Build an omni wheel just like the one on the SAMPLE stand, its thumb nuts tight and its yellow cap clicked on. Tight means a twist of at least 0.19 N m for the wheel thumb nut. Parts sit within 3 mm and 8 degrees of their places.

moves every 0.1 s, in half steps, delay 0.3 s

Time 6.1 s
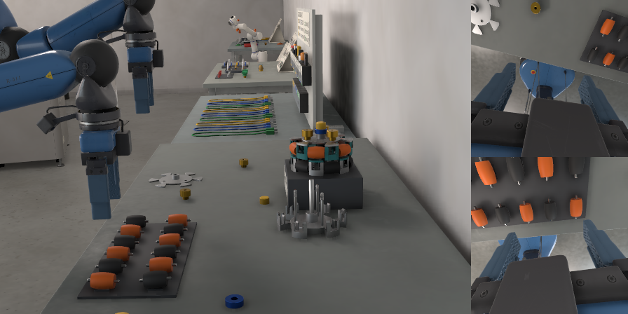C514 R444579494500600500505500400094e365528505 L448553585500600500505500400094e375519604

hold
B501500500
B503501498
L500500500 B507501496
B510502495
B514503494
B517504492
R502500501 B520504490
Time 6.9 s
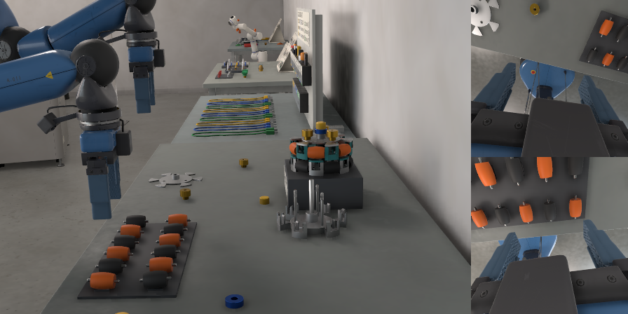C514 R445578494500600500504500400094e367528505 L450552584500600500504500400094e378519604

B522504489
B524505488
B527505487
B529505485
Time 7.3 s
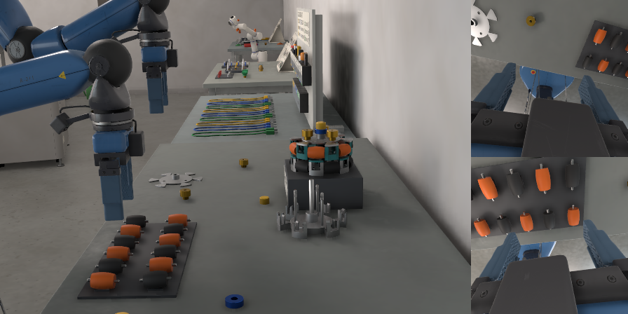C514 R451578492500600500501500400094e374528505 L459553582500600500501500400094e388519604

B531506484
B532507484
B533506484
B534506483
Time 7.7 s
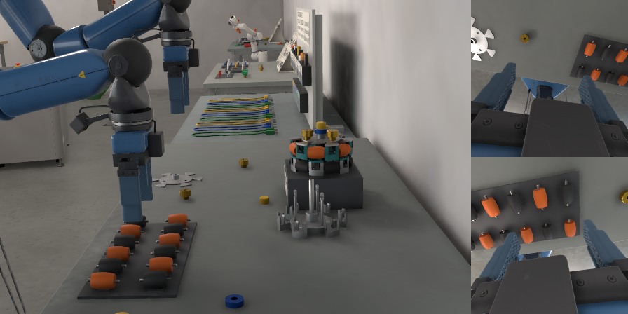C514 R460578489500600500497500400094e384528505 L471553578500600500497500400094e402519603

B535507483
B534507483
B534506483
B534506483
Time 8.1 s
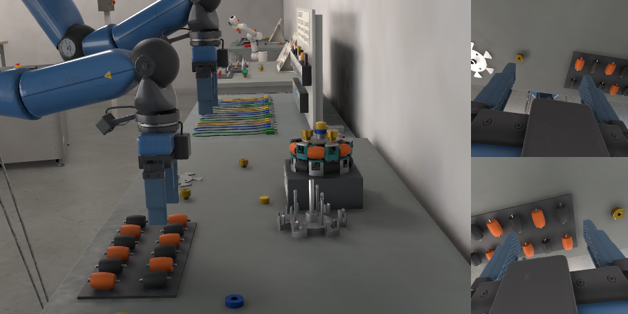C514 R471579484500600500492500400094e396528505 L487553574500600500492500400094e419519602

B533506484
B531506485
B530506485
B528506486
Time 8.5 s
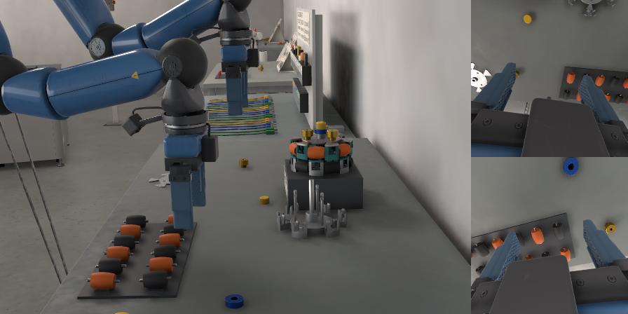C514 R482579479500600500487500401094e407528503 L503553567500600500486500401094e435519599

B526505487
B523504488
B521504490
B518504491
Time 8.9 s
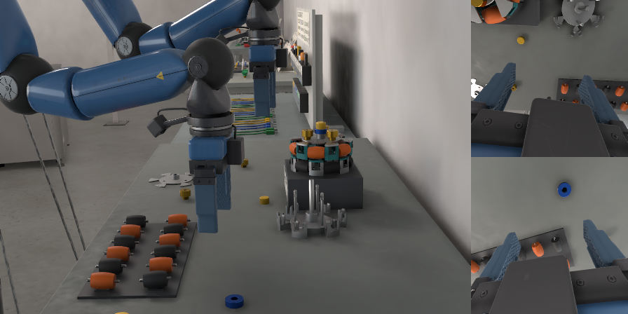C514 R491579475500600500482500402094e417528502 L516553562500600500482500402094e449519596

B515503492
B511502494
B508502496
B505501498
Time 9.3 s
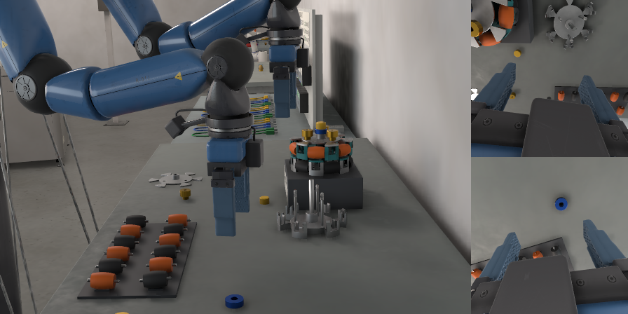C514 R497579471500600500479500402094e423528501 L524553557500600500479500402094e458519594

hold
hold
L498502499500500500460
L505520492500500500460
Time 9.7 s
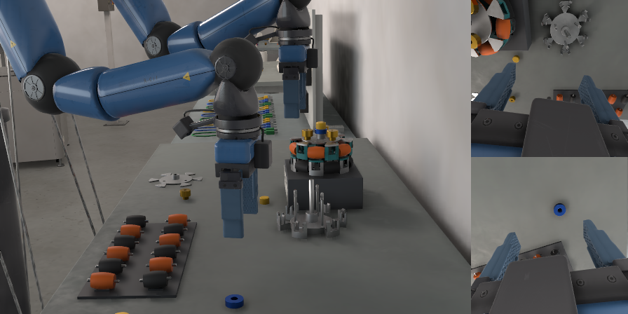C514 R499579470500600500478500402094e425528500 L527553556500600500478500402094e461519594

L514542485500502500460
L524566477
L528582470
L527584472499502497460
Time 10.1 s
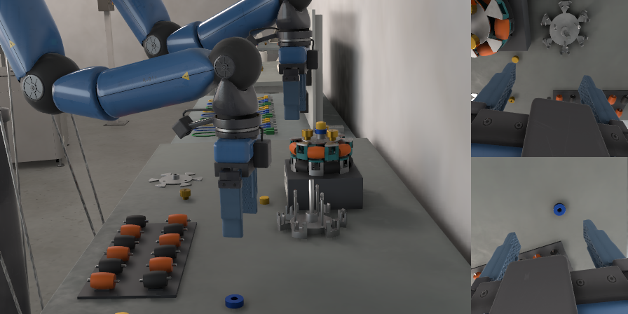C514 R499578470500600500478500402094e425528500 L528556555500600500478500402094e462518593

L522578476499504497460
L515558483
L508538491
L502518497
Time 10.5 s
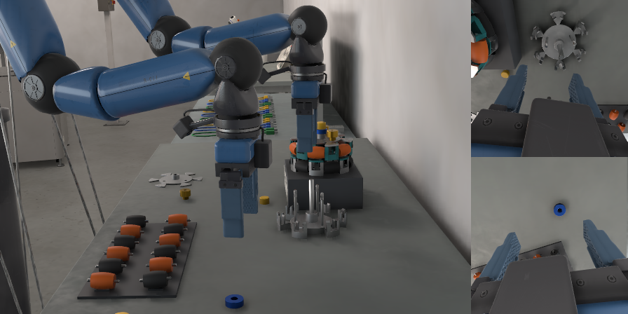C514 R499579470500600500478500402094e425528500 L533574549500600501476501403048e466514589

hold
hold
hold
L500500500
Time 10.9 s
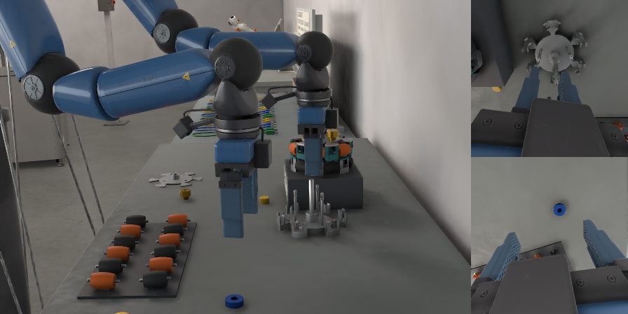C514 R499579470500600500478500402094e425528500 L535581547500600500476500403030e467513588

L498508496
L491520488
L491528485
L495532490
L498524496
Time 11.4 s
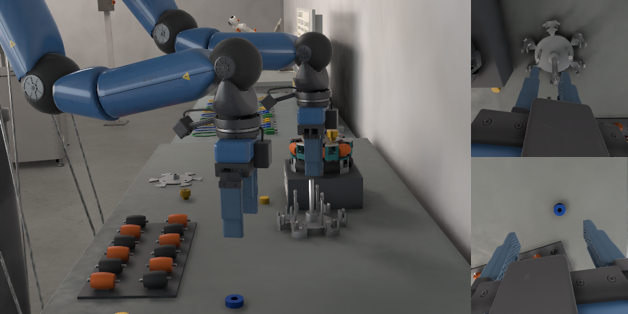C514 R499579470500600500478500402094e425528500 L535582547500600500476500403030e467512588

hold
hold
L499500502500500500470
L499500502
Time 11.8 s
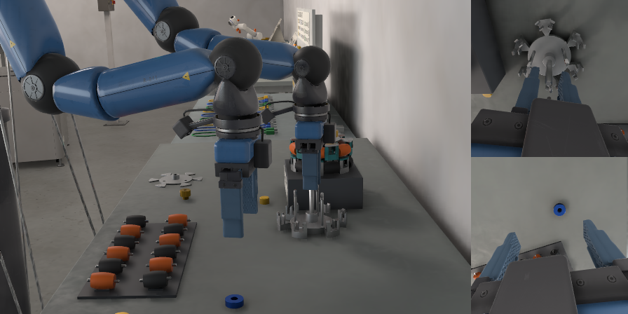C514 R499579470500600500478500402094e425528500 L533588545500600500476500403030e468511586

hold
hold
hold
hold
hold
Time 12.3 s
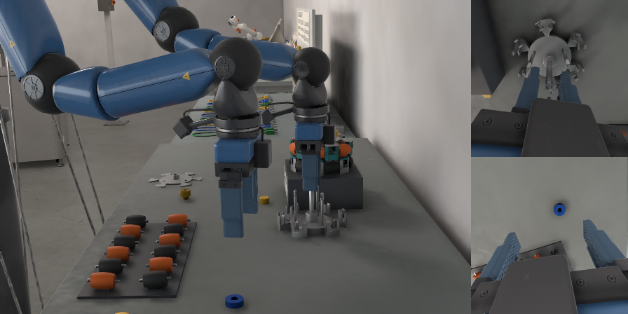C514 R499579470500600500478500402094e425528500 L533588545500600500476500403020e468511586

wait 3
L500476500
L497454501
L488454497
L467466496500502500500
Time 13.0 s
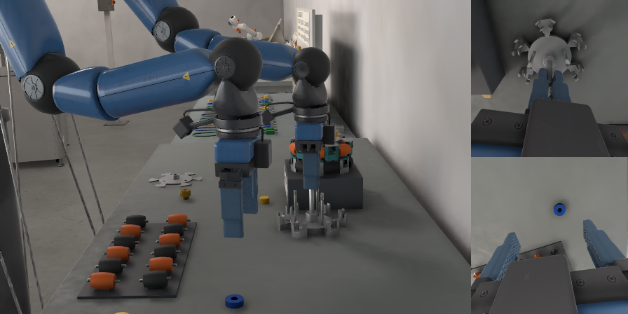C514 R499579470500600500478500402094e425528500 L533588545500600500476500403009e467512587

L435482495500506500500
L405496490498508499500
L390506488500508500500
L395508491500508500500
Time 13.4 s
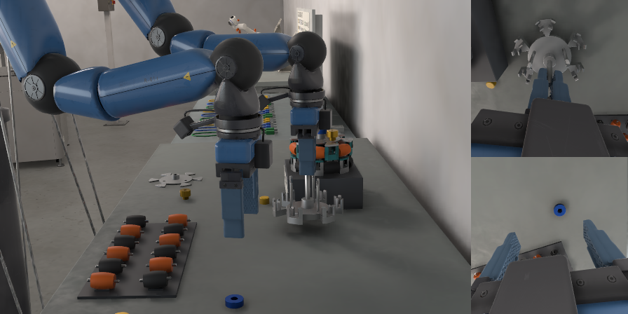C514 R499579470500600500478500402094e425528500 L529579544500600500474500403009e460518589

L420506492499506502500
L447506495499504502500
L474514496
L494524499
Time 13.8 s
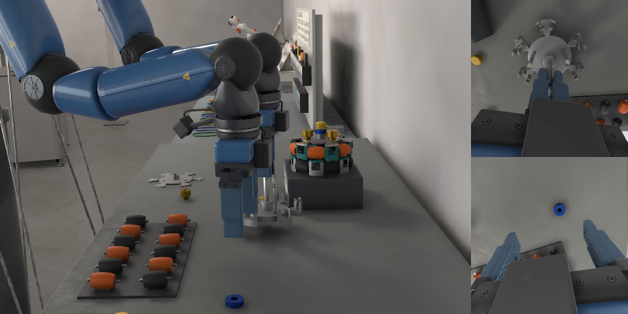C514 R499579470500600500478500402094e425528500 L506581542501600500468500405009e444527595

L501516498
hold
hold
hold
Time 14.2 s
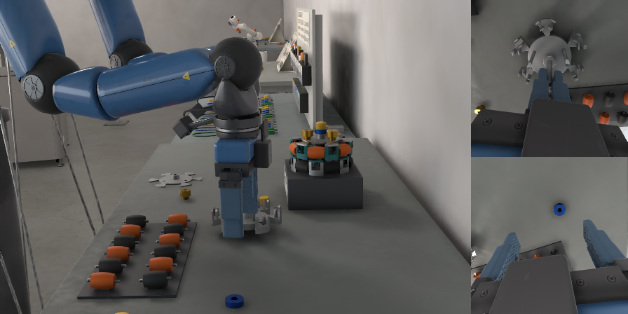C514 R499579470500600500478500402094e425528500 L501585541500600500467500405009e442528596

hold
L500502500
L502506501
L500506500502500501500
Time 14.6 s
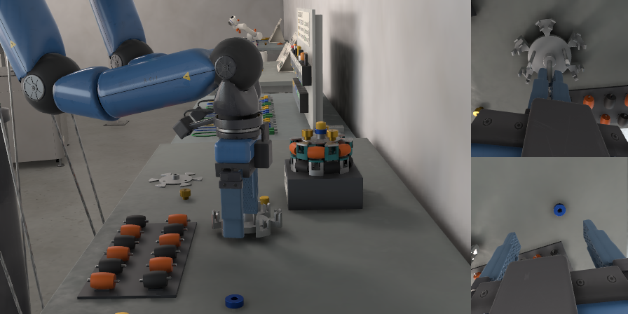C514 R499579470500600500478500402094e425528500 L501585541500600499467500405009e442528596

L500504500
L500506500
L499506502
hold
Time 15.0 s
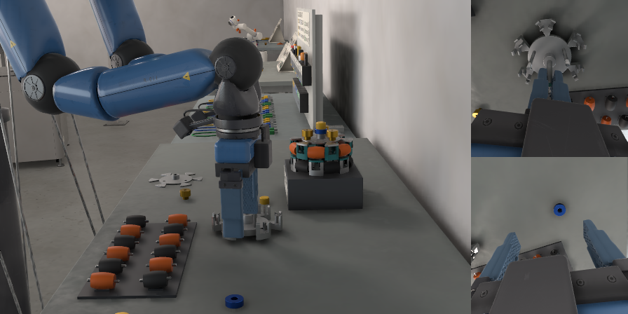C514 R499579470500600500478500402094e425528500 L501587541500600500467500405009e442528595

hold
L500500500500500500515
hold
hold
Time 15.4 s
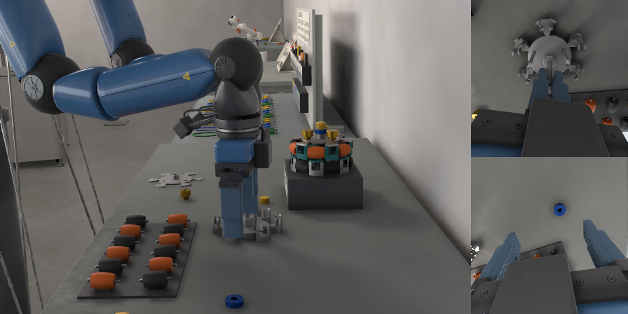C514 R499579470500600500478500402094e425528500 L501588541500600500467500405009e442528595

hold
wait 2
L499478502
L497460501
L491464499500498500500
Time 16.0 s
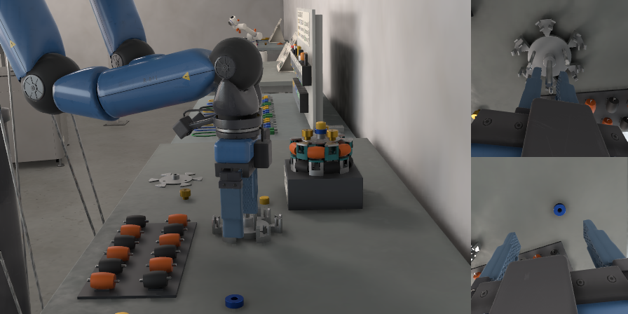C514 R499579470500600500478500402094e425528500 L501588541500600500467500405024e442528595

L482480496500496500518
L462500493500490500500
L442518487500484500500
L421534484500480500500
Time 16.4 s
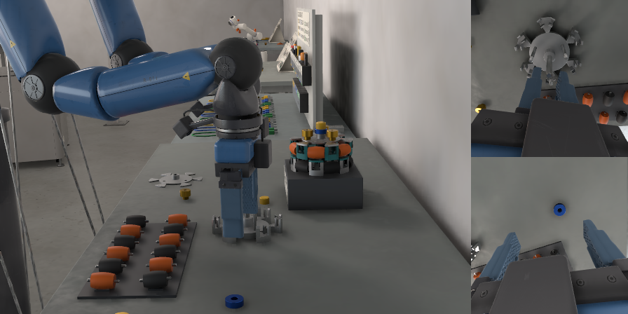C514 R499579470500600500478500402094e425528500 L500582541500600500468500405024e441528596

L406544481500478500500
L404546480500478500500
L413540481500478500500
L433532486499482502500
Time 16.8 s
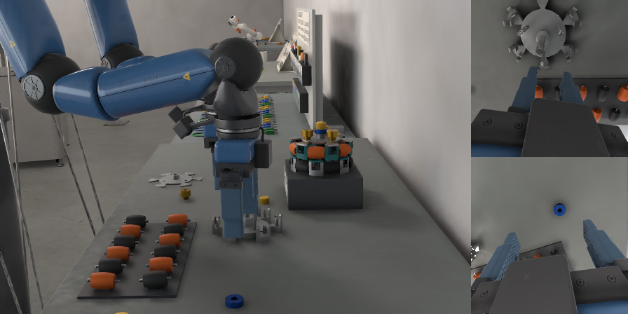C514 R499579470500600500478500402094e425528500 L486587538500600500481500402042e432531599

L456522491499488502500
L477510495
L494502499
hold
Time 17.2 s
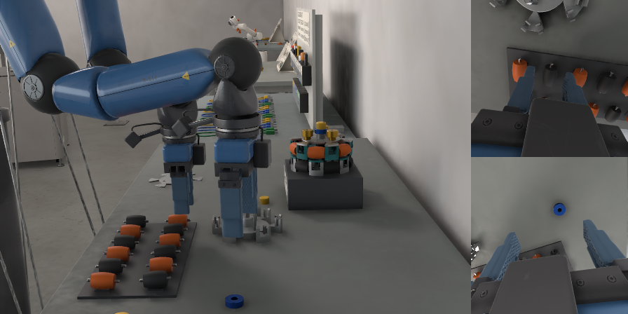C514 R499578470500600500478500402094e425528500 L469595534500600500495500400042e426533602

hold
L500516500500500493500
L500534500499500487500
L499540502
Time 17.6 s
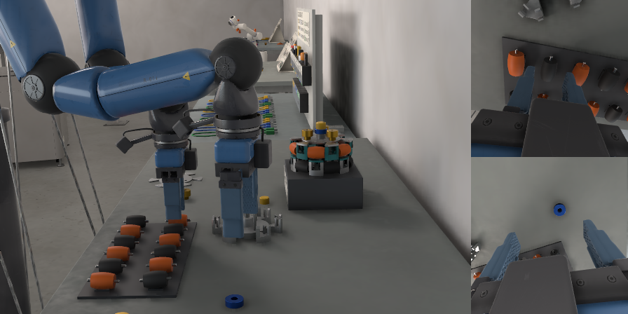C514 R499579470500600500478500402094e425528500 L467596534500600500497500400042e426533602

L499536502499500497500
L500524500
L500508500
hold
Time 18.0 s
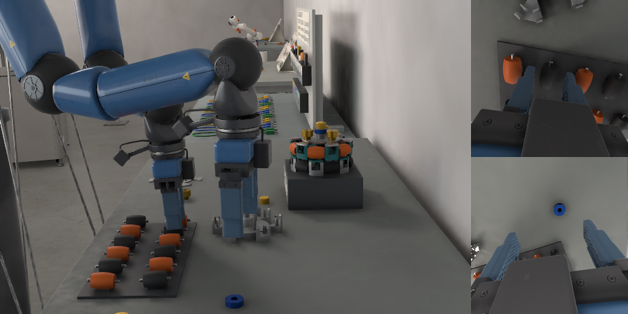C514 R499579470500600500478500402094e425528500 L467603534505600500497500400042e425533603

L499498502500500500475
hold
hold
L500500500
hold
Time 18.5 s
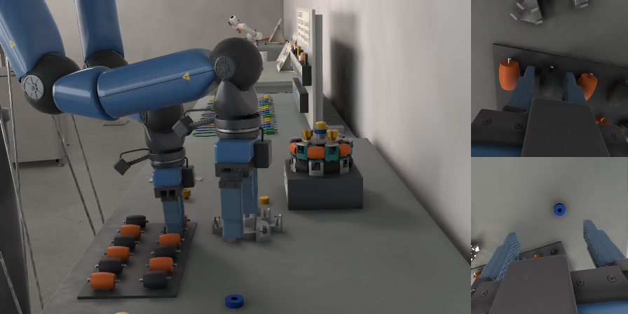C514 R499579470500600500478500402094e425528500 L467605534506600500497500400042e425533603

hold
hold
hold
L504480505500502500500
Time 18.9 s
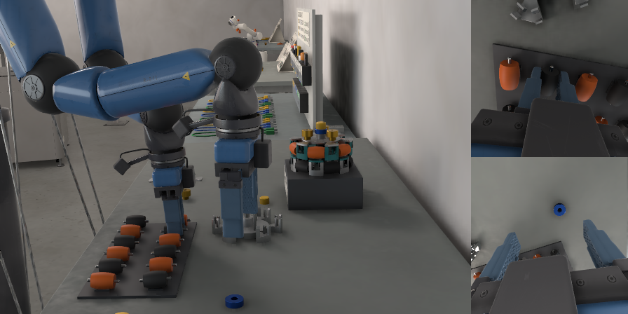C514 R499579470500600500478500402094e425528500 L467605534506600500497500400025e425533603

L513460510500508500490
L534450526502520501500
L556446542503534502500
L573444553503544502500
L583446556503548502500
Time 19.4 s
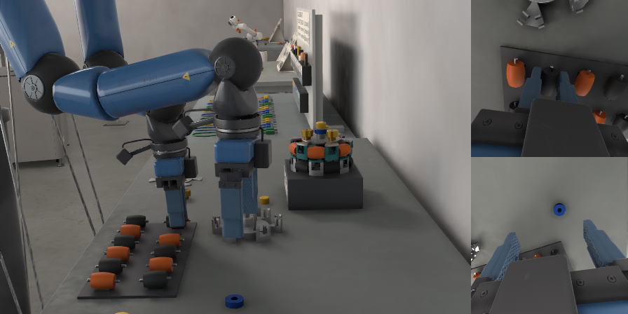C514 R499579470500600500478500402094e425528500 L471598537506600499489500401025e425533605

L587454550503550502500
L592464538503552502500
L596474524503552502500
L597484511502552501500
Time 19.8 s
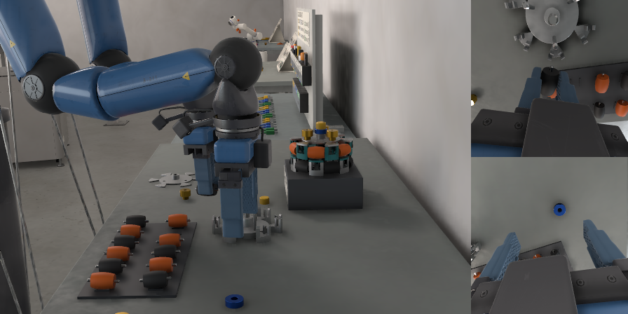C514 R499579470500600500478500402094e425528500 L488586548503600499455501411025e430533605

L593494499502548501500
L581504494502542501500
L560514490500534500500
L537524490500526500500
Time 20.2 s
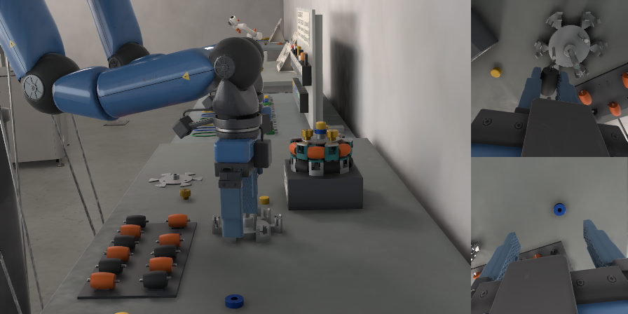C514 R499579470500600500478500402094e425528500 L509583552501600500425501434025e444528599

L513540487500518500500
L495552485500512500500
L484550488498506499500
L480542490498502499500
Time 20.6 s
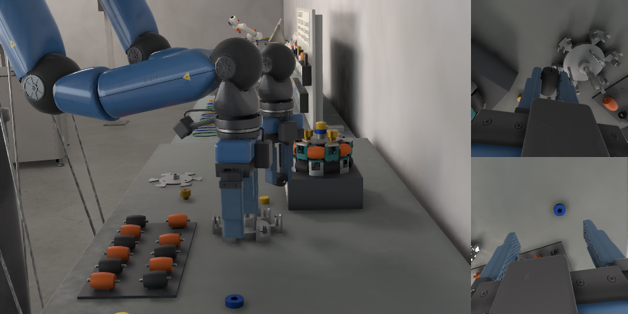C514 R499579470500600500478500402094e425528500 L518589549500600500413500451025e452524594

L485524493
hold
hold
hold
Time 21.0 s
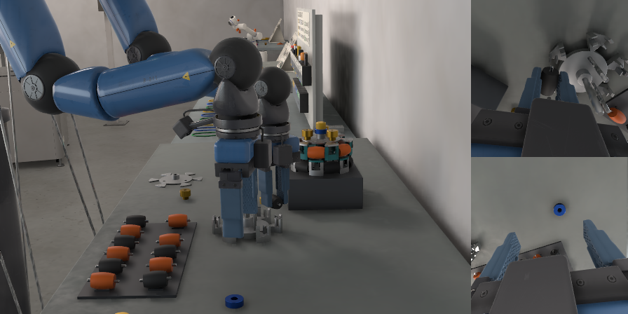C514 R499579470500600500478500402094e425528500 L515598547500600500411500454025e451524594

L500506500502502501500
L500514500
L500520500
L500524500
L499524502
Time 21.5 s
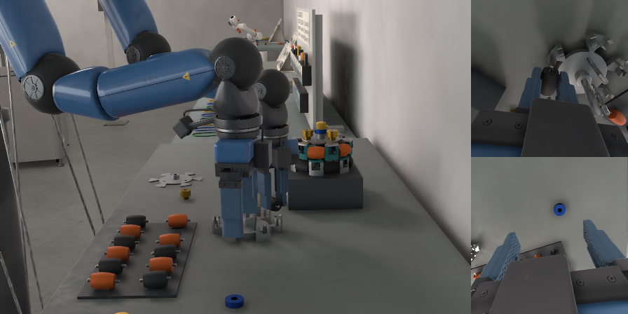C514 R499579470500600500478500402094e425528500 L515599547500600500411500455025e452523593

L499522502
L500512500
hold
hold
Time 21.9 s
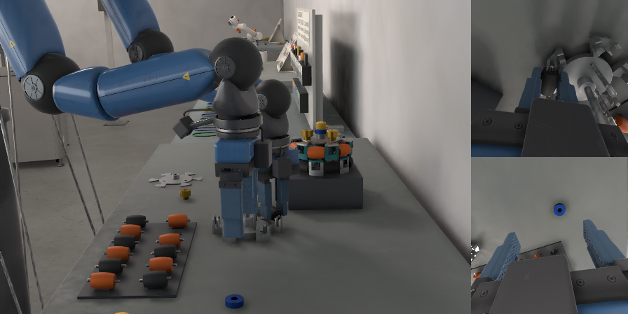C514 R499579470500600500478500402094e425528500 L514604547499600501411500455025e453522592

hold
hold
L500500500500500500515
L500500500500500500506
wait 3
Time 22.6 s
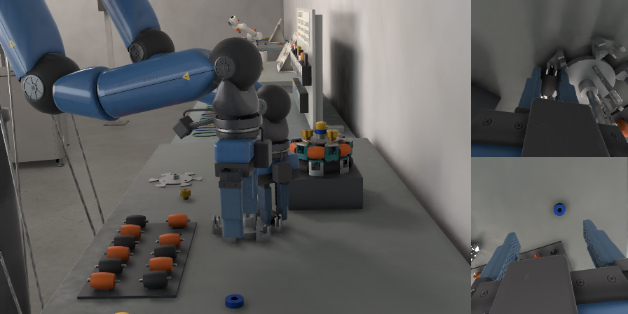C514 R499579470500600500478500402094e425528500 L515605547500600500411500455025e453522592

hold
hold
hold
hold
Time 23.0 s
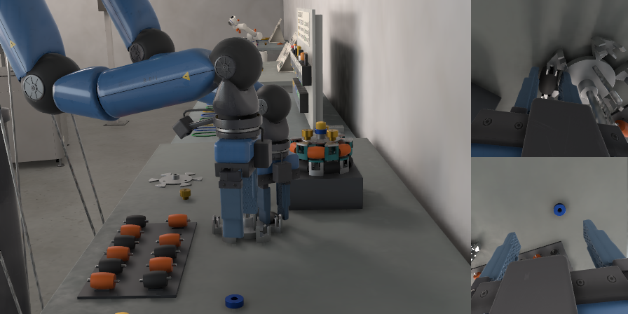C514 R499579470500600500478500402094e425528500 L515605547500600500411500455031e453522592

hold
R481504526500498500460 L500470500
R463512555500496500460 L499440502
R445518581500496500460 L499426506
R432518597500494500500 L497422512
R428520604500492500463 L497422524
R428524604500494500500 L496430537502500501511
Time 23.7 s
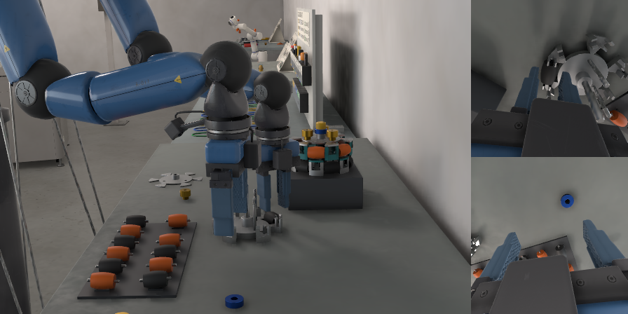C514 R492581480500600500480500402078e416531506 L515595547500600500411500455031e451524594

R431524603502494501500 L496448556
R431524603502494501500 L496464575
R428524604502492501500 L494468600
R428522604503492499500 L496468620500500500500
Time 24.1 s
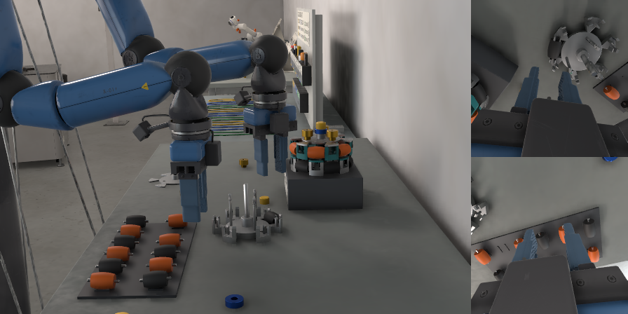C514 R476586503500600499485499401041e397535514 L514580555500600500411500455037e447527599

R430522605501494498500 L501470630
R430522605500494500500 L510474631
R432522601502494501500 L524482628
R439522594503494499500 L537488627
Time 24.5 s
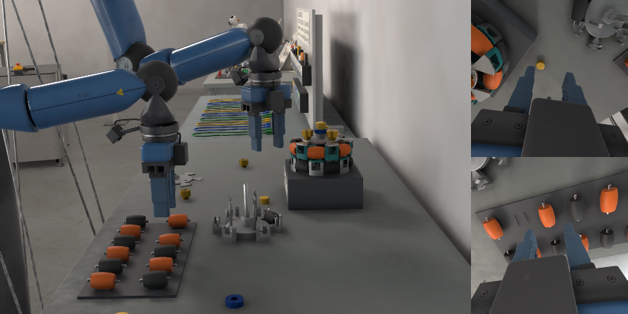C514 R460591526501600499491499400041e381534512 L514573580500600500411500455042e441531609

R453518572 L548492624
R468512548503496502500 L555498619
R484506525 L553504608
R496502510 L544510591
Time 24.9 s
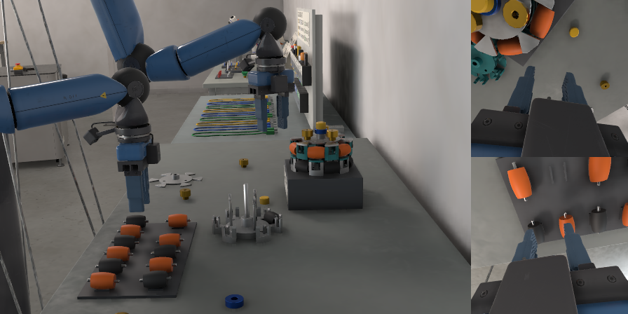C514 R447595545501600499495499400041e377533505 L520569608500600500411500455042e444531616

L530520561
L516526531
L505518510
hold
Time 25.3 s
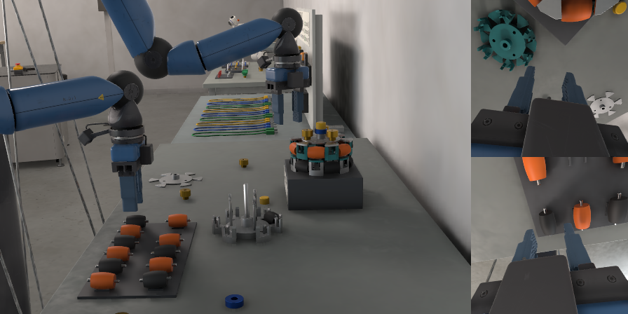C514 R445596548500600500496500400041e377533504 L530572627500600500411500455042e452528622

hold
hold
R500518504498500499500
R500536504
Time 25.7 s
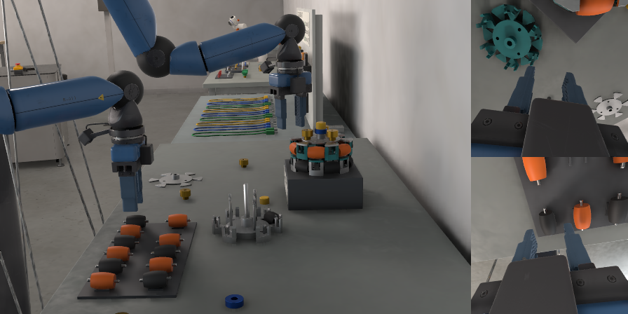C514 R445596548500600500496500400041e377533504 L531574628500600500411500455042e452528622

R501540503
R499534502
R498520499
hold
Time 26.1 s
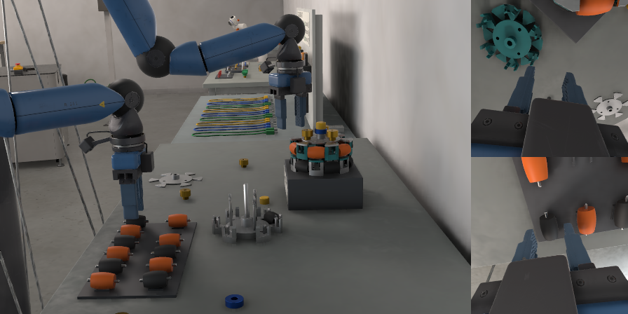C514 R445602549500600499496500400041e378533505 L531574628500600500411500455042e452528622

hold
R499500502501500498475
hold
hold
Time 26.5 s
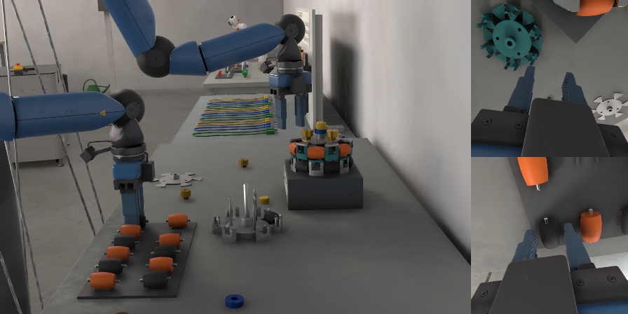C514 R445605549501600500496500400041e379533505 L531574628500600501411500455042e452528622

hold
hold
hold
hold
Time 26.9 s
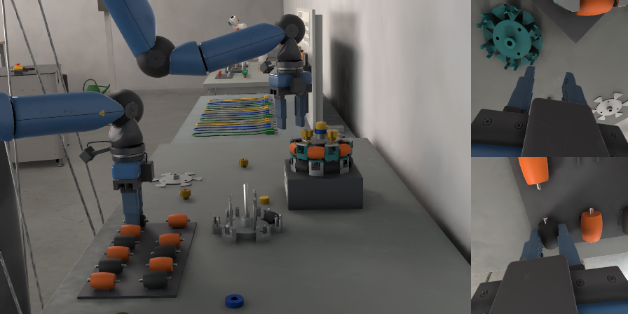C514 R444605549501600500496500400025e378533505 L531574628500600501411500455042e452528622

hold
R504478500
R513460501
R537458504
R564466507499500502500
R594476512
R615486515 L502500501
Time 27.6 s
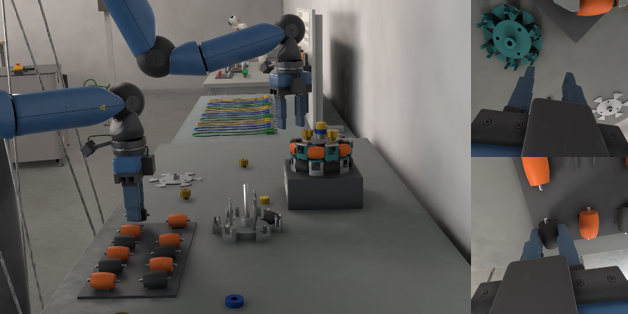C514 R447599549501600500496500400025e380534506 L530574628500600501411500455042e452528622

R625494515500502500500
R628498514
R624498513
R614498514498502499500
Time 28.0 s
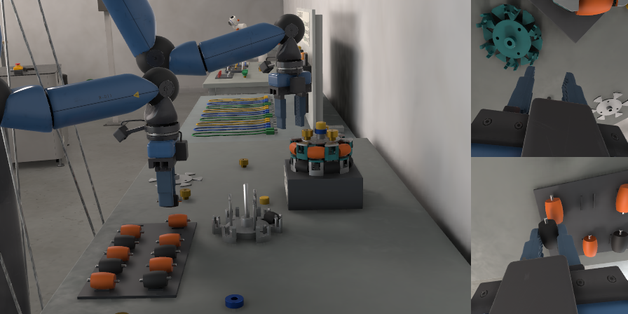C514 R468595552500600500496500400025e400535518 L531574628500600501411500455042e452528622

R590498511
R561498508
R530508505501500498500
R511516502
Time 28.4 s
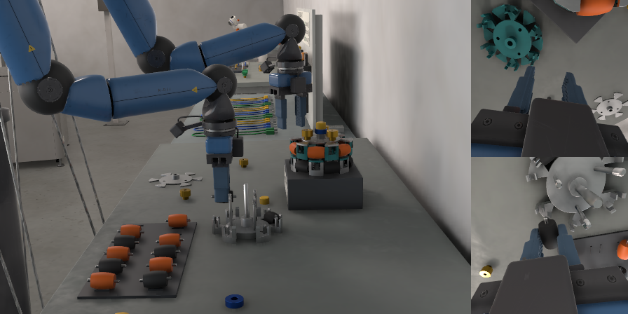C514 R495595555500600499494499400025e423529526 L531574628500600501411500455042e452528622

R502512501
hold
R498500499
hold
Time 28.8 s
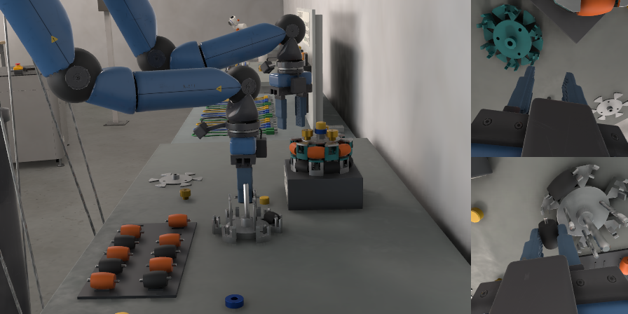C514 R501597556500600500494500400025e427527527 L531574628500600501411500455042e452528622

R500500500
R501504503500502500500
R501512503500504500500
R499520502
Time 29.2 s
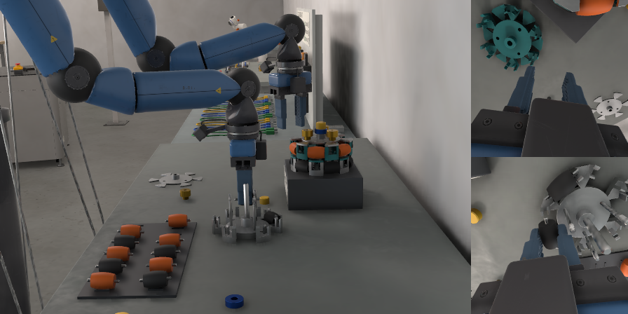C514 R501597556500600500494500400025e427527527 L531574628500600500411500455042e452528622

R500524500
R500526500
R500524500
R500514500
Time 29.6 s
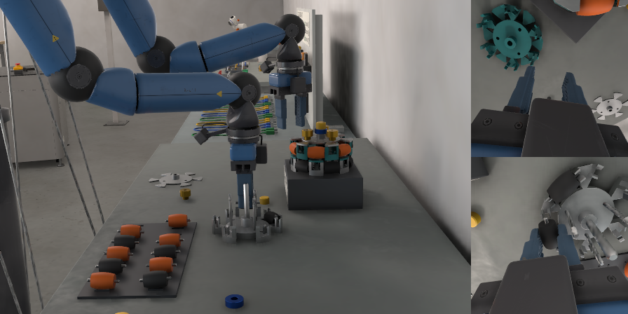C514 R501601556500600500493500400025e428527528 L531574628500600501411500455042e452528622

R500504500
hold
hold
R498500499500500500514
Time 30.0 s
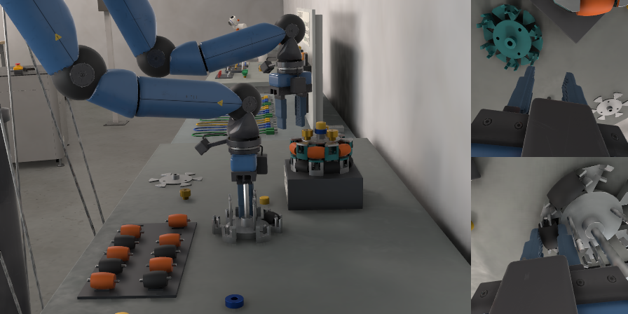C514 R501605556500600500493500400025e429526528 L531574628500600500411500455042e452528622

R500500500500500500506
R500500500
hold
hold
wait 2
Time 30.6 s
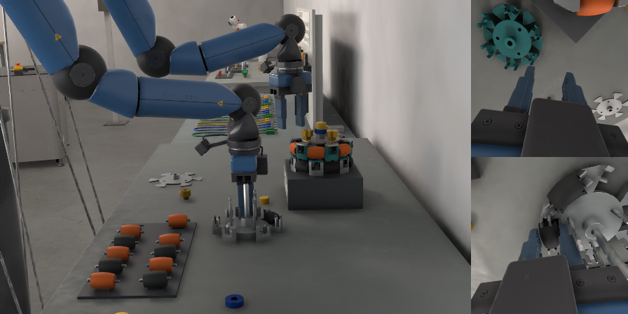C514 R501605556500600500493500400037e429526528 L531574628500600500411500455042e452528622

hold
R498478499
R496460500
R479460496
R454472490
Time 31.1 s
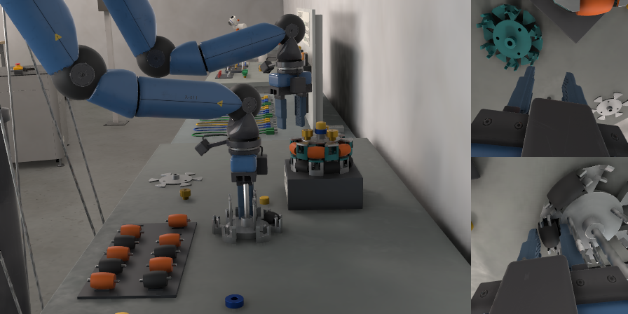C514 R501603556500600500493500400031e428526528 L531574628500600500411500455042e452528622

R420484481500498500500
R390490472500496500511
R378494457
R382498443499498502500
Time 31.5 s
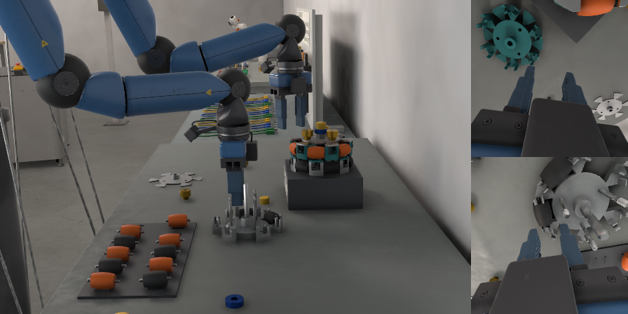C514 R491597554501600500493500400031e417531524 L531574628500600500411500455042e452528622

R392500428499496502500
R398500418
R406500413499498502500
R419500414499498502500
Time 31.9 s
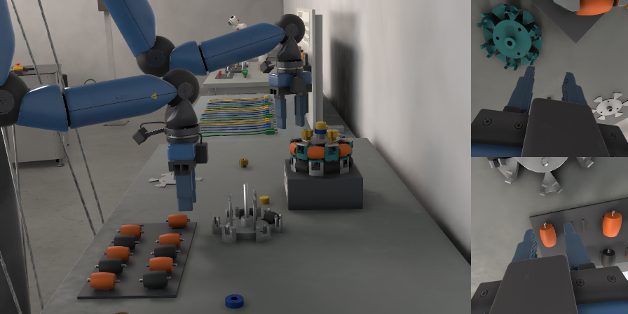C514 R466596542501600500496500400042e391535514 L530574628500600500411500455042e452528622

R439500431500498500500
R459502453500498500500
R480502476
R495500492
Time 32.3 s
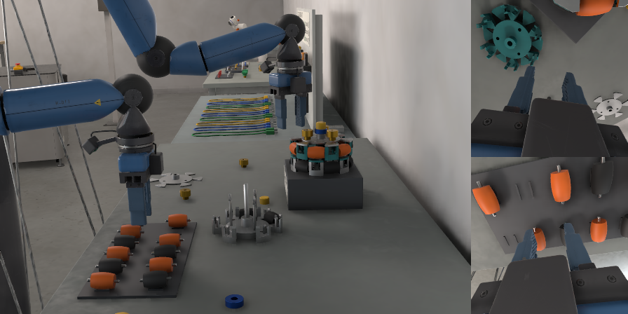C514 R449596524500600500498500400042e370532510 L531574628500600500411500455042e452528622

hold
hold
R497518498499502506500
R494534499500502512500
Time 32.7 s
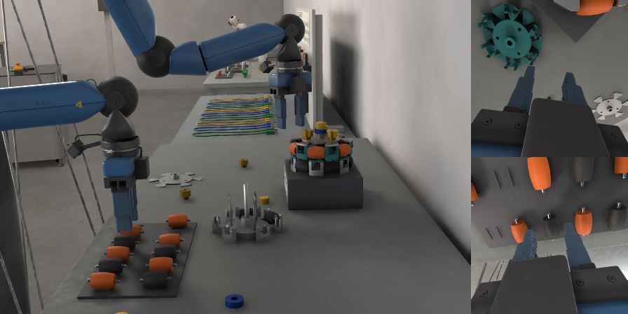C514 R446596521500600500498500400042e367531511 L531574628500600500411500455042e452528622

R496540500
R500538500
R500522500
R500506500
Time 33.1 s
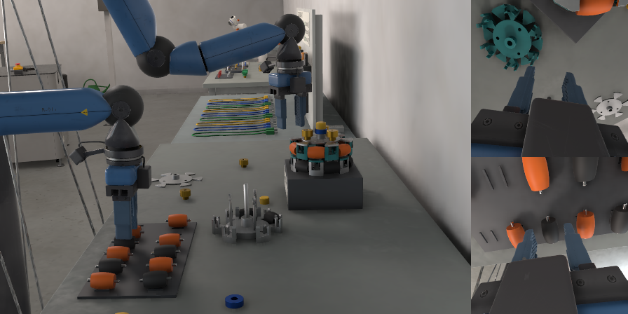C514 R446602521495600500497500400042e370532512 L531574628500600501411500455042e452528622

hold
R498500499500500500475
hold
hold
hold
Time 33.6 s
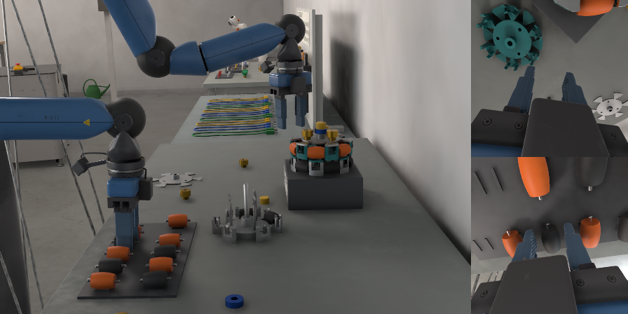C514 R446605521495600500497500400042e371532512 L531574628500600500411500455042e452528622

hold
hold
hold
hold
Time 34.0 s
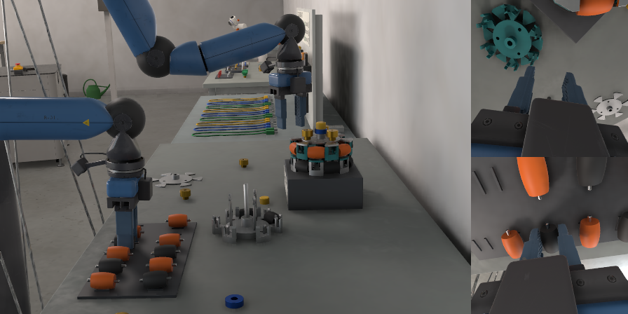C514 R446605521495600500497500400025e371532512 L531574628500600500411500455042e452528622

R504474505500498500500
R509452512500494500500
R518452528500484500500
R531460545503472499500
R544470562503460499500
R552480572501454498500
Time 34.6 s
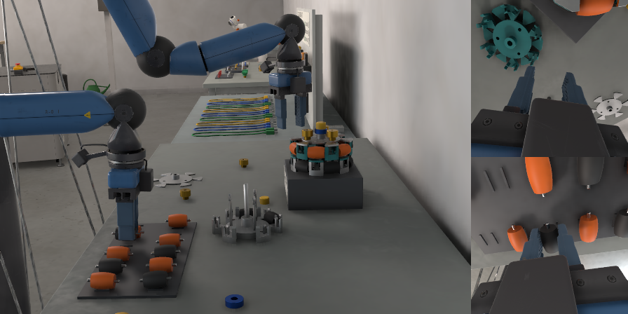C514 R447598523495600500501500400025e372533511 L531574628500600501411500455042e452528622

R562488571502450497500
R568490561504450498500
R575492549504450498500
R582496539502450497500
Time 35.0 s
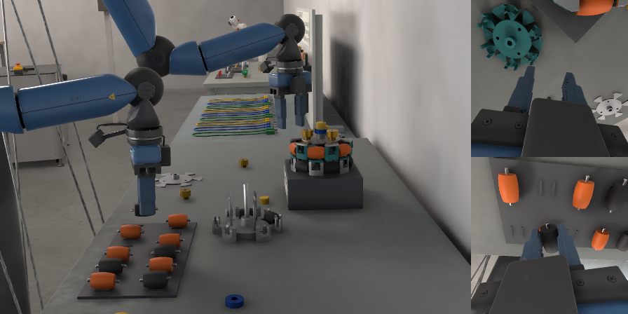C514 R457593537497600499532500405025e386535512 L531574628500600501411500455042e452528622

R588500529501450498500
R589502520499452497500
R574508513500462496500
R556514509502472497500
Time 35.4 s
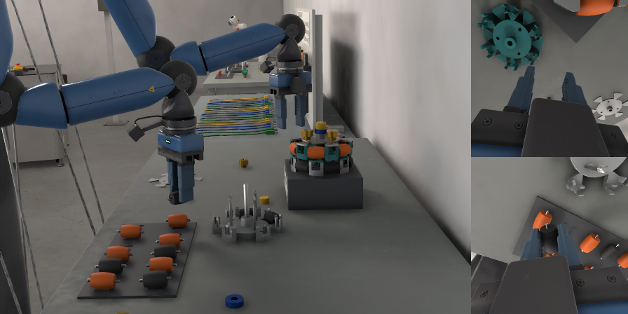C514 R474592547498600500565501424025e404534519 L531574628500600501411500455042e452528622

R530522505501484498500
R511528502
R500518500
R500504500
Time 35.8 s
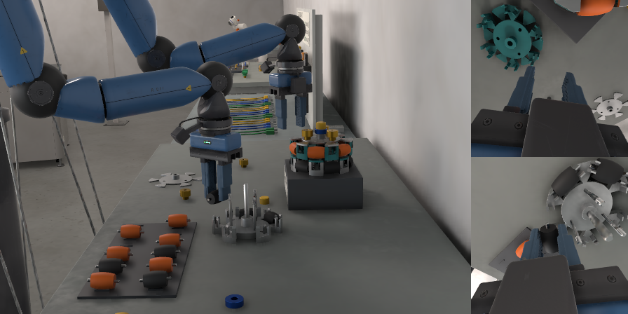C514 R489594550500600500583500444025e415532522 L531574628500600501411500455042e452528622

R500500500500498500500
hold
hold
R499506502
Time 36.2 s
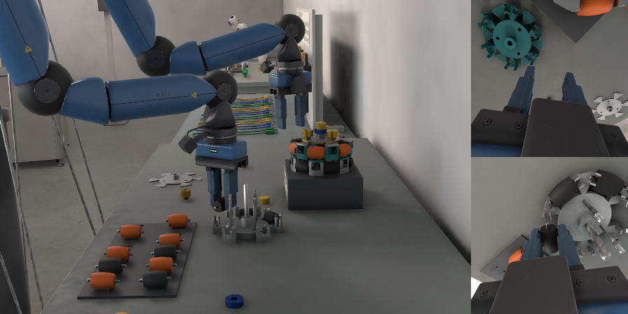C514 R490598550500600500584500445025e415532523 L531574628500600501411500455042e452528622

R499514502
R499520502
R500522500
R500524500
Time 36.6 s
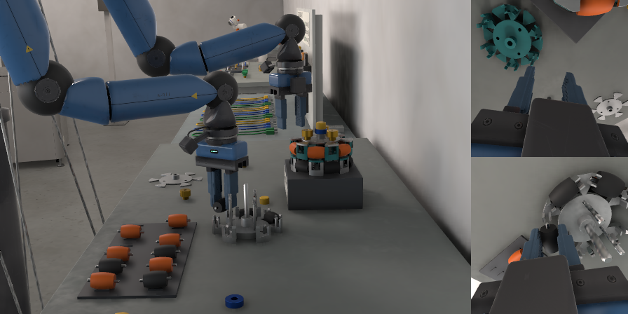C514 R490599550500600500584500446025e415532523 L531574628500600500411500455042e452528622

R500524500
R498514499
hold
hold
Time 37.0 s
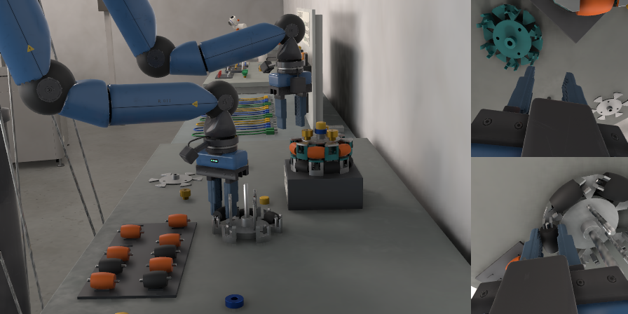C514 R490604551500600500584500446025e416531523 L531574628500600501411500455042e452528622

hold
R500500500500500500514
R500500500500500500506
hold
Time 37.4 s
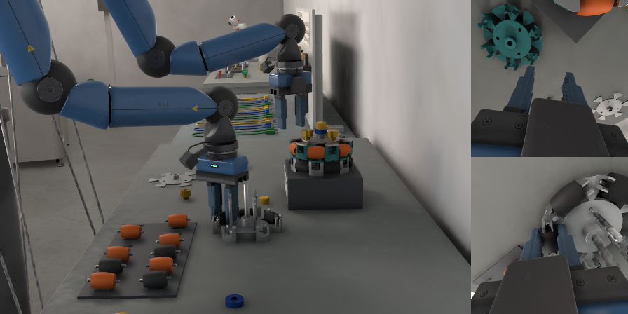C514 R489605550500600500584500446025e416531523 L531574628500600500411500455042e452528622

hold
hold
hold
hold
hold
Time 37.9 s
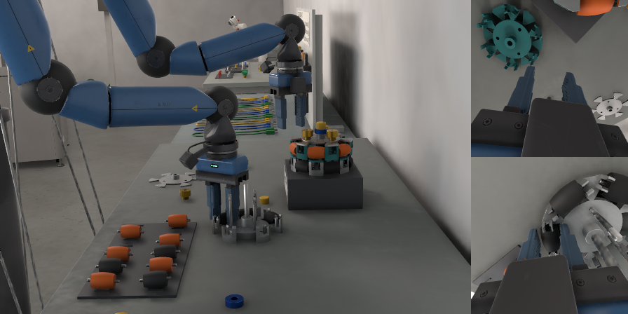C514 R490605550500600500584500446031e416531523 L531574628500600500411500455042e452528622

R500470500
R500442500
R497428498500502500500
R490426494500504500500
R482430487500508500500
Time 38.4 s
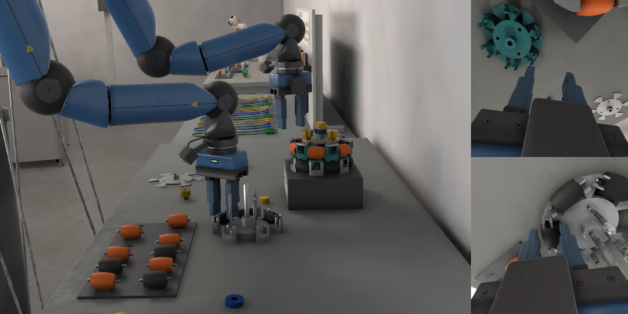C514 R490599550500600500584500446031e415532523 L531574628500600500411500455042e452528622

R473442479500512500511
R459462467500518500500
R445482456499524502500
R426496437499534502500
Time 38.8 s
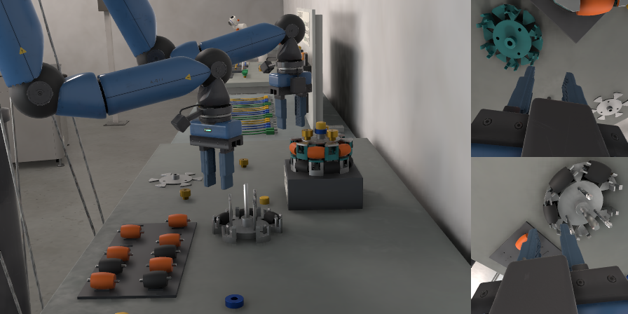C514 R486584548501600500581500441031e411533521 L531574628500600500411500455042e452528622

R412502422500542500500
R415506409500546500500
R427508398499548502500
R452516388499550502500
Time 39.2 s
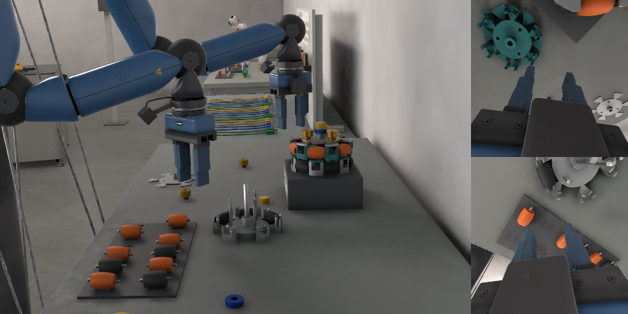C514 R471582534501600500564500423042e394535515 L531574628500600500411500455042e452528622

R476522379499550502500
R500526375497548501500
R515528375497546501500
R519530382497542501500
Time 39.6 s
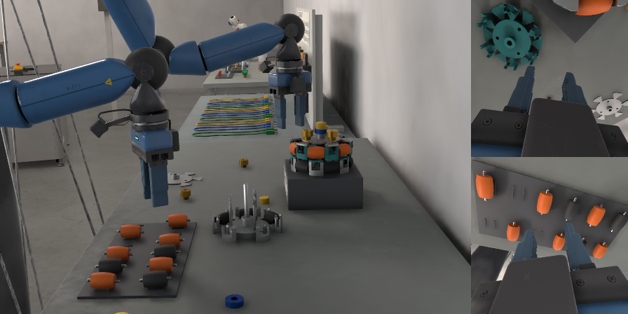C514 R460585510500600501531501405042e381534515 L530574628500600500411500455042e452528622

R521532395498536499500
R515532427498526499500
R508530460497514501500
R503518483497506501500
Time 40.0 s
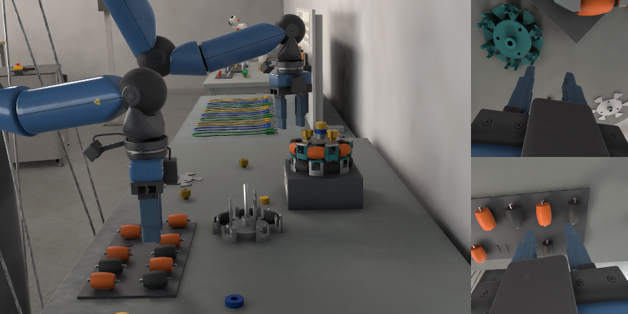C514 R464592485500600501500501400042e390535515 L531574628500600500411500455042e452528622

hold
hold
hold
R501510498499496494500
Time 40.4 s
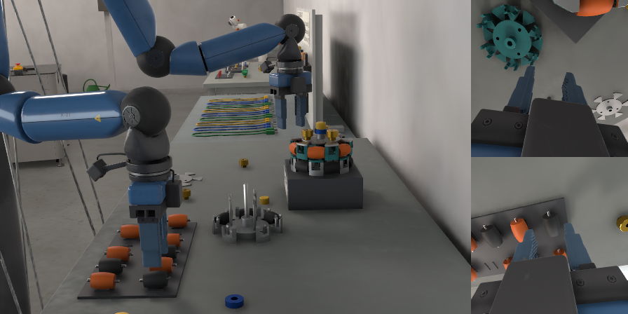C514 R465596480500600500493500400042e393535514 L531574628500600501411500455042e452528622

R502518497499494490500
R502524497499496490500
R502528497500496493500
R500530500500498496500
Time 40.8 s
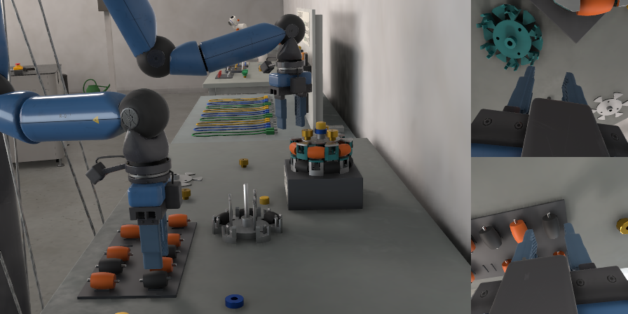C514 R465598480503600500495500400042e391535515 L531574628500600501411500455042e452528622

R500528500
R500516500
R500504500
hold
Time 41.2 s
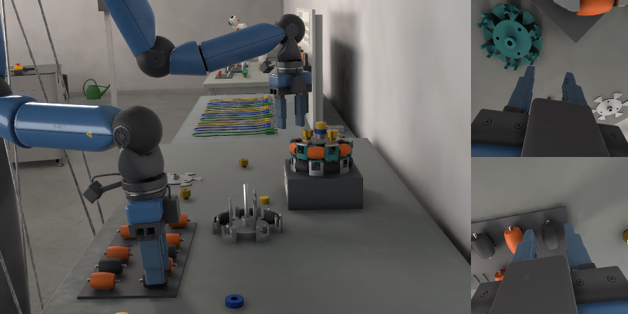C514 R465604479507600500497500400042e390535515 L531574628500600500411500455042e452528622

R500500500500500500475
hold
hold
hold
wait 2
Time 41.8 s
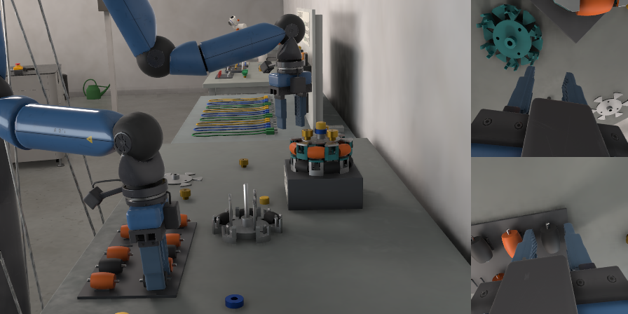C514 R465605479507600500497500400035e391535515 L531574628500600500411500455042e452528622

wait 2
R500478504500502500500
R503460511500506500500
R509458527502514501500
R517466544502524501500
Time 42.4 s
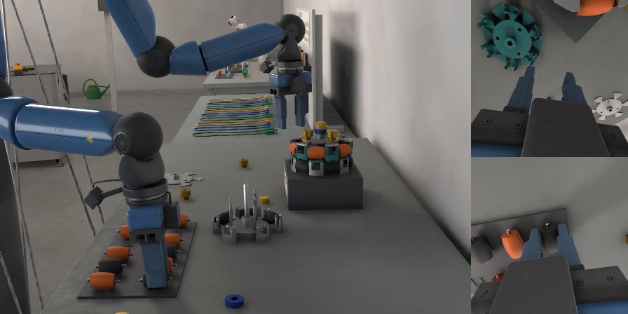C514 R465604479507600500497500400025e390535515 L531574628500600501411500455042e452528622

R527474562503534502500
R533480575503542502500
R538486583502546504500
R539492585505546503500
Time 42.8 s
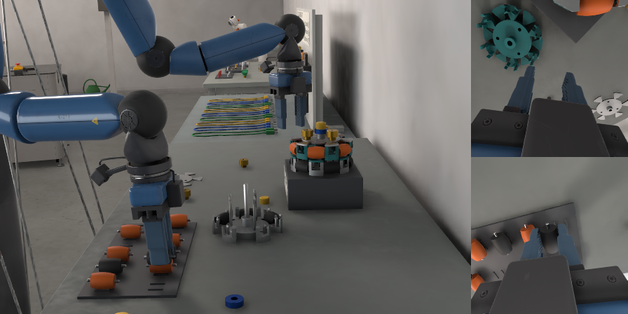C514 R468596487507600499483500402025e390535515 L531574628500600501411500455042e452528622

R539494585505548503500
R537496584503548502500
R539496585503548502500
R537496584503546502500
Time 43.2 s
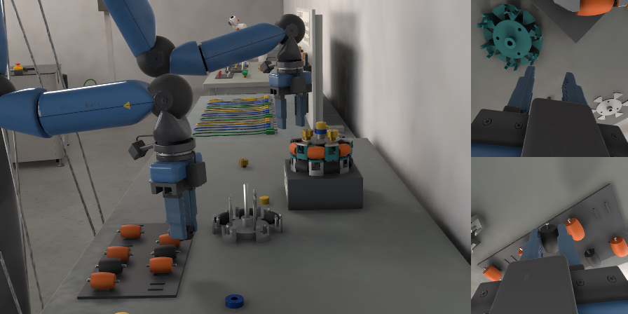C514 R476593505504600499450501413025e395535514 L531574628500600501411500455042e452528622

R532498577502542504500
R527502566501536503500
R522508551502530501500
R518512539502522501500
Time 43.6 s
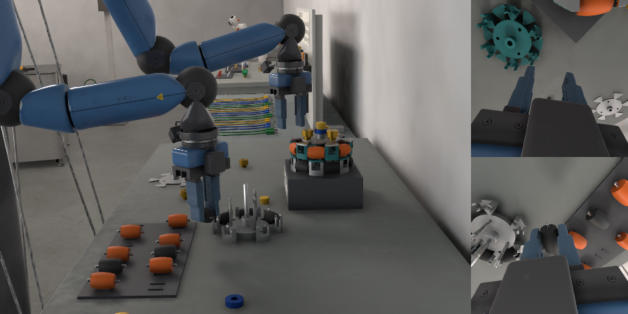C514 R484592523501600499423501436025e405534516 L531574628500600501411500455042e452528622

R510520522502512501500
R505524508
R502516501501502498500
hold
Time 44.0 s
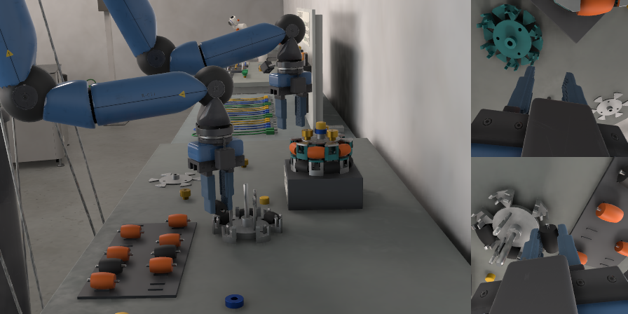C514 R489595534500600500412500453025e411533518 L531574628500600501411500455042e452528622

hold
hold
R499506497
R500514496
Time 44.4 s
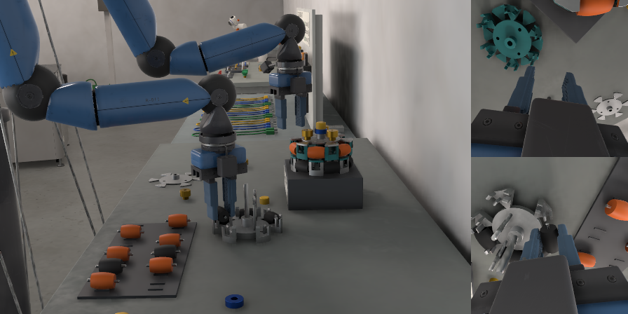C514 R489598534500600500411500454025e411533518 L531574628500600501411500455042e452528622

R499520497
R498522499
R500524500
R500522500
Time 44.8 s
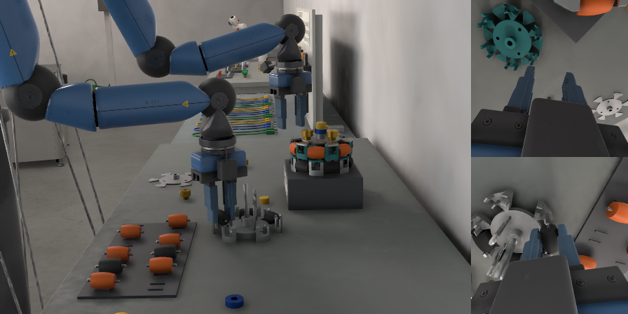C514 R489601534500600500411500454025e411533518 L531574628500600500411500455042e452528622

R500514500
hold
hold
hold
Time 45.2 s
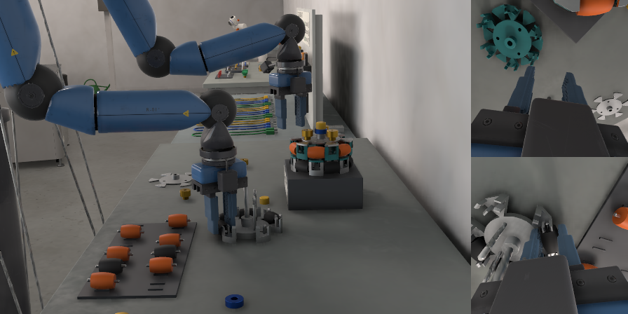C514 R489605534500600500411500454025e412533518 L531574628500600500411500455042e452528622

R498500499500500500515
R498500499500500500506
hold
hold
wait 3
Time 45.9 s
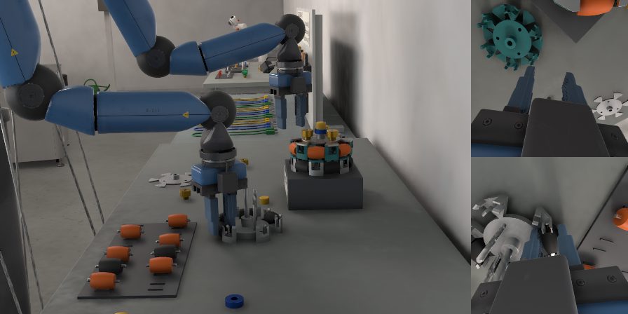C514 R489605534500600500411500454031e411533518 L531574628500600500411500455042e452528622

hold
hold
hold
R500478500
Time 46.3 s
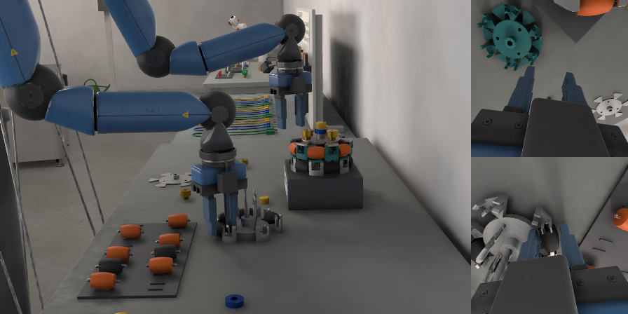C514 R489605534500600500411500454031e411533518 L531574628500600501411500455042e452528622

R497458498
R487460490500492500500
R473472479500482500511
R455484463500472500500
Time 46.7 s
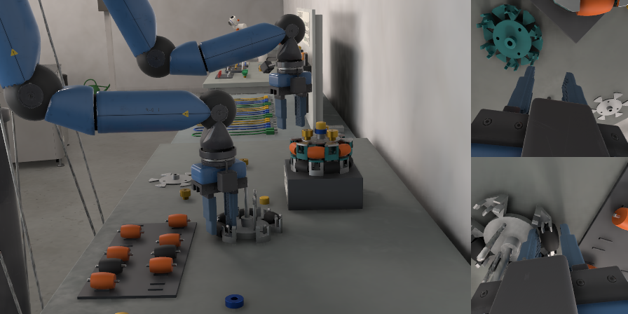C514 R489602534500600500411500454031e410533518 L531574628500600500411500455042e452528622

R440492449500462500500
R429498439499454502500
R426500437499450502500
R424498436500450500500
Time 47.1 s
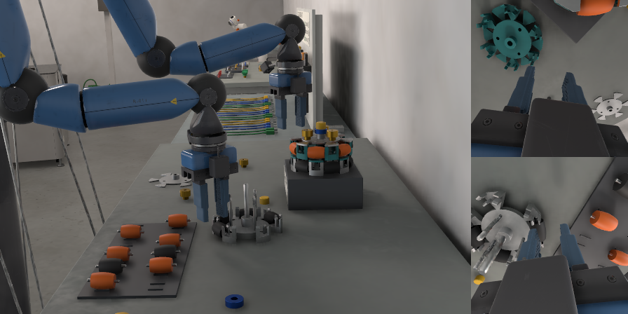C514 R482597527501600500420501440038e400535515 L531574628500600500411500455042e452528622

R424498436498450499500
R425500435497450501500
R427500436499452502500
R429498439499452502500
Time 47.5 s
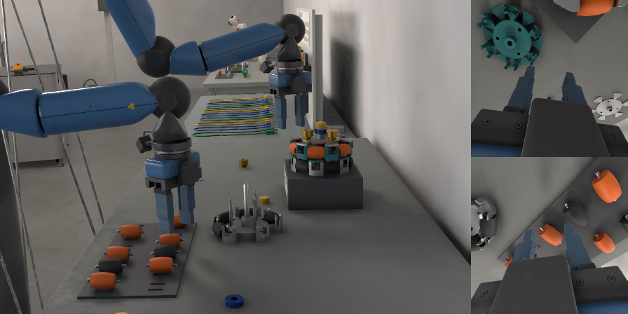C514 R465596513500600501447501415042e383534515 L531574628500600500411500455042e452528622

R434500443497456501500
R449500454498466499500
R464500468500476500500
R483500482499488502500
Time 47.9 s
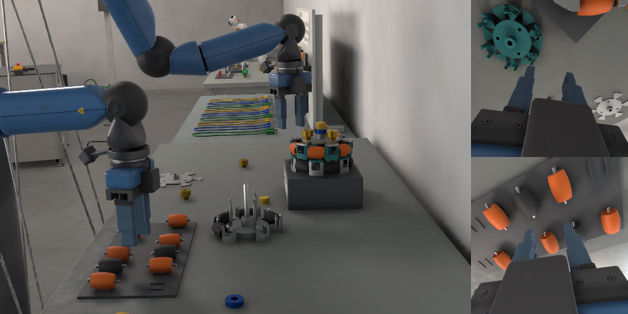C514 R449596500500600501482501402042e371532520 L531574628500600500411500455042e452528622

R494500494497496501500
hold
hold
hold
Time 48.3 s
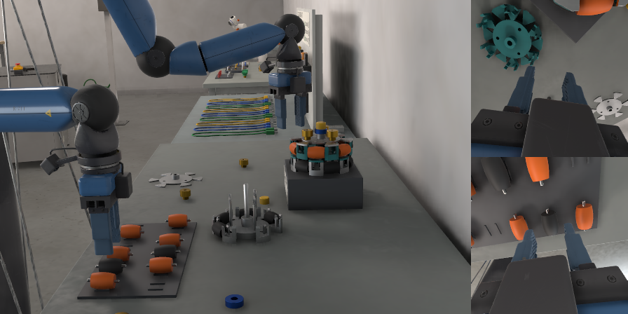C514 R443596494500600500497500400042e369531524 L531574628500600500411500455042e452528622

hold
R500520500
R499538502
R499540502
R500534500
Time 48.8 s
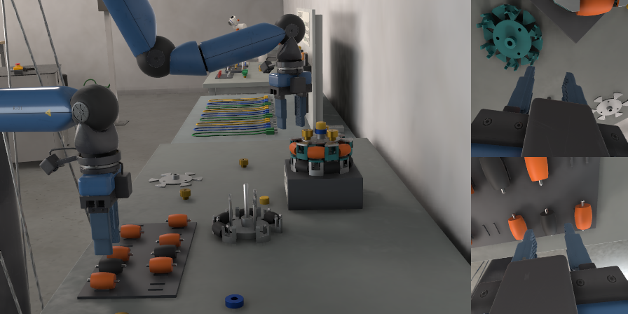C514 R443596494500600500497500400042e369531524 L531574628500600500411500455042e452528622

R500520500
hold
R498500499
R498500499500500500475
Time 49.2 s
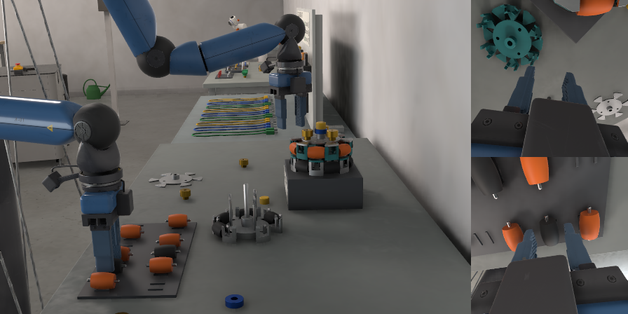C514 R443605494500600500497500400042e370532523 L531574628500600501411500455042e452528622

hold
hold
hold
hold
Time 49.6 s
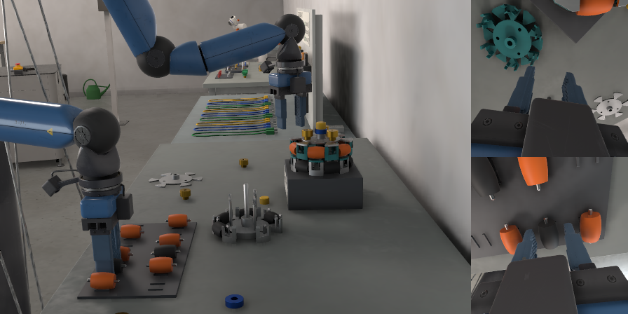C514 R443605494500600500497500400042e370532523 L531574628500600500411500455042e452528622

hold
hold
hold
R503480502500500500490
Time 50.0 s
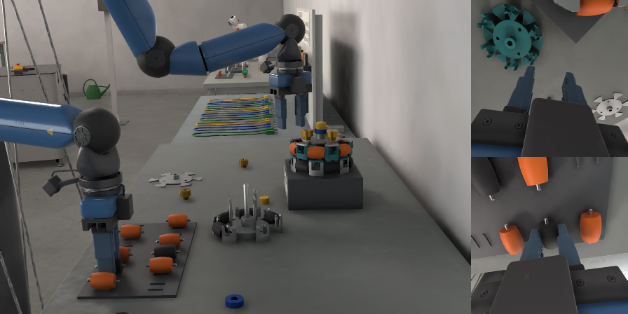C514 R443605494500600500497500400025e370532523 L531574628500600501411500455042e452528622

R510460506
R527458517
R550466529
R575476542
R595486552503502499500
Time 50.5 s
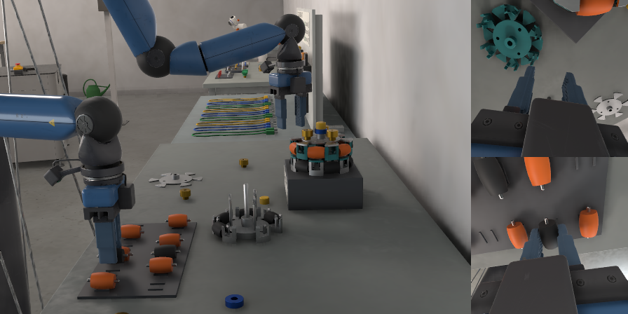C514 R445598495500600499497499400025e370532522 L531574628500600501411500455042e452528622

R605494558
R607498562500502500500
R607500562
R606500561
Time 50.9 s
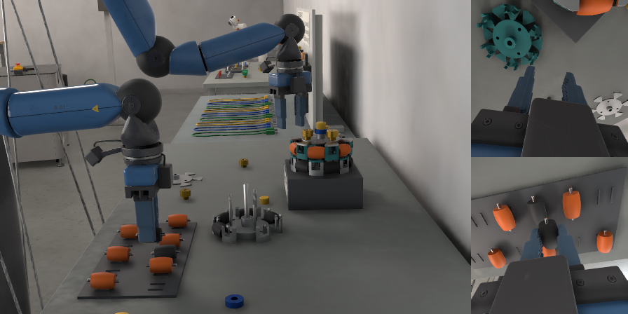C514 R465595506500600500496500400025e385535515 L531574628500600501411500455042e452528622

R601498558
R593498551
R572500540503502499500
R549502528
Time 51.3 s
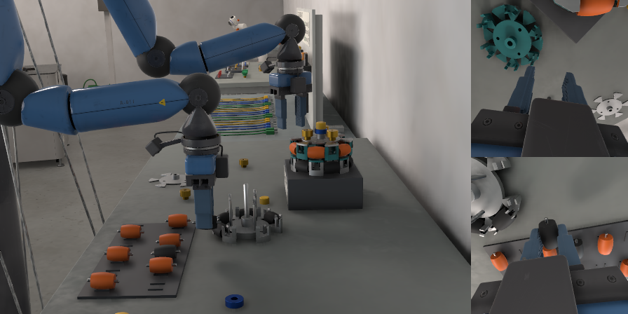C514 R488595520500600499495499400025e408534515 L531574628500600501411500455042e452528622

R527508514
R510514504
R500512500
hold
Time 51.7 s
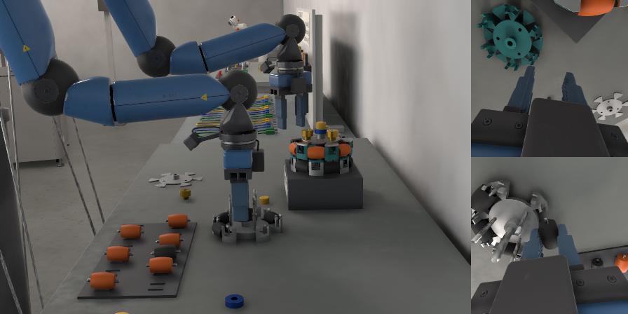C514 R499596527500600500495500400025e420530517 L531574628500600501411500455042e452528622

hold
hold
R502506501499500502500
R501514503
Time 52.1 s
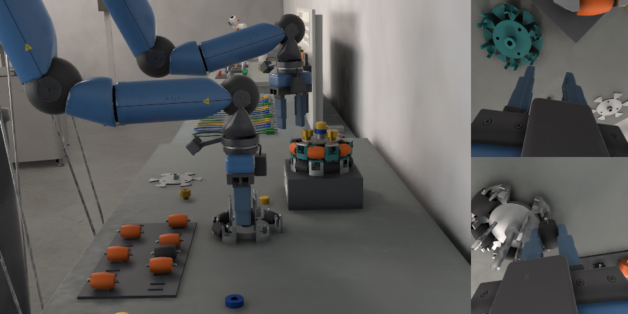C514 R499598527500600500495500400025e420530517 L531574628500600501411500455042e452528622

R499520502
R497522501
R500522500
R500522500
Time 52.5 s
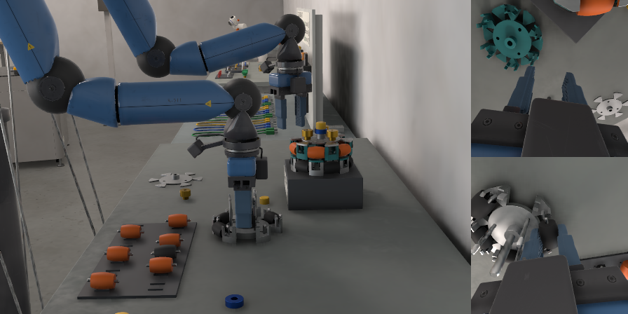C514 R500601527499600500495500400025e421530518 L531574628500600500411500455042e452528622

R500514500
hold
hold
R500498500500500500515
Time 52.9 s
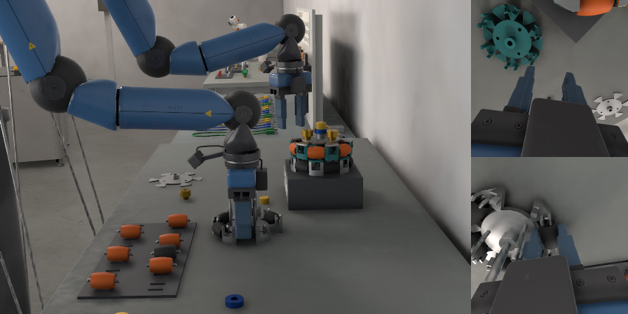C514 R499605527499600500495500400025e422530518 L531574628500600501411500455042e452528622

R500500500500500500506
R500500500
hold
hold
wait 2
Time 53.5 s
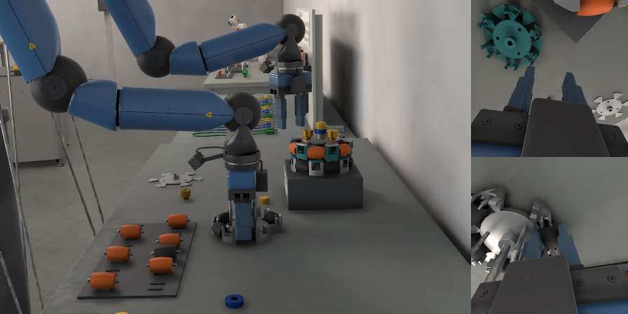C514 R500605527499600500495500400031e422530518 L531574628500600500411500455042e452528622

hold
R500478500
R497460498
R480462487
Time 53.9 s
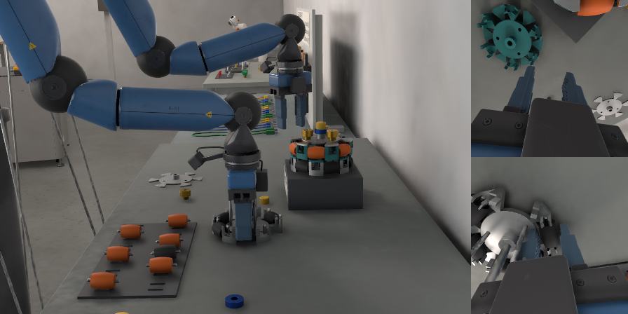C514 R500605527499600500495500400031e422530518 L531574628500600500411500455042e452528622

R457474475500500500511
R428484457500498500500
R402490441
R392494435
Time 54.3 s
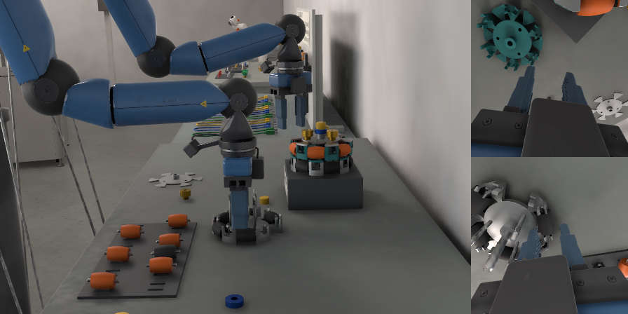C514 R495598524500600500495500400031e416532516 L531574628500600500411500455042e452528622

R397496438
R417498451
R443500467
R472500485
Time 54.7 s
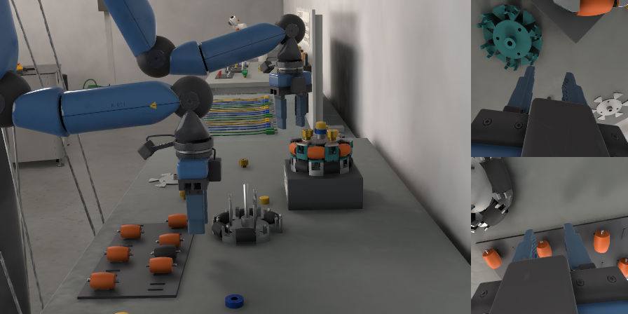C514 R474596511500600500495500400042e394535514 L530574628500600500411500455042e452528622

hold
hold
R501500498500498500500
R498500499
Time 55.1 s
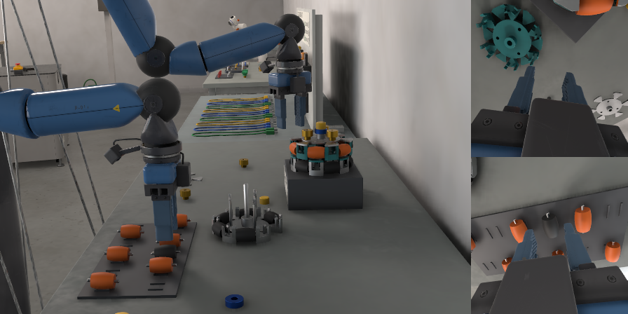C514 R466596507500600500495500400042e387535515 L531574628500600500411500455042e452528622

hold
hold
hold
R500510500499500494500
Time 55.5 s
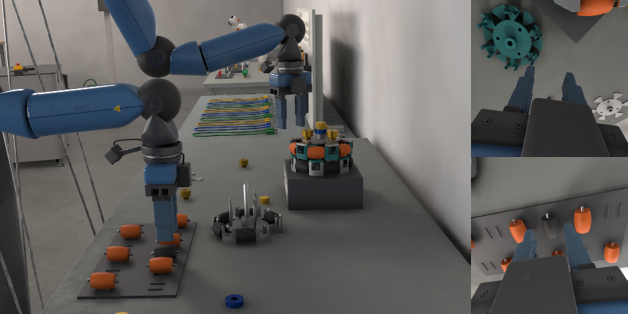C514 R466596507500600500496500400042e387535515 L531574628500600501411500455042e452528622

R500520500499500490500
R500526500499498490500
R500528500500498493500
R500528500
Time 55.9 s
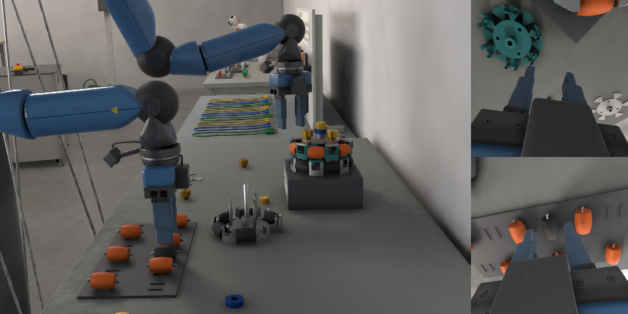C514 R466598507504600500496500400042e385535515 L531574628500600500411500455042e452528622

R500524500
R500514500
hold
R500500500
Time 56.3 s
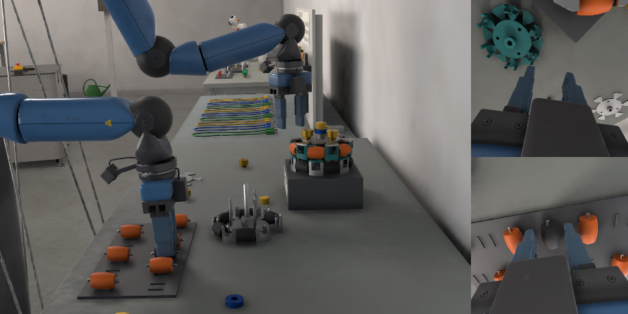C514 R466604507507600500497500400042e384534515 L531574628500600501411500455042e452528622

R500500500500500500475
hold
hold
hold
hold
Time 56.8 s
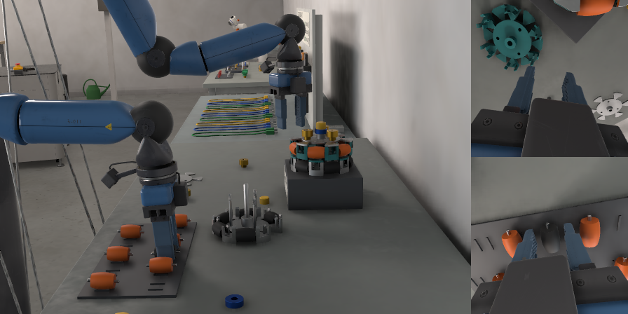C514 R466605507507600500497500400042e384534515 L531574628500600500411500455042e452528622

hold
hold
hold
R504484500500498500500
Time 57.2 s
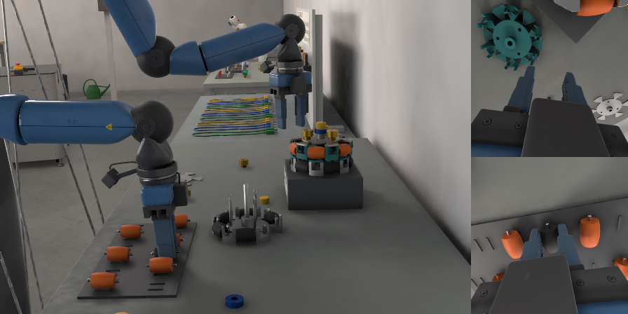C514 R466605507507600500497500400025e384534515 L531574628500600501411500455042e452528622

R513466501500492500500
R542462505499480502500
R570464508498468503500
R592468511498458503500
R601474516498452503500
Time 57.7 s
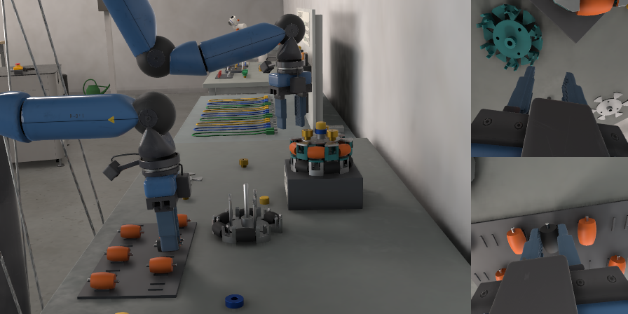C514 R470599507506600500505499400025e387535515 L530574628500600501411500455042e452528622

R600478525498448503500
R593482537498448503500
R584486550499450502500
R578490560499450502500
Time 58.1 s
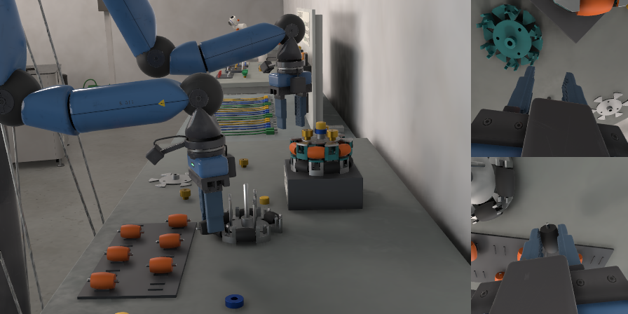C514 R492593511503600500539498408025e410533514 L531574628500600501411500455042e452528622

R570496569501452503500
R560502570501454503500
R544510558502464501500
R524516541500476500500
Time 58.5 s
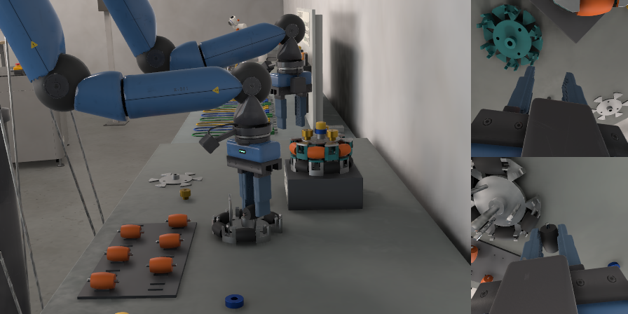C514 R509592524501600500571499430025e429527517 L531574628500600501411500455042e452528622

R506522525500488500500
R492526514
R490516505501500498500
hold
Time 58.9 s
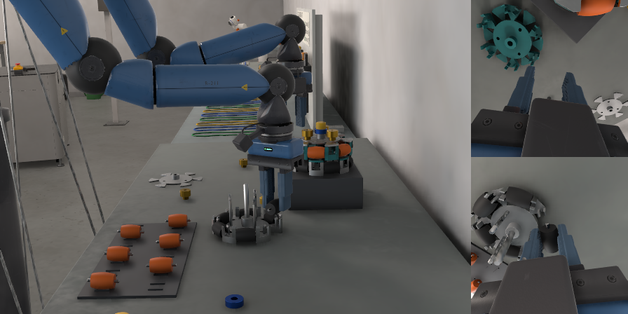C514 R515595534499600499584500445025e438522522 L531574628500600501411500455042e452528622

hold
R501500498
R500502500
R500508500
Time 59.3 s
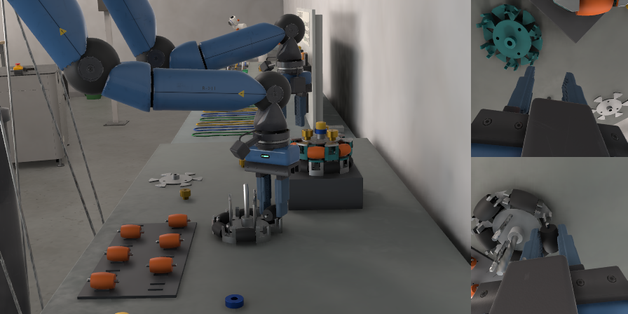C514 R514597535500600500584500446025e437523522 L530574628500600501411500455042e452528622

R499514502
R498518499
R498522499
R500524500
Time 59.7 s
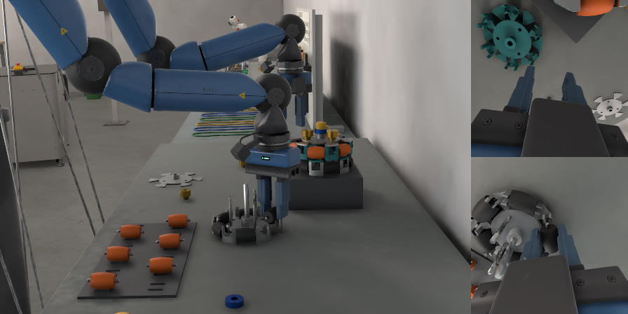C514 R514599535500600500584500445025e437523522 L531574628500600500411500455042e452528622

R500522500
R500512500
R500504500
hold
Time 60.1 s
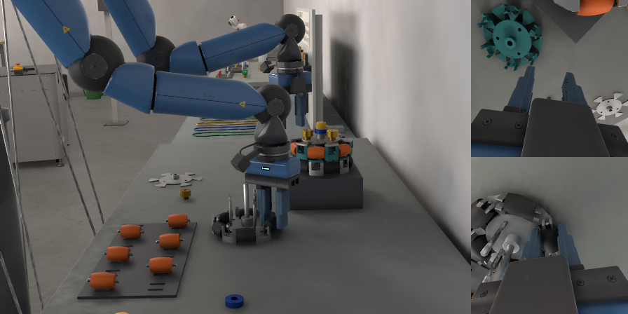C514 R514605535500600500584500445025e439522522 L531574628500600501411500455042e452528622

hold
R498498499499500502514
R498500499499500502506
hold
hold
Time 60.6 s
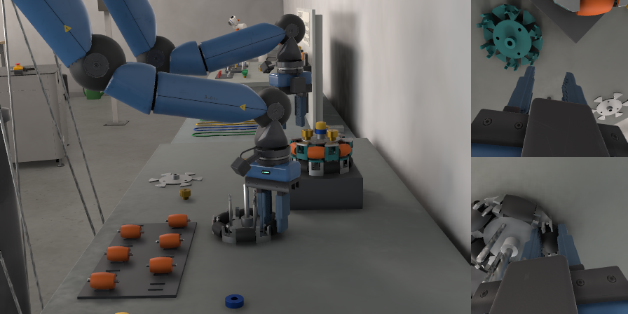C514 R514605535500600500584500445025e439522522 L531574628500600500411500455042e452528622

hold
hold
R500470500 L507508504498488499500
R500442500 L516516508498474499500
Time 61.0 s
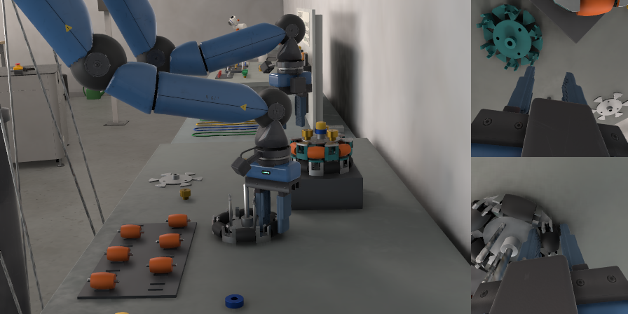C514 R514605535499600499584500445031e439521522 L531574628500600500411500455042e452528622

R499428497 L522520509500466500500
R496426491 L524522510500464500500
R493428481 L526522511500462500500
R489436469500498500511 L524522510500462500500
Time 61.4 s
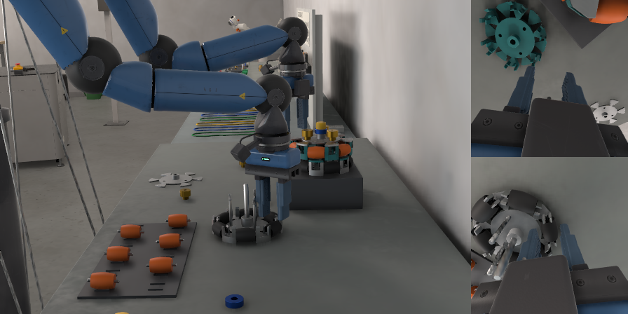C514 R514595534500600499584500445031e436523521 L534577630500600500419500441042e454526623

R484452450 L524522510500462500500
R477470431 L522522509500464500500
R470480408 L525520509501464498500
R462482391 L524522510501462498500
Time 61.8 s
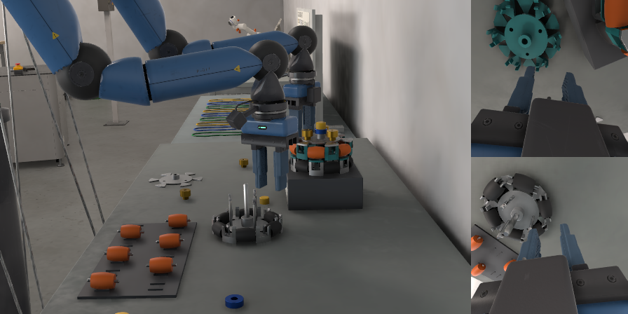C514 R512581527500600500584499446032e432526519 L539583632499600500440499420042e460523624

R445482388 L524522510501462498500
R428484396 L524522510500464500500
R412488410 L521520511500464500500
R398490422 L521520511501466498500
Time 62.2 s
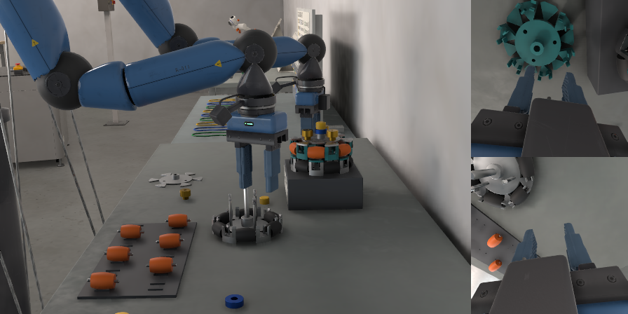C514 R503577505500600500584500446042e424529512 L545588634500600500465500406042e466520625

R388494435 L518516509499472497500
R383496446 L513512506498480499500
R382498455 L505506503500488500500
R390500464 L502500501
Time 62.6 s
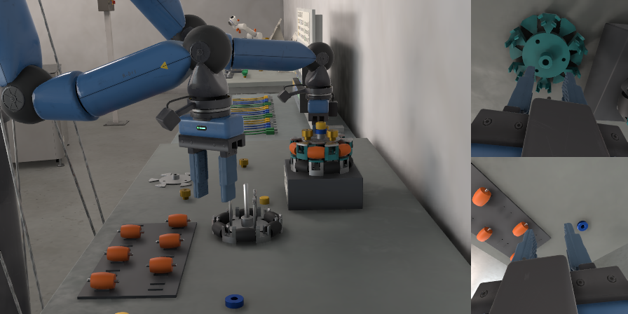C514 R482574487501600500584499446042e407534510 L550592637500600500490500401042e472515627

R413500477
R440500484
R469502493
hold
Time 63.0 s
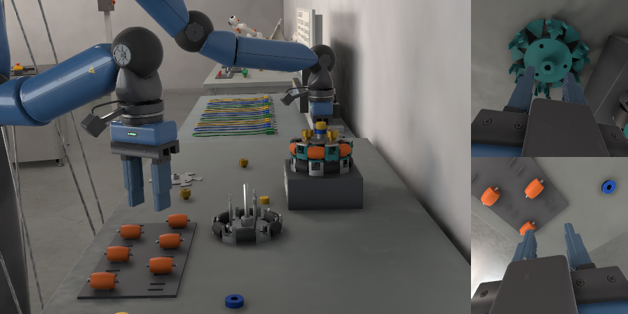C514 R459574479501600500584499446042e390535515 L550593637500600500495500400042e474514627

R500500500
hold
hold
hold
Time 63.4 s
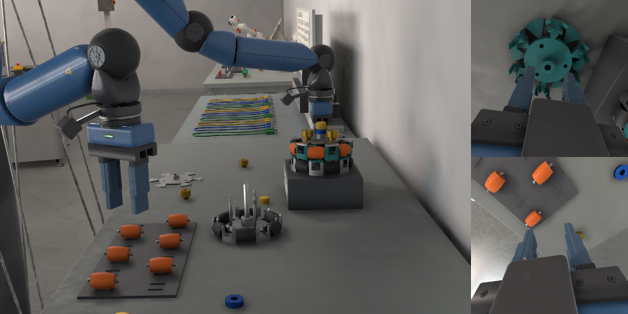C514 R455574478500600500584500446042e388535517 L550593637500600500495500400042e474514627

L501518503
L503538507
L502544504
L502538501
L500522500
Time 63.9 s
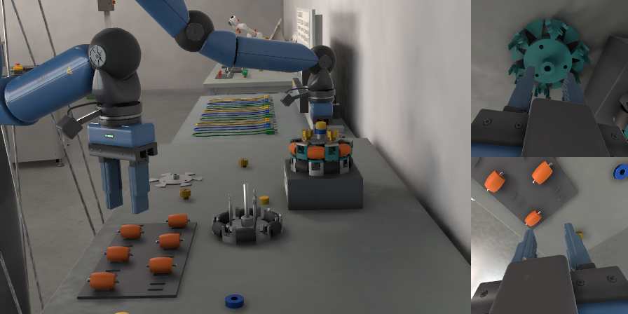C514 R455574478500600499584500446042e388535517 L550596637500600500495500400042e476512628

hold
hold
L500498500500500500471
hold
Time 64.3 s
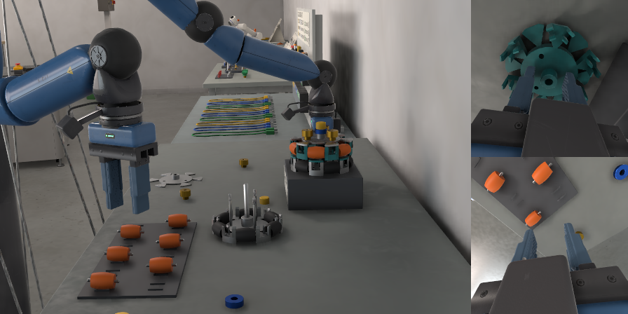C514 R456574478500600499584500446042e388535517 L551603638500600500495500400042e480508628

hold
hold
hold
hold
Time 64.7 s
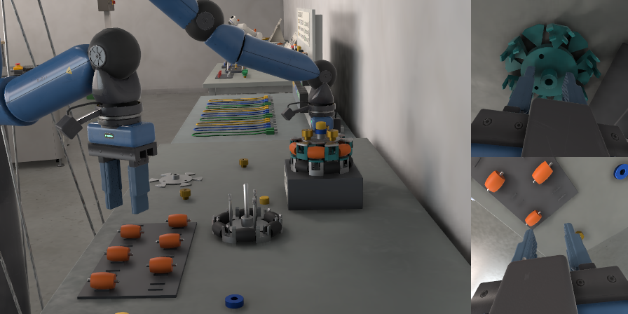C514 R455574478500600499584500446042e388535517 L551603638500600500495500400031e480508628

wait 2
L498470499
L497440501
L497424501
L494420501
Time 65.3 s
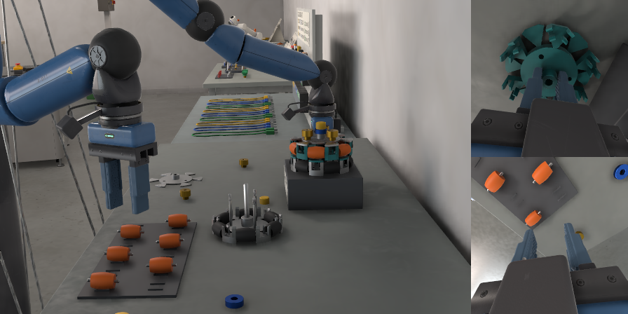C514 R455574478500600499584500446042e388535517 L551602638500600500495500400022e478510628

L490418501
L486422503
L478426505500498500500
L466434505500496500500
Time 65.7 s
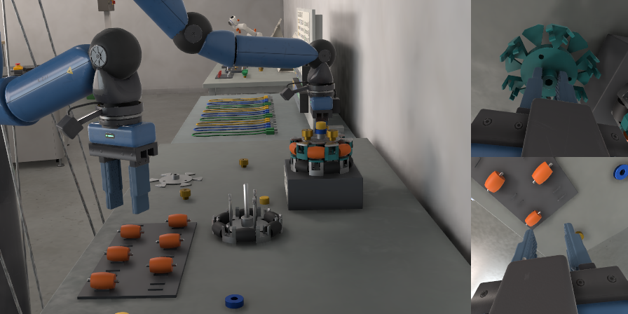C514 R455574478500600499584500446042e388535517 L550585638500600500495500400022e471516627

L453456508499494502500
L437480510499494502500
L412494516500492500500
L390498518500490500500
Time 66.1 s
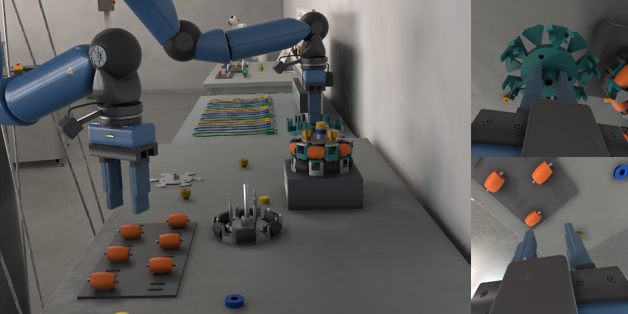C514 R456574478500600499584500446042e388535517 L544571639501600500497500400022e464521627

L376498522499488502500
L372500519501488503500
L371500514502488501500
L372502505500486500500
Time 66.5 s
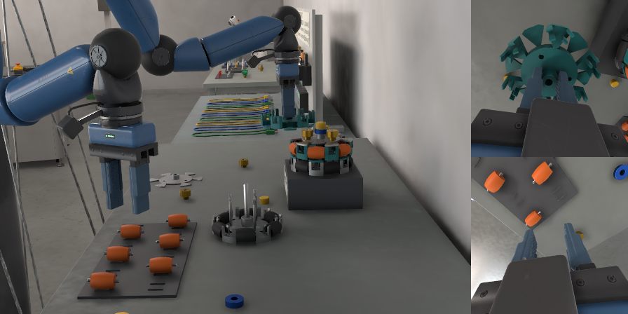C514 R456574478500600499584500446042e388535517 L523569642501600500503500400022e444530626

L379504483499486502500
L390504462501484503500
L408506436502482501500
L427508412500484500500
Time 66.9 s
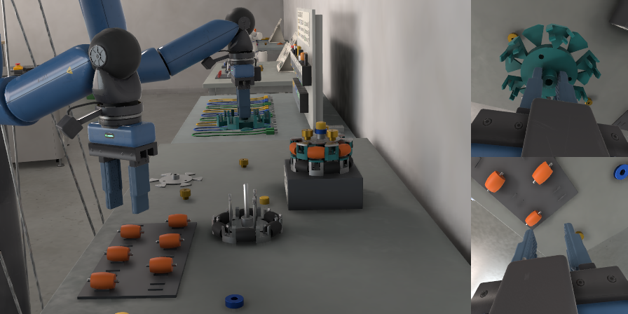C514 R455574478500600499584500446042e388535517 L495570644501600500514499401022e419535620

L449510393499484502500
L468510381497484501500
L487510374497486501500
L498512371497486501500
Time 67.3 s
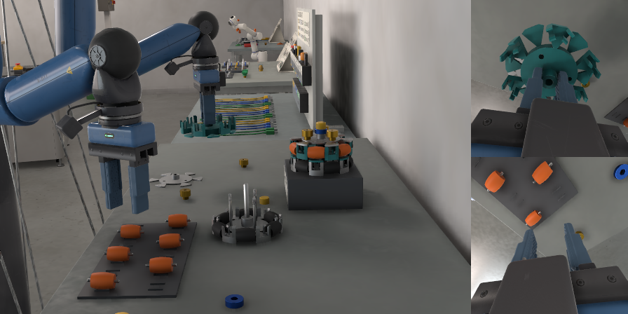C514 R455574478500600499584500446042e388535517 L477571628500600501526501403022e399533618

L508512370497488501500
L512510371497488501500
L513508374498488499500
L511508380498490499500
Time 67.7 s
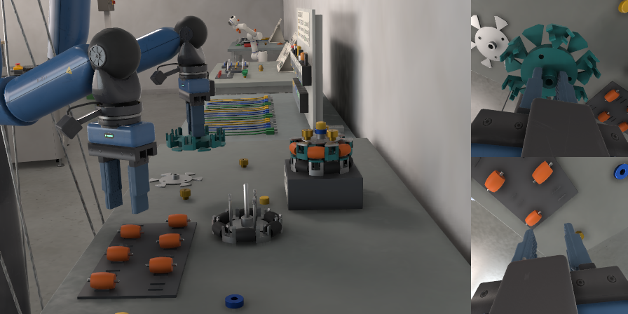C514 R455574478500600499584500446042e388535517 L474573601500600501536501407022e402534625

L509506406497492501500
L507502436497494501500
L504500467
hold
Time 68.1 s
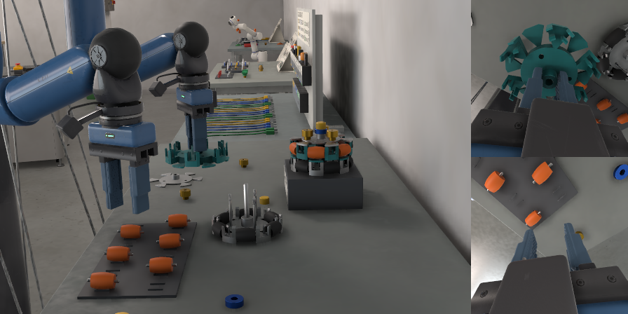C514 R455574478500600499584500446042e388535517 L476576575500600501544501410022e415535620

hold
hold
L518500478
L539500456
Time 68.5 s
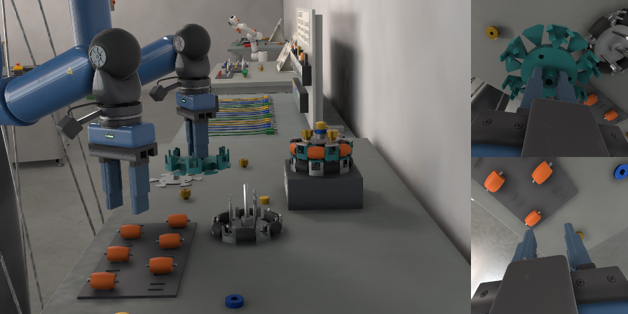C514 R455574478500600499584500446042e388535517 L477576569500600500546500411022e417535619

L552498443
L554498440
L554498440
L554498440
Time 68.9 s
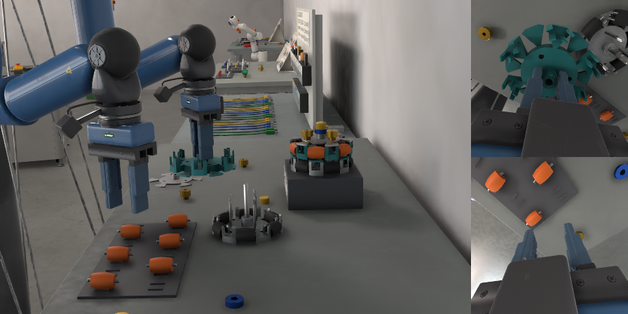C514 R455574478500600499584500446042e388535517 L482576563500600500545500411022e425534612

L550498442
L547498447
L536498461
L522500476
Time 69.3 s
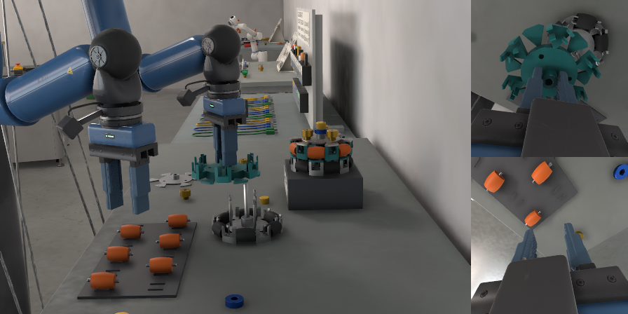C514 R456574478500600499584500446042e388535517 L495576549500600500545500411022e437530600

L509504489
L502506497
L500508500
L500510500
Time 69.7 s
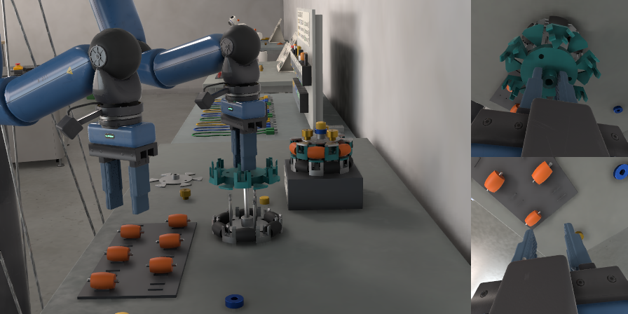C514 R456574478500600499584500446042e388535517 L502577542500600500545500411022e443528595

L500506500
hold
hold
L499512502
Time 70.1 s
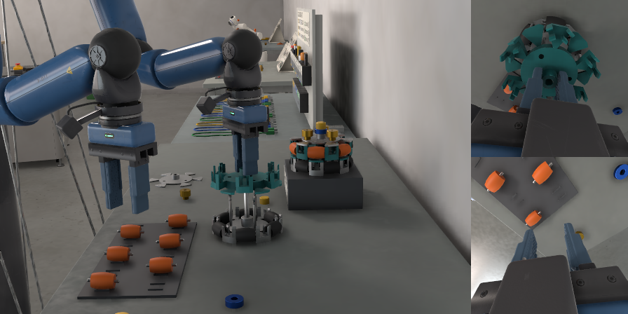C514 R455574478500600499584500446042e388535517 L502579542500600500545500411022e443528595

L499522502
L500522500
L500518500
L500524500
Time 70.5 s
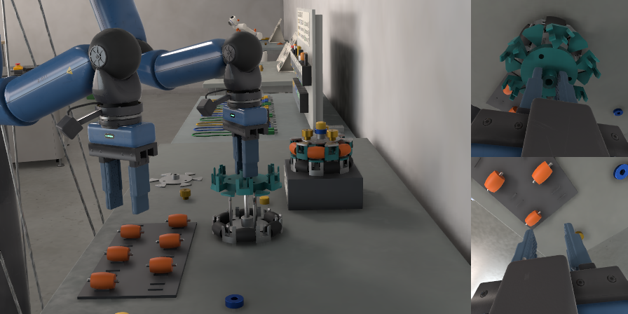C514 R455574478500600499584500446042e388535517 L502581542500600500545500411022e442528595

L500532500
L500536500
L500534500
L500528500
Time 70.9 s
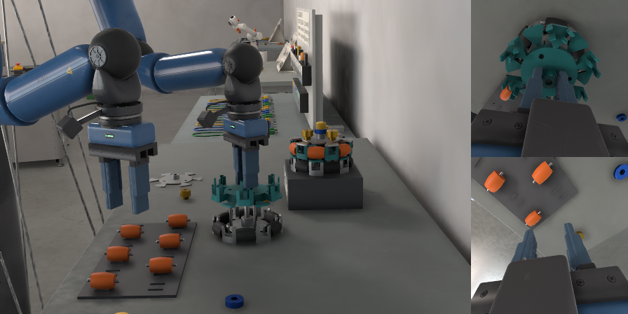C514 R455574478500600499584500446042e388535517 L502587542500600500545500411022e442528595

L499520502
L499510502
hold
L500500500
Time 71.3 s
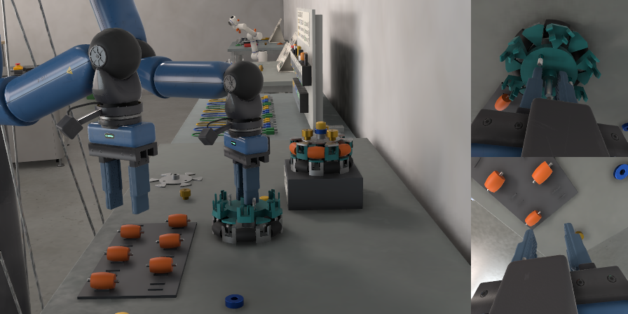C514 R455574478500600499584500446042e388535517 L502594542500600500545500411022e443528595

hold
R500500500 L500500500499500502514
L500500500499500502506
L500500500500500500500
hold
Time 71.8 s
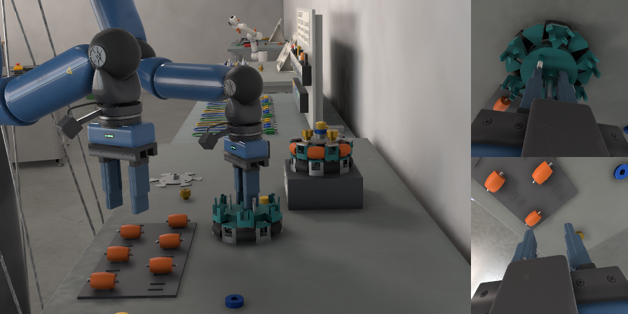C514 R455574478500600499584500446042e388535517 L502595542500600500545500411022e443527595

hold
hold
hold
hold
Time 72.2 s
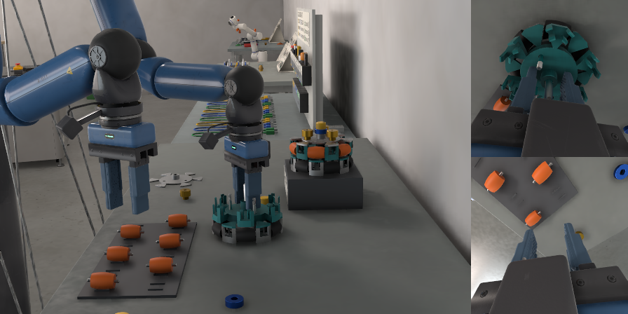C514 R455574478500600499584500446042e388535517 L502595542500600500545500411029e443527595

L500470500
L500442500
L497434501
L493440503500502500513
L481462504500510500500
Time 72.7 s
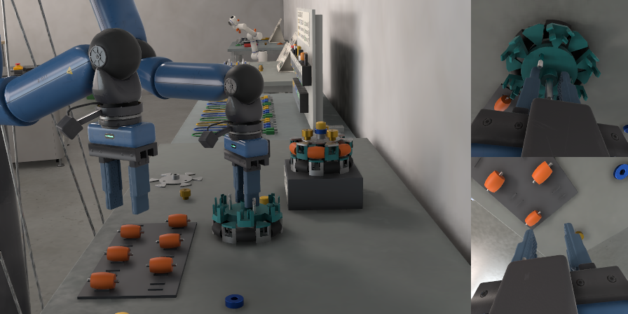C514 R455574478500600499584500446042e388535517 L502591542500600499545500411028e442528596

L464488506502518501500
L439516511502530501500
L418538515500540500500
L404556518500544500500
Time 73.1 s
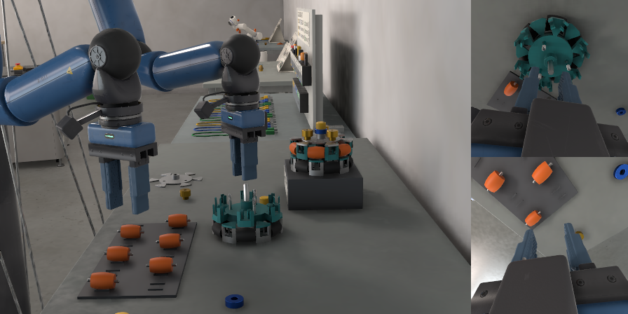C514 R455574478500600499584500446042e388535517 L499580542500600499541499409042e439529597

L404560518500544500500
L425548514500536500500
L450534509500526500500
L476518504
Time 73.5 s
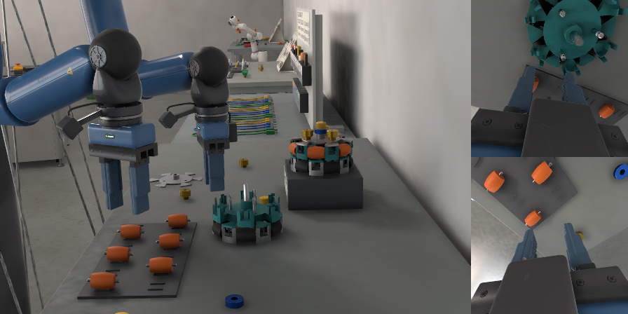C514 R455574478500600499584500446042e388535517 L480590545500600500512500401041e426533607

L493506503500504500500
L500500500
hold
L500502500
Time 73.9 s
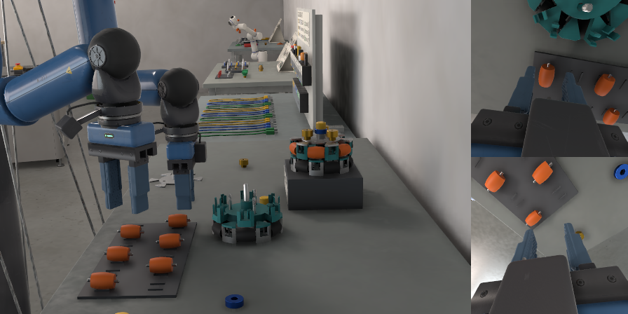C514 R455574478500600499584500446042e388535517 L471596547500600500496500400041e422534611

L501518503500498500500
L500534504
L501540503
L502536501
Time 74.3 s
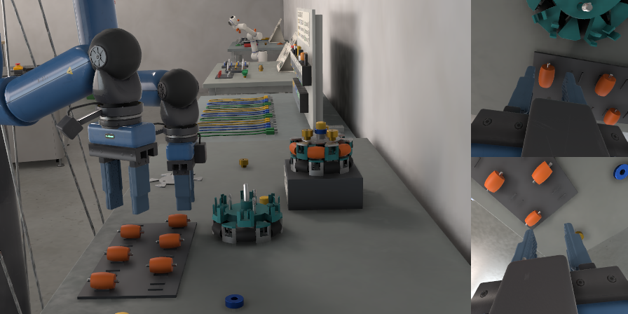C514 R455574478500600499584500446042e388535517 L471597547500600500495500400041e422534611

L500520500
hold
hold
L500500500498500499475
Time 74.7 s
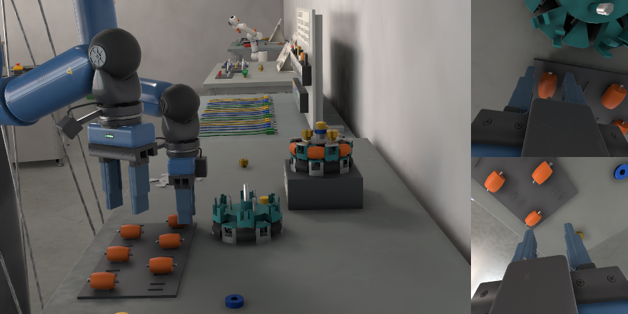C514 R455574478500600499584500446042e388535517 L471605548500600500496500400041e423534610

L500500500
hold
hold
hold
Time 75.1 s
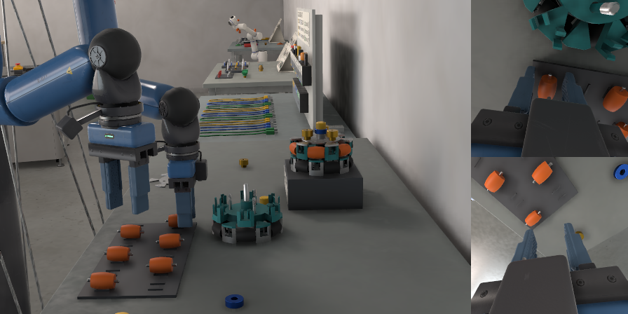C514 R455574478500600499584500446042e388535517 L471605548501600500496500400040e422534611

hold
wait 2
L503480502
L512462507502504501500
L529450518502512501500
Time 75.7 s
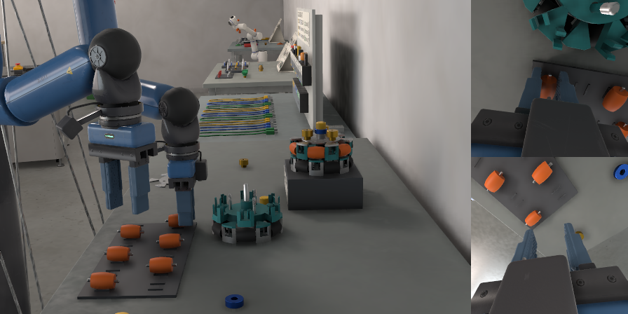C514 R455574478500600499584500446042e388535517 L471605548501600499496500400025e422534611

L548442530500520500500
L567438540500526500500
L581440541502530501500
L587452526503532499500
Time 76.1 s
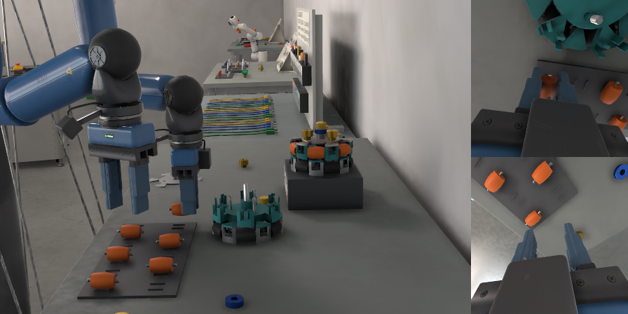C514 R455574478500600499584500446042e388535517 L476596551500600500490500401025e423534611

L590468507501532498500
L591484486500532500500
L588494472502532501500
L572506472501526498500
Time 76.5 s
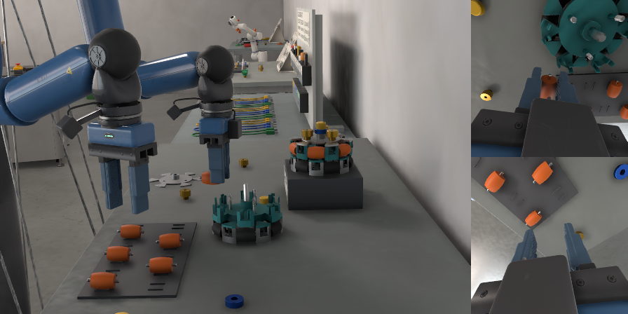C514 R455574478500600499584500446042e388535517 L493585558500600500467500405025e433532606

L551516478499518497500
L526524488498510499500
L509526496
L500518500
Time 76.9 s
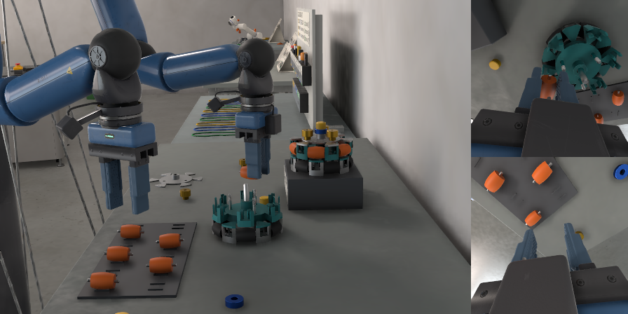C514 R456574478500600499584500446042e388535517 L511585552500600500448500415025e446527598

hold
hold
hold
L500506500500502500500
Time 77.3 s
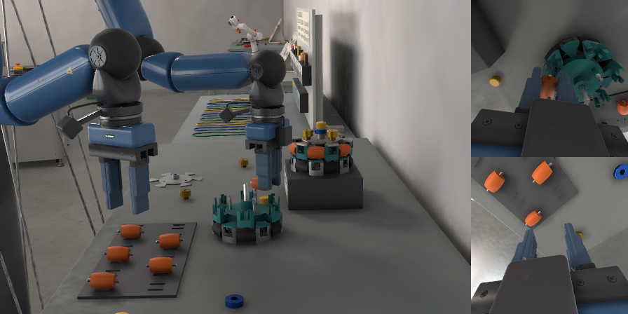C514 R455574478500600499584500446042e388535517 L513589552500600500446500416025e447526597

L500512500
L498518499500502500500
L498522499
L500526500
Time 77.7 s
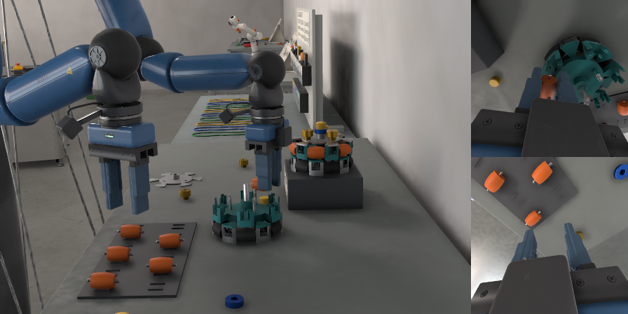C514 R455574478500600499584500446042e388535517 L513590551500600500445500417025e447526597

L500524500
L500514500
hold
hold
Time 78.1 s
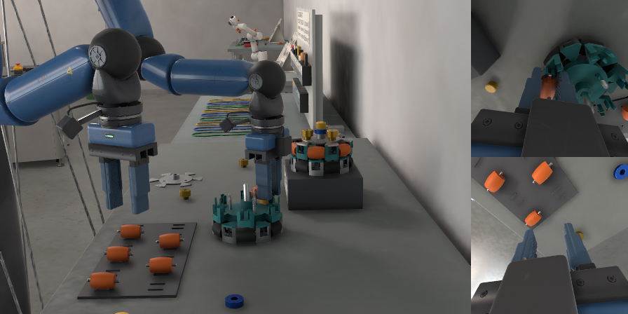C514 R455574478500600499584500446042e388535517 L513595551500600500444500417025e448526597

hold
L499500502500500500515
L499500502500500500506
hold
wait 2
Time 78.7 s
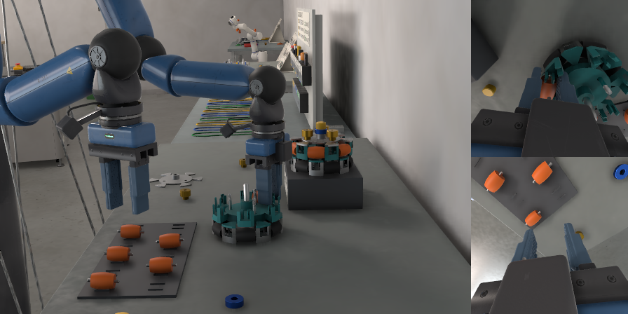C514 R455574478500600499584500446042e388535517 L513597551500600500444500417025e448526597

hold
hold
hold
L500470500
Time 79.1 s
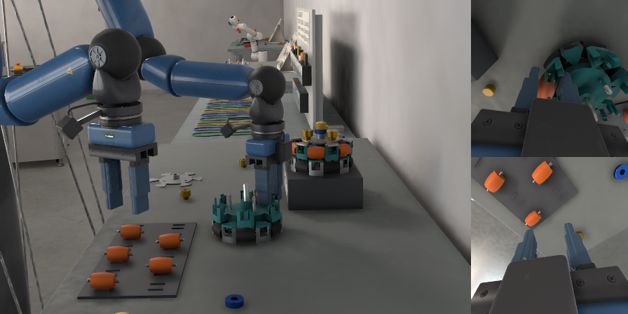C514 R455574478500600499584500446042e388535517 L513597551500600500444500417031e448526597

L498440499
L494434491500498500500
L488442481500494500511
L475454456500486500500
L457470433502478501500
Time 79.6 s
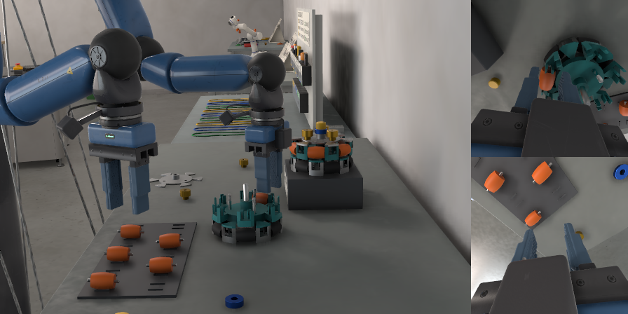C514 R455574478500600499584500446042e388535517 L512587551500600499445500416031e447527597

L440490418502472501500
L425510416500468500500
L407528426500466500500
L396542440500464500500
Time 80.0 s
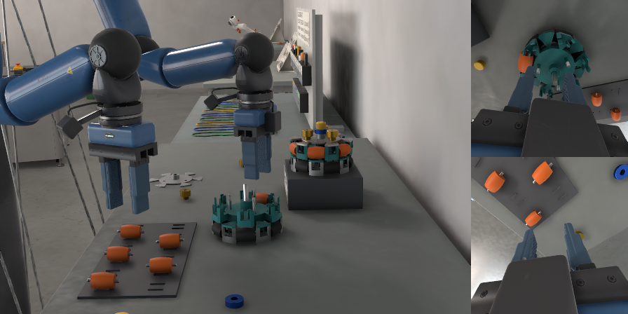C514 R455574478500600499584500446042e388535517 L504580537500600500459500409042e445526592

L394550458497466501500
L400552471497470501500
L420544481499476502500
L446530488500484500500
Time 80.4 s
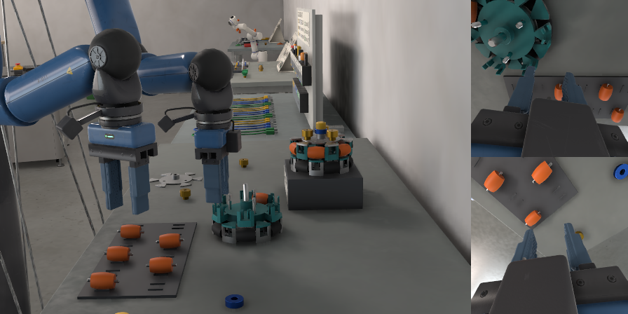C514 R455574478500600499584500446042e388535517 L482588523500600500484500401042e437527589

L473514495
L494504499
L502500501499500502500
hold
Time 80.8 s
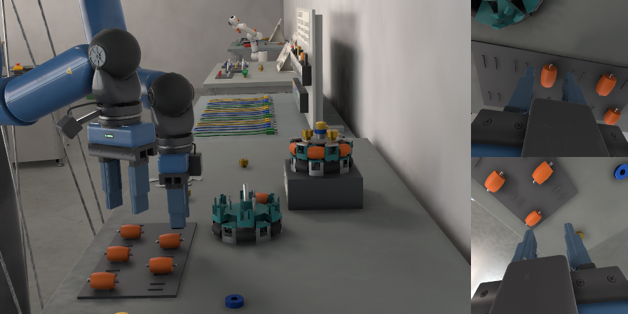C514 R455574478500600499584500446042e388535517 L469595520501600501496501400042e432529590

L500502500498500499500
L501516498500500493500
L503530499500500488500
L503538499
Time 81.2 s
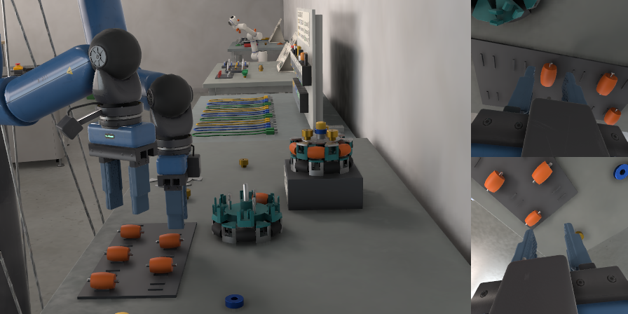C514 R455574478500600499584500446042e388535517 L470596520500600500497500400042e432529591

L500538500499498497500
L500524500
hold
hold
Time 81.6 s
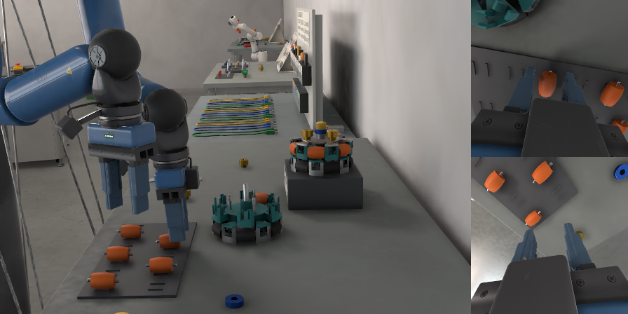C514 R455574478500600499584500446042e388535517 L470604520506600500497500400042e431529590

L500498500500502500475
hold
hold
hold
hold
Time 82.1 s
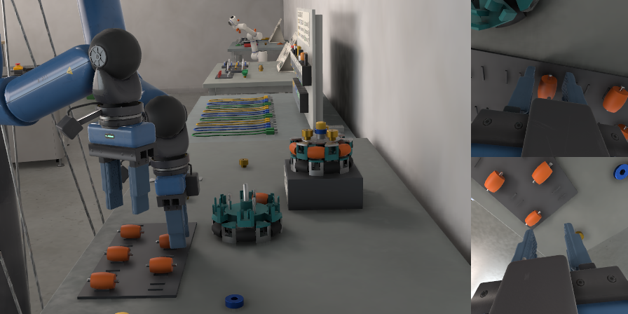C514 R455574478500600499584500446042e388535517 L470605520506600500497500400042e431529590

hold
hold
hold
L501484503500504500490
L502470504500510500500
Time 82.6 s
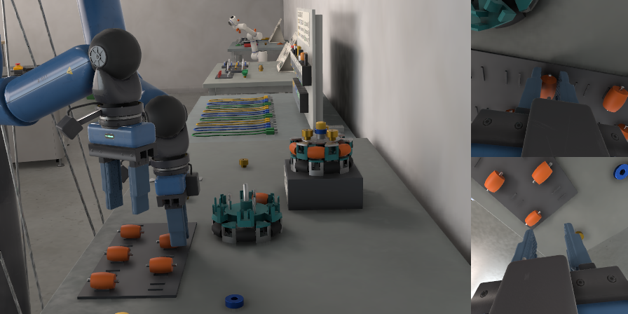C514 R455574478500600499584500446042e388535517 L470605520506600500497500400025e431529590

L505472508500518500500
L510478511502526501500
L512480515503534502500
L515480517503540502500
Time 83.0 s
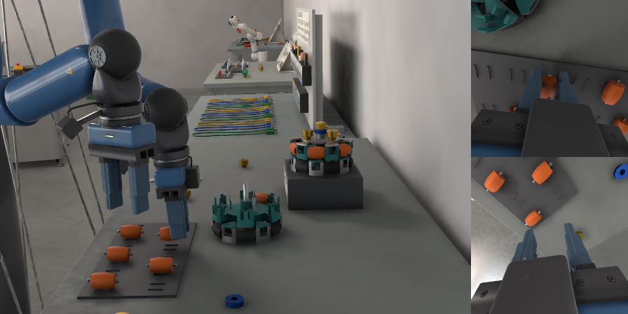C514 R455574478500600499584500446042e388535517 L471600521506600499489500401025e431529592

L517480518502544501500
L517478518502548501500
L519478519503552502500
L518480521503552502500
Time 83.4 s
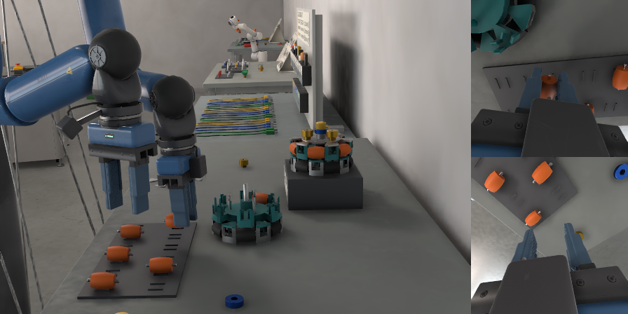C514 R455574478500600499584500446042e388535517 L474595525504600499460501408025e431530594

L518482521502552501500
L518482521502552501500
L521482520502550501500
L521484520502550501500
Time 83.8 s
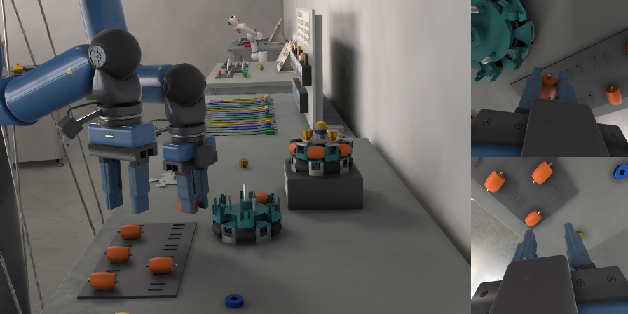C514 R455574478500600499584500446042e388535517 L478591529503600499428502431025e432530596

L519486519502550501500
L517486518502548501500
L515488517502542501500
L513492513502536501500
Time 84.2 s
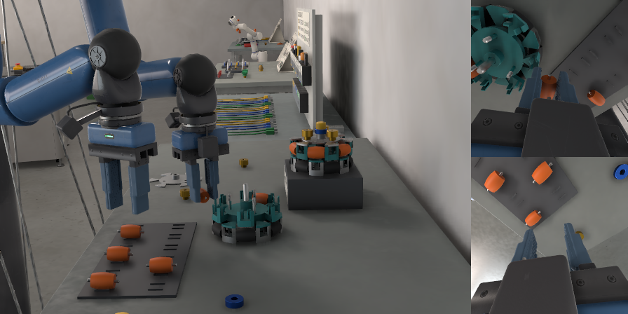C514 R455574478500600499584500446042e388535517 L482587533502600499407501464025e433531597

L508494510502528501500
L507496507500520500500
L506498506500516500500
L504500505500512500500
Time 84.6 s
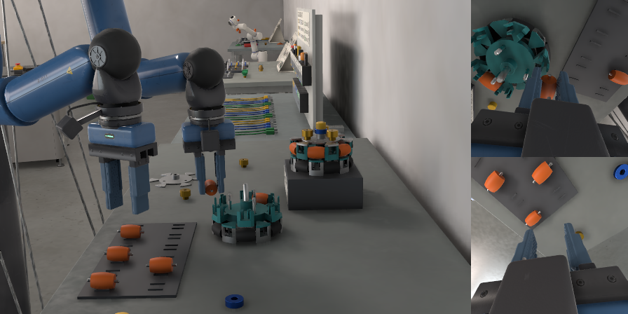C514 R455574478500600499584500446042e388535517 L485586536500600500400501491025e434530598

L504502505500510500500
L504504505500510500500
L502514504500508500500
L502522501500504500500
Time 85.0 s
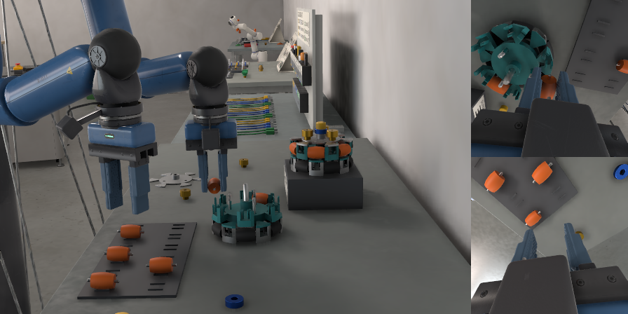C514 R455574478500600499584500446042e388535517 L486586537500600500400500501025e434531598

L500516500
L500504500
hold
hold
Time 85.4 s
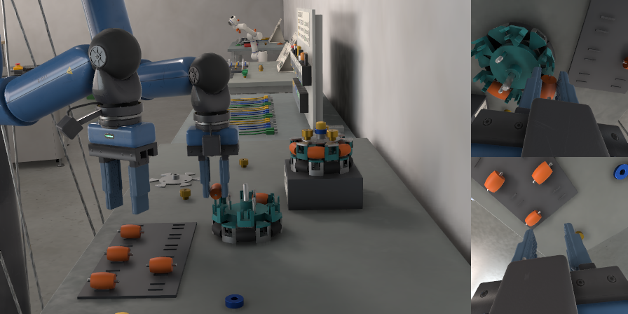C514 R455574478500600499584500446042e388535517 L487589538500600500400500505025e434531598

L499506502
L497514501502502501500
L498520499
L501524498
L500526500
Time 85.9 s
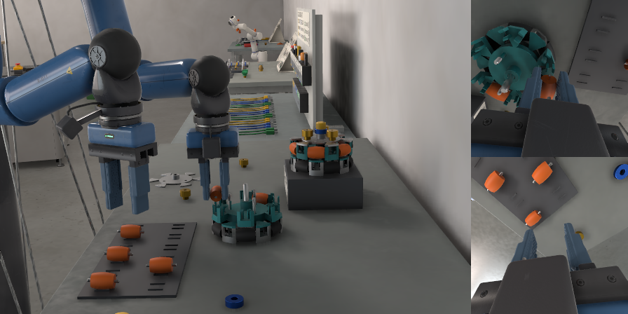C514 R455574478500600499584500446042e388535517 L486591538500600500400500506025e434531598

L499524502
L499516502
hold
hold
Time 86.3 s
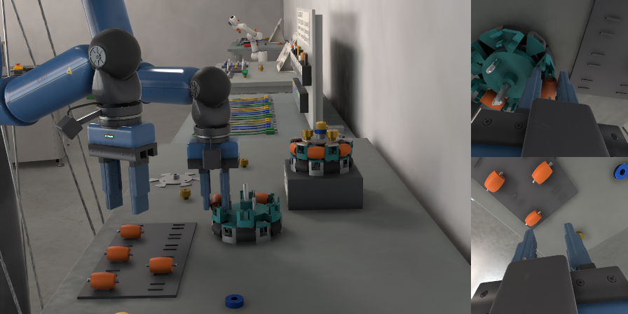C514 R455574478500600499584500446042e388535517 L486596538500600501400500506025e434530598

hold
L500500500500500500514
L500500500500500500506
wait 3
L500498500
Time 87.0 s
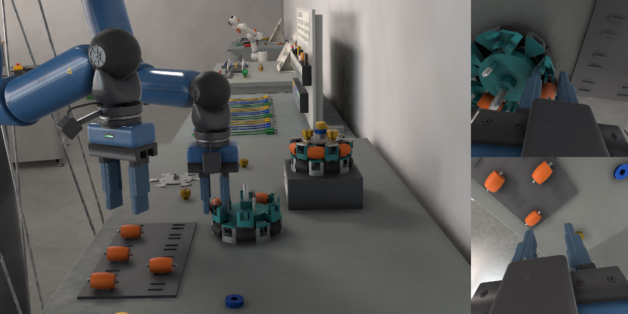C514 R455574478500600499584500446042e388535517 L486597538500600500400500506025e434530598

hold
hold
hold
hold
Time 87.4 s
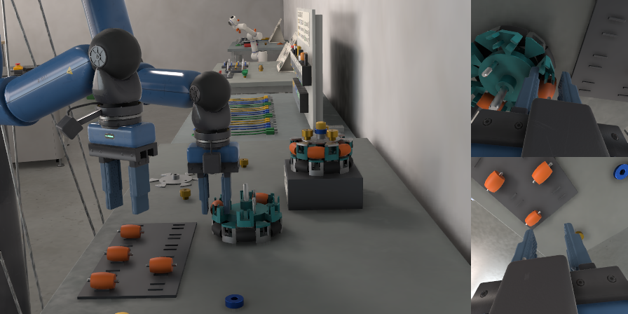C514 R455574478500600499584500446042e388535517 L486597538500600501400500506031e434530598

hold
R498508522500512500500 L500472500
R495518546500526500500 L500446500
R494526567500536500500 L500444507
R492530580501542498500 L498452518501500498511
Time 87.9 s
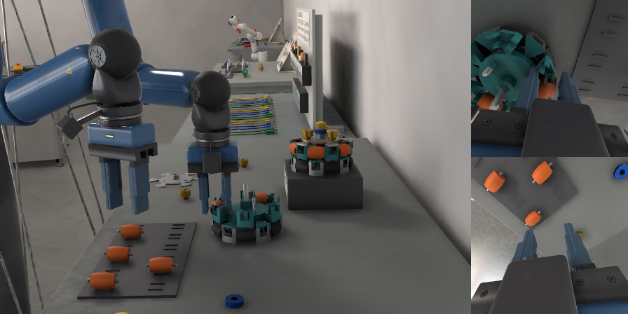C514 R455574479500600499584500445042e387535517 L486596538500600501400500506031e434530598

R492532585501544498500 L501458543499500494500
R491532586500546500500 L503462570498500492500
R493532587500546500500 L505466595498500492500
R493534587503546499500 L504466611497500489500
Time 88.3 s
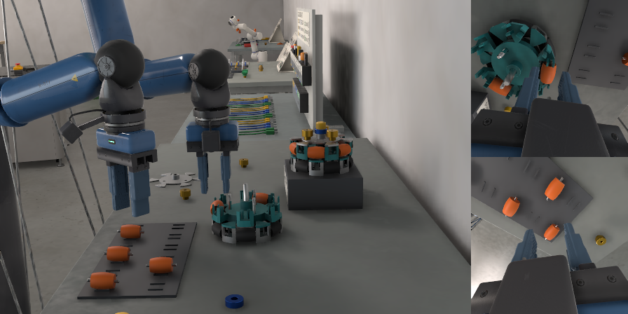C514 R454580494500600499565499424042e377534518 L486584541501600500400501506031e432532602

R493534587503546499500 L502466617499500487500
R493534587501546498500 L504464618499500487500
R493530583501544498500 L505464616499500487500
R493528576503540499500 L504464615499500487500
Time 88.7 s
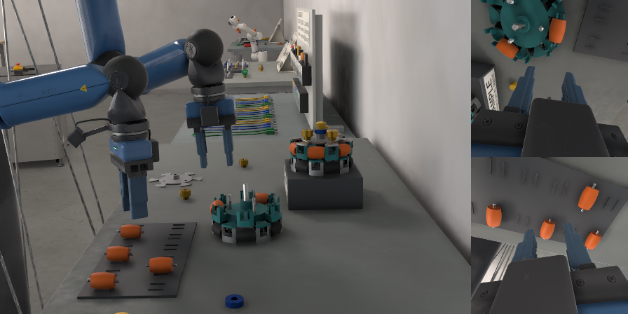C514 R452588513500600499534499406042e372533514 L487576562509600498401509506042e421535616

R496522559503532499500 L504466611499498487500
R498514541503522499500 L505470602497498489500
R499508521 L505476579498500492500
L504484554501500494500
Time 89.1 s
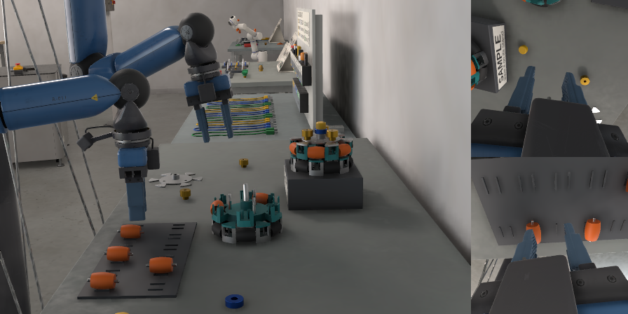C514 R450595530500600499503499400042e374533508 L488568587518598495402519505042e407534623

L502492527502500497500
R500498500500502500500 L500498507
hold
R500500500
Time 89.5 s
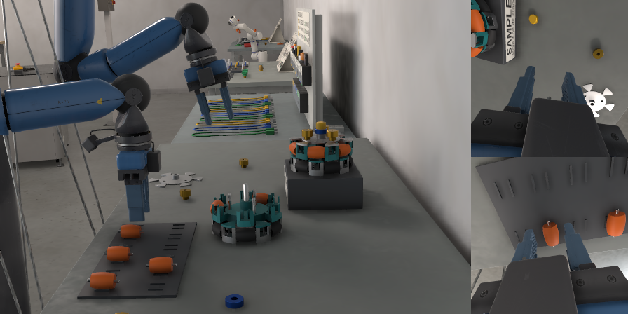C514 R450596534500600500497500400042e374533508 L488563603524597494403524505042e401534623

R500504500
R499516502500498507500
R496532502500498512500
R499538502
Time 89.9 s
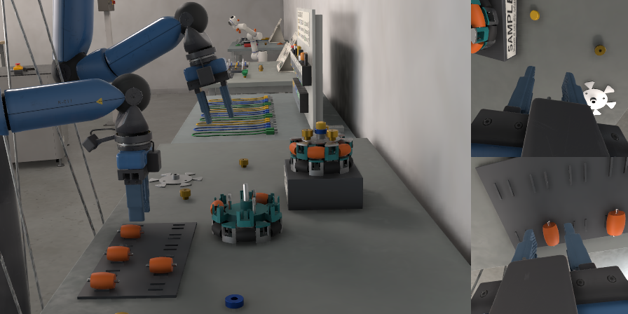C514 R450596534500600500496500400042e374533508 L488563603524597495403524505042e401534623

R500536500501500503500
R500522500
hold
R500500500
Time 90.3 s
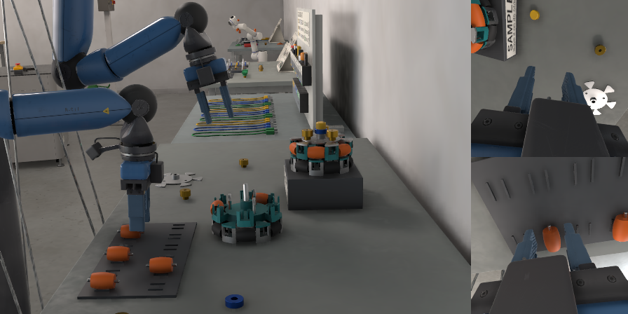C514 R450603534495600500497500400042e378534509 L488563603524597495403524505042e401534623

R500500500500500500475
hold
hold
hold
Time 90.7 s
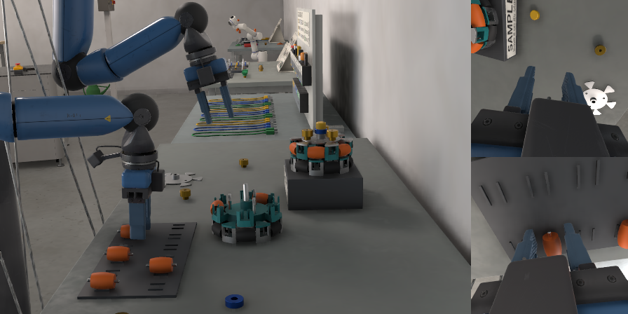C514 R450605534494600500497500400042e378534509 L488563603524597495403524505042e401534623

hold
hold
hold
R500498500500500500490
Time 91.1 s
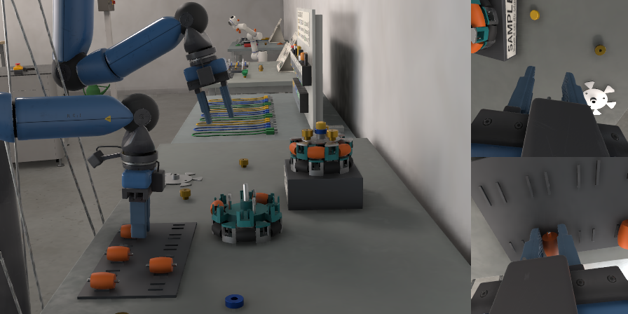C514 R450605534494600500497500400025e378534509 L488563603524597495403524505042e401534623

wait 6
R503480499500498500500
R513460499
R530454497501494498500
R552456497501488498500
R580460496500480500500
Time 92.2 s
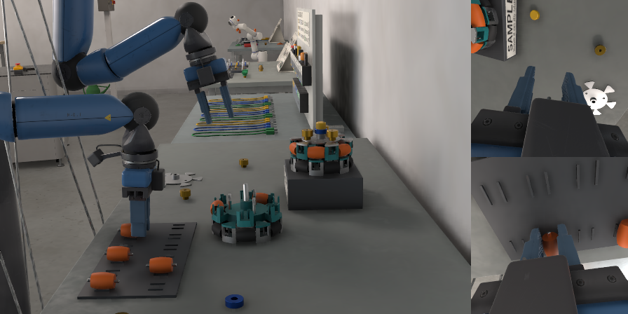C514 R450602534494600500497500400025e378534510 L488563603524597495403524505042e401534623

R603466494499476497500
R613470493499474497500
R617474493499472497500
R618476491500472496500
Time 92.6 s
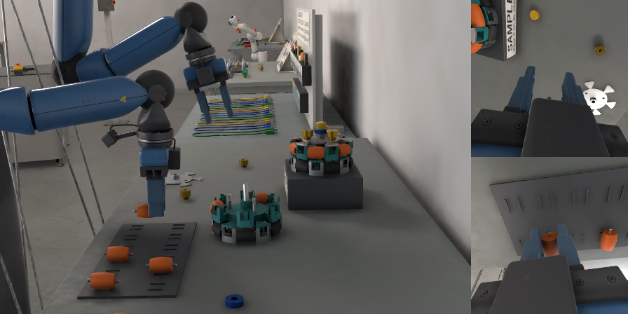C514 R464593534496600500509501400025e392535514 L488563603524597495403524505042e401534623

R616476492500472496500
R607480494500474496500
R596486494500478496500
R574496494499482497500
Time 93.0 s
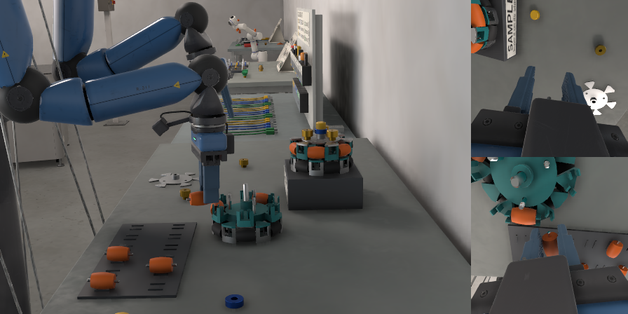C514 R490587532498600500530501404025e416532518 L489563603524597495403524505042e401534623

R552504497499488497500
R527516498501494498500
R510524499
R500516500
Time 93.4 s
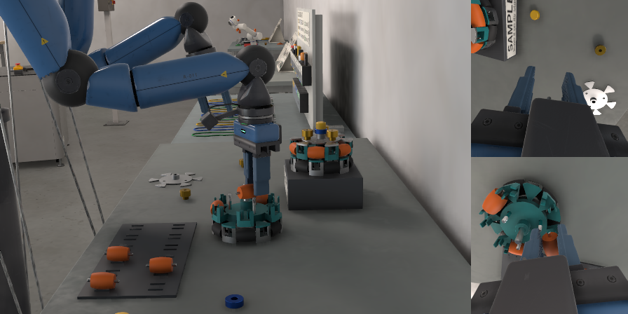C514 R509586531499600500544500410025e431526520 L489563603524597495403524505042e401534623

hold
hold
hold
R502504501500502500500
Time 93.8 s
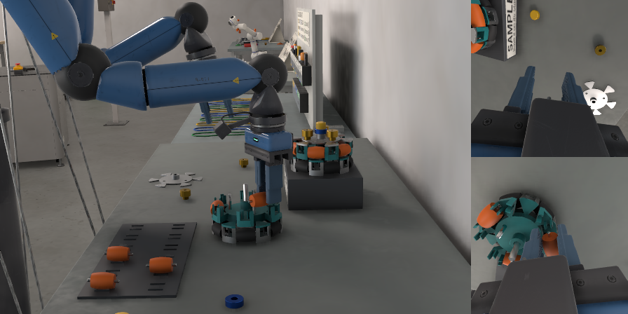C514 R512589531500600500546500411025e433525520 L488563603524597495403524505042e401534623

R502508501
R501514503500502500500
R499524502
R500528500500502500500
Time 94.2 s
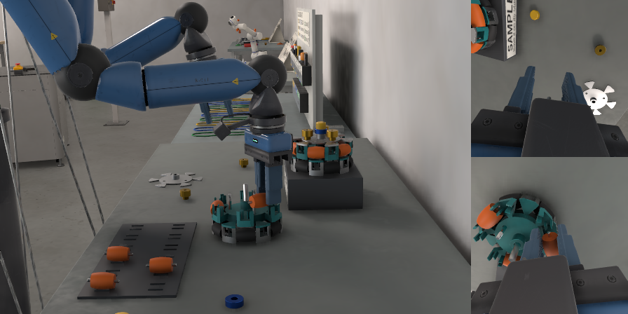C514 R512590531500600500545500411025e433525520 L488563603524597495403524505042e401534623

R500528500
R498516499
hold
R500500500
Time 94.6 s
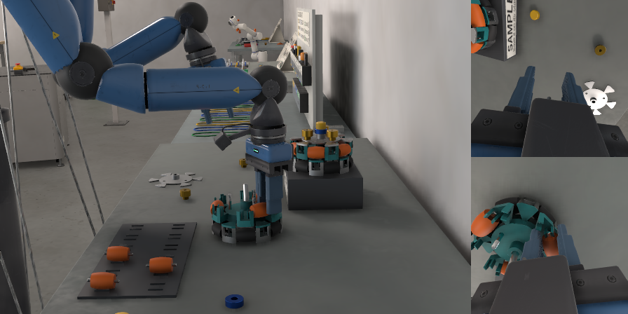C514 R512596531500600500544500410025e434525520 L488563603524597495403524505042e401534623

hold
hold
R500500500500500500514
R498500499500500500506
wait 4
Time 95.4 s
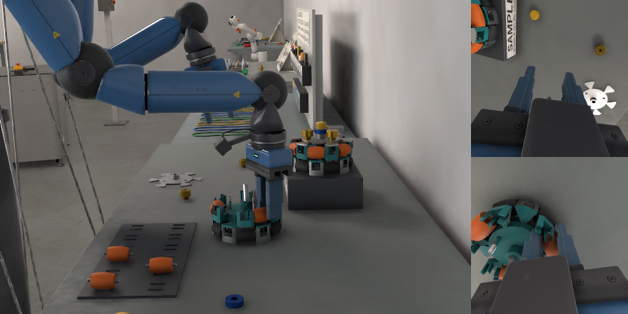C514 R512597531500600500544500410025e434525520 L488563603524597495403524505042e401534623

hold
hold
R505474496
R510452492
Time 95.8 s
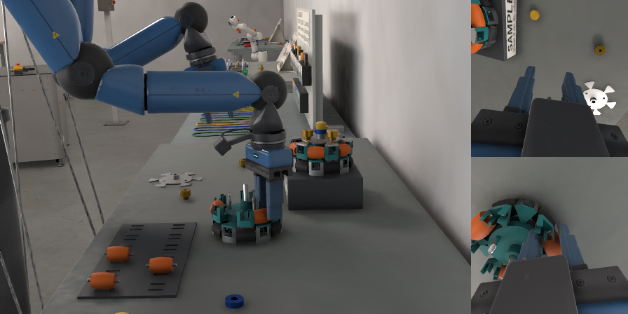C514 R512597531500600500544500410031e434525520 L488563603524597495403524505042e401534623

R508452491
R500462488500502500511
R482478479500506500500
R461492468500512500500
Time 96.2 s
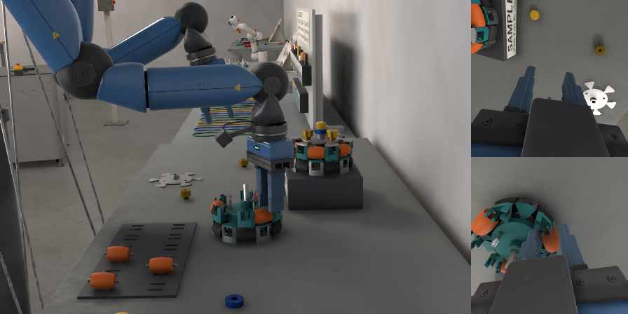C514 R513590530500600500544500410031e434525519 L488563603524597495403524505042e401534623

R438504452499518502500
R418512439500524500500
R406518435500526500500
R405522434500526500500
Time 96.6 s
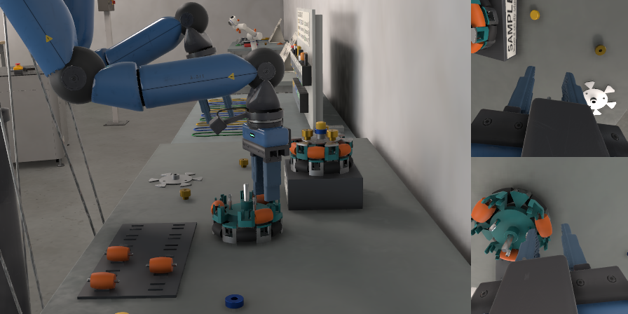C514 R507586524500600500538500407042e426529516 L489564603524597495403524505042e401534623

R406522435500528500500
R406522435499526502500
R412522438497524501500
R420520443497524501500
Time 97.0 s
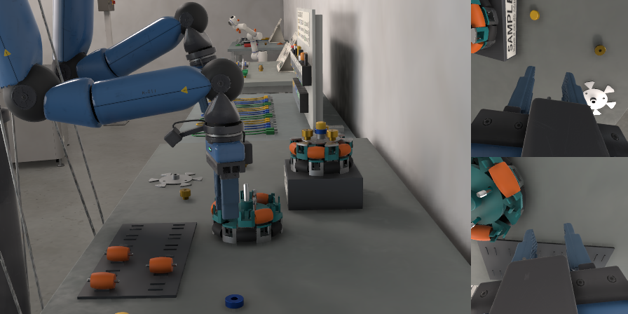C514 R487590509500600501519501402042e405534513 L488563603524597495403524505042e401534623

R438516456500518500500
R457510471500512500500
R479504485
hold
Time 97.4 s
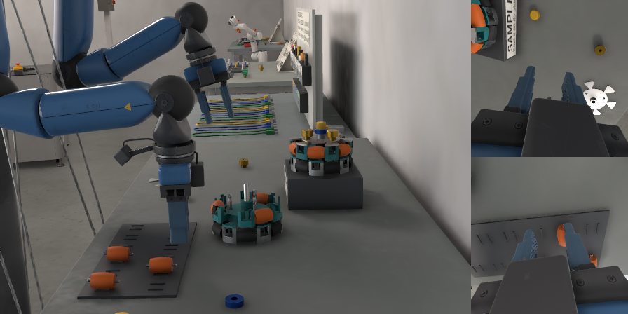C514 R469595496500600500500500400042e390535515 L488563603524597495403524505042e401534623

hold
hold
R501520498
R499538497499500497500
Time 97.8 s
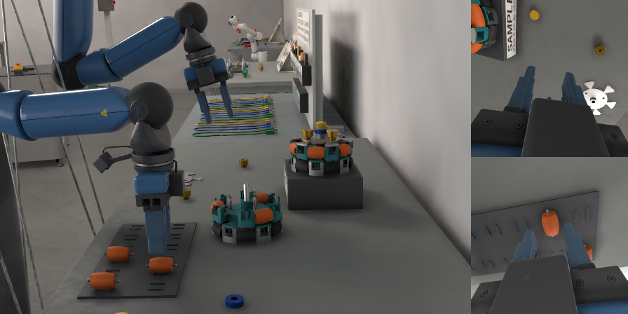C514 R465596493500600500497500400042e388535515 L488563603524597495403524505042e401534623

R501542498
R500534500
R500520500
hold
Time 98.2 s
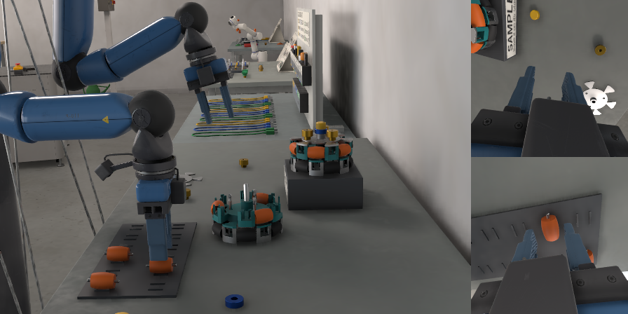C514 R465601493501600500497500400042e388535515 L488563603524597495403524505042e401534623

hold
R500498500500500500475
hold
hold
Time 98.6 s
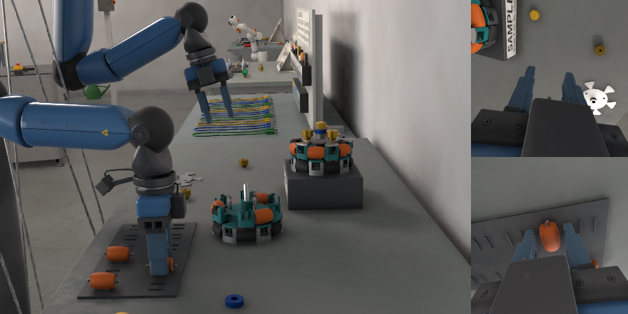C514 R465605493501600500497500400042e388535515 L488563603524597495403524505042e401534623

hold
hold
hold
hold
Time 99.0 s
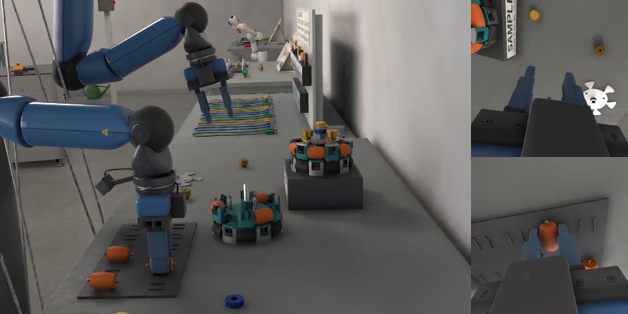C514 R465605493501600500497500400025e388535515 L488563603524597495403524505042e401534623

hold
R501484506
R502466515500496500500
R506458544500490500500
R509456572500486500500
R513456596500482500500
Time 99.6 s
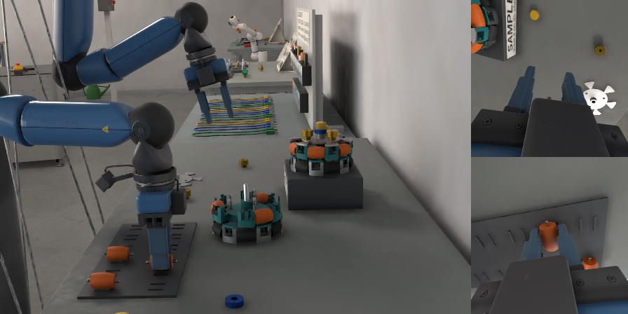C514 R465601494501600500498500400025e388535515 L488563603524597495403524505042e401534623

R519458613502478501500
R532464619502474501500
R543470616502474501500
R558480611501474503500
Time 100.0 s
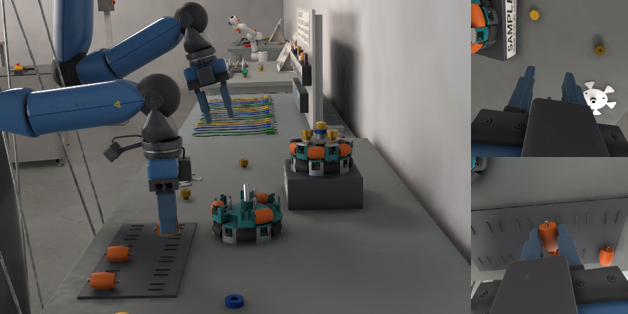C514 R468592514502600499511499401025e387535514 L488563603524597495403524505042e401534623

R571488606502472501500
R579492596502474501500
R579496585502478501500
R565498566502482501500
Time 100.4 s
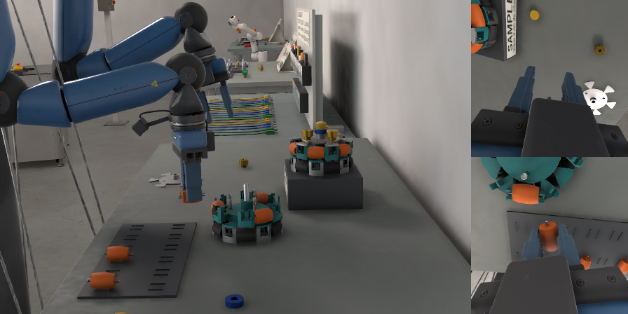C514 R480587539501600499532499405025e403534517 L488563603524597495403524505042e401534623

R544500546503486499500
R525508525
R509514508
R502510501
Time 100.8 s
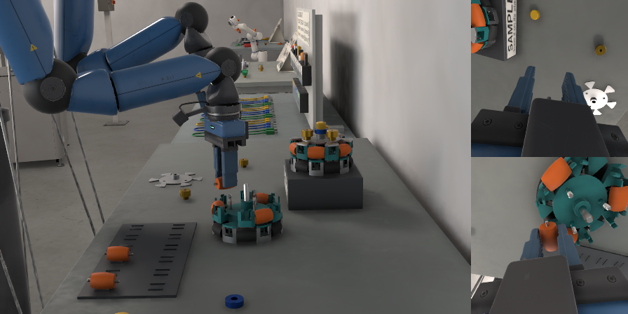C514 R494587554500600500545500410025e419530525 L489564603524597495403524505042e401534623

hold
R500500500
hold
hold
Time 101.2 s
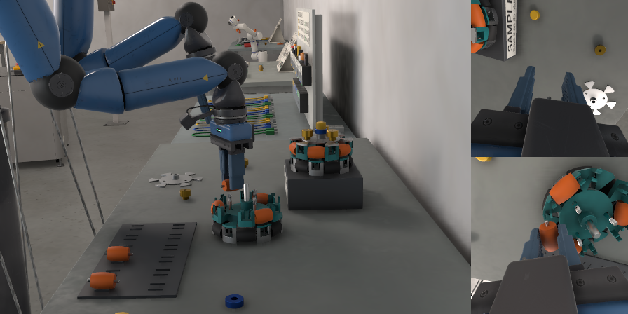C514 R495589555500600500545500411025e420530525 L488563603524597495403524505042e401534623

hold
R501506498500498500500
R501514498
R501520498500498500500
R500524500
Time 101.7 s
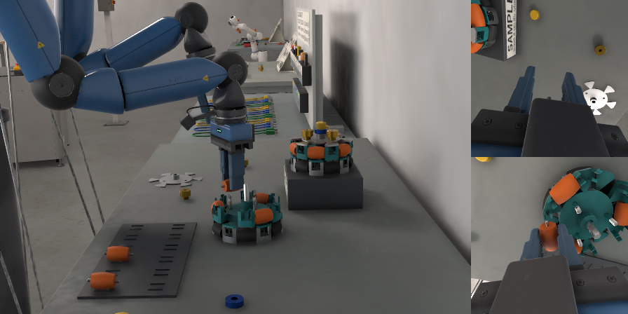C514 R495589555500600500545500411025e420530525 L488563603524597495403524505042e401534623

R500526500
R500524500
R500514500
hold
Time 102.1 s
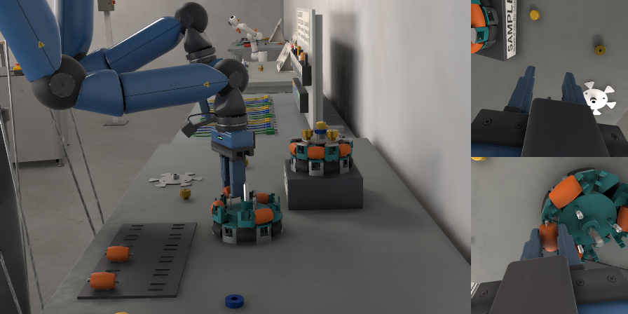C514 R495594555500600500546500411025e421530525 L488563603524597495403524505042e401534623

hold
R500500500500500500515
R500500500499500502506
hold
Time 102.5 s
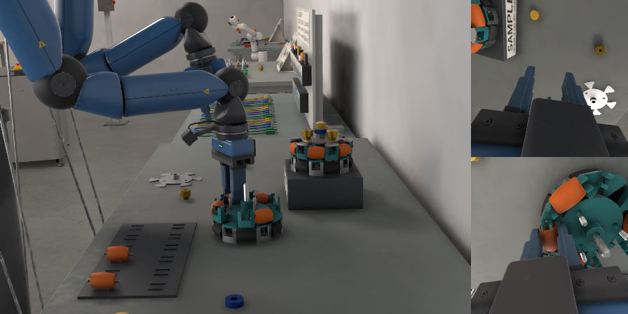C514 R495597555500600500546500411025e421530525 L488563603524597495403524505042e401534623

hold
hold
hold
hold
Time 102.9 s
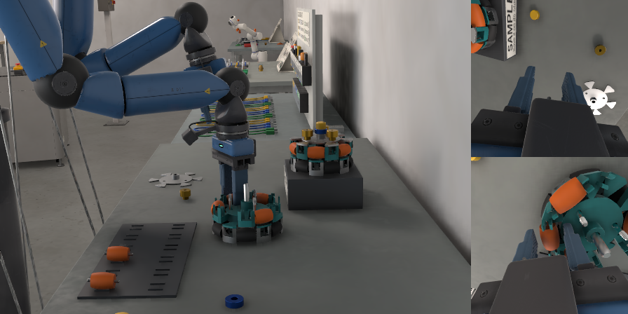C514 R495597555499600500546500411031e422529526 L488563603524597495403524505042e401534623

hold
R498478499
R497456498
R489454491500504500500
R476466478500508500500
R457480459500512500500
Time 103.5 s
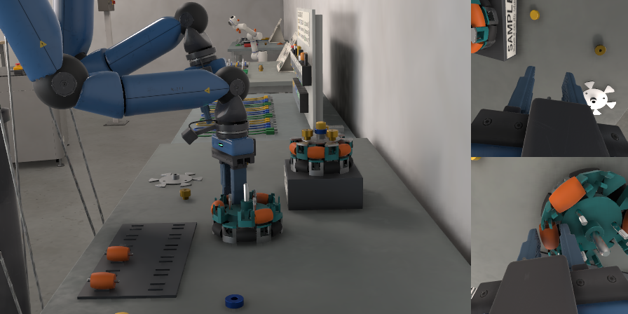C514 R495594555499600500546500411031e421530525 L488563603524597495403524505042e401534623

R438492440500518500511
R424504429500522500500
R417514422500524500500
R414518418500526500500
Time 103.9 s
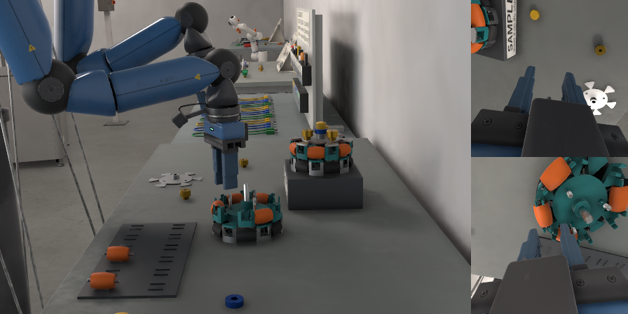C514 R488587548500600500540500408031e410533520 L489564603524597495403524505042e401534623

R413520420497526501500
R415520421497526501500
R417520422500526500500
R422520425500524500500
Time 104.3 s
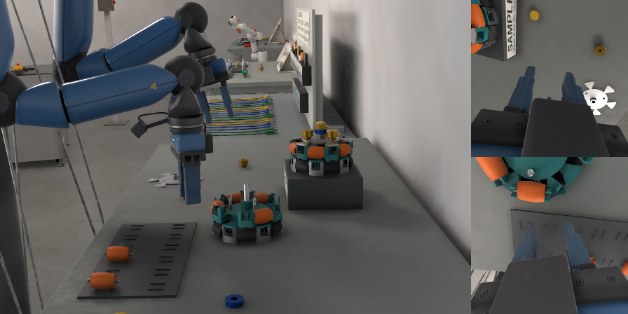C514 R470590530500600501522501402042e389535513 L488563603524597495403524505042e401534623

R427518431497520501500
R443512448497516501500
R461508464500512500500
R481506481
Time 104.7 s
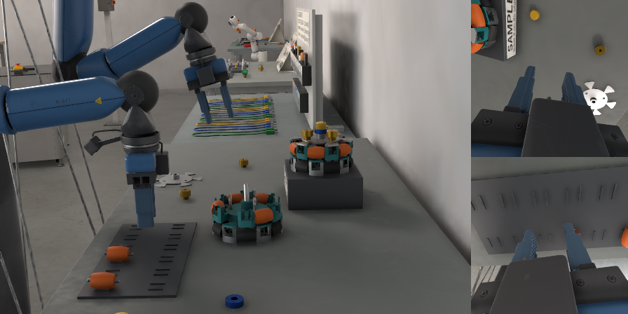C514 R452594514500600501503501400042e370532515 L488563603524597495403524505042e401534623

L502500501
R503500499497500501500
hold
R500500500
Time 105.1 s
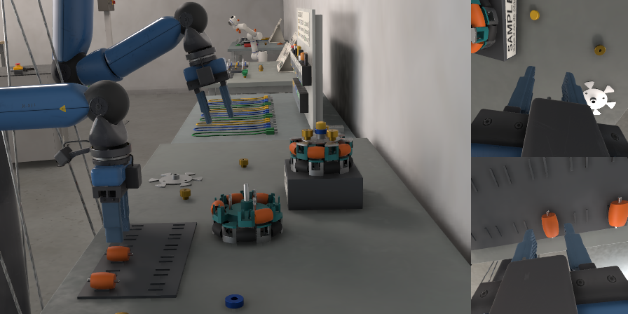C514 R445596507500600501496501400042e366531518 L488563603524597495403524505042e401534623

R498502499
R497516501501498506500
R497532501501498510500
R500540500500498507500
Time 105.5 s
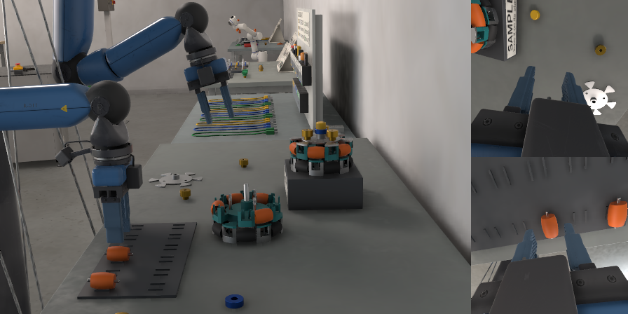C514 R445596507500600500496500400042e366531518 L489563603524597495403524505042e401534623

R500538500500500504500
R500522500
hold
hold
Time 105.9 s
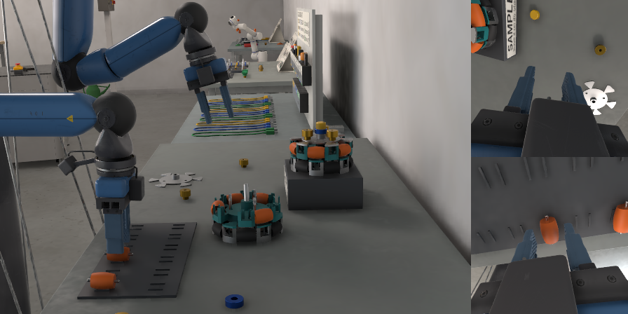C514 R444603507495600500497500400042e370532517 L489563603524597495403524505042e401534623

R499498502500500500475
hold
R500500500
hold
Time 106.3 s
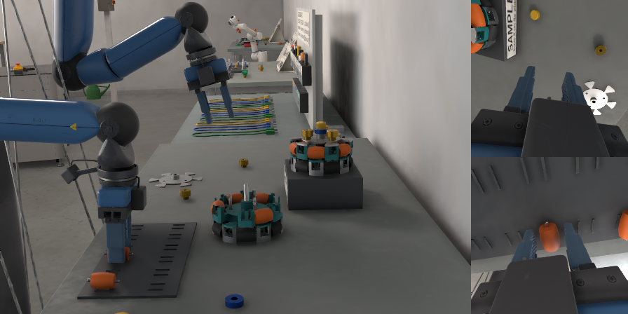C514 R445605507494600500497500400042e370532517 L488563603524597495403524505042e401534623

hold
hold
hold
hold
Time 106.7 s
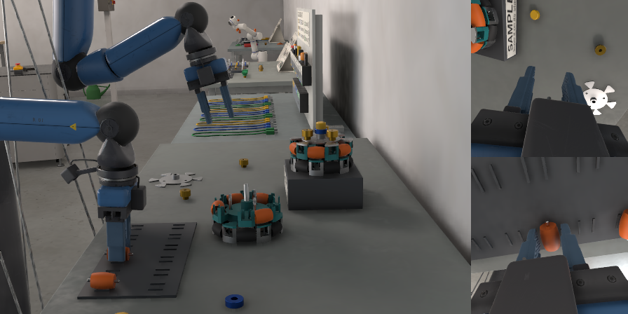C514 R445605507494600500497500400026e370532517 L489563603524597495403524505042e401534623

R504484500
R513468506501504498500
R537462516499512497500
R563462528498518499500
R587462538498526499500
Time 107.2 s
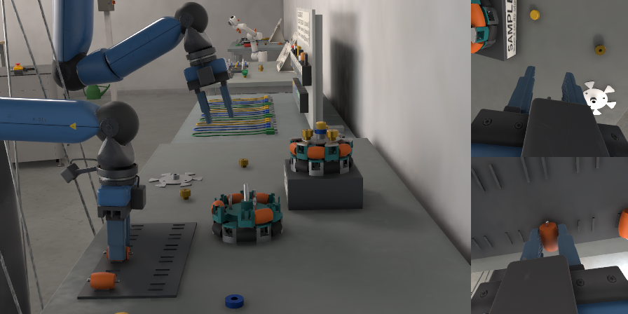C514 R445602507494600500496500400025e370532517 L488563603524597495403524505042e401534623

R603462546499532497500
R610462550500534496500
R610464550500534496500
R604468548500532496500
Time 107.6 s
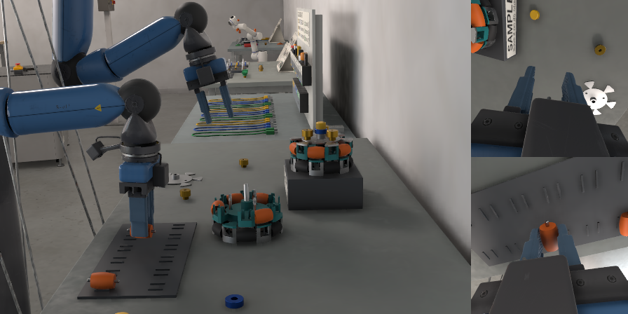C514 R460594514496600499480498402025e386535514 L488563603524597495403524505042e401534623

R596474543500528496500
R575486535501522498500
R552498523501516498500
R528512512499510497500
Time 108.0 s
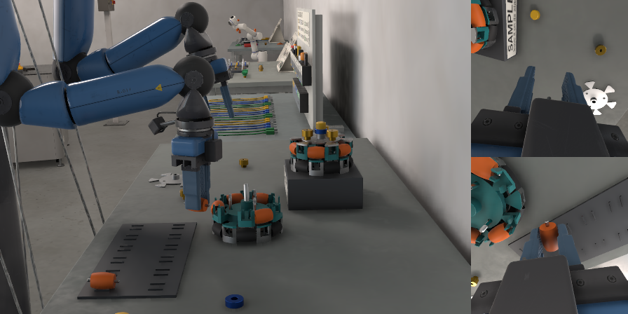C514 R484587525499600499456499410025e408534516 L489563603524597495403524505042e401534623

R510522504
R500516500
hold
hold
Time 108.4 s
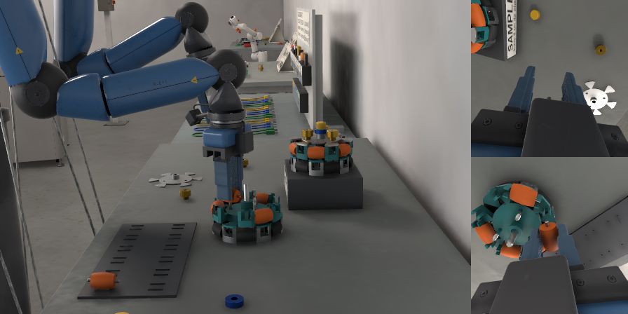C514 R494588530500600499447499415025e415532518 L489563603524597495403524505042e401534623

hold
R501508498502500501500
R501516498
R501520498
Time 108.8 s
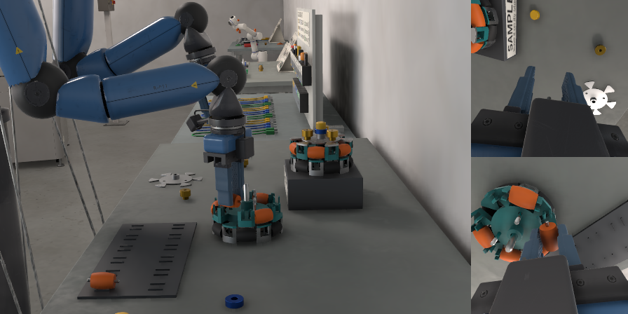C514 R494589529500600499447500415025e415532518 L488563603524597495403524505042e401534623

R498522499
R498522499
R498522499
R500512500
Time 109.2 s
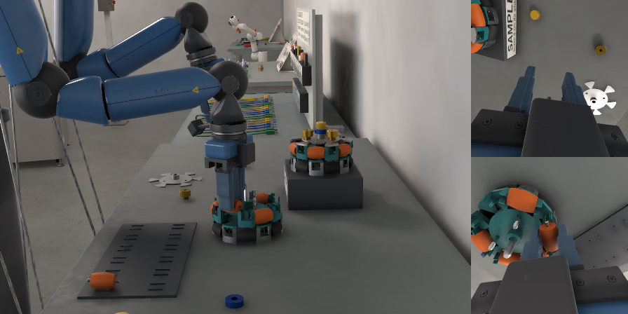C514 R494593529499600500447500415025e415532517 L489563603524597495403524505042e401534623

hold
R500500500
hold
R500500500500502500514
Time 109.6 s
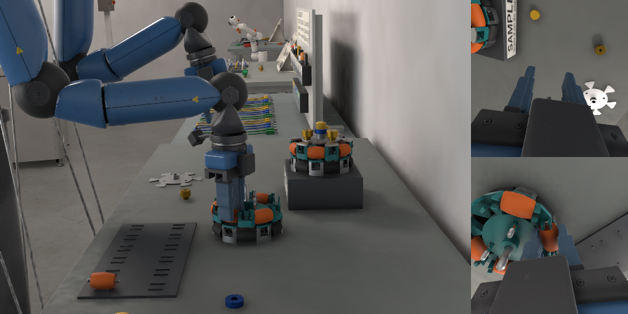C514 R494597529500600500447500415025e415532517 L489563603524597495403524505042e401534623

R500498500500502500506
hold
hold
hold
hold
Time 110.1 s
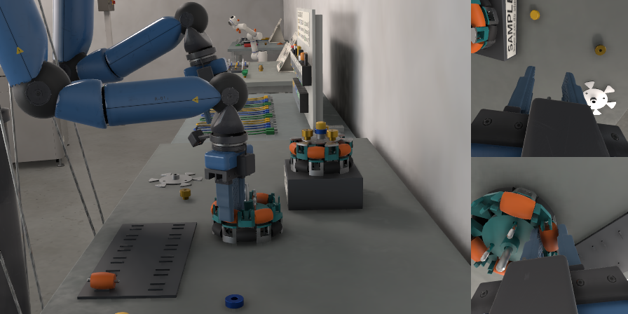C514 R494597529500600500446500416025e415532517 L489563603524597495403524505042e401534623

hold
hold
R498478499
R496456500
R482448491
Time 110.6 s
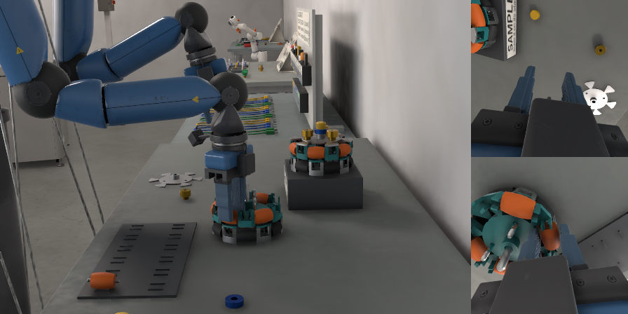C514 R494597529500600500446500416031e415532517 L489563603524597495403524505042e401534623

R464446482
R446440473
R435438469
R440450472
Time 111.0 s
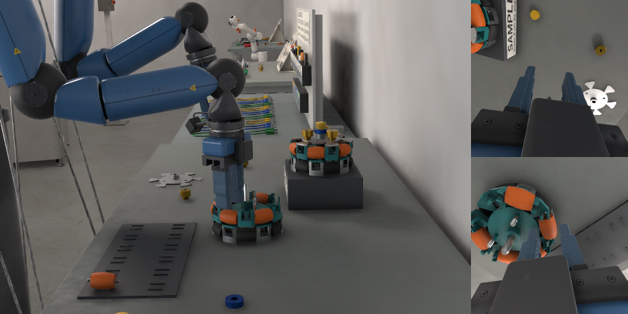C514 R491587528500600500446500416031e411533517 L489563603524597495403524505042e401534623

R456464480
R479482489
R495496497
hold
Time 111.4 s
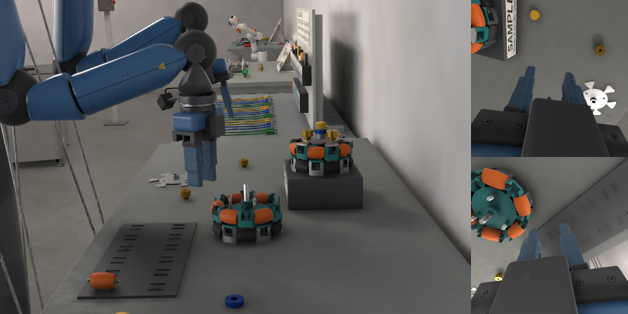C514 R479575522500600500446501416031e400535515 L488563603524597495403524505042e401534623

hold
B500501501
B500506509
B500516523
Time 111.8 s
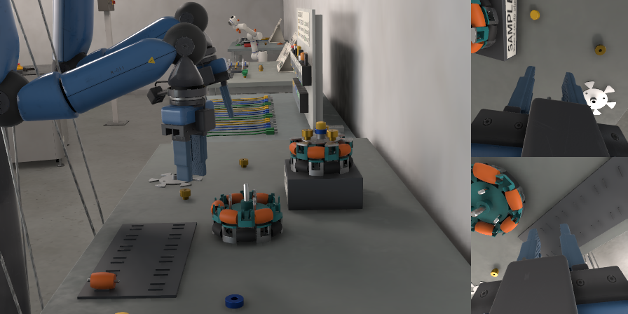C514 R477574521500600500446500416031e400535515 L489563603524597495403524505042e401534623

R501498506498500499500 B500528539
R503498511 B499538552
B499544562
B498547567
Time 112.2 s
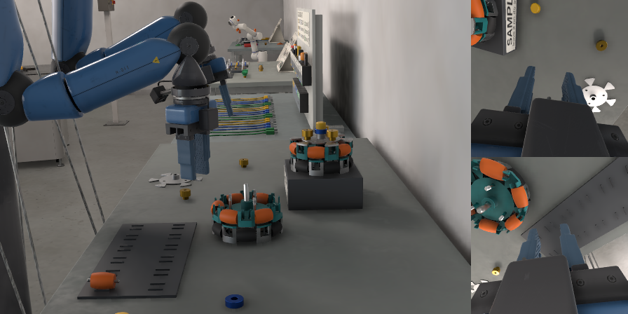C514 R480574528500600501450501413031e405535522 L487563611524597497403524500042e399534630

B498547566
B498543562
B498536553
B499527540
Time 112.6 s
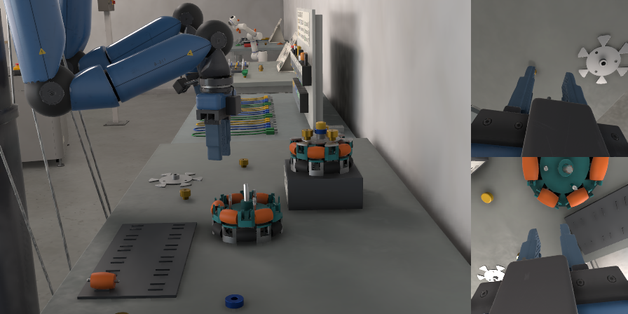C514 R490574569500600499468499405031e417535547 L482564652524597500405524481042e390534652

B500517525
hold
hold
hold
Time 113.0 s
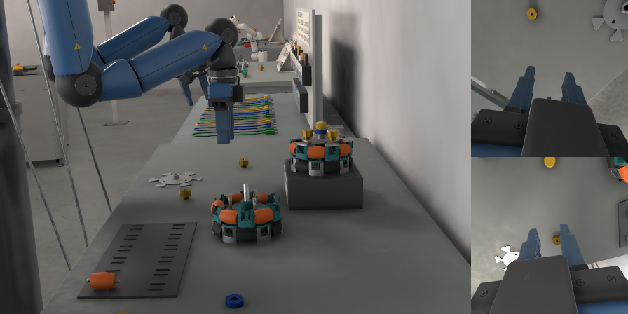C514 R491574599500600499482499402031e422535564 L470564679524597504408524468042e382534664

hold
hold
hold
hold
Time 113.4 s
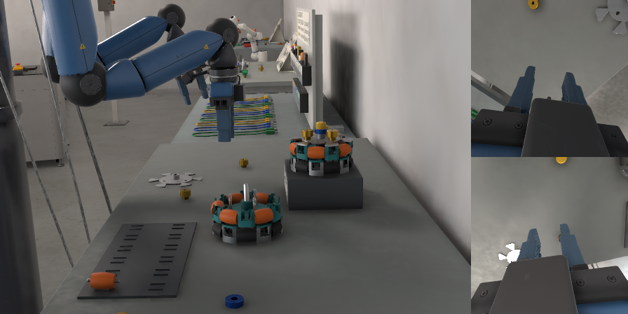C514 R491574599500600500483500402031e422535564 L470563679524597504409524467042e382534664

hold
hold
hold
R498500468500500500511
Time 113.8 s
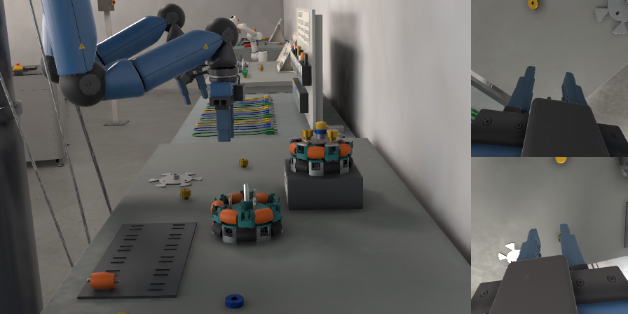C514 R491574600500600500483500402031e422535564 L470564680524597504409524467042e382534664

R496500439500498500500
R492500410500496500500
R490502392500496500500
R484506382
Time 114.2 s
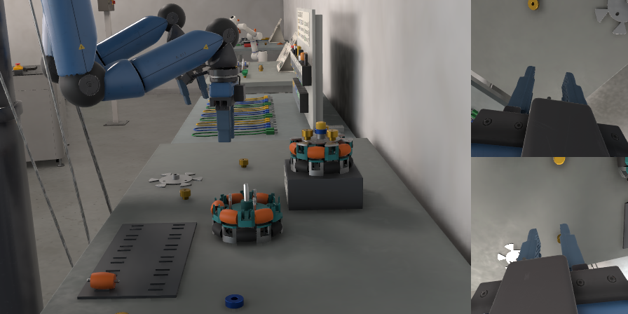C514 R491574595500600500483500402031e419535562 L470563679524597504409524467042e382534664

R480508377498496499500
R477508377498496499500
R474510380497496501500
R467514383497496501500
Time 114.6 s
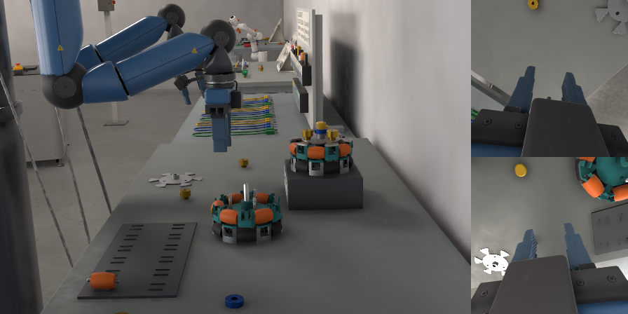C514 R489575571500600501485501401042e410535560 L470563680524597504409524467042e382534664

R462516384497496501500
R459518385497496501500
R456520385497496501500
R450522387497496501500
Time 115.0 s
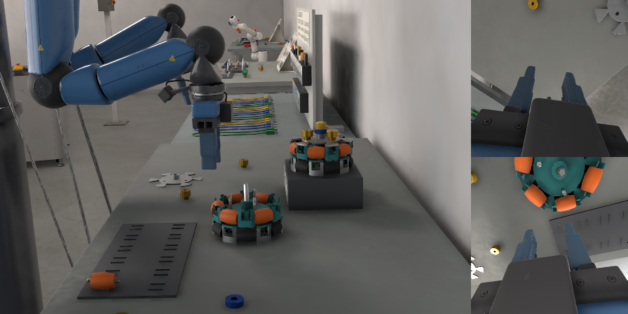C514 R482578545500600501488501401042e406534564 L470563680524597504409524467042e382534664

R446524391497496501500
R444526394497496501500
R440528396497496501500
R433530399499496502500
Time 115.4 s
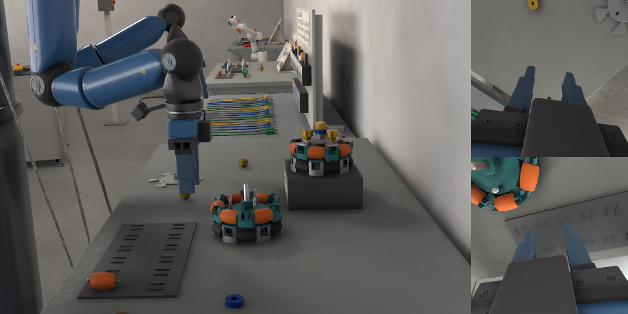C514 R472582520500600501491501400042e409534566 L470563680524597504409524467042e382534664

R431530403499496502500
R431530407
R434530417497498501500
R449524438497496501500
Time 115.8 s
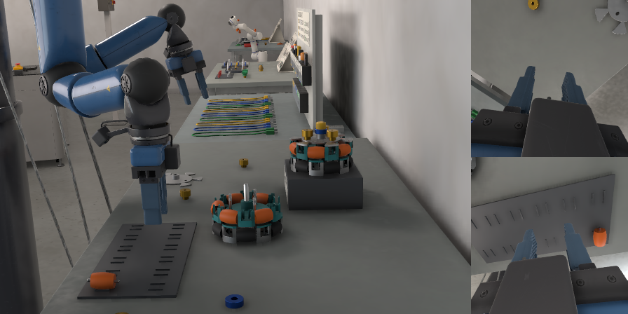C514 R459589498500600501494501400042e414535562 L470563680524597504409524467042e382534664

R464516459
R480508478
hold
R500498500499500502500
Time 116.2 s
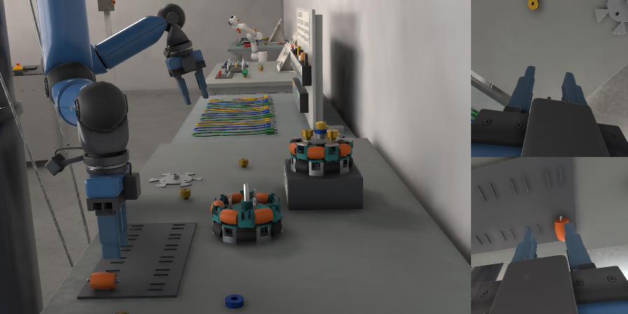C514 R446594482501600501497501400042e417535556 L470563679524597504409524467042e382534664

hold
R500502500
R496520495500500507500
R491538492500500512500
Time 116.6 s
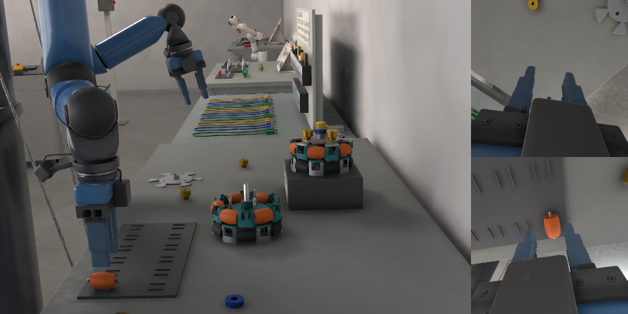C514 R445595480500600500497500400042e417535555 L470563680524597504409524467042e382534664

R493544496
R497538498
R498522499499500502500
hold
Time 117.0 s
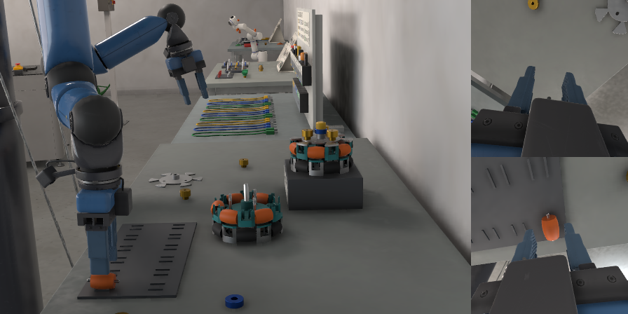C514 R444601479495600500497500400042e418535553 L470563680524597504409524467042e382534664

hold
R500498500500500500475
hold
R500500500
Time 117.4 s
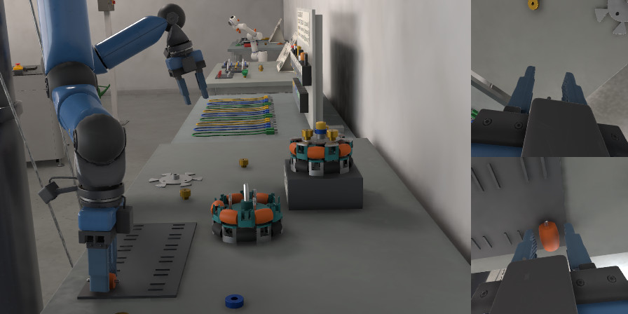C514 R443605479494600500497500400042e418535553 L470563680524597504409524467042e382534664

hold
hold
hold
hold
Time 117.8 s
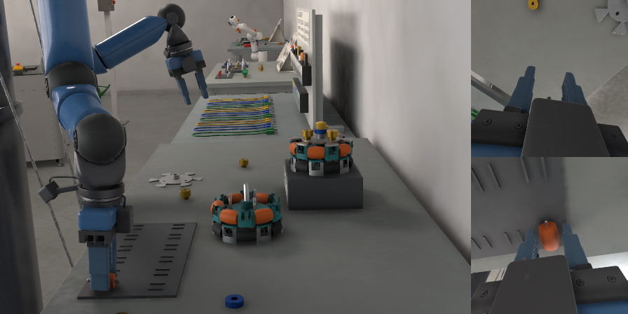C514 R443605479494600500497500400026e418535553 L470563680524597504409524467042e382534664

hold
R506484501500502500500
R515466507500506500500
R538460519498518499500
R564462530498532499500
R585462541499542497500
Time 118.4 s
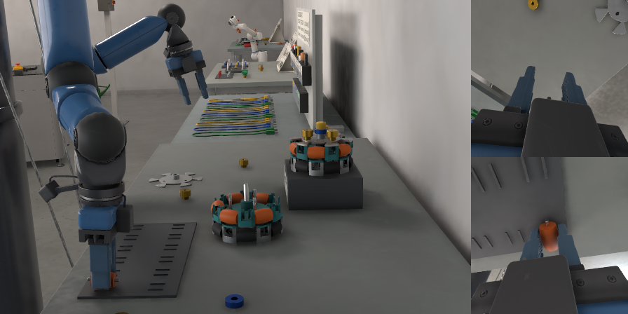C514 R444602480494600500496500400025e418535554 L470563680524597504409524467042e382534664

R598464547499548497500
R601468549499552497500
R602470552499552497500
R596472558499552497500
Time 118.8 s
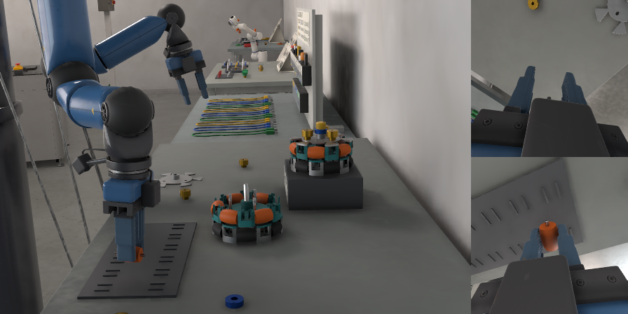C514 R459594487495600500470498405025e420535554 L470563680524597504409524467042e382534664

R591476562499552497500
R588480567498552496500
R585486572499550497500
R582490577499550497500
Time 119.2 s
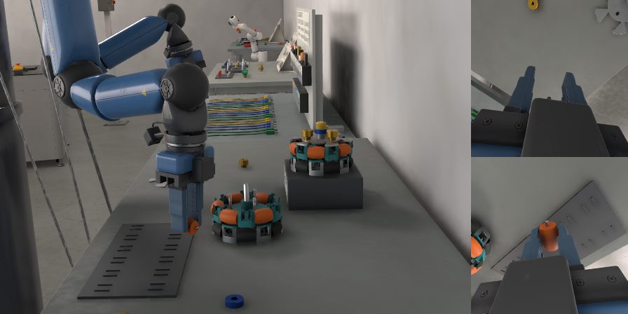C514 R481587499496600500435497424025e425534553 L470563680524597504409524467042e382534664

R580494580499552497500
R575498584500552496500
R571500587500552496500
R567504585499550497500
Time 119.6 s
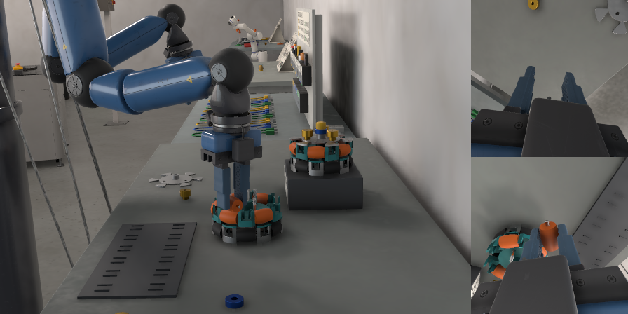C514 R499585516497600499411497454025e431533553 L470563680524597504409524467042e382534664

R561510576501544498500
R545516556502532497500
R528518534501520498500
R512512515501510498500
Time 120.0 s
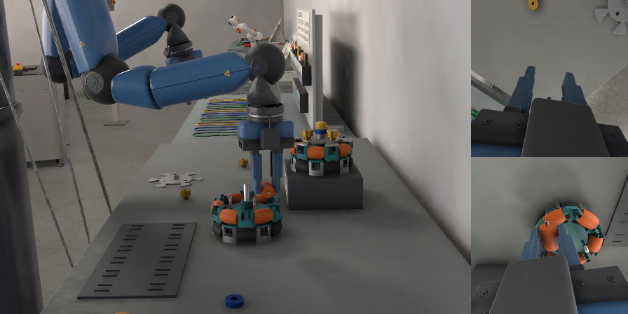C514 R514585534499600499401498490025e439532555 L470563680524597504409524467042e382534664

hold
hold
hold
R487502501
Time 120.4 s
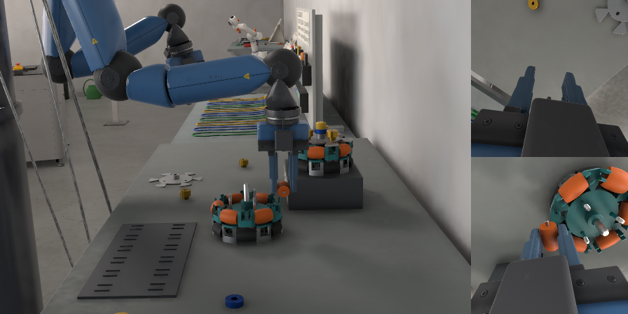C514 R519588541500600500400500503025e441531556 L470563680524597504409524467042e382534664

R477506500502500501500
R482506498
hold
hold
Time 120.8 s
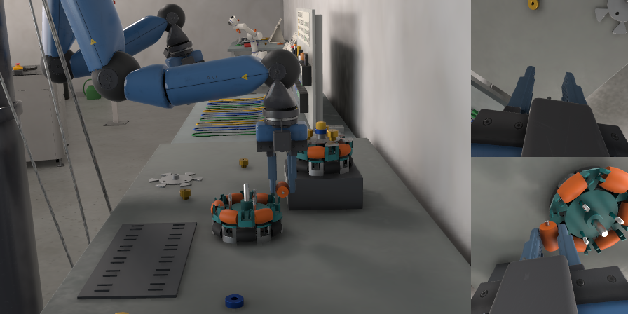C514 R517589541500600500400500503025e438532556 L470563680524597504409524467042e382534664

hold
R502506501
R499514502
R499520502
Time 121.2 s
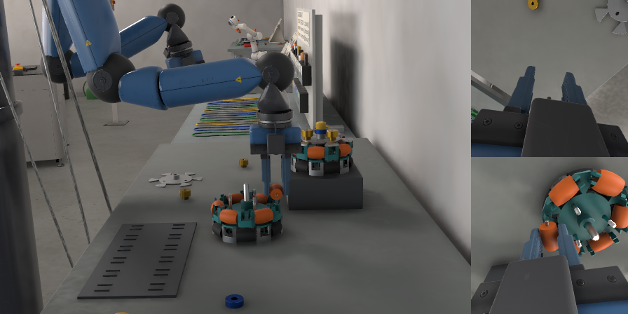C514 R516589540500600501400500503025e438532556 L470563680524597504409524467042e382534664

R500524500
R500524500
R500522500
R500514500
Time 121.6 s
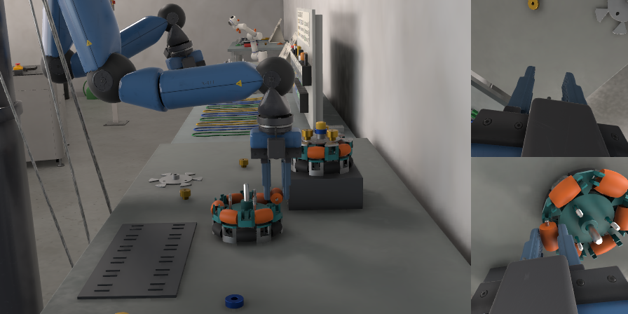C514 R516593541499600501400499503025e438532556 L470563680524597504409524467042e382534664

hold
hold
hold
hold
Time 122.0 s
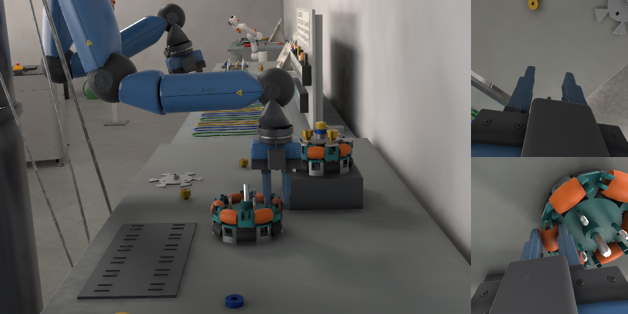C514 R516597541499600501400499503025e438532556 L470563680524597504409524467042e382534664

R498500499500500500514
R498500499500500500506
hold
R500498500
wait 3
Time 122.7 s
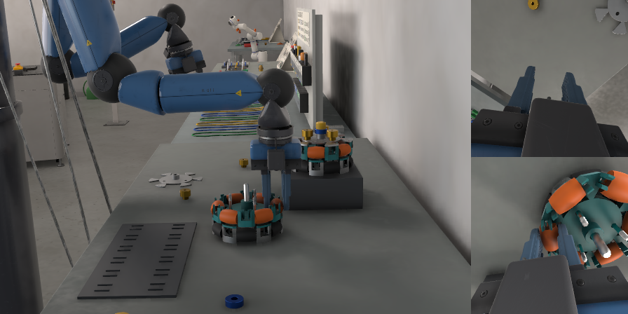C514 R516597540500600501400500503035e438532556 L470563680524597504409524467042e382534664

hold
R499476502
R498454503
R490452515500498500500
R479462534500494500500
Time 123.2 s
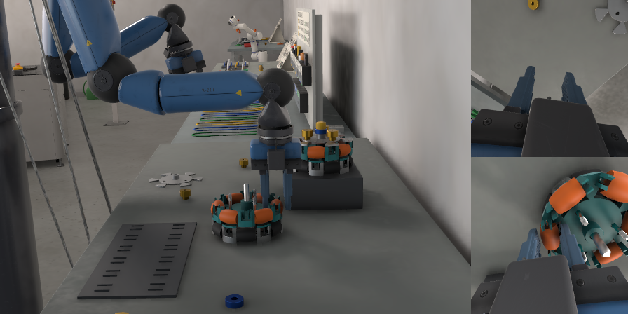C514 R516595541500600501400500503031e438532556 L470563680524597504409524467042e382534664

R463474559500490500500
R451486583500486500507
R441498598500484500500
R437506605500484500500
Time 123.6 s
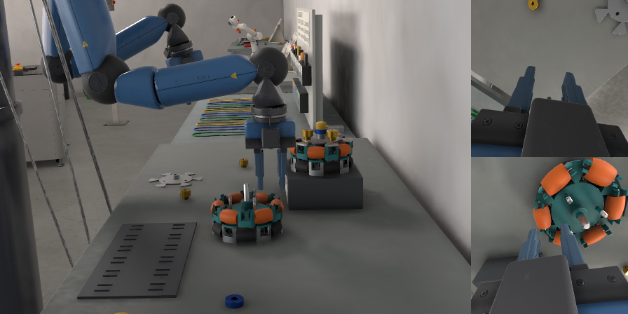C514 R511586548500600501400500499031e432533558 L470563680524597504409524467042e382534664

R434508605502484501500
R434508605502484501500
R436510606502482501500
R435510608502482501500
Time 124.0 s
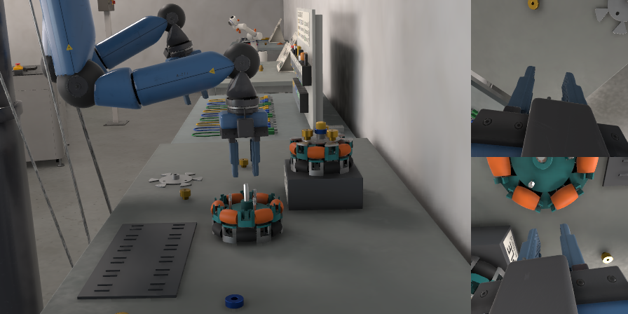C514 R498586570500600500401500487038e418535561 L470563680524597504409524467042e382534664

R435510608502484501500
R435510608502484501500
R435510608502484501500
R435510608502482501500
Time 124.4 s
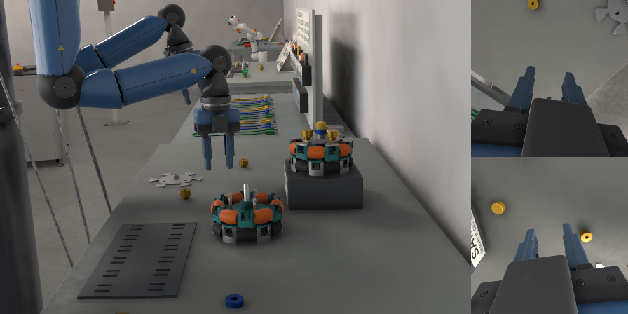C514 R483588593500600500403500474038e411535559 L470563680524597504409524467042e382534664

R438510607502482501500
R438512607502484501500
R439516601502484501500
R446518591502486501500
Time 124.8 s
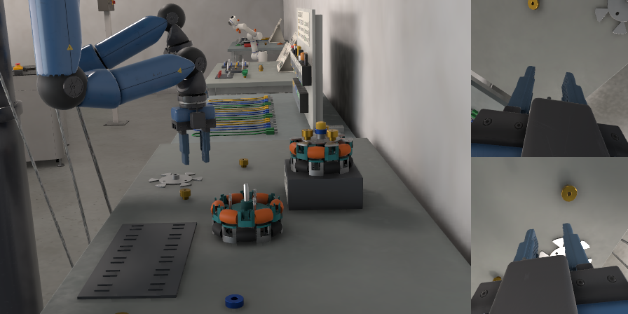C514 R469590617500600499408500462038e414535559 L470563680524597504409524467042e382534664

R461520566502490501500
R478520538
R491514518502498501500
hold
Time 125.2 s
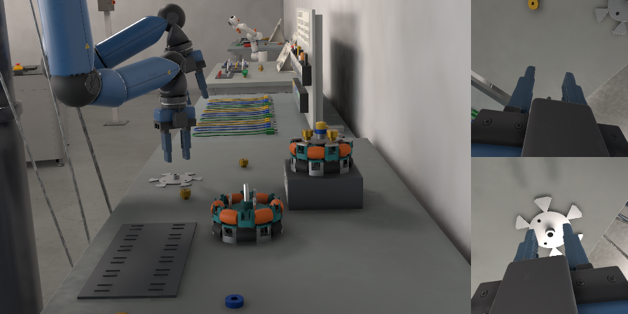C514 R457594635500600499412500452038e418535566 L470563680524597504409524467042e382534664

hold
hold
R502514504
R505528508
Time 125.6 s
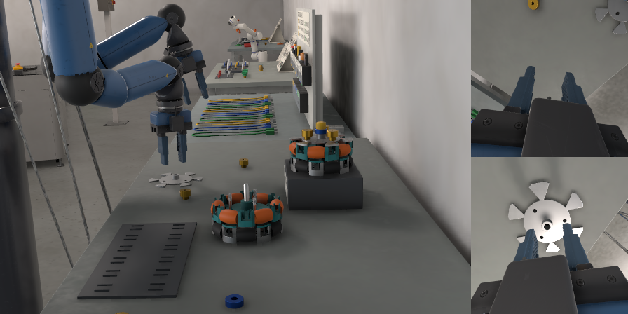C514 R456596637500600499413500452038e419535567 L470563680524597504409524467042e382534664

R505532508
R502532504
R500530500
R498526499503502499500
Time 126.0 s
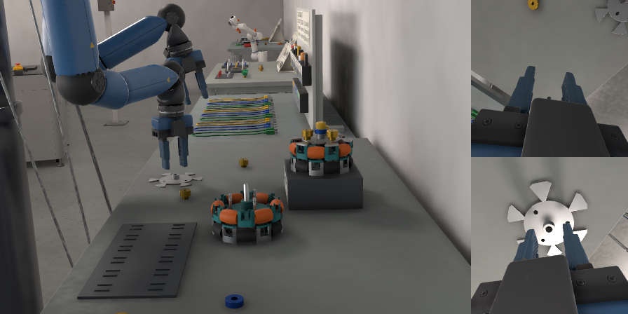C514 R457601639500600499412500452038e420534569 L470563680524597504409524467042e382534664

R498514499
R498504499500500500500
R500500500
R500500500500500500471
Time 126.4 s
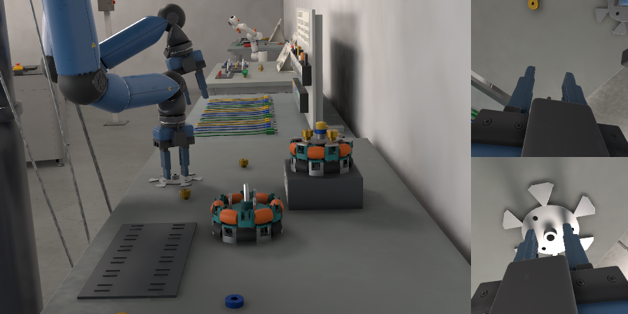C514 R457607639500600500412500452038e420534569 L470563680524597504409524467042e382534664

hold
hold
hold
hold
hold
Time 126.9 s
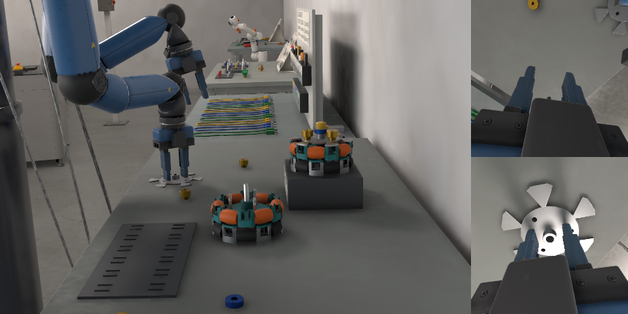C514 R457607639500600500412500452023e420534569 L470563680524597504409524467042e382534664

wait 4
R501498503
hold
hold
hold
R501482491
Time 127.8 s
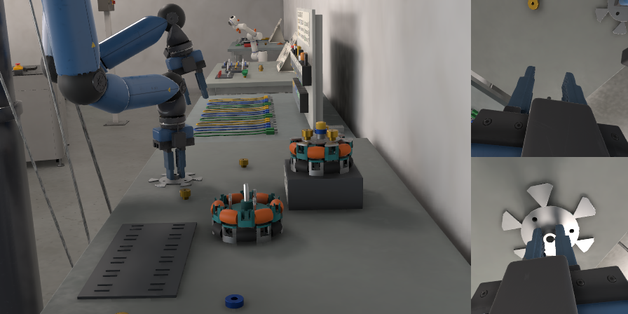C514 R457607639500600500412500452019e420534569 L470563680524597504409524467042e382534664

R504464479500504500500
R508462449500510500500
R513464419500514500500
R516468392500518500500
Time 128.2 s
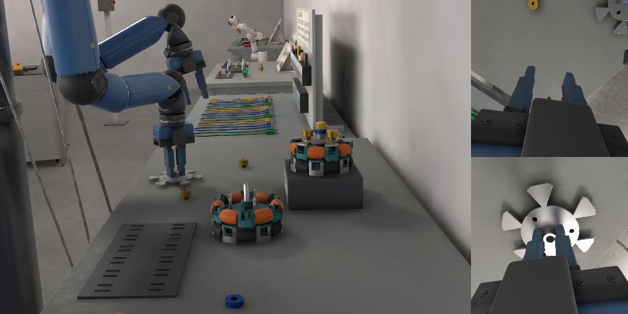C514 R457603637500600500412500453019e419535567 L470563680524597504409524467042e382534664

R518470377498522499500
R519470371497522501500
R521468372497522501500
R523470373498522499500
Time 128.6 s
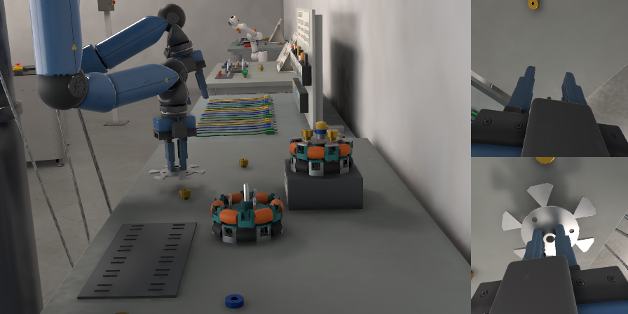C514 R461595615500600501406500466019e409534553 L470563680524597504409524467042e382534664

R521470372497524498500
R521470372497524498500
R520470373497522501500
R519470375497522501500
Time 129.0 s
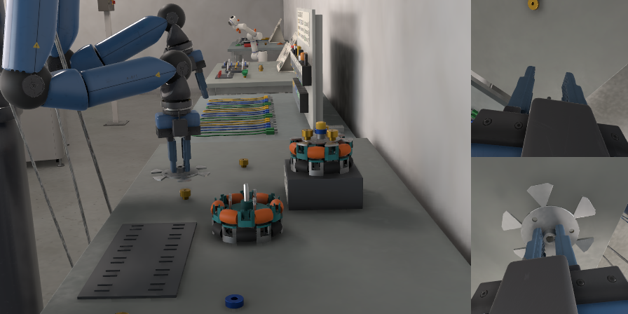C514 R466588587500600501402500482019e394532550 L470563680524597504409524467042e382534664

R521472383497520501500
R517478409497516501500
R511486436496510500500
R505492465
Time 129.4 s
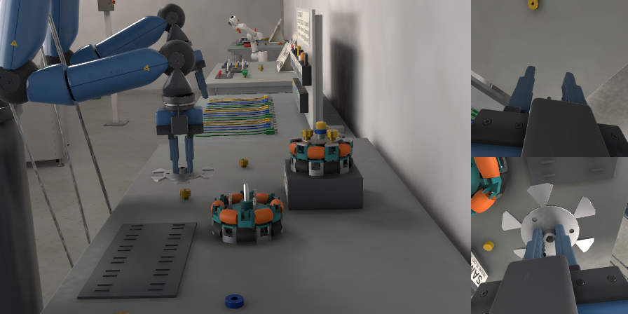C514 R470582560500600502400500499019e391531561 L470563680524597504409524467042e382534664

R502496489498502499500
hold
R500500500
R506500499
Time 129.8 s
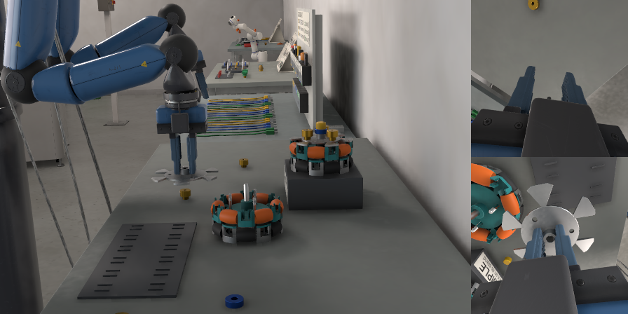C514 R471580552500600500400500504019e393532564 L470563680524597504409524467042e382534664

R531500489
R558500479502500501500
R574500473
R582500471
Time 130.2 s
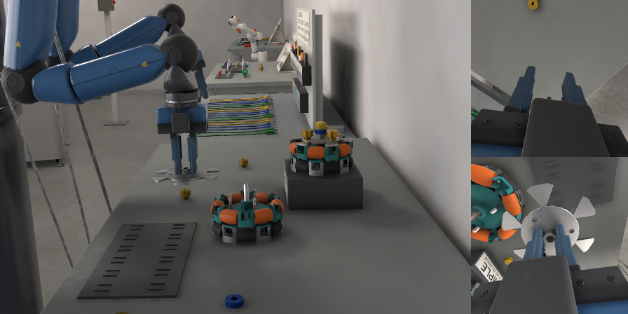C514 R474580551500600500400500504019e396533564 L470563680524597504409524467042e382534664

R583500469500502500500
R577498470
R561498477
R543500484
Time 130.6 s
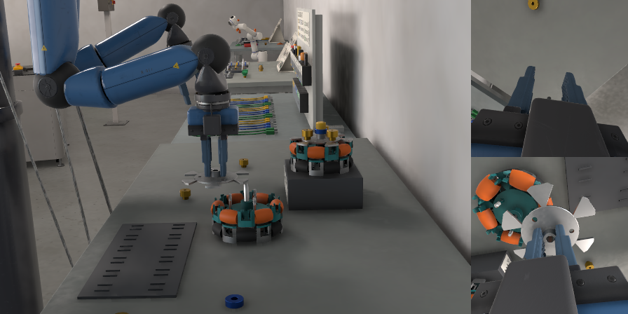C514 R491581545499600501400499504019e415535561 L470563680524597504409524467042e382534664

R521502492
R507504497
R500510500
R497512501
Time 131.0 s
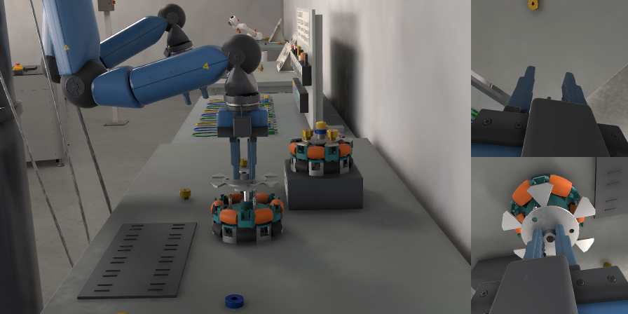C514 R502581541499600501400499505019e425534558 L470563680524597504409524467042e382534664

R499508502
R500502500
hold
hold
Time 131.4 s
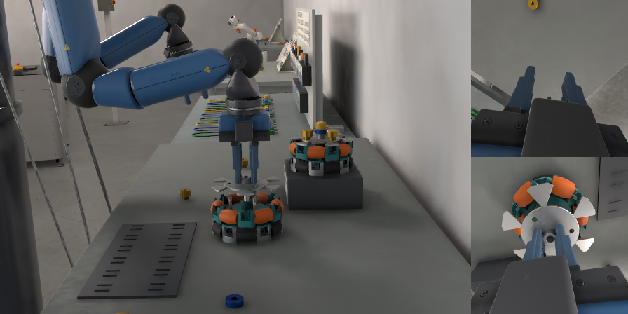C514 R501583541500600501400500505019e424534559 L470563680524597504409524467042e382534664

R500512500
R500522500
R500522500
R500518500
R500518500
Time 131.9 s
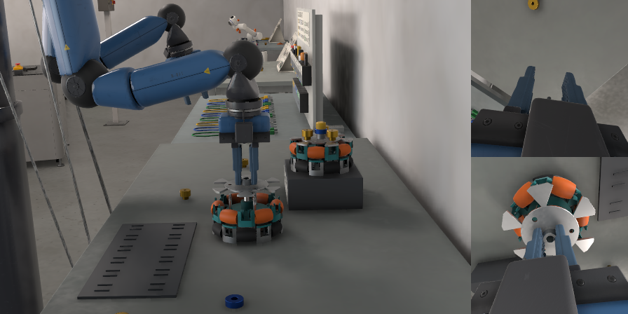C514 R501585541499600501400499505019e424534559 L470563680524597504409524467042e382534664

R500518500
R500510500
hold
hold
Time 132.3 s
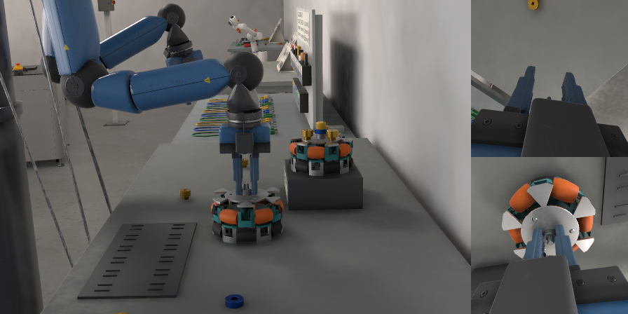C514 R501590541500600501400499505019e424534559 L470563680524597504409524467042e382534664

R500500500500500500514
R500500500500500500506
hold
hold
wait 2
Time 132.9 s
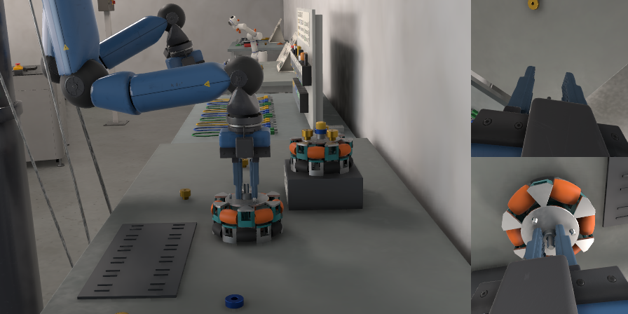C514 R501591541500600501400500505023e424534559 L470563680524597504409524467042e382534664

hold
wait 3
R500474500
R500450500
R498456503500496500500
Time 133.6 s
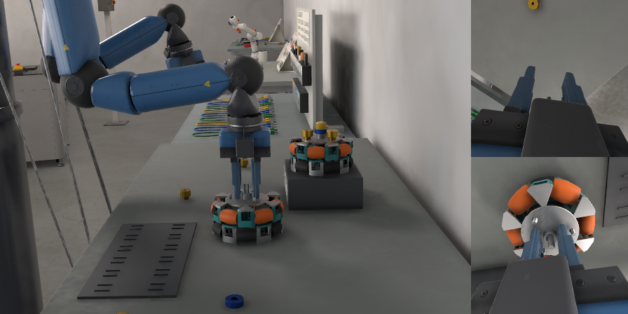C514 R502591541500600501400500505025e424534559 L470563680524597504409524467042e382534664

R494474506502490501519
R491486511502482501500
R489494517500472500500
R483500527500458500500
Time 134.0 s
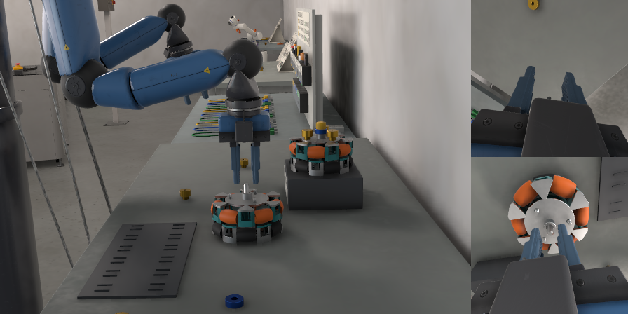C514 R501582542500600501400499501025e424534559 L470563680524597504409524467042e382534664

R478504536500446500500
R474508542501436498500
R471510546501430498500
R470512548500426500500
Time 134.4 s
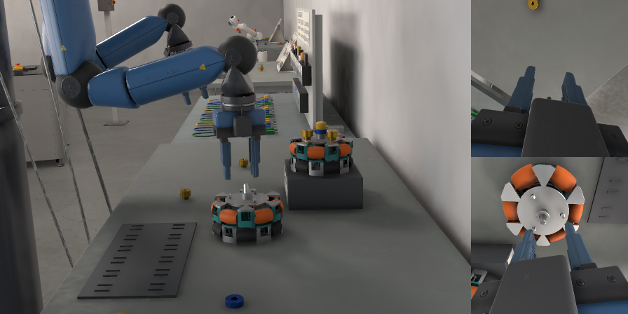C514 R497582547499600501404500471044e420535560 L470563680524597504409524467042e382534664

R470514548500426500500
R470516548501426498500
R469516549501426498500
R469516549500426500500
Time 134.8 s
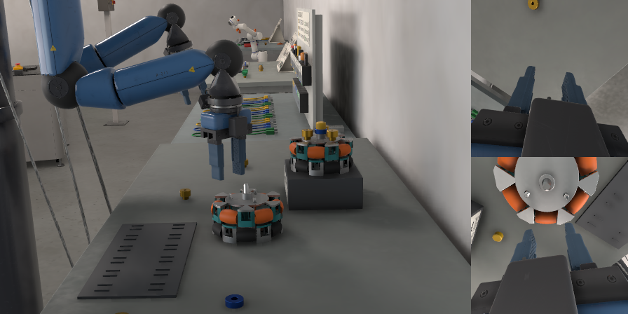C514 R491584558500600500434500425044e412535561 L470563680524597504409524467042e382534664

R470516548500426500500
R470516548502426501500
R470516548502426501500
R470516548501426498500
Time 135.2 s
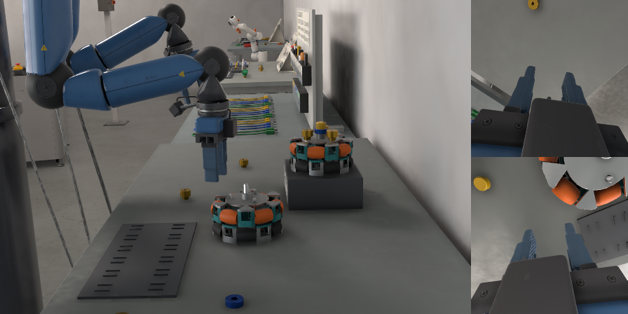C514 R484588568500600500486500401044e405534560 L470563680524597504409524467042e382534664

R470516548501428498500
R470516548500426500500
R470514548502426501500
R470514548502426501500
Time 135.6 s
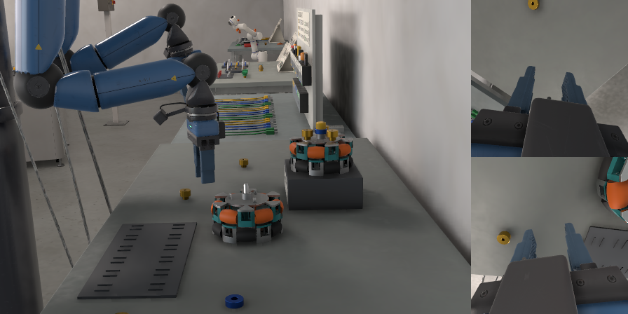C514 R478592579500600500541500409044e401534556 L470563680524597504409524467042e382534664

R470516548500426500500
R471516546500430500500
R474514542502436501500
R479510534502448501500
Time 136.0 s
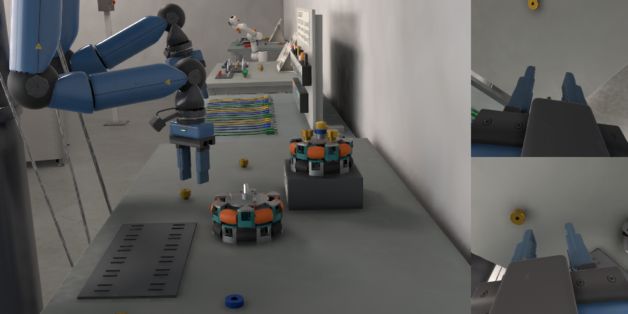C514 R471595589500600500584500446044e400533553 L470563680524597504409524467042e382534664

R485506524502464501500
R493504512500482500500
hold
hold
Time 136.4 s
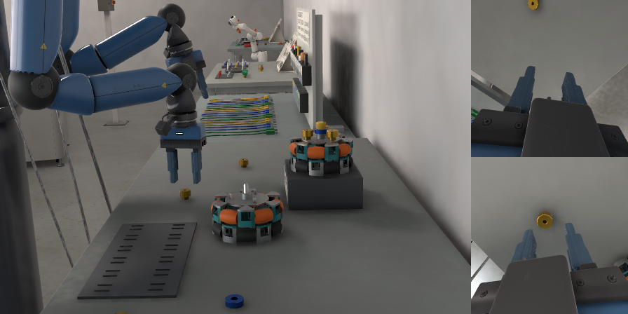C514 R466598597500600500599500483044e402533551 L470563680524597504409524467042e382534664

hold
R500514504
R499528509
R500530507
R501526503
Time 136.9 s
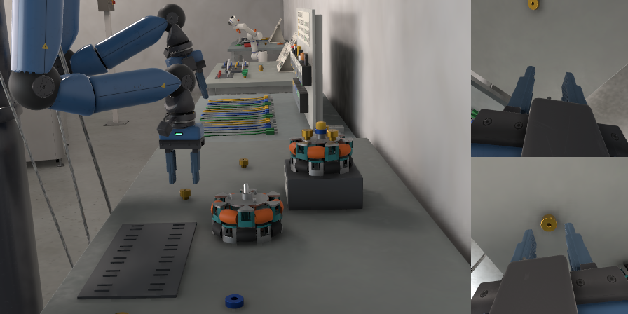C514 R466598597500600500599500486044e402533551 L470563680524597504409524467042e382534664

R499516502
hold
hold
R500500500500500500469
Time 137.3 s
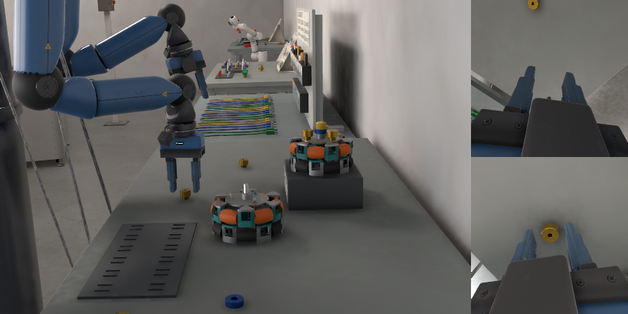C514 R466605599500600499599500485044e403534551 L470563680524597504409524467042e382534664

hold
hold
hold
hold
R500498500
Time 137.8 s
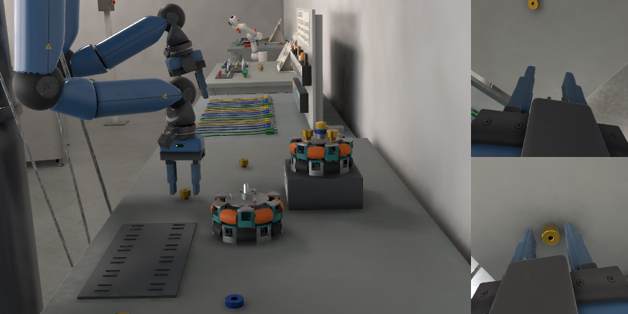C514 R466605599500600500599500485043e403534551 L470563680524597504409524467042e382534664

hold
hold
hold
R504484493501496498500
R508470484503490499500
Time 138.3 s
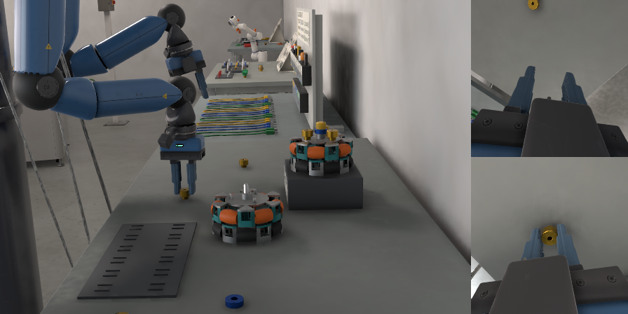C514 R466605599500600500599500485023e403534551 L470563680524597504409524467042e382534664

R516464463500476500500
R526464439499462502500
R539464418500450500500
R546464404498442499500
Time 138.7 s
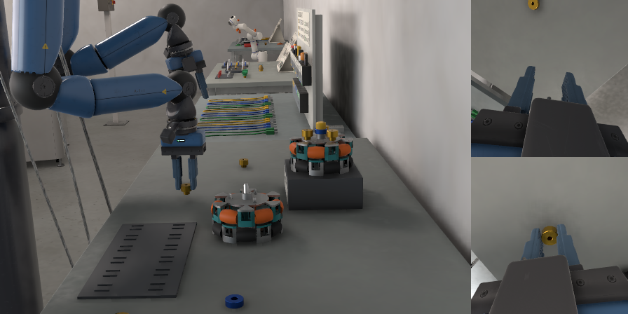C514 R468600595500600501600500495023e401533551 L470563680524597504409524467042e382534664

R548464396498436499500
R550464397498436499500
R550466397497436498500
R550466397497436498500
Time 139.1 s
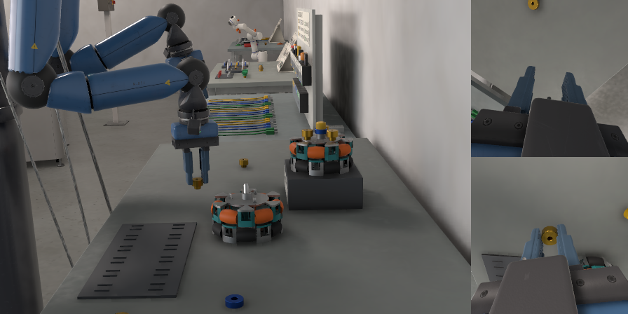C514 R477592575500600502593500537023e400533557 L470563680524597504409524467042e382534664

R546466399497438501500
R543470409497444501500
R534476430498456499500
R523484451498470499500
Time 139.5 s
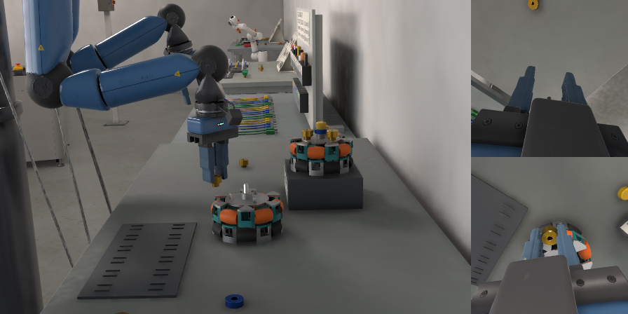C514 R488584553500600501566499575023e409535561 L470563680524597504409524467042e382534664

R510490476498484499500
R501496494
hold
hold
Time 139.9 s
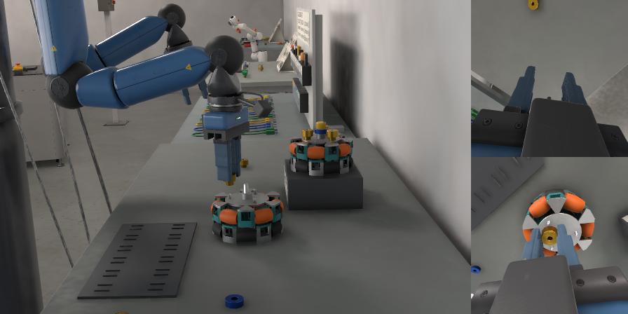C514 R493581541500600500546500589023e417535560 L470563679524597504409524467042e382534664

R499510502
R498520503
R498522503
R499518502
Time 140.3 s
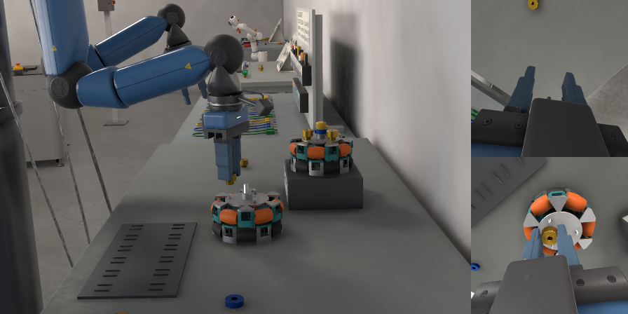C514 R493581542500600500545500589023e416535560 L470563680524597504409524467042e382534664

R499514502
R500510500
R500508500
R500508500
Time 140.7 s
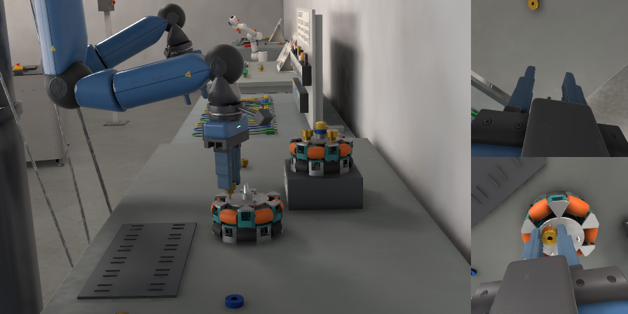C514 R493586542500600500545500589023e416535561 L470563680524597504409524467042e382534664

hold
hold
R500504500500546500500
R500504500500592500500
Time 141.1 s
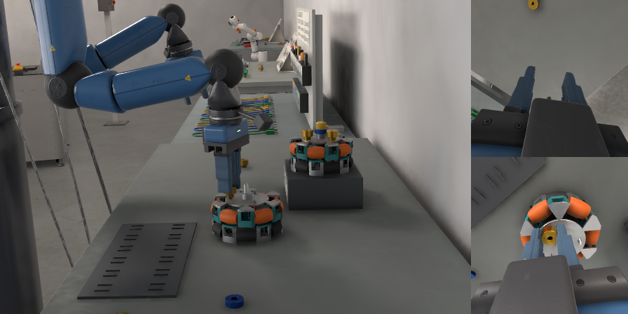C514 R493587542500600500546500589023e415535561 L470563680524597504409524467042e382534664

R500504500499608502500
R500504500499610502500
R499504497500610500500
R499504497500610500500
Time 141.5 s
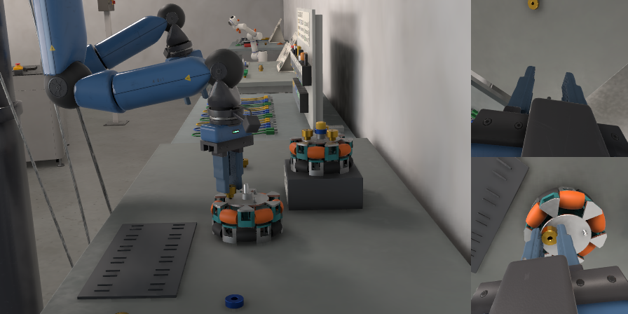C514 R493587542500600500585500553023e416535561 L470563680524597504409524467042e382534664

R499504497500612500500
R499504497500612500500
R497504498500610500500
R497502498499610502500
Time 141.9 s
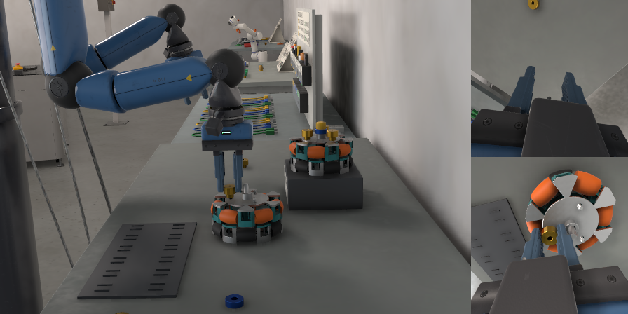C514 R493587542500600500596500472023e416535561 L470563680524597504409524467042e382534664

R497502498501610503500
R497502498502612501500
R496502500500612500500
R496502500499610502500
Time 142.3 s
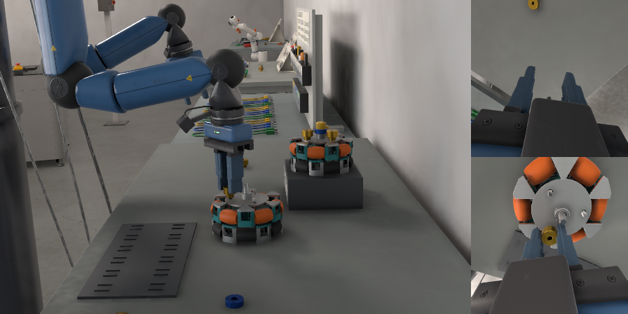C514 R494587542500600500544500410023e416535561 L470563680524597504409524467042e382534664

R496502500501610503500
R496502500502610501500
R496502500500610500500
R496502500499612502500
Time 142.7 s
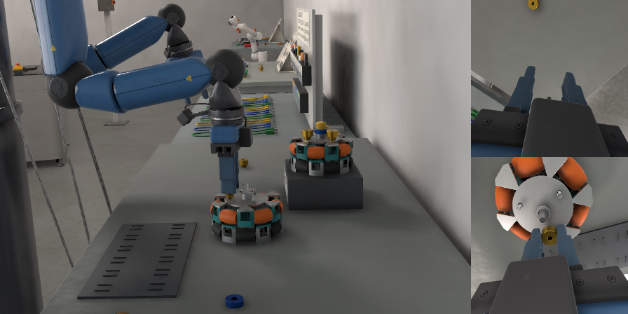C514 R493587542500600500463500407023e416535561 L470563680524597504409524467042e382534664

R494502501502612501500
R496502502500610500500
R496502502499610502500
R497502501502610501500
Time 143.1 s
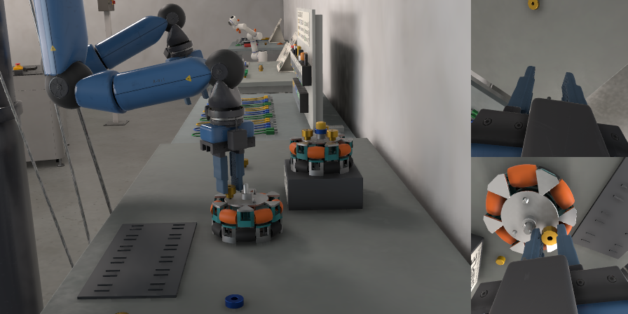C514 R493587542500600501406501465023e416535561 L470563680524597504409524467042e382534664

R499502502502610501500
R499502502499610502500
R499502502500610500500
R501502503500612500500
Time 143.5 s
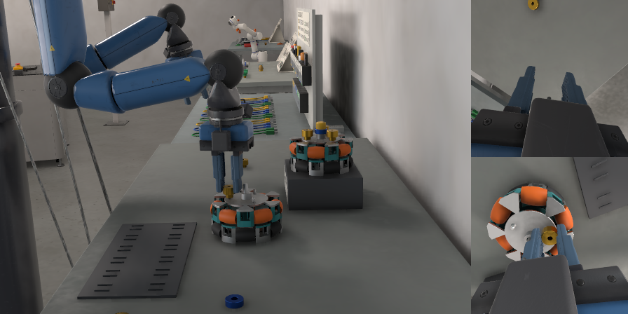C514 R493587542500600500411500546023e415535561 L470563680524597504409524467042e382534664

R501502503500610500500
R502502501500602500500
R502502501500564500500
R502502501500524500500
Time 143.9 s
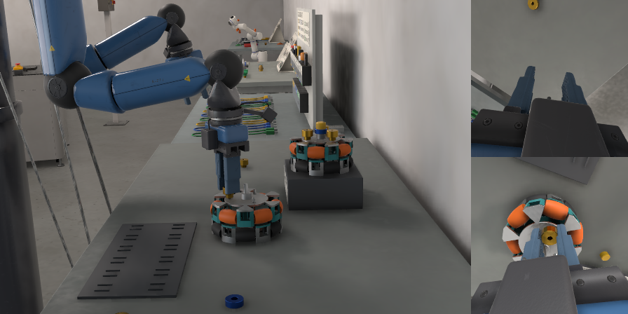C514 R493587542500600500474500597023e415535561 L470563680524597504409524467042e382534664

hold
hold
R502502501500500500514
R502502501500500500505
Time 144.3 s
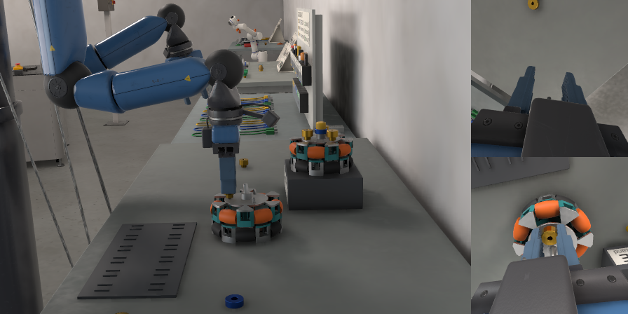C514 R493587542500600500503500600023e415535561 L470563680524597504409524467042e382534664

hold
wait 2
R500500500
R500496500
R498480499
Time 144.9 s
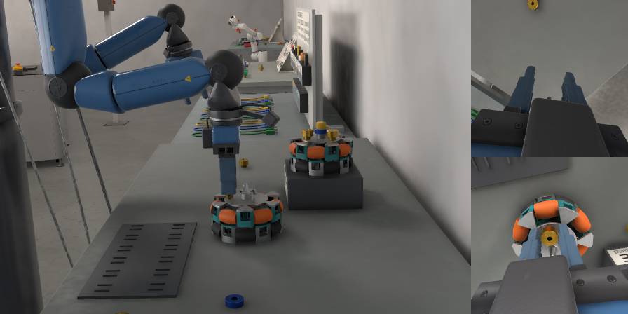C514 R493588542500600500503500600028e415535561 L470563680524597504409524467042e382534664

R500464500500498500500
R500472500502488501500
R500490500502472501500
R500498500500440500500
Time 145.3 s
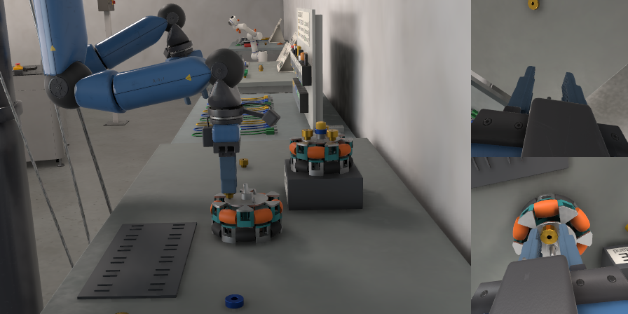C514 R493585542500600500503500600028e416535561 L470563680524597504409524467042e382534664

R500500500500408500500
R500500500500394500500
R500500500500392500500
R500500500500392500500
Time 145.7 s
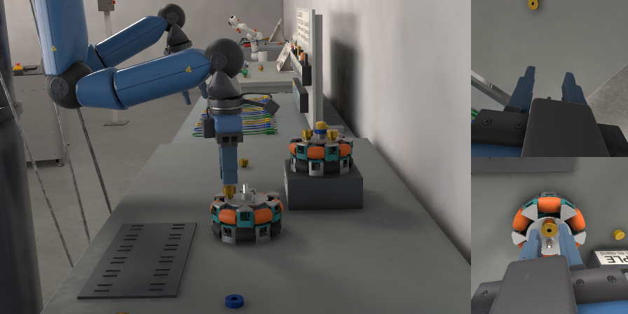C514 R493582542500600500469500595028e416535561 L470563680524597504409524467042e382534664

R500500500500392500500
R500500500500392500500
R498500499500390500500
R498498499502390501500
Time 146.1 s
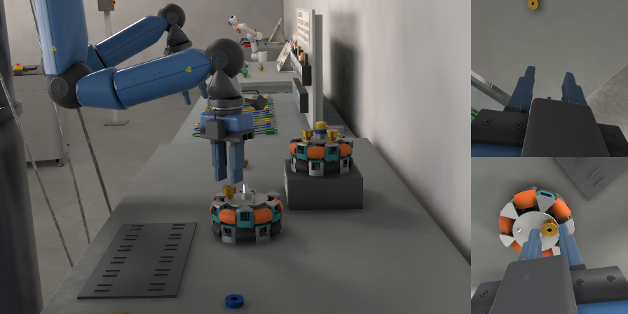C514 R493582542500600500409500542028e416535560 L470563680524597504409524467042e382534664

R500498500502392501500
R500500500500392500500
R500500500500390500500
R500500500500392500500
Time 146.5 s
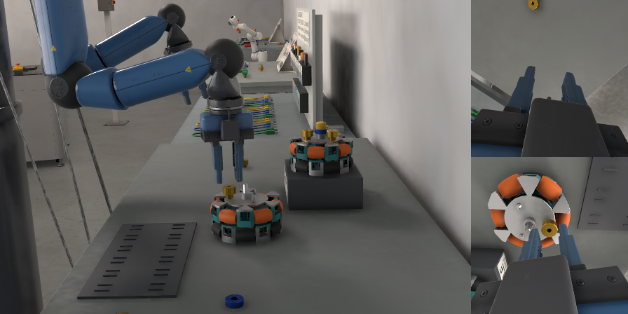C514 R493582542500600500408500461028e416535560 L470563680524597504409524467042e382534664

R500500500500392500500
R500500500500392500500
R500500500500390500500
R500500500500390500500
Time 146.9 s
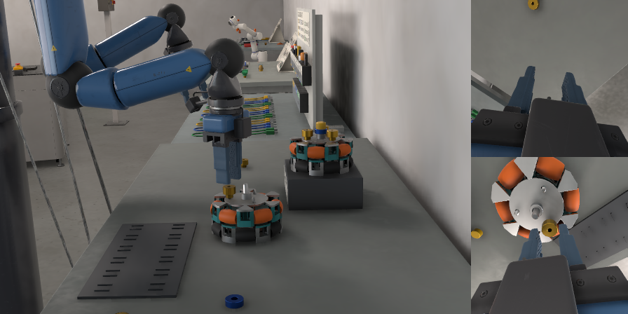C514 R493582542500600500467500406028e416535560 L470563680524597504409524467042e382534664

R500500500500392500500
R500498500500392500500
R498498499502392501500
R498500499500392500500
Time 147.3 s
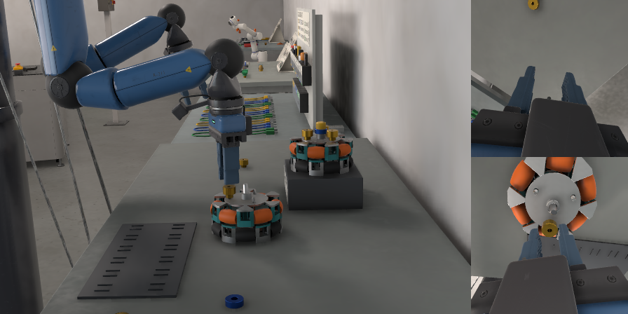C514 R493583542500600500548500412028e416535561 L470563680524597504409524467042e382534664

R500500500500392500500
R500500500500392500500
R500500500500390500500
R500500500500390500500
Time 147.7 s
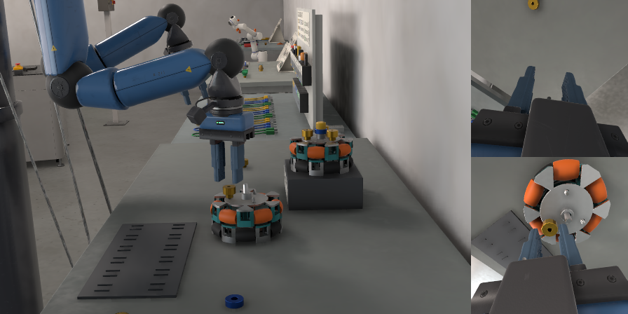C514 R493582542500600500597500475028e416535560 L470563680524597504409524467042e382534664

R500498500500398500500
R500498500501438498500
hold
R500500500500498500500
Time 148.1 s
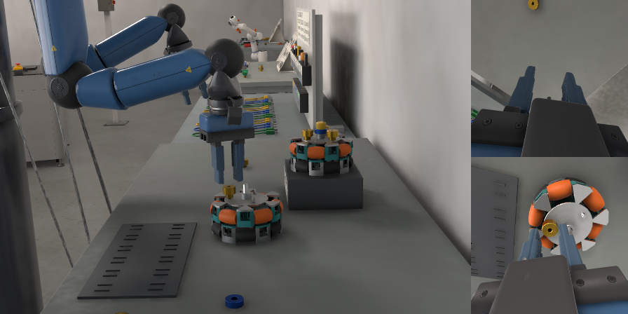C514 R493582542500600500584501555028e416535560 L470563680524597504409524467042e382534664

hold
R500502500
R499514502
R497524501
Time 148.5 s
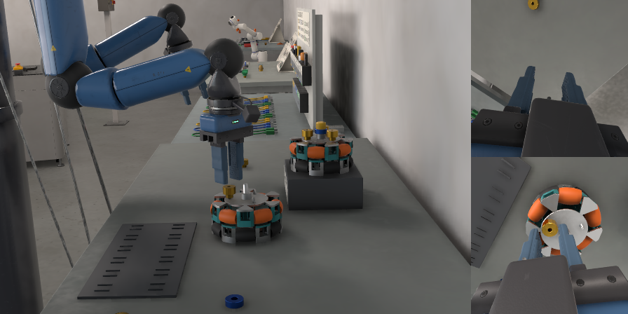C514 R493582542500600500572500569028e416535561 L470563680524597504409524467042e382534664

R497524501
R500518500500500500486
R500510500
hold
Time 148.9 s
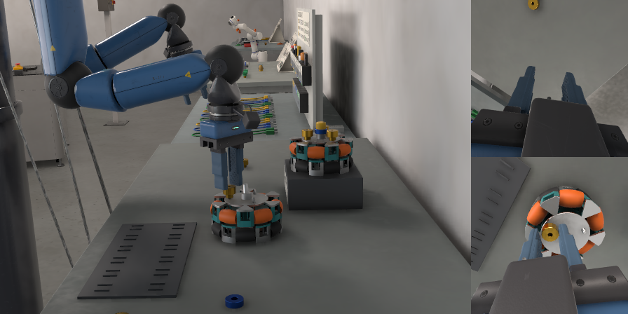C514 R493587542500600500573500569028e415535561 L470563680524597504409524467042e382534664

hold
hold
hold
R500498500500508500500
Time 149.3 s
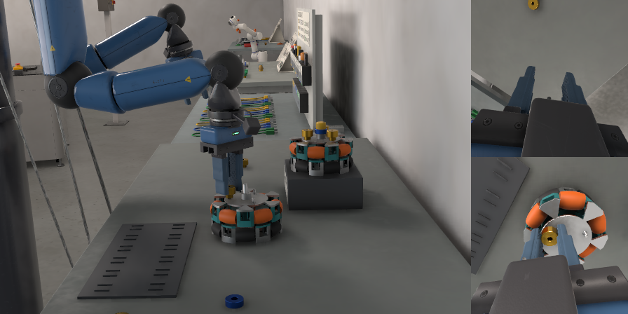C514 R493588542500600500573500569024e415535561 L470563680524597504409524467042e382534664

R500498500500546500500
R500498500500588500500
R500500500500606500500
R498500499500610500500
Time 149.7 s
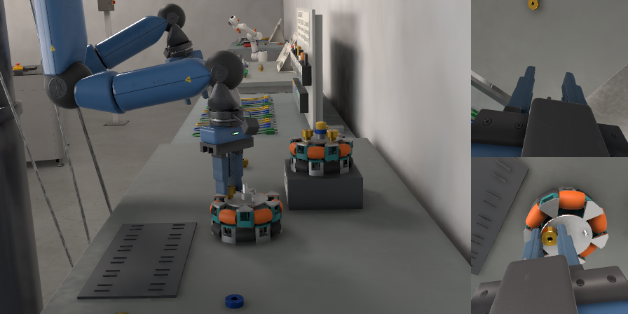C514 R493588542500600500582500557024e415535561 L470563680524597504409524467042e382534664

R498500499500612500500
R498500499499612502500
R497500501499612502500
R497500501500610500500
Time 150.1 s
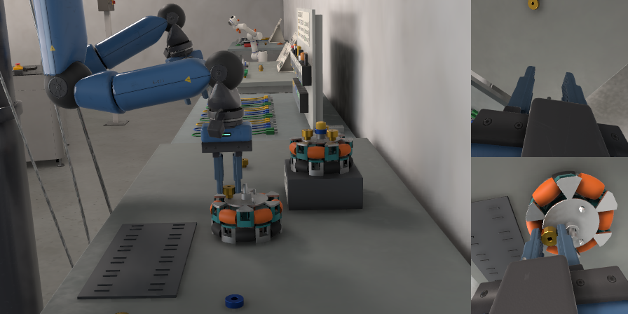C514 R493588542500600500598500478024e415535561 L470563680524597504409524467042e382534664

R497500501500610500500
R497500501500612500500
R497500501500610500500
R497500501502610501500
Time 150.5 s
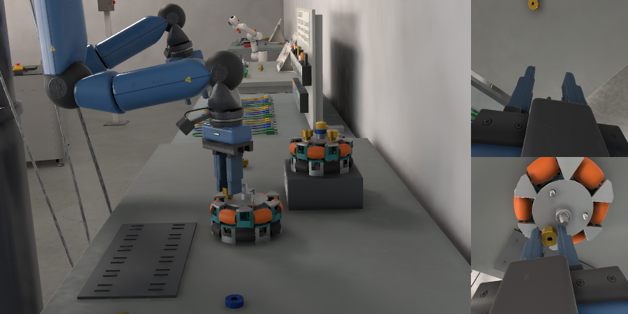C514 R493588542500600500548500412024e415535561 L470563680524597504409524467042e382534664

R497500501502612501500
R497500501499610502500
R497500501499610502500
R497500501500612500500
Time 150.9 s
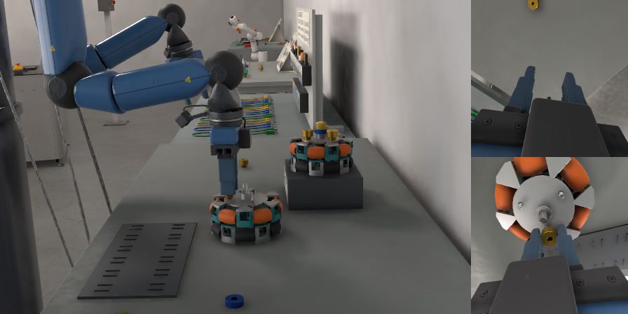C514 R493588542500600500466500406024e415535561 L470563680524597504409524467042e382534664

R499500502500612500500
R499500502502610501500
R499500502500610500500
R499500502500612500500
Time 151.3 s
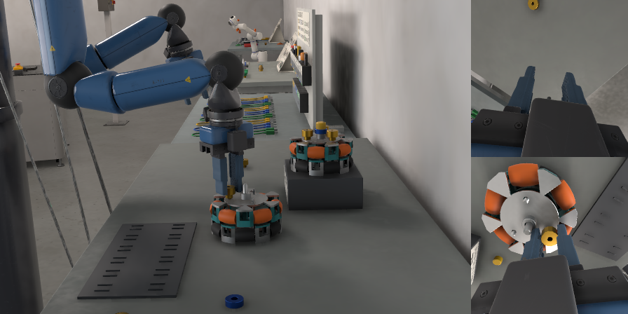C514 R493588542500600500407500463023e415535561 L470563680524597504409524467042e382534664

R499500502500610500500
R499500502500610500500
R499500502500612500500
R499500502500612500500
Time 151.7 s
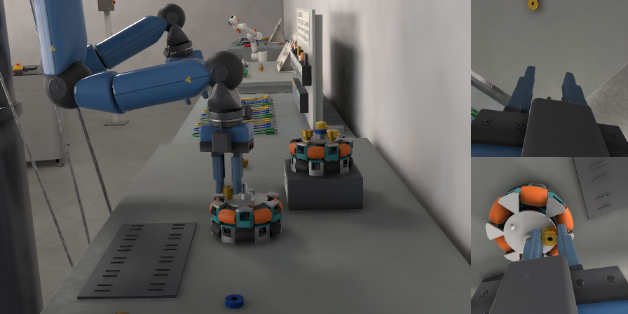C514 R493588542500600500410500544023e415535561 L470563680524597504409524467042e382534664

R500500500500610500500
R500500500500602500500
R500500500500564500500
R500500500500524500500
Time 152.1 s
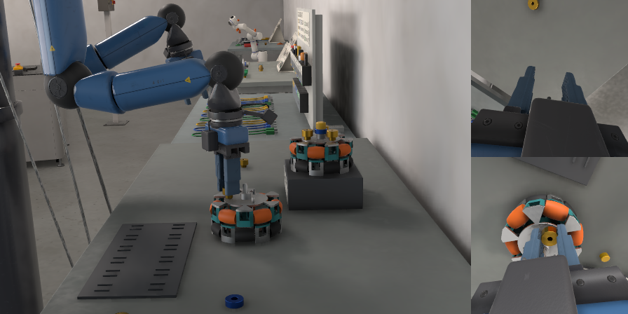C514 R493588542500600500474500597023e415535561 L470563680524597504409524467042e382534664

R500500500500504500500
hold
R500500500500498500515
R500500500500500500505
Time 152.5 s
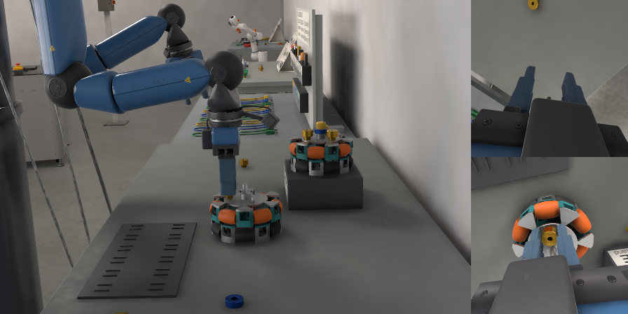C514 R493588542500600500503500600023e415535561 L470563680524597504409524467042e382534664

R500500500500500500500
hold
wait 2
R500496500
R500478500
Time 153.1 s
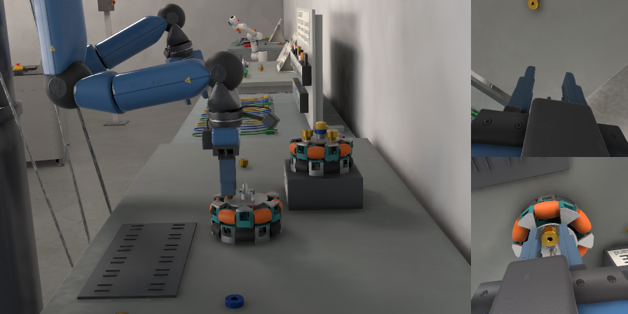C514 R493588542500600500502500600028e415535561 L470563680524597504409524467042e382534664

R500462500500498500500
R500472500500488500500
R500488500500474500500
R500498500500440500500
R500500500500408500500
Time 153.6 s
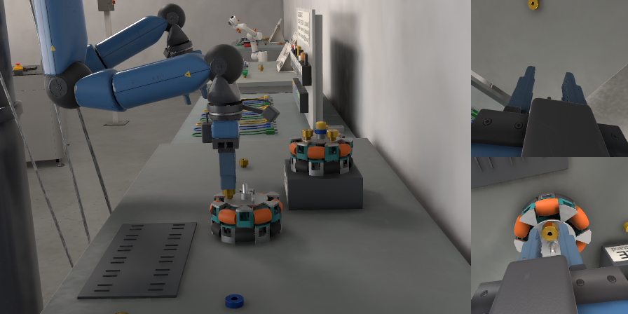C514 R493583542500600500501500600028e416535561 L470563680524597504409524467042e382534664

R500500500500394500500
R500500500500392500500
R500500500500390500500
R500498500500390500500
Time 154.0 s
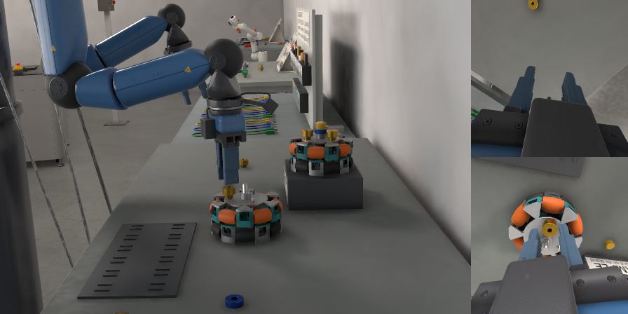C514 R493582542500600500450500587028e416535561 L470563680524597504409524467042e382534664

R500498500500392500500
R500500500500392500500
R500500500500392500500
R499500502502392501500
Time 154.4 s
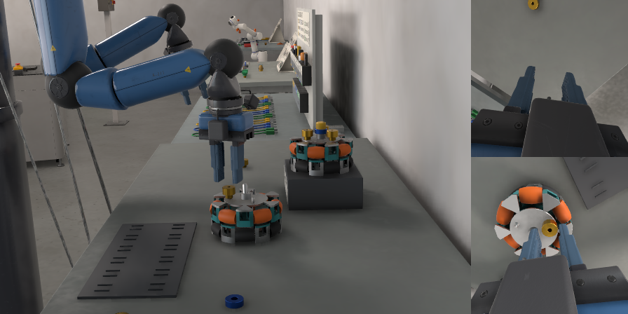C514 R493582542500600500402500521028e416535561 L470563680524597504409524467042e382534664

R500500500502390501500
R500500500500390500500
R500500500500392500500
R498500499500392500500
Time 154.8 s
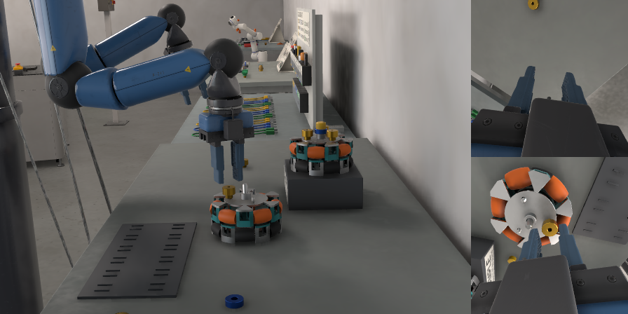C514 R493582542500600500418500443028e416535561 L470563680524597504409524467042e382534664

R498498499500392500500
R500498500500390500500
R500500500500390500500
R500500500500392500500
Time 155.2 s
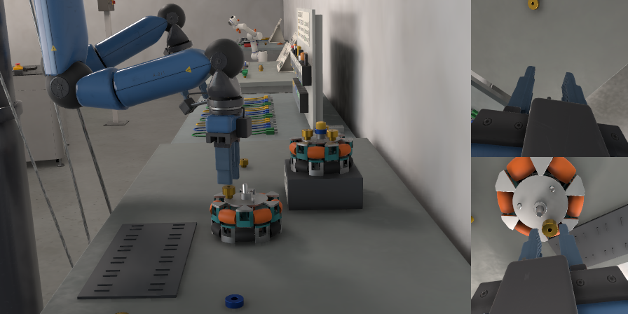C514 R493583542500600500487500401028e416535561 L470563680524597504409524467042e382534664

R500500500500392500500
R500500500500390500500
R500500500500392500500
R500500500500392500500
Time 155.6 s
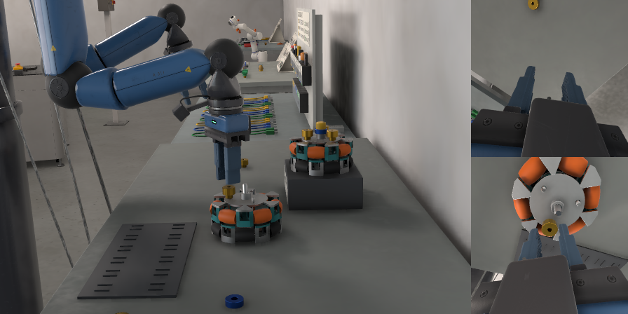C514 R493582542500600500564500424028e416535561 L470563680524597504409524467042e382534664

R500498500500392500500
R500498500500392500500
R500500500500390500500
R500500500502398501500
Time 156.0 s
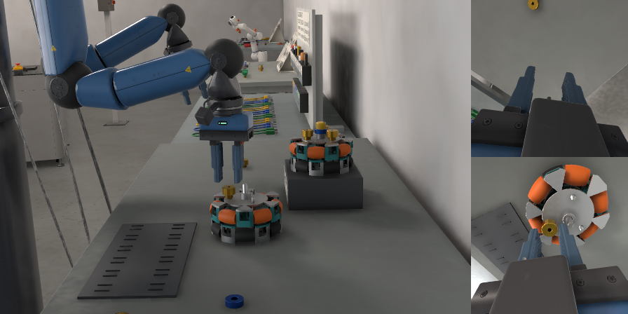C514 R493583542500600500600500496028e416535561 L470563680524597504409524467042e382534664

R499500502502438501500
R500500500501480498500
hold
R498498499500500500500
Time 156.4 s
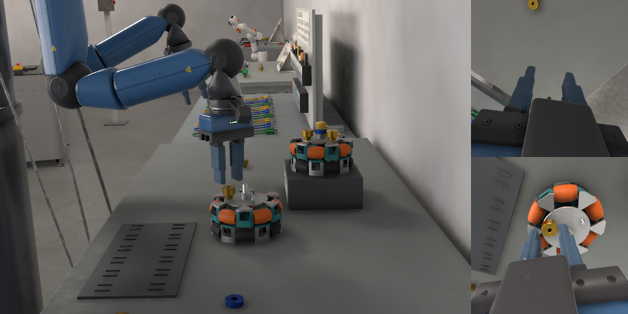C514 R493582542499600500575501566028e416535560 L470563680524597504409524467042e382534664

hold
R500502500
R499514502
R499524502
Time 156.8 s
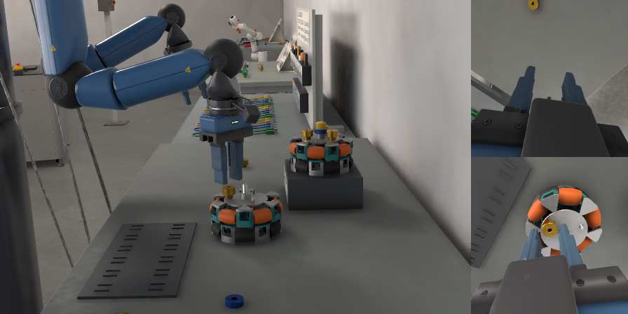C514 R493582542500600500572500569028e416535561 L470563680524597504409524467042e382534664

R497524501
R498518499500500500485
R500510500
hold
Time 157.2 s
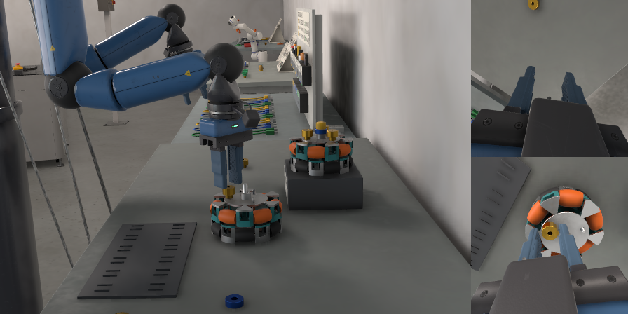C514 R493586542500600500572500569028e415535561 L470563680524597504409524467042e382534664

hold
hold
hold
R500498500500508500500
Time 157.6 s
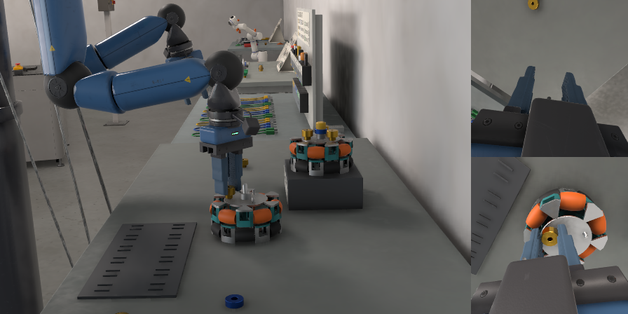C514 R492588542500600500572500569024e415535561 L470563680524597504409524467042e382534664

R500498500500546500500
R500498500498588499500
R498498499498608499500
R498498499500612500500
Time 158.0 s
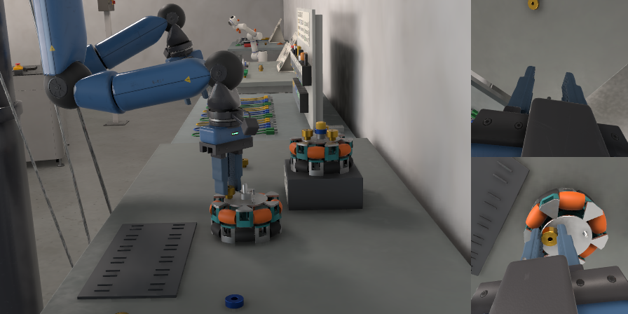C514 R493588542500600500582500557024e415535561 L470563680524597504409524467042e382534664

R498498499500612500500
R498500499500610500500
R498500499500610500500
R497500501500610500500
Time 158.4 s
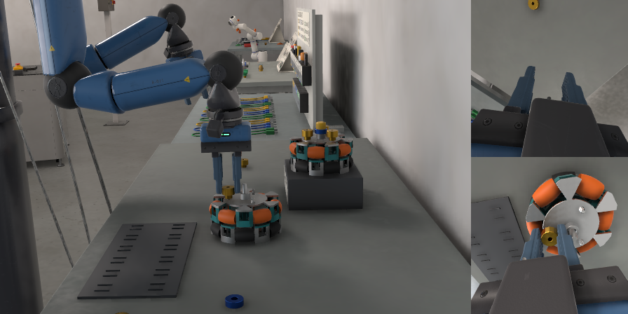C514 R493588542500600500597500478024e415535561 L470563680524597504409524467042e382534664

R497500501500612500500
R497500501502612501500
R497500501502610501500
R497500501501610503500
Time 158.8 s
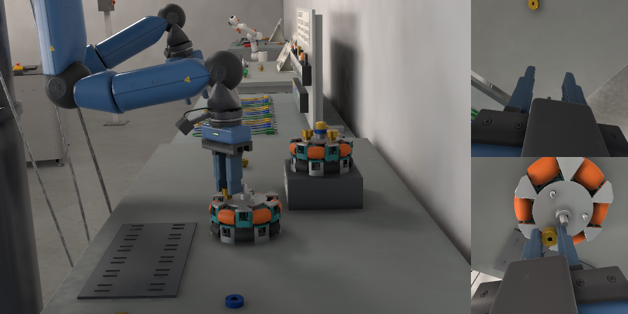C514 R493588542500600500548500412024e415535561 L470563680524597504409524467042e382534664

R496500502501610503500
R496500502500612500500
R499500502500612500500
R499500502500610500500
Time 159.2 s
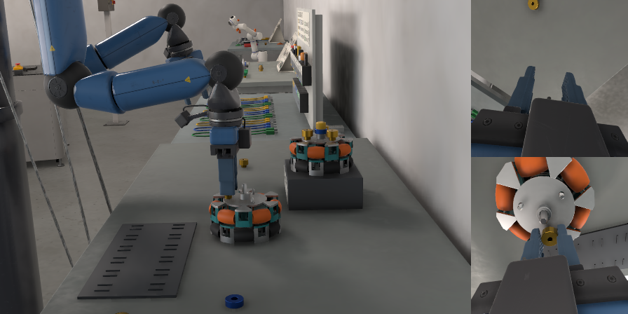C514 R493588542500600500467500406024e415535561 L470563680524597504409524467042e382534664

R499500502500610500500
R499500502500610500500
R501500503500610500500
R501500503500612500500
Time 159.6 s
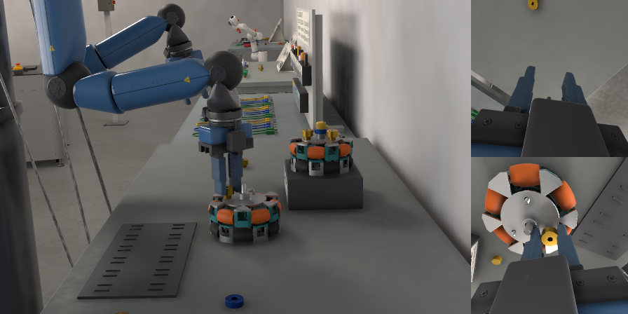C514 R492588542500600500407500463024e415535561 L470563679524597504409524467042e382534664

R502500501500612500500
R502500501500612500500
R503500499500610500500
R503500499500610500500
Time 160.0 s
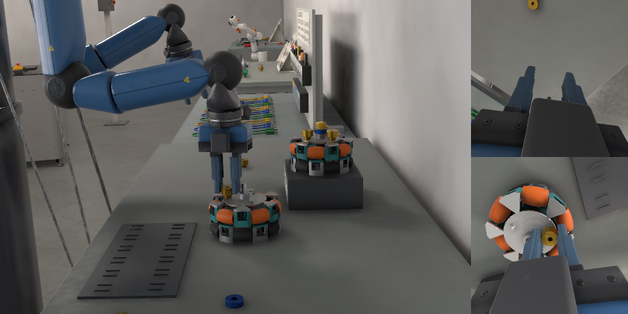C514 R492588542500600500411500545024e415535561 L470563680524597504409524467042e382534664

R503500499500610500500
R503500499500604500500
R503500499500564500500
R504500498500522500500
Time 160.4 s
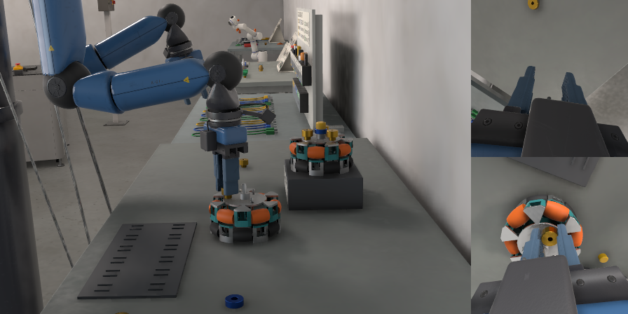C514 R492588542500600500474500596024e415535561 L470563680524597504409524467042e382534664

hold
hold
R503500499498500499515
R503500499498500499504
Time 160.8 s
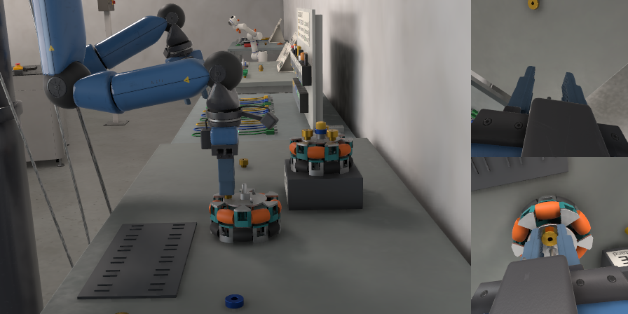C514 R492588543499600500502500600024e415535561 L470563680524597504409524467042e382534664

hold
hold
hold
hold
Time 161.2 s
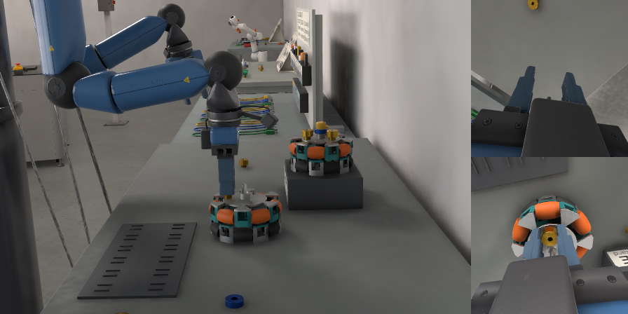C514 R492588542500600500503500600038e415535561 L470563680524597504409524467042e382534664

R498496499
R498478499
R500462500500498500500
R500470500500488500500
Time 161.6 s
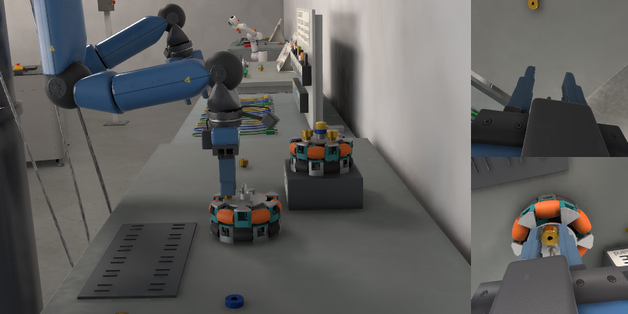C514 R492588542500600500503500600028e415535561 L470563680524597504409524467042e382534664

R500490500502472501500
R500498500502440501500
R500500500500408500500
R500500500500394500500
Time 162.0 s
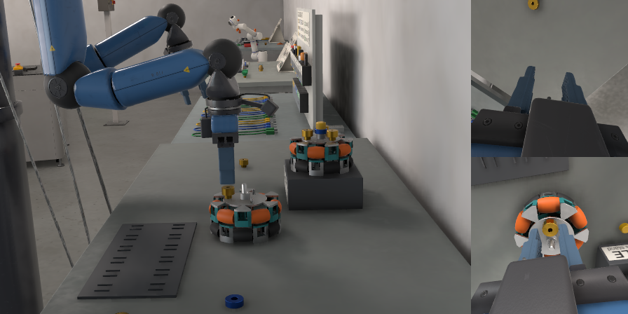C514 R492582542500600500492500600028e416535561 L470563680524597504409524467042e382534664

R500500500500392500500
R500500500500392500500
R500500500500392500500
R500500500500392500500
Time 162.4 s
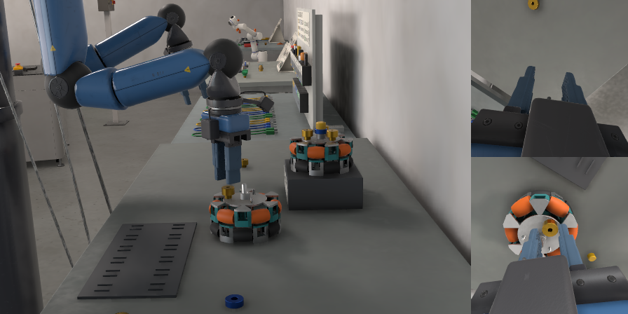C514 R492582542500600500426500567028e416535561 L470563680524597504409524467042e382534664

R500500500500392500500
R500498500500390500500
R500498500502390501500
R500500500502392501500
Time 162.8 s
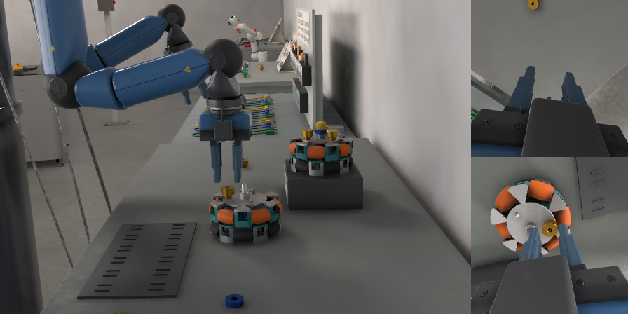C514 R493583542500600500400500491028e416535561 L470563680524597504409524467042e382534664

R500500500500392500500
R498500499500390500500
R498500499500390500500
R500500500500392500500
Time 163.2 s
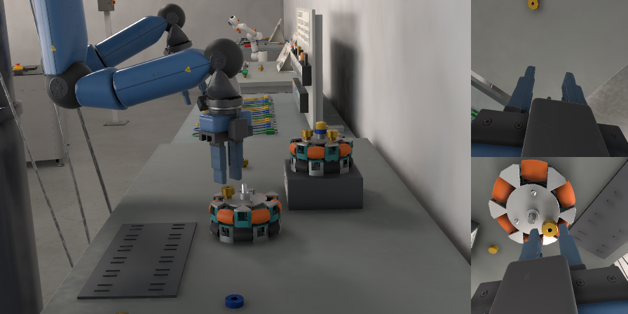C514 R493582542500600500440500420028e416535561 L470563680524597504409524467042e382534664

R500498500500392500500
R500498500500392500500
R500500500500392500500
R500500500500390500500
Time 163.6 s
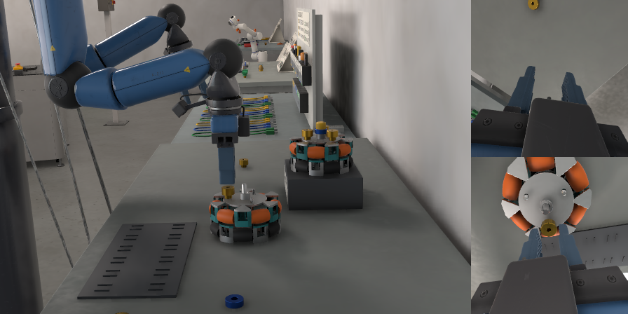C514 R492582542500600500518500402028e416535561 L470563680524597504409524467042e382534664

R500500500500390500500
R500500500500392500500
R500500500500392500500
R500500500500392500500
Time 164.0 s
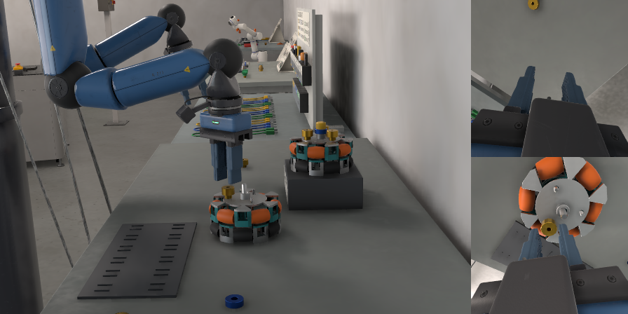C514 R492582542500600500585500447028e416535561 L470563680524597504409524467042e382534664

R500500500500392500500
R500498500500392500500
R500498500500398500500
R500500500500436500500
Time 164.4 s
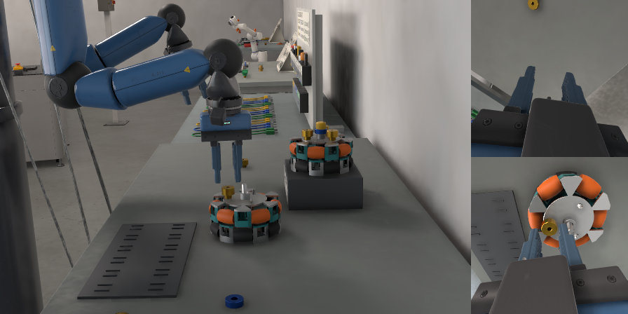C514 R492583542500600500596500527028e416535561 L470563680524597504409524467042e382534664

hold
hold
hold
R499512502
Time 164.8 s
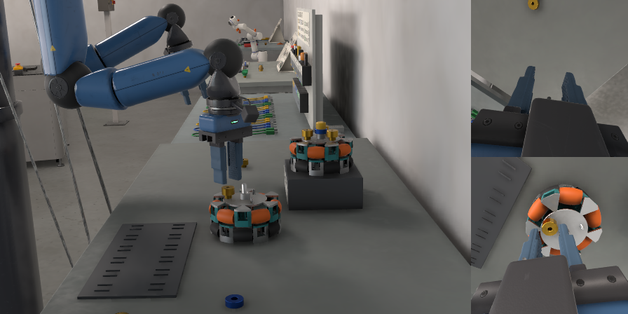C514 R493583542500600500572500569028e416535561 L470563680524597504409524467042e382534664

R496524502
R496524502
R499518502500500500486
R500510500
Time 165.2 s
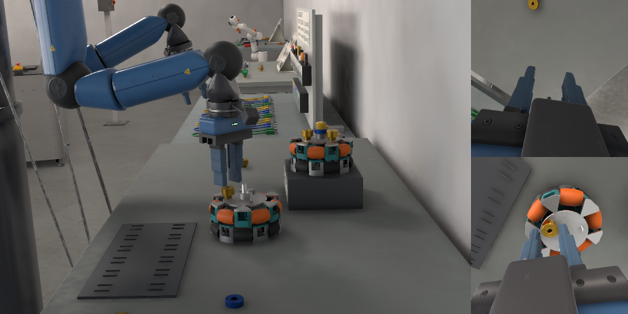C514 R492585542500600500573500569028e415535561 L470563680524597504409524467042e382534664

hold
hold
hold
hold
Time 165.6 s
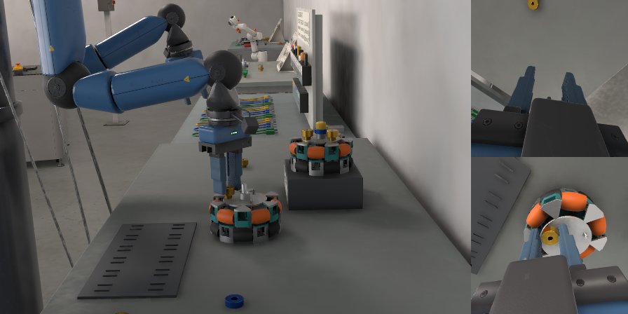C514 R492588543500600500573500569028e415535561 L470563680524597504409524467042e382534664

R500500500500508500500
R500500500500546500500
R500500500500588500500
R500500500500608500500
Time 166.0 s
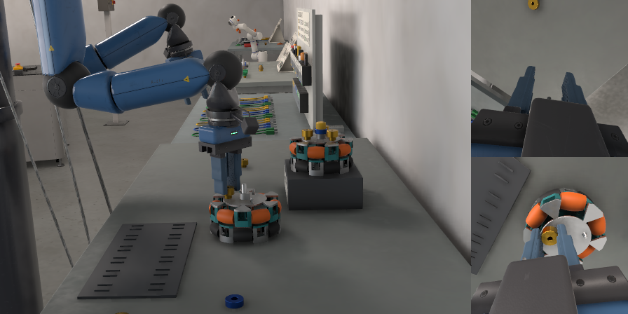C514 R492588543500600500574500567024e415535561 L470563680524597504409524467042e382534664

R500500500500610500500
R498500499500610500500
R498500499500610500500
R498500499500612500500
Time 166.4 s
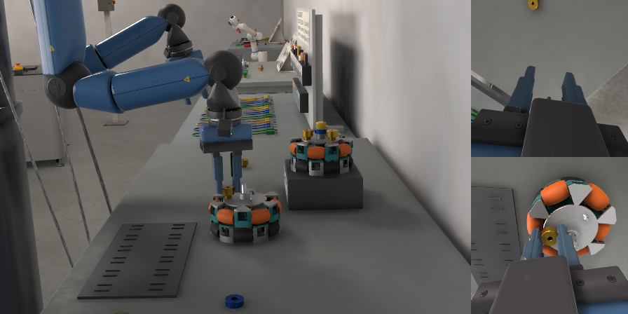C514 R492588543500600500600500499024e415535561 L470563680524597504409524467042e382534664

R498500499500612500500
R497500501500610500500
R497500501500610500500
R497500501499612502500
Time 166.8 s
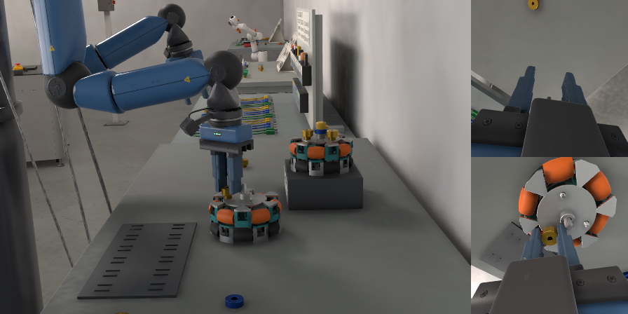C514 R493588543500600500565500424024e415535561 L470563680524597504409524467042e382534664

R497500501501612503500
R497500501500610500500
R497500501500610500500
R496500502500610500500
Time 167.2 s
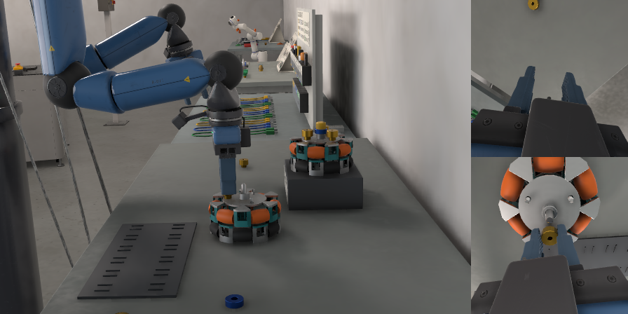C514 R493588542500600500487500401024e415535561 L470563680524597504409524467042e382534664

R499500502500612500500
R499500502500612500500
R500500500500610500500
R500500500500610500500
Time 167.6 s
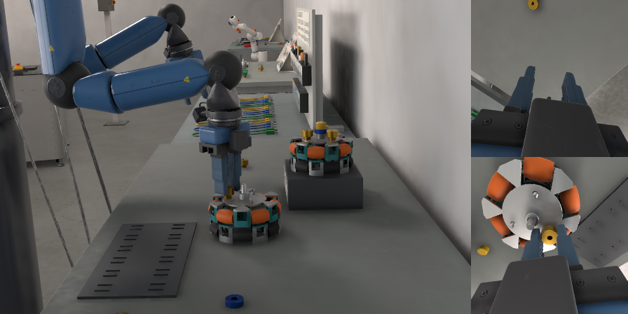C514 R492588543500600500417500444023e415535561 L470563680524597504409524467042e382534664

R500500500500612500500
R500500500500612500500
R500500500500610500500
R500500500500610500500
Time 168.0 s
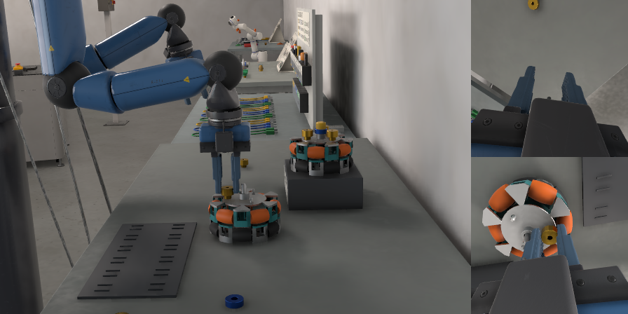C514 R492588543500600500403500525023e415535561 L470563680524597504409524467042e382534664

R500500500500610500500
R500500500500610500500
R500500500500604500500
R500500500500564500500
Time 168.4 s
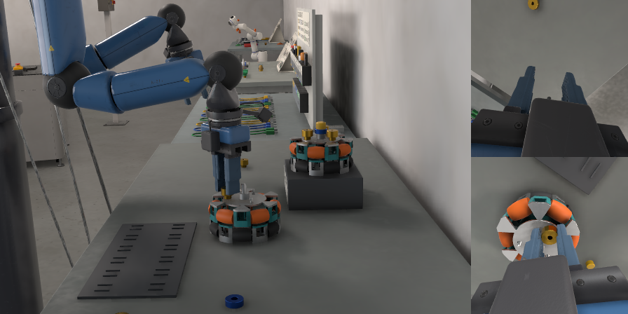C514 R492588543500600500454500589023e415535561 L470563680524597504409524467042e382534664

R500500500500522500500
hold
hold
R500500500500500500515
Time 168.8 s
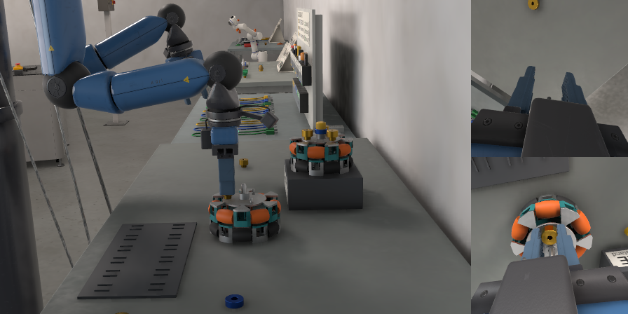C514 R492588543500600500502500600023e415535561 L470563680524597504409524467042e382534664

R500500500500500500505
hold
hold
hold
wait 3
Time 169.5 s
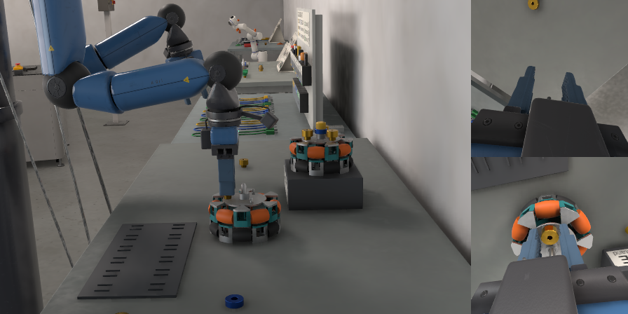C514 R492588543500600500502500600034e415535561 L470563680524597504409524467042e382534664

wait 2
R499478502 L490512524499500509500
R501460503500498500516 L478526550497500517500
R505464515500486500500 L471536569495500523500
R508476529500472500500 L468540577496500528500
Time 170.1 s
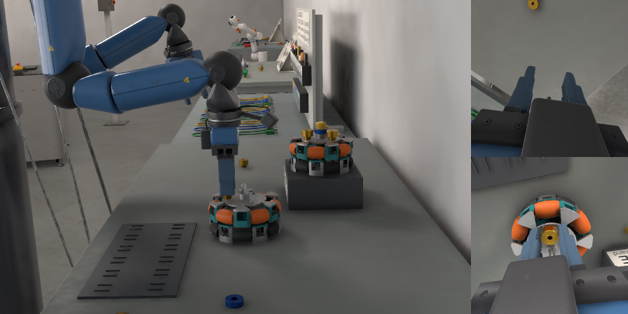C514 R492586543500600500502500600028e415535561 L469564682522598504408522467042e383534664

R511484547500456500500 L473534566497500524500
R516490562500442500500 L481524545499500516500
R518494573500432500500 L488512523501500510500
R520496578502424501500
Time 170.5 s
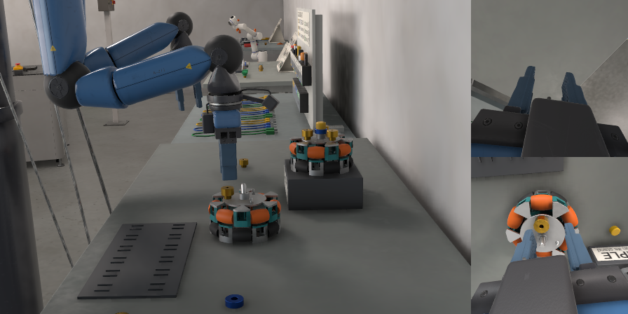C514 R494580549500600500482500598044e416535561 L463572696504600500406504467042e391535664

R520498578502422501500
R521500579500424500500
R520500581500422500500
R517502582502422501500
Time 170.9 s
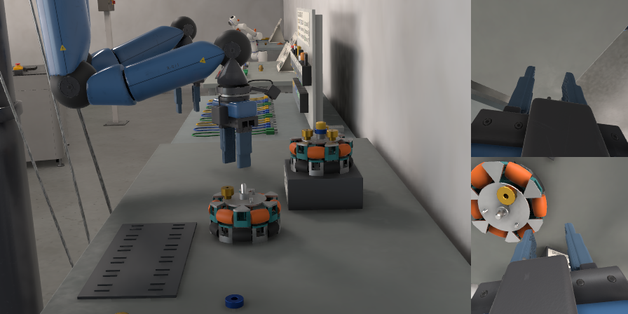C514 R498579565500600500432500574044e420535561 L462574699500600500406500467042e392535665

R515504582503422499500
R513506581503424499500
R510508582502424501500
R509510581502422501500
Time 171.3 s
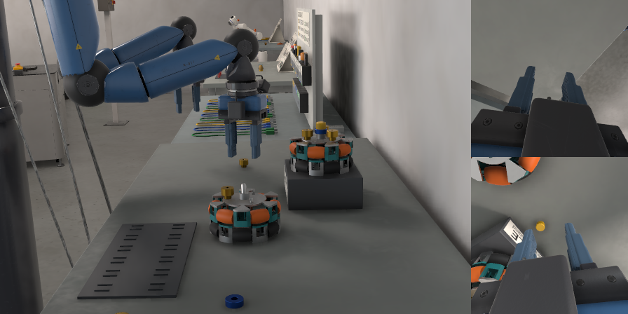C514 R502580584500600499403500523044e426534563 L462574699500600500406500467042e392535665

R506512581503422499500
R503512582501424498500
R501514581500424500500
R501516581502422501500
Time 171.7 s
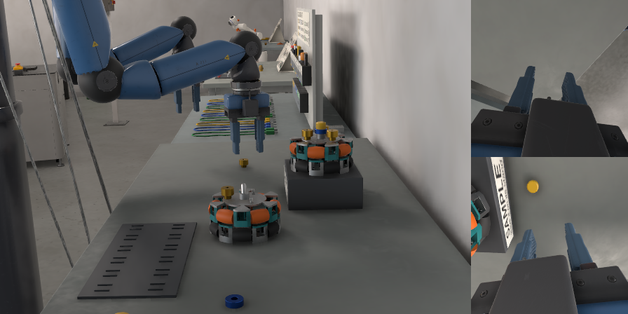C514 R504582602500600500407500464044e432533568 L462574699500600500406500467042e392535665

R499516582502422501500
R499516582503422499500
R499518582503422499500
R496518582500424500500
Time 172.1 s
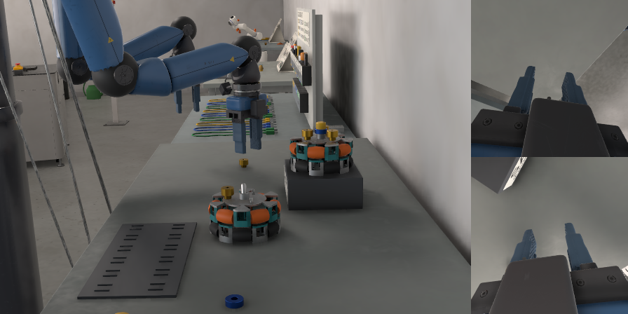C514 R504586620500600499443499418044e438531576 L462574699500600500406500467042e392535665

R494518581500424500500
R494520581503422499500
R493522583503422499500
R493522583500424500500
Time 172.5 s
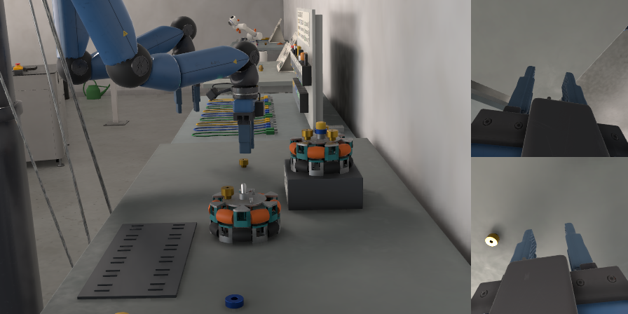C514 R503590638500600499499499400044e443527585 L462574699500600500406500467042e392535665

R492520580500426500500
R494518574503430499500
R495516558503444499500
R495510539500462500500
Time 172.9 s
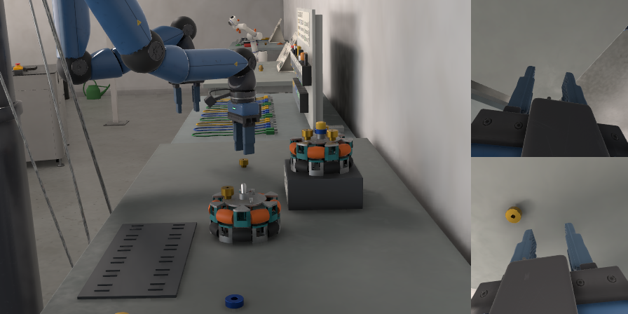C514 R501595656500600499555500416044e449520598 L462574699500600500406500467042e392535665

R497504520500480500500
hold
hold
hold
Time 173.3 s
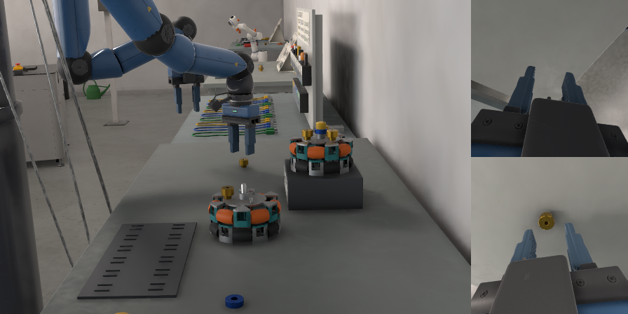C514 R500598666500600499578500437044e453513607 L462574699500600500406500467042e392535665

R496494469500504500500
R494490435500506500500
R489486404500508500500
R488482384500510500500
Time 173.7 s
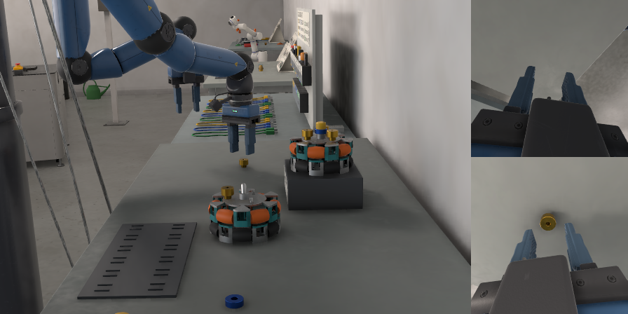C514 R500597663500600500577500437044e451515604 L462574699500600500406500467042e392535665

R483482372500510500500
R484480370500510500500
R484480370499510502500
R483482372497510501500
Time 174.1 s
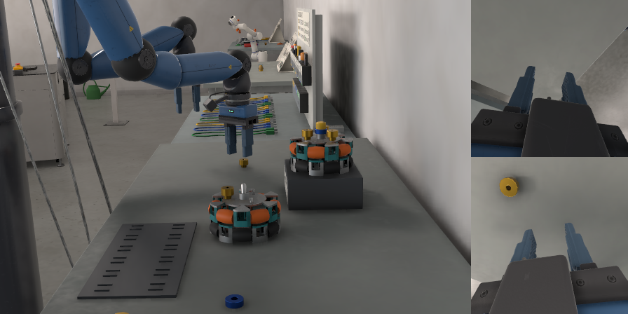C514 R497594640500600501573500432044e440528584 L462574699500600500406500467042e392535665

R482484371497512501500
R481482368497512501500
R481482368498510499500
R480484370500510500500
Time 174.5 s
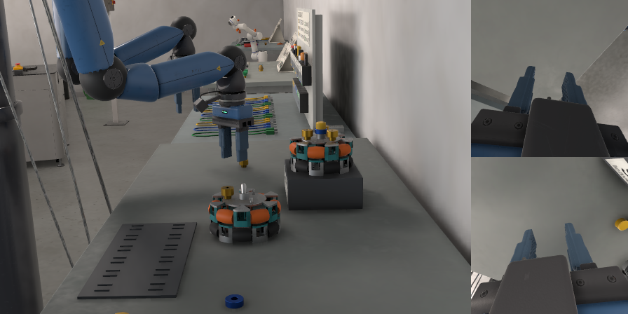C514 R494590612500600501568501426044e427534568 L462574699500600500406500467042e392535665

R478484369499512502500
R480484370497512501500
R479486371497510501500
R477486370497510501500
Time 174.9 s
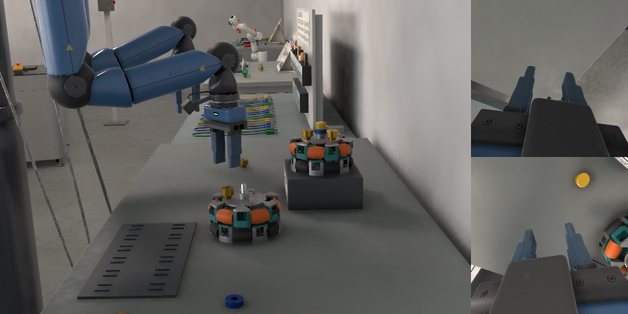C514 R490586583500600501562501421044e414535560 L462574699500600500406500467042e392535665

R475486369497512501500
R474486368497512501500
R473488370497510501500
R472490372497510501500
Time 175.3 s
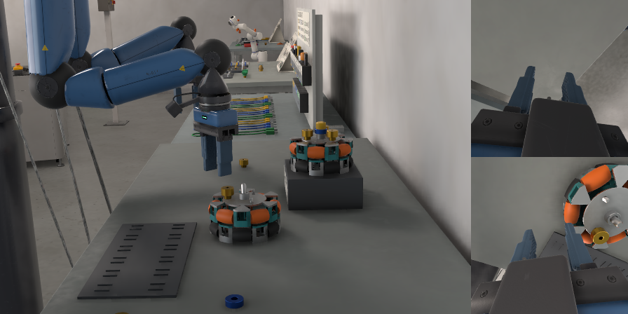C514 R486583555500600501555501417044e407535561 L462574699500600500406500467042e392535665

R470492370497512501500
R468492369497512501500
R467492371497510501500
R464496372497510501500
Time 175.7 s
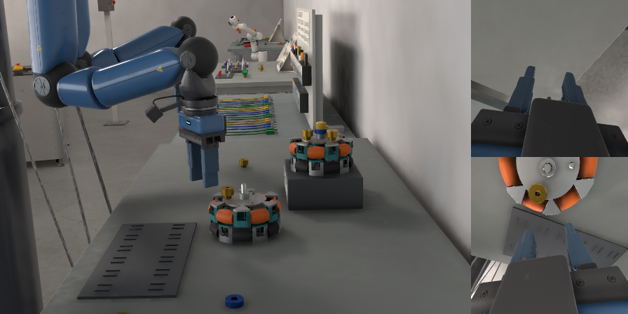C514 R480580527500600501548501412044e410535564 L462574699500600500406500467042e392535665

R462498372497512501500
R460498371497512501500
R460498371497510501500
R459498373499510502500
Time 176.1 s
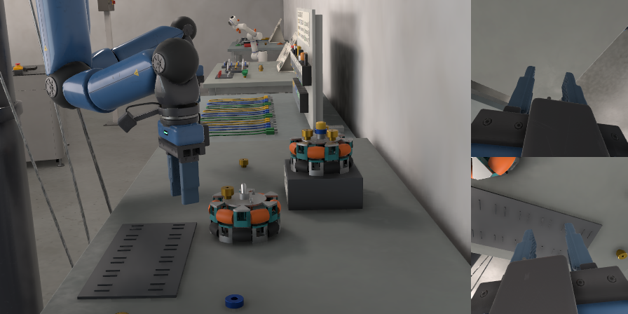C514 R473580500501600501541501409044e419535557 L462574699500600500406500467042e392535665

R459500373499512502500
R459502373497512501500
R462514384497510501500
R466530396499508502500
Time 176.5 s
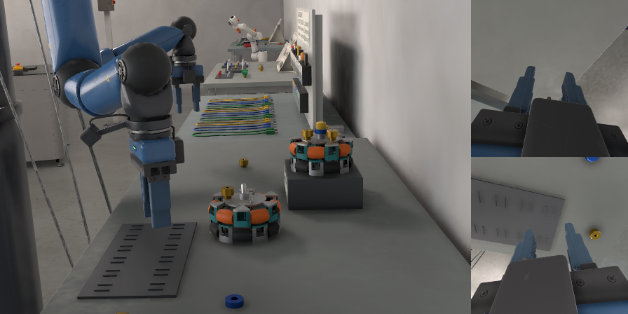C514 R464580472501600501534501406044e426532541 L462574699500600500406500467042e392535665

R473550419499506502500
R479566442497506501500
R488566467
R495554485
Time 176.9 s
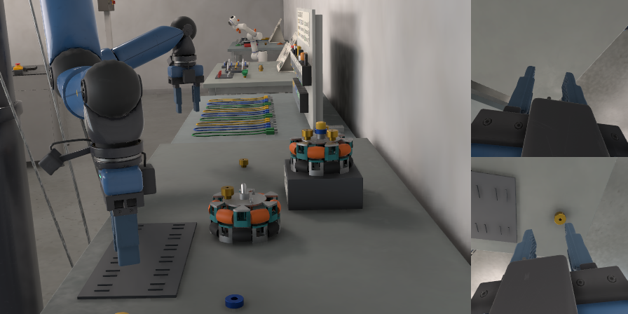C514 R457586450500600501528501404044e429526524 L462574699500600500406500467042e392535665

R498530496
R498508499
hold
R499500502
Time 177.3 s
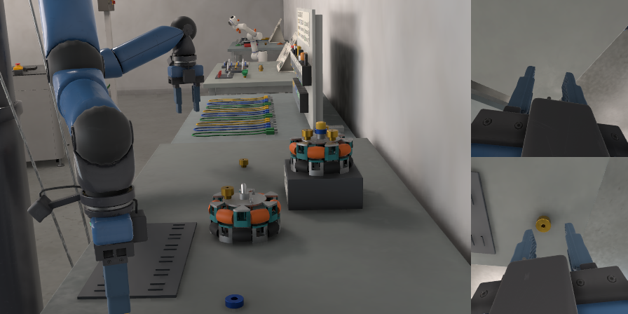C514 R456598445500600500526500404044e430524519 L462574699500600500406500467042e392535665

R501502503
R502514508
R501526517
R500530514
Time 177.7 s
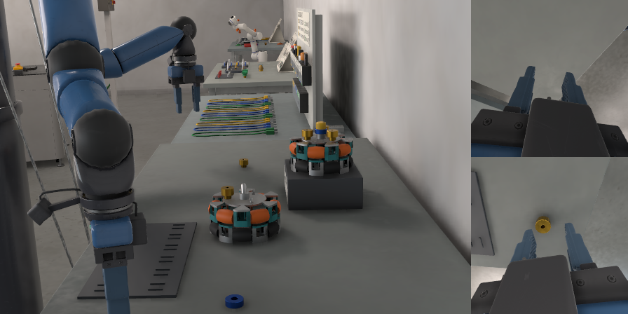C514 R456598446500600500526500404044e430524519 L462574699500600500406500467042e392535665

R500528507
R499518502
R500506500
hold
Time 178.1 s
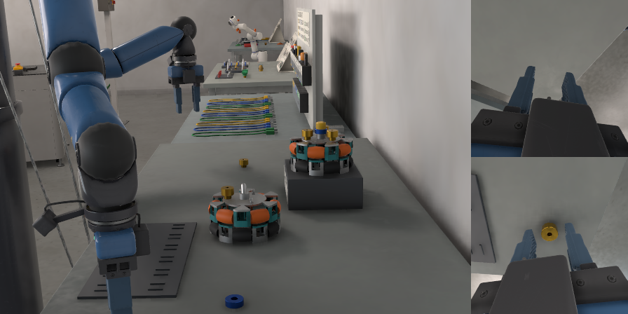C514 R456604448500600500526500404044e430524521 L462574699500600500406500467042e392535665

R500498500500500500469
hold
hold
hold
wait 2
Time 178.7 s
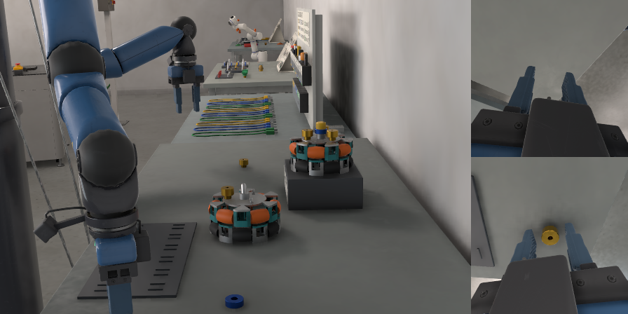C514 R456605448500600500526500404044e430524520 L462574699500600500406500467042e392535665

R500500500
hold
hold
R503482507500496500500
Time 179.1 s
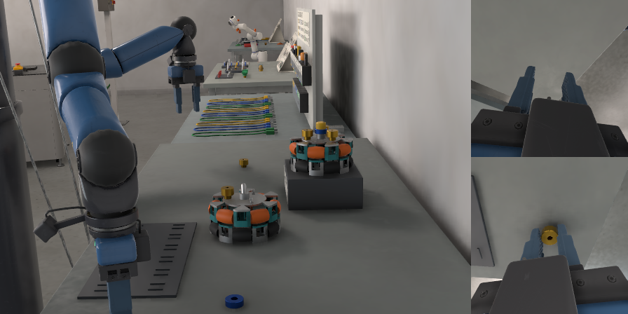C514 R456605448500600500526500404024e430524520 L462574699500600500406500467042e392535665

R509466515500488500500
R521466539500470500500
R535472562500452500500
R545476582500438500500
R551478593502428501500
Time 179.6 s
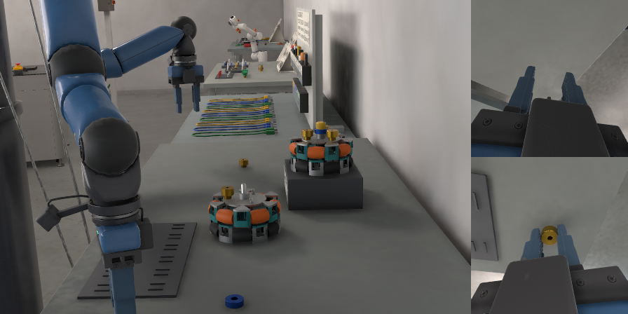C514 R458600452500600500537500407024e429527526 L462574699500600500406500467042e392535665

R553480597502426501500
R554480595501424498500
R554480595501424498500
R553480597503424499500
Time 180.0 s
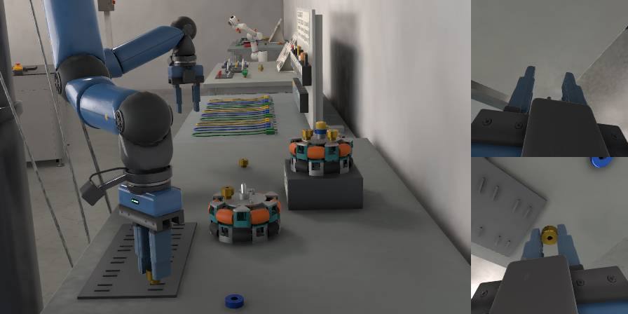C514 R469595472499600499578500438024e428532540 L462574699500600500406500467042e392535665

R553480597502424501500
R554480595500426500500
R554480595503426499500
R556480596503424499500
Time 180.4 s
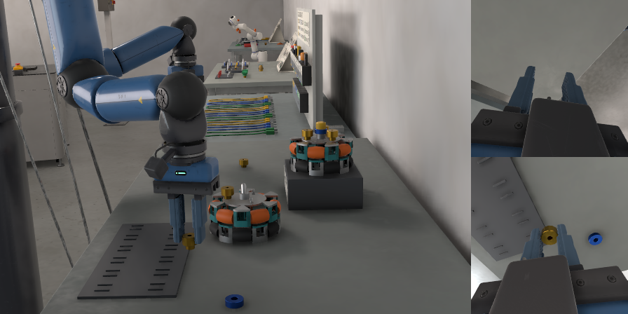C514 R481590493499600499600500491024e425534550 L462574699500600500406500467042e392535665

R553480597503424499500
R554480595501426498500
R553480592501428498500
R549482587502432501500
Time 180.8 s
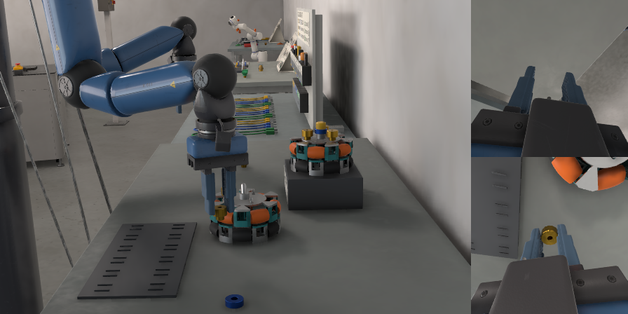C514 R492586514499600500588501547024e424534555 L462574699500600500406500467042e392535665

R538484568502446501500
R526490545503464499500
R514494523501482498500
hold
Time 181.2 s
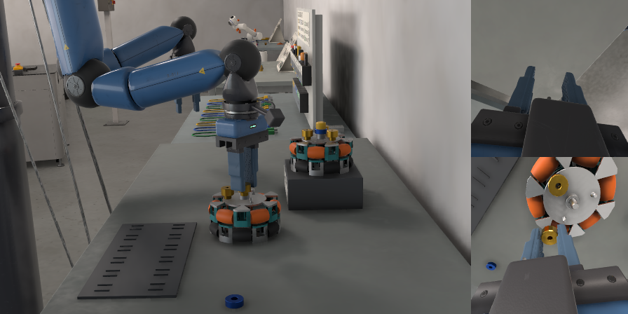C514 R502582532499600499556501583024e427534557 L462574699500600500406500467042e392535665

hold
R501500498
R500502500
R498510499
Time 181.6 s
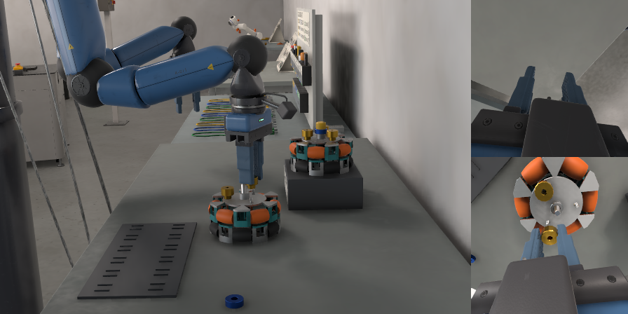C514 R504581535500600500549500587024e428534557 L462574699500600500406500467042e392535665

R496520495
R496522495
R498520499
R500516500
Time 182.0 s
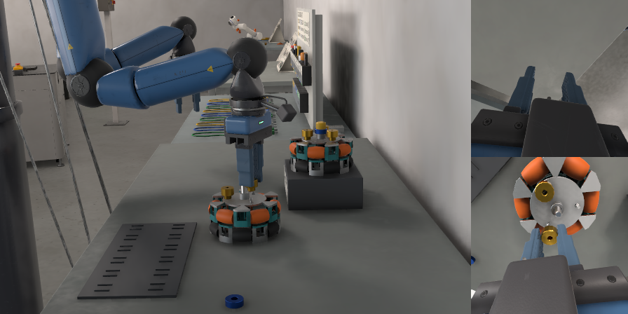C514 R503583535500600500549500587024e427534557 L462574699500600500406500467042e392535665

R499512502
R500506500
hold
hold
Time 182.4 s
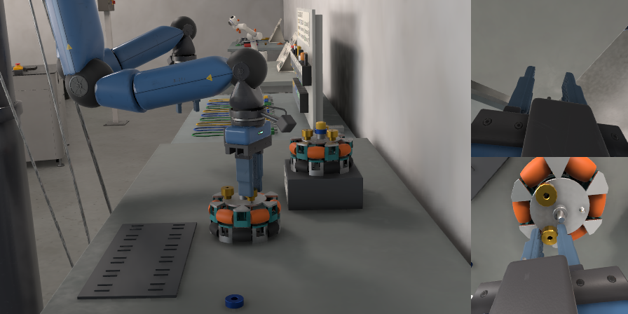C514 R503587535500600500549500587024e427534557 L462574699500600500406500467042e392535665

R500504500500548500500
R500504500500594500500
R500504500500610500500
R498504499500612500500
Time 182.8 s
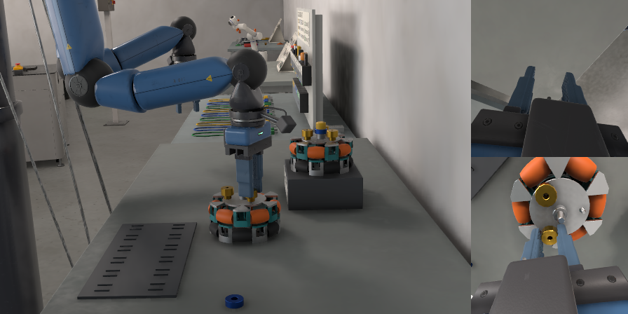C514 R503587535500600500561500579024e427534557 L461574699500600500406500467042e392535665

R499504497500614500500
R499504497500614500500
R499504497500614500500
R499504497500614500500
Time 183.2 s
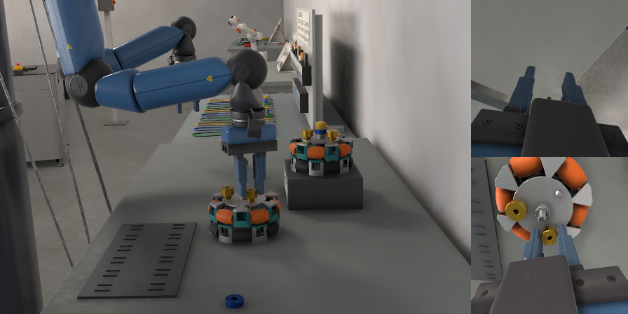C514 R503587535500600500600500507024e427534557 L461574699500600500406500467042e392535665

R497504498500614500500
R497504498500614500500
R497502498501614503500
R497504498501612503500
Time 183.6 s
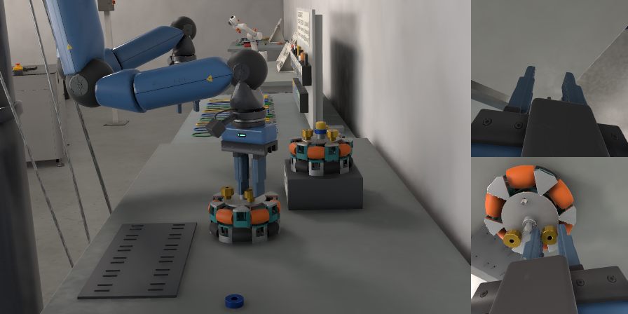C514 R504587535500600500571500430024e427534557 L462574699500600500406500467042e392535665

R497504498500614500500
R496504500500614500500
R496502500501614503500
R496502500501612503500
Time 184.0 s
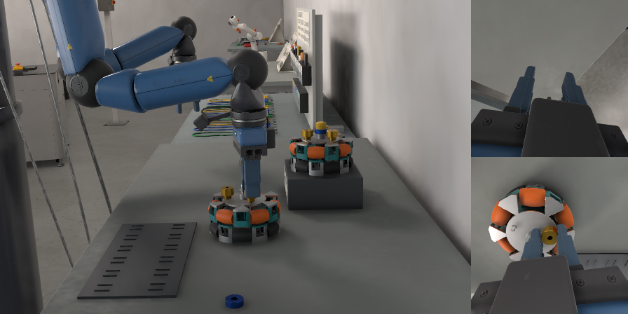C514 R504587534500600500494500400024e427534557 L462574699500600500406500467042e392535665

R496502500500612500500
R496502500500614500500
R496502500502614501500
R496502502502614501500
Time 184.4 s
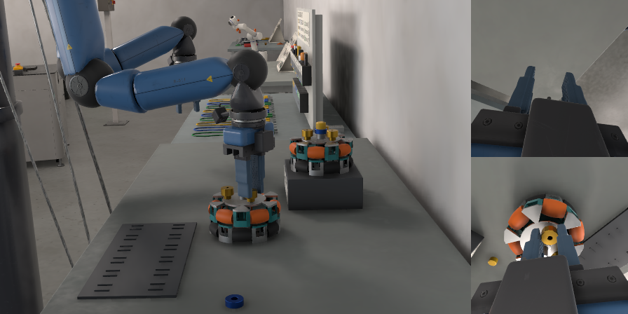C514 R503587534500600500421500439024e427534557 L462574699500600500406500467042e392535665

R496502502500614500500
R496502502500612500500
R496502502502614501500
R497502501502614501500
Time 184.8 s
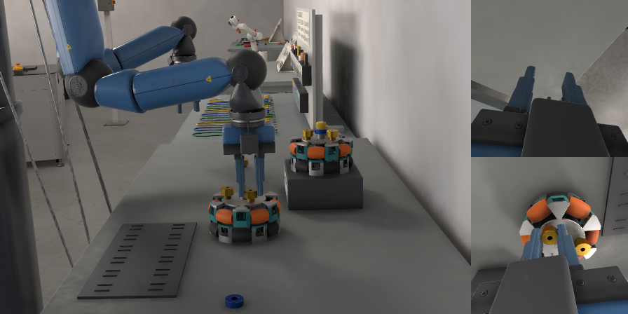C514 R503587534501600500402501520024e427534557 L462574699500600500406500467042e392535665

R499502502502612501500
R499502502499606502500
R499502502499566502500
R499502502502524501500
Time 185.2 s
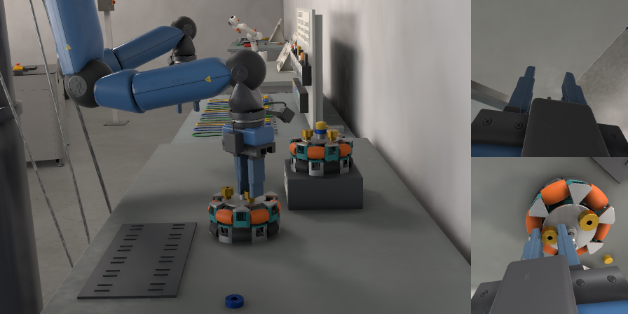C514 R503587534501600500451500587024e427534557 L462574699500600500406500467042e392535665

hold
hold
R499504502500500500514
R499504502500500500504
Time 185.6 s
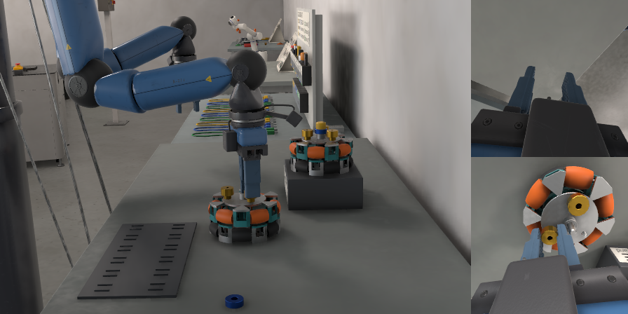C514 R503587534500600500478500598024e427534557 L462574699500600500406500467042e392535665

hold
hold
R499500502
hold
R500494500
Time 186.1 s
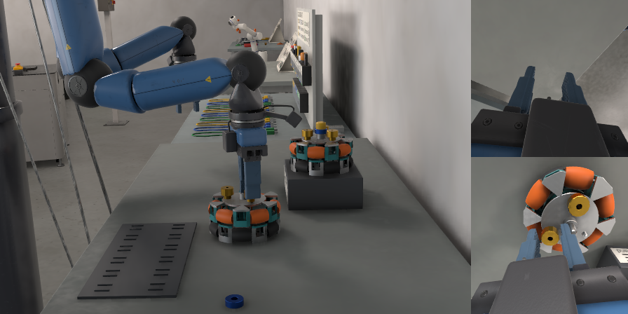C514 R503588535500600500478500598037e427534557 L462574699500600500406500467042e392535665

R500478500
R500464500500498500500
R501474498500488500500
R500490500502474501500
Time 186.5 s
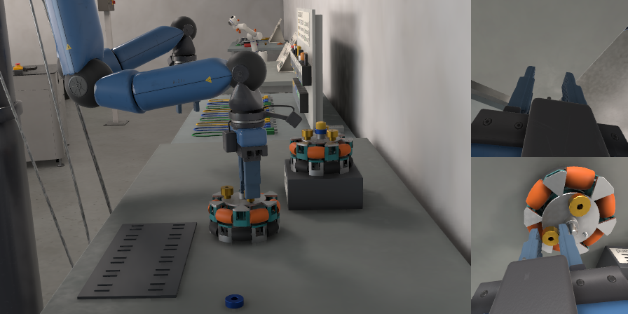C514 R503587535500600500478500598028e427534557 L462574699500600500406500467042e392535665

R500498500502440501500
R500500500500408500500
R498500499500394500500
R498500499500390500500
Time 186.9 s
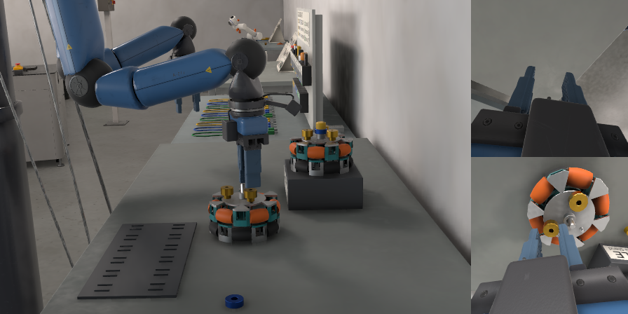C514 R503582535500600500463500593028e427534557 L462574699500600500406500467042e392535665

R500500500500392500500
R500500500500392500500
R500500500500392500500
R500498500500392500500
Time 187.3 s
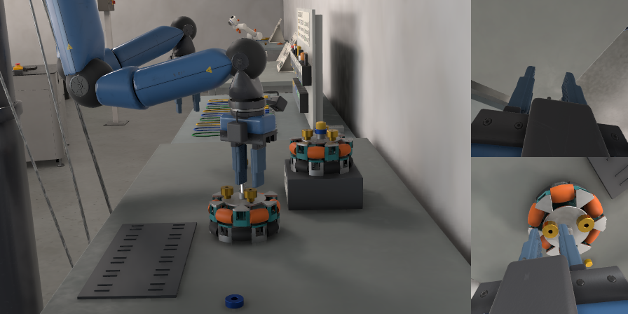C514 R503582535500600500407500538028e427534557 L462574699500600500406500467042e392535665

R500498500500390500500
R500500500500390500500
R500500500500392500500
R500500500500392500500
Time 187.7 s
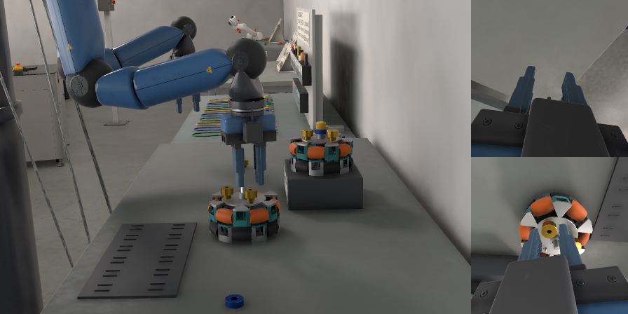C514 R503582535500600500410500457028e427534557 L462574699500600500406500467042e392535665

R500500500500392500500
R498500499500392500500
R498500499500390500500
R500500500500390500500
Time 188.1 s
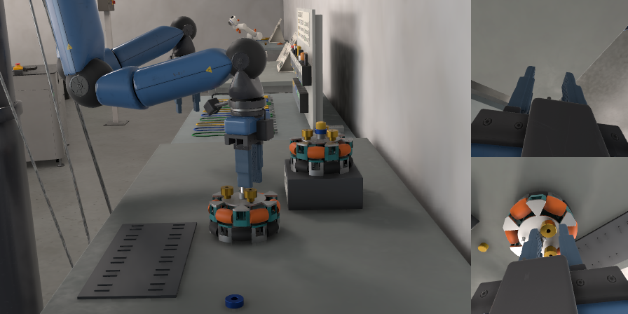C514 R503582535500600500470500404028e427534557 L462574699500600500406500467042e392535665

R500500500500392500500
R500498500500392500500
R500498500500392500500
R500500500500392500500
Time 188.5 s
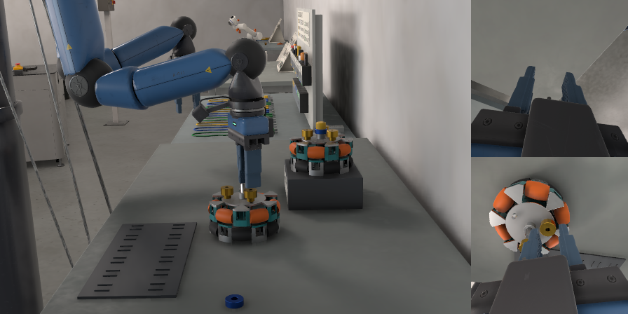C514 R503582534500600500551500414028e427534557 L462574699500600500406500467042e392535665

R500500500500392500500
R500500500500390500500
R500500500500390500500
R500500500500390500500
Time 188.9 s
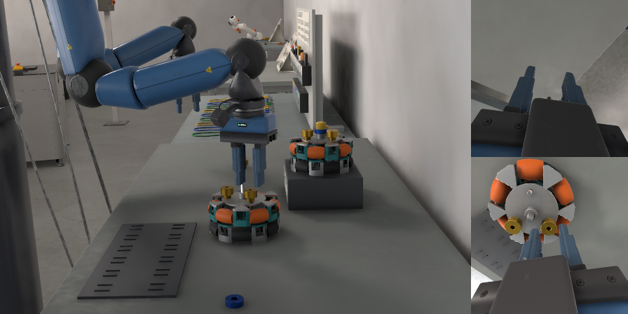C514 R503582534500600500598500479028e427534557 L462574699500600500406500467042e392535665

R500498500500392500500
R500498500500400500500
R500500500501438498500
R500500500501478498500
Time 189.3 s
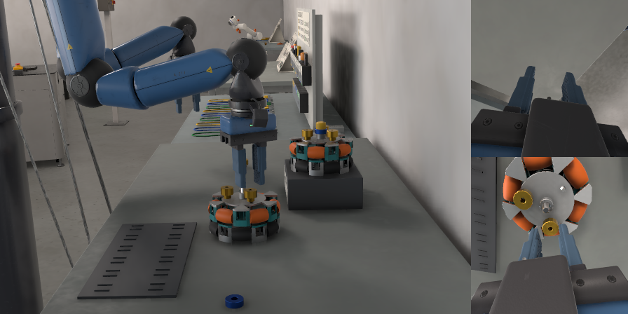C514 R503582534500600500581500559028e427534557 L462574699500600500406500467042e392535665

hold
hold
R498512503
R497524505
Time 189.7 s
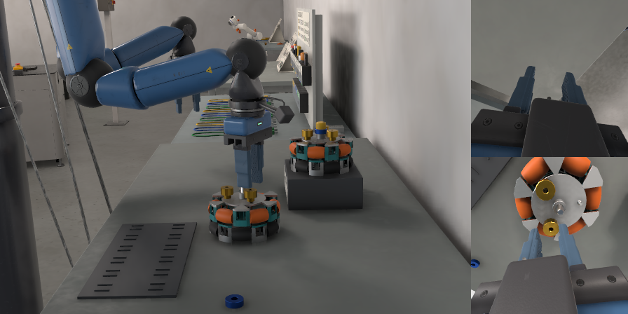C514 R503582534500600500553500585028e427534557 L462574699500600500406500467042e392535665

R498526503
R500520500500500500486
R500510500
hold
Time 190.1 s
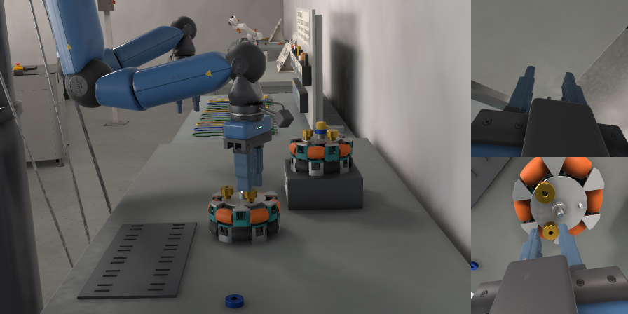C514 R503586535500600500554500584028e426534557 L462574699500600500406500467042e392535665

hold
hold
hold
R500500500500508500500
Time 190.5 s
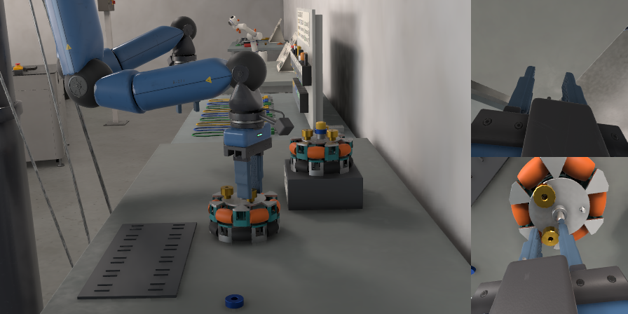C514 R503588535500600501553500585024e426534557 L462574699500600500406500467042e392535665

R500500500500546500500
R500500500500588500500
R500500500499608502500
R498500499499610502500
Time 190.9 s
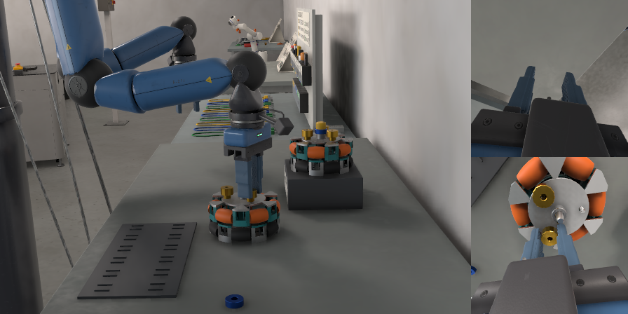C514 R503588535500600501559500580024e427534557 L462574699500600500406500467042e392535665

R498500499500610500500
R498500499500612500500
R498500499499612502500
R498500499499610502500
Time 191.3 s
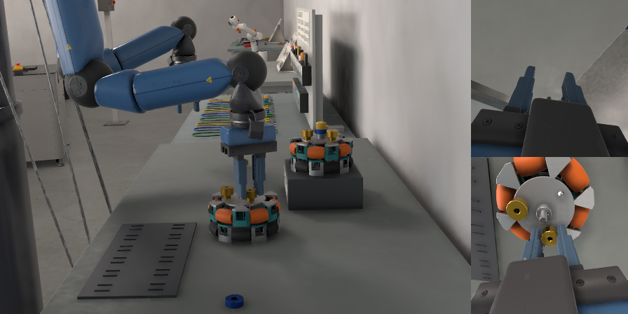C514 R503588535500600500599500513024e426534557 L462574699500600500406500467042e392535665

R497500501500610500500
R497500501500612500500
R497500501500612500500
R497500501502610501500
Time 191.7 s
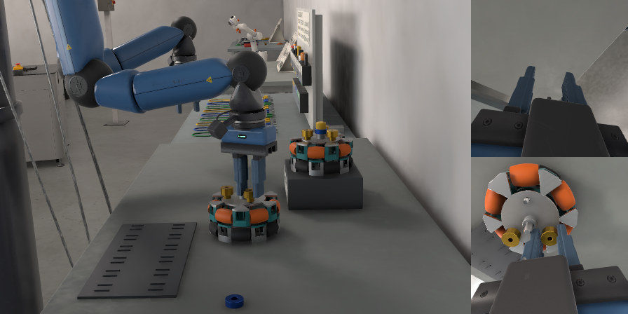C514 R503588535500600500576500435024e426534558 L462574699500600500406500467042e392535665

R497500501502610501500
R499500502500612500500
R499500502500612500500
R499500502502610501500
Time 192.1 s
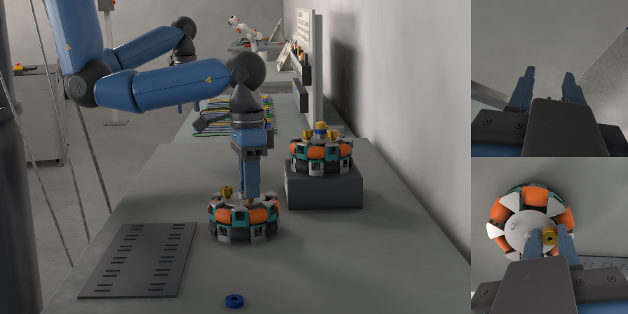C514 R503588535500600500501500400024e426534557 L462574699500600500406500467042e392535665

R499500502502610501500
R499500502500612500500
R499500502500612500500
R499500502500610500500
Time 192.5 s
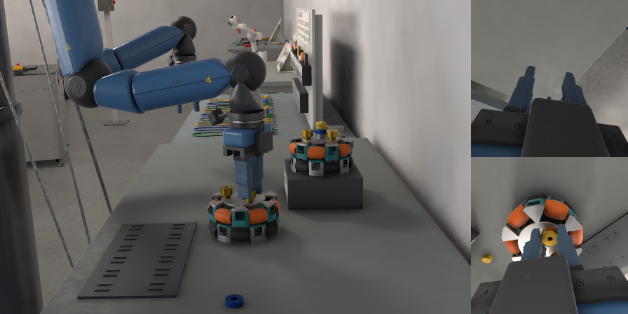C514 R503588535500600500426500433024e426534557 L462574699500600500406500467042e392535665

R499500502500610500500
R501500503500612500500
R501500503500610500500
R501500503500610500500
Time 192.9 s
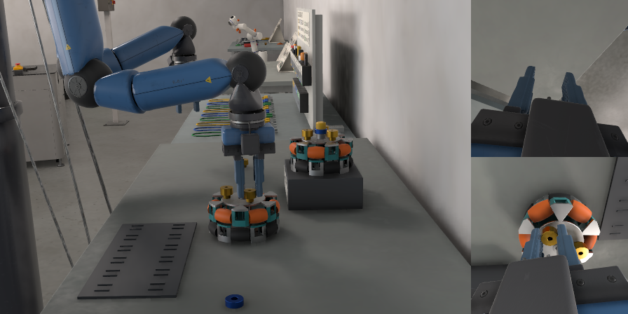C514 R503588535500600500401500511024e426534557 L462574699500600500406500467042e392535665

R501500503500612500500
R501500503500604500500
R502500501501564498500
R502500501501522498500
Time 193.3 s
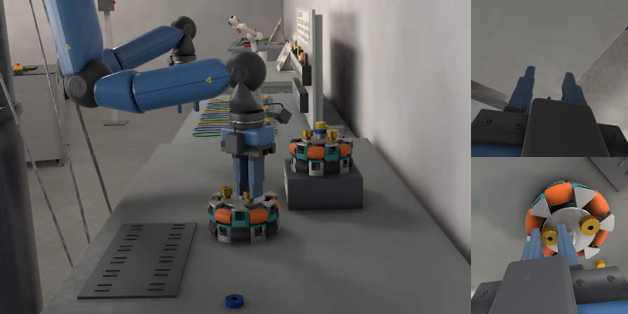C514 R503588535500600500442500582024e426534557 L462574699500600500406500467042e392535665

hold
hold
R502500501500500500514
R502500501500500500504
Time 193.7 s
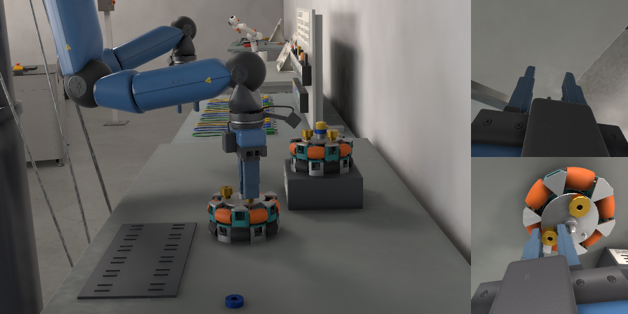C514 R503588535500600500478500598024e426534557 L461574699500600500406500467042e392535665

hold
hold
R499496502
R499478502
R500462500500496500500
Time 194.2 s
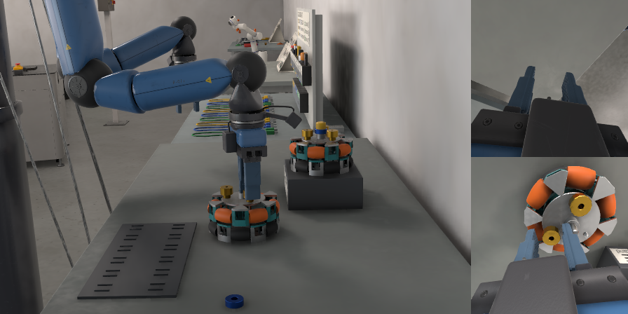C514 R503588535500600500479500598030e426534557 L462574699500600500406500467042e392535665

R501472498500488500500
R501490498500474500500
R500498500500440500500
R500498500500408500500
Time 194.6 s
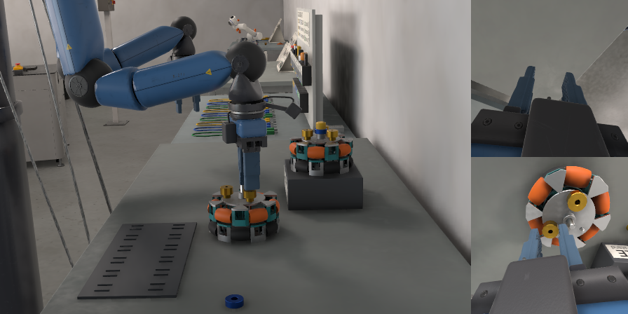C514 R503583535500600500474500597028e427534557 L462574699500600500406500467042e392535665

R500500500500394500500
R500500500500392500500
R498500499500392500500
R498500499500390500500
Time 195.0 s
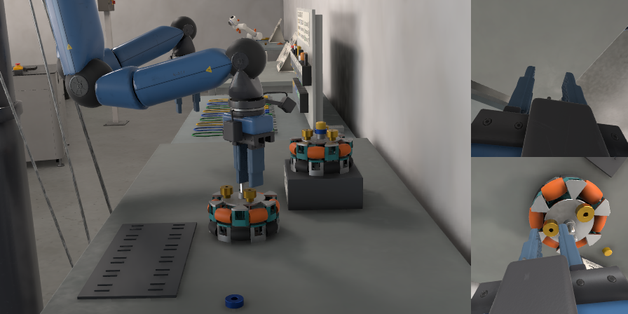C514 R503582535500600500424500564028e427534557 L462574699500600500406500467042e392535665

R500500500500390500500
R500498500500392500500
R500498500500392500500
R499500502500392500500
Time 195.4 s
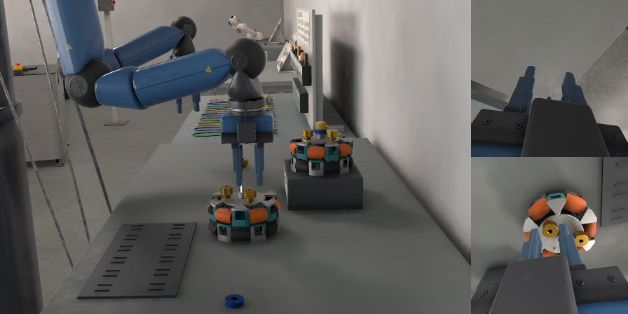C514 R503582535500600500401500487028e427534557 L462574699500600500406500467042e392535665

R499500502500392500500
R500500500500390500500
R500500500500390500500
R500500500500392500500
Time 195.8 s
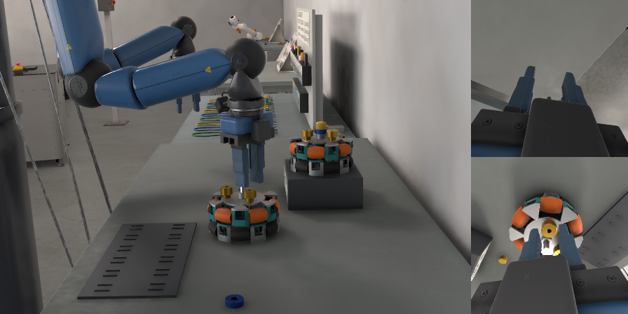C514 R503582535500600500442500418028e427534557 L462574699500600500406500467042e392535665

R500500500500392500500
R500498500500392500500
R500498500500392500500
R500500500500392500500
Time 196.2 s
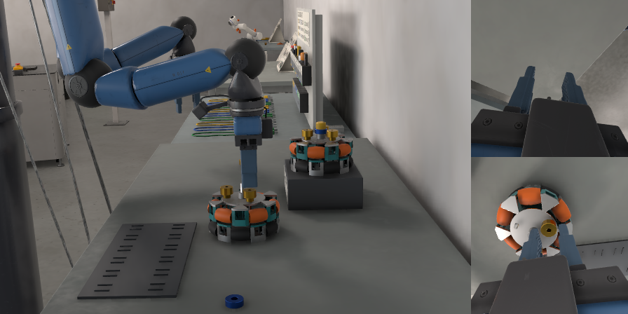C514 R503582535500600500522500402028e427534557 L462574699500600500406500467042e392535665

R498500499500392500500
R498500499500390500500
R500500500500390500500
R500500500498392499500
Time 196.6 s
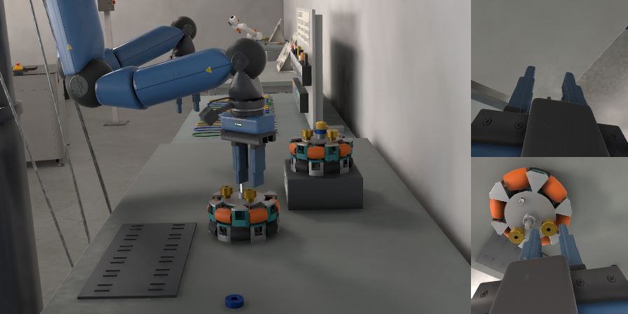C514 R503582535500600501586500450028e427534557 L462574699500600500406500467042e392535665

R500500500498392499500
R500500500500392500500
R500498500500392500500
R500498500500398500500
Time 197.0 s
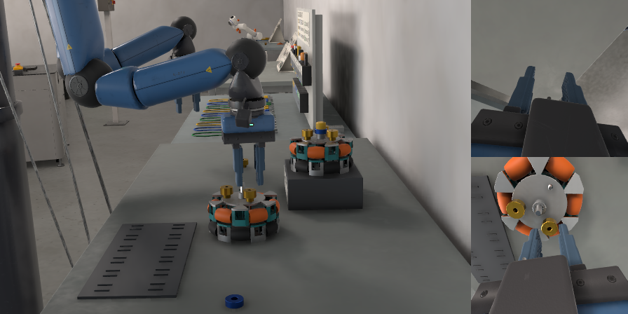C514 R503582535500600500595500530028e427534557 L462574699500600500406500467042e392535665

R500500500500436500500
hold
hold
hold
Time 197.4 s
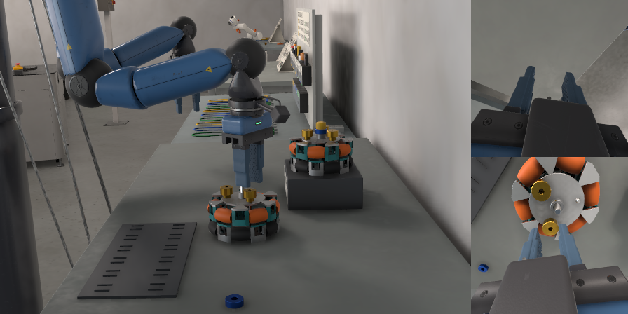C514 R503582535500600500555500584028e427534557 L462574699500600500406500467042e392535665

R499512502
R498524503
R496526502
R499518502500500500486
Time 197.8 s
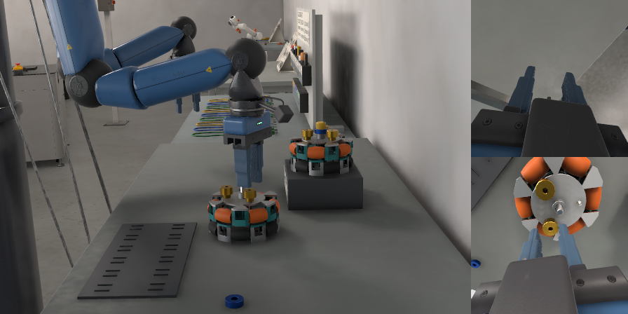C514 R503583535500600500554500584028e427534557 L462574699500600500406500467042e392535665

R500510500
hold
hold
hold
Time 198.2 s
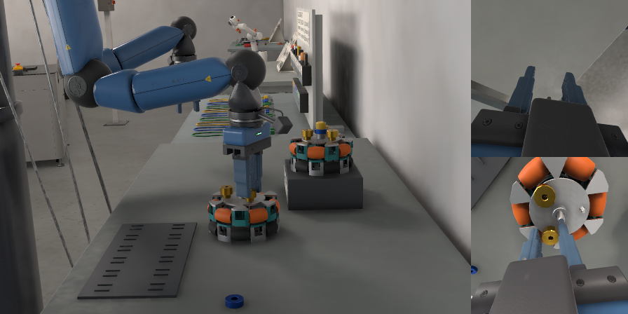C514 R503588536500600500554500584028e426534558 L462574699500600500406500467042e392535665

hold
R500498500500508500500
R500498500500546500500
R500498500500588500500
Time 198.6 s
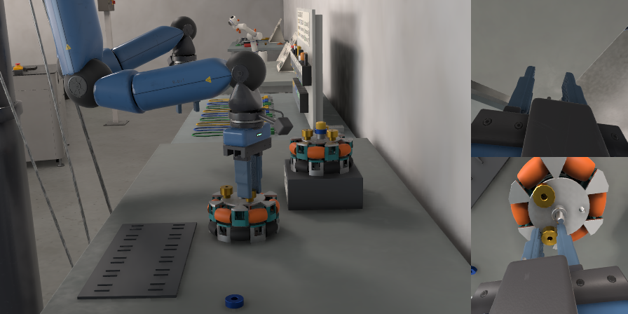C514 R503588536500600500554500584023e426534558 L462574699500600500406500467042e392535665

R500498500500608500500
R500498500500610500500
R498498499500610500500
R498498499500610500500
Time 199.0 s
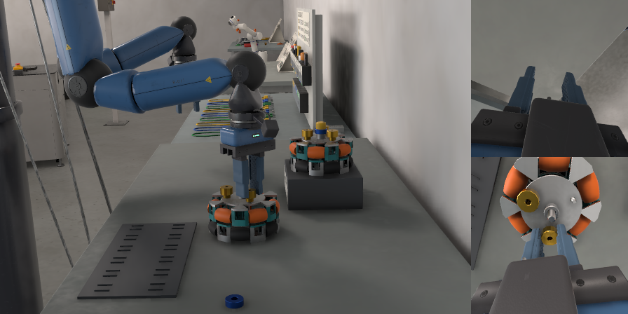C514 R503588536500600500591500542023e426534558 L462574699500600500406500467042e392535665

R498498499500612500500
R500500500500612500500
R499500502500610500500
R497500501500610500500
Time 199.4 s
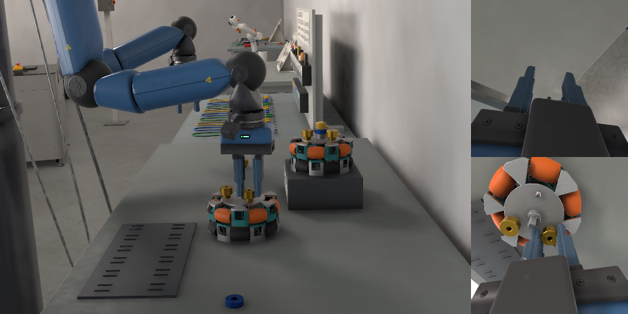C514 R503588536500600500592500460023e426534558 L462574699500600500406500467042e392535665

R497500501500612500500
R497498501500612500500
R499498502500610500500
R499500502500610500500
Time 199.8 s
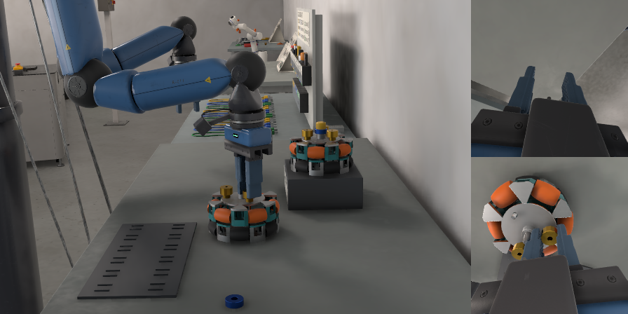C514 R503588536500600500531500405023e426534558 L462574699500600500406500467042e392535665

R499500502500610500500
R499500502500612500500
R499500502500612500500
R499500502500610500500
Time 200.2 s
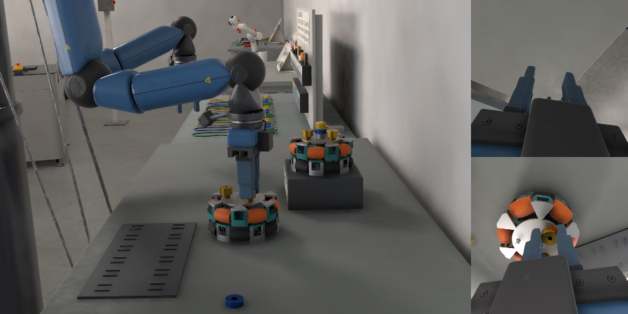C514 R503588535500600500450500413023e426534558 L462574699500600500406500467042e392535665

R499500502502610501500
R499500502502612501500
R499500502500612500500
R501500503500610500500
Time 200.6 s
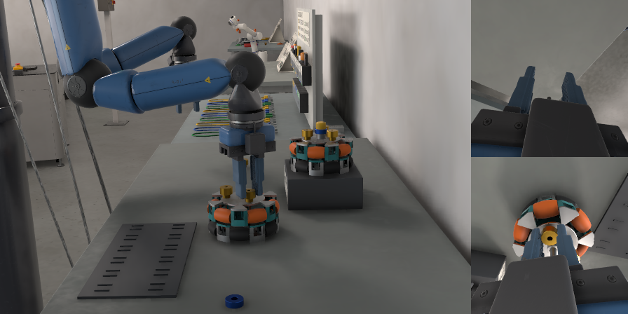C514 R503588535500600500402500480023e426534558 L462574699500600500406500467042e392535665

R501500503500610500500
R501500503500610500500
R501500503500610500500
R501500503500604500500
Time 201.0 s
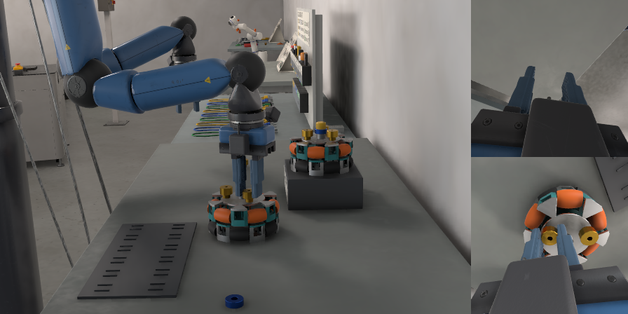C514 R502588535500600500420500560023e426534558 L462574699500600500406500467042e392535665

R502500501500564500500
R502500501500522500500
hold
hold
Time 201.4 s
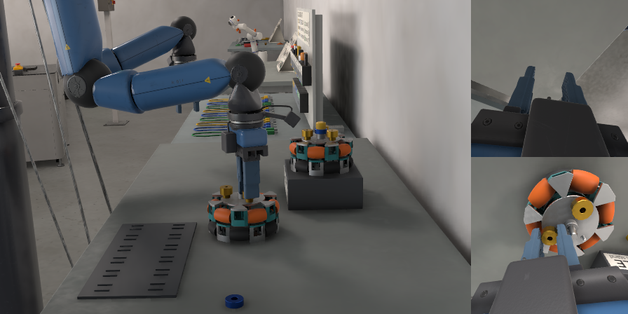C514 R502588535500600500477500597023e426534558 L462574699500600500406500467042e392535665

R502500501500498500515
R502500501500498500505
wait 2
R499496502
R499478502500500500500
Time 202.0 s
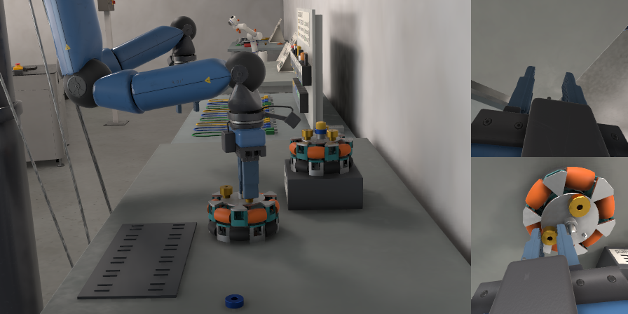C514 R503588536500600500479500598028e426534558 L461574699500600500406500467042e392535665

R500462500500498500500
R500470500500488500500
R500488500500474500500
R500498500500440500500
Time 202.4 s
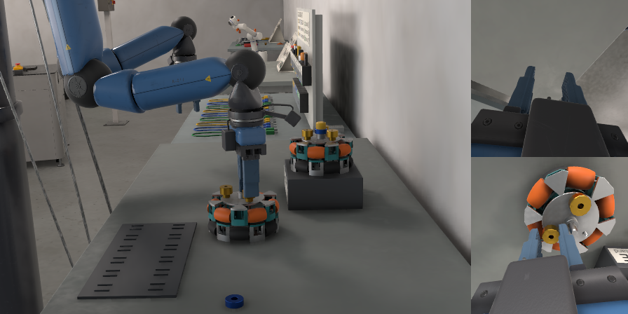C514 R503585536500600500479500598028e426534558 L462574699500600500406500467042e392535665

R501500498500408500500
R500500500500394500500
R500500500500392500500
R500500500500390500500
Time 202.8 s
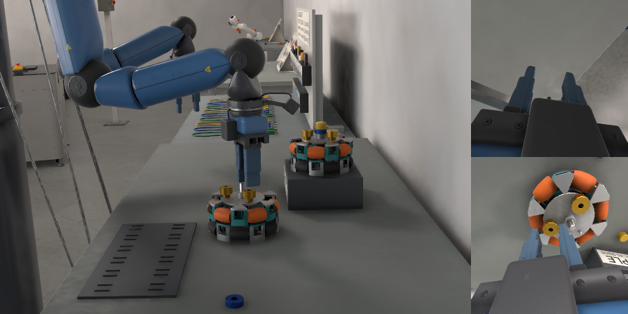C514 R503582536500600500447500585028e426534558 L462574699500600500406500467042e392535665

R498500499502390501500
R498500499502392501500
R500500500500392500500
R500500500500392500500
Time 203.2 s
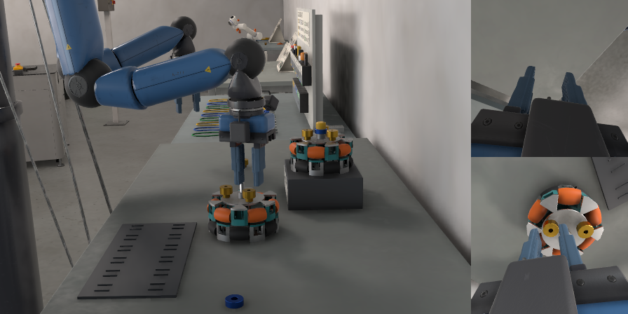C514 R503582536500600500402500518028e427534557 L462574699500600500406500467042e392535665

R500498500500392500500
R500498500500390500500
R500500500500390500500
R500500500500392500500
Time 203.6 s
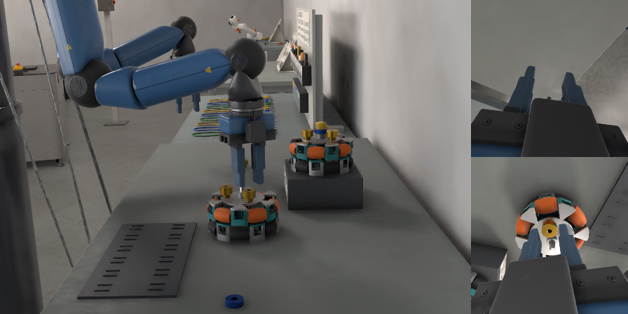C514 R503582536500600500420500440028e427534557 L462574699500600500406500467042e392535665

R500500500500392500500
R500500500500392500500
R500500500500390500500
R499498502500390500500
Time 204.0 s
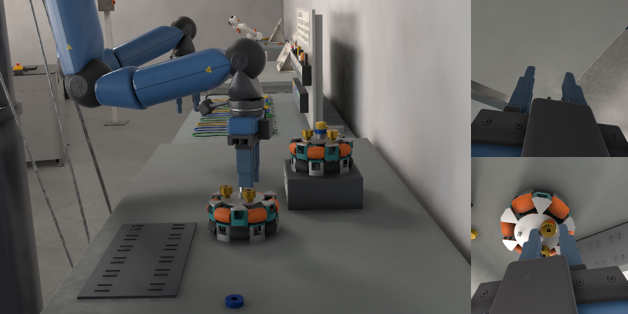C514 R503582536500600500490500400028e427534557 L462574699500600500406500467042e392535665

R499498502500392500500
R500500500500392500500
R500500500500390500500
R500500500500390500500
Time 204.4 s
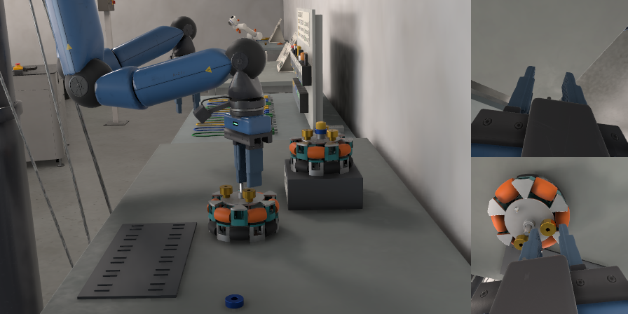C514 R503582536500600500567500426028e427534558 L462574699500600500406500467042e392535665

R498500499500392500500
R498500499500392500500
R500498500500392500500
R500498500500392500500
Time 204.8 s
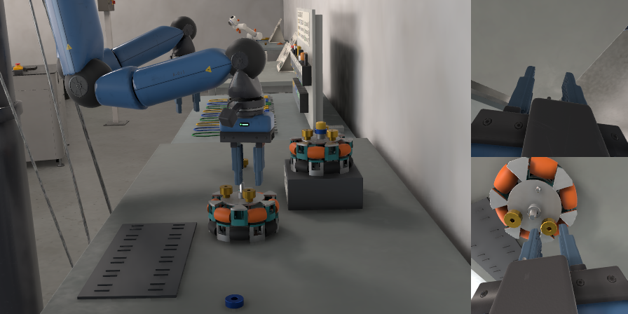C514 R503582536500600500600500500028e427534558 L462574699500600500406500467042e392535665

R500500500500398500500
R500500500500436500500
hold
hold
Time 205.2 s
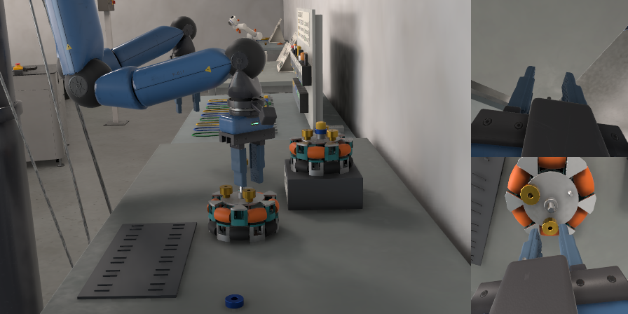C514 R503582536500600500568500573028e426534558 L462574699500600500406500467042e392535665

hold
R499512502
R498524503
R496526502
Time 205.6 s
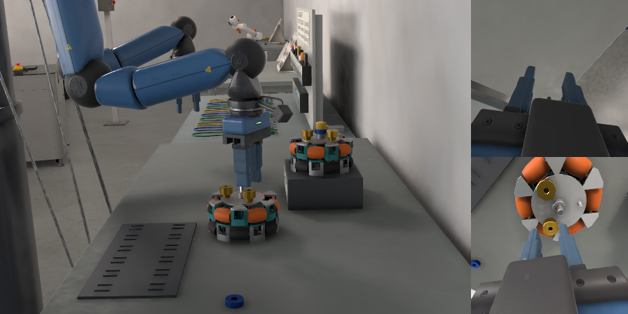C514 R503582536500600500554500584028e426534558 L462574699500600500406500467042e392535665

R499520502500500500486
hold
R500502500
hold
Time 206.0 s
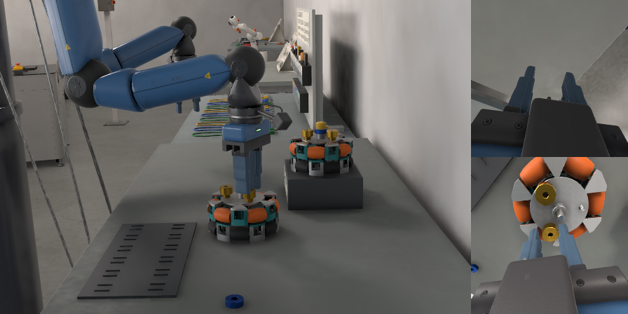C514 R502587536500600500554501584028e426534558 L462574699500600500406500467042e392535665

R500500500501508498500
R500500500501546498500
R500500500500588500500
R498500499500608500500
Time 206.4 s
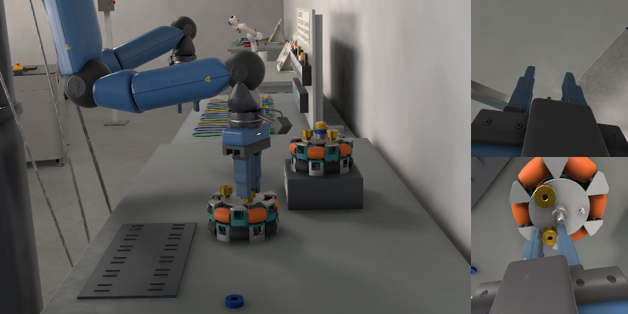C514 R502588536500600500555500584023e425534558 L462574699500600500406500467042e392535665

R498500499500610500500
R498500499502610501500
R498500499502612501500
R498500499499612502500
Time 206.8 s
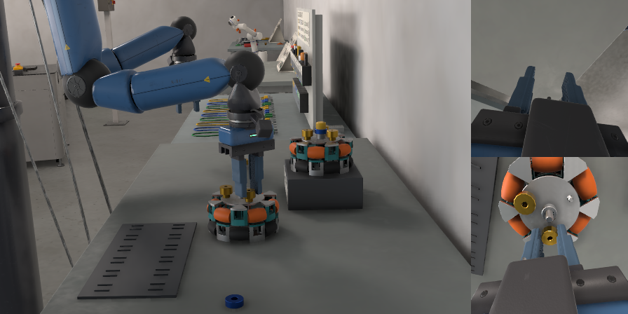C514 R502588536500600500594500533023e425534558 L462574699500600500406500467042e392535665

R498500499499610502500
R498500499500610500500
R497500501500610500500
R497500501502612501500
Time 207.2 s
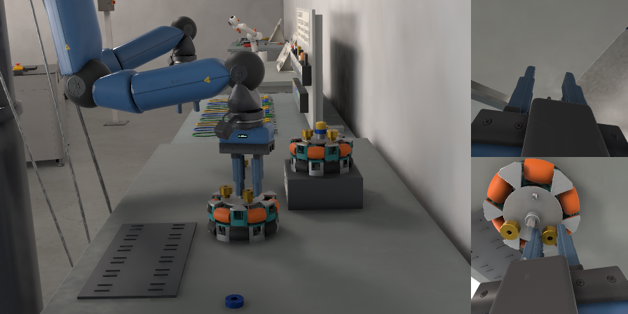C514 R502588536500600500587500451023e425534558 L462574699500600500406500467042e392535665

R497500501502612501500
R497500501500610500500
R499500502500610500500
R499500502502610501500
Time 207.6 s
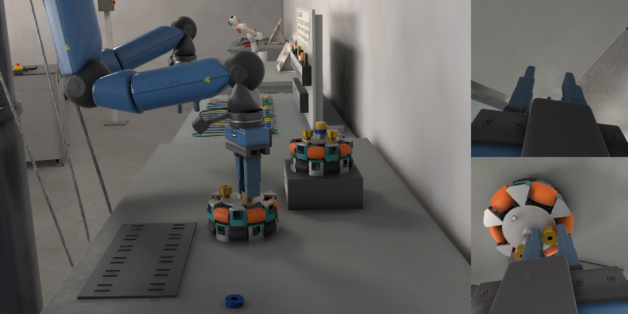C514 R502588536500600500521500402023e425534558 L462574699500600500406500467042e392535665

R499500502502612501500
R499500502500612500500
R499500502500610500500
R499500502502610501500
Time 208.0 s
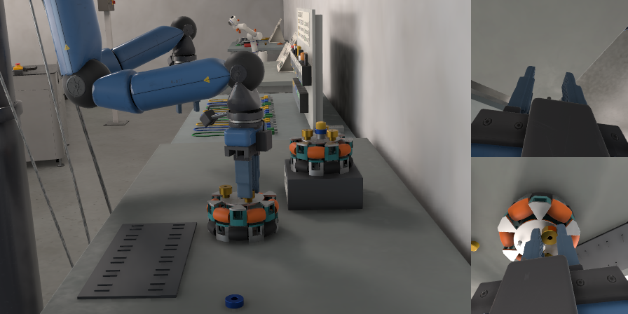C514 R502588536500600500441500419023e425534558 L462574699500600500406500467042e392535665

R499500502502612501500
R499500502500610500500
R499500502500610500500
R501500503500612500500
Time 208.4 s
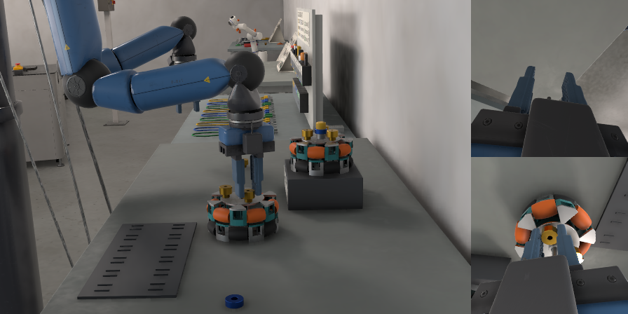C514 R502588536500600500400500490023e426534558 L462574699500600500406500467042e392535665

R501500503500612500500
R501500503500610500500
R501500503500602500500
R501500503500564500500
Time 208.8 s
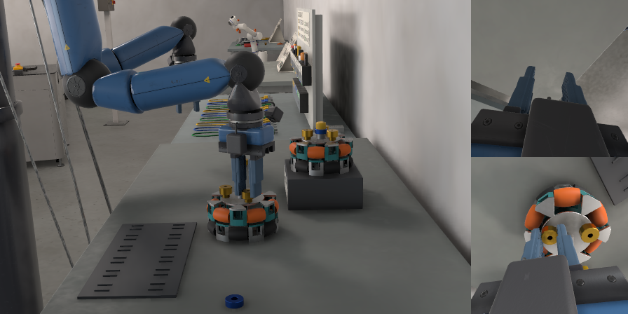C514 R502588536500600500427500568023e425534558 L462574699500600500406500467042e392535665

R501500503500522500500
hold
hold
R502500501500500500514
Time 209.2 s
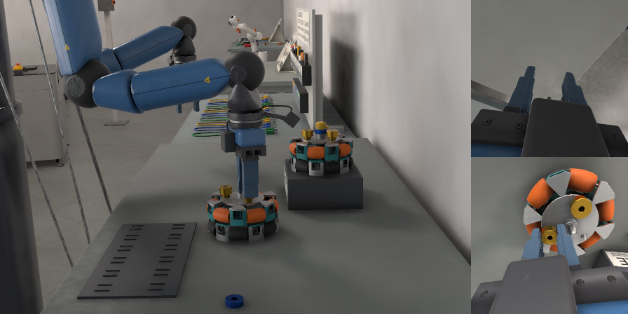C514 R502588536500600500478500598023e425534558 L462574699500600500406500467042e392535665

R502500501500500500505
hold
hold
hold
hold
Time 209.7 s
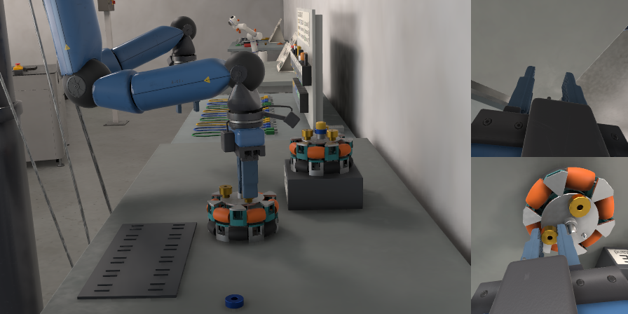C514 R502588536500600500479500598037e426534558 L461574699500600500406500467042e392535665

hold
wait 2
R500478500
R501458503
R510456511
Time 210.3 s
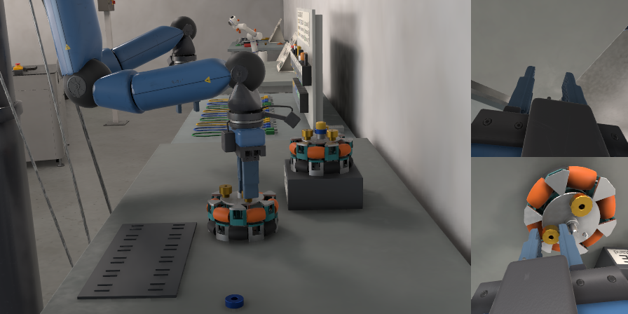C514 R502588536500600500479500598028e426534558 L462574699500600500406500467042e392535665

R521462520
R539468536
R550474548
R546480543
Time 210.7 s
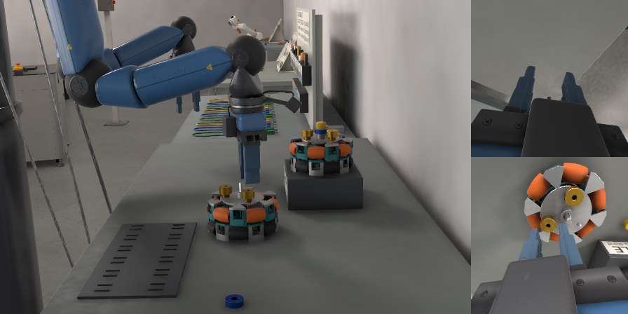C514 R505579539500600500479500598028e428534558 L461574699500600500406500467042e392535665

R535484531
R518492516
hold
hold
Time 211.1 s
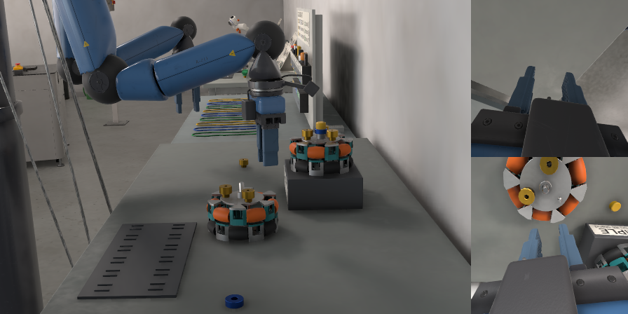C514 R514575547500600500479500598028e437532558 L462574699500600500406500467042e392535665

hold
hold
R500504500 L502504501
R500518500e500518500 L500518500e500518500
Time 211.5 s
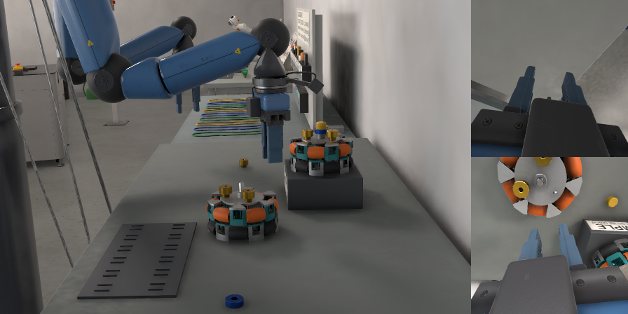C514 R515574548500600500479500598028e437532558 L461574699500600500406500467042e392535665

R500532500e500536500 L500534500e500536500
R500540500e500544500 L500540500e500544500
R500538500e500540500 L500536500e502542501
R500528500e500530500 L500526500e500530500
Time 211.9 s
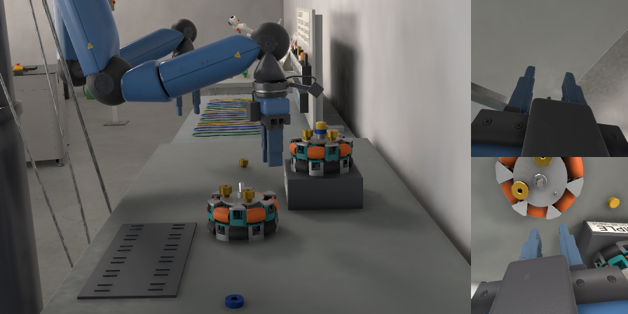C514 R515578548500600500479500598028e437536558 L462578699500600500406500467042e392539665

L500512500e500514500
hold
hold
hold
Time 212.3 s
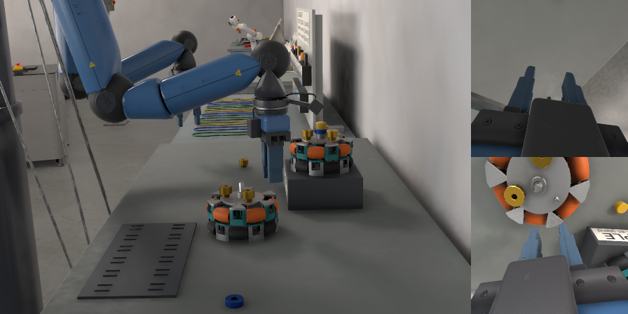C514 R515584548500600500479500598028e437543558 L462584699500600500406500467042e392545665

R500500504500496500500
R498502522500478500500
R495504542500460500500
R492506561500442500500
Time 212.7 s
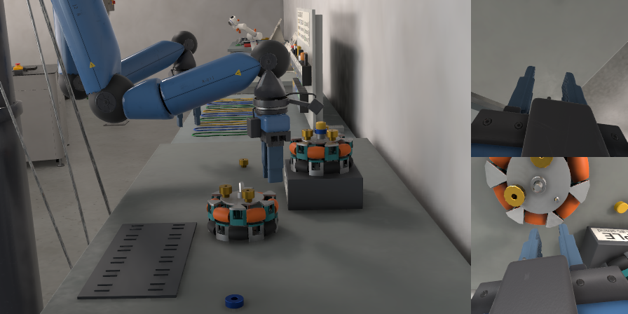C514 R515584548500600500478500597028e437542558 L462584699500600500406500467042e392545665

R491506575500432500500
R491506579500428500500
R492506577502426501500
R492506577503426499500
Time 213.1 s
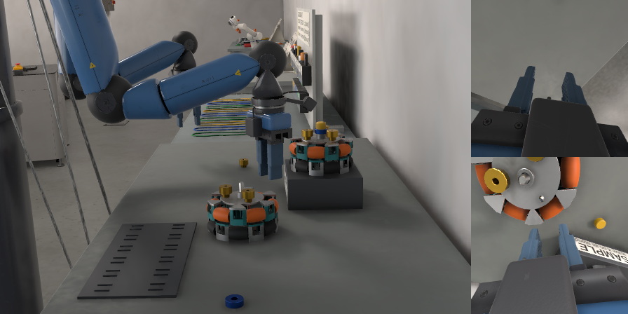C514 R513585561500600499441500580028e435543561 L462584699500600500406500467042e392545665

R492506577503426499500
R490506576500426500500
R491506579500426500500
R491506579502428501500
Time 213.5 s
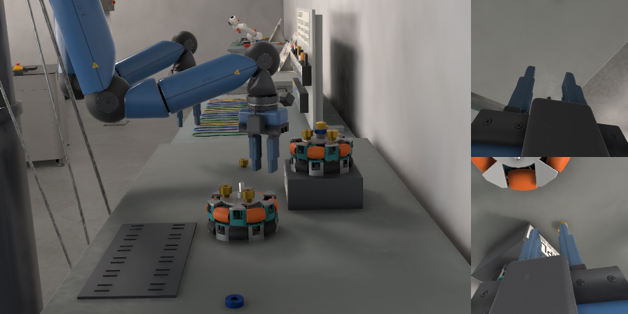C514 R511587578500600500407500535028e434543564 L462584699500600500406500467042e392545665

R492506577502426501500
R492506577501426498500
R492506577501428498500
R492504577502428501500
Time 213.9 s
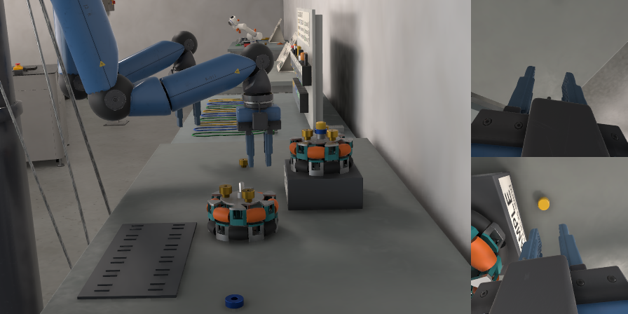C514 R509588596500600500402500479028e435543568 L462584699500600500406500467042e392545665

R492506577502426501516
R491506579500426500500
R489506578500426500500
R492504577502426501500
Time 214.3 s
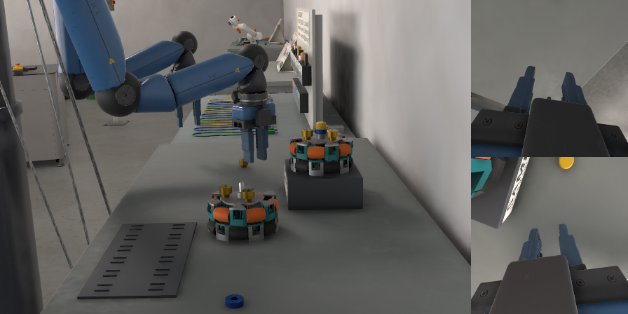C514 R507590613500600500429500430028e438541574 L462584699500600500406500467042e392545665

R492506577502426501500
R491506579500426500500
R490506576501428498500
R492504577503428499500
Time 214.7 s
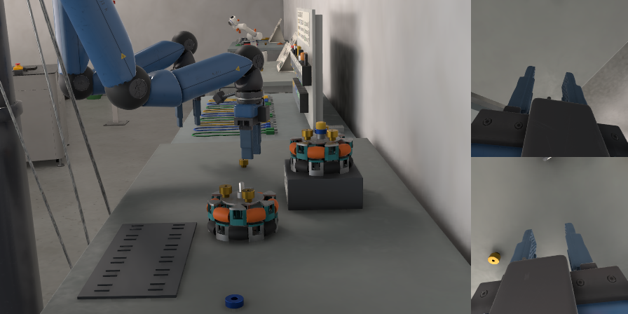C514 R505591630500600500478500402044e442539581 L462584699500600500406500467042e392545665

R492504577502426501500
R492506577500426500500
R490510576500426500500
R491512575500430500500
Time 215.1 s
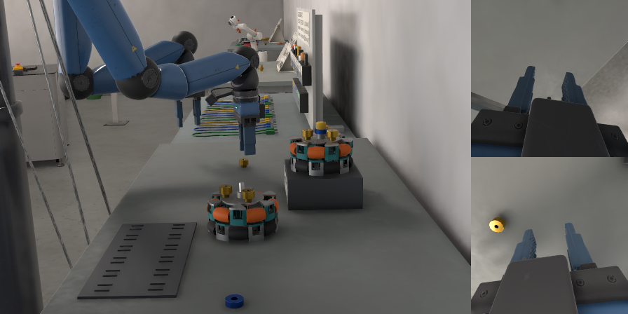C514 R503593647500600500534500406044e446534591 L462584699500600500406500467042e392545665

R492514566502438501500
R495516546503456499500
R497516527501474498500
R499510513500488500500
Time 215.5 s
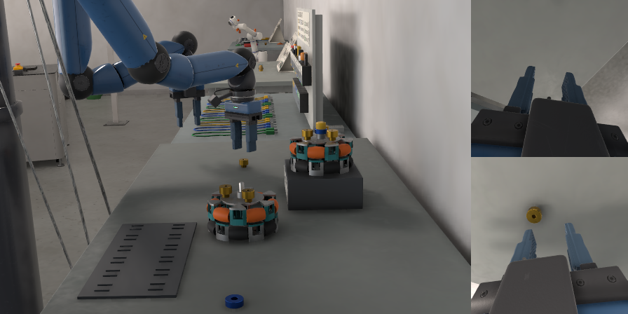C514 R501596664500600499577500436044e451527603 L462584699500600500406500467042e392545665

hold
hold
hold
hold
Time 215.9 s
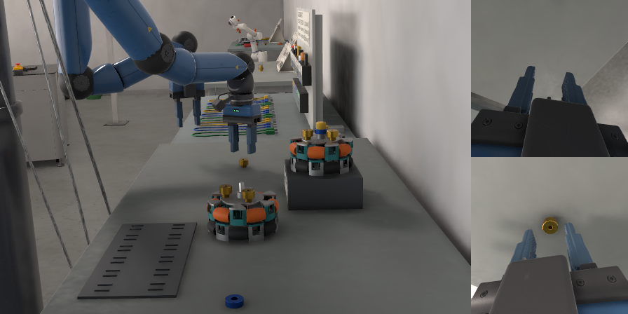C514 R501598668500600500584500446044e452524606 L462584699500600500406500467042e392545665

hold
R501516498
R501530498
R500532500501500498500
R500526500
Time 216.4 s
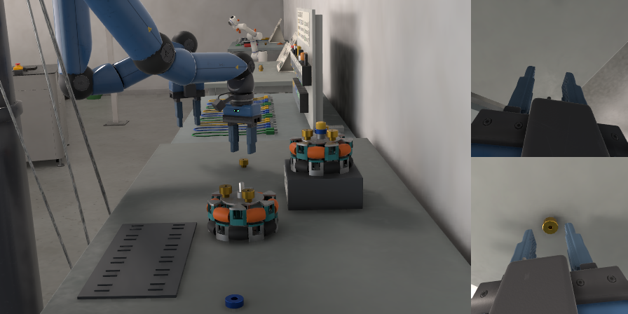C514 R501598667500600500584500445044e452524606 L462584699500600500406500467042e392545665

R500514500
hold
hold
R500500500500500500469
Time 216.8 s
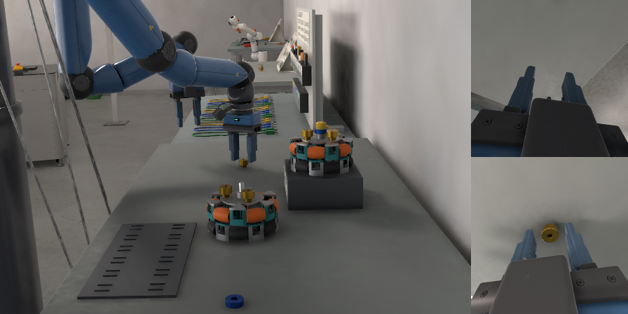C514 R501605667500600500584500445044e453523607 L462584699500600500406500467042e392545665

hold
hold
hold
hold
hold
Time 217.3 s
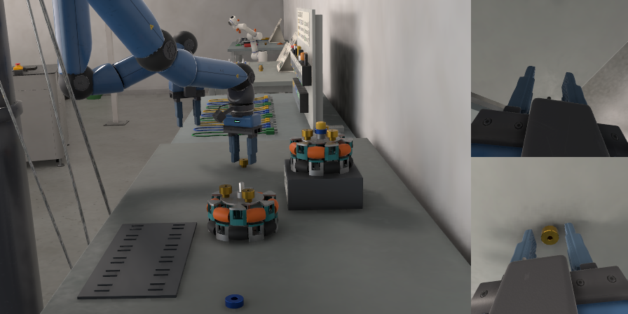C514 R501605667500600500584500445033e453523607 L462584699500600500406500467042e392545665

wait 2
R500482493500496500500
R498466480500490500500
R498466450500478500500
R500472417500464500500
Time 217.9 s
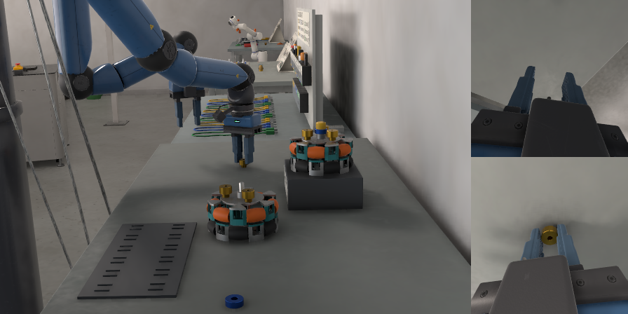C514 R501605667500600500584500446024e452524606 L462584699500600500406500467042e392545665

R502476391499454502500
R503478374499446502500
R503480367498442499500
R501482366498442499500
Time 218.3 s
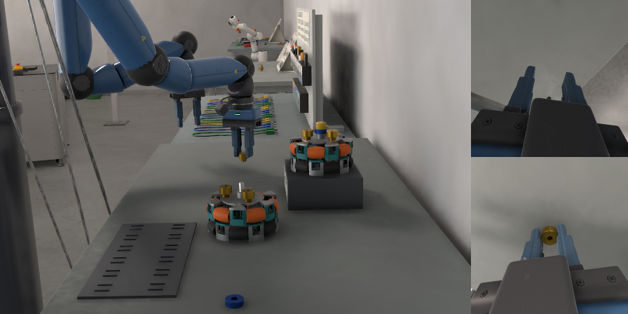C514 R501598654501600501593500464024e446534592 L462584700500600500406500467042e392545665

R502482369497442501500
R502480369497442501500
R503480367498442499500
R503480367498444499500
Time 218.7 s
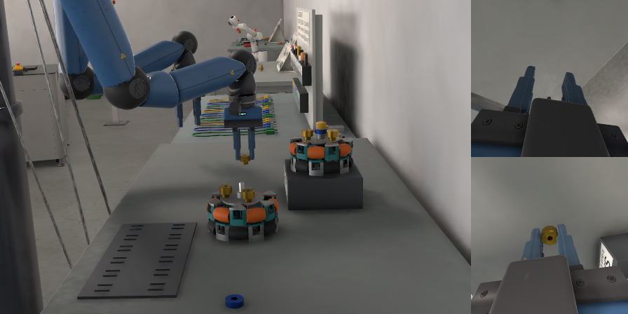C514 R502593625500600501600499507024e437541576 L462584699500600500406500467042e392545665

R503480367497442501500
R503480367497442501500
R502480369498442499500
R502480369498442499500
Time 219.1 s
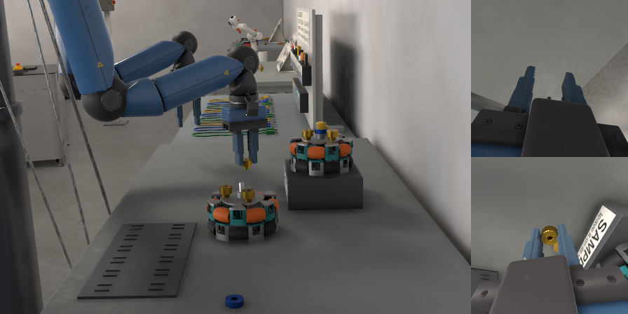C514 R502588597500600501588499548024e429544566 L462584699500600500406500467042e392545665

R502480372497444501500
R501480381497448501500
R502484407497460501500
R502490436497472501500
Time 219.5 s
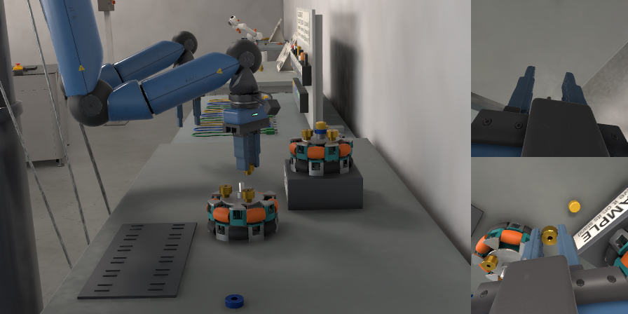C514 R503584568500600501559499581024e426545561 L462584699500600500406500467042e392545665

R502496466498484499500
R500498488
hold
hold
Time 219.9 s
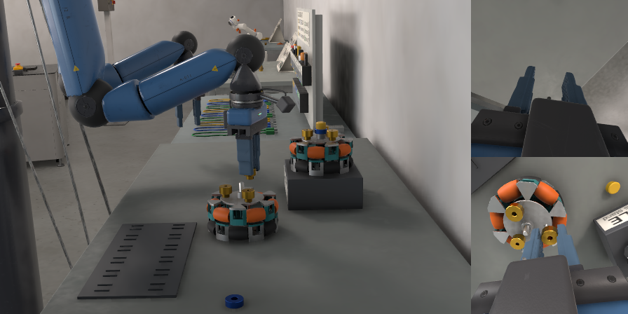C514 R504581550500600500535500594024e427544559 L462584699500600500406500467042e392545665

R502512501
R501524503
R501524503
R502516501
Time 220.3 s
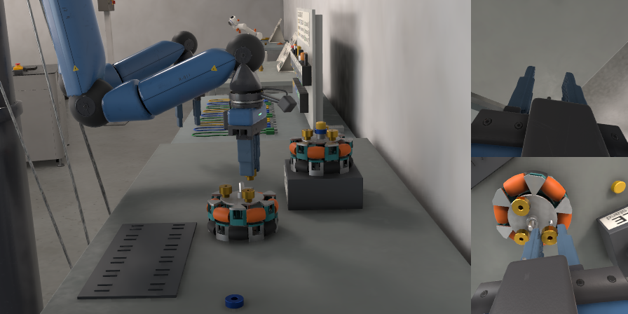C514 R504581550501600500534500594024e427544559 L462584699500600500406500467042e392545665

R500514500
R498512499
R500506500
hold
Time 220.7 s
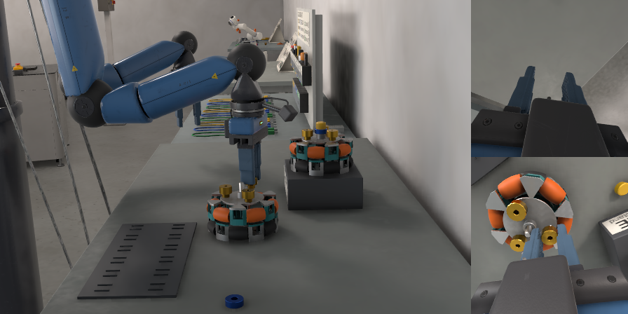C514 R504586550500600500534500594024e426544559 L462584699500600500406500467042e392545665

hold
R500502500499546502500
R500502500499592502500
R499502497500608500500
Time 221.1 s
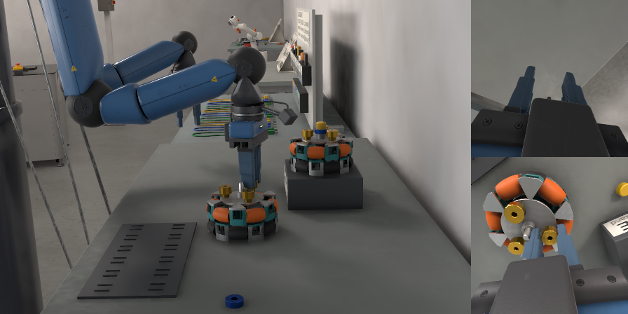C514 R504587550501600500534500594024e426544559 L462584699500600500406500467042e392545665

R499502497500610500500
R499502497500610500500
R499502497500610500500
R499502497500610500500
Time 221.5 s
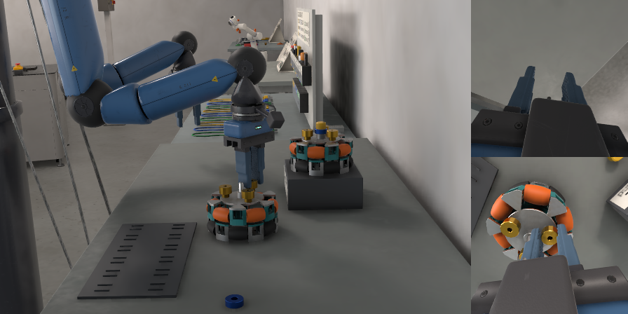C514 R504587550500600500584500554024e426544559 L462584699500600500406500467042e392545665

R498502496500610500500
R498502496502610501500
R498502496502610501500
R497502498499610502500
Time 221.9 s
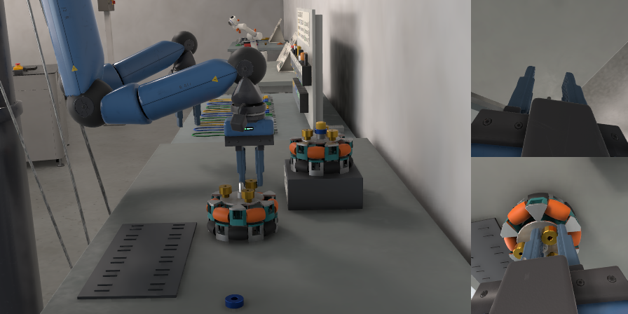C514 R504587550500600500597500475024e426544559 L462584700500600500406500467042e392545665

R497502498499610502500
R497502498501610503500
R497502498502610501500
R496502500500610500500
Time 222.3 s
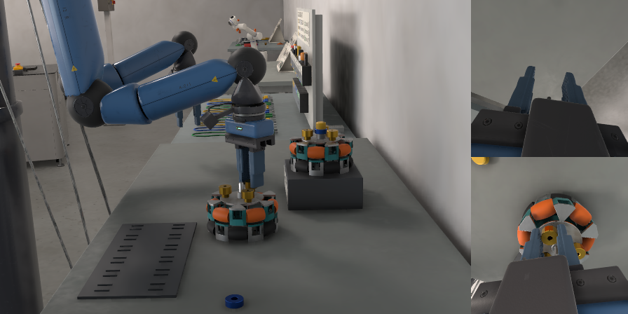C514 R504587550501600500547500412024e426544559 L462584699500600500406500467042e392545665

R496502500499610502500
R496502500502610501500
R496502500502610501500
R496502500502610501500
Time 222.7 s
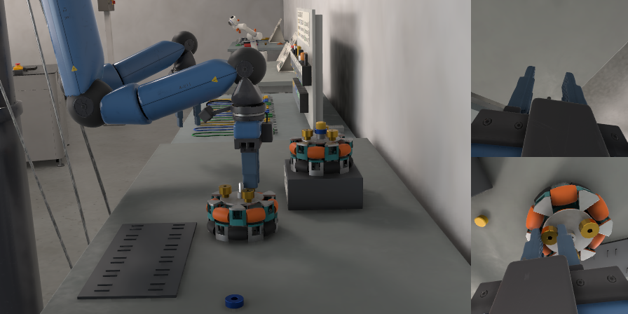C514 R504587550501600500467500406024e426544559 L462584699500600500406500467042e392545665

R494502501502610501500
R494502501502610501500
R496502502502610501500
R497502501501610503500
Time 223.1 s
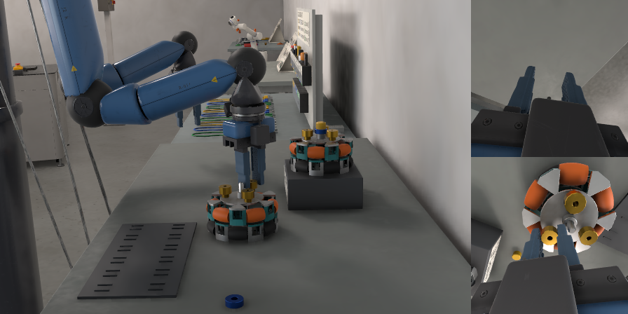C514 R504587550501600500408501461024e426544559 L462584699500600500406500467042e392545665

R497502501501610503500
R497502501500608500500
R499502502500608500500
R499502502500608500500
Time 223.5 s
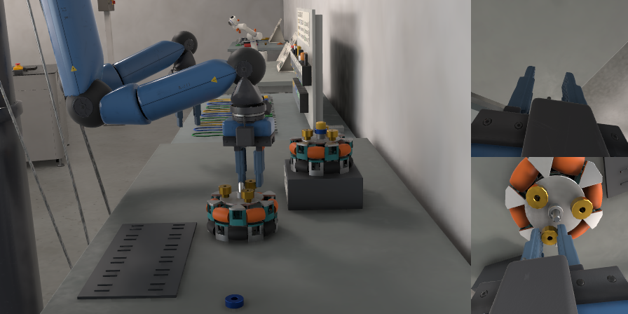C514 R504587550500600500409500542024e426544559 L462584699500600500406500467042e392545665

R499502502500602500500
R499502502502564501500
hold
hold
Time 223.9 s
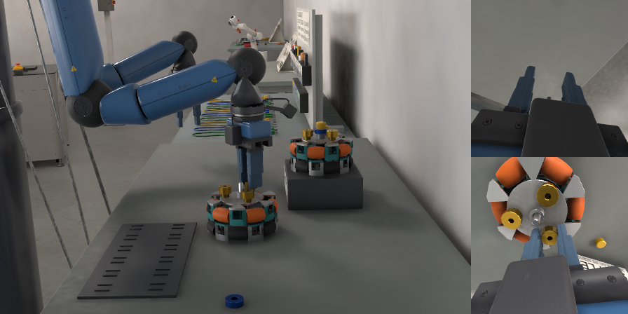C514 R504587550501600500468501595024e426544559 L462584699500600500406500467042e392545665

hold
R500502500500500500514
R500502500500500500504
hold
hold
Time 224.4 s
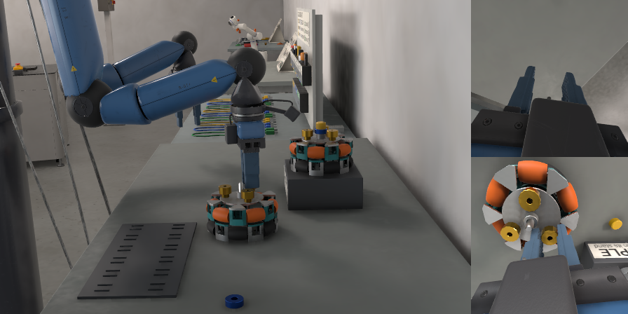C514 R504587550500600500487500599024e426544559 L462584699500600500406500467042e392545665

hold
hold
hold
hold
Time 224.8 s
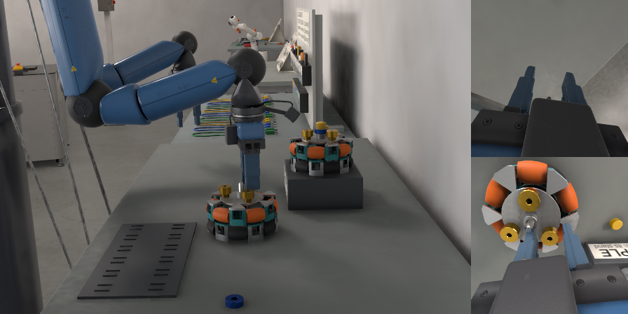C514 R504588550500600500487500599036e426545559 L462584699500600500406500467042e392545665

R499488502
R499468502
R500466500500494500500
R500482500500482500500
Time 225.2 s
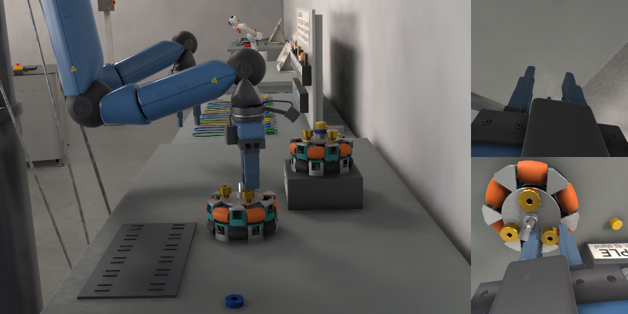C514 R504587550500600500487500599028e426544559 L462584699500600500406500467042e392545665

R500494500502456501500
R500498500500422500500
R501500498500400500500
R500500500500392500500
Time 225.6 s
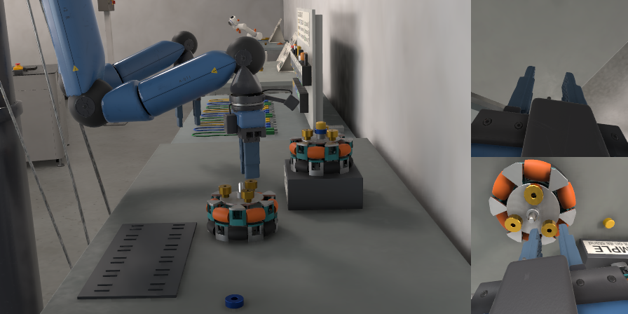C514 R504582550500600500470500595028e427544559 L462584699500600500406500467042e392545665

R500500500500392500500
R498500499500392500500
R500500500500390500500
R500500500500392500500
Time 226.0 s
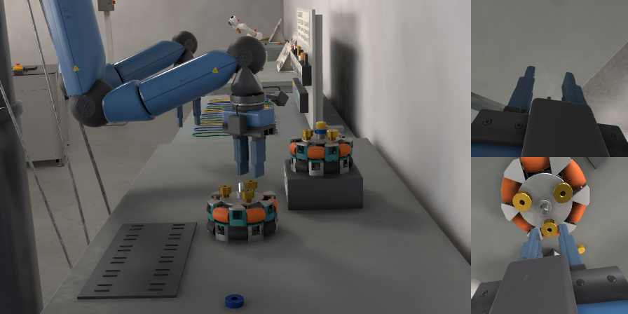C514 R504582550500600500411500546028e427544559 L462584699500600500406500467042e392545665

R500500500500392500500
R500500500500390500500
R500500500500390500500
R500498500500392500500
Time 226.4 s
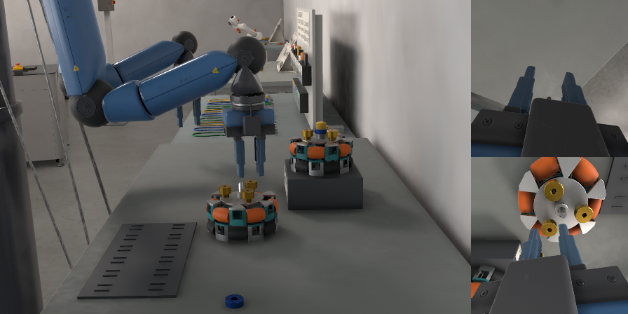C514 R504582550500600500406500465028e427544559 L462584699500600500406500467042e392545665

R500498500500392500500
R500500500500392500500
R498500499500392500500
R498500499500392500500
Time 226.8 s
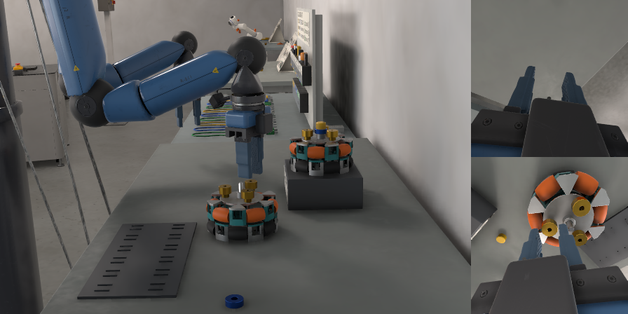C514 R504582550500600500463500407028e427544559 L462584699500600500406500467042e392545665

R500500500500390500500
R500500500500390500500
R500498500500392500500
R500500500500392500500
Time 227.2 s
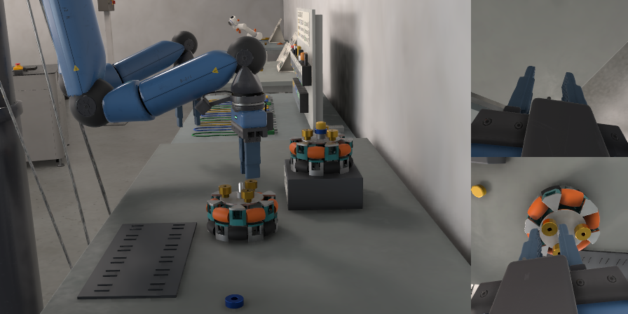C514 R504582550500600500544500410028e427544559 L462584699500600500406500467042e392545665

R500500500500390500500
R500500500500392500500
R500498500501392498500
R500498500501392498500
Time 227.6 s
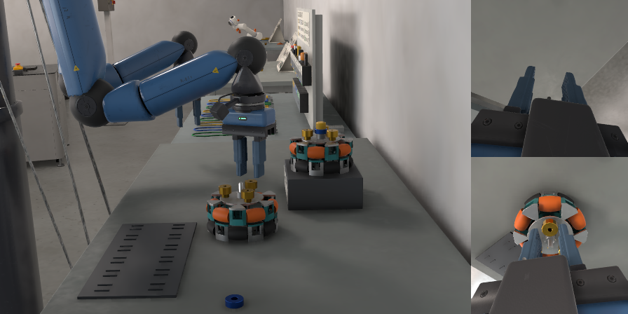C514 R504582550500600500596500472028e427544559 L462584699500600500406500467042e392545665

R498500499500390500500
R498500499500390500500
R500500500500416500500
R500500500500460500500
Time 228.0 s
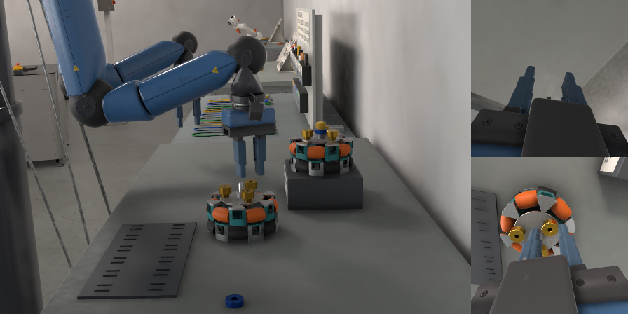C514 R504582550500600500586500552028e427544559 L462584699500600500406500467042e392545665

hold
hold
R500512500
R500524500
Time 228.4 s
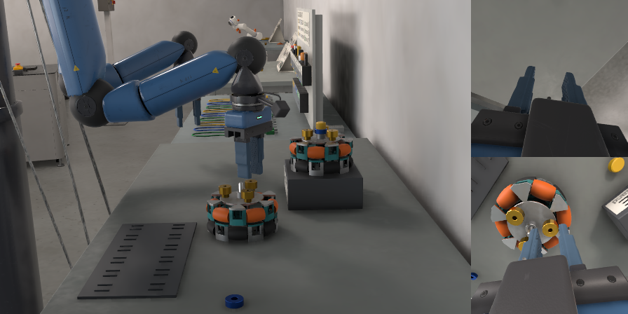C514 R504582550500600500560500580028e427544559 L462584699500600500406500467042e392545665

R498524499
R498518499498500499486
R500510500
hold
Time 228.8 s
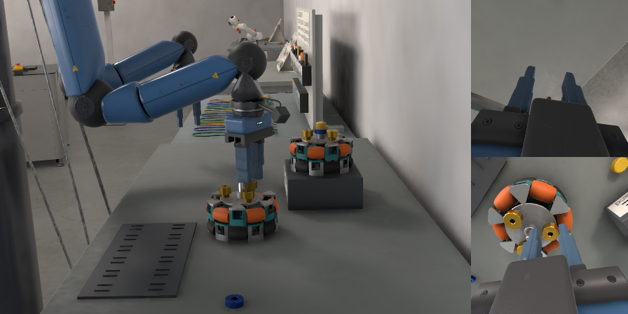C514 R504586550500600500560500580028e426544559 L462584699500600500406500467042e392545665

hold
R498500499500508500500
R500500500500548500500
R500500500500590500500
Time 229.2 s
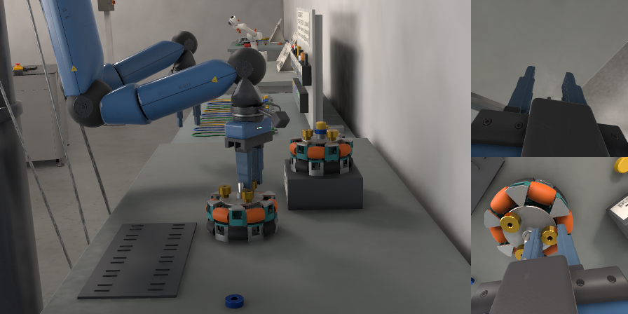C514 R504587550500600500560500580024e426544559 L462584699500600500406500467042e392545665

R498500499500606500500
R498500499500610500500
R498500499500612500500
R498500499500612500500
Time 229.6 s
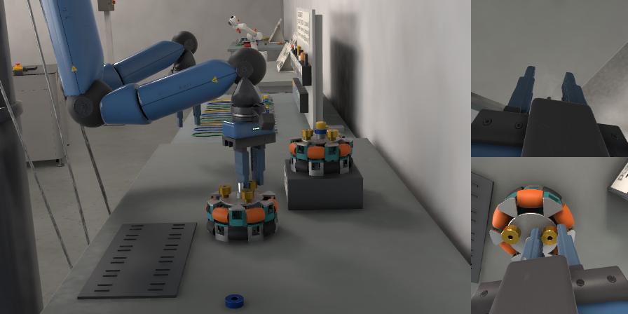C514 R504587550500600500593500536024e426544559 L462584699500600500406500467042e392545665

R498500499500610500500
R498500499500610500500
R498500499500612500500
R498500499500612500500
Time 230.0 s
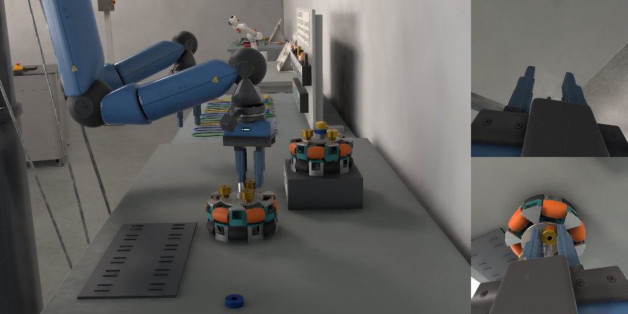C514 R504588550500600500589500454024e426544559 L462584699500600500406500467042e392545665

R498500499500610500500
R497500501500610500500
R497500501500610500500
R497500501500612500500
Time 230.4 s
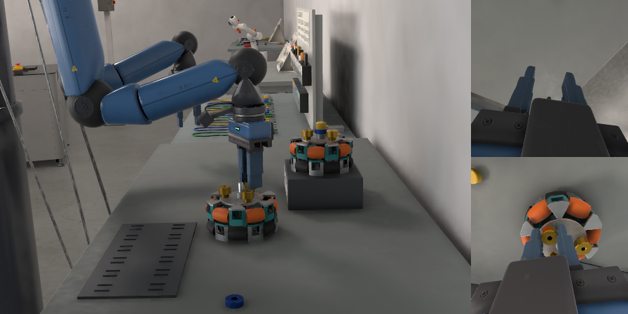C514 R504588550500600500524500403024e426544559 L462584699500600500406500467042e392545665

R497500501500612500500
R497500501500610500500
R497500501500610500500
R497500501500612500500
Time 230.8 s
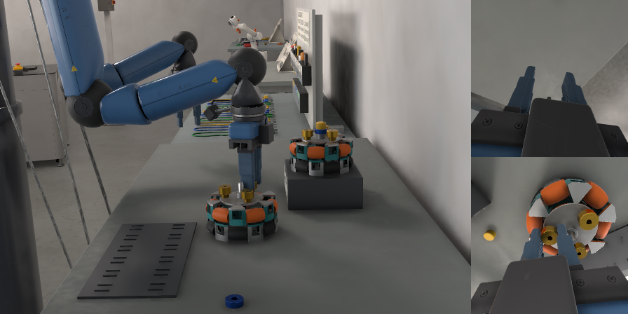C514 R504588550500600500443500418024e426544559 L462584699500600500406500467042e392545665

R497500501500612500500
R497500501502610501500
R499500502502610501500
R499500502500612500500
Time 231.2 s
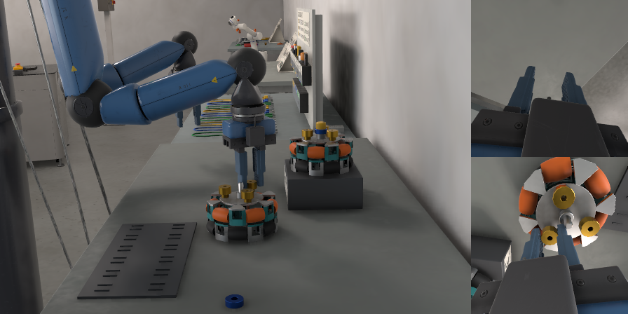C514 R504588550500600500401500488024e426544559 L462584699500600500406500467042e392545665

R499500502500610500500
R499500502500610500500
R499500502500610500500
R500502500500604500500
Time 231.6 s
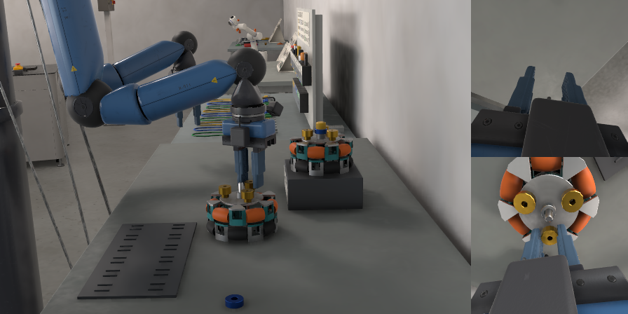C514 R504588550500600500425500566024e426544559 L462584699500600500406500467042e392545665

R500500500500564500500
R500500500500522500500
hold
hold
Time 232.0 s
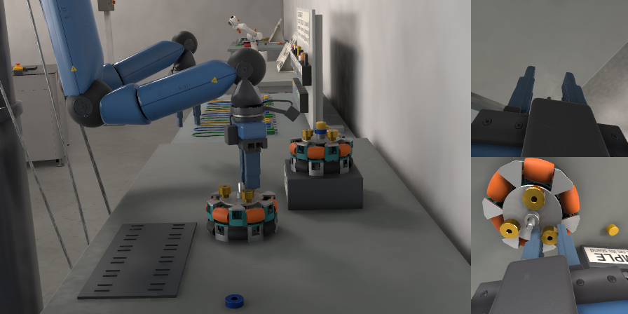C514 R504588550500600500485500599024e426544559 L462584699500600500406500467042e392545665

R500500500500500500514
R500500500500500500504
hold
R500500500
hold
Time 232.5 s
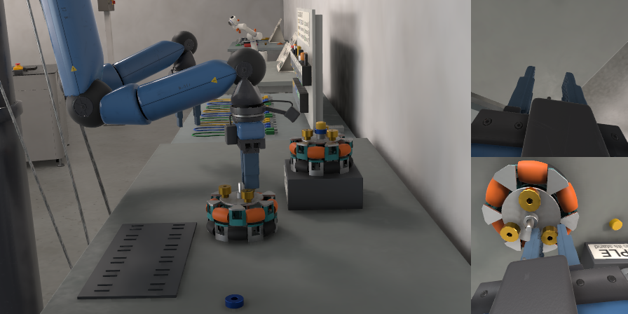C514 R504588550500600500486500599033e426544559 L462584699500600500406500467042e392545665

hold
R500496500
R500478500
R500464500500498500500
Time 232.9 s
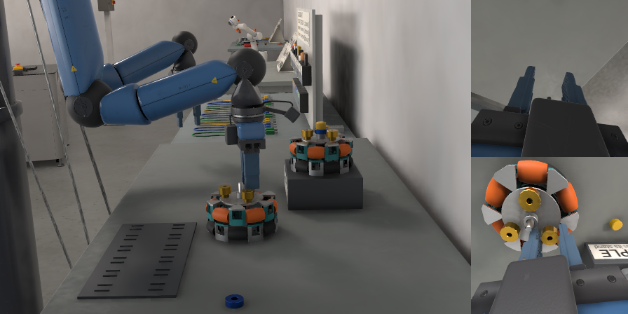C514 R504588550500600500486500599028e426544559 L462584699500600500406500467042e392545665

R500472500500490500500
R500488500500474500500
R500496500500440500500
R500500500500408500500
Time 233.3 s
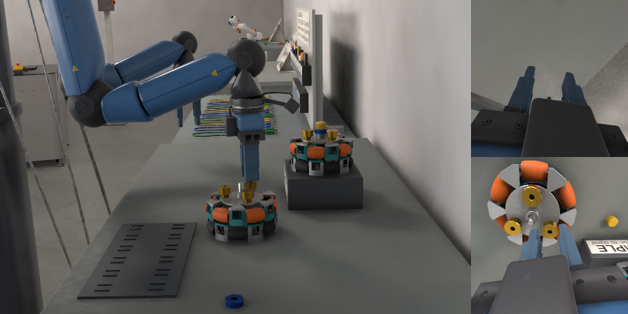C514 R504583550500600500483500599028e427544559 L462584699500600500406500467042e392545665

R500500500500394500500
R500500500500390500500
R500500500500390500500
R498500499500392500500
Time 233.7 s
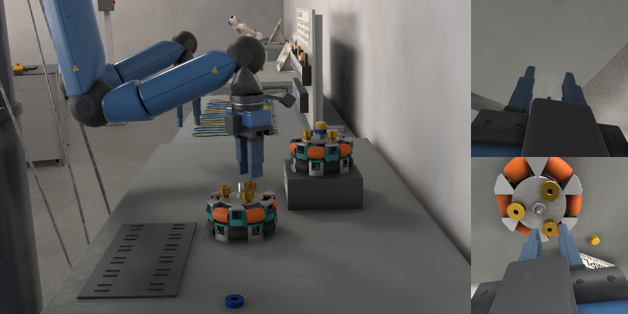C514 R504582550500600500429500571028e427544559 L462584699500600500406500467042e392545665

R498500499500392500500
R500500500500392500500
R500500500500390500500
R500498500500390500500
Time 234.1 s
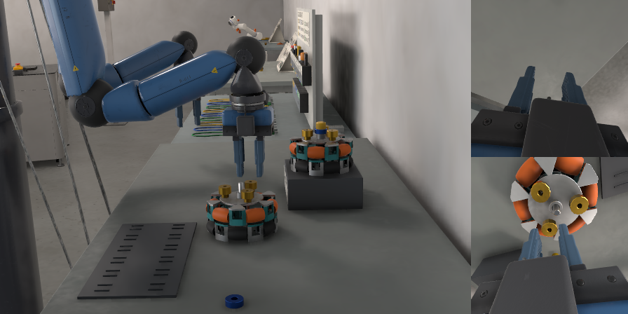C514 R503582550500600500400500495028e427544559 L462584699500600500406500467042e392545665

R500498500500392500500
R500500500500392500500
R500500500500392500500
R500500500500392500500
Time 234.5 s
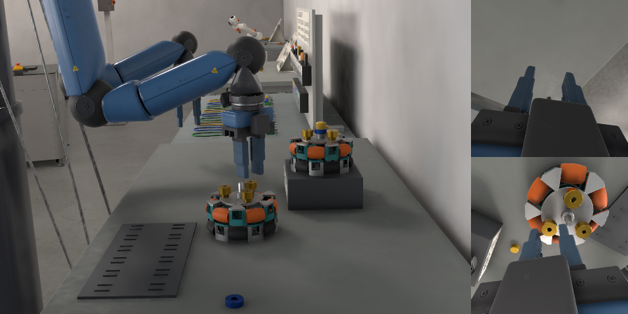C514 R504582550500600500436500423028e427544559 L462584699500600500406500467042e392545665

R500500500500392500500
R500500500500390500500
R500498500498390499500
R500498500498392499500
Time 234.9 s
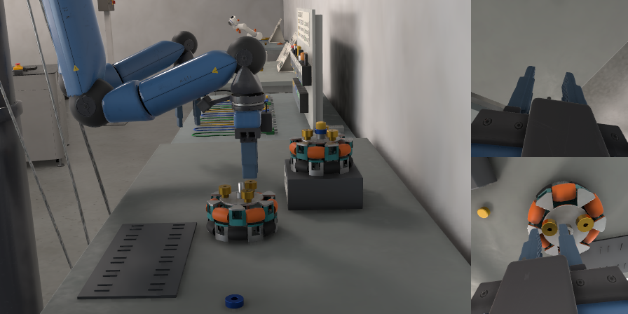C514 R504582550500600500513500401028e427544559 L462584699500600500406500467042e392545665

R497500501500392500500
R497500501500392500500
R500500500500392500500
R500500500500390500500
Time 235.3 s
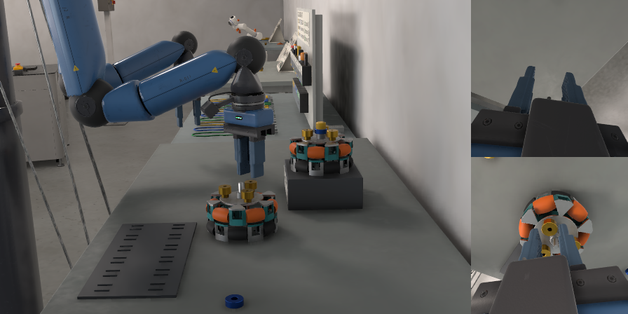C514 R504582550500600500582500443028e427544559 L462584699500600500406500467042e392545665

R500500500500390500500
R500500500500390500500
R500498500500392500500
R500498500500400500500
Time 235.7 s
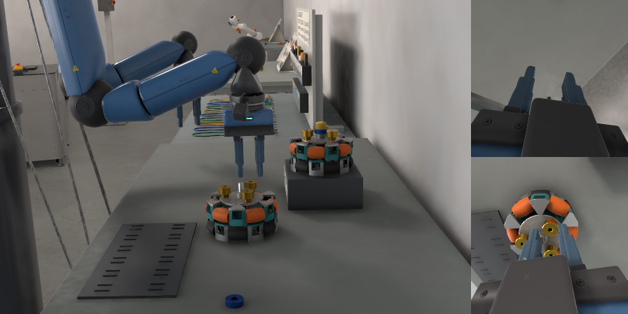C514 R503582550500600500597500523028e427544559 L462584699500600500406500467042e392545665

R500500500500438500500
R500500500500478500500
hold
hold
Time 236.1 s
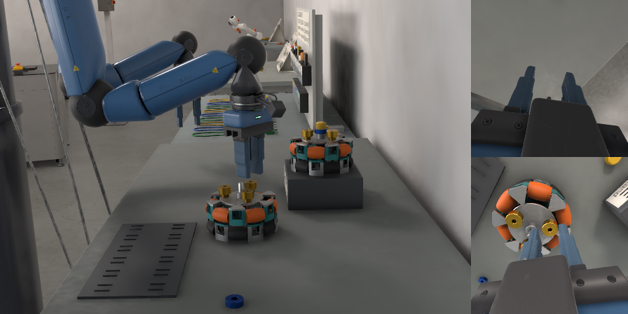C514 R504582550500600500562500579028e427544559 L462584699500600500406500467042e392545665

R498512499
R498526499
R498526499
R500518500501500498486
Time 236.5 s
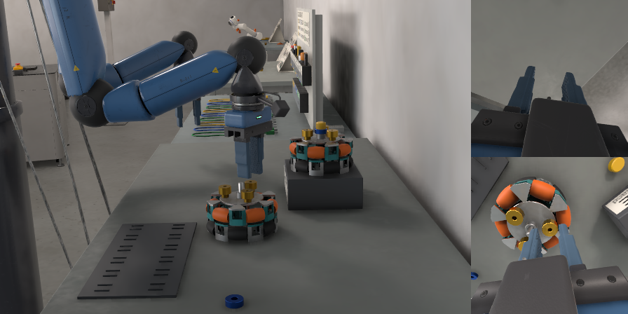C514 R504583550500600500560500580028e427544559 L462584699500600500406500467042e392545665

R500510500
hold
hold
hold
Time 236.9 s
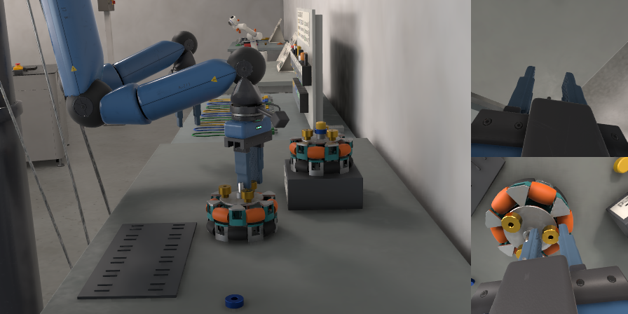C514 R503588550500600501560499580028e425545559 L462584699500600500406500467042e392545665

hold
R500498500499508502500
R500498500499548502500
R500498500500588500500
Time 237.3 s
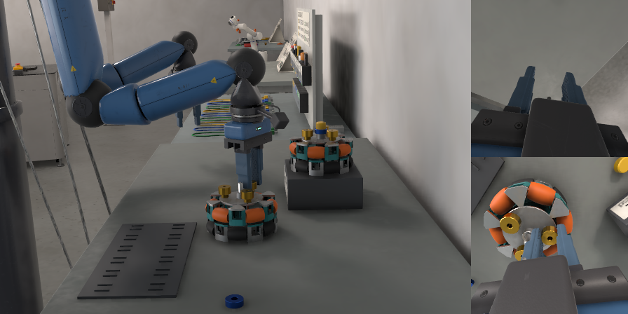C514 R503588550500600501560499580023e425545559 L462584699500600500406500467042e392545665

R500498500500606500500
R500498500500610500500
R498498499500610500500
R498498499500612500500
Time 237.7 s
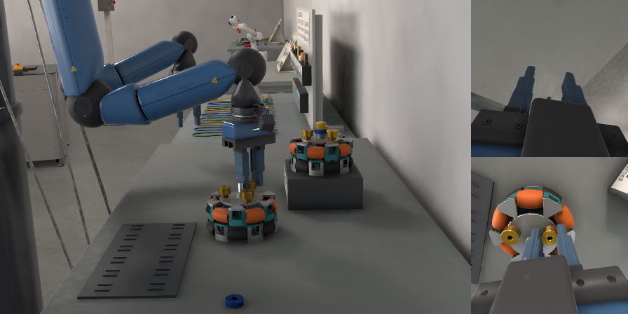C514 R503588550500600500593500536023e426544559 L462584699500600500406500467042e392545665

R498498499500612500500
R498498499500610500500
R498498499500610500500
R497498501500612500500
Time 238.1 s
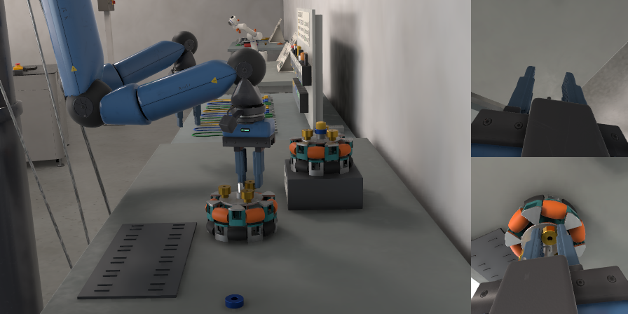C514 R504588550500600500589500454023e425545559 L462584699500600500406500467042e392545665

R497498501500612500500
R497500501500610500500
R497500501500610500500
R497500501502612501500
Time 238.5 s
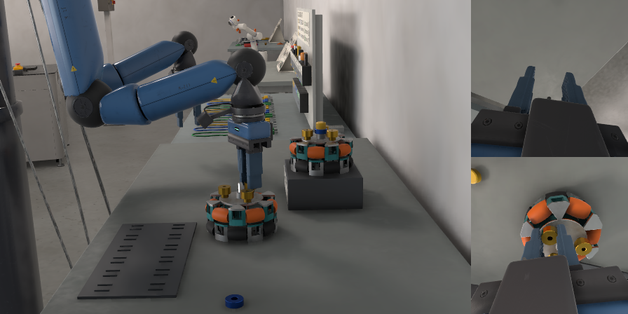C514 R504588550501600500524500403023e425545559 L462584699500600500406500467042e392545665

R497500501502612501500
R497500501502610501500
R497500501500610500500
R497500501500610500500
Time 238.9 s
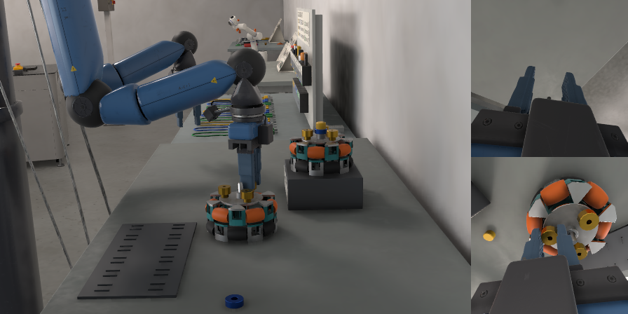C514 R504588550500600500443500418023e425544559 L462584699500600500406500467042e392545665

R499500502502610501500
R499500502502612501500
R499500502500612500500
R499500502500610500500
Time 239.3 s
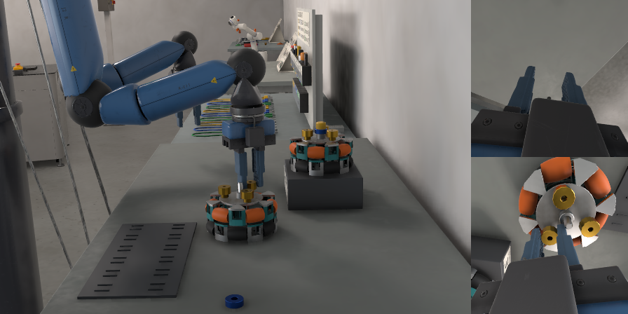C514 R503588550500600500401500488023e426544559 L462584699500600500406500467042e392545665

R499500502500610500500
R499500502500612500500
R499500502500612500500
R500500500500602500500
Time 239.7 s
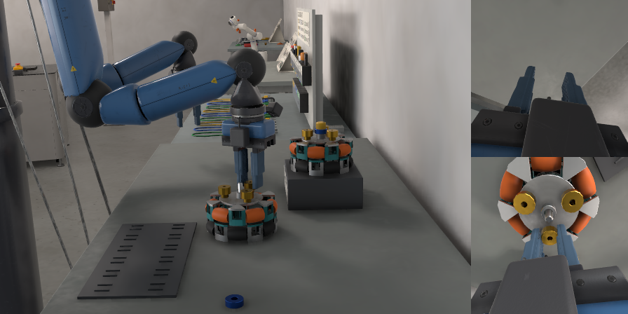C514 R503588550500600500425500566023e425544559 L462584699500600500406500467042e392545665

R500500500500564500500
hold
hold
hold
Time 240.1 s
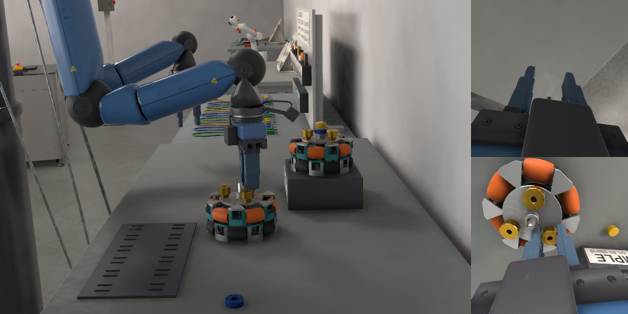C514 R503588550500600500485500599023e426544559 L462584699500600500406500467042e392545665

R500500500500500500515
R500500500500500500505
hold
hold
R500498500
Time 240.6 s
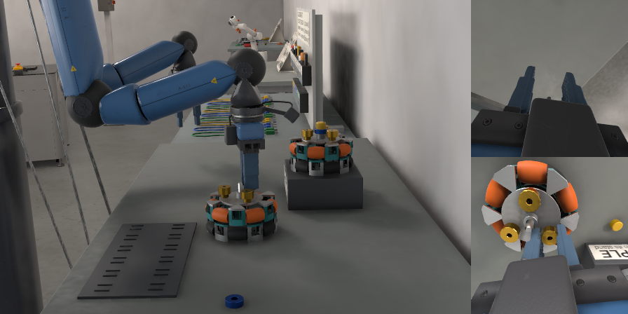C514 R503588550500600500486500599033e426545559 L462584699500600500406500467042e392545665

hold
hold
hold
R500488500
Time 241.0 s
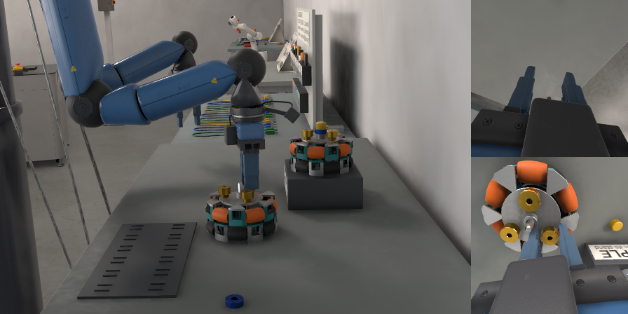C514 R503588550500600500486500599028e426544559 L462584699500600500406500467042e392545665

R500468500
R500466500500494500500
R500480500500484500500
R500494500500458500500
R500500500500422500500
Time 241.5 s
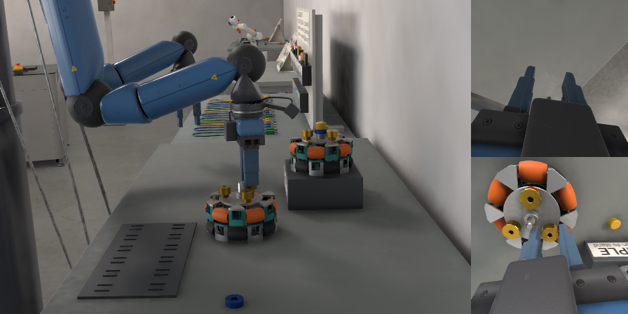C514 R503583550500600500486500599028e427544559 L462584699500600500406500467042e392545665

R500500500500398500500
R500500500500392500500
R500500500500392500500
R500500500500392500500
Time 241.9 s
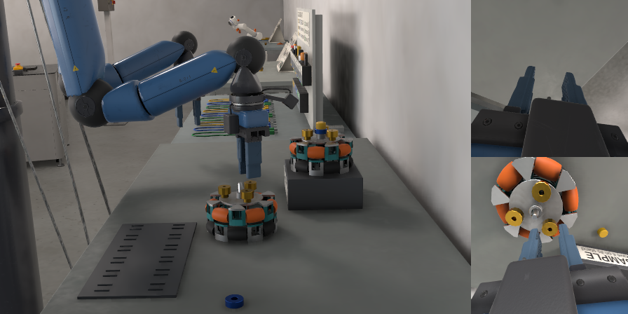C514 R503582550500600500445500584028e427544559 L462584699500600500406500467042e392545665

R500500500500392500500
R500500500500390500500
R499500502500392500500
R497498501500392500500
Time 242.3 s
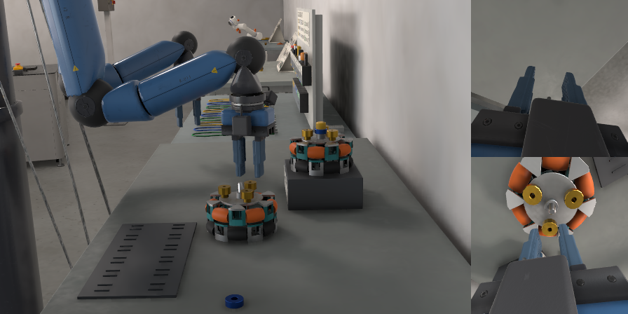C514 R503582550500600500401500516028e427544559 L462584699500600500406500467042e392545665

R500498500500390500500
R500500500500390500500
R500500500500392500500
R500500500500392500500
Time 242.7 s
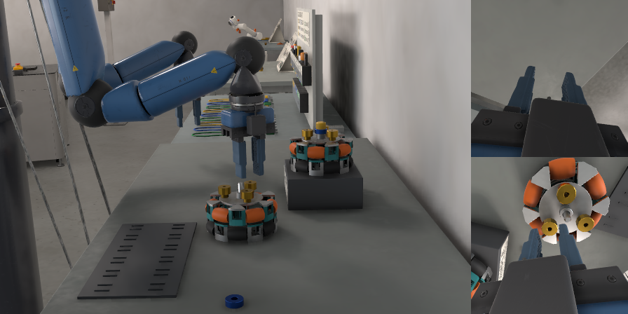C514 R503582550500600500421500438028e427544559 L462584699500600500406500467042e392545665

R500500500500392500500
R500500500500392500500
R500498500498392499500
R500498500498390499500
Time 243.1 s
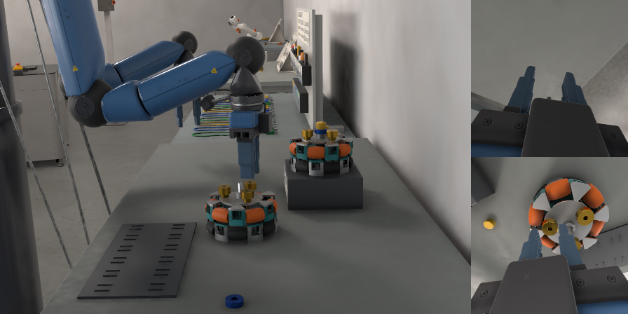C514 R503582550500600500493500400028e427544559 L462584699500600500406500467042e392545665

R498500499500390500500
R498500499500392500500
R500500500500392500500
R500500500500392500500
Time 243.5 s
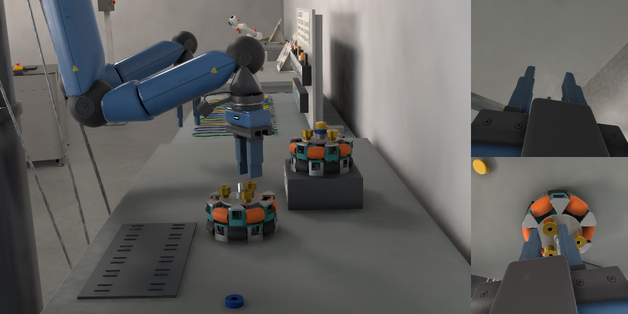C514 R503582550500600500569500428028e427544559 L462584699500600500406500467042e392545665

R500498500498392499500
R500498500498392499500
R500500500500390500500
R500500500500390500500
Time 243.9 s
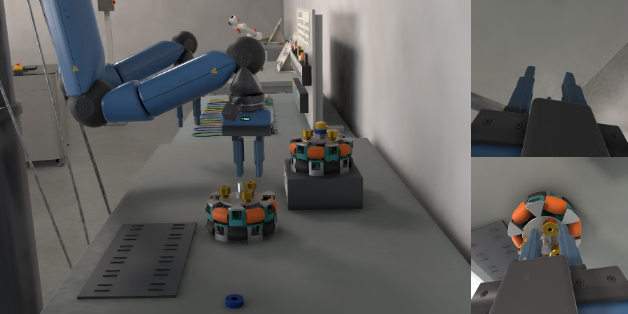C514 R503582550500600500600500502028e427544559 L462584699500600500406500467042e392545665

R500500500500416500500
R500500500500460500500
hold
hold
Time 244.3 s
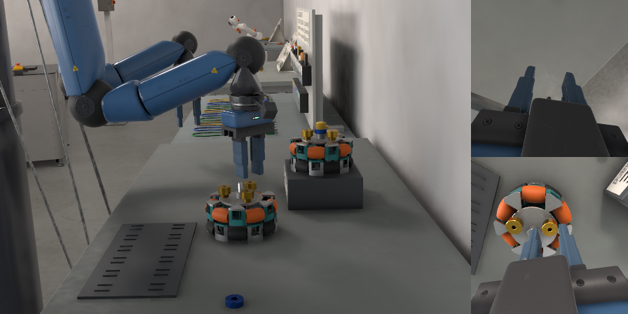C514 R503582550500600500568500573028e427544559 L462584699500600500406500467042e392545665

R498512499
R498524499
R498524499
R498518499500500500486
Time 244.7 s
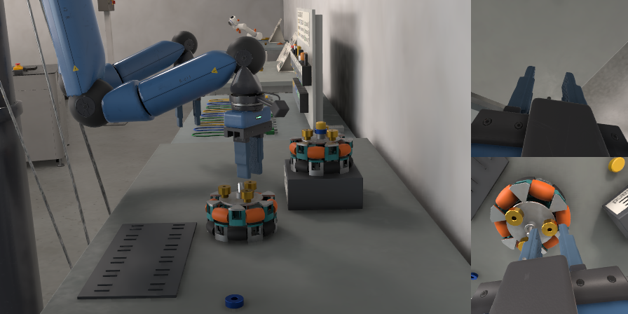C514 R503582550500600500560500580028e426544559 L462584699500600500406500467042e392545665

R500510500
R500504500
hold
hold
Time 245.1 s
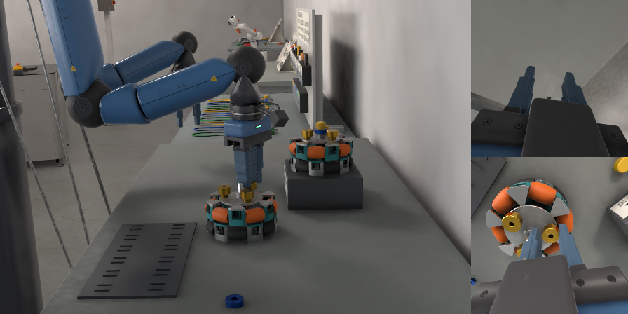C514 R503587550500600500560500580028e425545559 L462584699500600500406500467042e392545665

hold
R498500499500508500500
R498500499500548500500
R498500499500590500500
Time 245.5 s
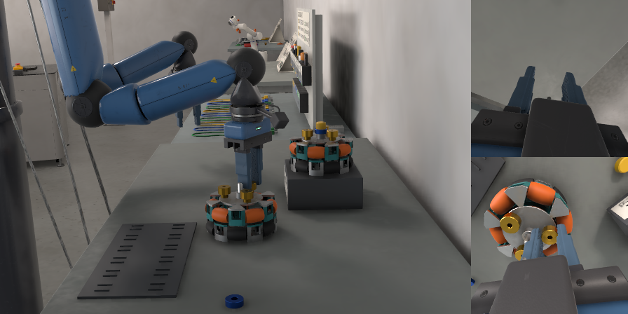C514 R503588550500600500560500580024e425545559 L462584699500600500406500467042e392545665

R498500499500606500500
R498500499500610500500
R498500499500612500500
R498500499500612500500
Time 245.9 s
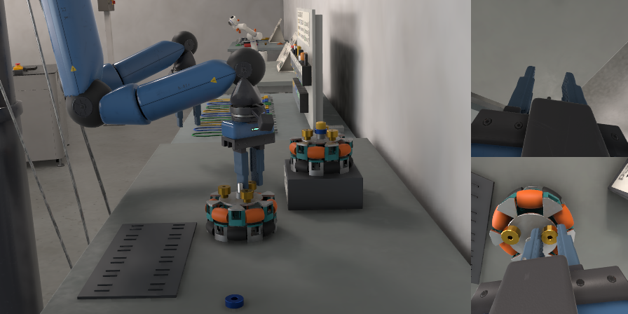C514 R503588550500600500593500536024e425545559 L462584699500600500406500467042e392545665

R498500499500612500500
R498500499500612500500
R498500499500610500500
R497500501500610500500
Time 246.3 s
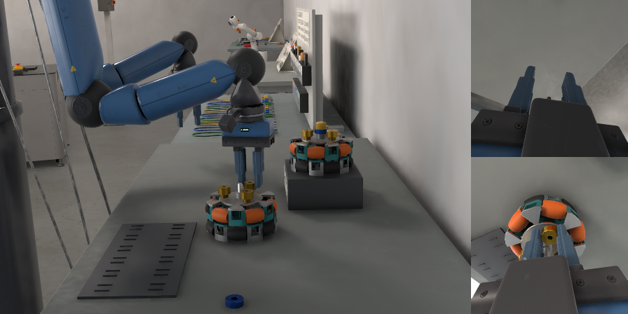C514 R503588550501600500588500453023e425545559 L462584699500600500406500467042e392545665

R497500501502612501500
R497500501502612501500
R497500501502612501500
R497500501502610501500
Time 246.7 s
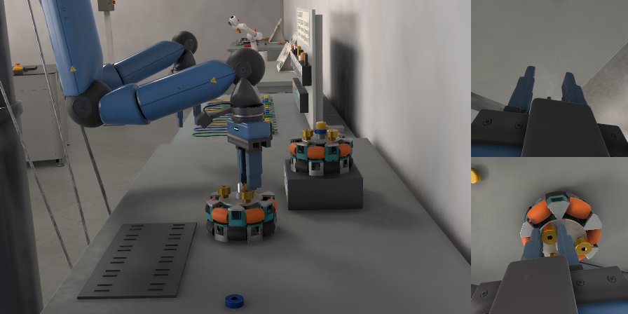C514 R503588550501600500524500403023e425545559 L462584699500600500406500467042e392545665

R497500501502610501500
R497500501502610501500
R497500501500610500500
R497500501500612500500
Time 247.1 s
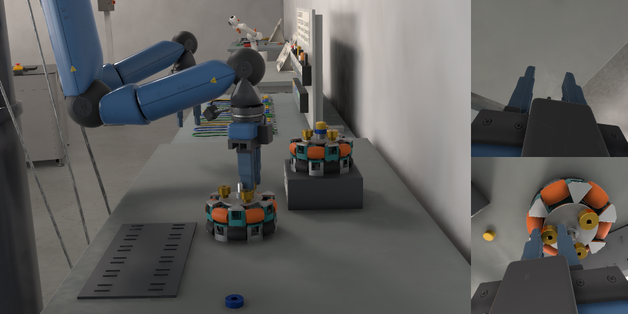C514 R503588550501600500443500418023e425545559 L462584699500600500406500467042e392545665

R497500501502612501500
R497500501502610501500
R497500501500610500500
R497500501500610500500
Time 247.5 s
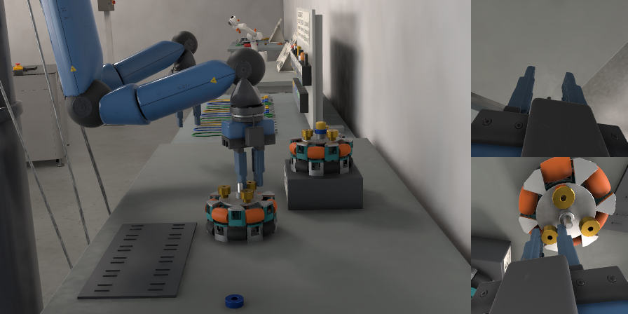C514 R503588550500600500401500488023e425545559 L462584699500600500406500467042e392545665

R499500502500612500500
R499500502500612500500
R499500502502610501500
R499500502502602501500
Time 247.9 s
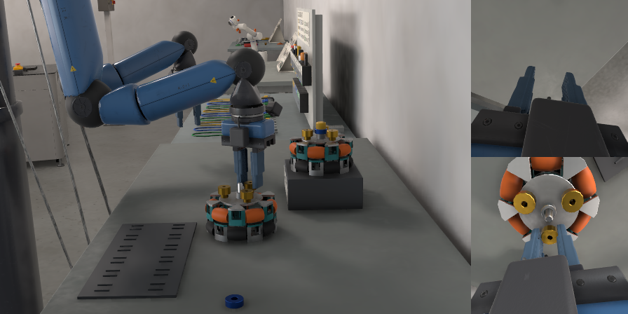C514 R503588550500600500425500566023e425545559 L462584699500600500406500467042e392545665

R499500502500564500500
R500500500500522500500
R500500500500504500500
hold
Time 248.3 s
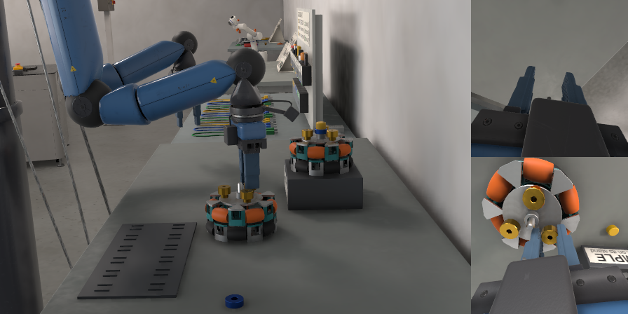C514 R503588550500600500485500599023e425545559 L462584699500600500406500467042e392545665

hold
R500500500500500500514
R500500500500500500505
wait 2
R500496500 L501500494498498499460
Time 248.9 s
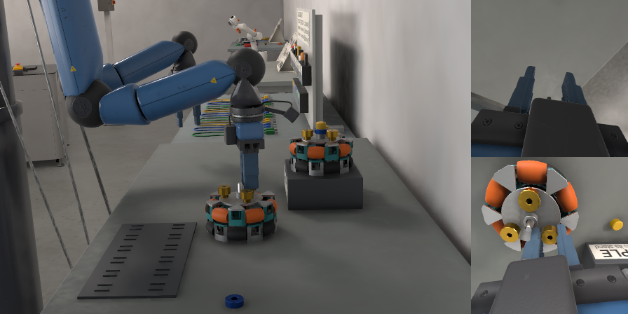C514 R503588550500600500487500599023e425545559 L462584699500600500406500467042e392545665

R498478499 L507500466493490500460
R500462500500498500500 L514502433487482499460
R500472500500488500500 L521504402478474498500
R500490500500472500500 L526506379472468499471
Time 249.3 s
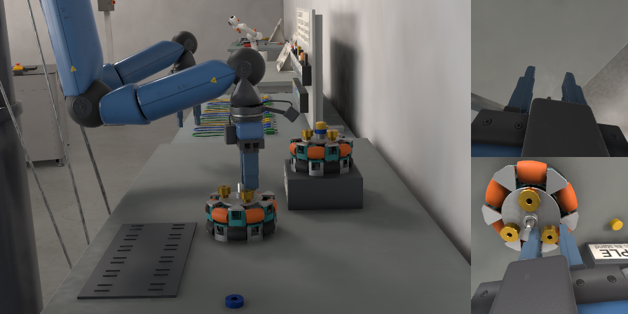C514 R503586550500600500487500599028e426545559 L462584696500600498407499464042e392545665

R500498500500442500500 L528506369470464503500
R500498500500410500500 L527504366467464503500
R500500500500396500500 L530502365466464505500
R500500500500396500500 L529504367467466508500
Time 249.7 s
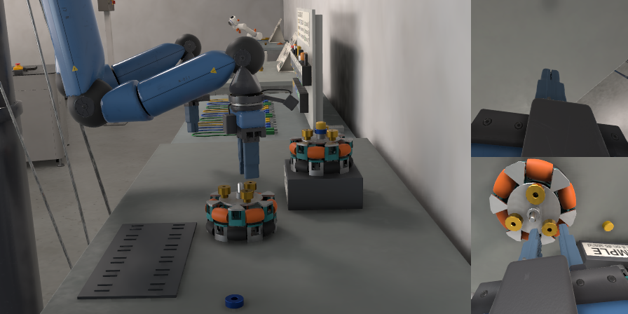C514 R503582550500600500463500593028e426544559 L468586672502598481417491444000e390545665

R500500500500394500500 L530502365467466508500
R500500500500394500500 L530502365466466509500
R500500500500394500500 L527502366467468512500
R500500500500394500500 L528502369467468515500
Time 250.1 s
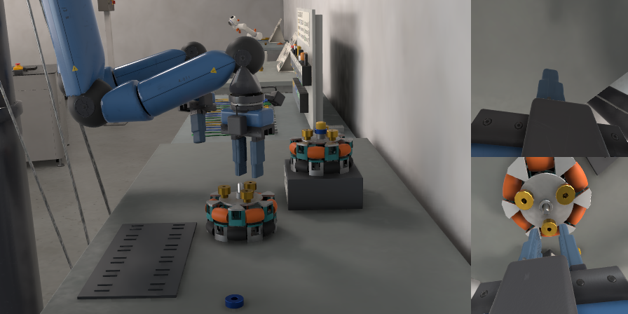C514 R503582550500600500408500539028e426544559 L474587642505591460435472429000e392545667

R500500500500394500500 L530500368466470517500
R500500500500394500500 L529500367466470517500
R500500500500394500500 L529498367465472518500
R498498499500394500500 L529498370464474520500
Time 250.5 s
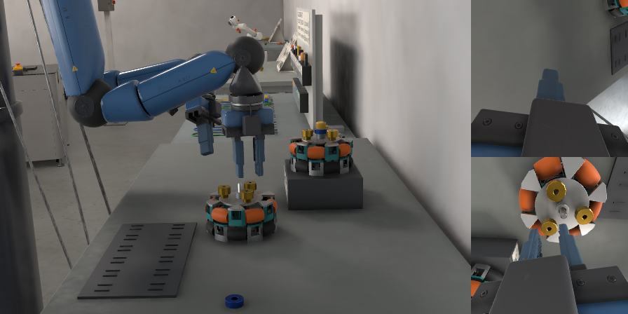C514 R503582550500600500408500460028e426544559 L480587613508580440457449426000e398545667

R498498499500394500500 L529498370466474521500
R500500500500394500500 L529498370466476524500
R500500500500394500500 L529498374466478524500
R500500500500394500500 L527498385469480523500
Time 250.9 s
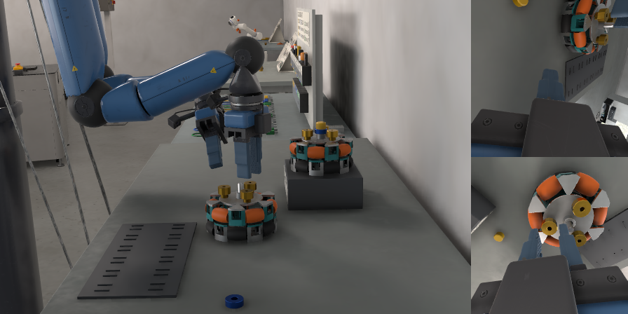C514 R503582550500600500466500406028e426544559 L487588584510564424481426435000e408544662

R500500500500394500500 L520498411477486518500
R500500500498394499500 L515498441484490511500
R500498500498394499500 L509498470491494506500
R499498502500396500500
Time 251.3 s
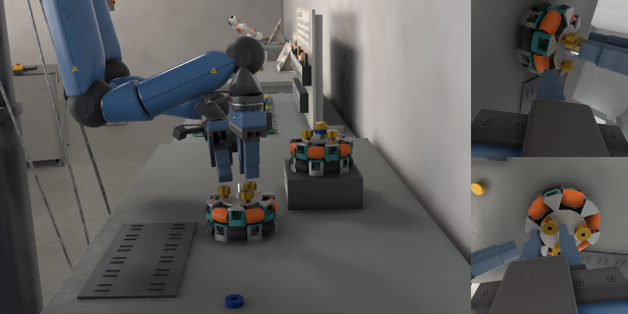C514 R503582550500600501544501410028e426544559 L492588560511549413503413451000e419541653

R499498502500394500500
R500500500500402500500
R500500500500440500500
R500500500500478500500
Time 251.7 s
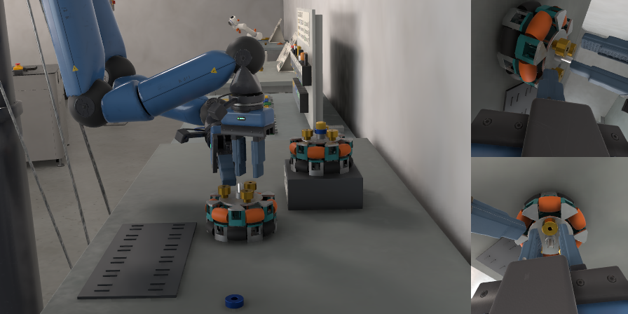C514 R503582550500600500596500470028e427544559 L493587556512546412507411455000e421540651

hold
L500500500
R500502500 L500502500
R500514500 L500510500
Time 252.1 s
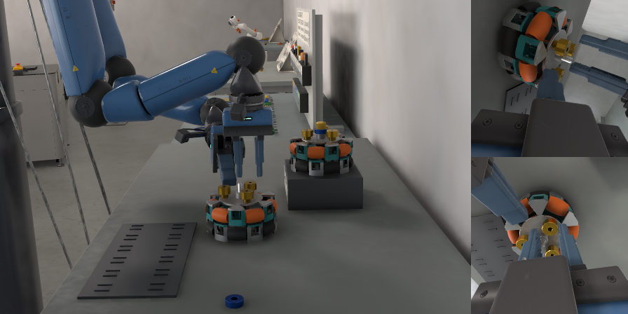C514 R503582550500600500600500498028e427544559 L493587556512546412507411455000e421540651

R499524502 L498520499
R499524502 L498522499
R500518500500500500485 L500516500
R500510500
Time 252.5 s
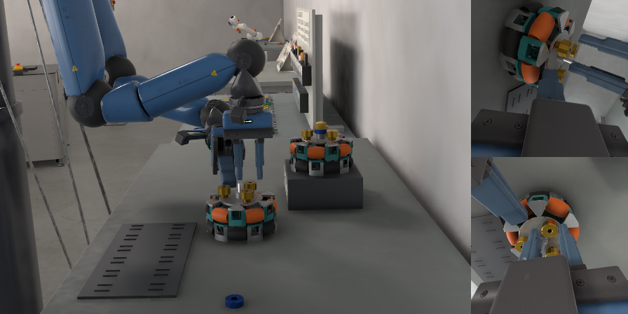C514 R503585550500600500600500497028e426544559 L493590556512546412507411455000e422540650

L499510502501498498500
hold
R501500498 L499510502502500501500
hold
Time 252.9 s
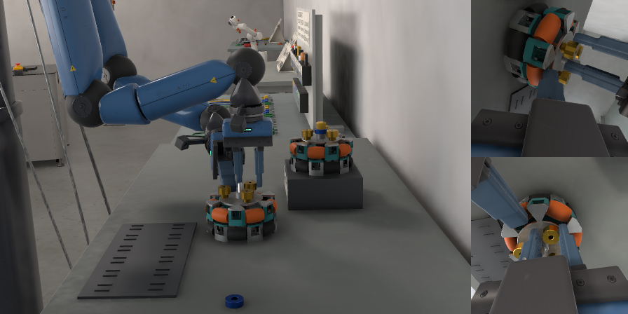C514 R503588550500600500600500497028e425544559 L493591556513544411506410456000e422540650

R498500499500508500500
R498500499500544500500
R498500499499582502500
R498502499499598502500
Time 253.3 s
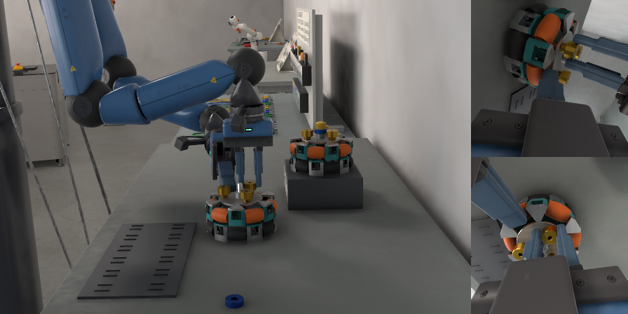C514 R503588550501600500600499495023e425545559 L493591556513544411506410456000e422540650

R498502499502602501500
R498502499502604501500
R498502499501604503500
R496502500501604503500
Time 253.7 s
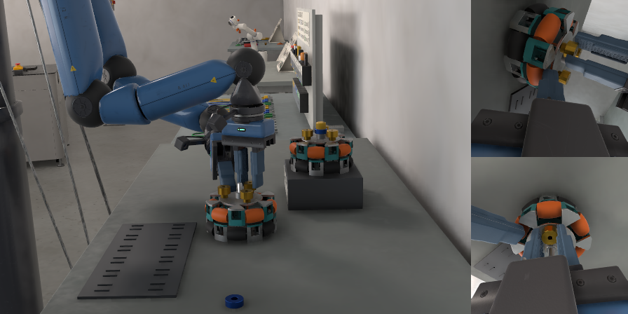C514 R504588550501600500575499433023e425544559 L493591556513544411506410456000e422540650

R496502500502602501500
R497502501502602501500
R497502501501604503500
R496502502501604503500
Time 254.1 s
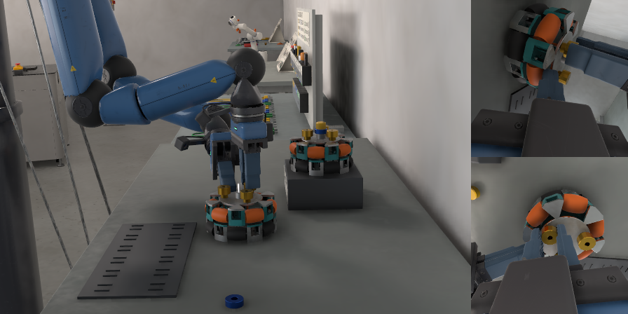C514 R504588550501600500506500400023e425545559 L493591556513544411506410456000e422540650

R496502502502602501500
R496502502502602501500
R496502502502604501500
R498502503502604501500
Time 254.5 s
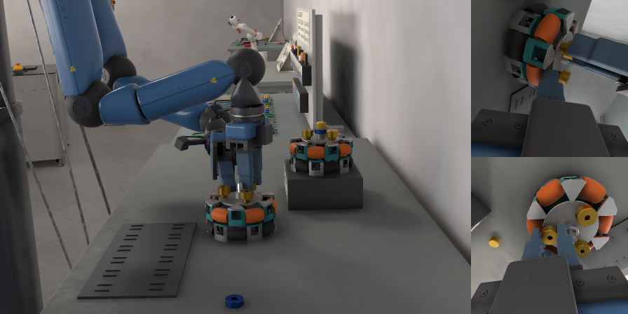C514 R504588550501600499434500424023e425545559 L493591556513544411506410456000e422540650

R498502503502596501500
R498502503502560501500
R498502503502522501500
hold
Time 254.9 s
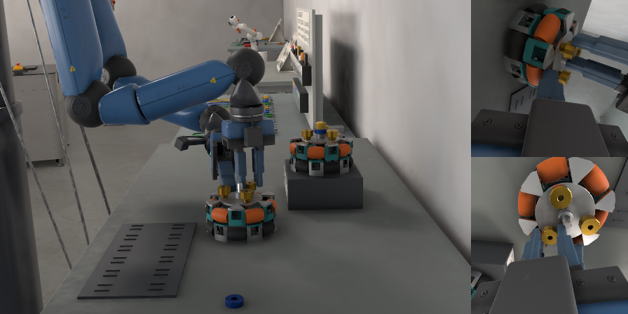C514 R503588549501600499400501490023e425545559 L493591556513544411506410456000e422540650

hold
R498502503502536501500
R498502503502568501500
R498502503502580501500
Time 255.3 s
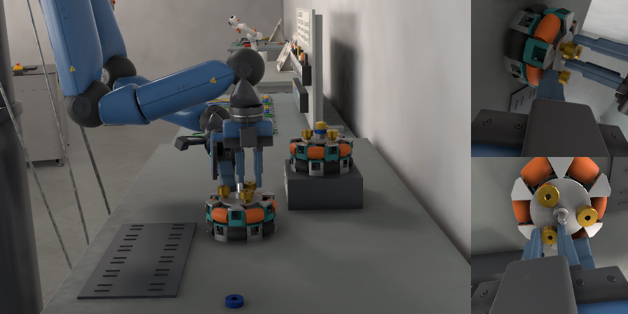C514 R503588550501600499400501499023e425545559 L493591556513544411506410456000e422540650

R499502502502578501500
R498502499502550501500
hold
hold
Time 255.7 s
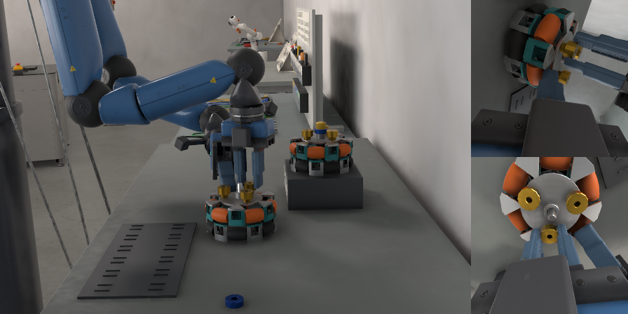C514 R503588550501600500414501550024e425545560 L493591556513544411506410456000e422540650

R497500501499502502515
R497500501499502502504
hold
hold
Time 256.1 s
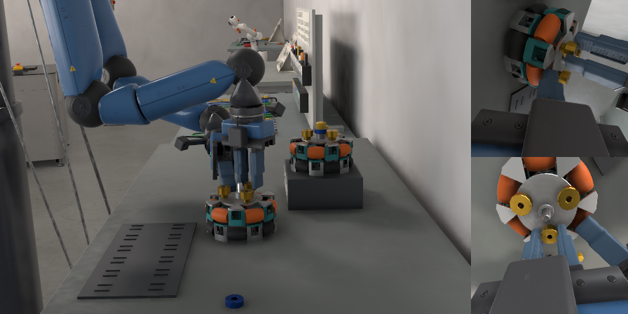C514 R503588550501600500418501557024e425545560 L493591556513544411506410456000e422540650

R500500500
hold
R503498499
R501480498
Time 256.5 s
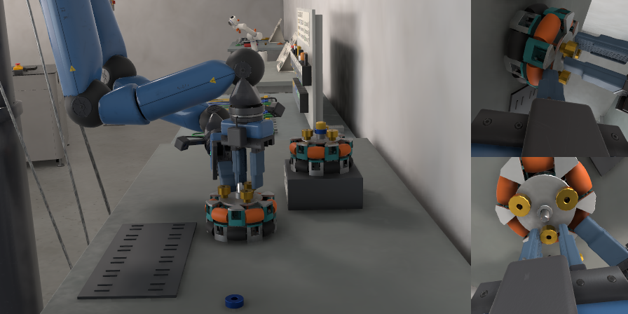C514 R503588550500600500418500557028e425545559 L493591556513544411506410456000e422540650

R500464500500498500500
R502472501500488500500
R501490498500472500500
R496500495500440500500
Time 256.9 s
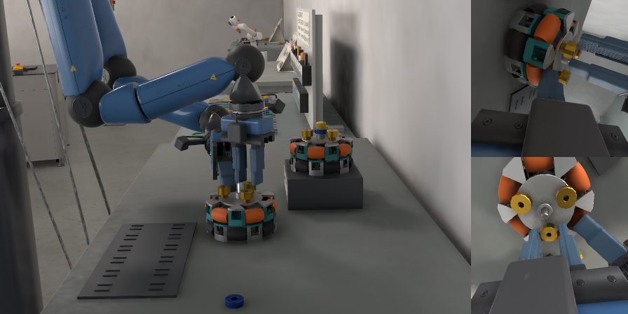C514 R503584550500600500418500557028e426544559 L493591556513544411506410456000e422540650

R492502495500408500500
R489500495500394500500
R487500494500390500500
R487502494499390502500
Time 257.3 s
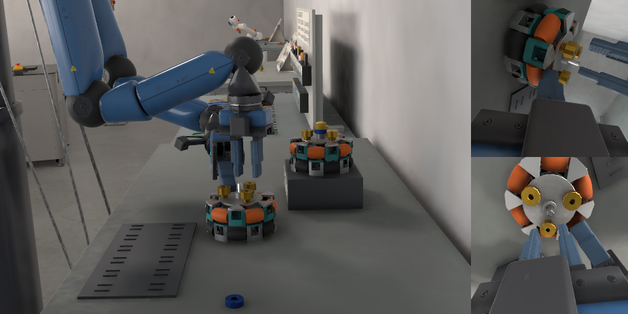C514 R502582549501600500401501516028e425545559 L493591556513544411506410456000e422540650

R490502494499392502500
R490500494500392500500
R489500495500390500500
R487500494500390500500
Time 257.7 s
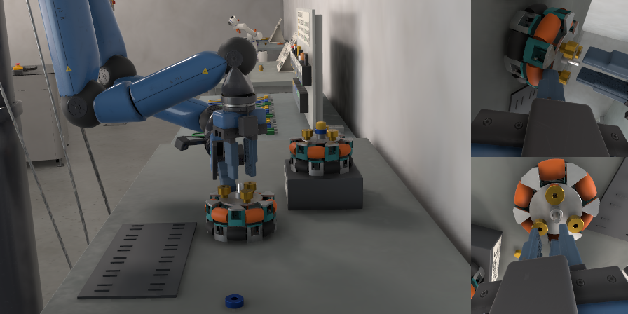C514 R499582548500600500422500438028e423545560 L493591556513544411506410456000e422540650

R488500493499390502500
R490502494499390502500
R489502495500390500500
R489500495500392500500
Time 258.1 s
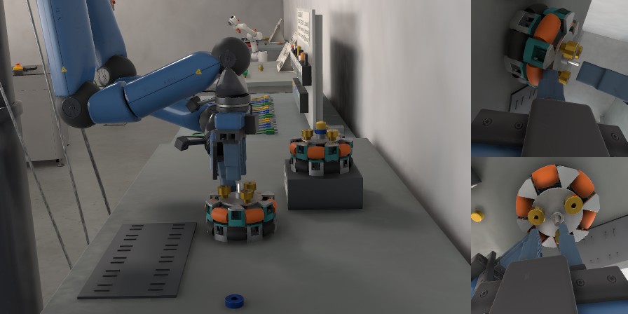C514 R496582547500600500494500400028e420545560 L493591556513544411506410456000e422540650

R487500494500392500500
R488500493500390500500
R490500494500390500500
R489500495500392500500
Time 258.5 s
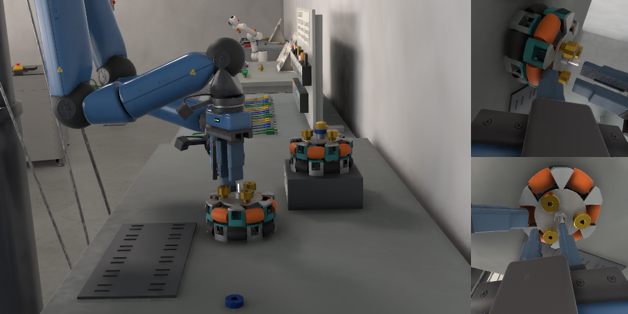C514 R493582546500600500569500428028e418545560 L493591556513544411506410456000e422540650

R489502495500398500500
R493502496498436499500
hold
R503500499499498502500
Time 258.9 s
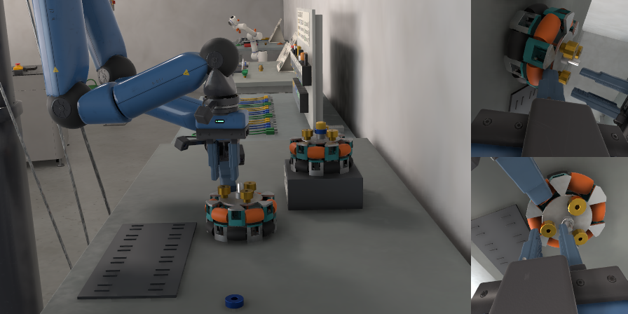C514 R490582545500600501600500501028e415545561 L493591556513544411506410456000e422540650

R503500499
R503500499500500500500
R500504500
R500514500
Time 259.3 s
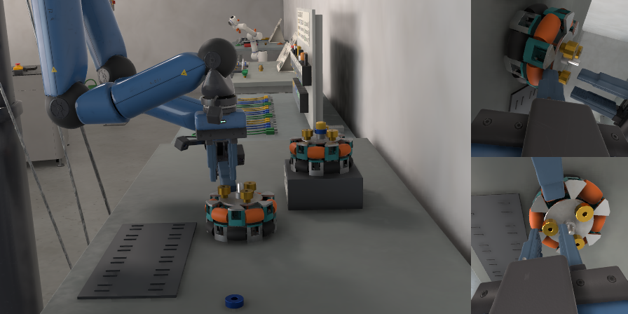C514 R490582545500600500599500511028e415545561 L493591556513544411506410456000e422540650

R500524500
R502524501
R503520499500500500486
R501512498
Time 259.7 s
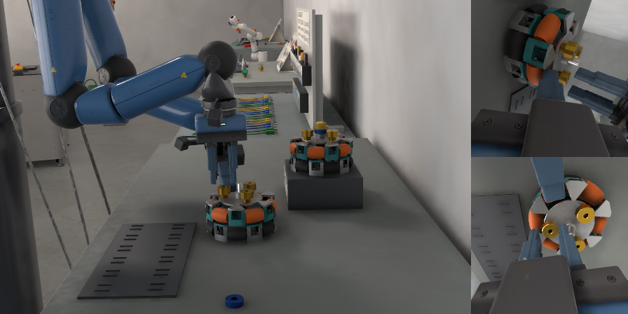C514 R490585545500600500599500511028e414545561 L493591556513544411506410456000e422540650

hold
hold
hold
R500500500
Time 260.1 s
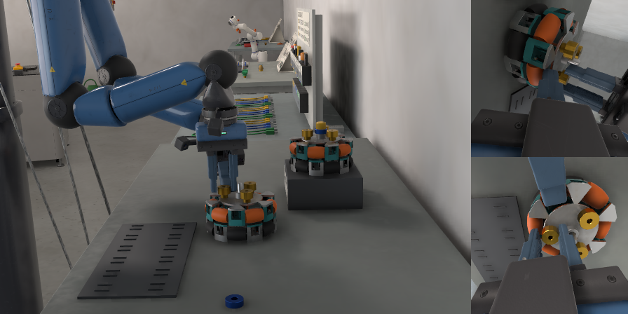C514 R490588545500600500599500511024e414545561 L493591556513544411506410456000e422540650

R500500500500508500500
R500500500502548501500
R500500500502592501500
R500500500500612500500
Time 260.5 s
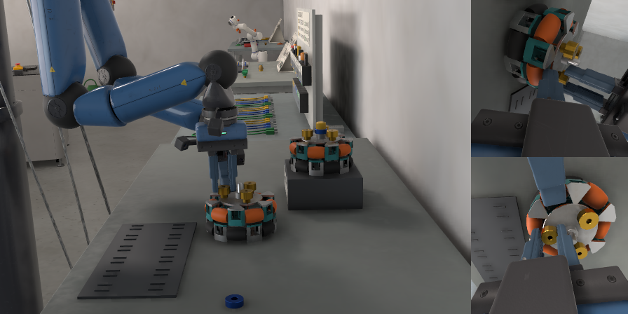C514 R490588545500600500600500508023e414545561 L493591556513544411506410456000e422540650

R500500500499614502500
R500500500502614501500
R500500500502614501500
R499500502502616501500
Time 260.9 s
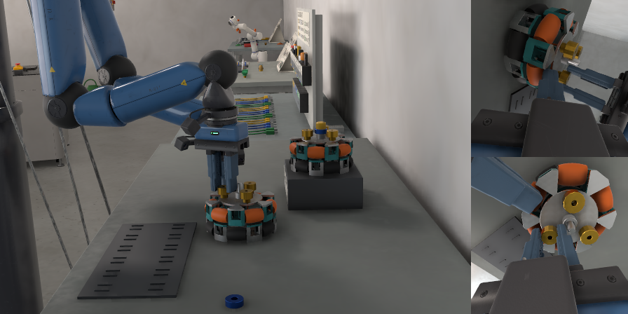C514 R490588545500600500577499436023e414545561 L493591556513544411506410456000e422540650

R499500502500616500500
R499500502500614500500
R499500502502614501500
R499500502502614501500
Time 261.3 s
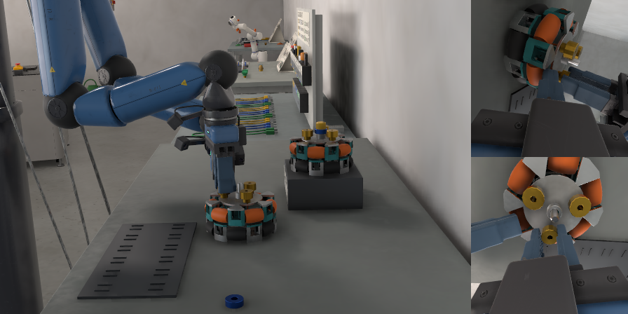C514 R490588545501600500500500400023e414545561 L493591556513544411506410456000e422540650

R499500502502616501500
R499500502502616501500
R499500502502606501500
R499500502502566501500
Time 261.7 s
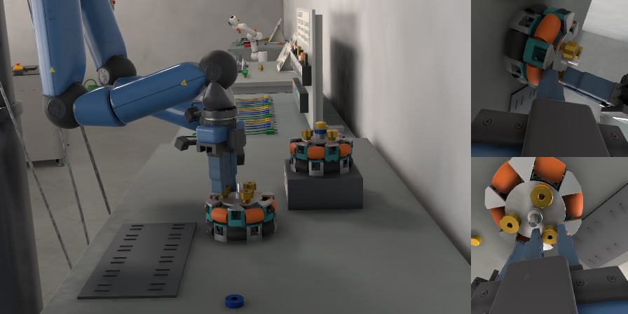C514 R490588545500600500423500436023e414545561 L493591556513544411506410456000e422540650

R499500502500524500500
hold
hold
R499500502502532501500
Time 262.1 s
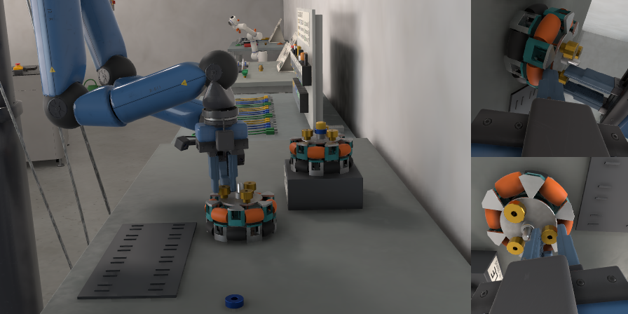C514 R490588545500600500402500482023e414545561 L493591556513544411506410456000e422540650

R499500502502566501500
R499500502502580501500
R499500502500576500500
R502500501500548500500
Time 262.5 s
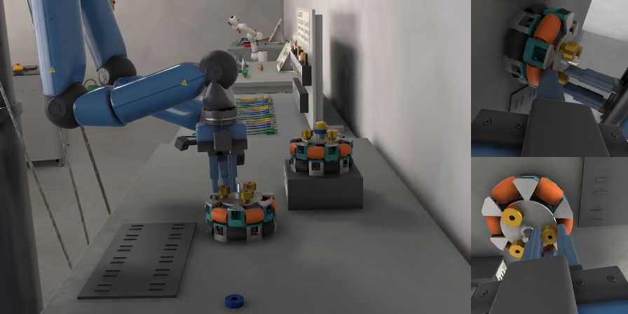C514 R490588545500600500400500506023e414545561 L493591556513544411506410456000e422540650

hold
L500510500
hold
R501500498500502500515
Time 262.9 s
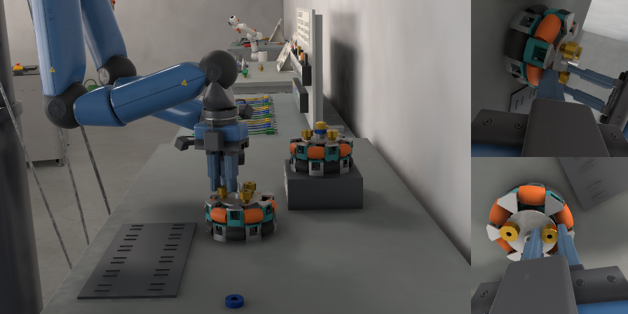C514 R490588545500600500409500541024e414545561 L493591556513544411506410456000e422540650

R501500498500502500504
hold
hold
hold
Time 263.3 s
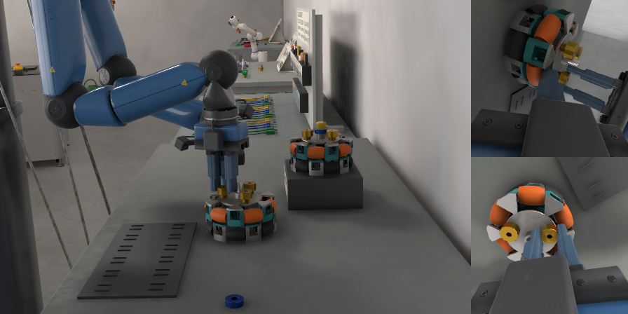C514 R490588545500600500409500541024e414545561 L493591556513544411506410456000e422540650

hold
R500498500
R500480500
R501464498500498500500
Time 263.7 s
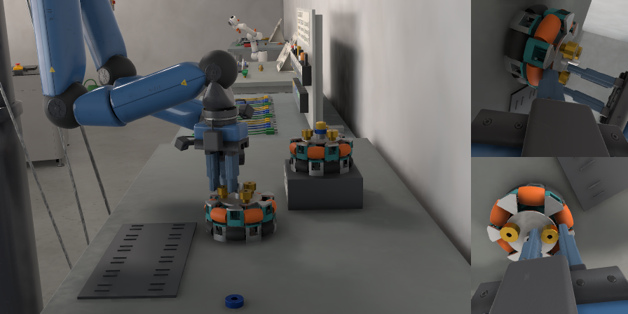C514 R490588545500600500409500542028e414545561 L493591556513544411506410456000e422540650

R503474499500488500500
R503490499500474500500
R507498497500440500500
R510500492500410500500
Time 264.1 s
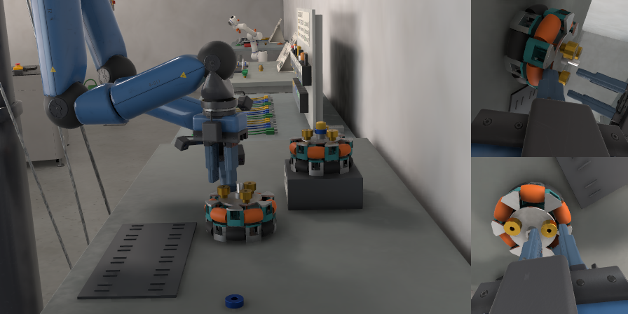C514 R490583545501600500408501538028e415545561 L493591556513544411506410456000e422540650

R511502490499396502500
R511502490499394502500
R512500491500394500500
R512500491500394500500
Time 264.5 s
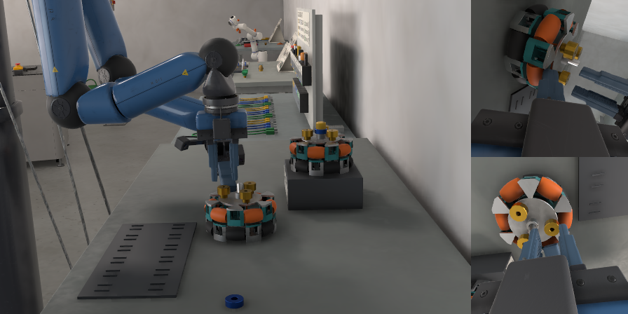C514 R492582544500600500402500479028e416545560 L493591556513544411506410456000e422540650

R512500491500392500500
R510502492500392500500
R510502492500394500500
R512500491499394502500
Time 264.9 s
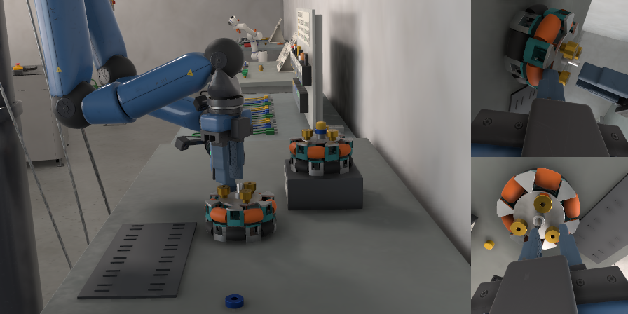C514 R494582542501600500448500414028e419545560 L493591556513544411506410456000e422540650

R512500491499394502500
R511500493500394500500
R510500492500394500500
R511500490500394500500
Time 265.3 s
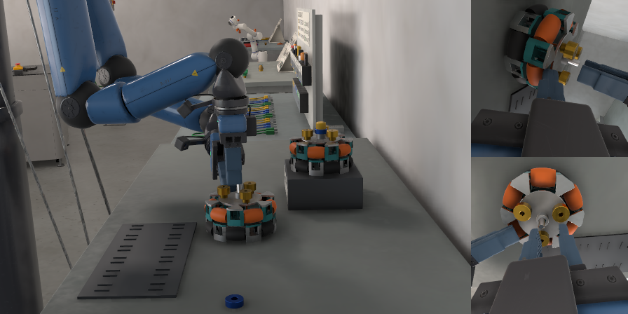C514 R496582540500600500527500404028e422545559 L493591556513544411506410456000e422540650

R511500490500394500500
R512502491500392500500
R511502493500392500500
R510500492500394500500
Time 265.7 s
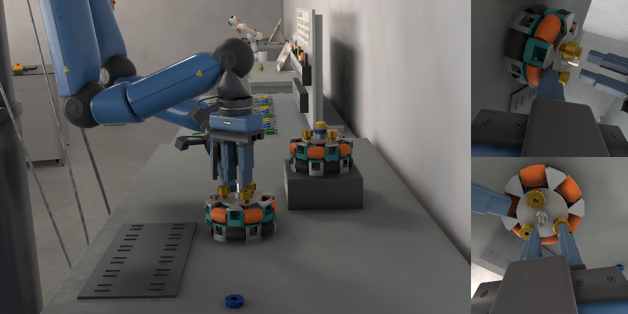C514 R498582539500600500588500453028e424545558 L493591556513544411506410456000e422540650

R511500490500394500500
R512500491500400500500
R508500495500440500500
R501502498500480500500
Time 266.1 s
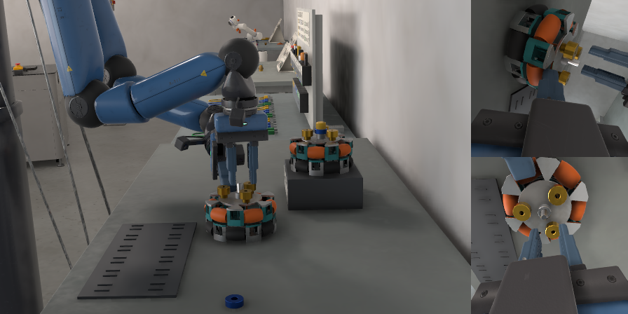C514 R500582537500600500595500532028e426544558 L493591556513544411506410456000e422540650

R500502500
hold
hold
hold
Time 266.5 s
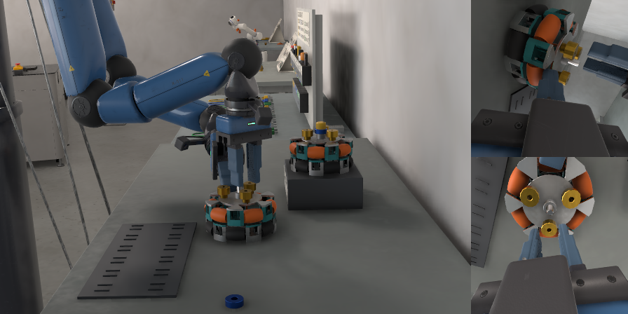C514 R501582536500600500583500556028e427544557 L493591556513544411506410456000e422540650

R504500498
R504502498
hold
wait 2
R498514499
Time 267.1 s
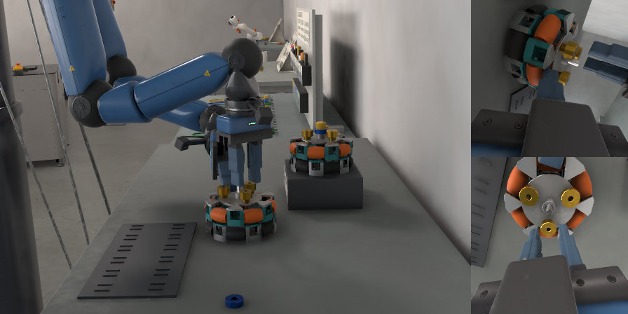C514 R501582536500600500583500556028e427544557 L493591556513544411506410456000e422540650

R495526497
R497526498
R501518498500500500486
R501510498
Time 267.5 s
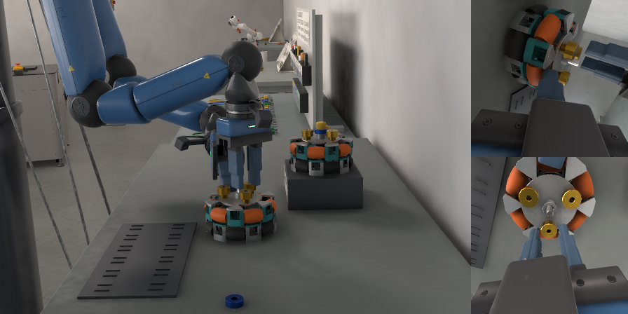C514 R501585536500600500583500556028e426544558 L493591556513544411506410456000e422540650

hold
hold
hold
hold
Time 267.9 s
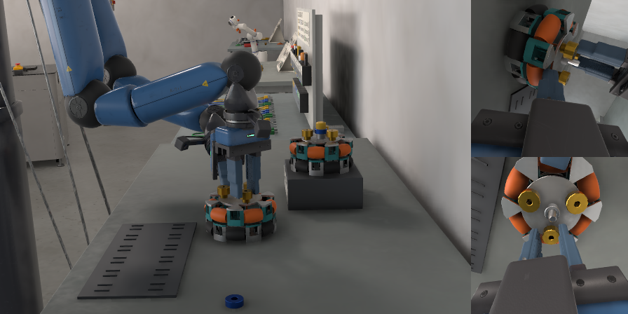C514 R501588536500600500583500556023e426544558 L493591556513544411506410456000e422540650

R501500498500508500500
R501500498500546500500
R501502498500588500500
R501502498500606500500
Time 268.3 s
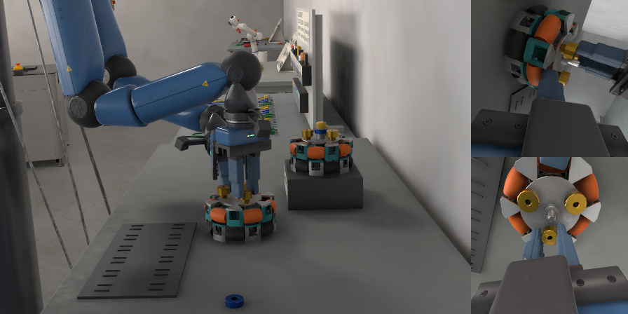C514 R501588536500600500584500554023e426544558 L493591556513544411506410456000e422540650

R501500498500610500500
R501500498500610500500
R499502497500610500500
R498502499500610500500
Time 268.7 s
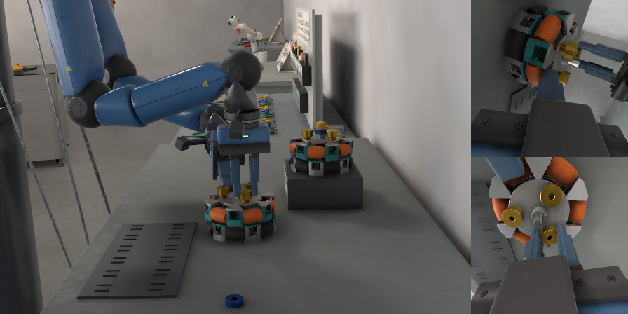C514 R501588536500600500599500484023e426544558 L493591556513544411506410456000e422540650

R498502499500610500500
R498502499500612500500
R498502499501612503500
R498502499501610503500
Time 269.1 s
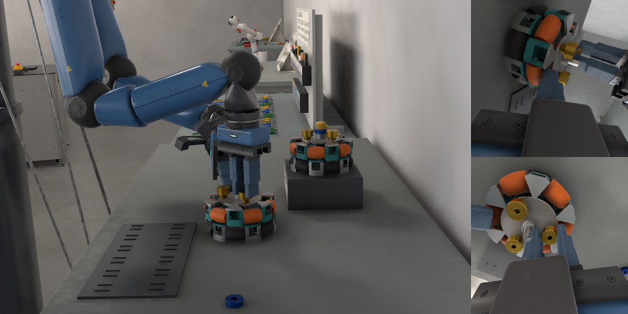C514 R501588536501600500554500416023e425544558 L493591556513544411506410456000e422540650

R497502501502610501500
R497502501500610500500
R497502501502610501500
R499502502502610501500
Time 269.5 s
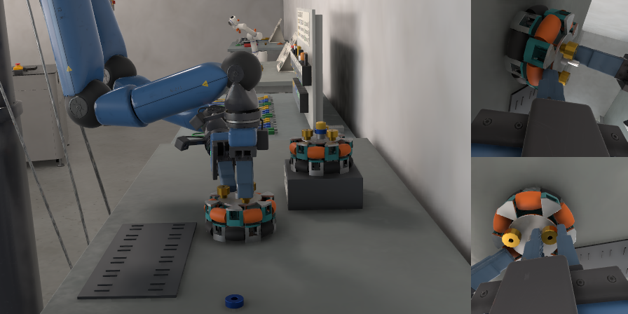C514 R501588536501600500474500404023e426544558 L493591556513544411506410456000e422540650

R499502502502604501500
R499502502502564501500
R499502502502522501500
hold
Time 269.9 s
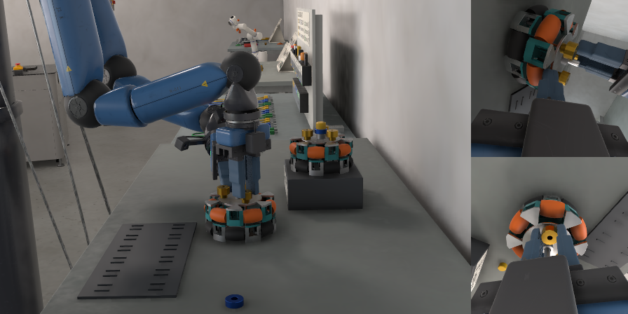C514 R501588536501600500412500453023e425544558 L493591556513544411506410456000e422540650

hold
R499502502502534501500
R499502502502568501500
R499502502502580501500
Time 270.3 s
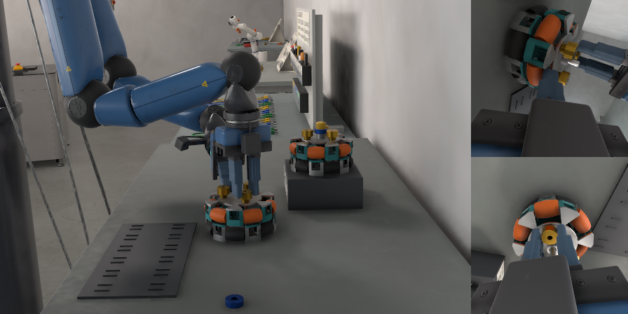C514 R501588536501600500408500462023e425544558 L493591556513544411506410456000e422540650

R499502502500576500500
R500502500500548500500
hold
hold
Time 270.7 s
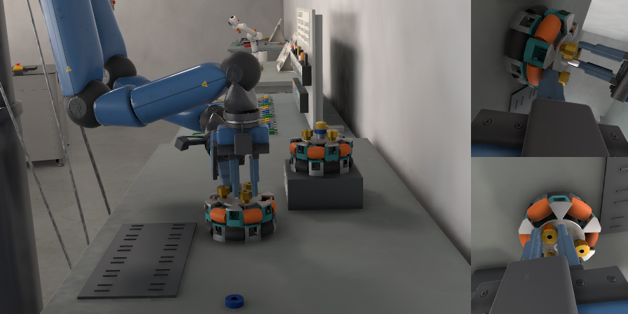C514 R501588536501600500401501514024e425544558 L493591556513544411506410456000e422540650

R499500497499502502500
hold
hold
R500500500500500500514
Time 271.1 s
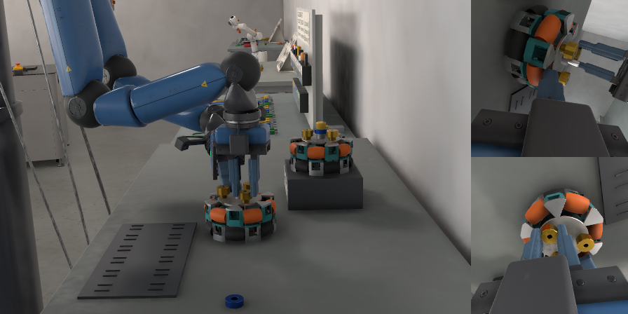C514 R501588536501600500402501522024e425544558 L493591556513544411506410456000e422540650

R500500500500500500505
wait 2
R501498498 L499508502
R501484498 L499494502
R501470498 L500476500
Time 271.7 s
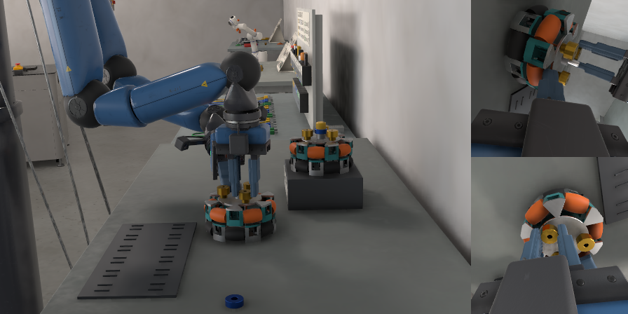C514 R501588536501600500403501523029e425544558 L493591556513544411506410456000e422540650

R501470498 L501460498
R500476500 L498462499
L497476501
R499496502
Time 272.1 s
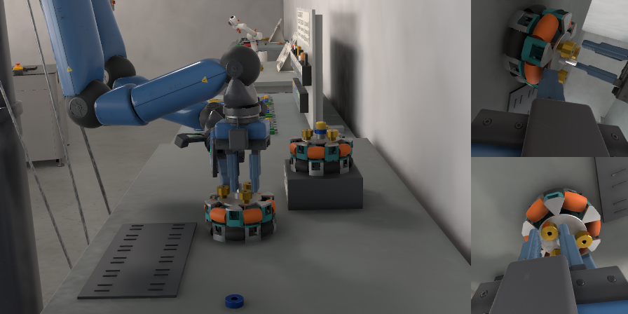C514 R501584536501600500403501523029e426544558 L493587556513545412506411455000e421540651

hold
hold
R498508473500496500519 L492500524511500502540
R497516444500492500500 L483502550520500503540
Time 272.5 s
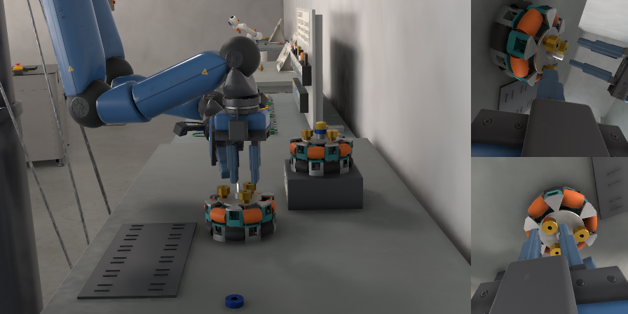C514 R501581536501600500403501522029e427544557 L493583556513545412506411455000e420541651

R497522418500488500500 L473504570528500504540
R494526400500486500500 L467504583533500504540
R493528390500484500500 L466504589535500505540
R494528388499484502500 L466504589536500506529
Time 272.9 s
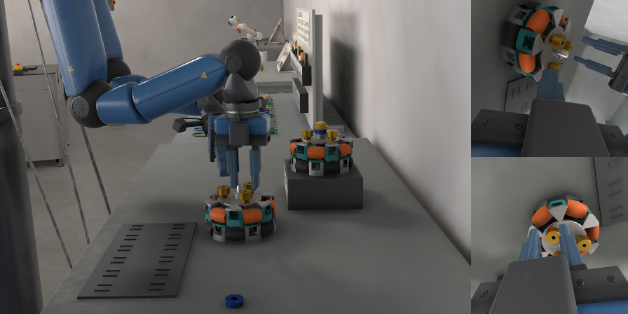C514 R501584528500600500402500518043e429544555 L490584563512554417508416447000e415543656

R494528388497484501500 L467504590536500506500
R495530386498484499500 L466504592536500506500
R495530386498484499500 L464504591536500506500
R494528388498484499500 L465502594537500504500
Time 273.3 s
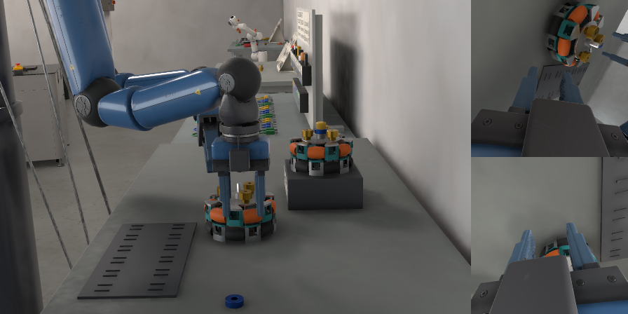C514 R500590504500600501400500507048e435542547 L483584583510574434511433426042e406544662

R495526395497486501500 L465500594539502505500
R497522404497488501500 L465500594538502507500
R497518425498490499500 L465502594536500506500
R498512450498492499500 L465500594536500506500
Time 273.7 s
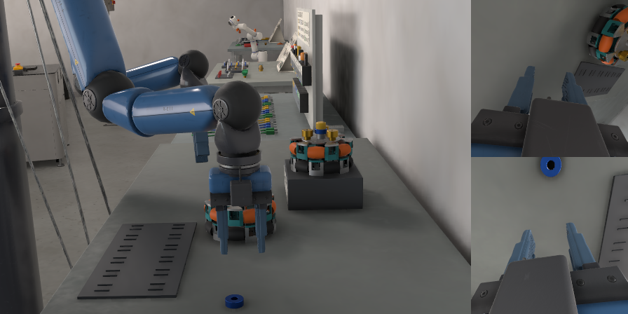C514 R499597479500600501400500495048e442537533 L475585603507590456513456411042e400545665

R499504476 L466500592536500506500
L469498584535500505500
L475498567527502505500
L483498546518502504500
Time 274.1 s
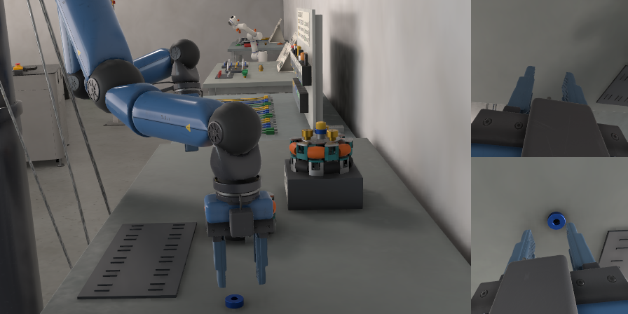C514 R498601465500600500401500488048e446532525 L468585624503598482515482403042e395545668

L490500524511500502500
hold
hold
L500500500
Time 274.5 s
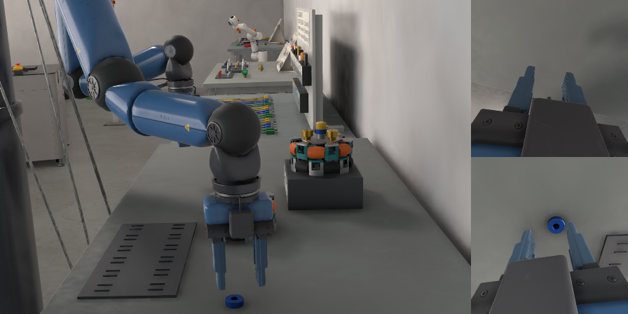C514 R498600465500600500401500488048e446532525 L463584637500600499515499401042e392545669

hold
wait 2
L499500502
hold
hold
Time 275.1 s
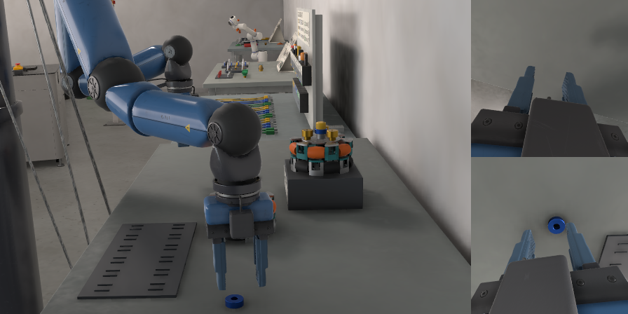C514 R498601465500600500401500488048e446532525 L463584637500600500515500401042e392545669

hold
R494498494500488500500
R491498488500478500500
R491500485500478500500
R491500488500482500500
R495498492500490500500
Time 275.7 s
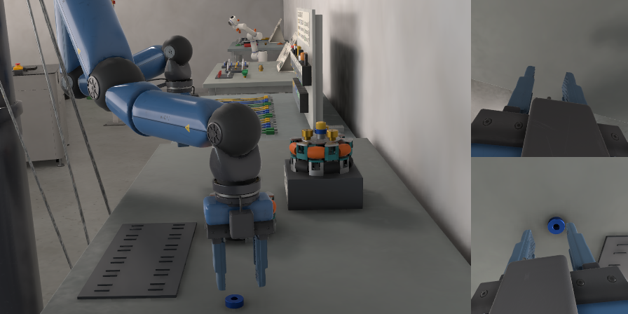C514 R497600464500600500402500482048e446532524 L463584637500600500515500401042e392545669

hold
hold
hold
R500516500
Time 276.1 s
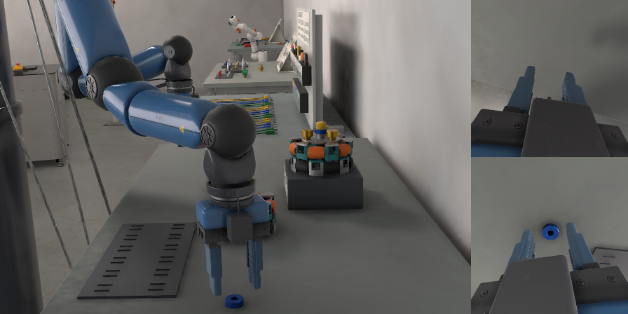C514 R496600462500600500404500471048e446531523 L463584637500600500515500401042e392545669

R500530500
R500532500
R500526500
R500514500
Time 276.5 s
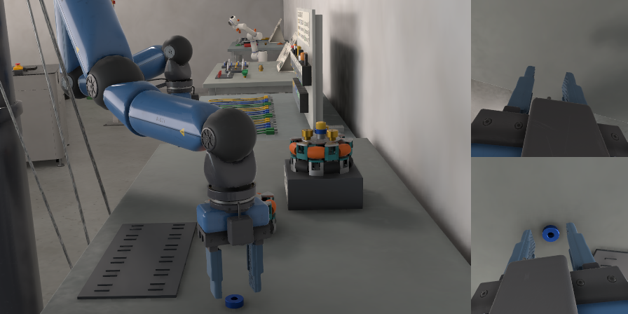C514 R496604462500600500404500471048e446531523 L463584637500600500515500401042e392545669

hold
hold
R499500502500500500469
hold
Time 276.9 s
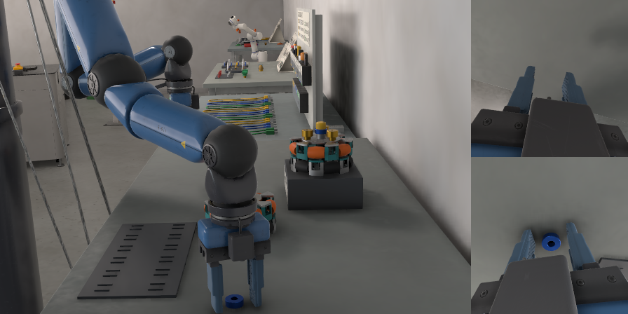C514 R496607461500600500404500471048e447530522 L463584637500600500515500401042e392545669

hold
hold
hold
hold
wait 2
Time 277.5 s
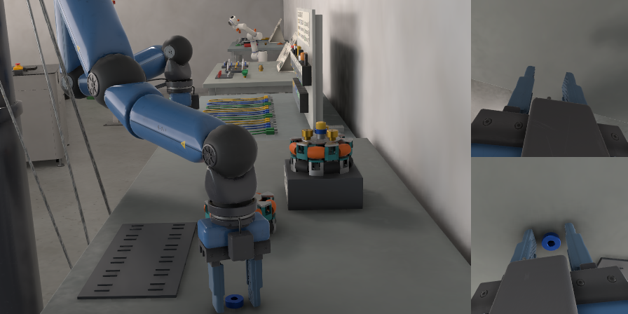C514 R496607462500600500404500471030e447530522 L463584637500600500515500401042e392545669

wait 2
R502470501
R502440501
R501428506
R501426510
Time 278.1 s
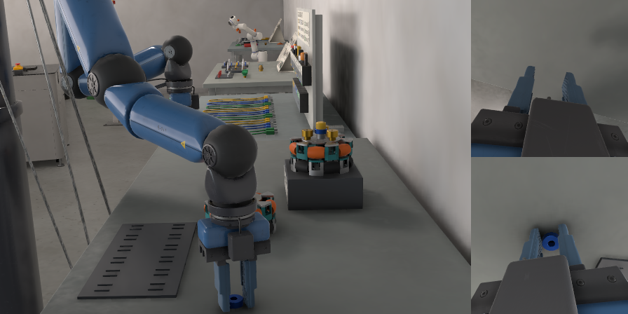C514 R496607462500600500404500471026e446531523 L463584637500600500515500401042e392545669

R504424517
R507428523502498501500
R513430536
R518434554
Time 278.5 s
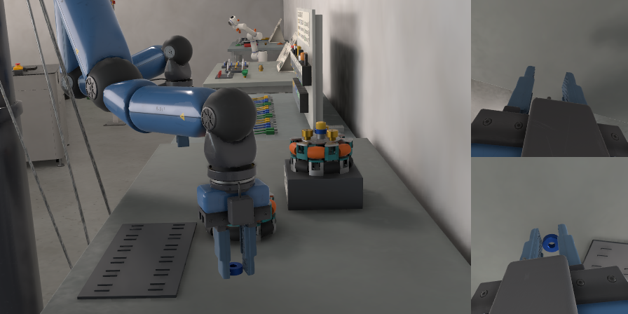C514 R497591463500600499404500471026e445532525 L463584637500600500515500401042e392545669

R523450573500498500500
R528470591
R527488609502496501500
R522502620502496501500
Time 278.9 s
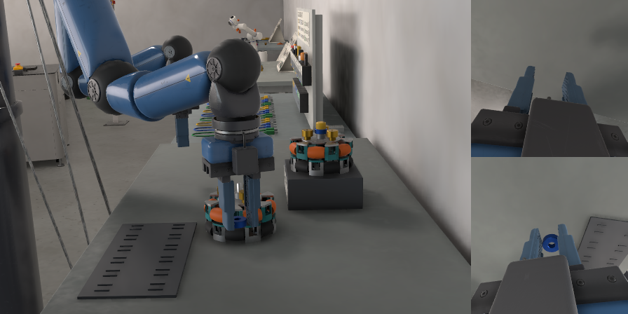C514 R500576472500600499404500470026e445535531 L463584637500600500515500401042e392545669

R512512625502496501500
R501514628
R492516627501496498500 L500500500
R485520625
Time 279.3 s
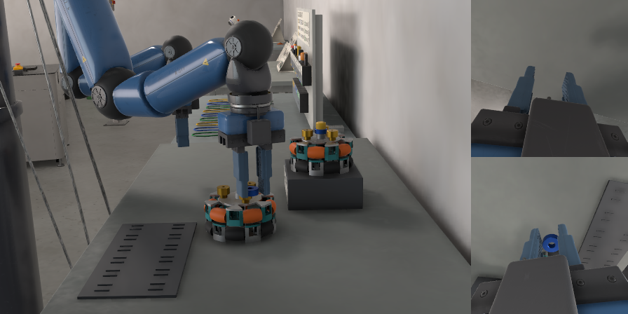C514 R505574497500600499405500468026e441539543 L463584637500600500515500401042e392545669

R480520619502496501500
R479520609
R483516584502498501500
R487512555
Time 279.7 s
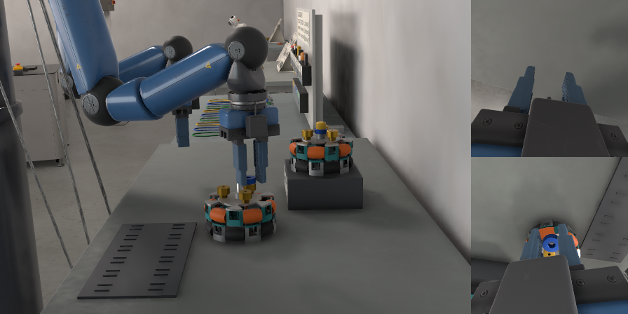C514 R502578524500600499406500466026e431544555 L463584637500600500515500401042e392545669

R494506529
hold
hold
hold
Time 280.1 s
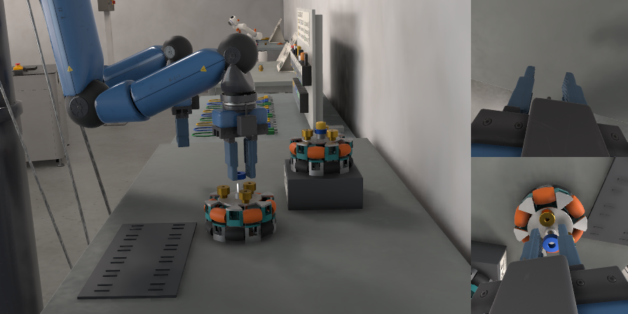C514 R499581540500600499407499464026e424545559 L463584637500600500515500401042e392545669

R500508496503500499500
R503514492504500500500
R501514494
R502512497
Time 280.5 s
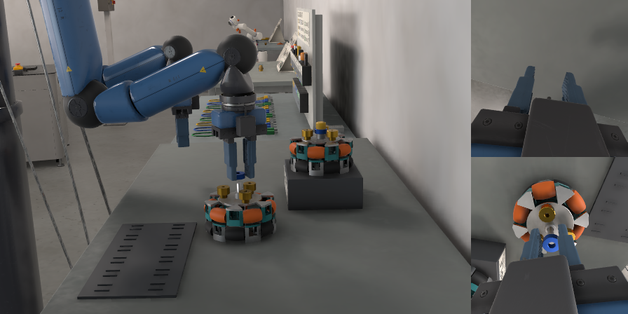C514 R499581541500600500407500464026e424545558 L463584637500600500515500401042e392545669

R501514498
R500516500
R500516500
R500516500
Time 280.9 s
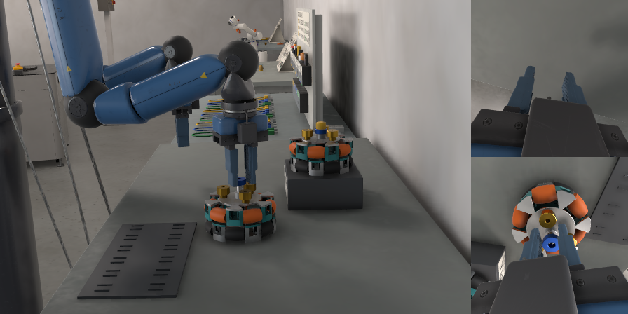C514 R499584540499600502407500464026e425545558 L463584637500600500515500401042e392545669

R498510499
hold
hold
R500502500500500500514
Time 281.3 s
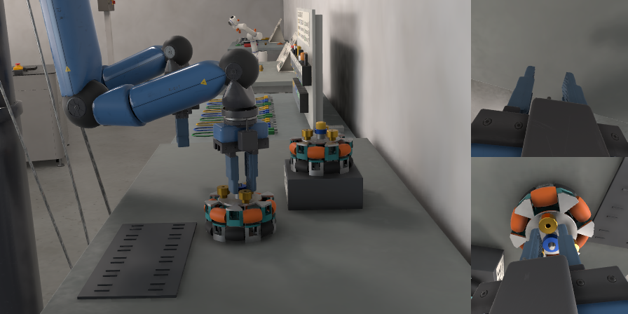C514 R499588540499600502407500464026e424545558 L463584637500600500515500401042e392545669

R500502500500500500505
hold
hold
hold
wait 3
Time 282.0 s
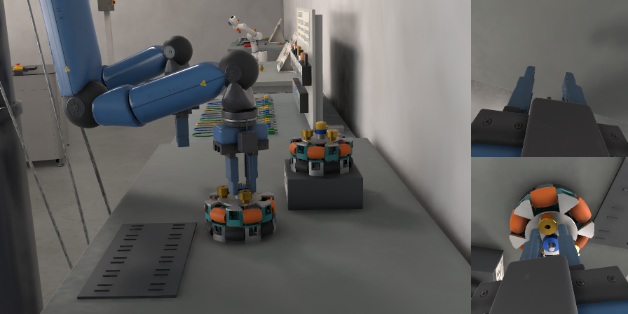C514 R499588540500600502407500464026e424545558 L463584637500600500515500401042e392545669

hold
hold
R500478500500498500500
R499458502
R498462511500492500500
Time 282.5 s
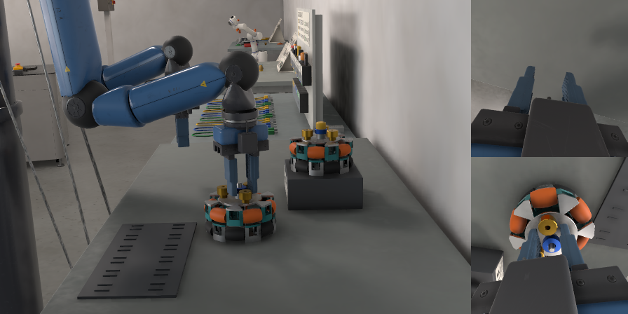C514 R499588540499600502407500464031e424545558 L463584637500600500515500401042e392545669

R494478525500482500511
R492488542500468500500
R490492557500456500500
R490496562500452500500
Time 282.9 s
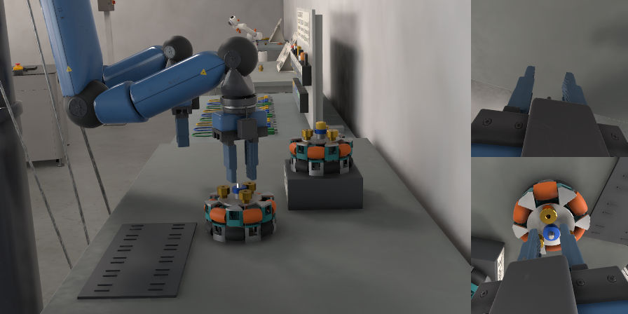C514 R499581542500600502410500457031e424545559 L463584637500600500515500401042e392545669

R491502563500452500500
R498508560501454498500
R505516557501454498500
R513524558500450500500
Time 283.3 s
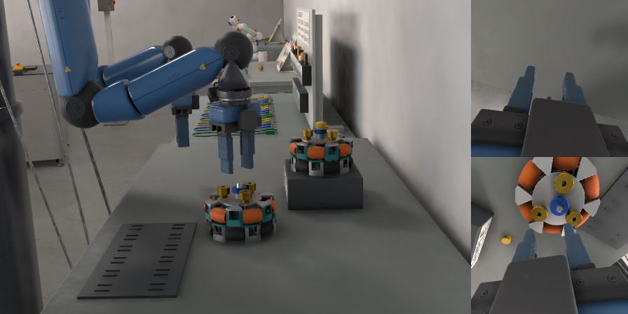C514 R497580555499600501430500429042e421545560 L463584637500600500515500401042e392545669

R523532561500446500500
R532540562501446498500
R536546560501446498500
R541548556500446500500
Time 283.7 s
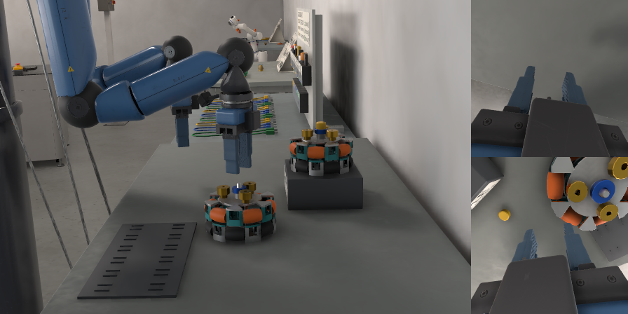C514 R499585568499600500462500408042e422545561 L463584637500600500515500401042e392545669

R541548551500448500500
R534540540501460498500
R525528528501474498500
R512512515501486498500
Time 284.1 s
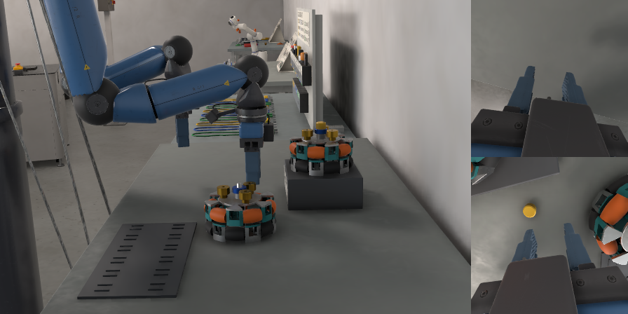C514 R508596581499600500502500400042e430544564 L463584637500600500515500401042e392545669

R502502504
hold
hold
R503516502
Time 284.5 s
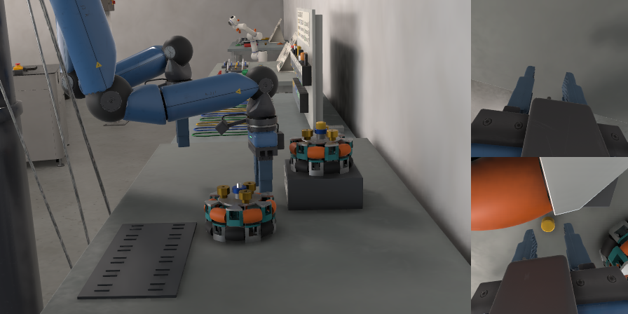C514 R511600585500600500515500401042e434543565 L463584637500600500515500401042e392545669

R504532505
R504534505
R502528501
R500516500
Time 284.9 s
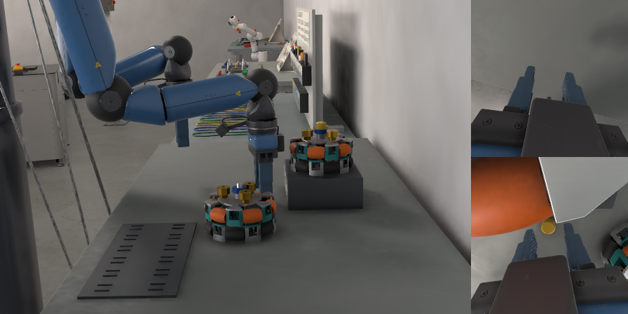C514 R511603585500600500515500401042e434543565 L463584637500600500515500401042e392545669

hold
hold
R500500500500500500469
hold
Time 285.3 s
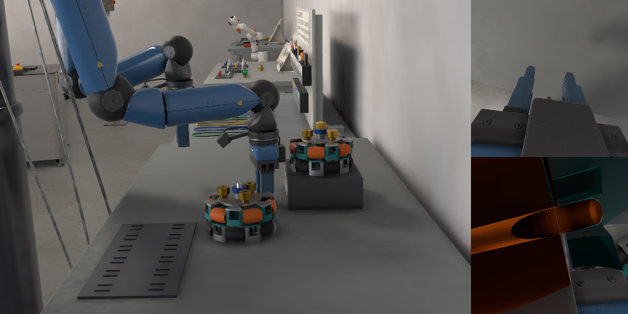C514 R512607586500600500515500401042e435543566 L463584637500600500515500401042e392545669

hold
hold
hold
hold
hold
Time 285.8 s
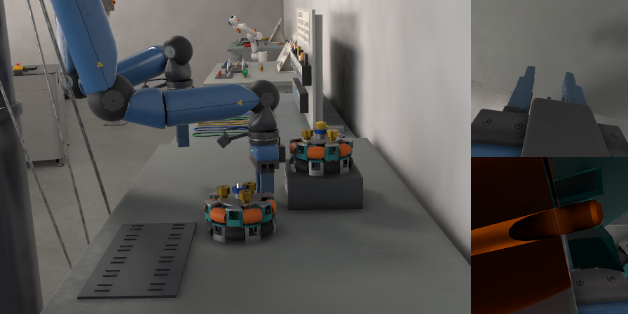C514 R512607586500600500515500401026e435543566 L463584637500600500515500401042e392545669

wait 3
R498470499
R498440499
R499426497
R499424494501500498500
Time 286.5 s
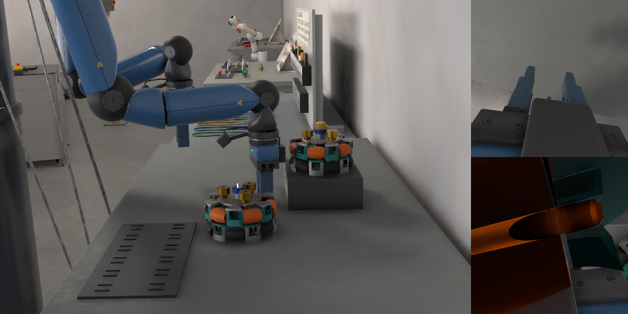C514 R512607586500600500515500401021e434543566 L463584637500600500515500401042e392545669

R499424490500500496500
R497424486499500494500
R494426475498500492500
R492432464500498488500
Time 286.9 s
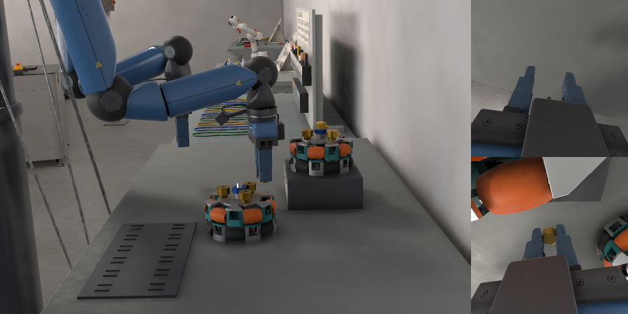C514 R512590585502600501515500401021e434543565 L463584637500600500515500401042e392545669

R487454452502498482500
R484478438501500479500
R476500414499498487500
R466516396
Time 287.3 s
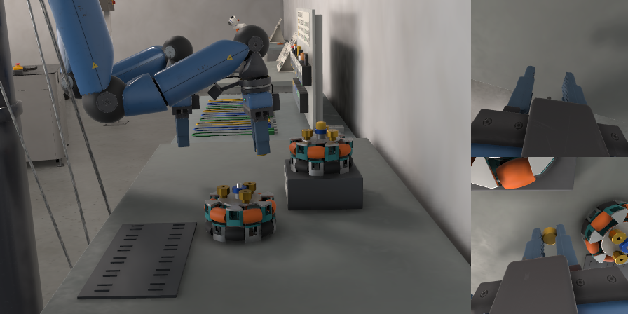C514 R510575578510599501516499401021e429544563 L463584637500600500515500401042e392545669

R462526391497498512500
R460528397497498524500
R468524419499498525500
R477518446497498520500
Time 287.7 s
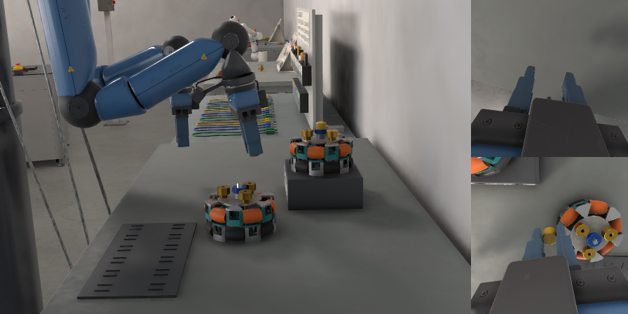C514 R504576559517599501517499401021e420545560 L463584637500600500515500401042e392545669

R488510474497498512500
hold
hold
hold
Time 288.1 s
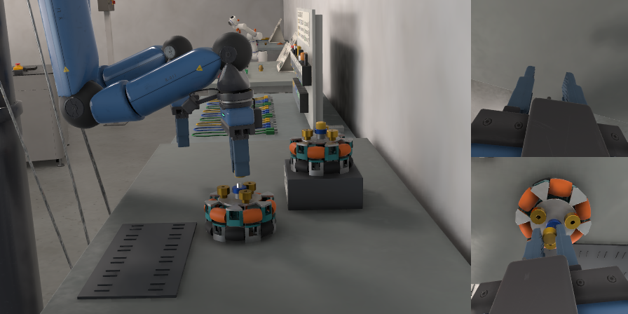C514 R498581543501600500519500402021e423545559 L463584637500600500515500401042e392545669

R502506501
R503514502
R501516503
R499512502
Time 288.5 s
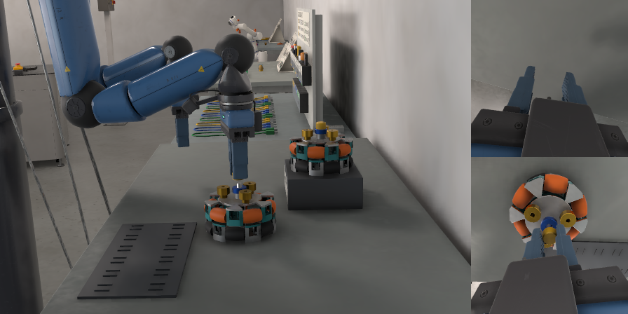C514 R498581543500600500519500402021e423545559 L463584637500600500515500401042e392545669

R500506500
hold
hold
R500504500
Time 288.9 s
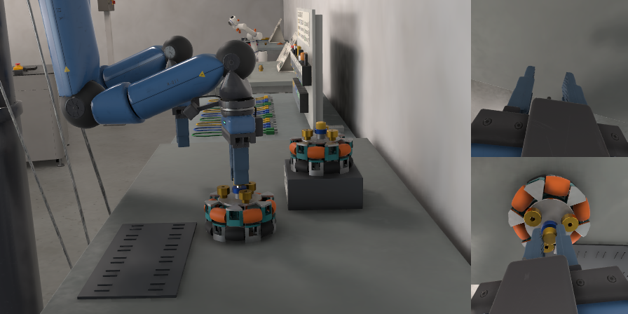C514 R498584543500600500519500402021e423545559 L463584637500600500515500401042e392545669

R500510500
R500512500
R500514500
R500514500
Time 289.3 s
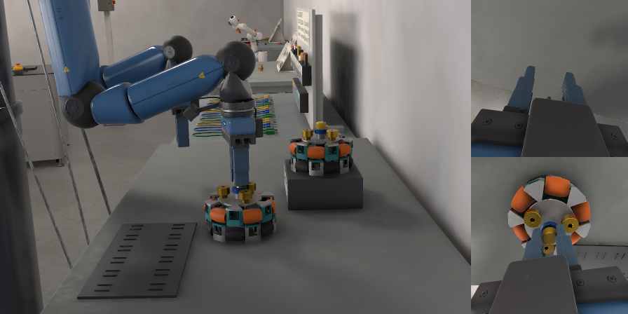C514 R498584543500600500519500402021e422545559 L463584637500600500515500401042e392545669

hold
hold
R498506499
R498500499
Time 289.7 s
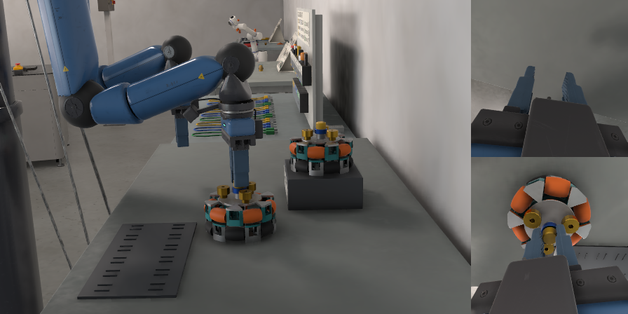C514 R498585543500600500519500402021e422545559 L462584637500600500515500401042e392545669

R500498500
hold
hold
R500498500500500500515
R500498500500500500513
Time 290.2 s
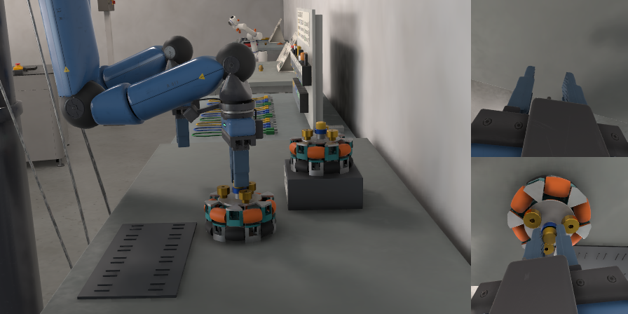C514 R498585543500600500519500402021e422545559 L463584637500600500515500401042e392545669

hold
hold
hold
hold
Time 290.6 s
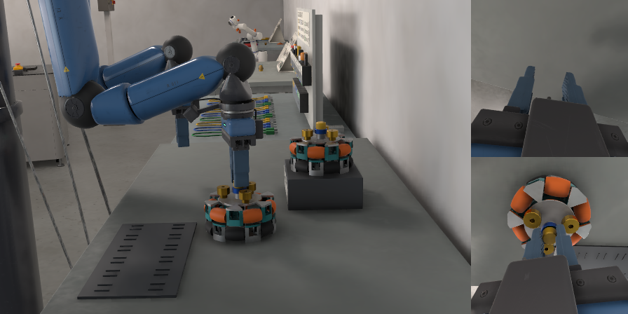C514 R498585543500600500519500402025e422545559 L463584637500600500515500401042e392545669

hold
hold
R500486500
R496472500
R480478495
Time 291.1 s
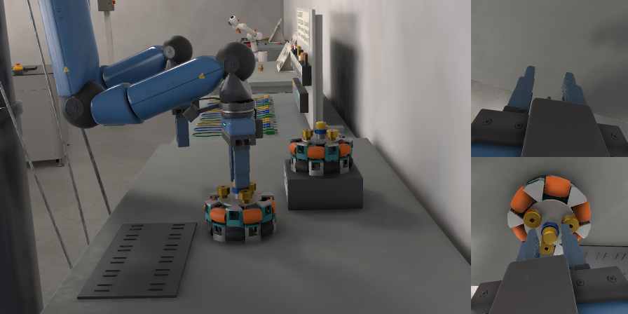C514 R498584543500600500519500402034e422545559 L463584637500600500515500401042e392545669

R459492486500500500510
R435500476
R416502464
R416504445
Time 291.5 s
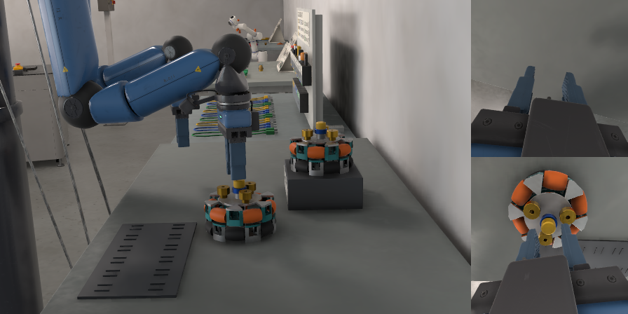C514 R494580542500600500519500402034e419545560 L463584637500600500515500401042e392545669

R426508426
R440514411
R455516406
R473514422
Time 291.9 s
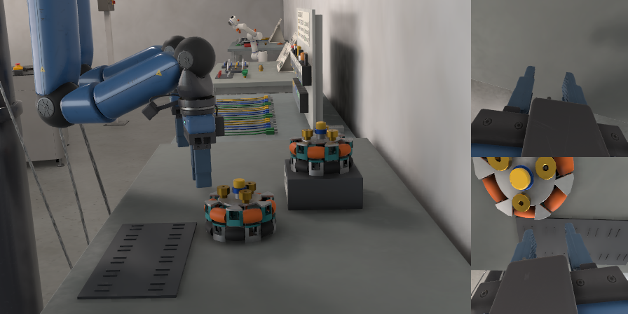C514 R477581530501600500519500402044e408545564 L462584637500600500515500401042e392545669

R484510446
R492504471
hold
hold
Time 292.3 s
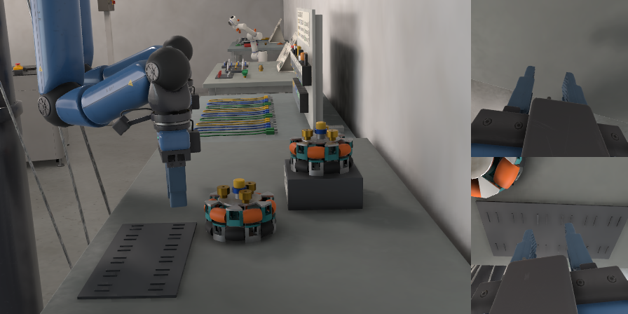C514 R470584514500600501519500402044e411545565 L463584637500600500515500401042e392545669

hold
hold
hold
hold
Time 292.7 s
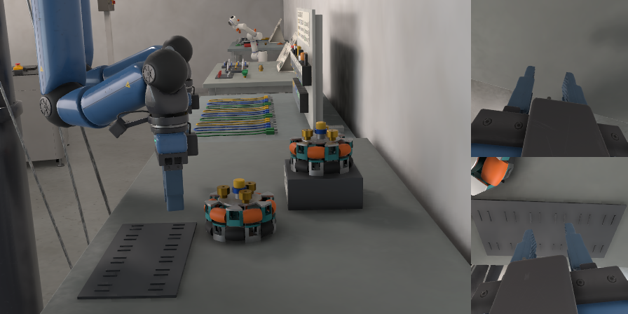C514 R469584513500600500519500402044e411545564 L463584637500600500515500401042e392545669

hold
hold
hold
hold
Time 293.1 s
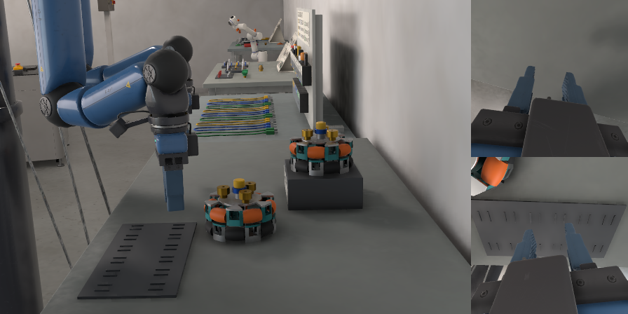C514 R469584512500600500519500402044e411545564 L463584637500600500515500401042e392545669

hold
hold
hold
hold
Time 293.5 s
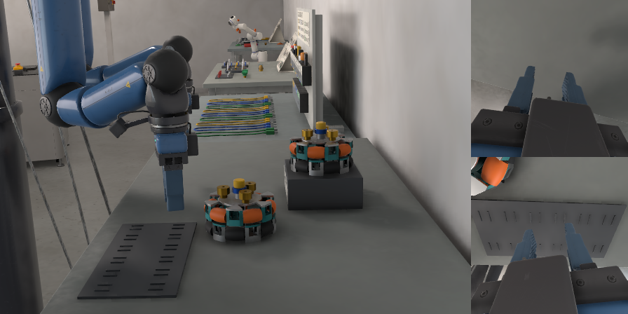C514 R469584513500600500519500402044e411545564 L463584637500600500515500401042e392545669

hold
hold
hold
hold
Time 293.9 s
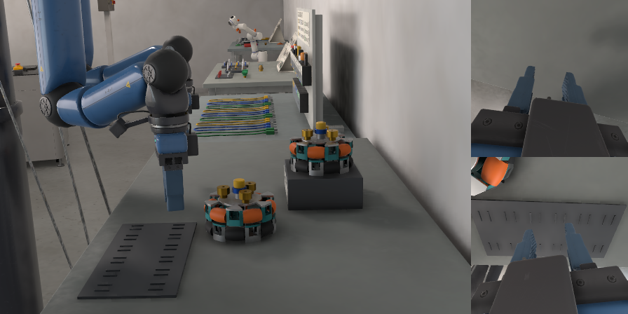C514 R469584512500600500519500402044e411545564 L463584637500600500515500401042e392545669

done
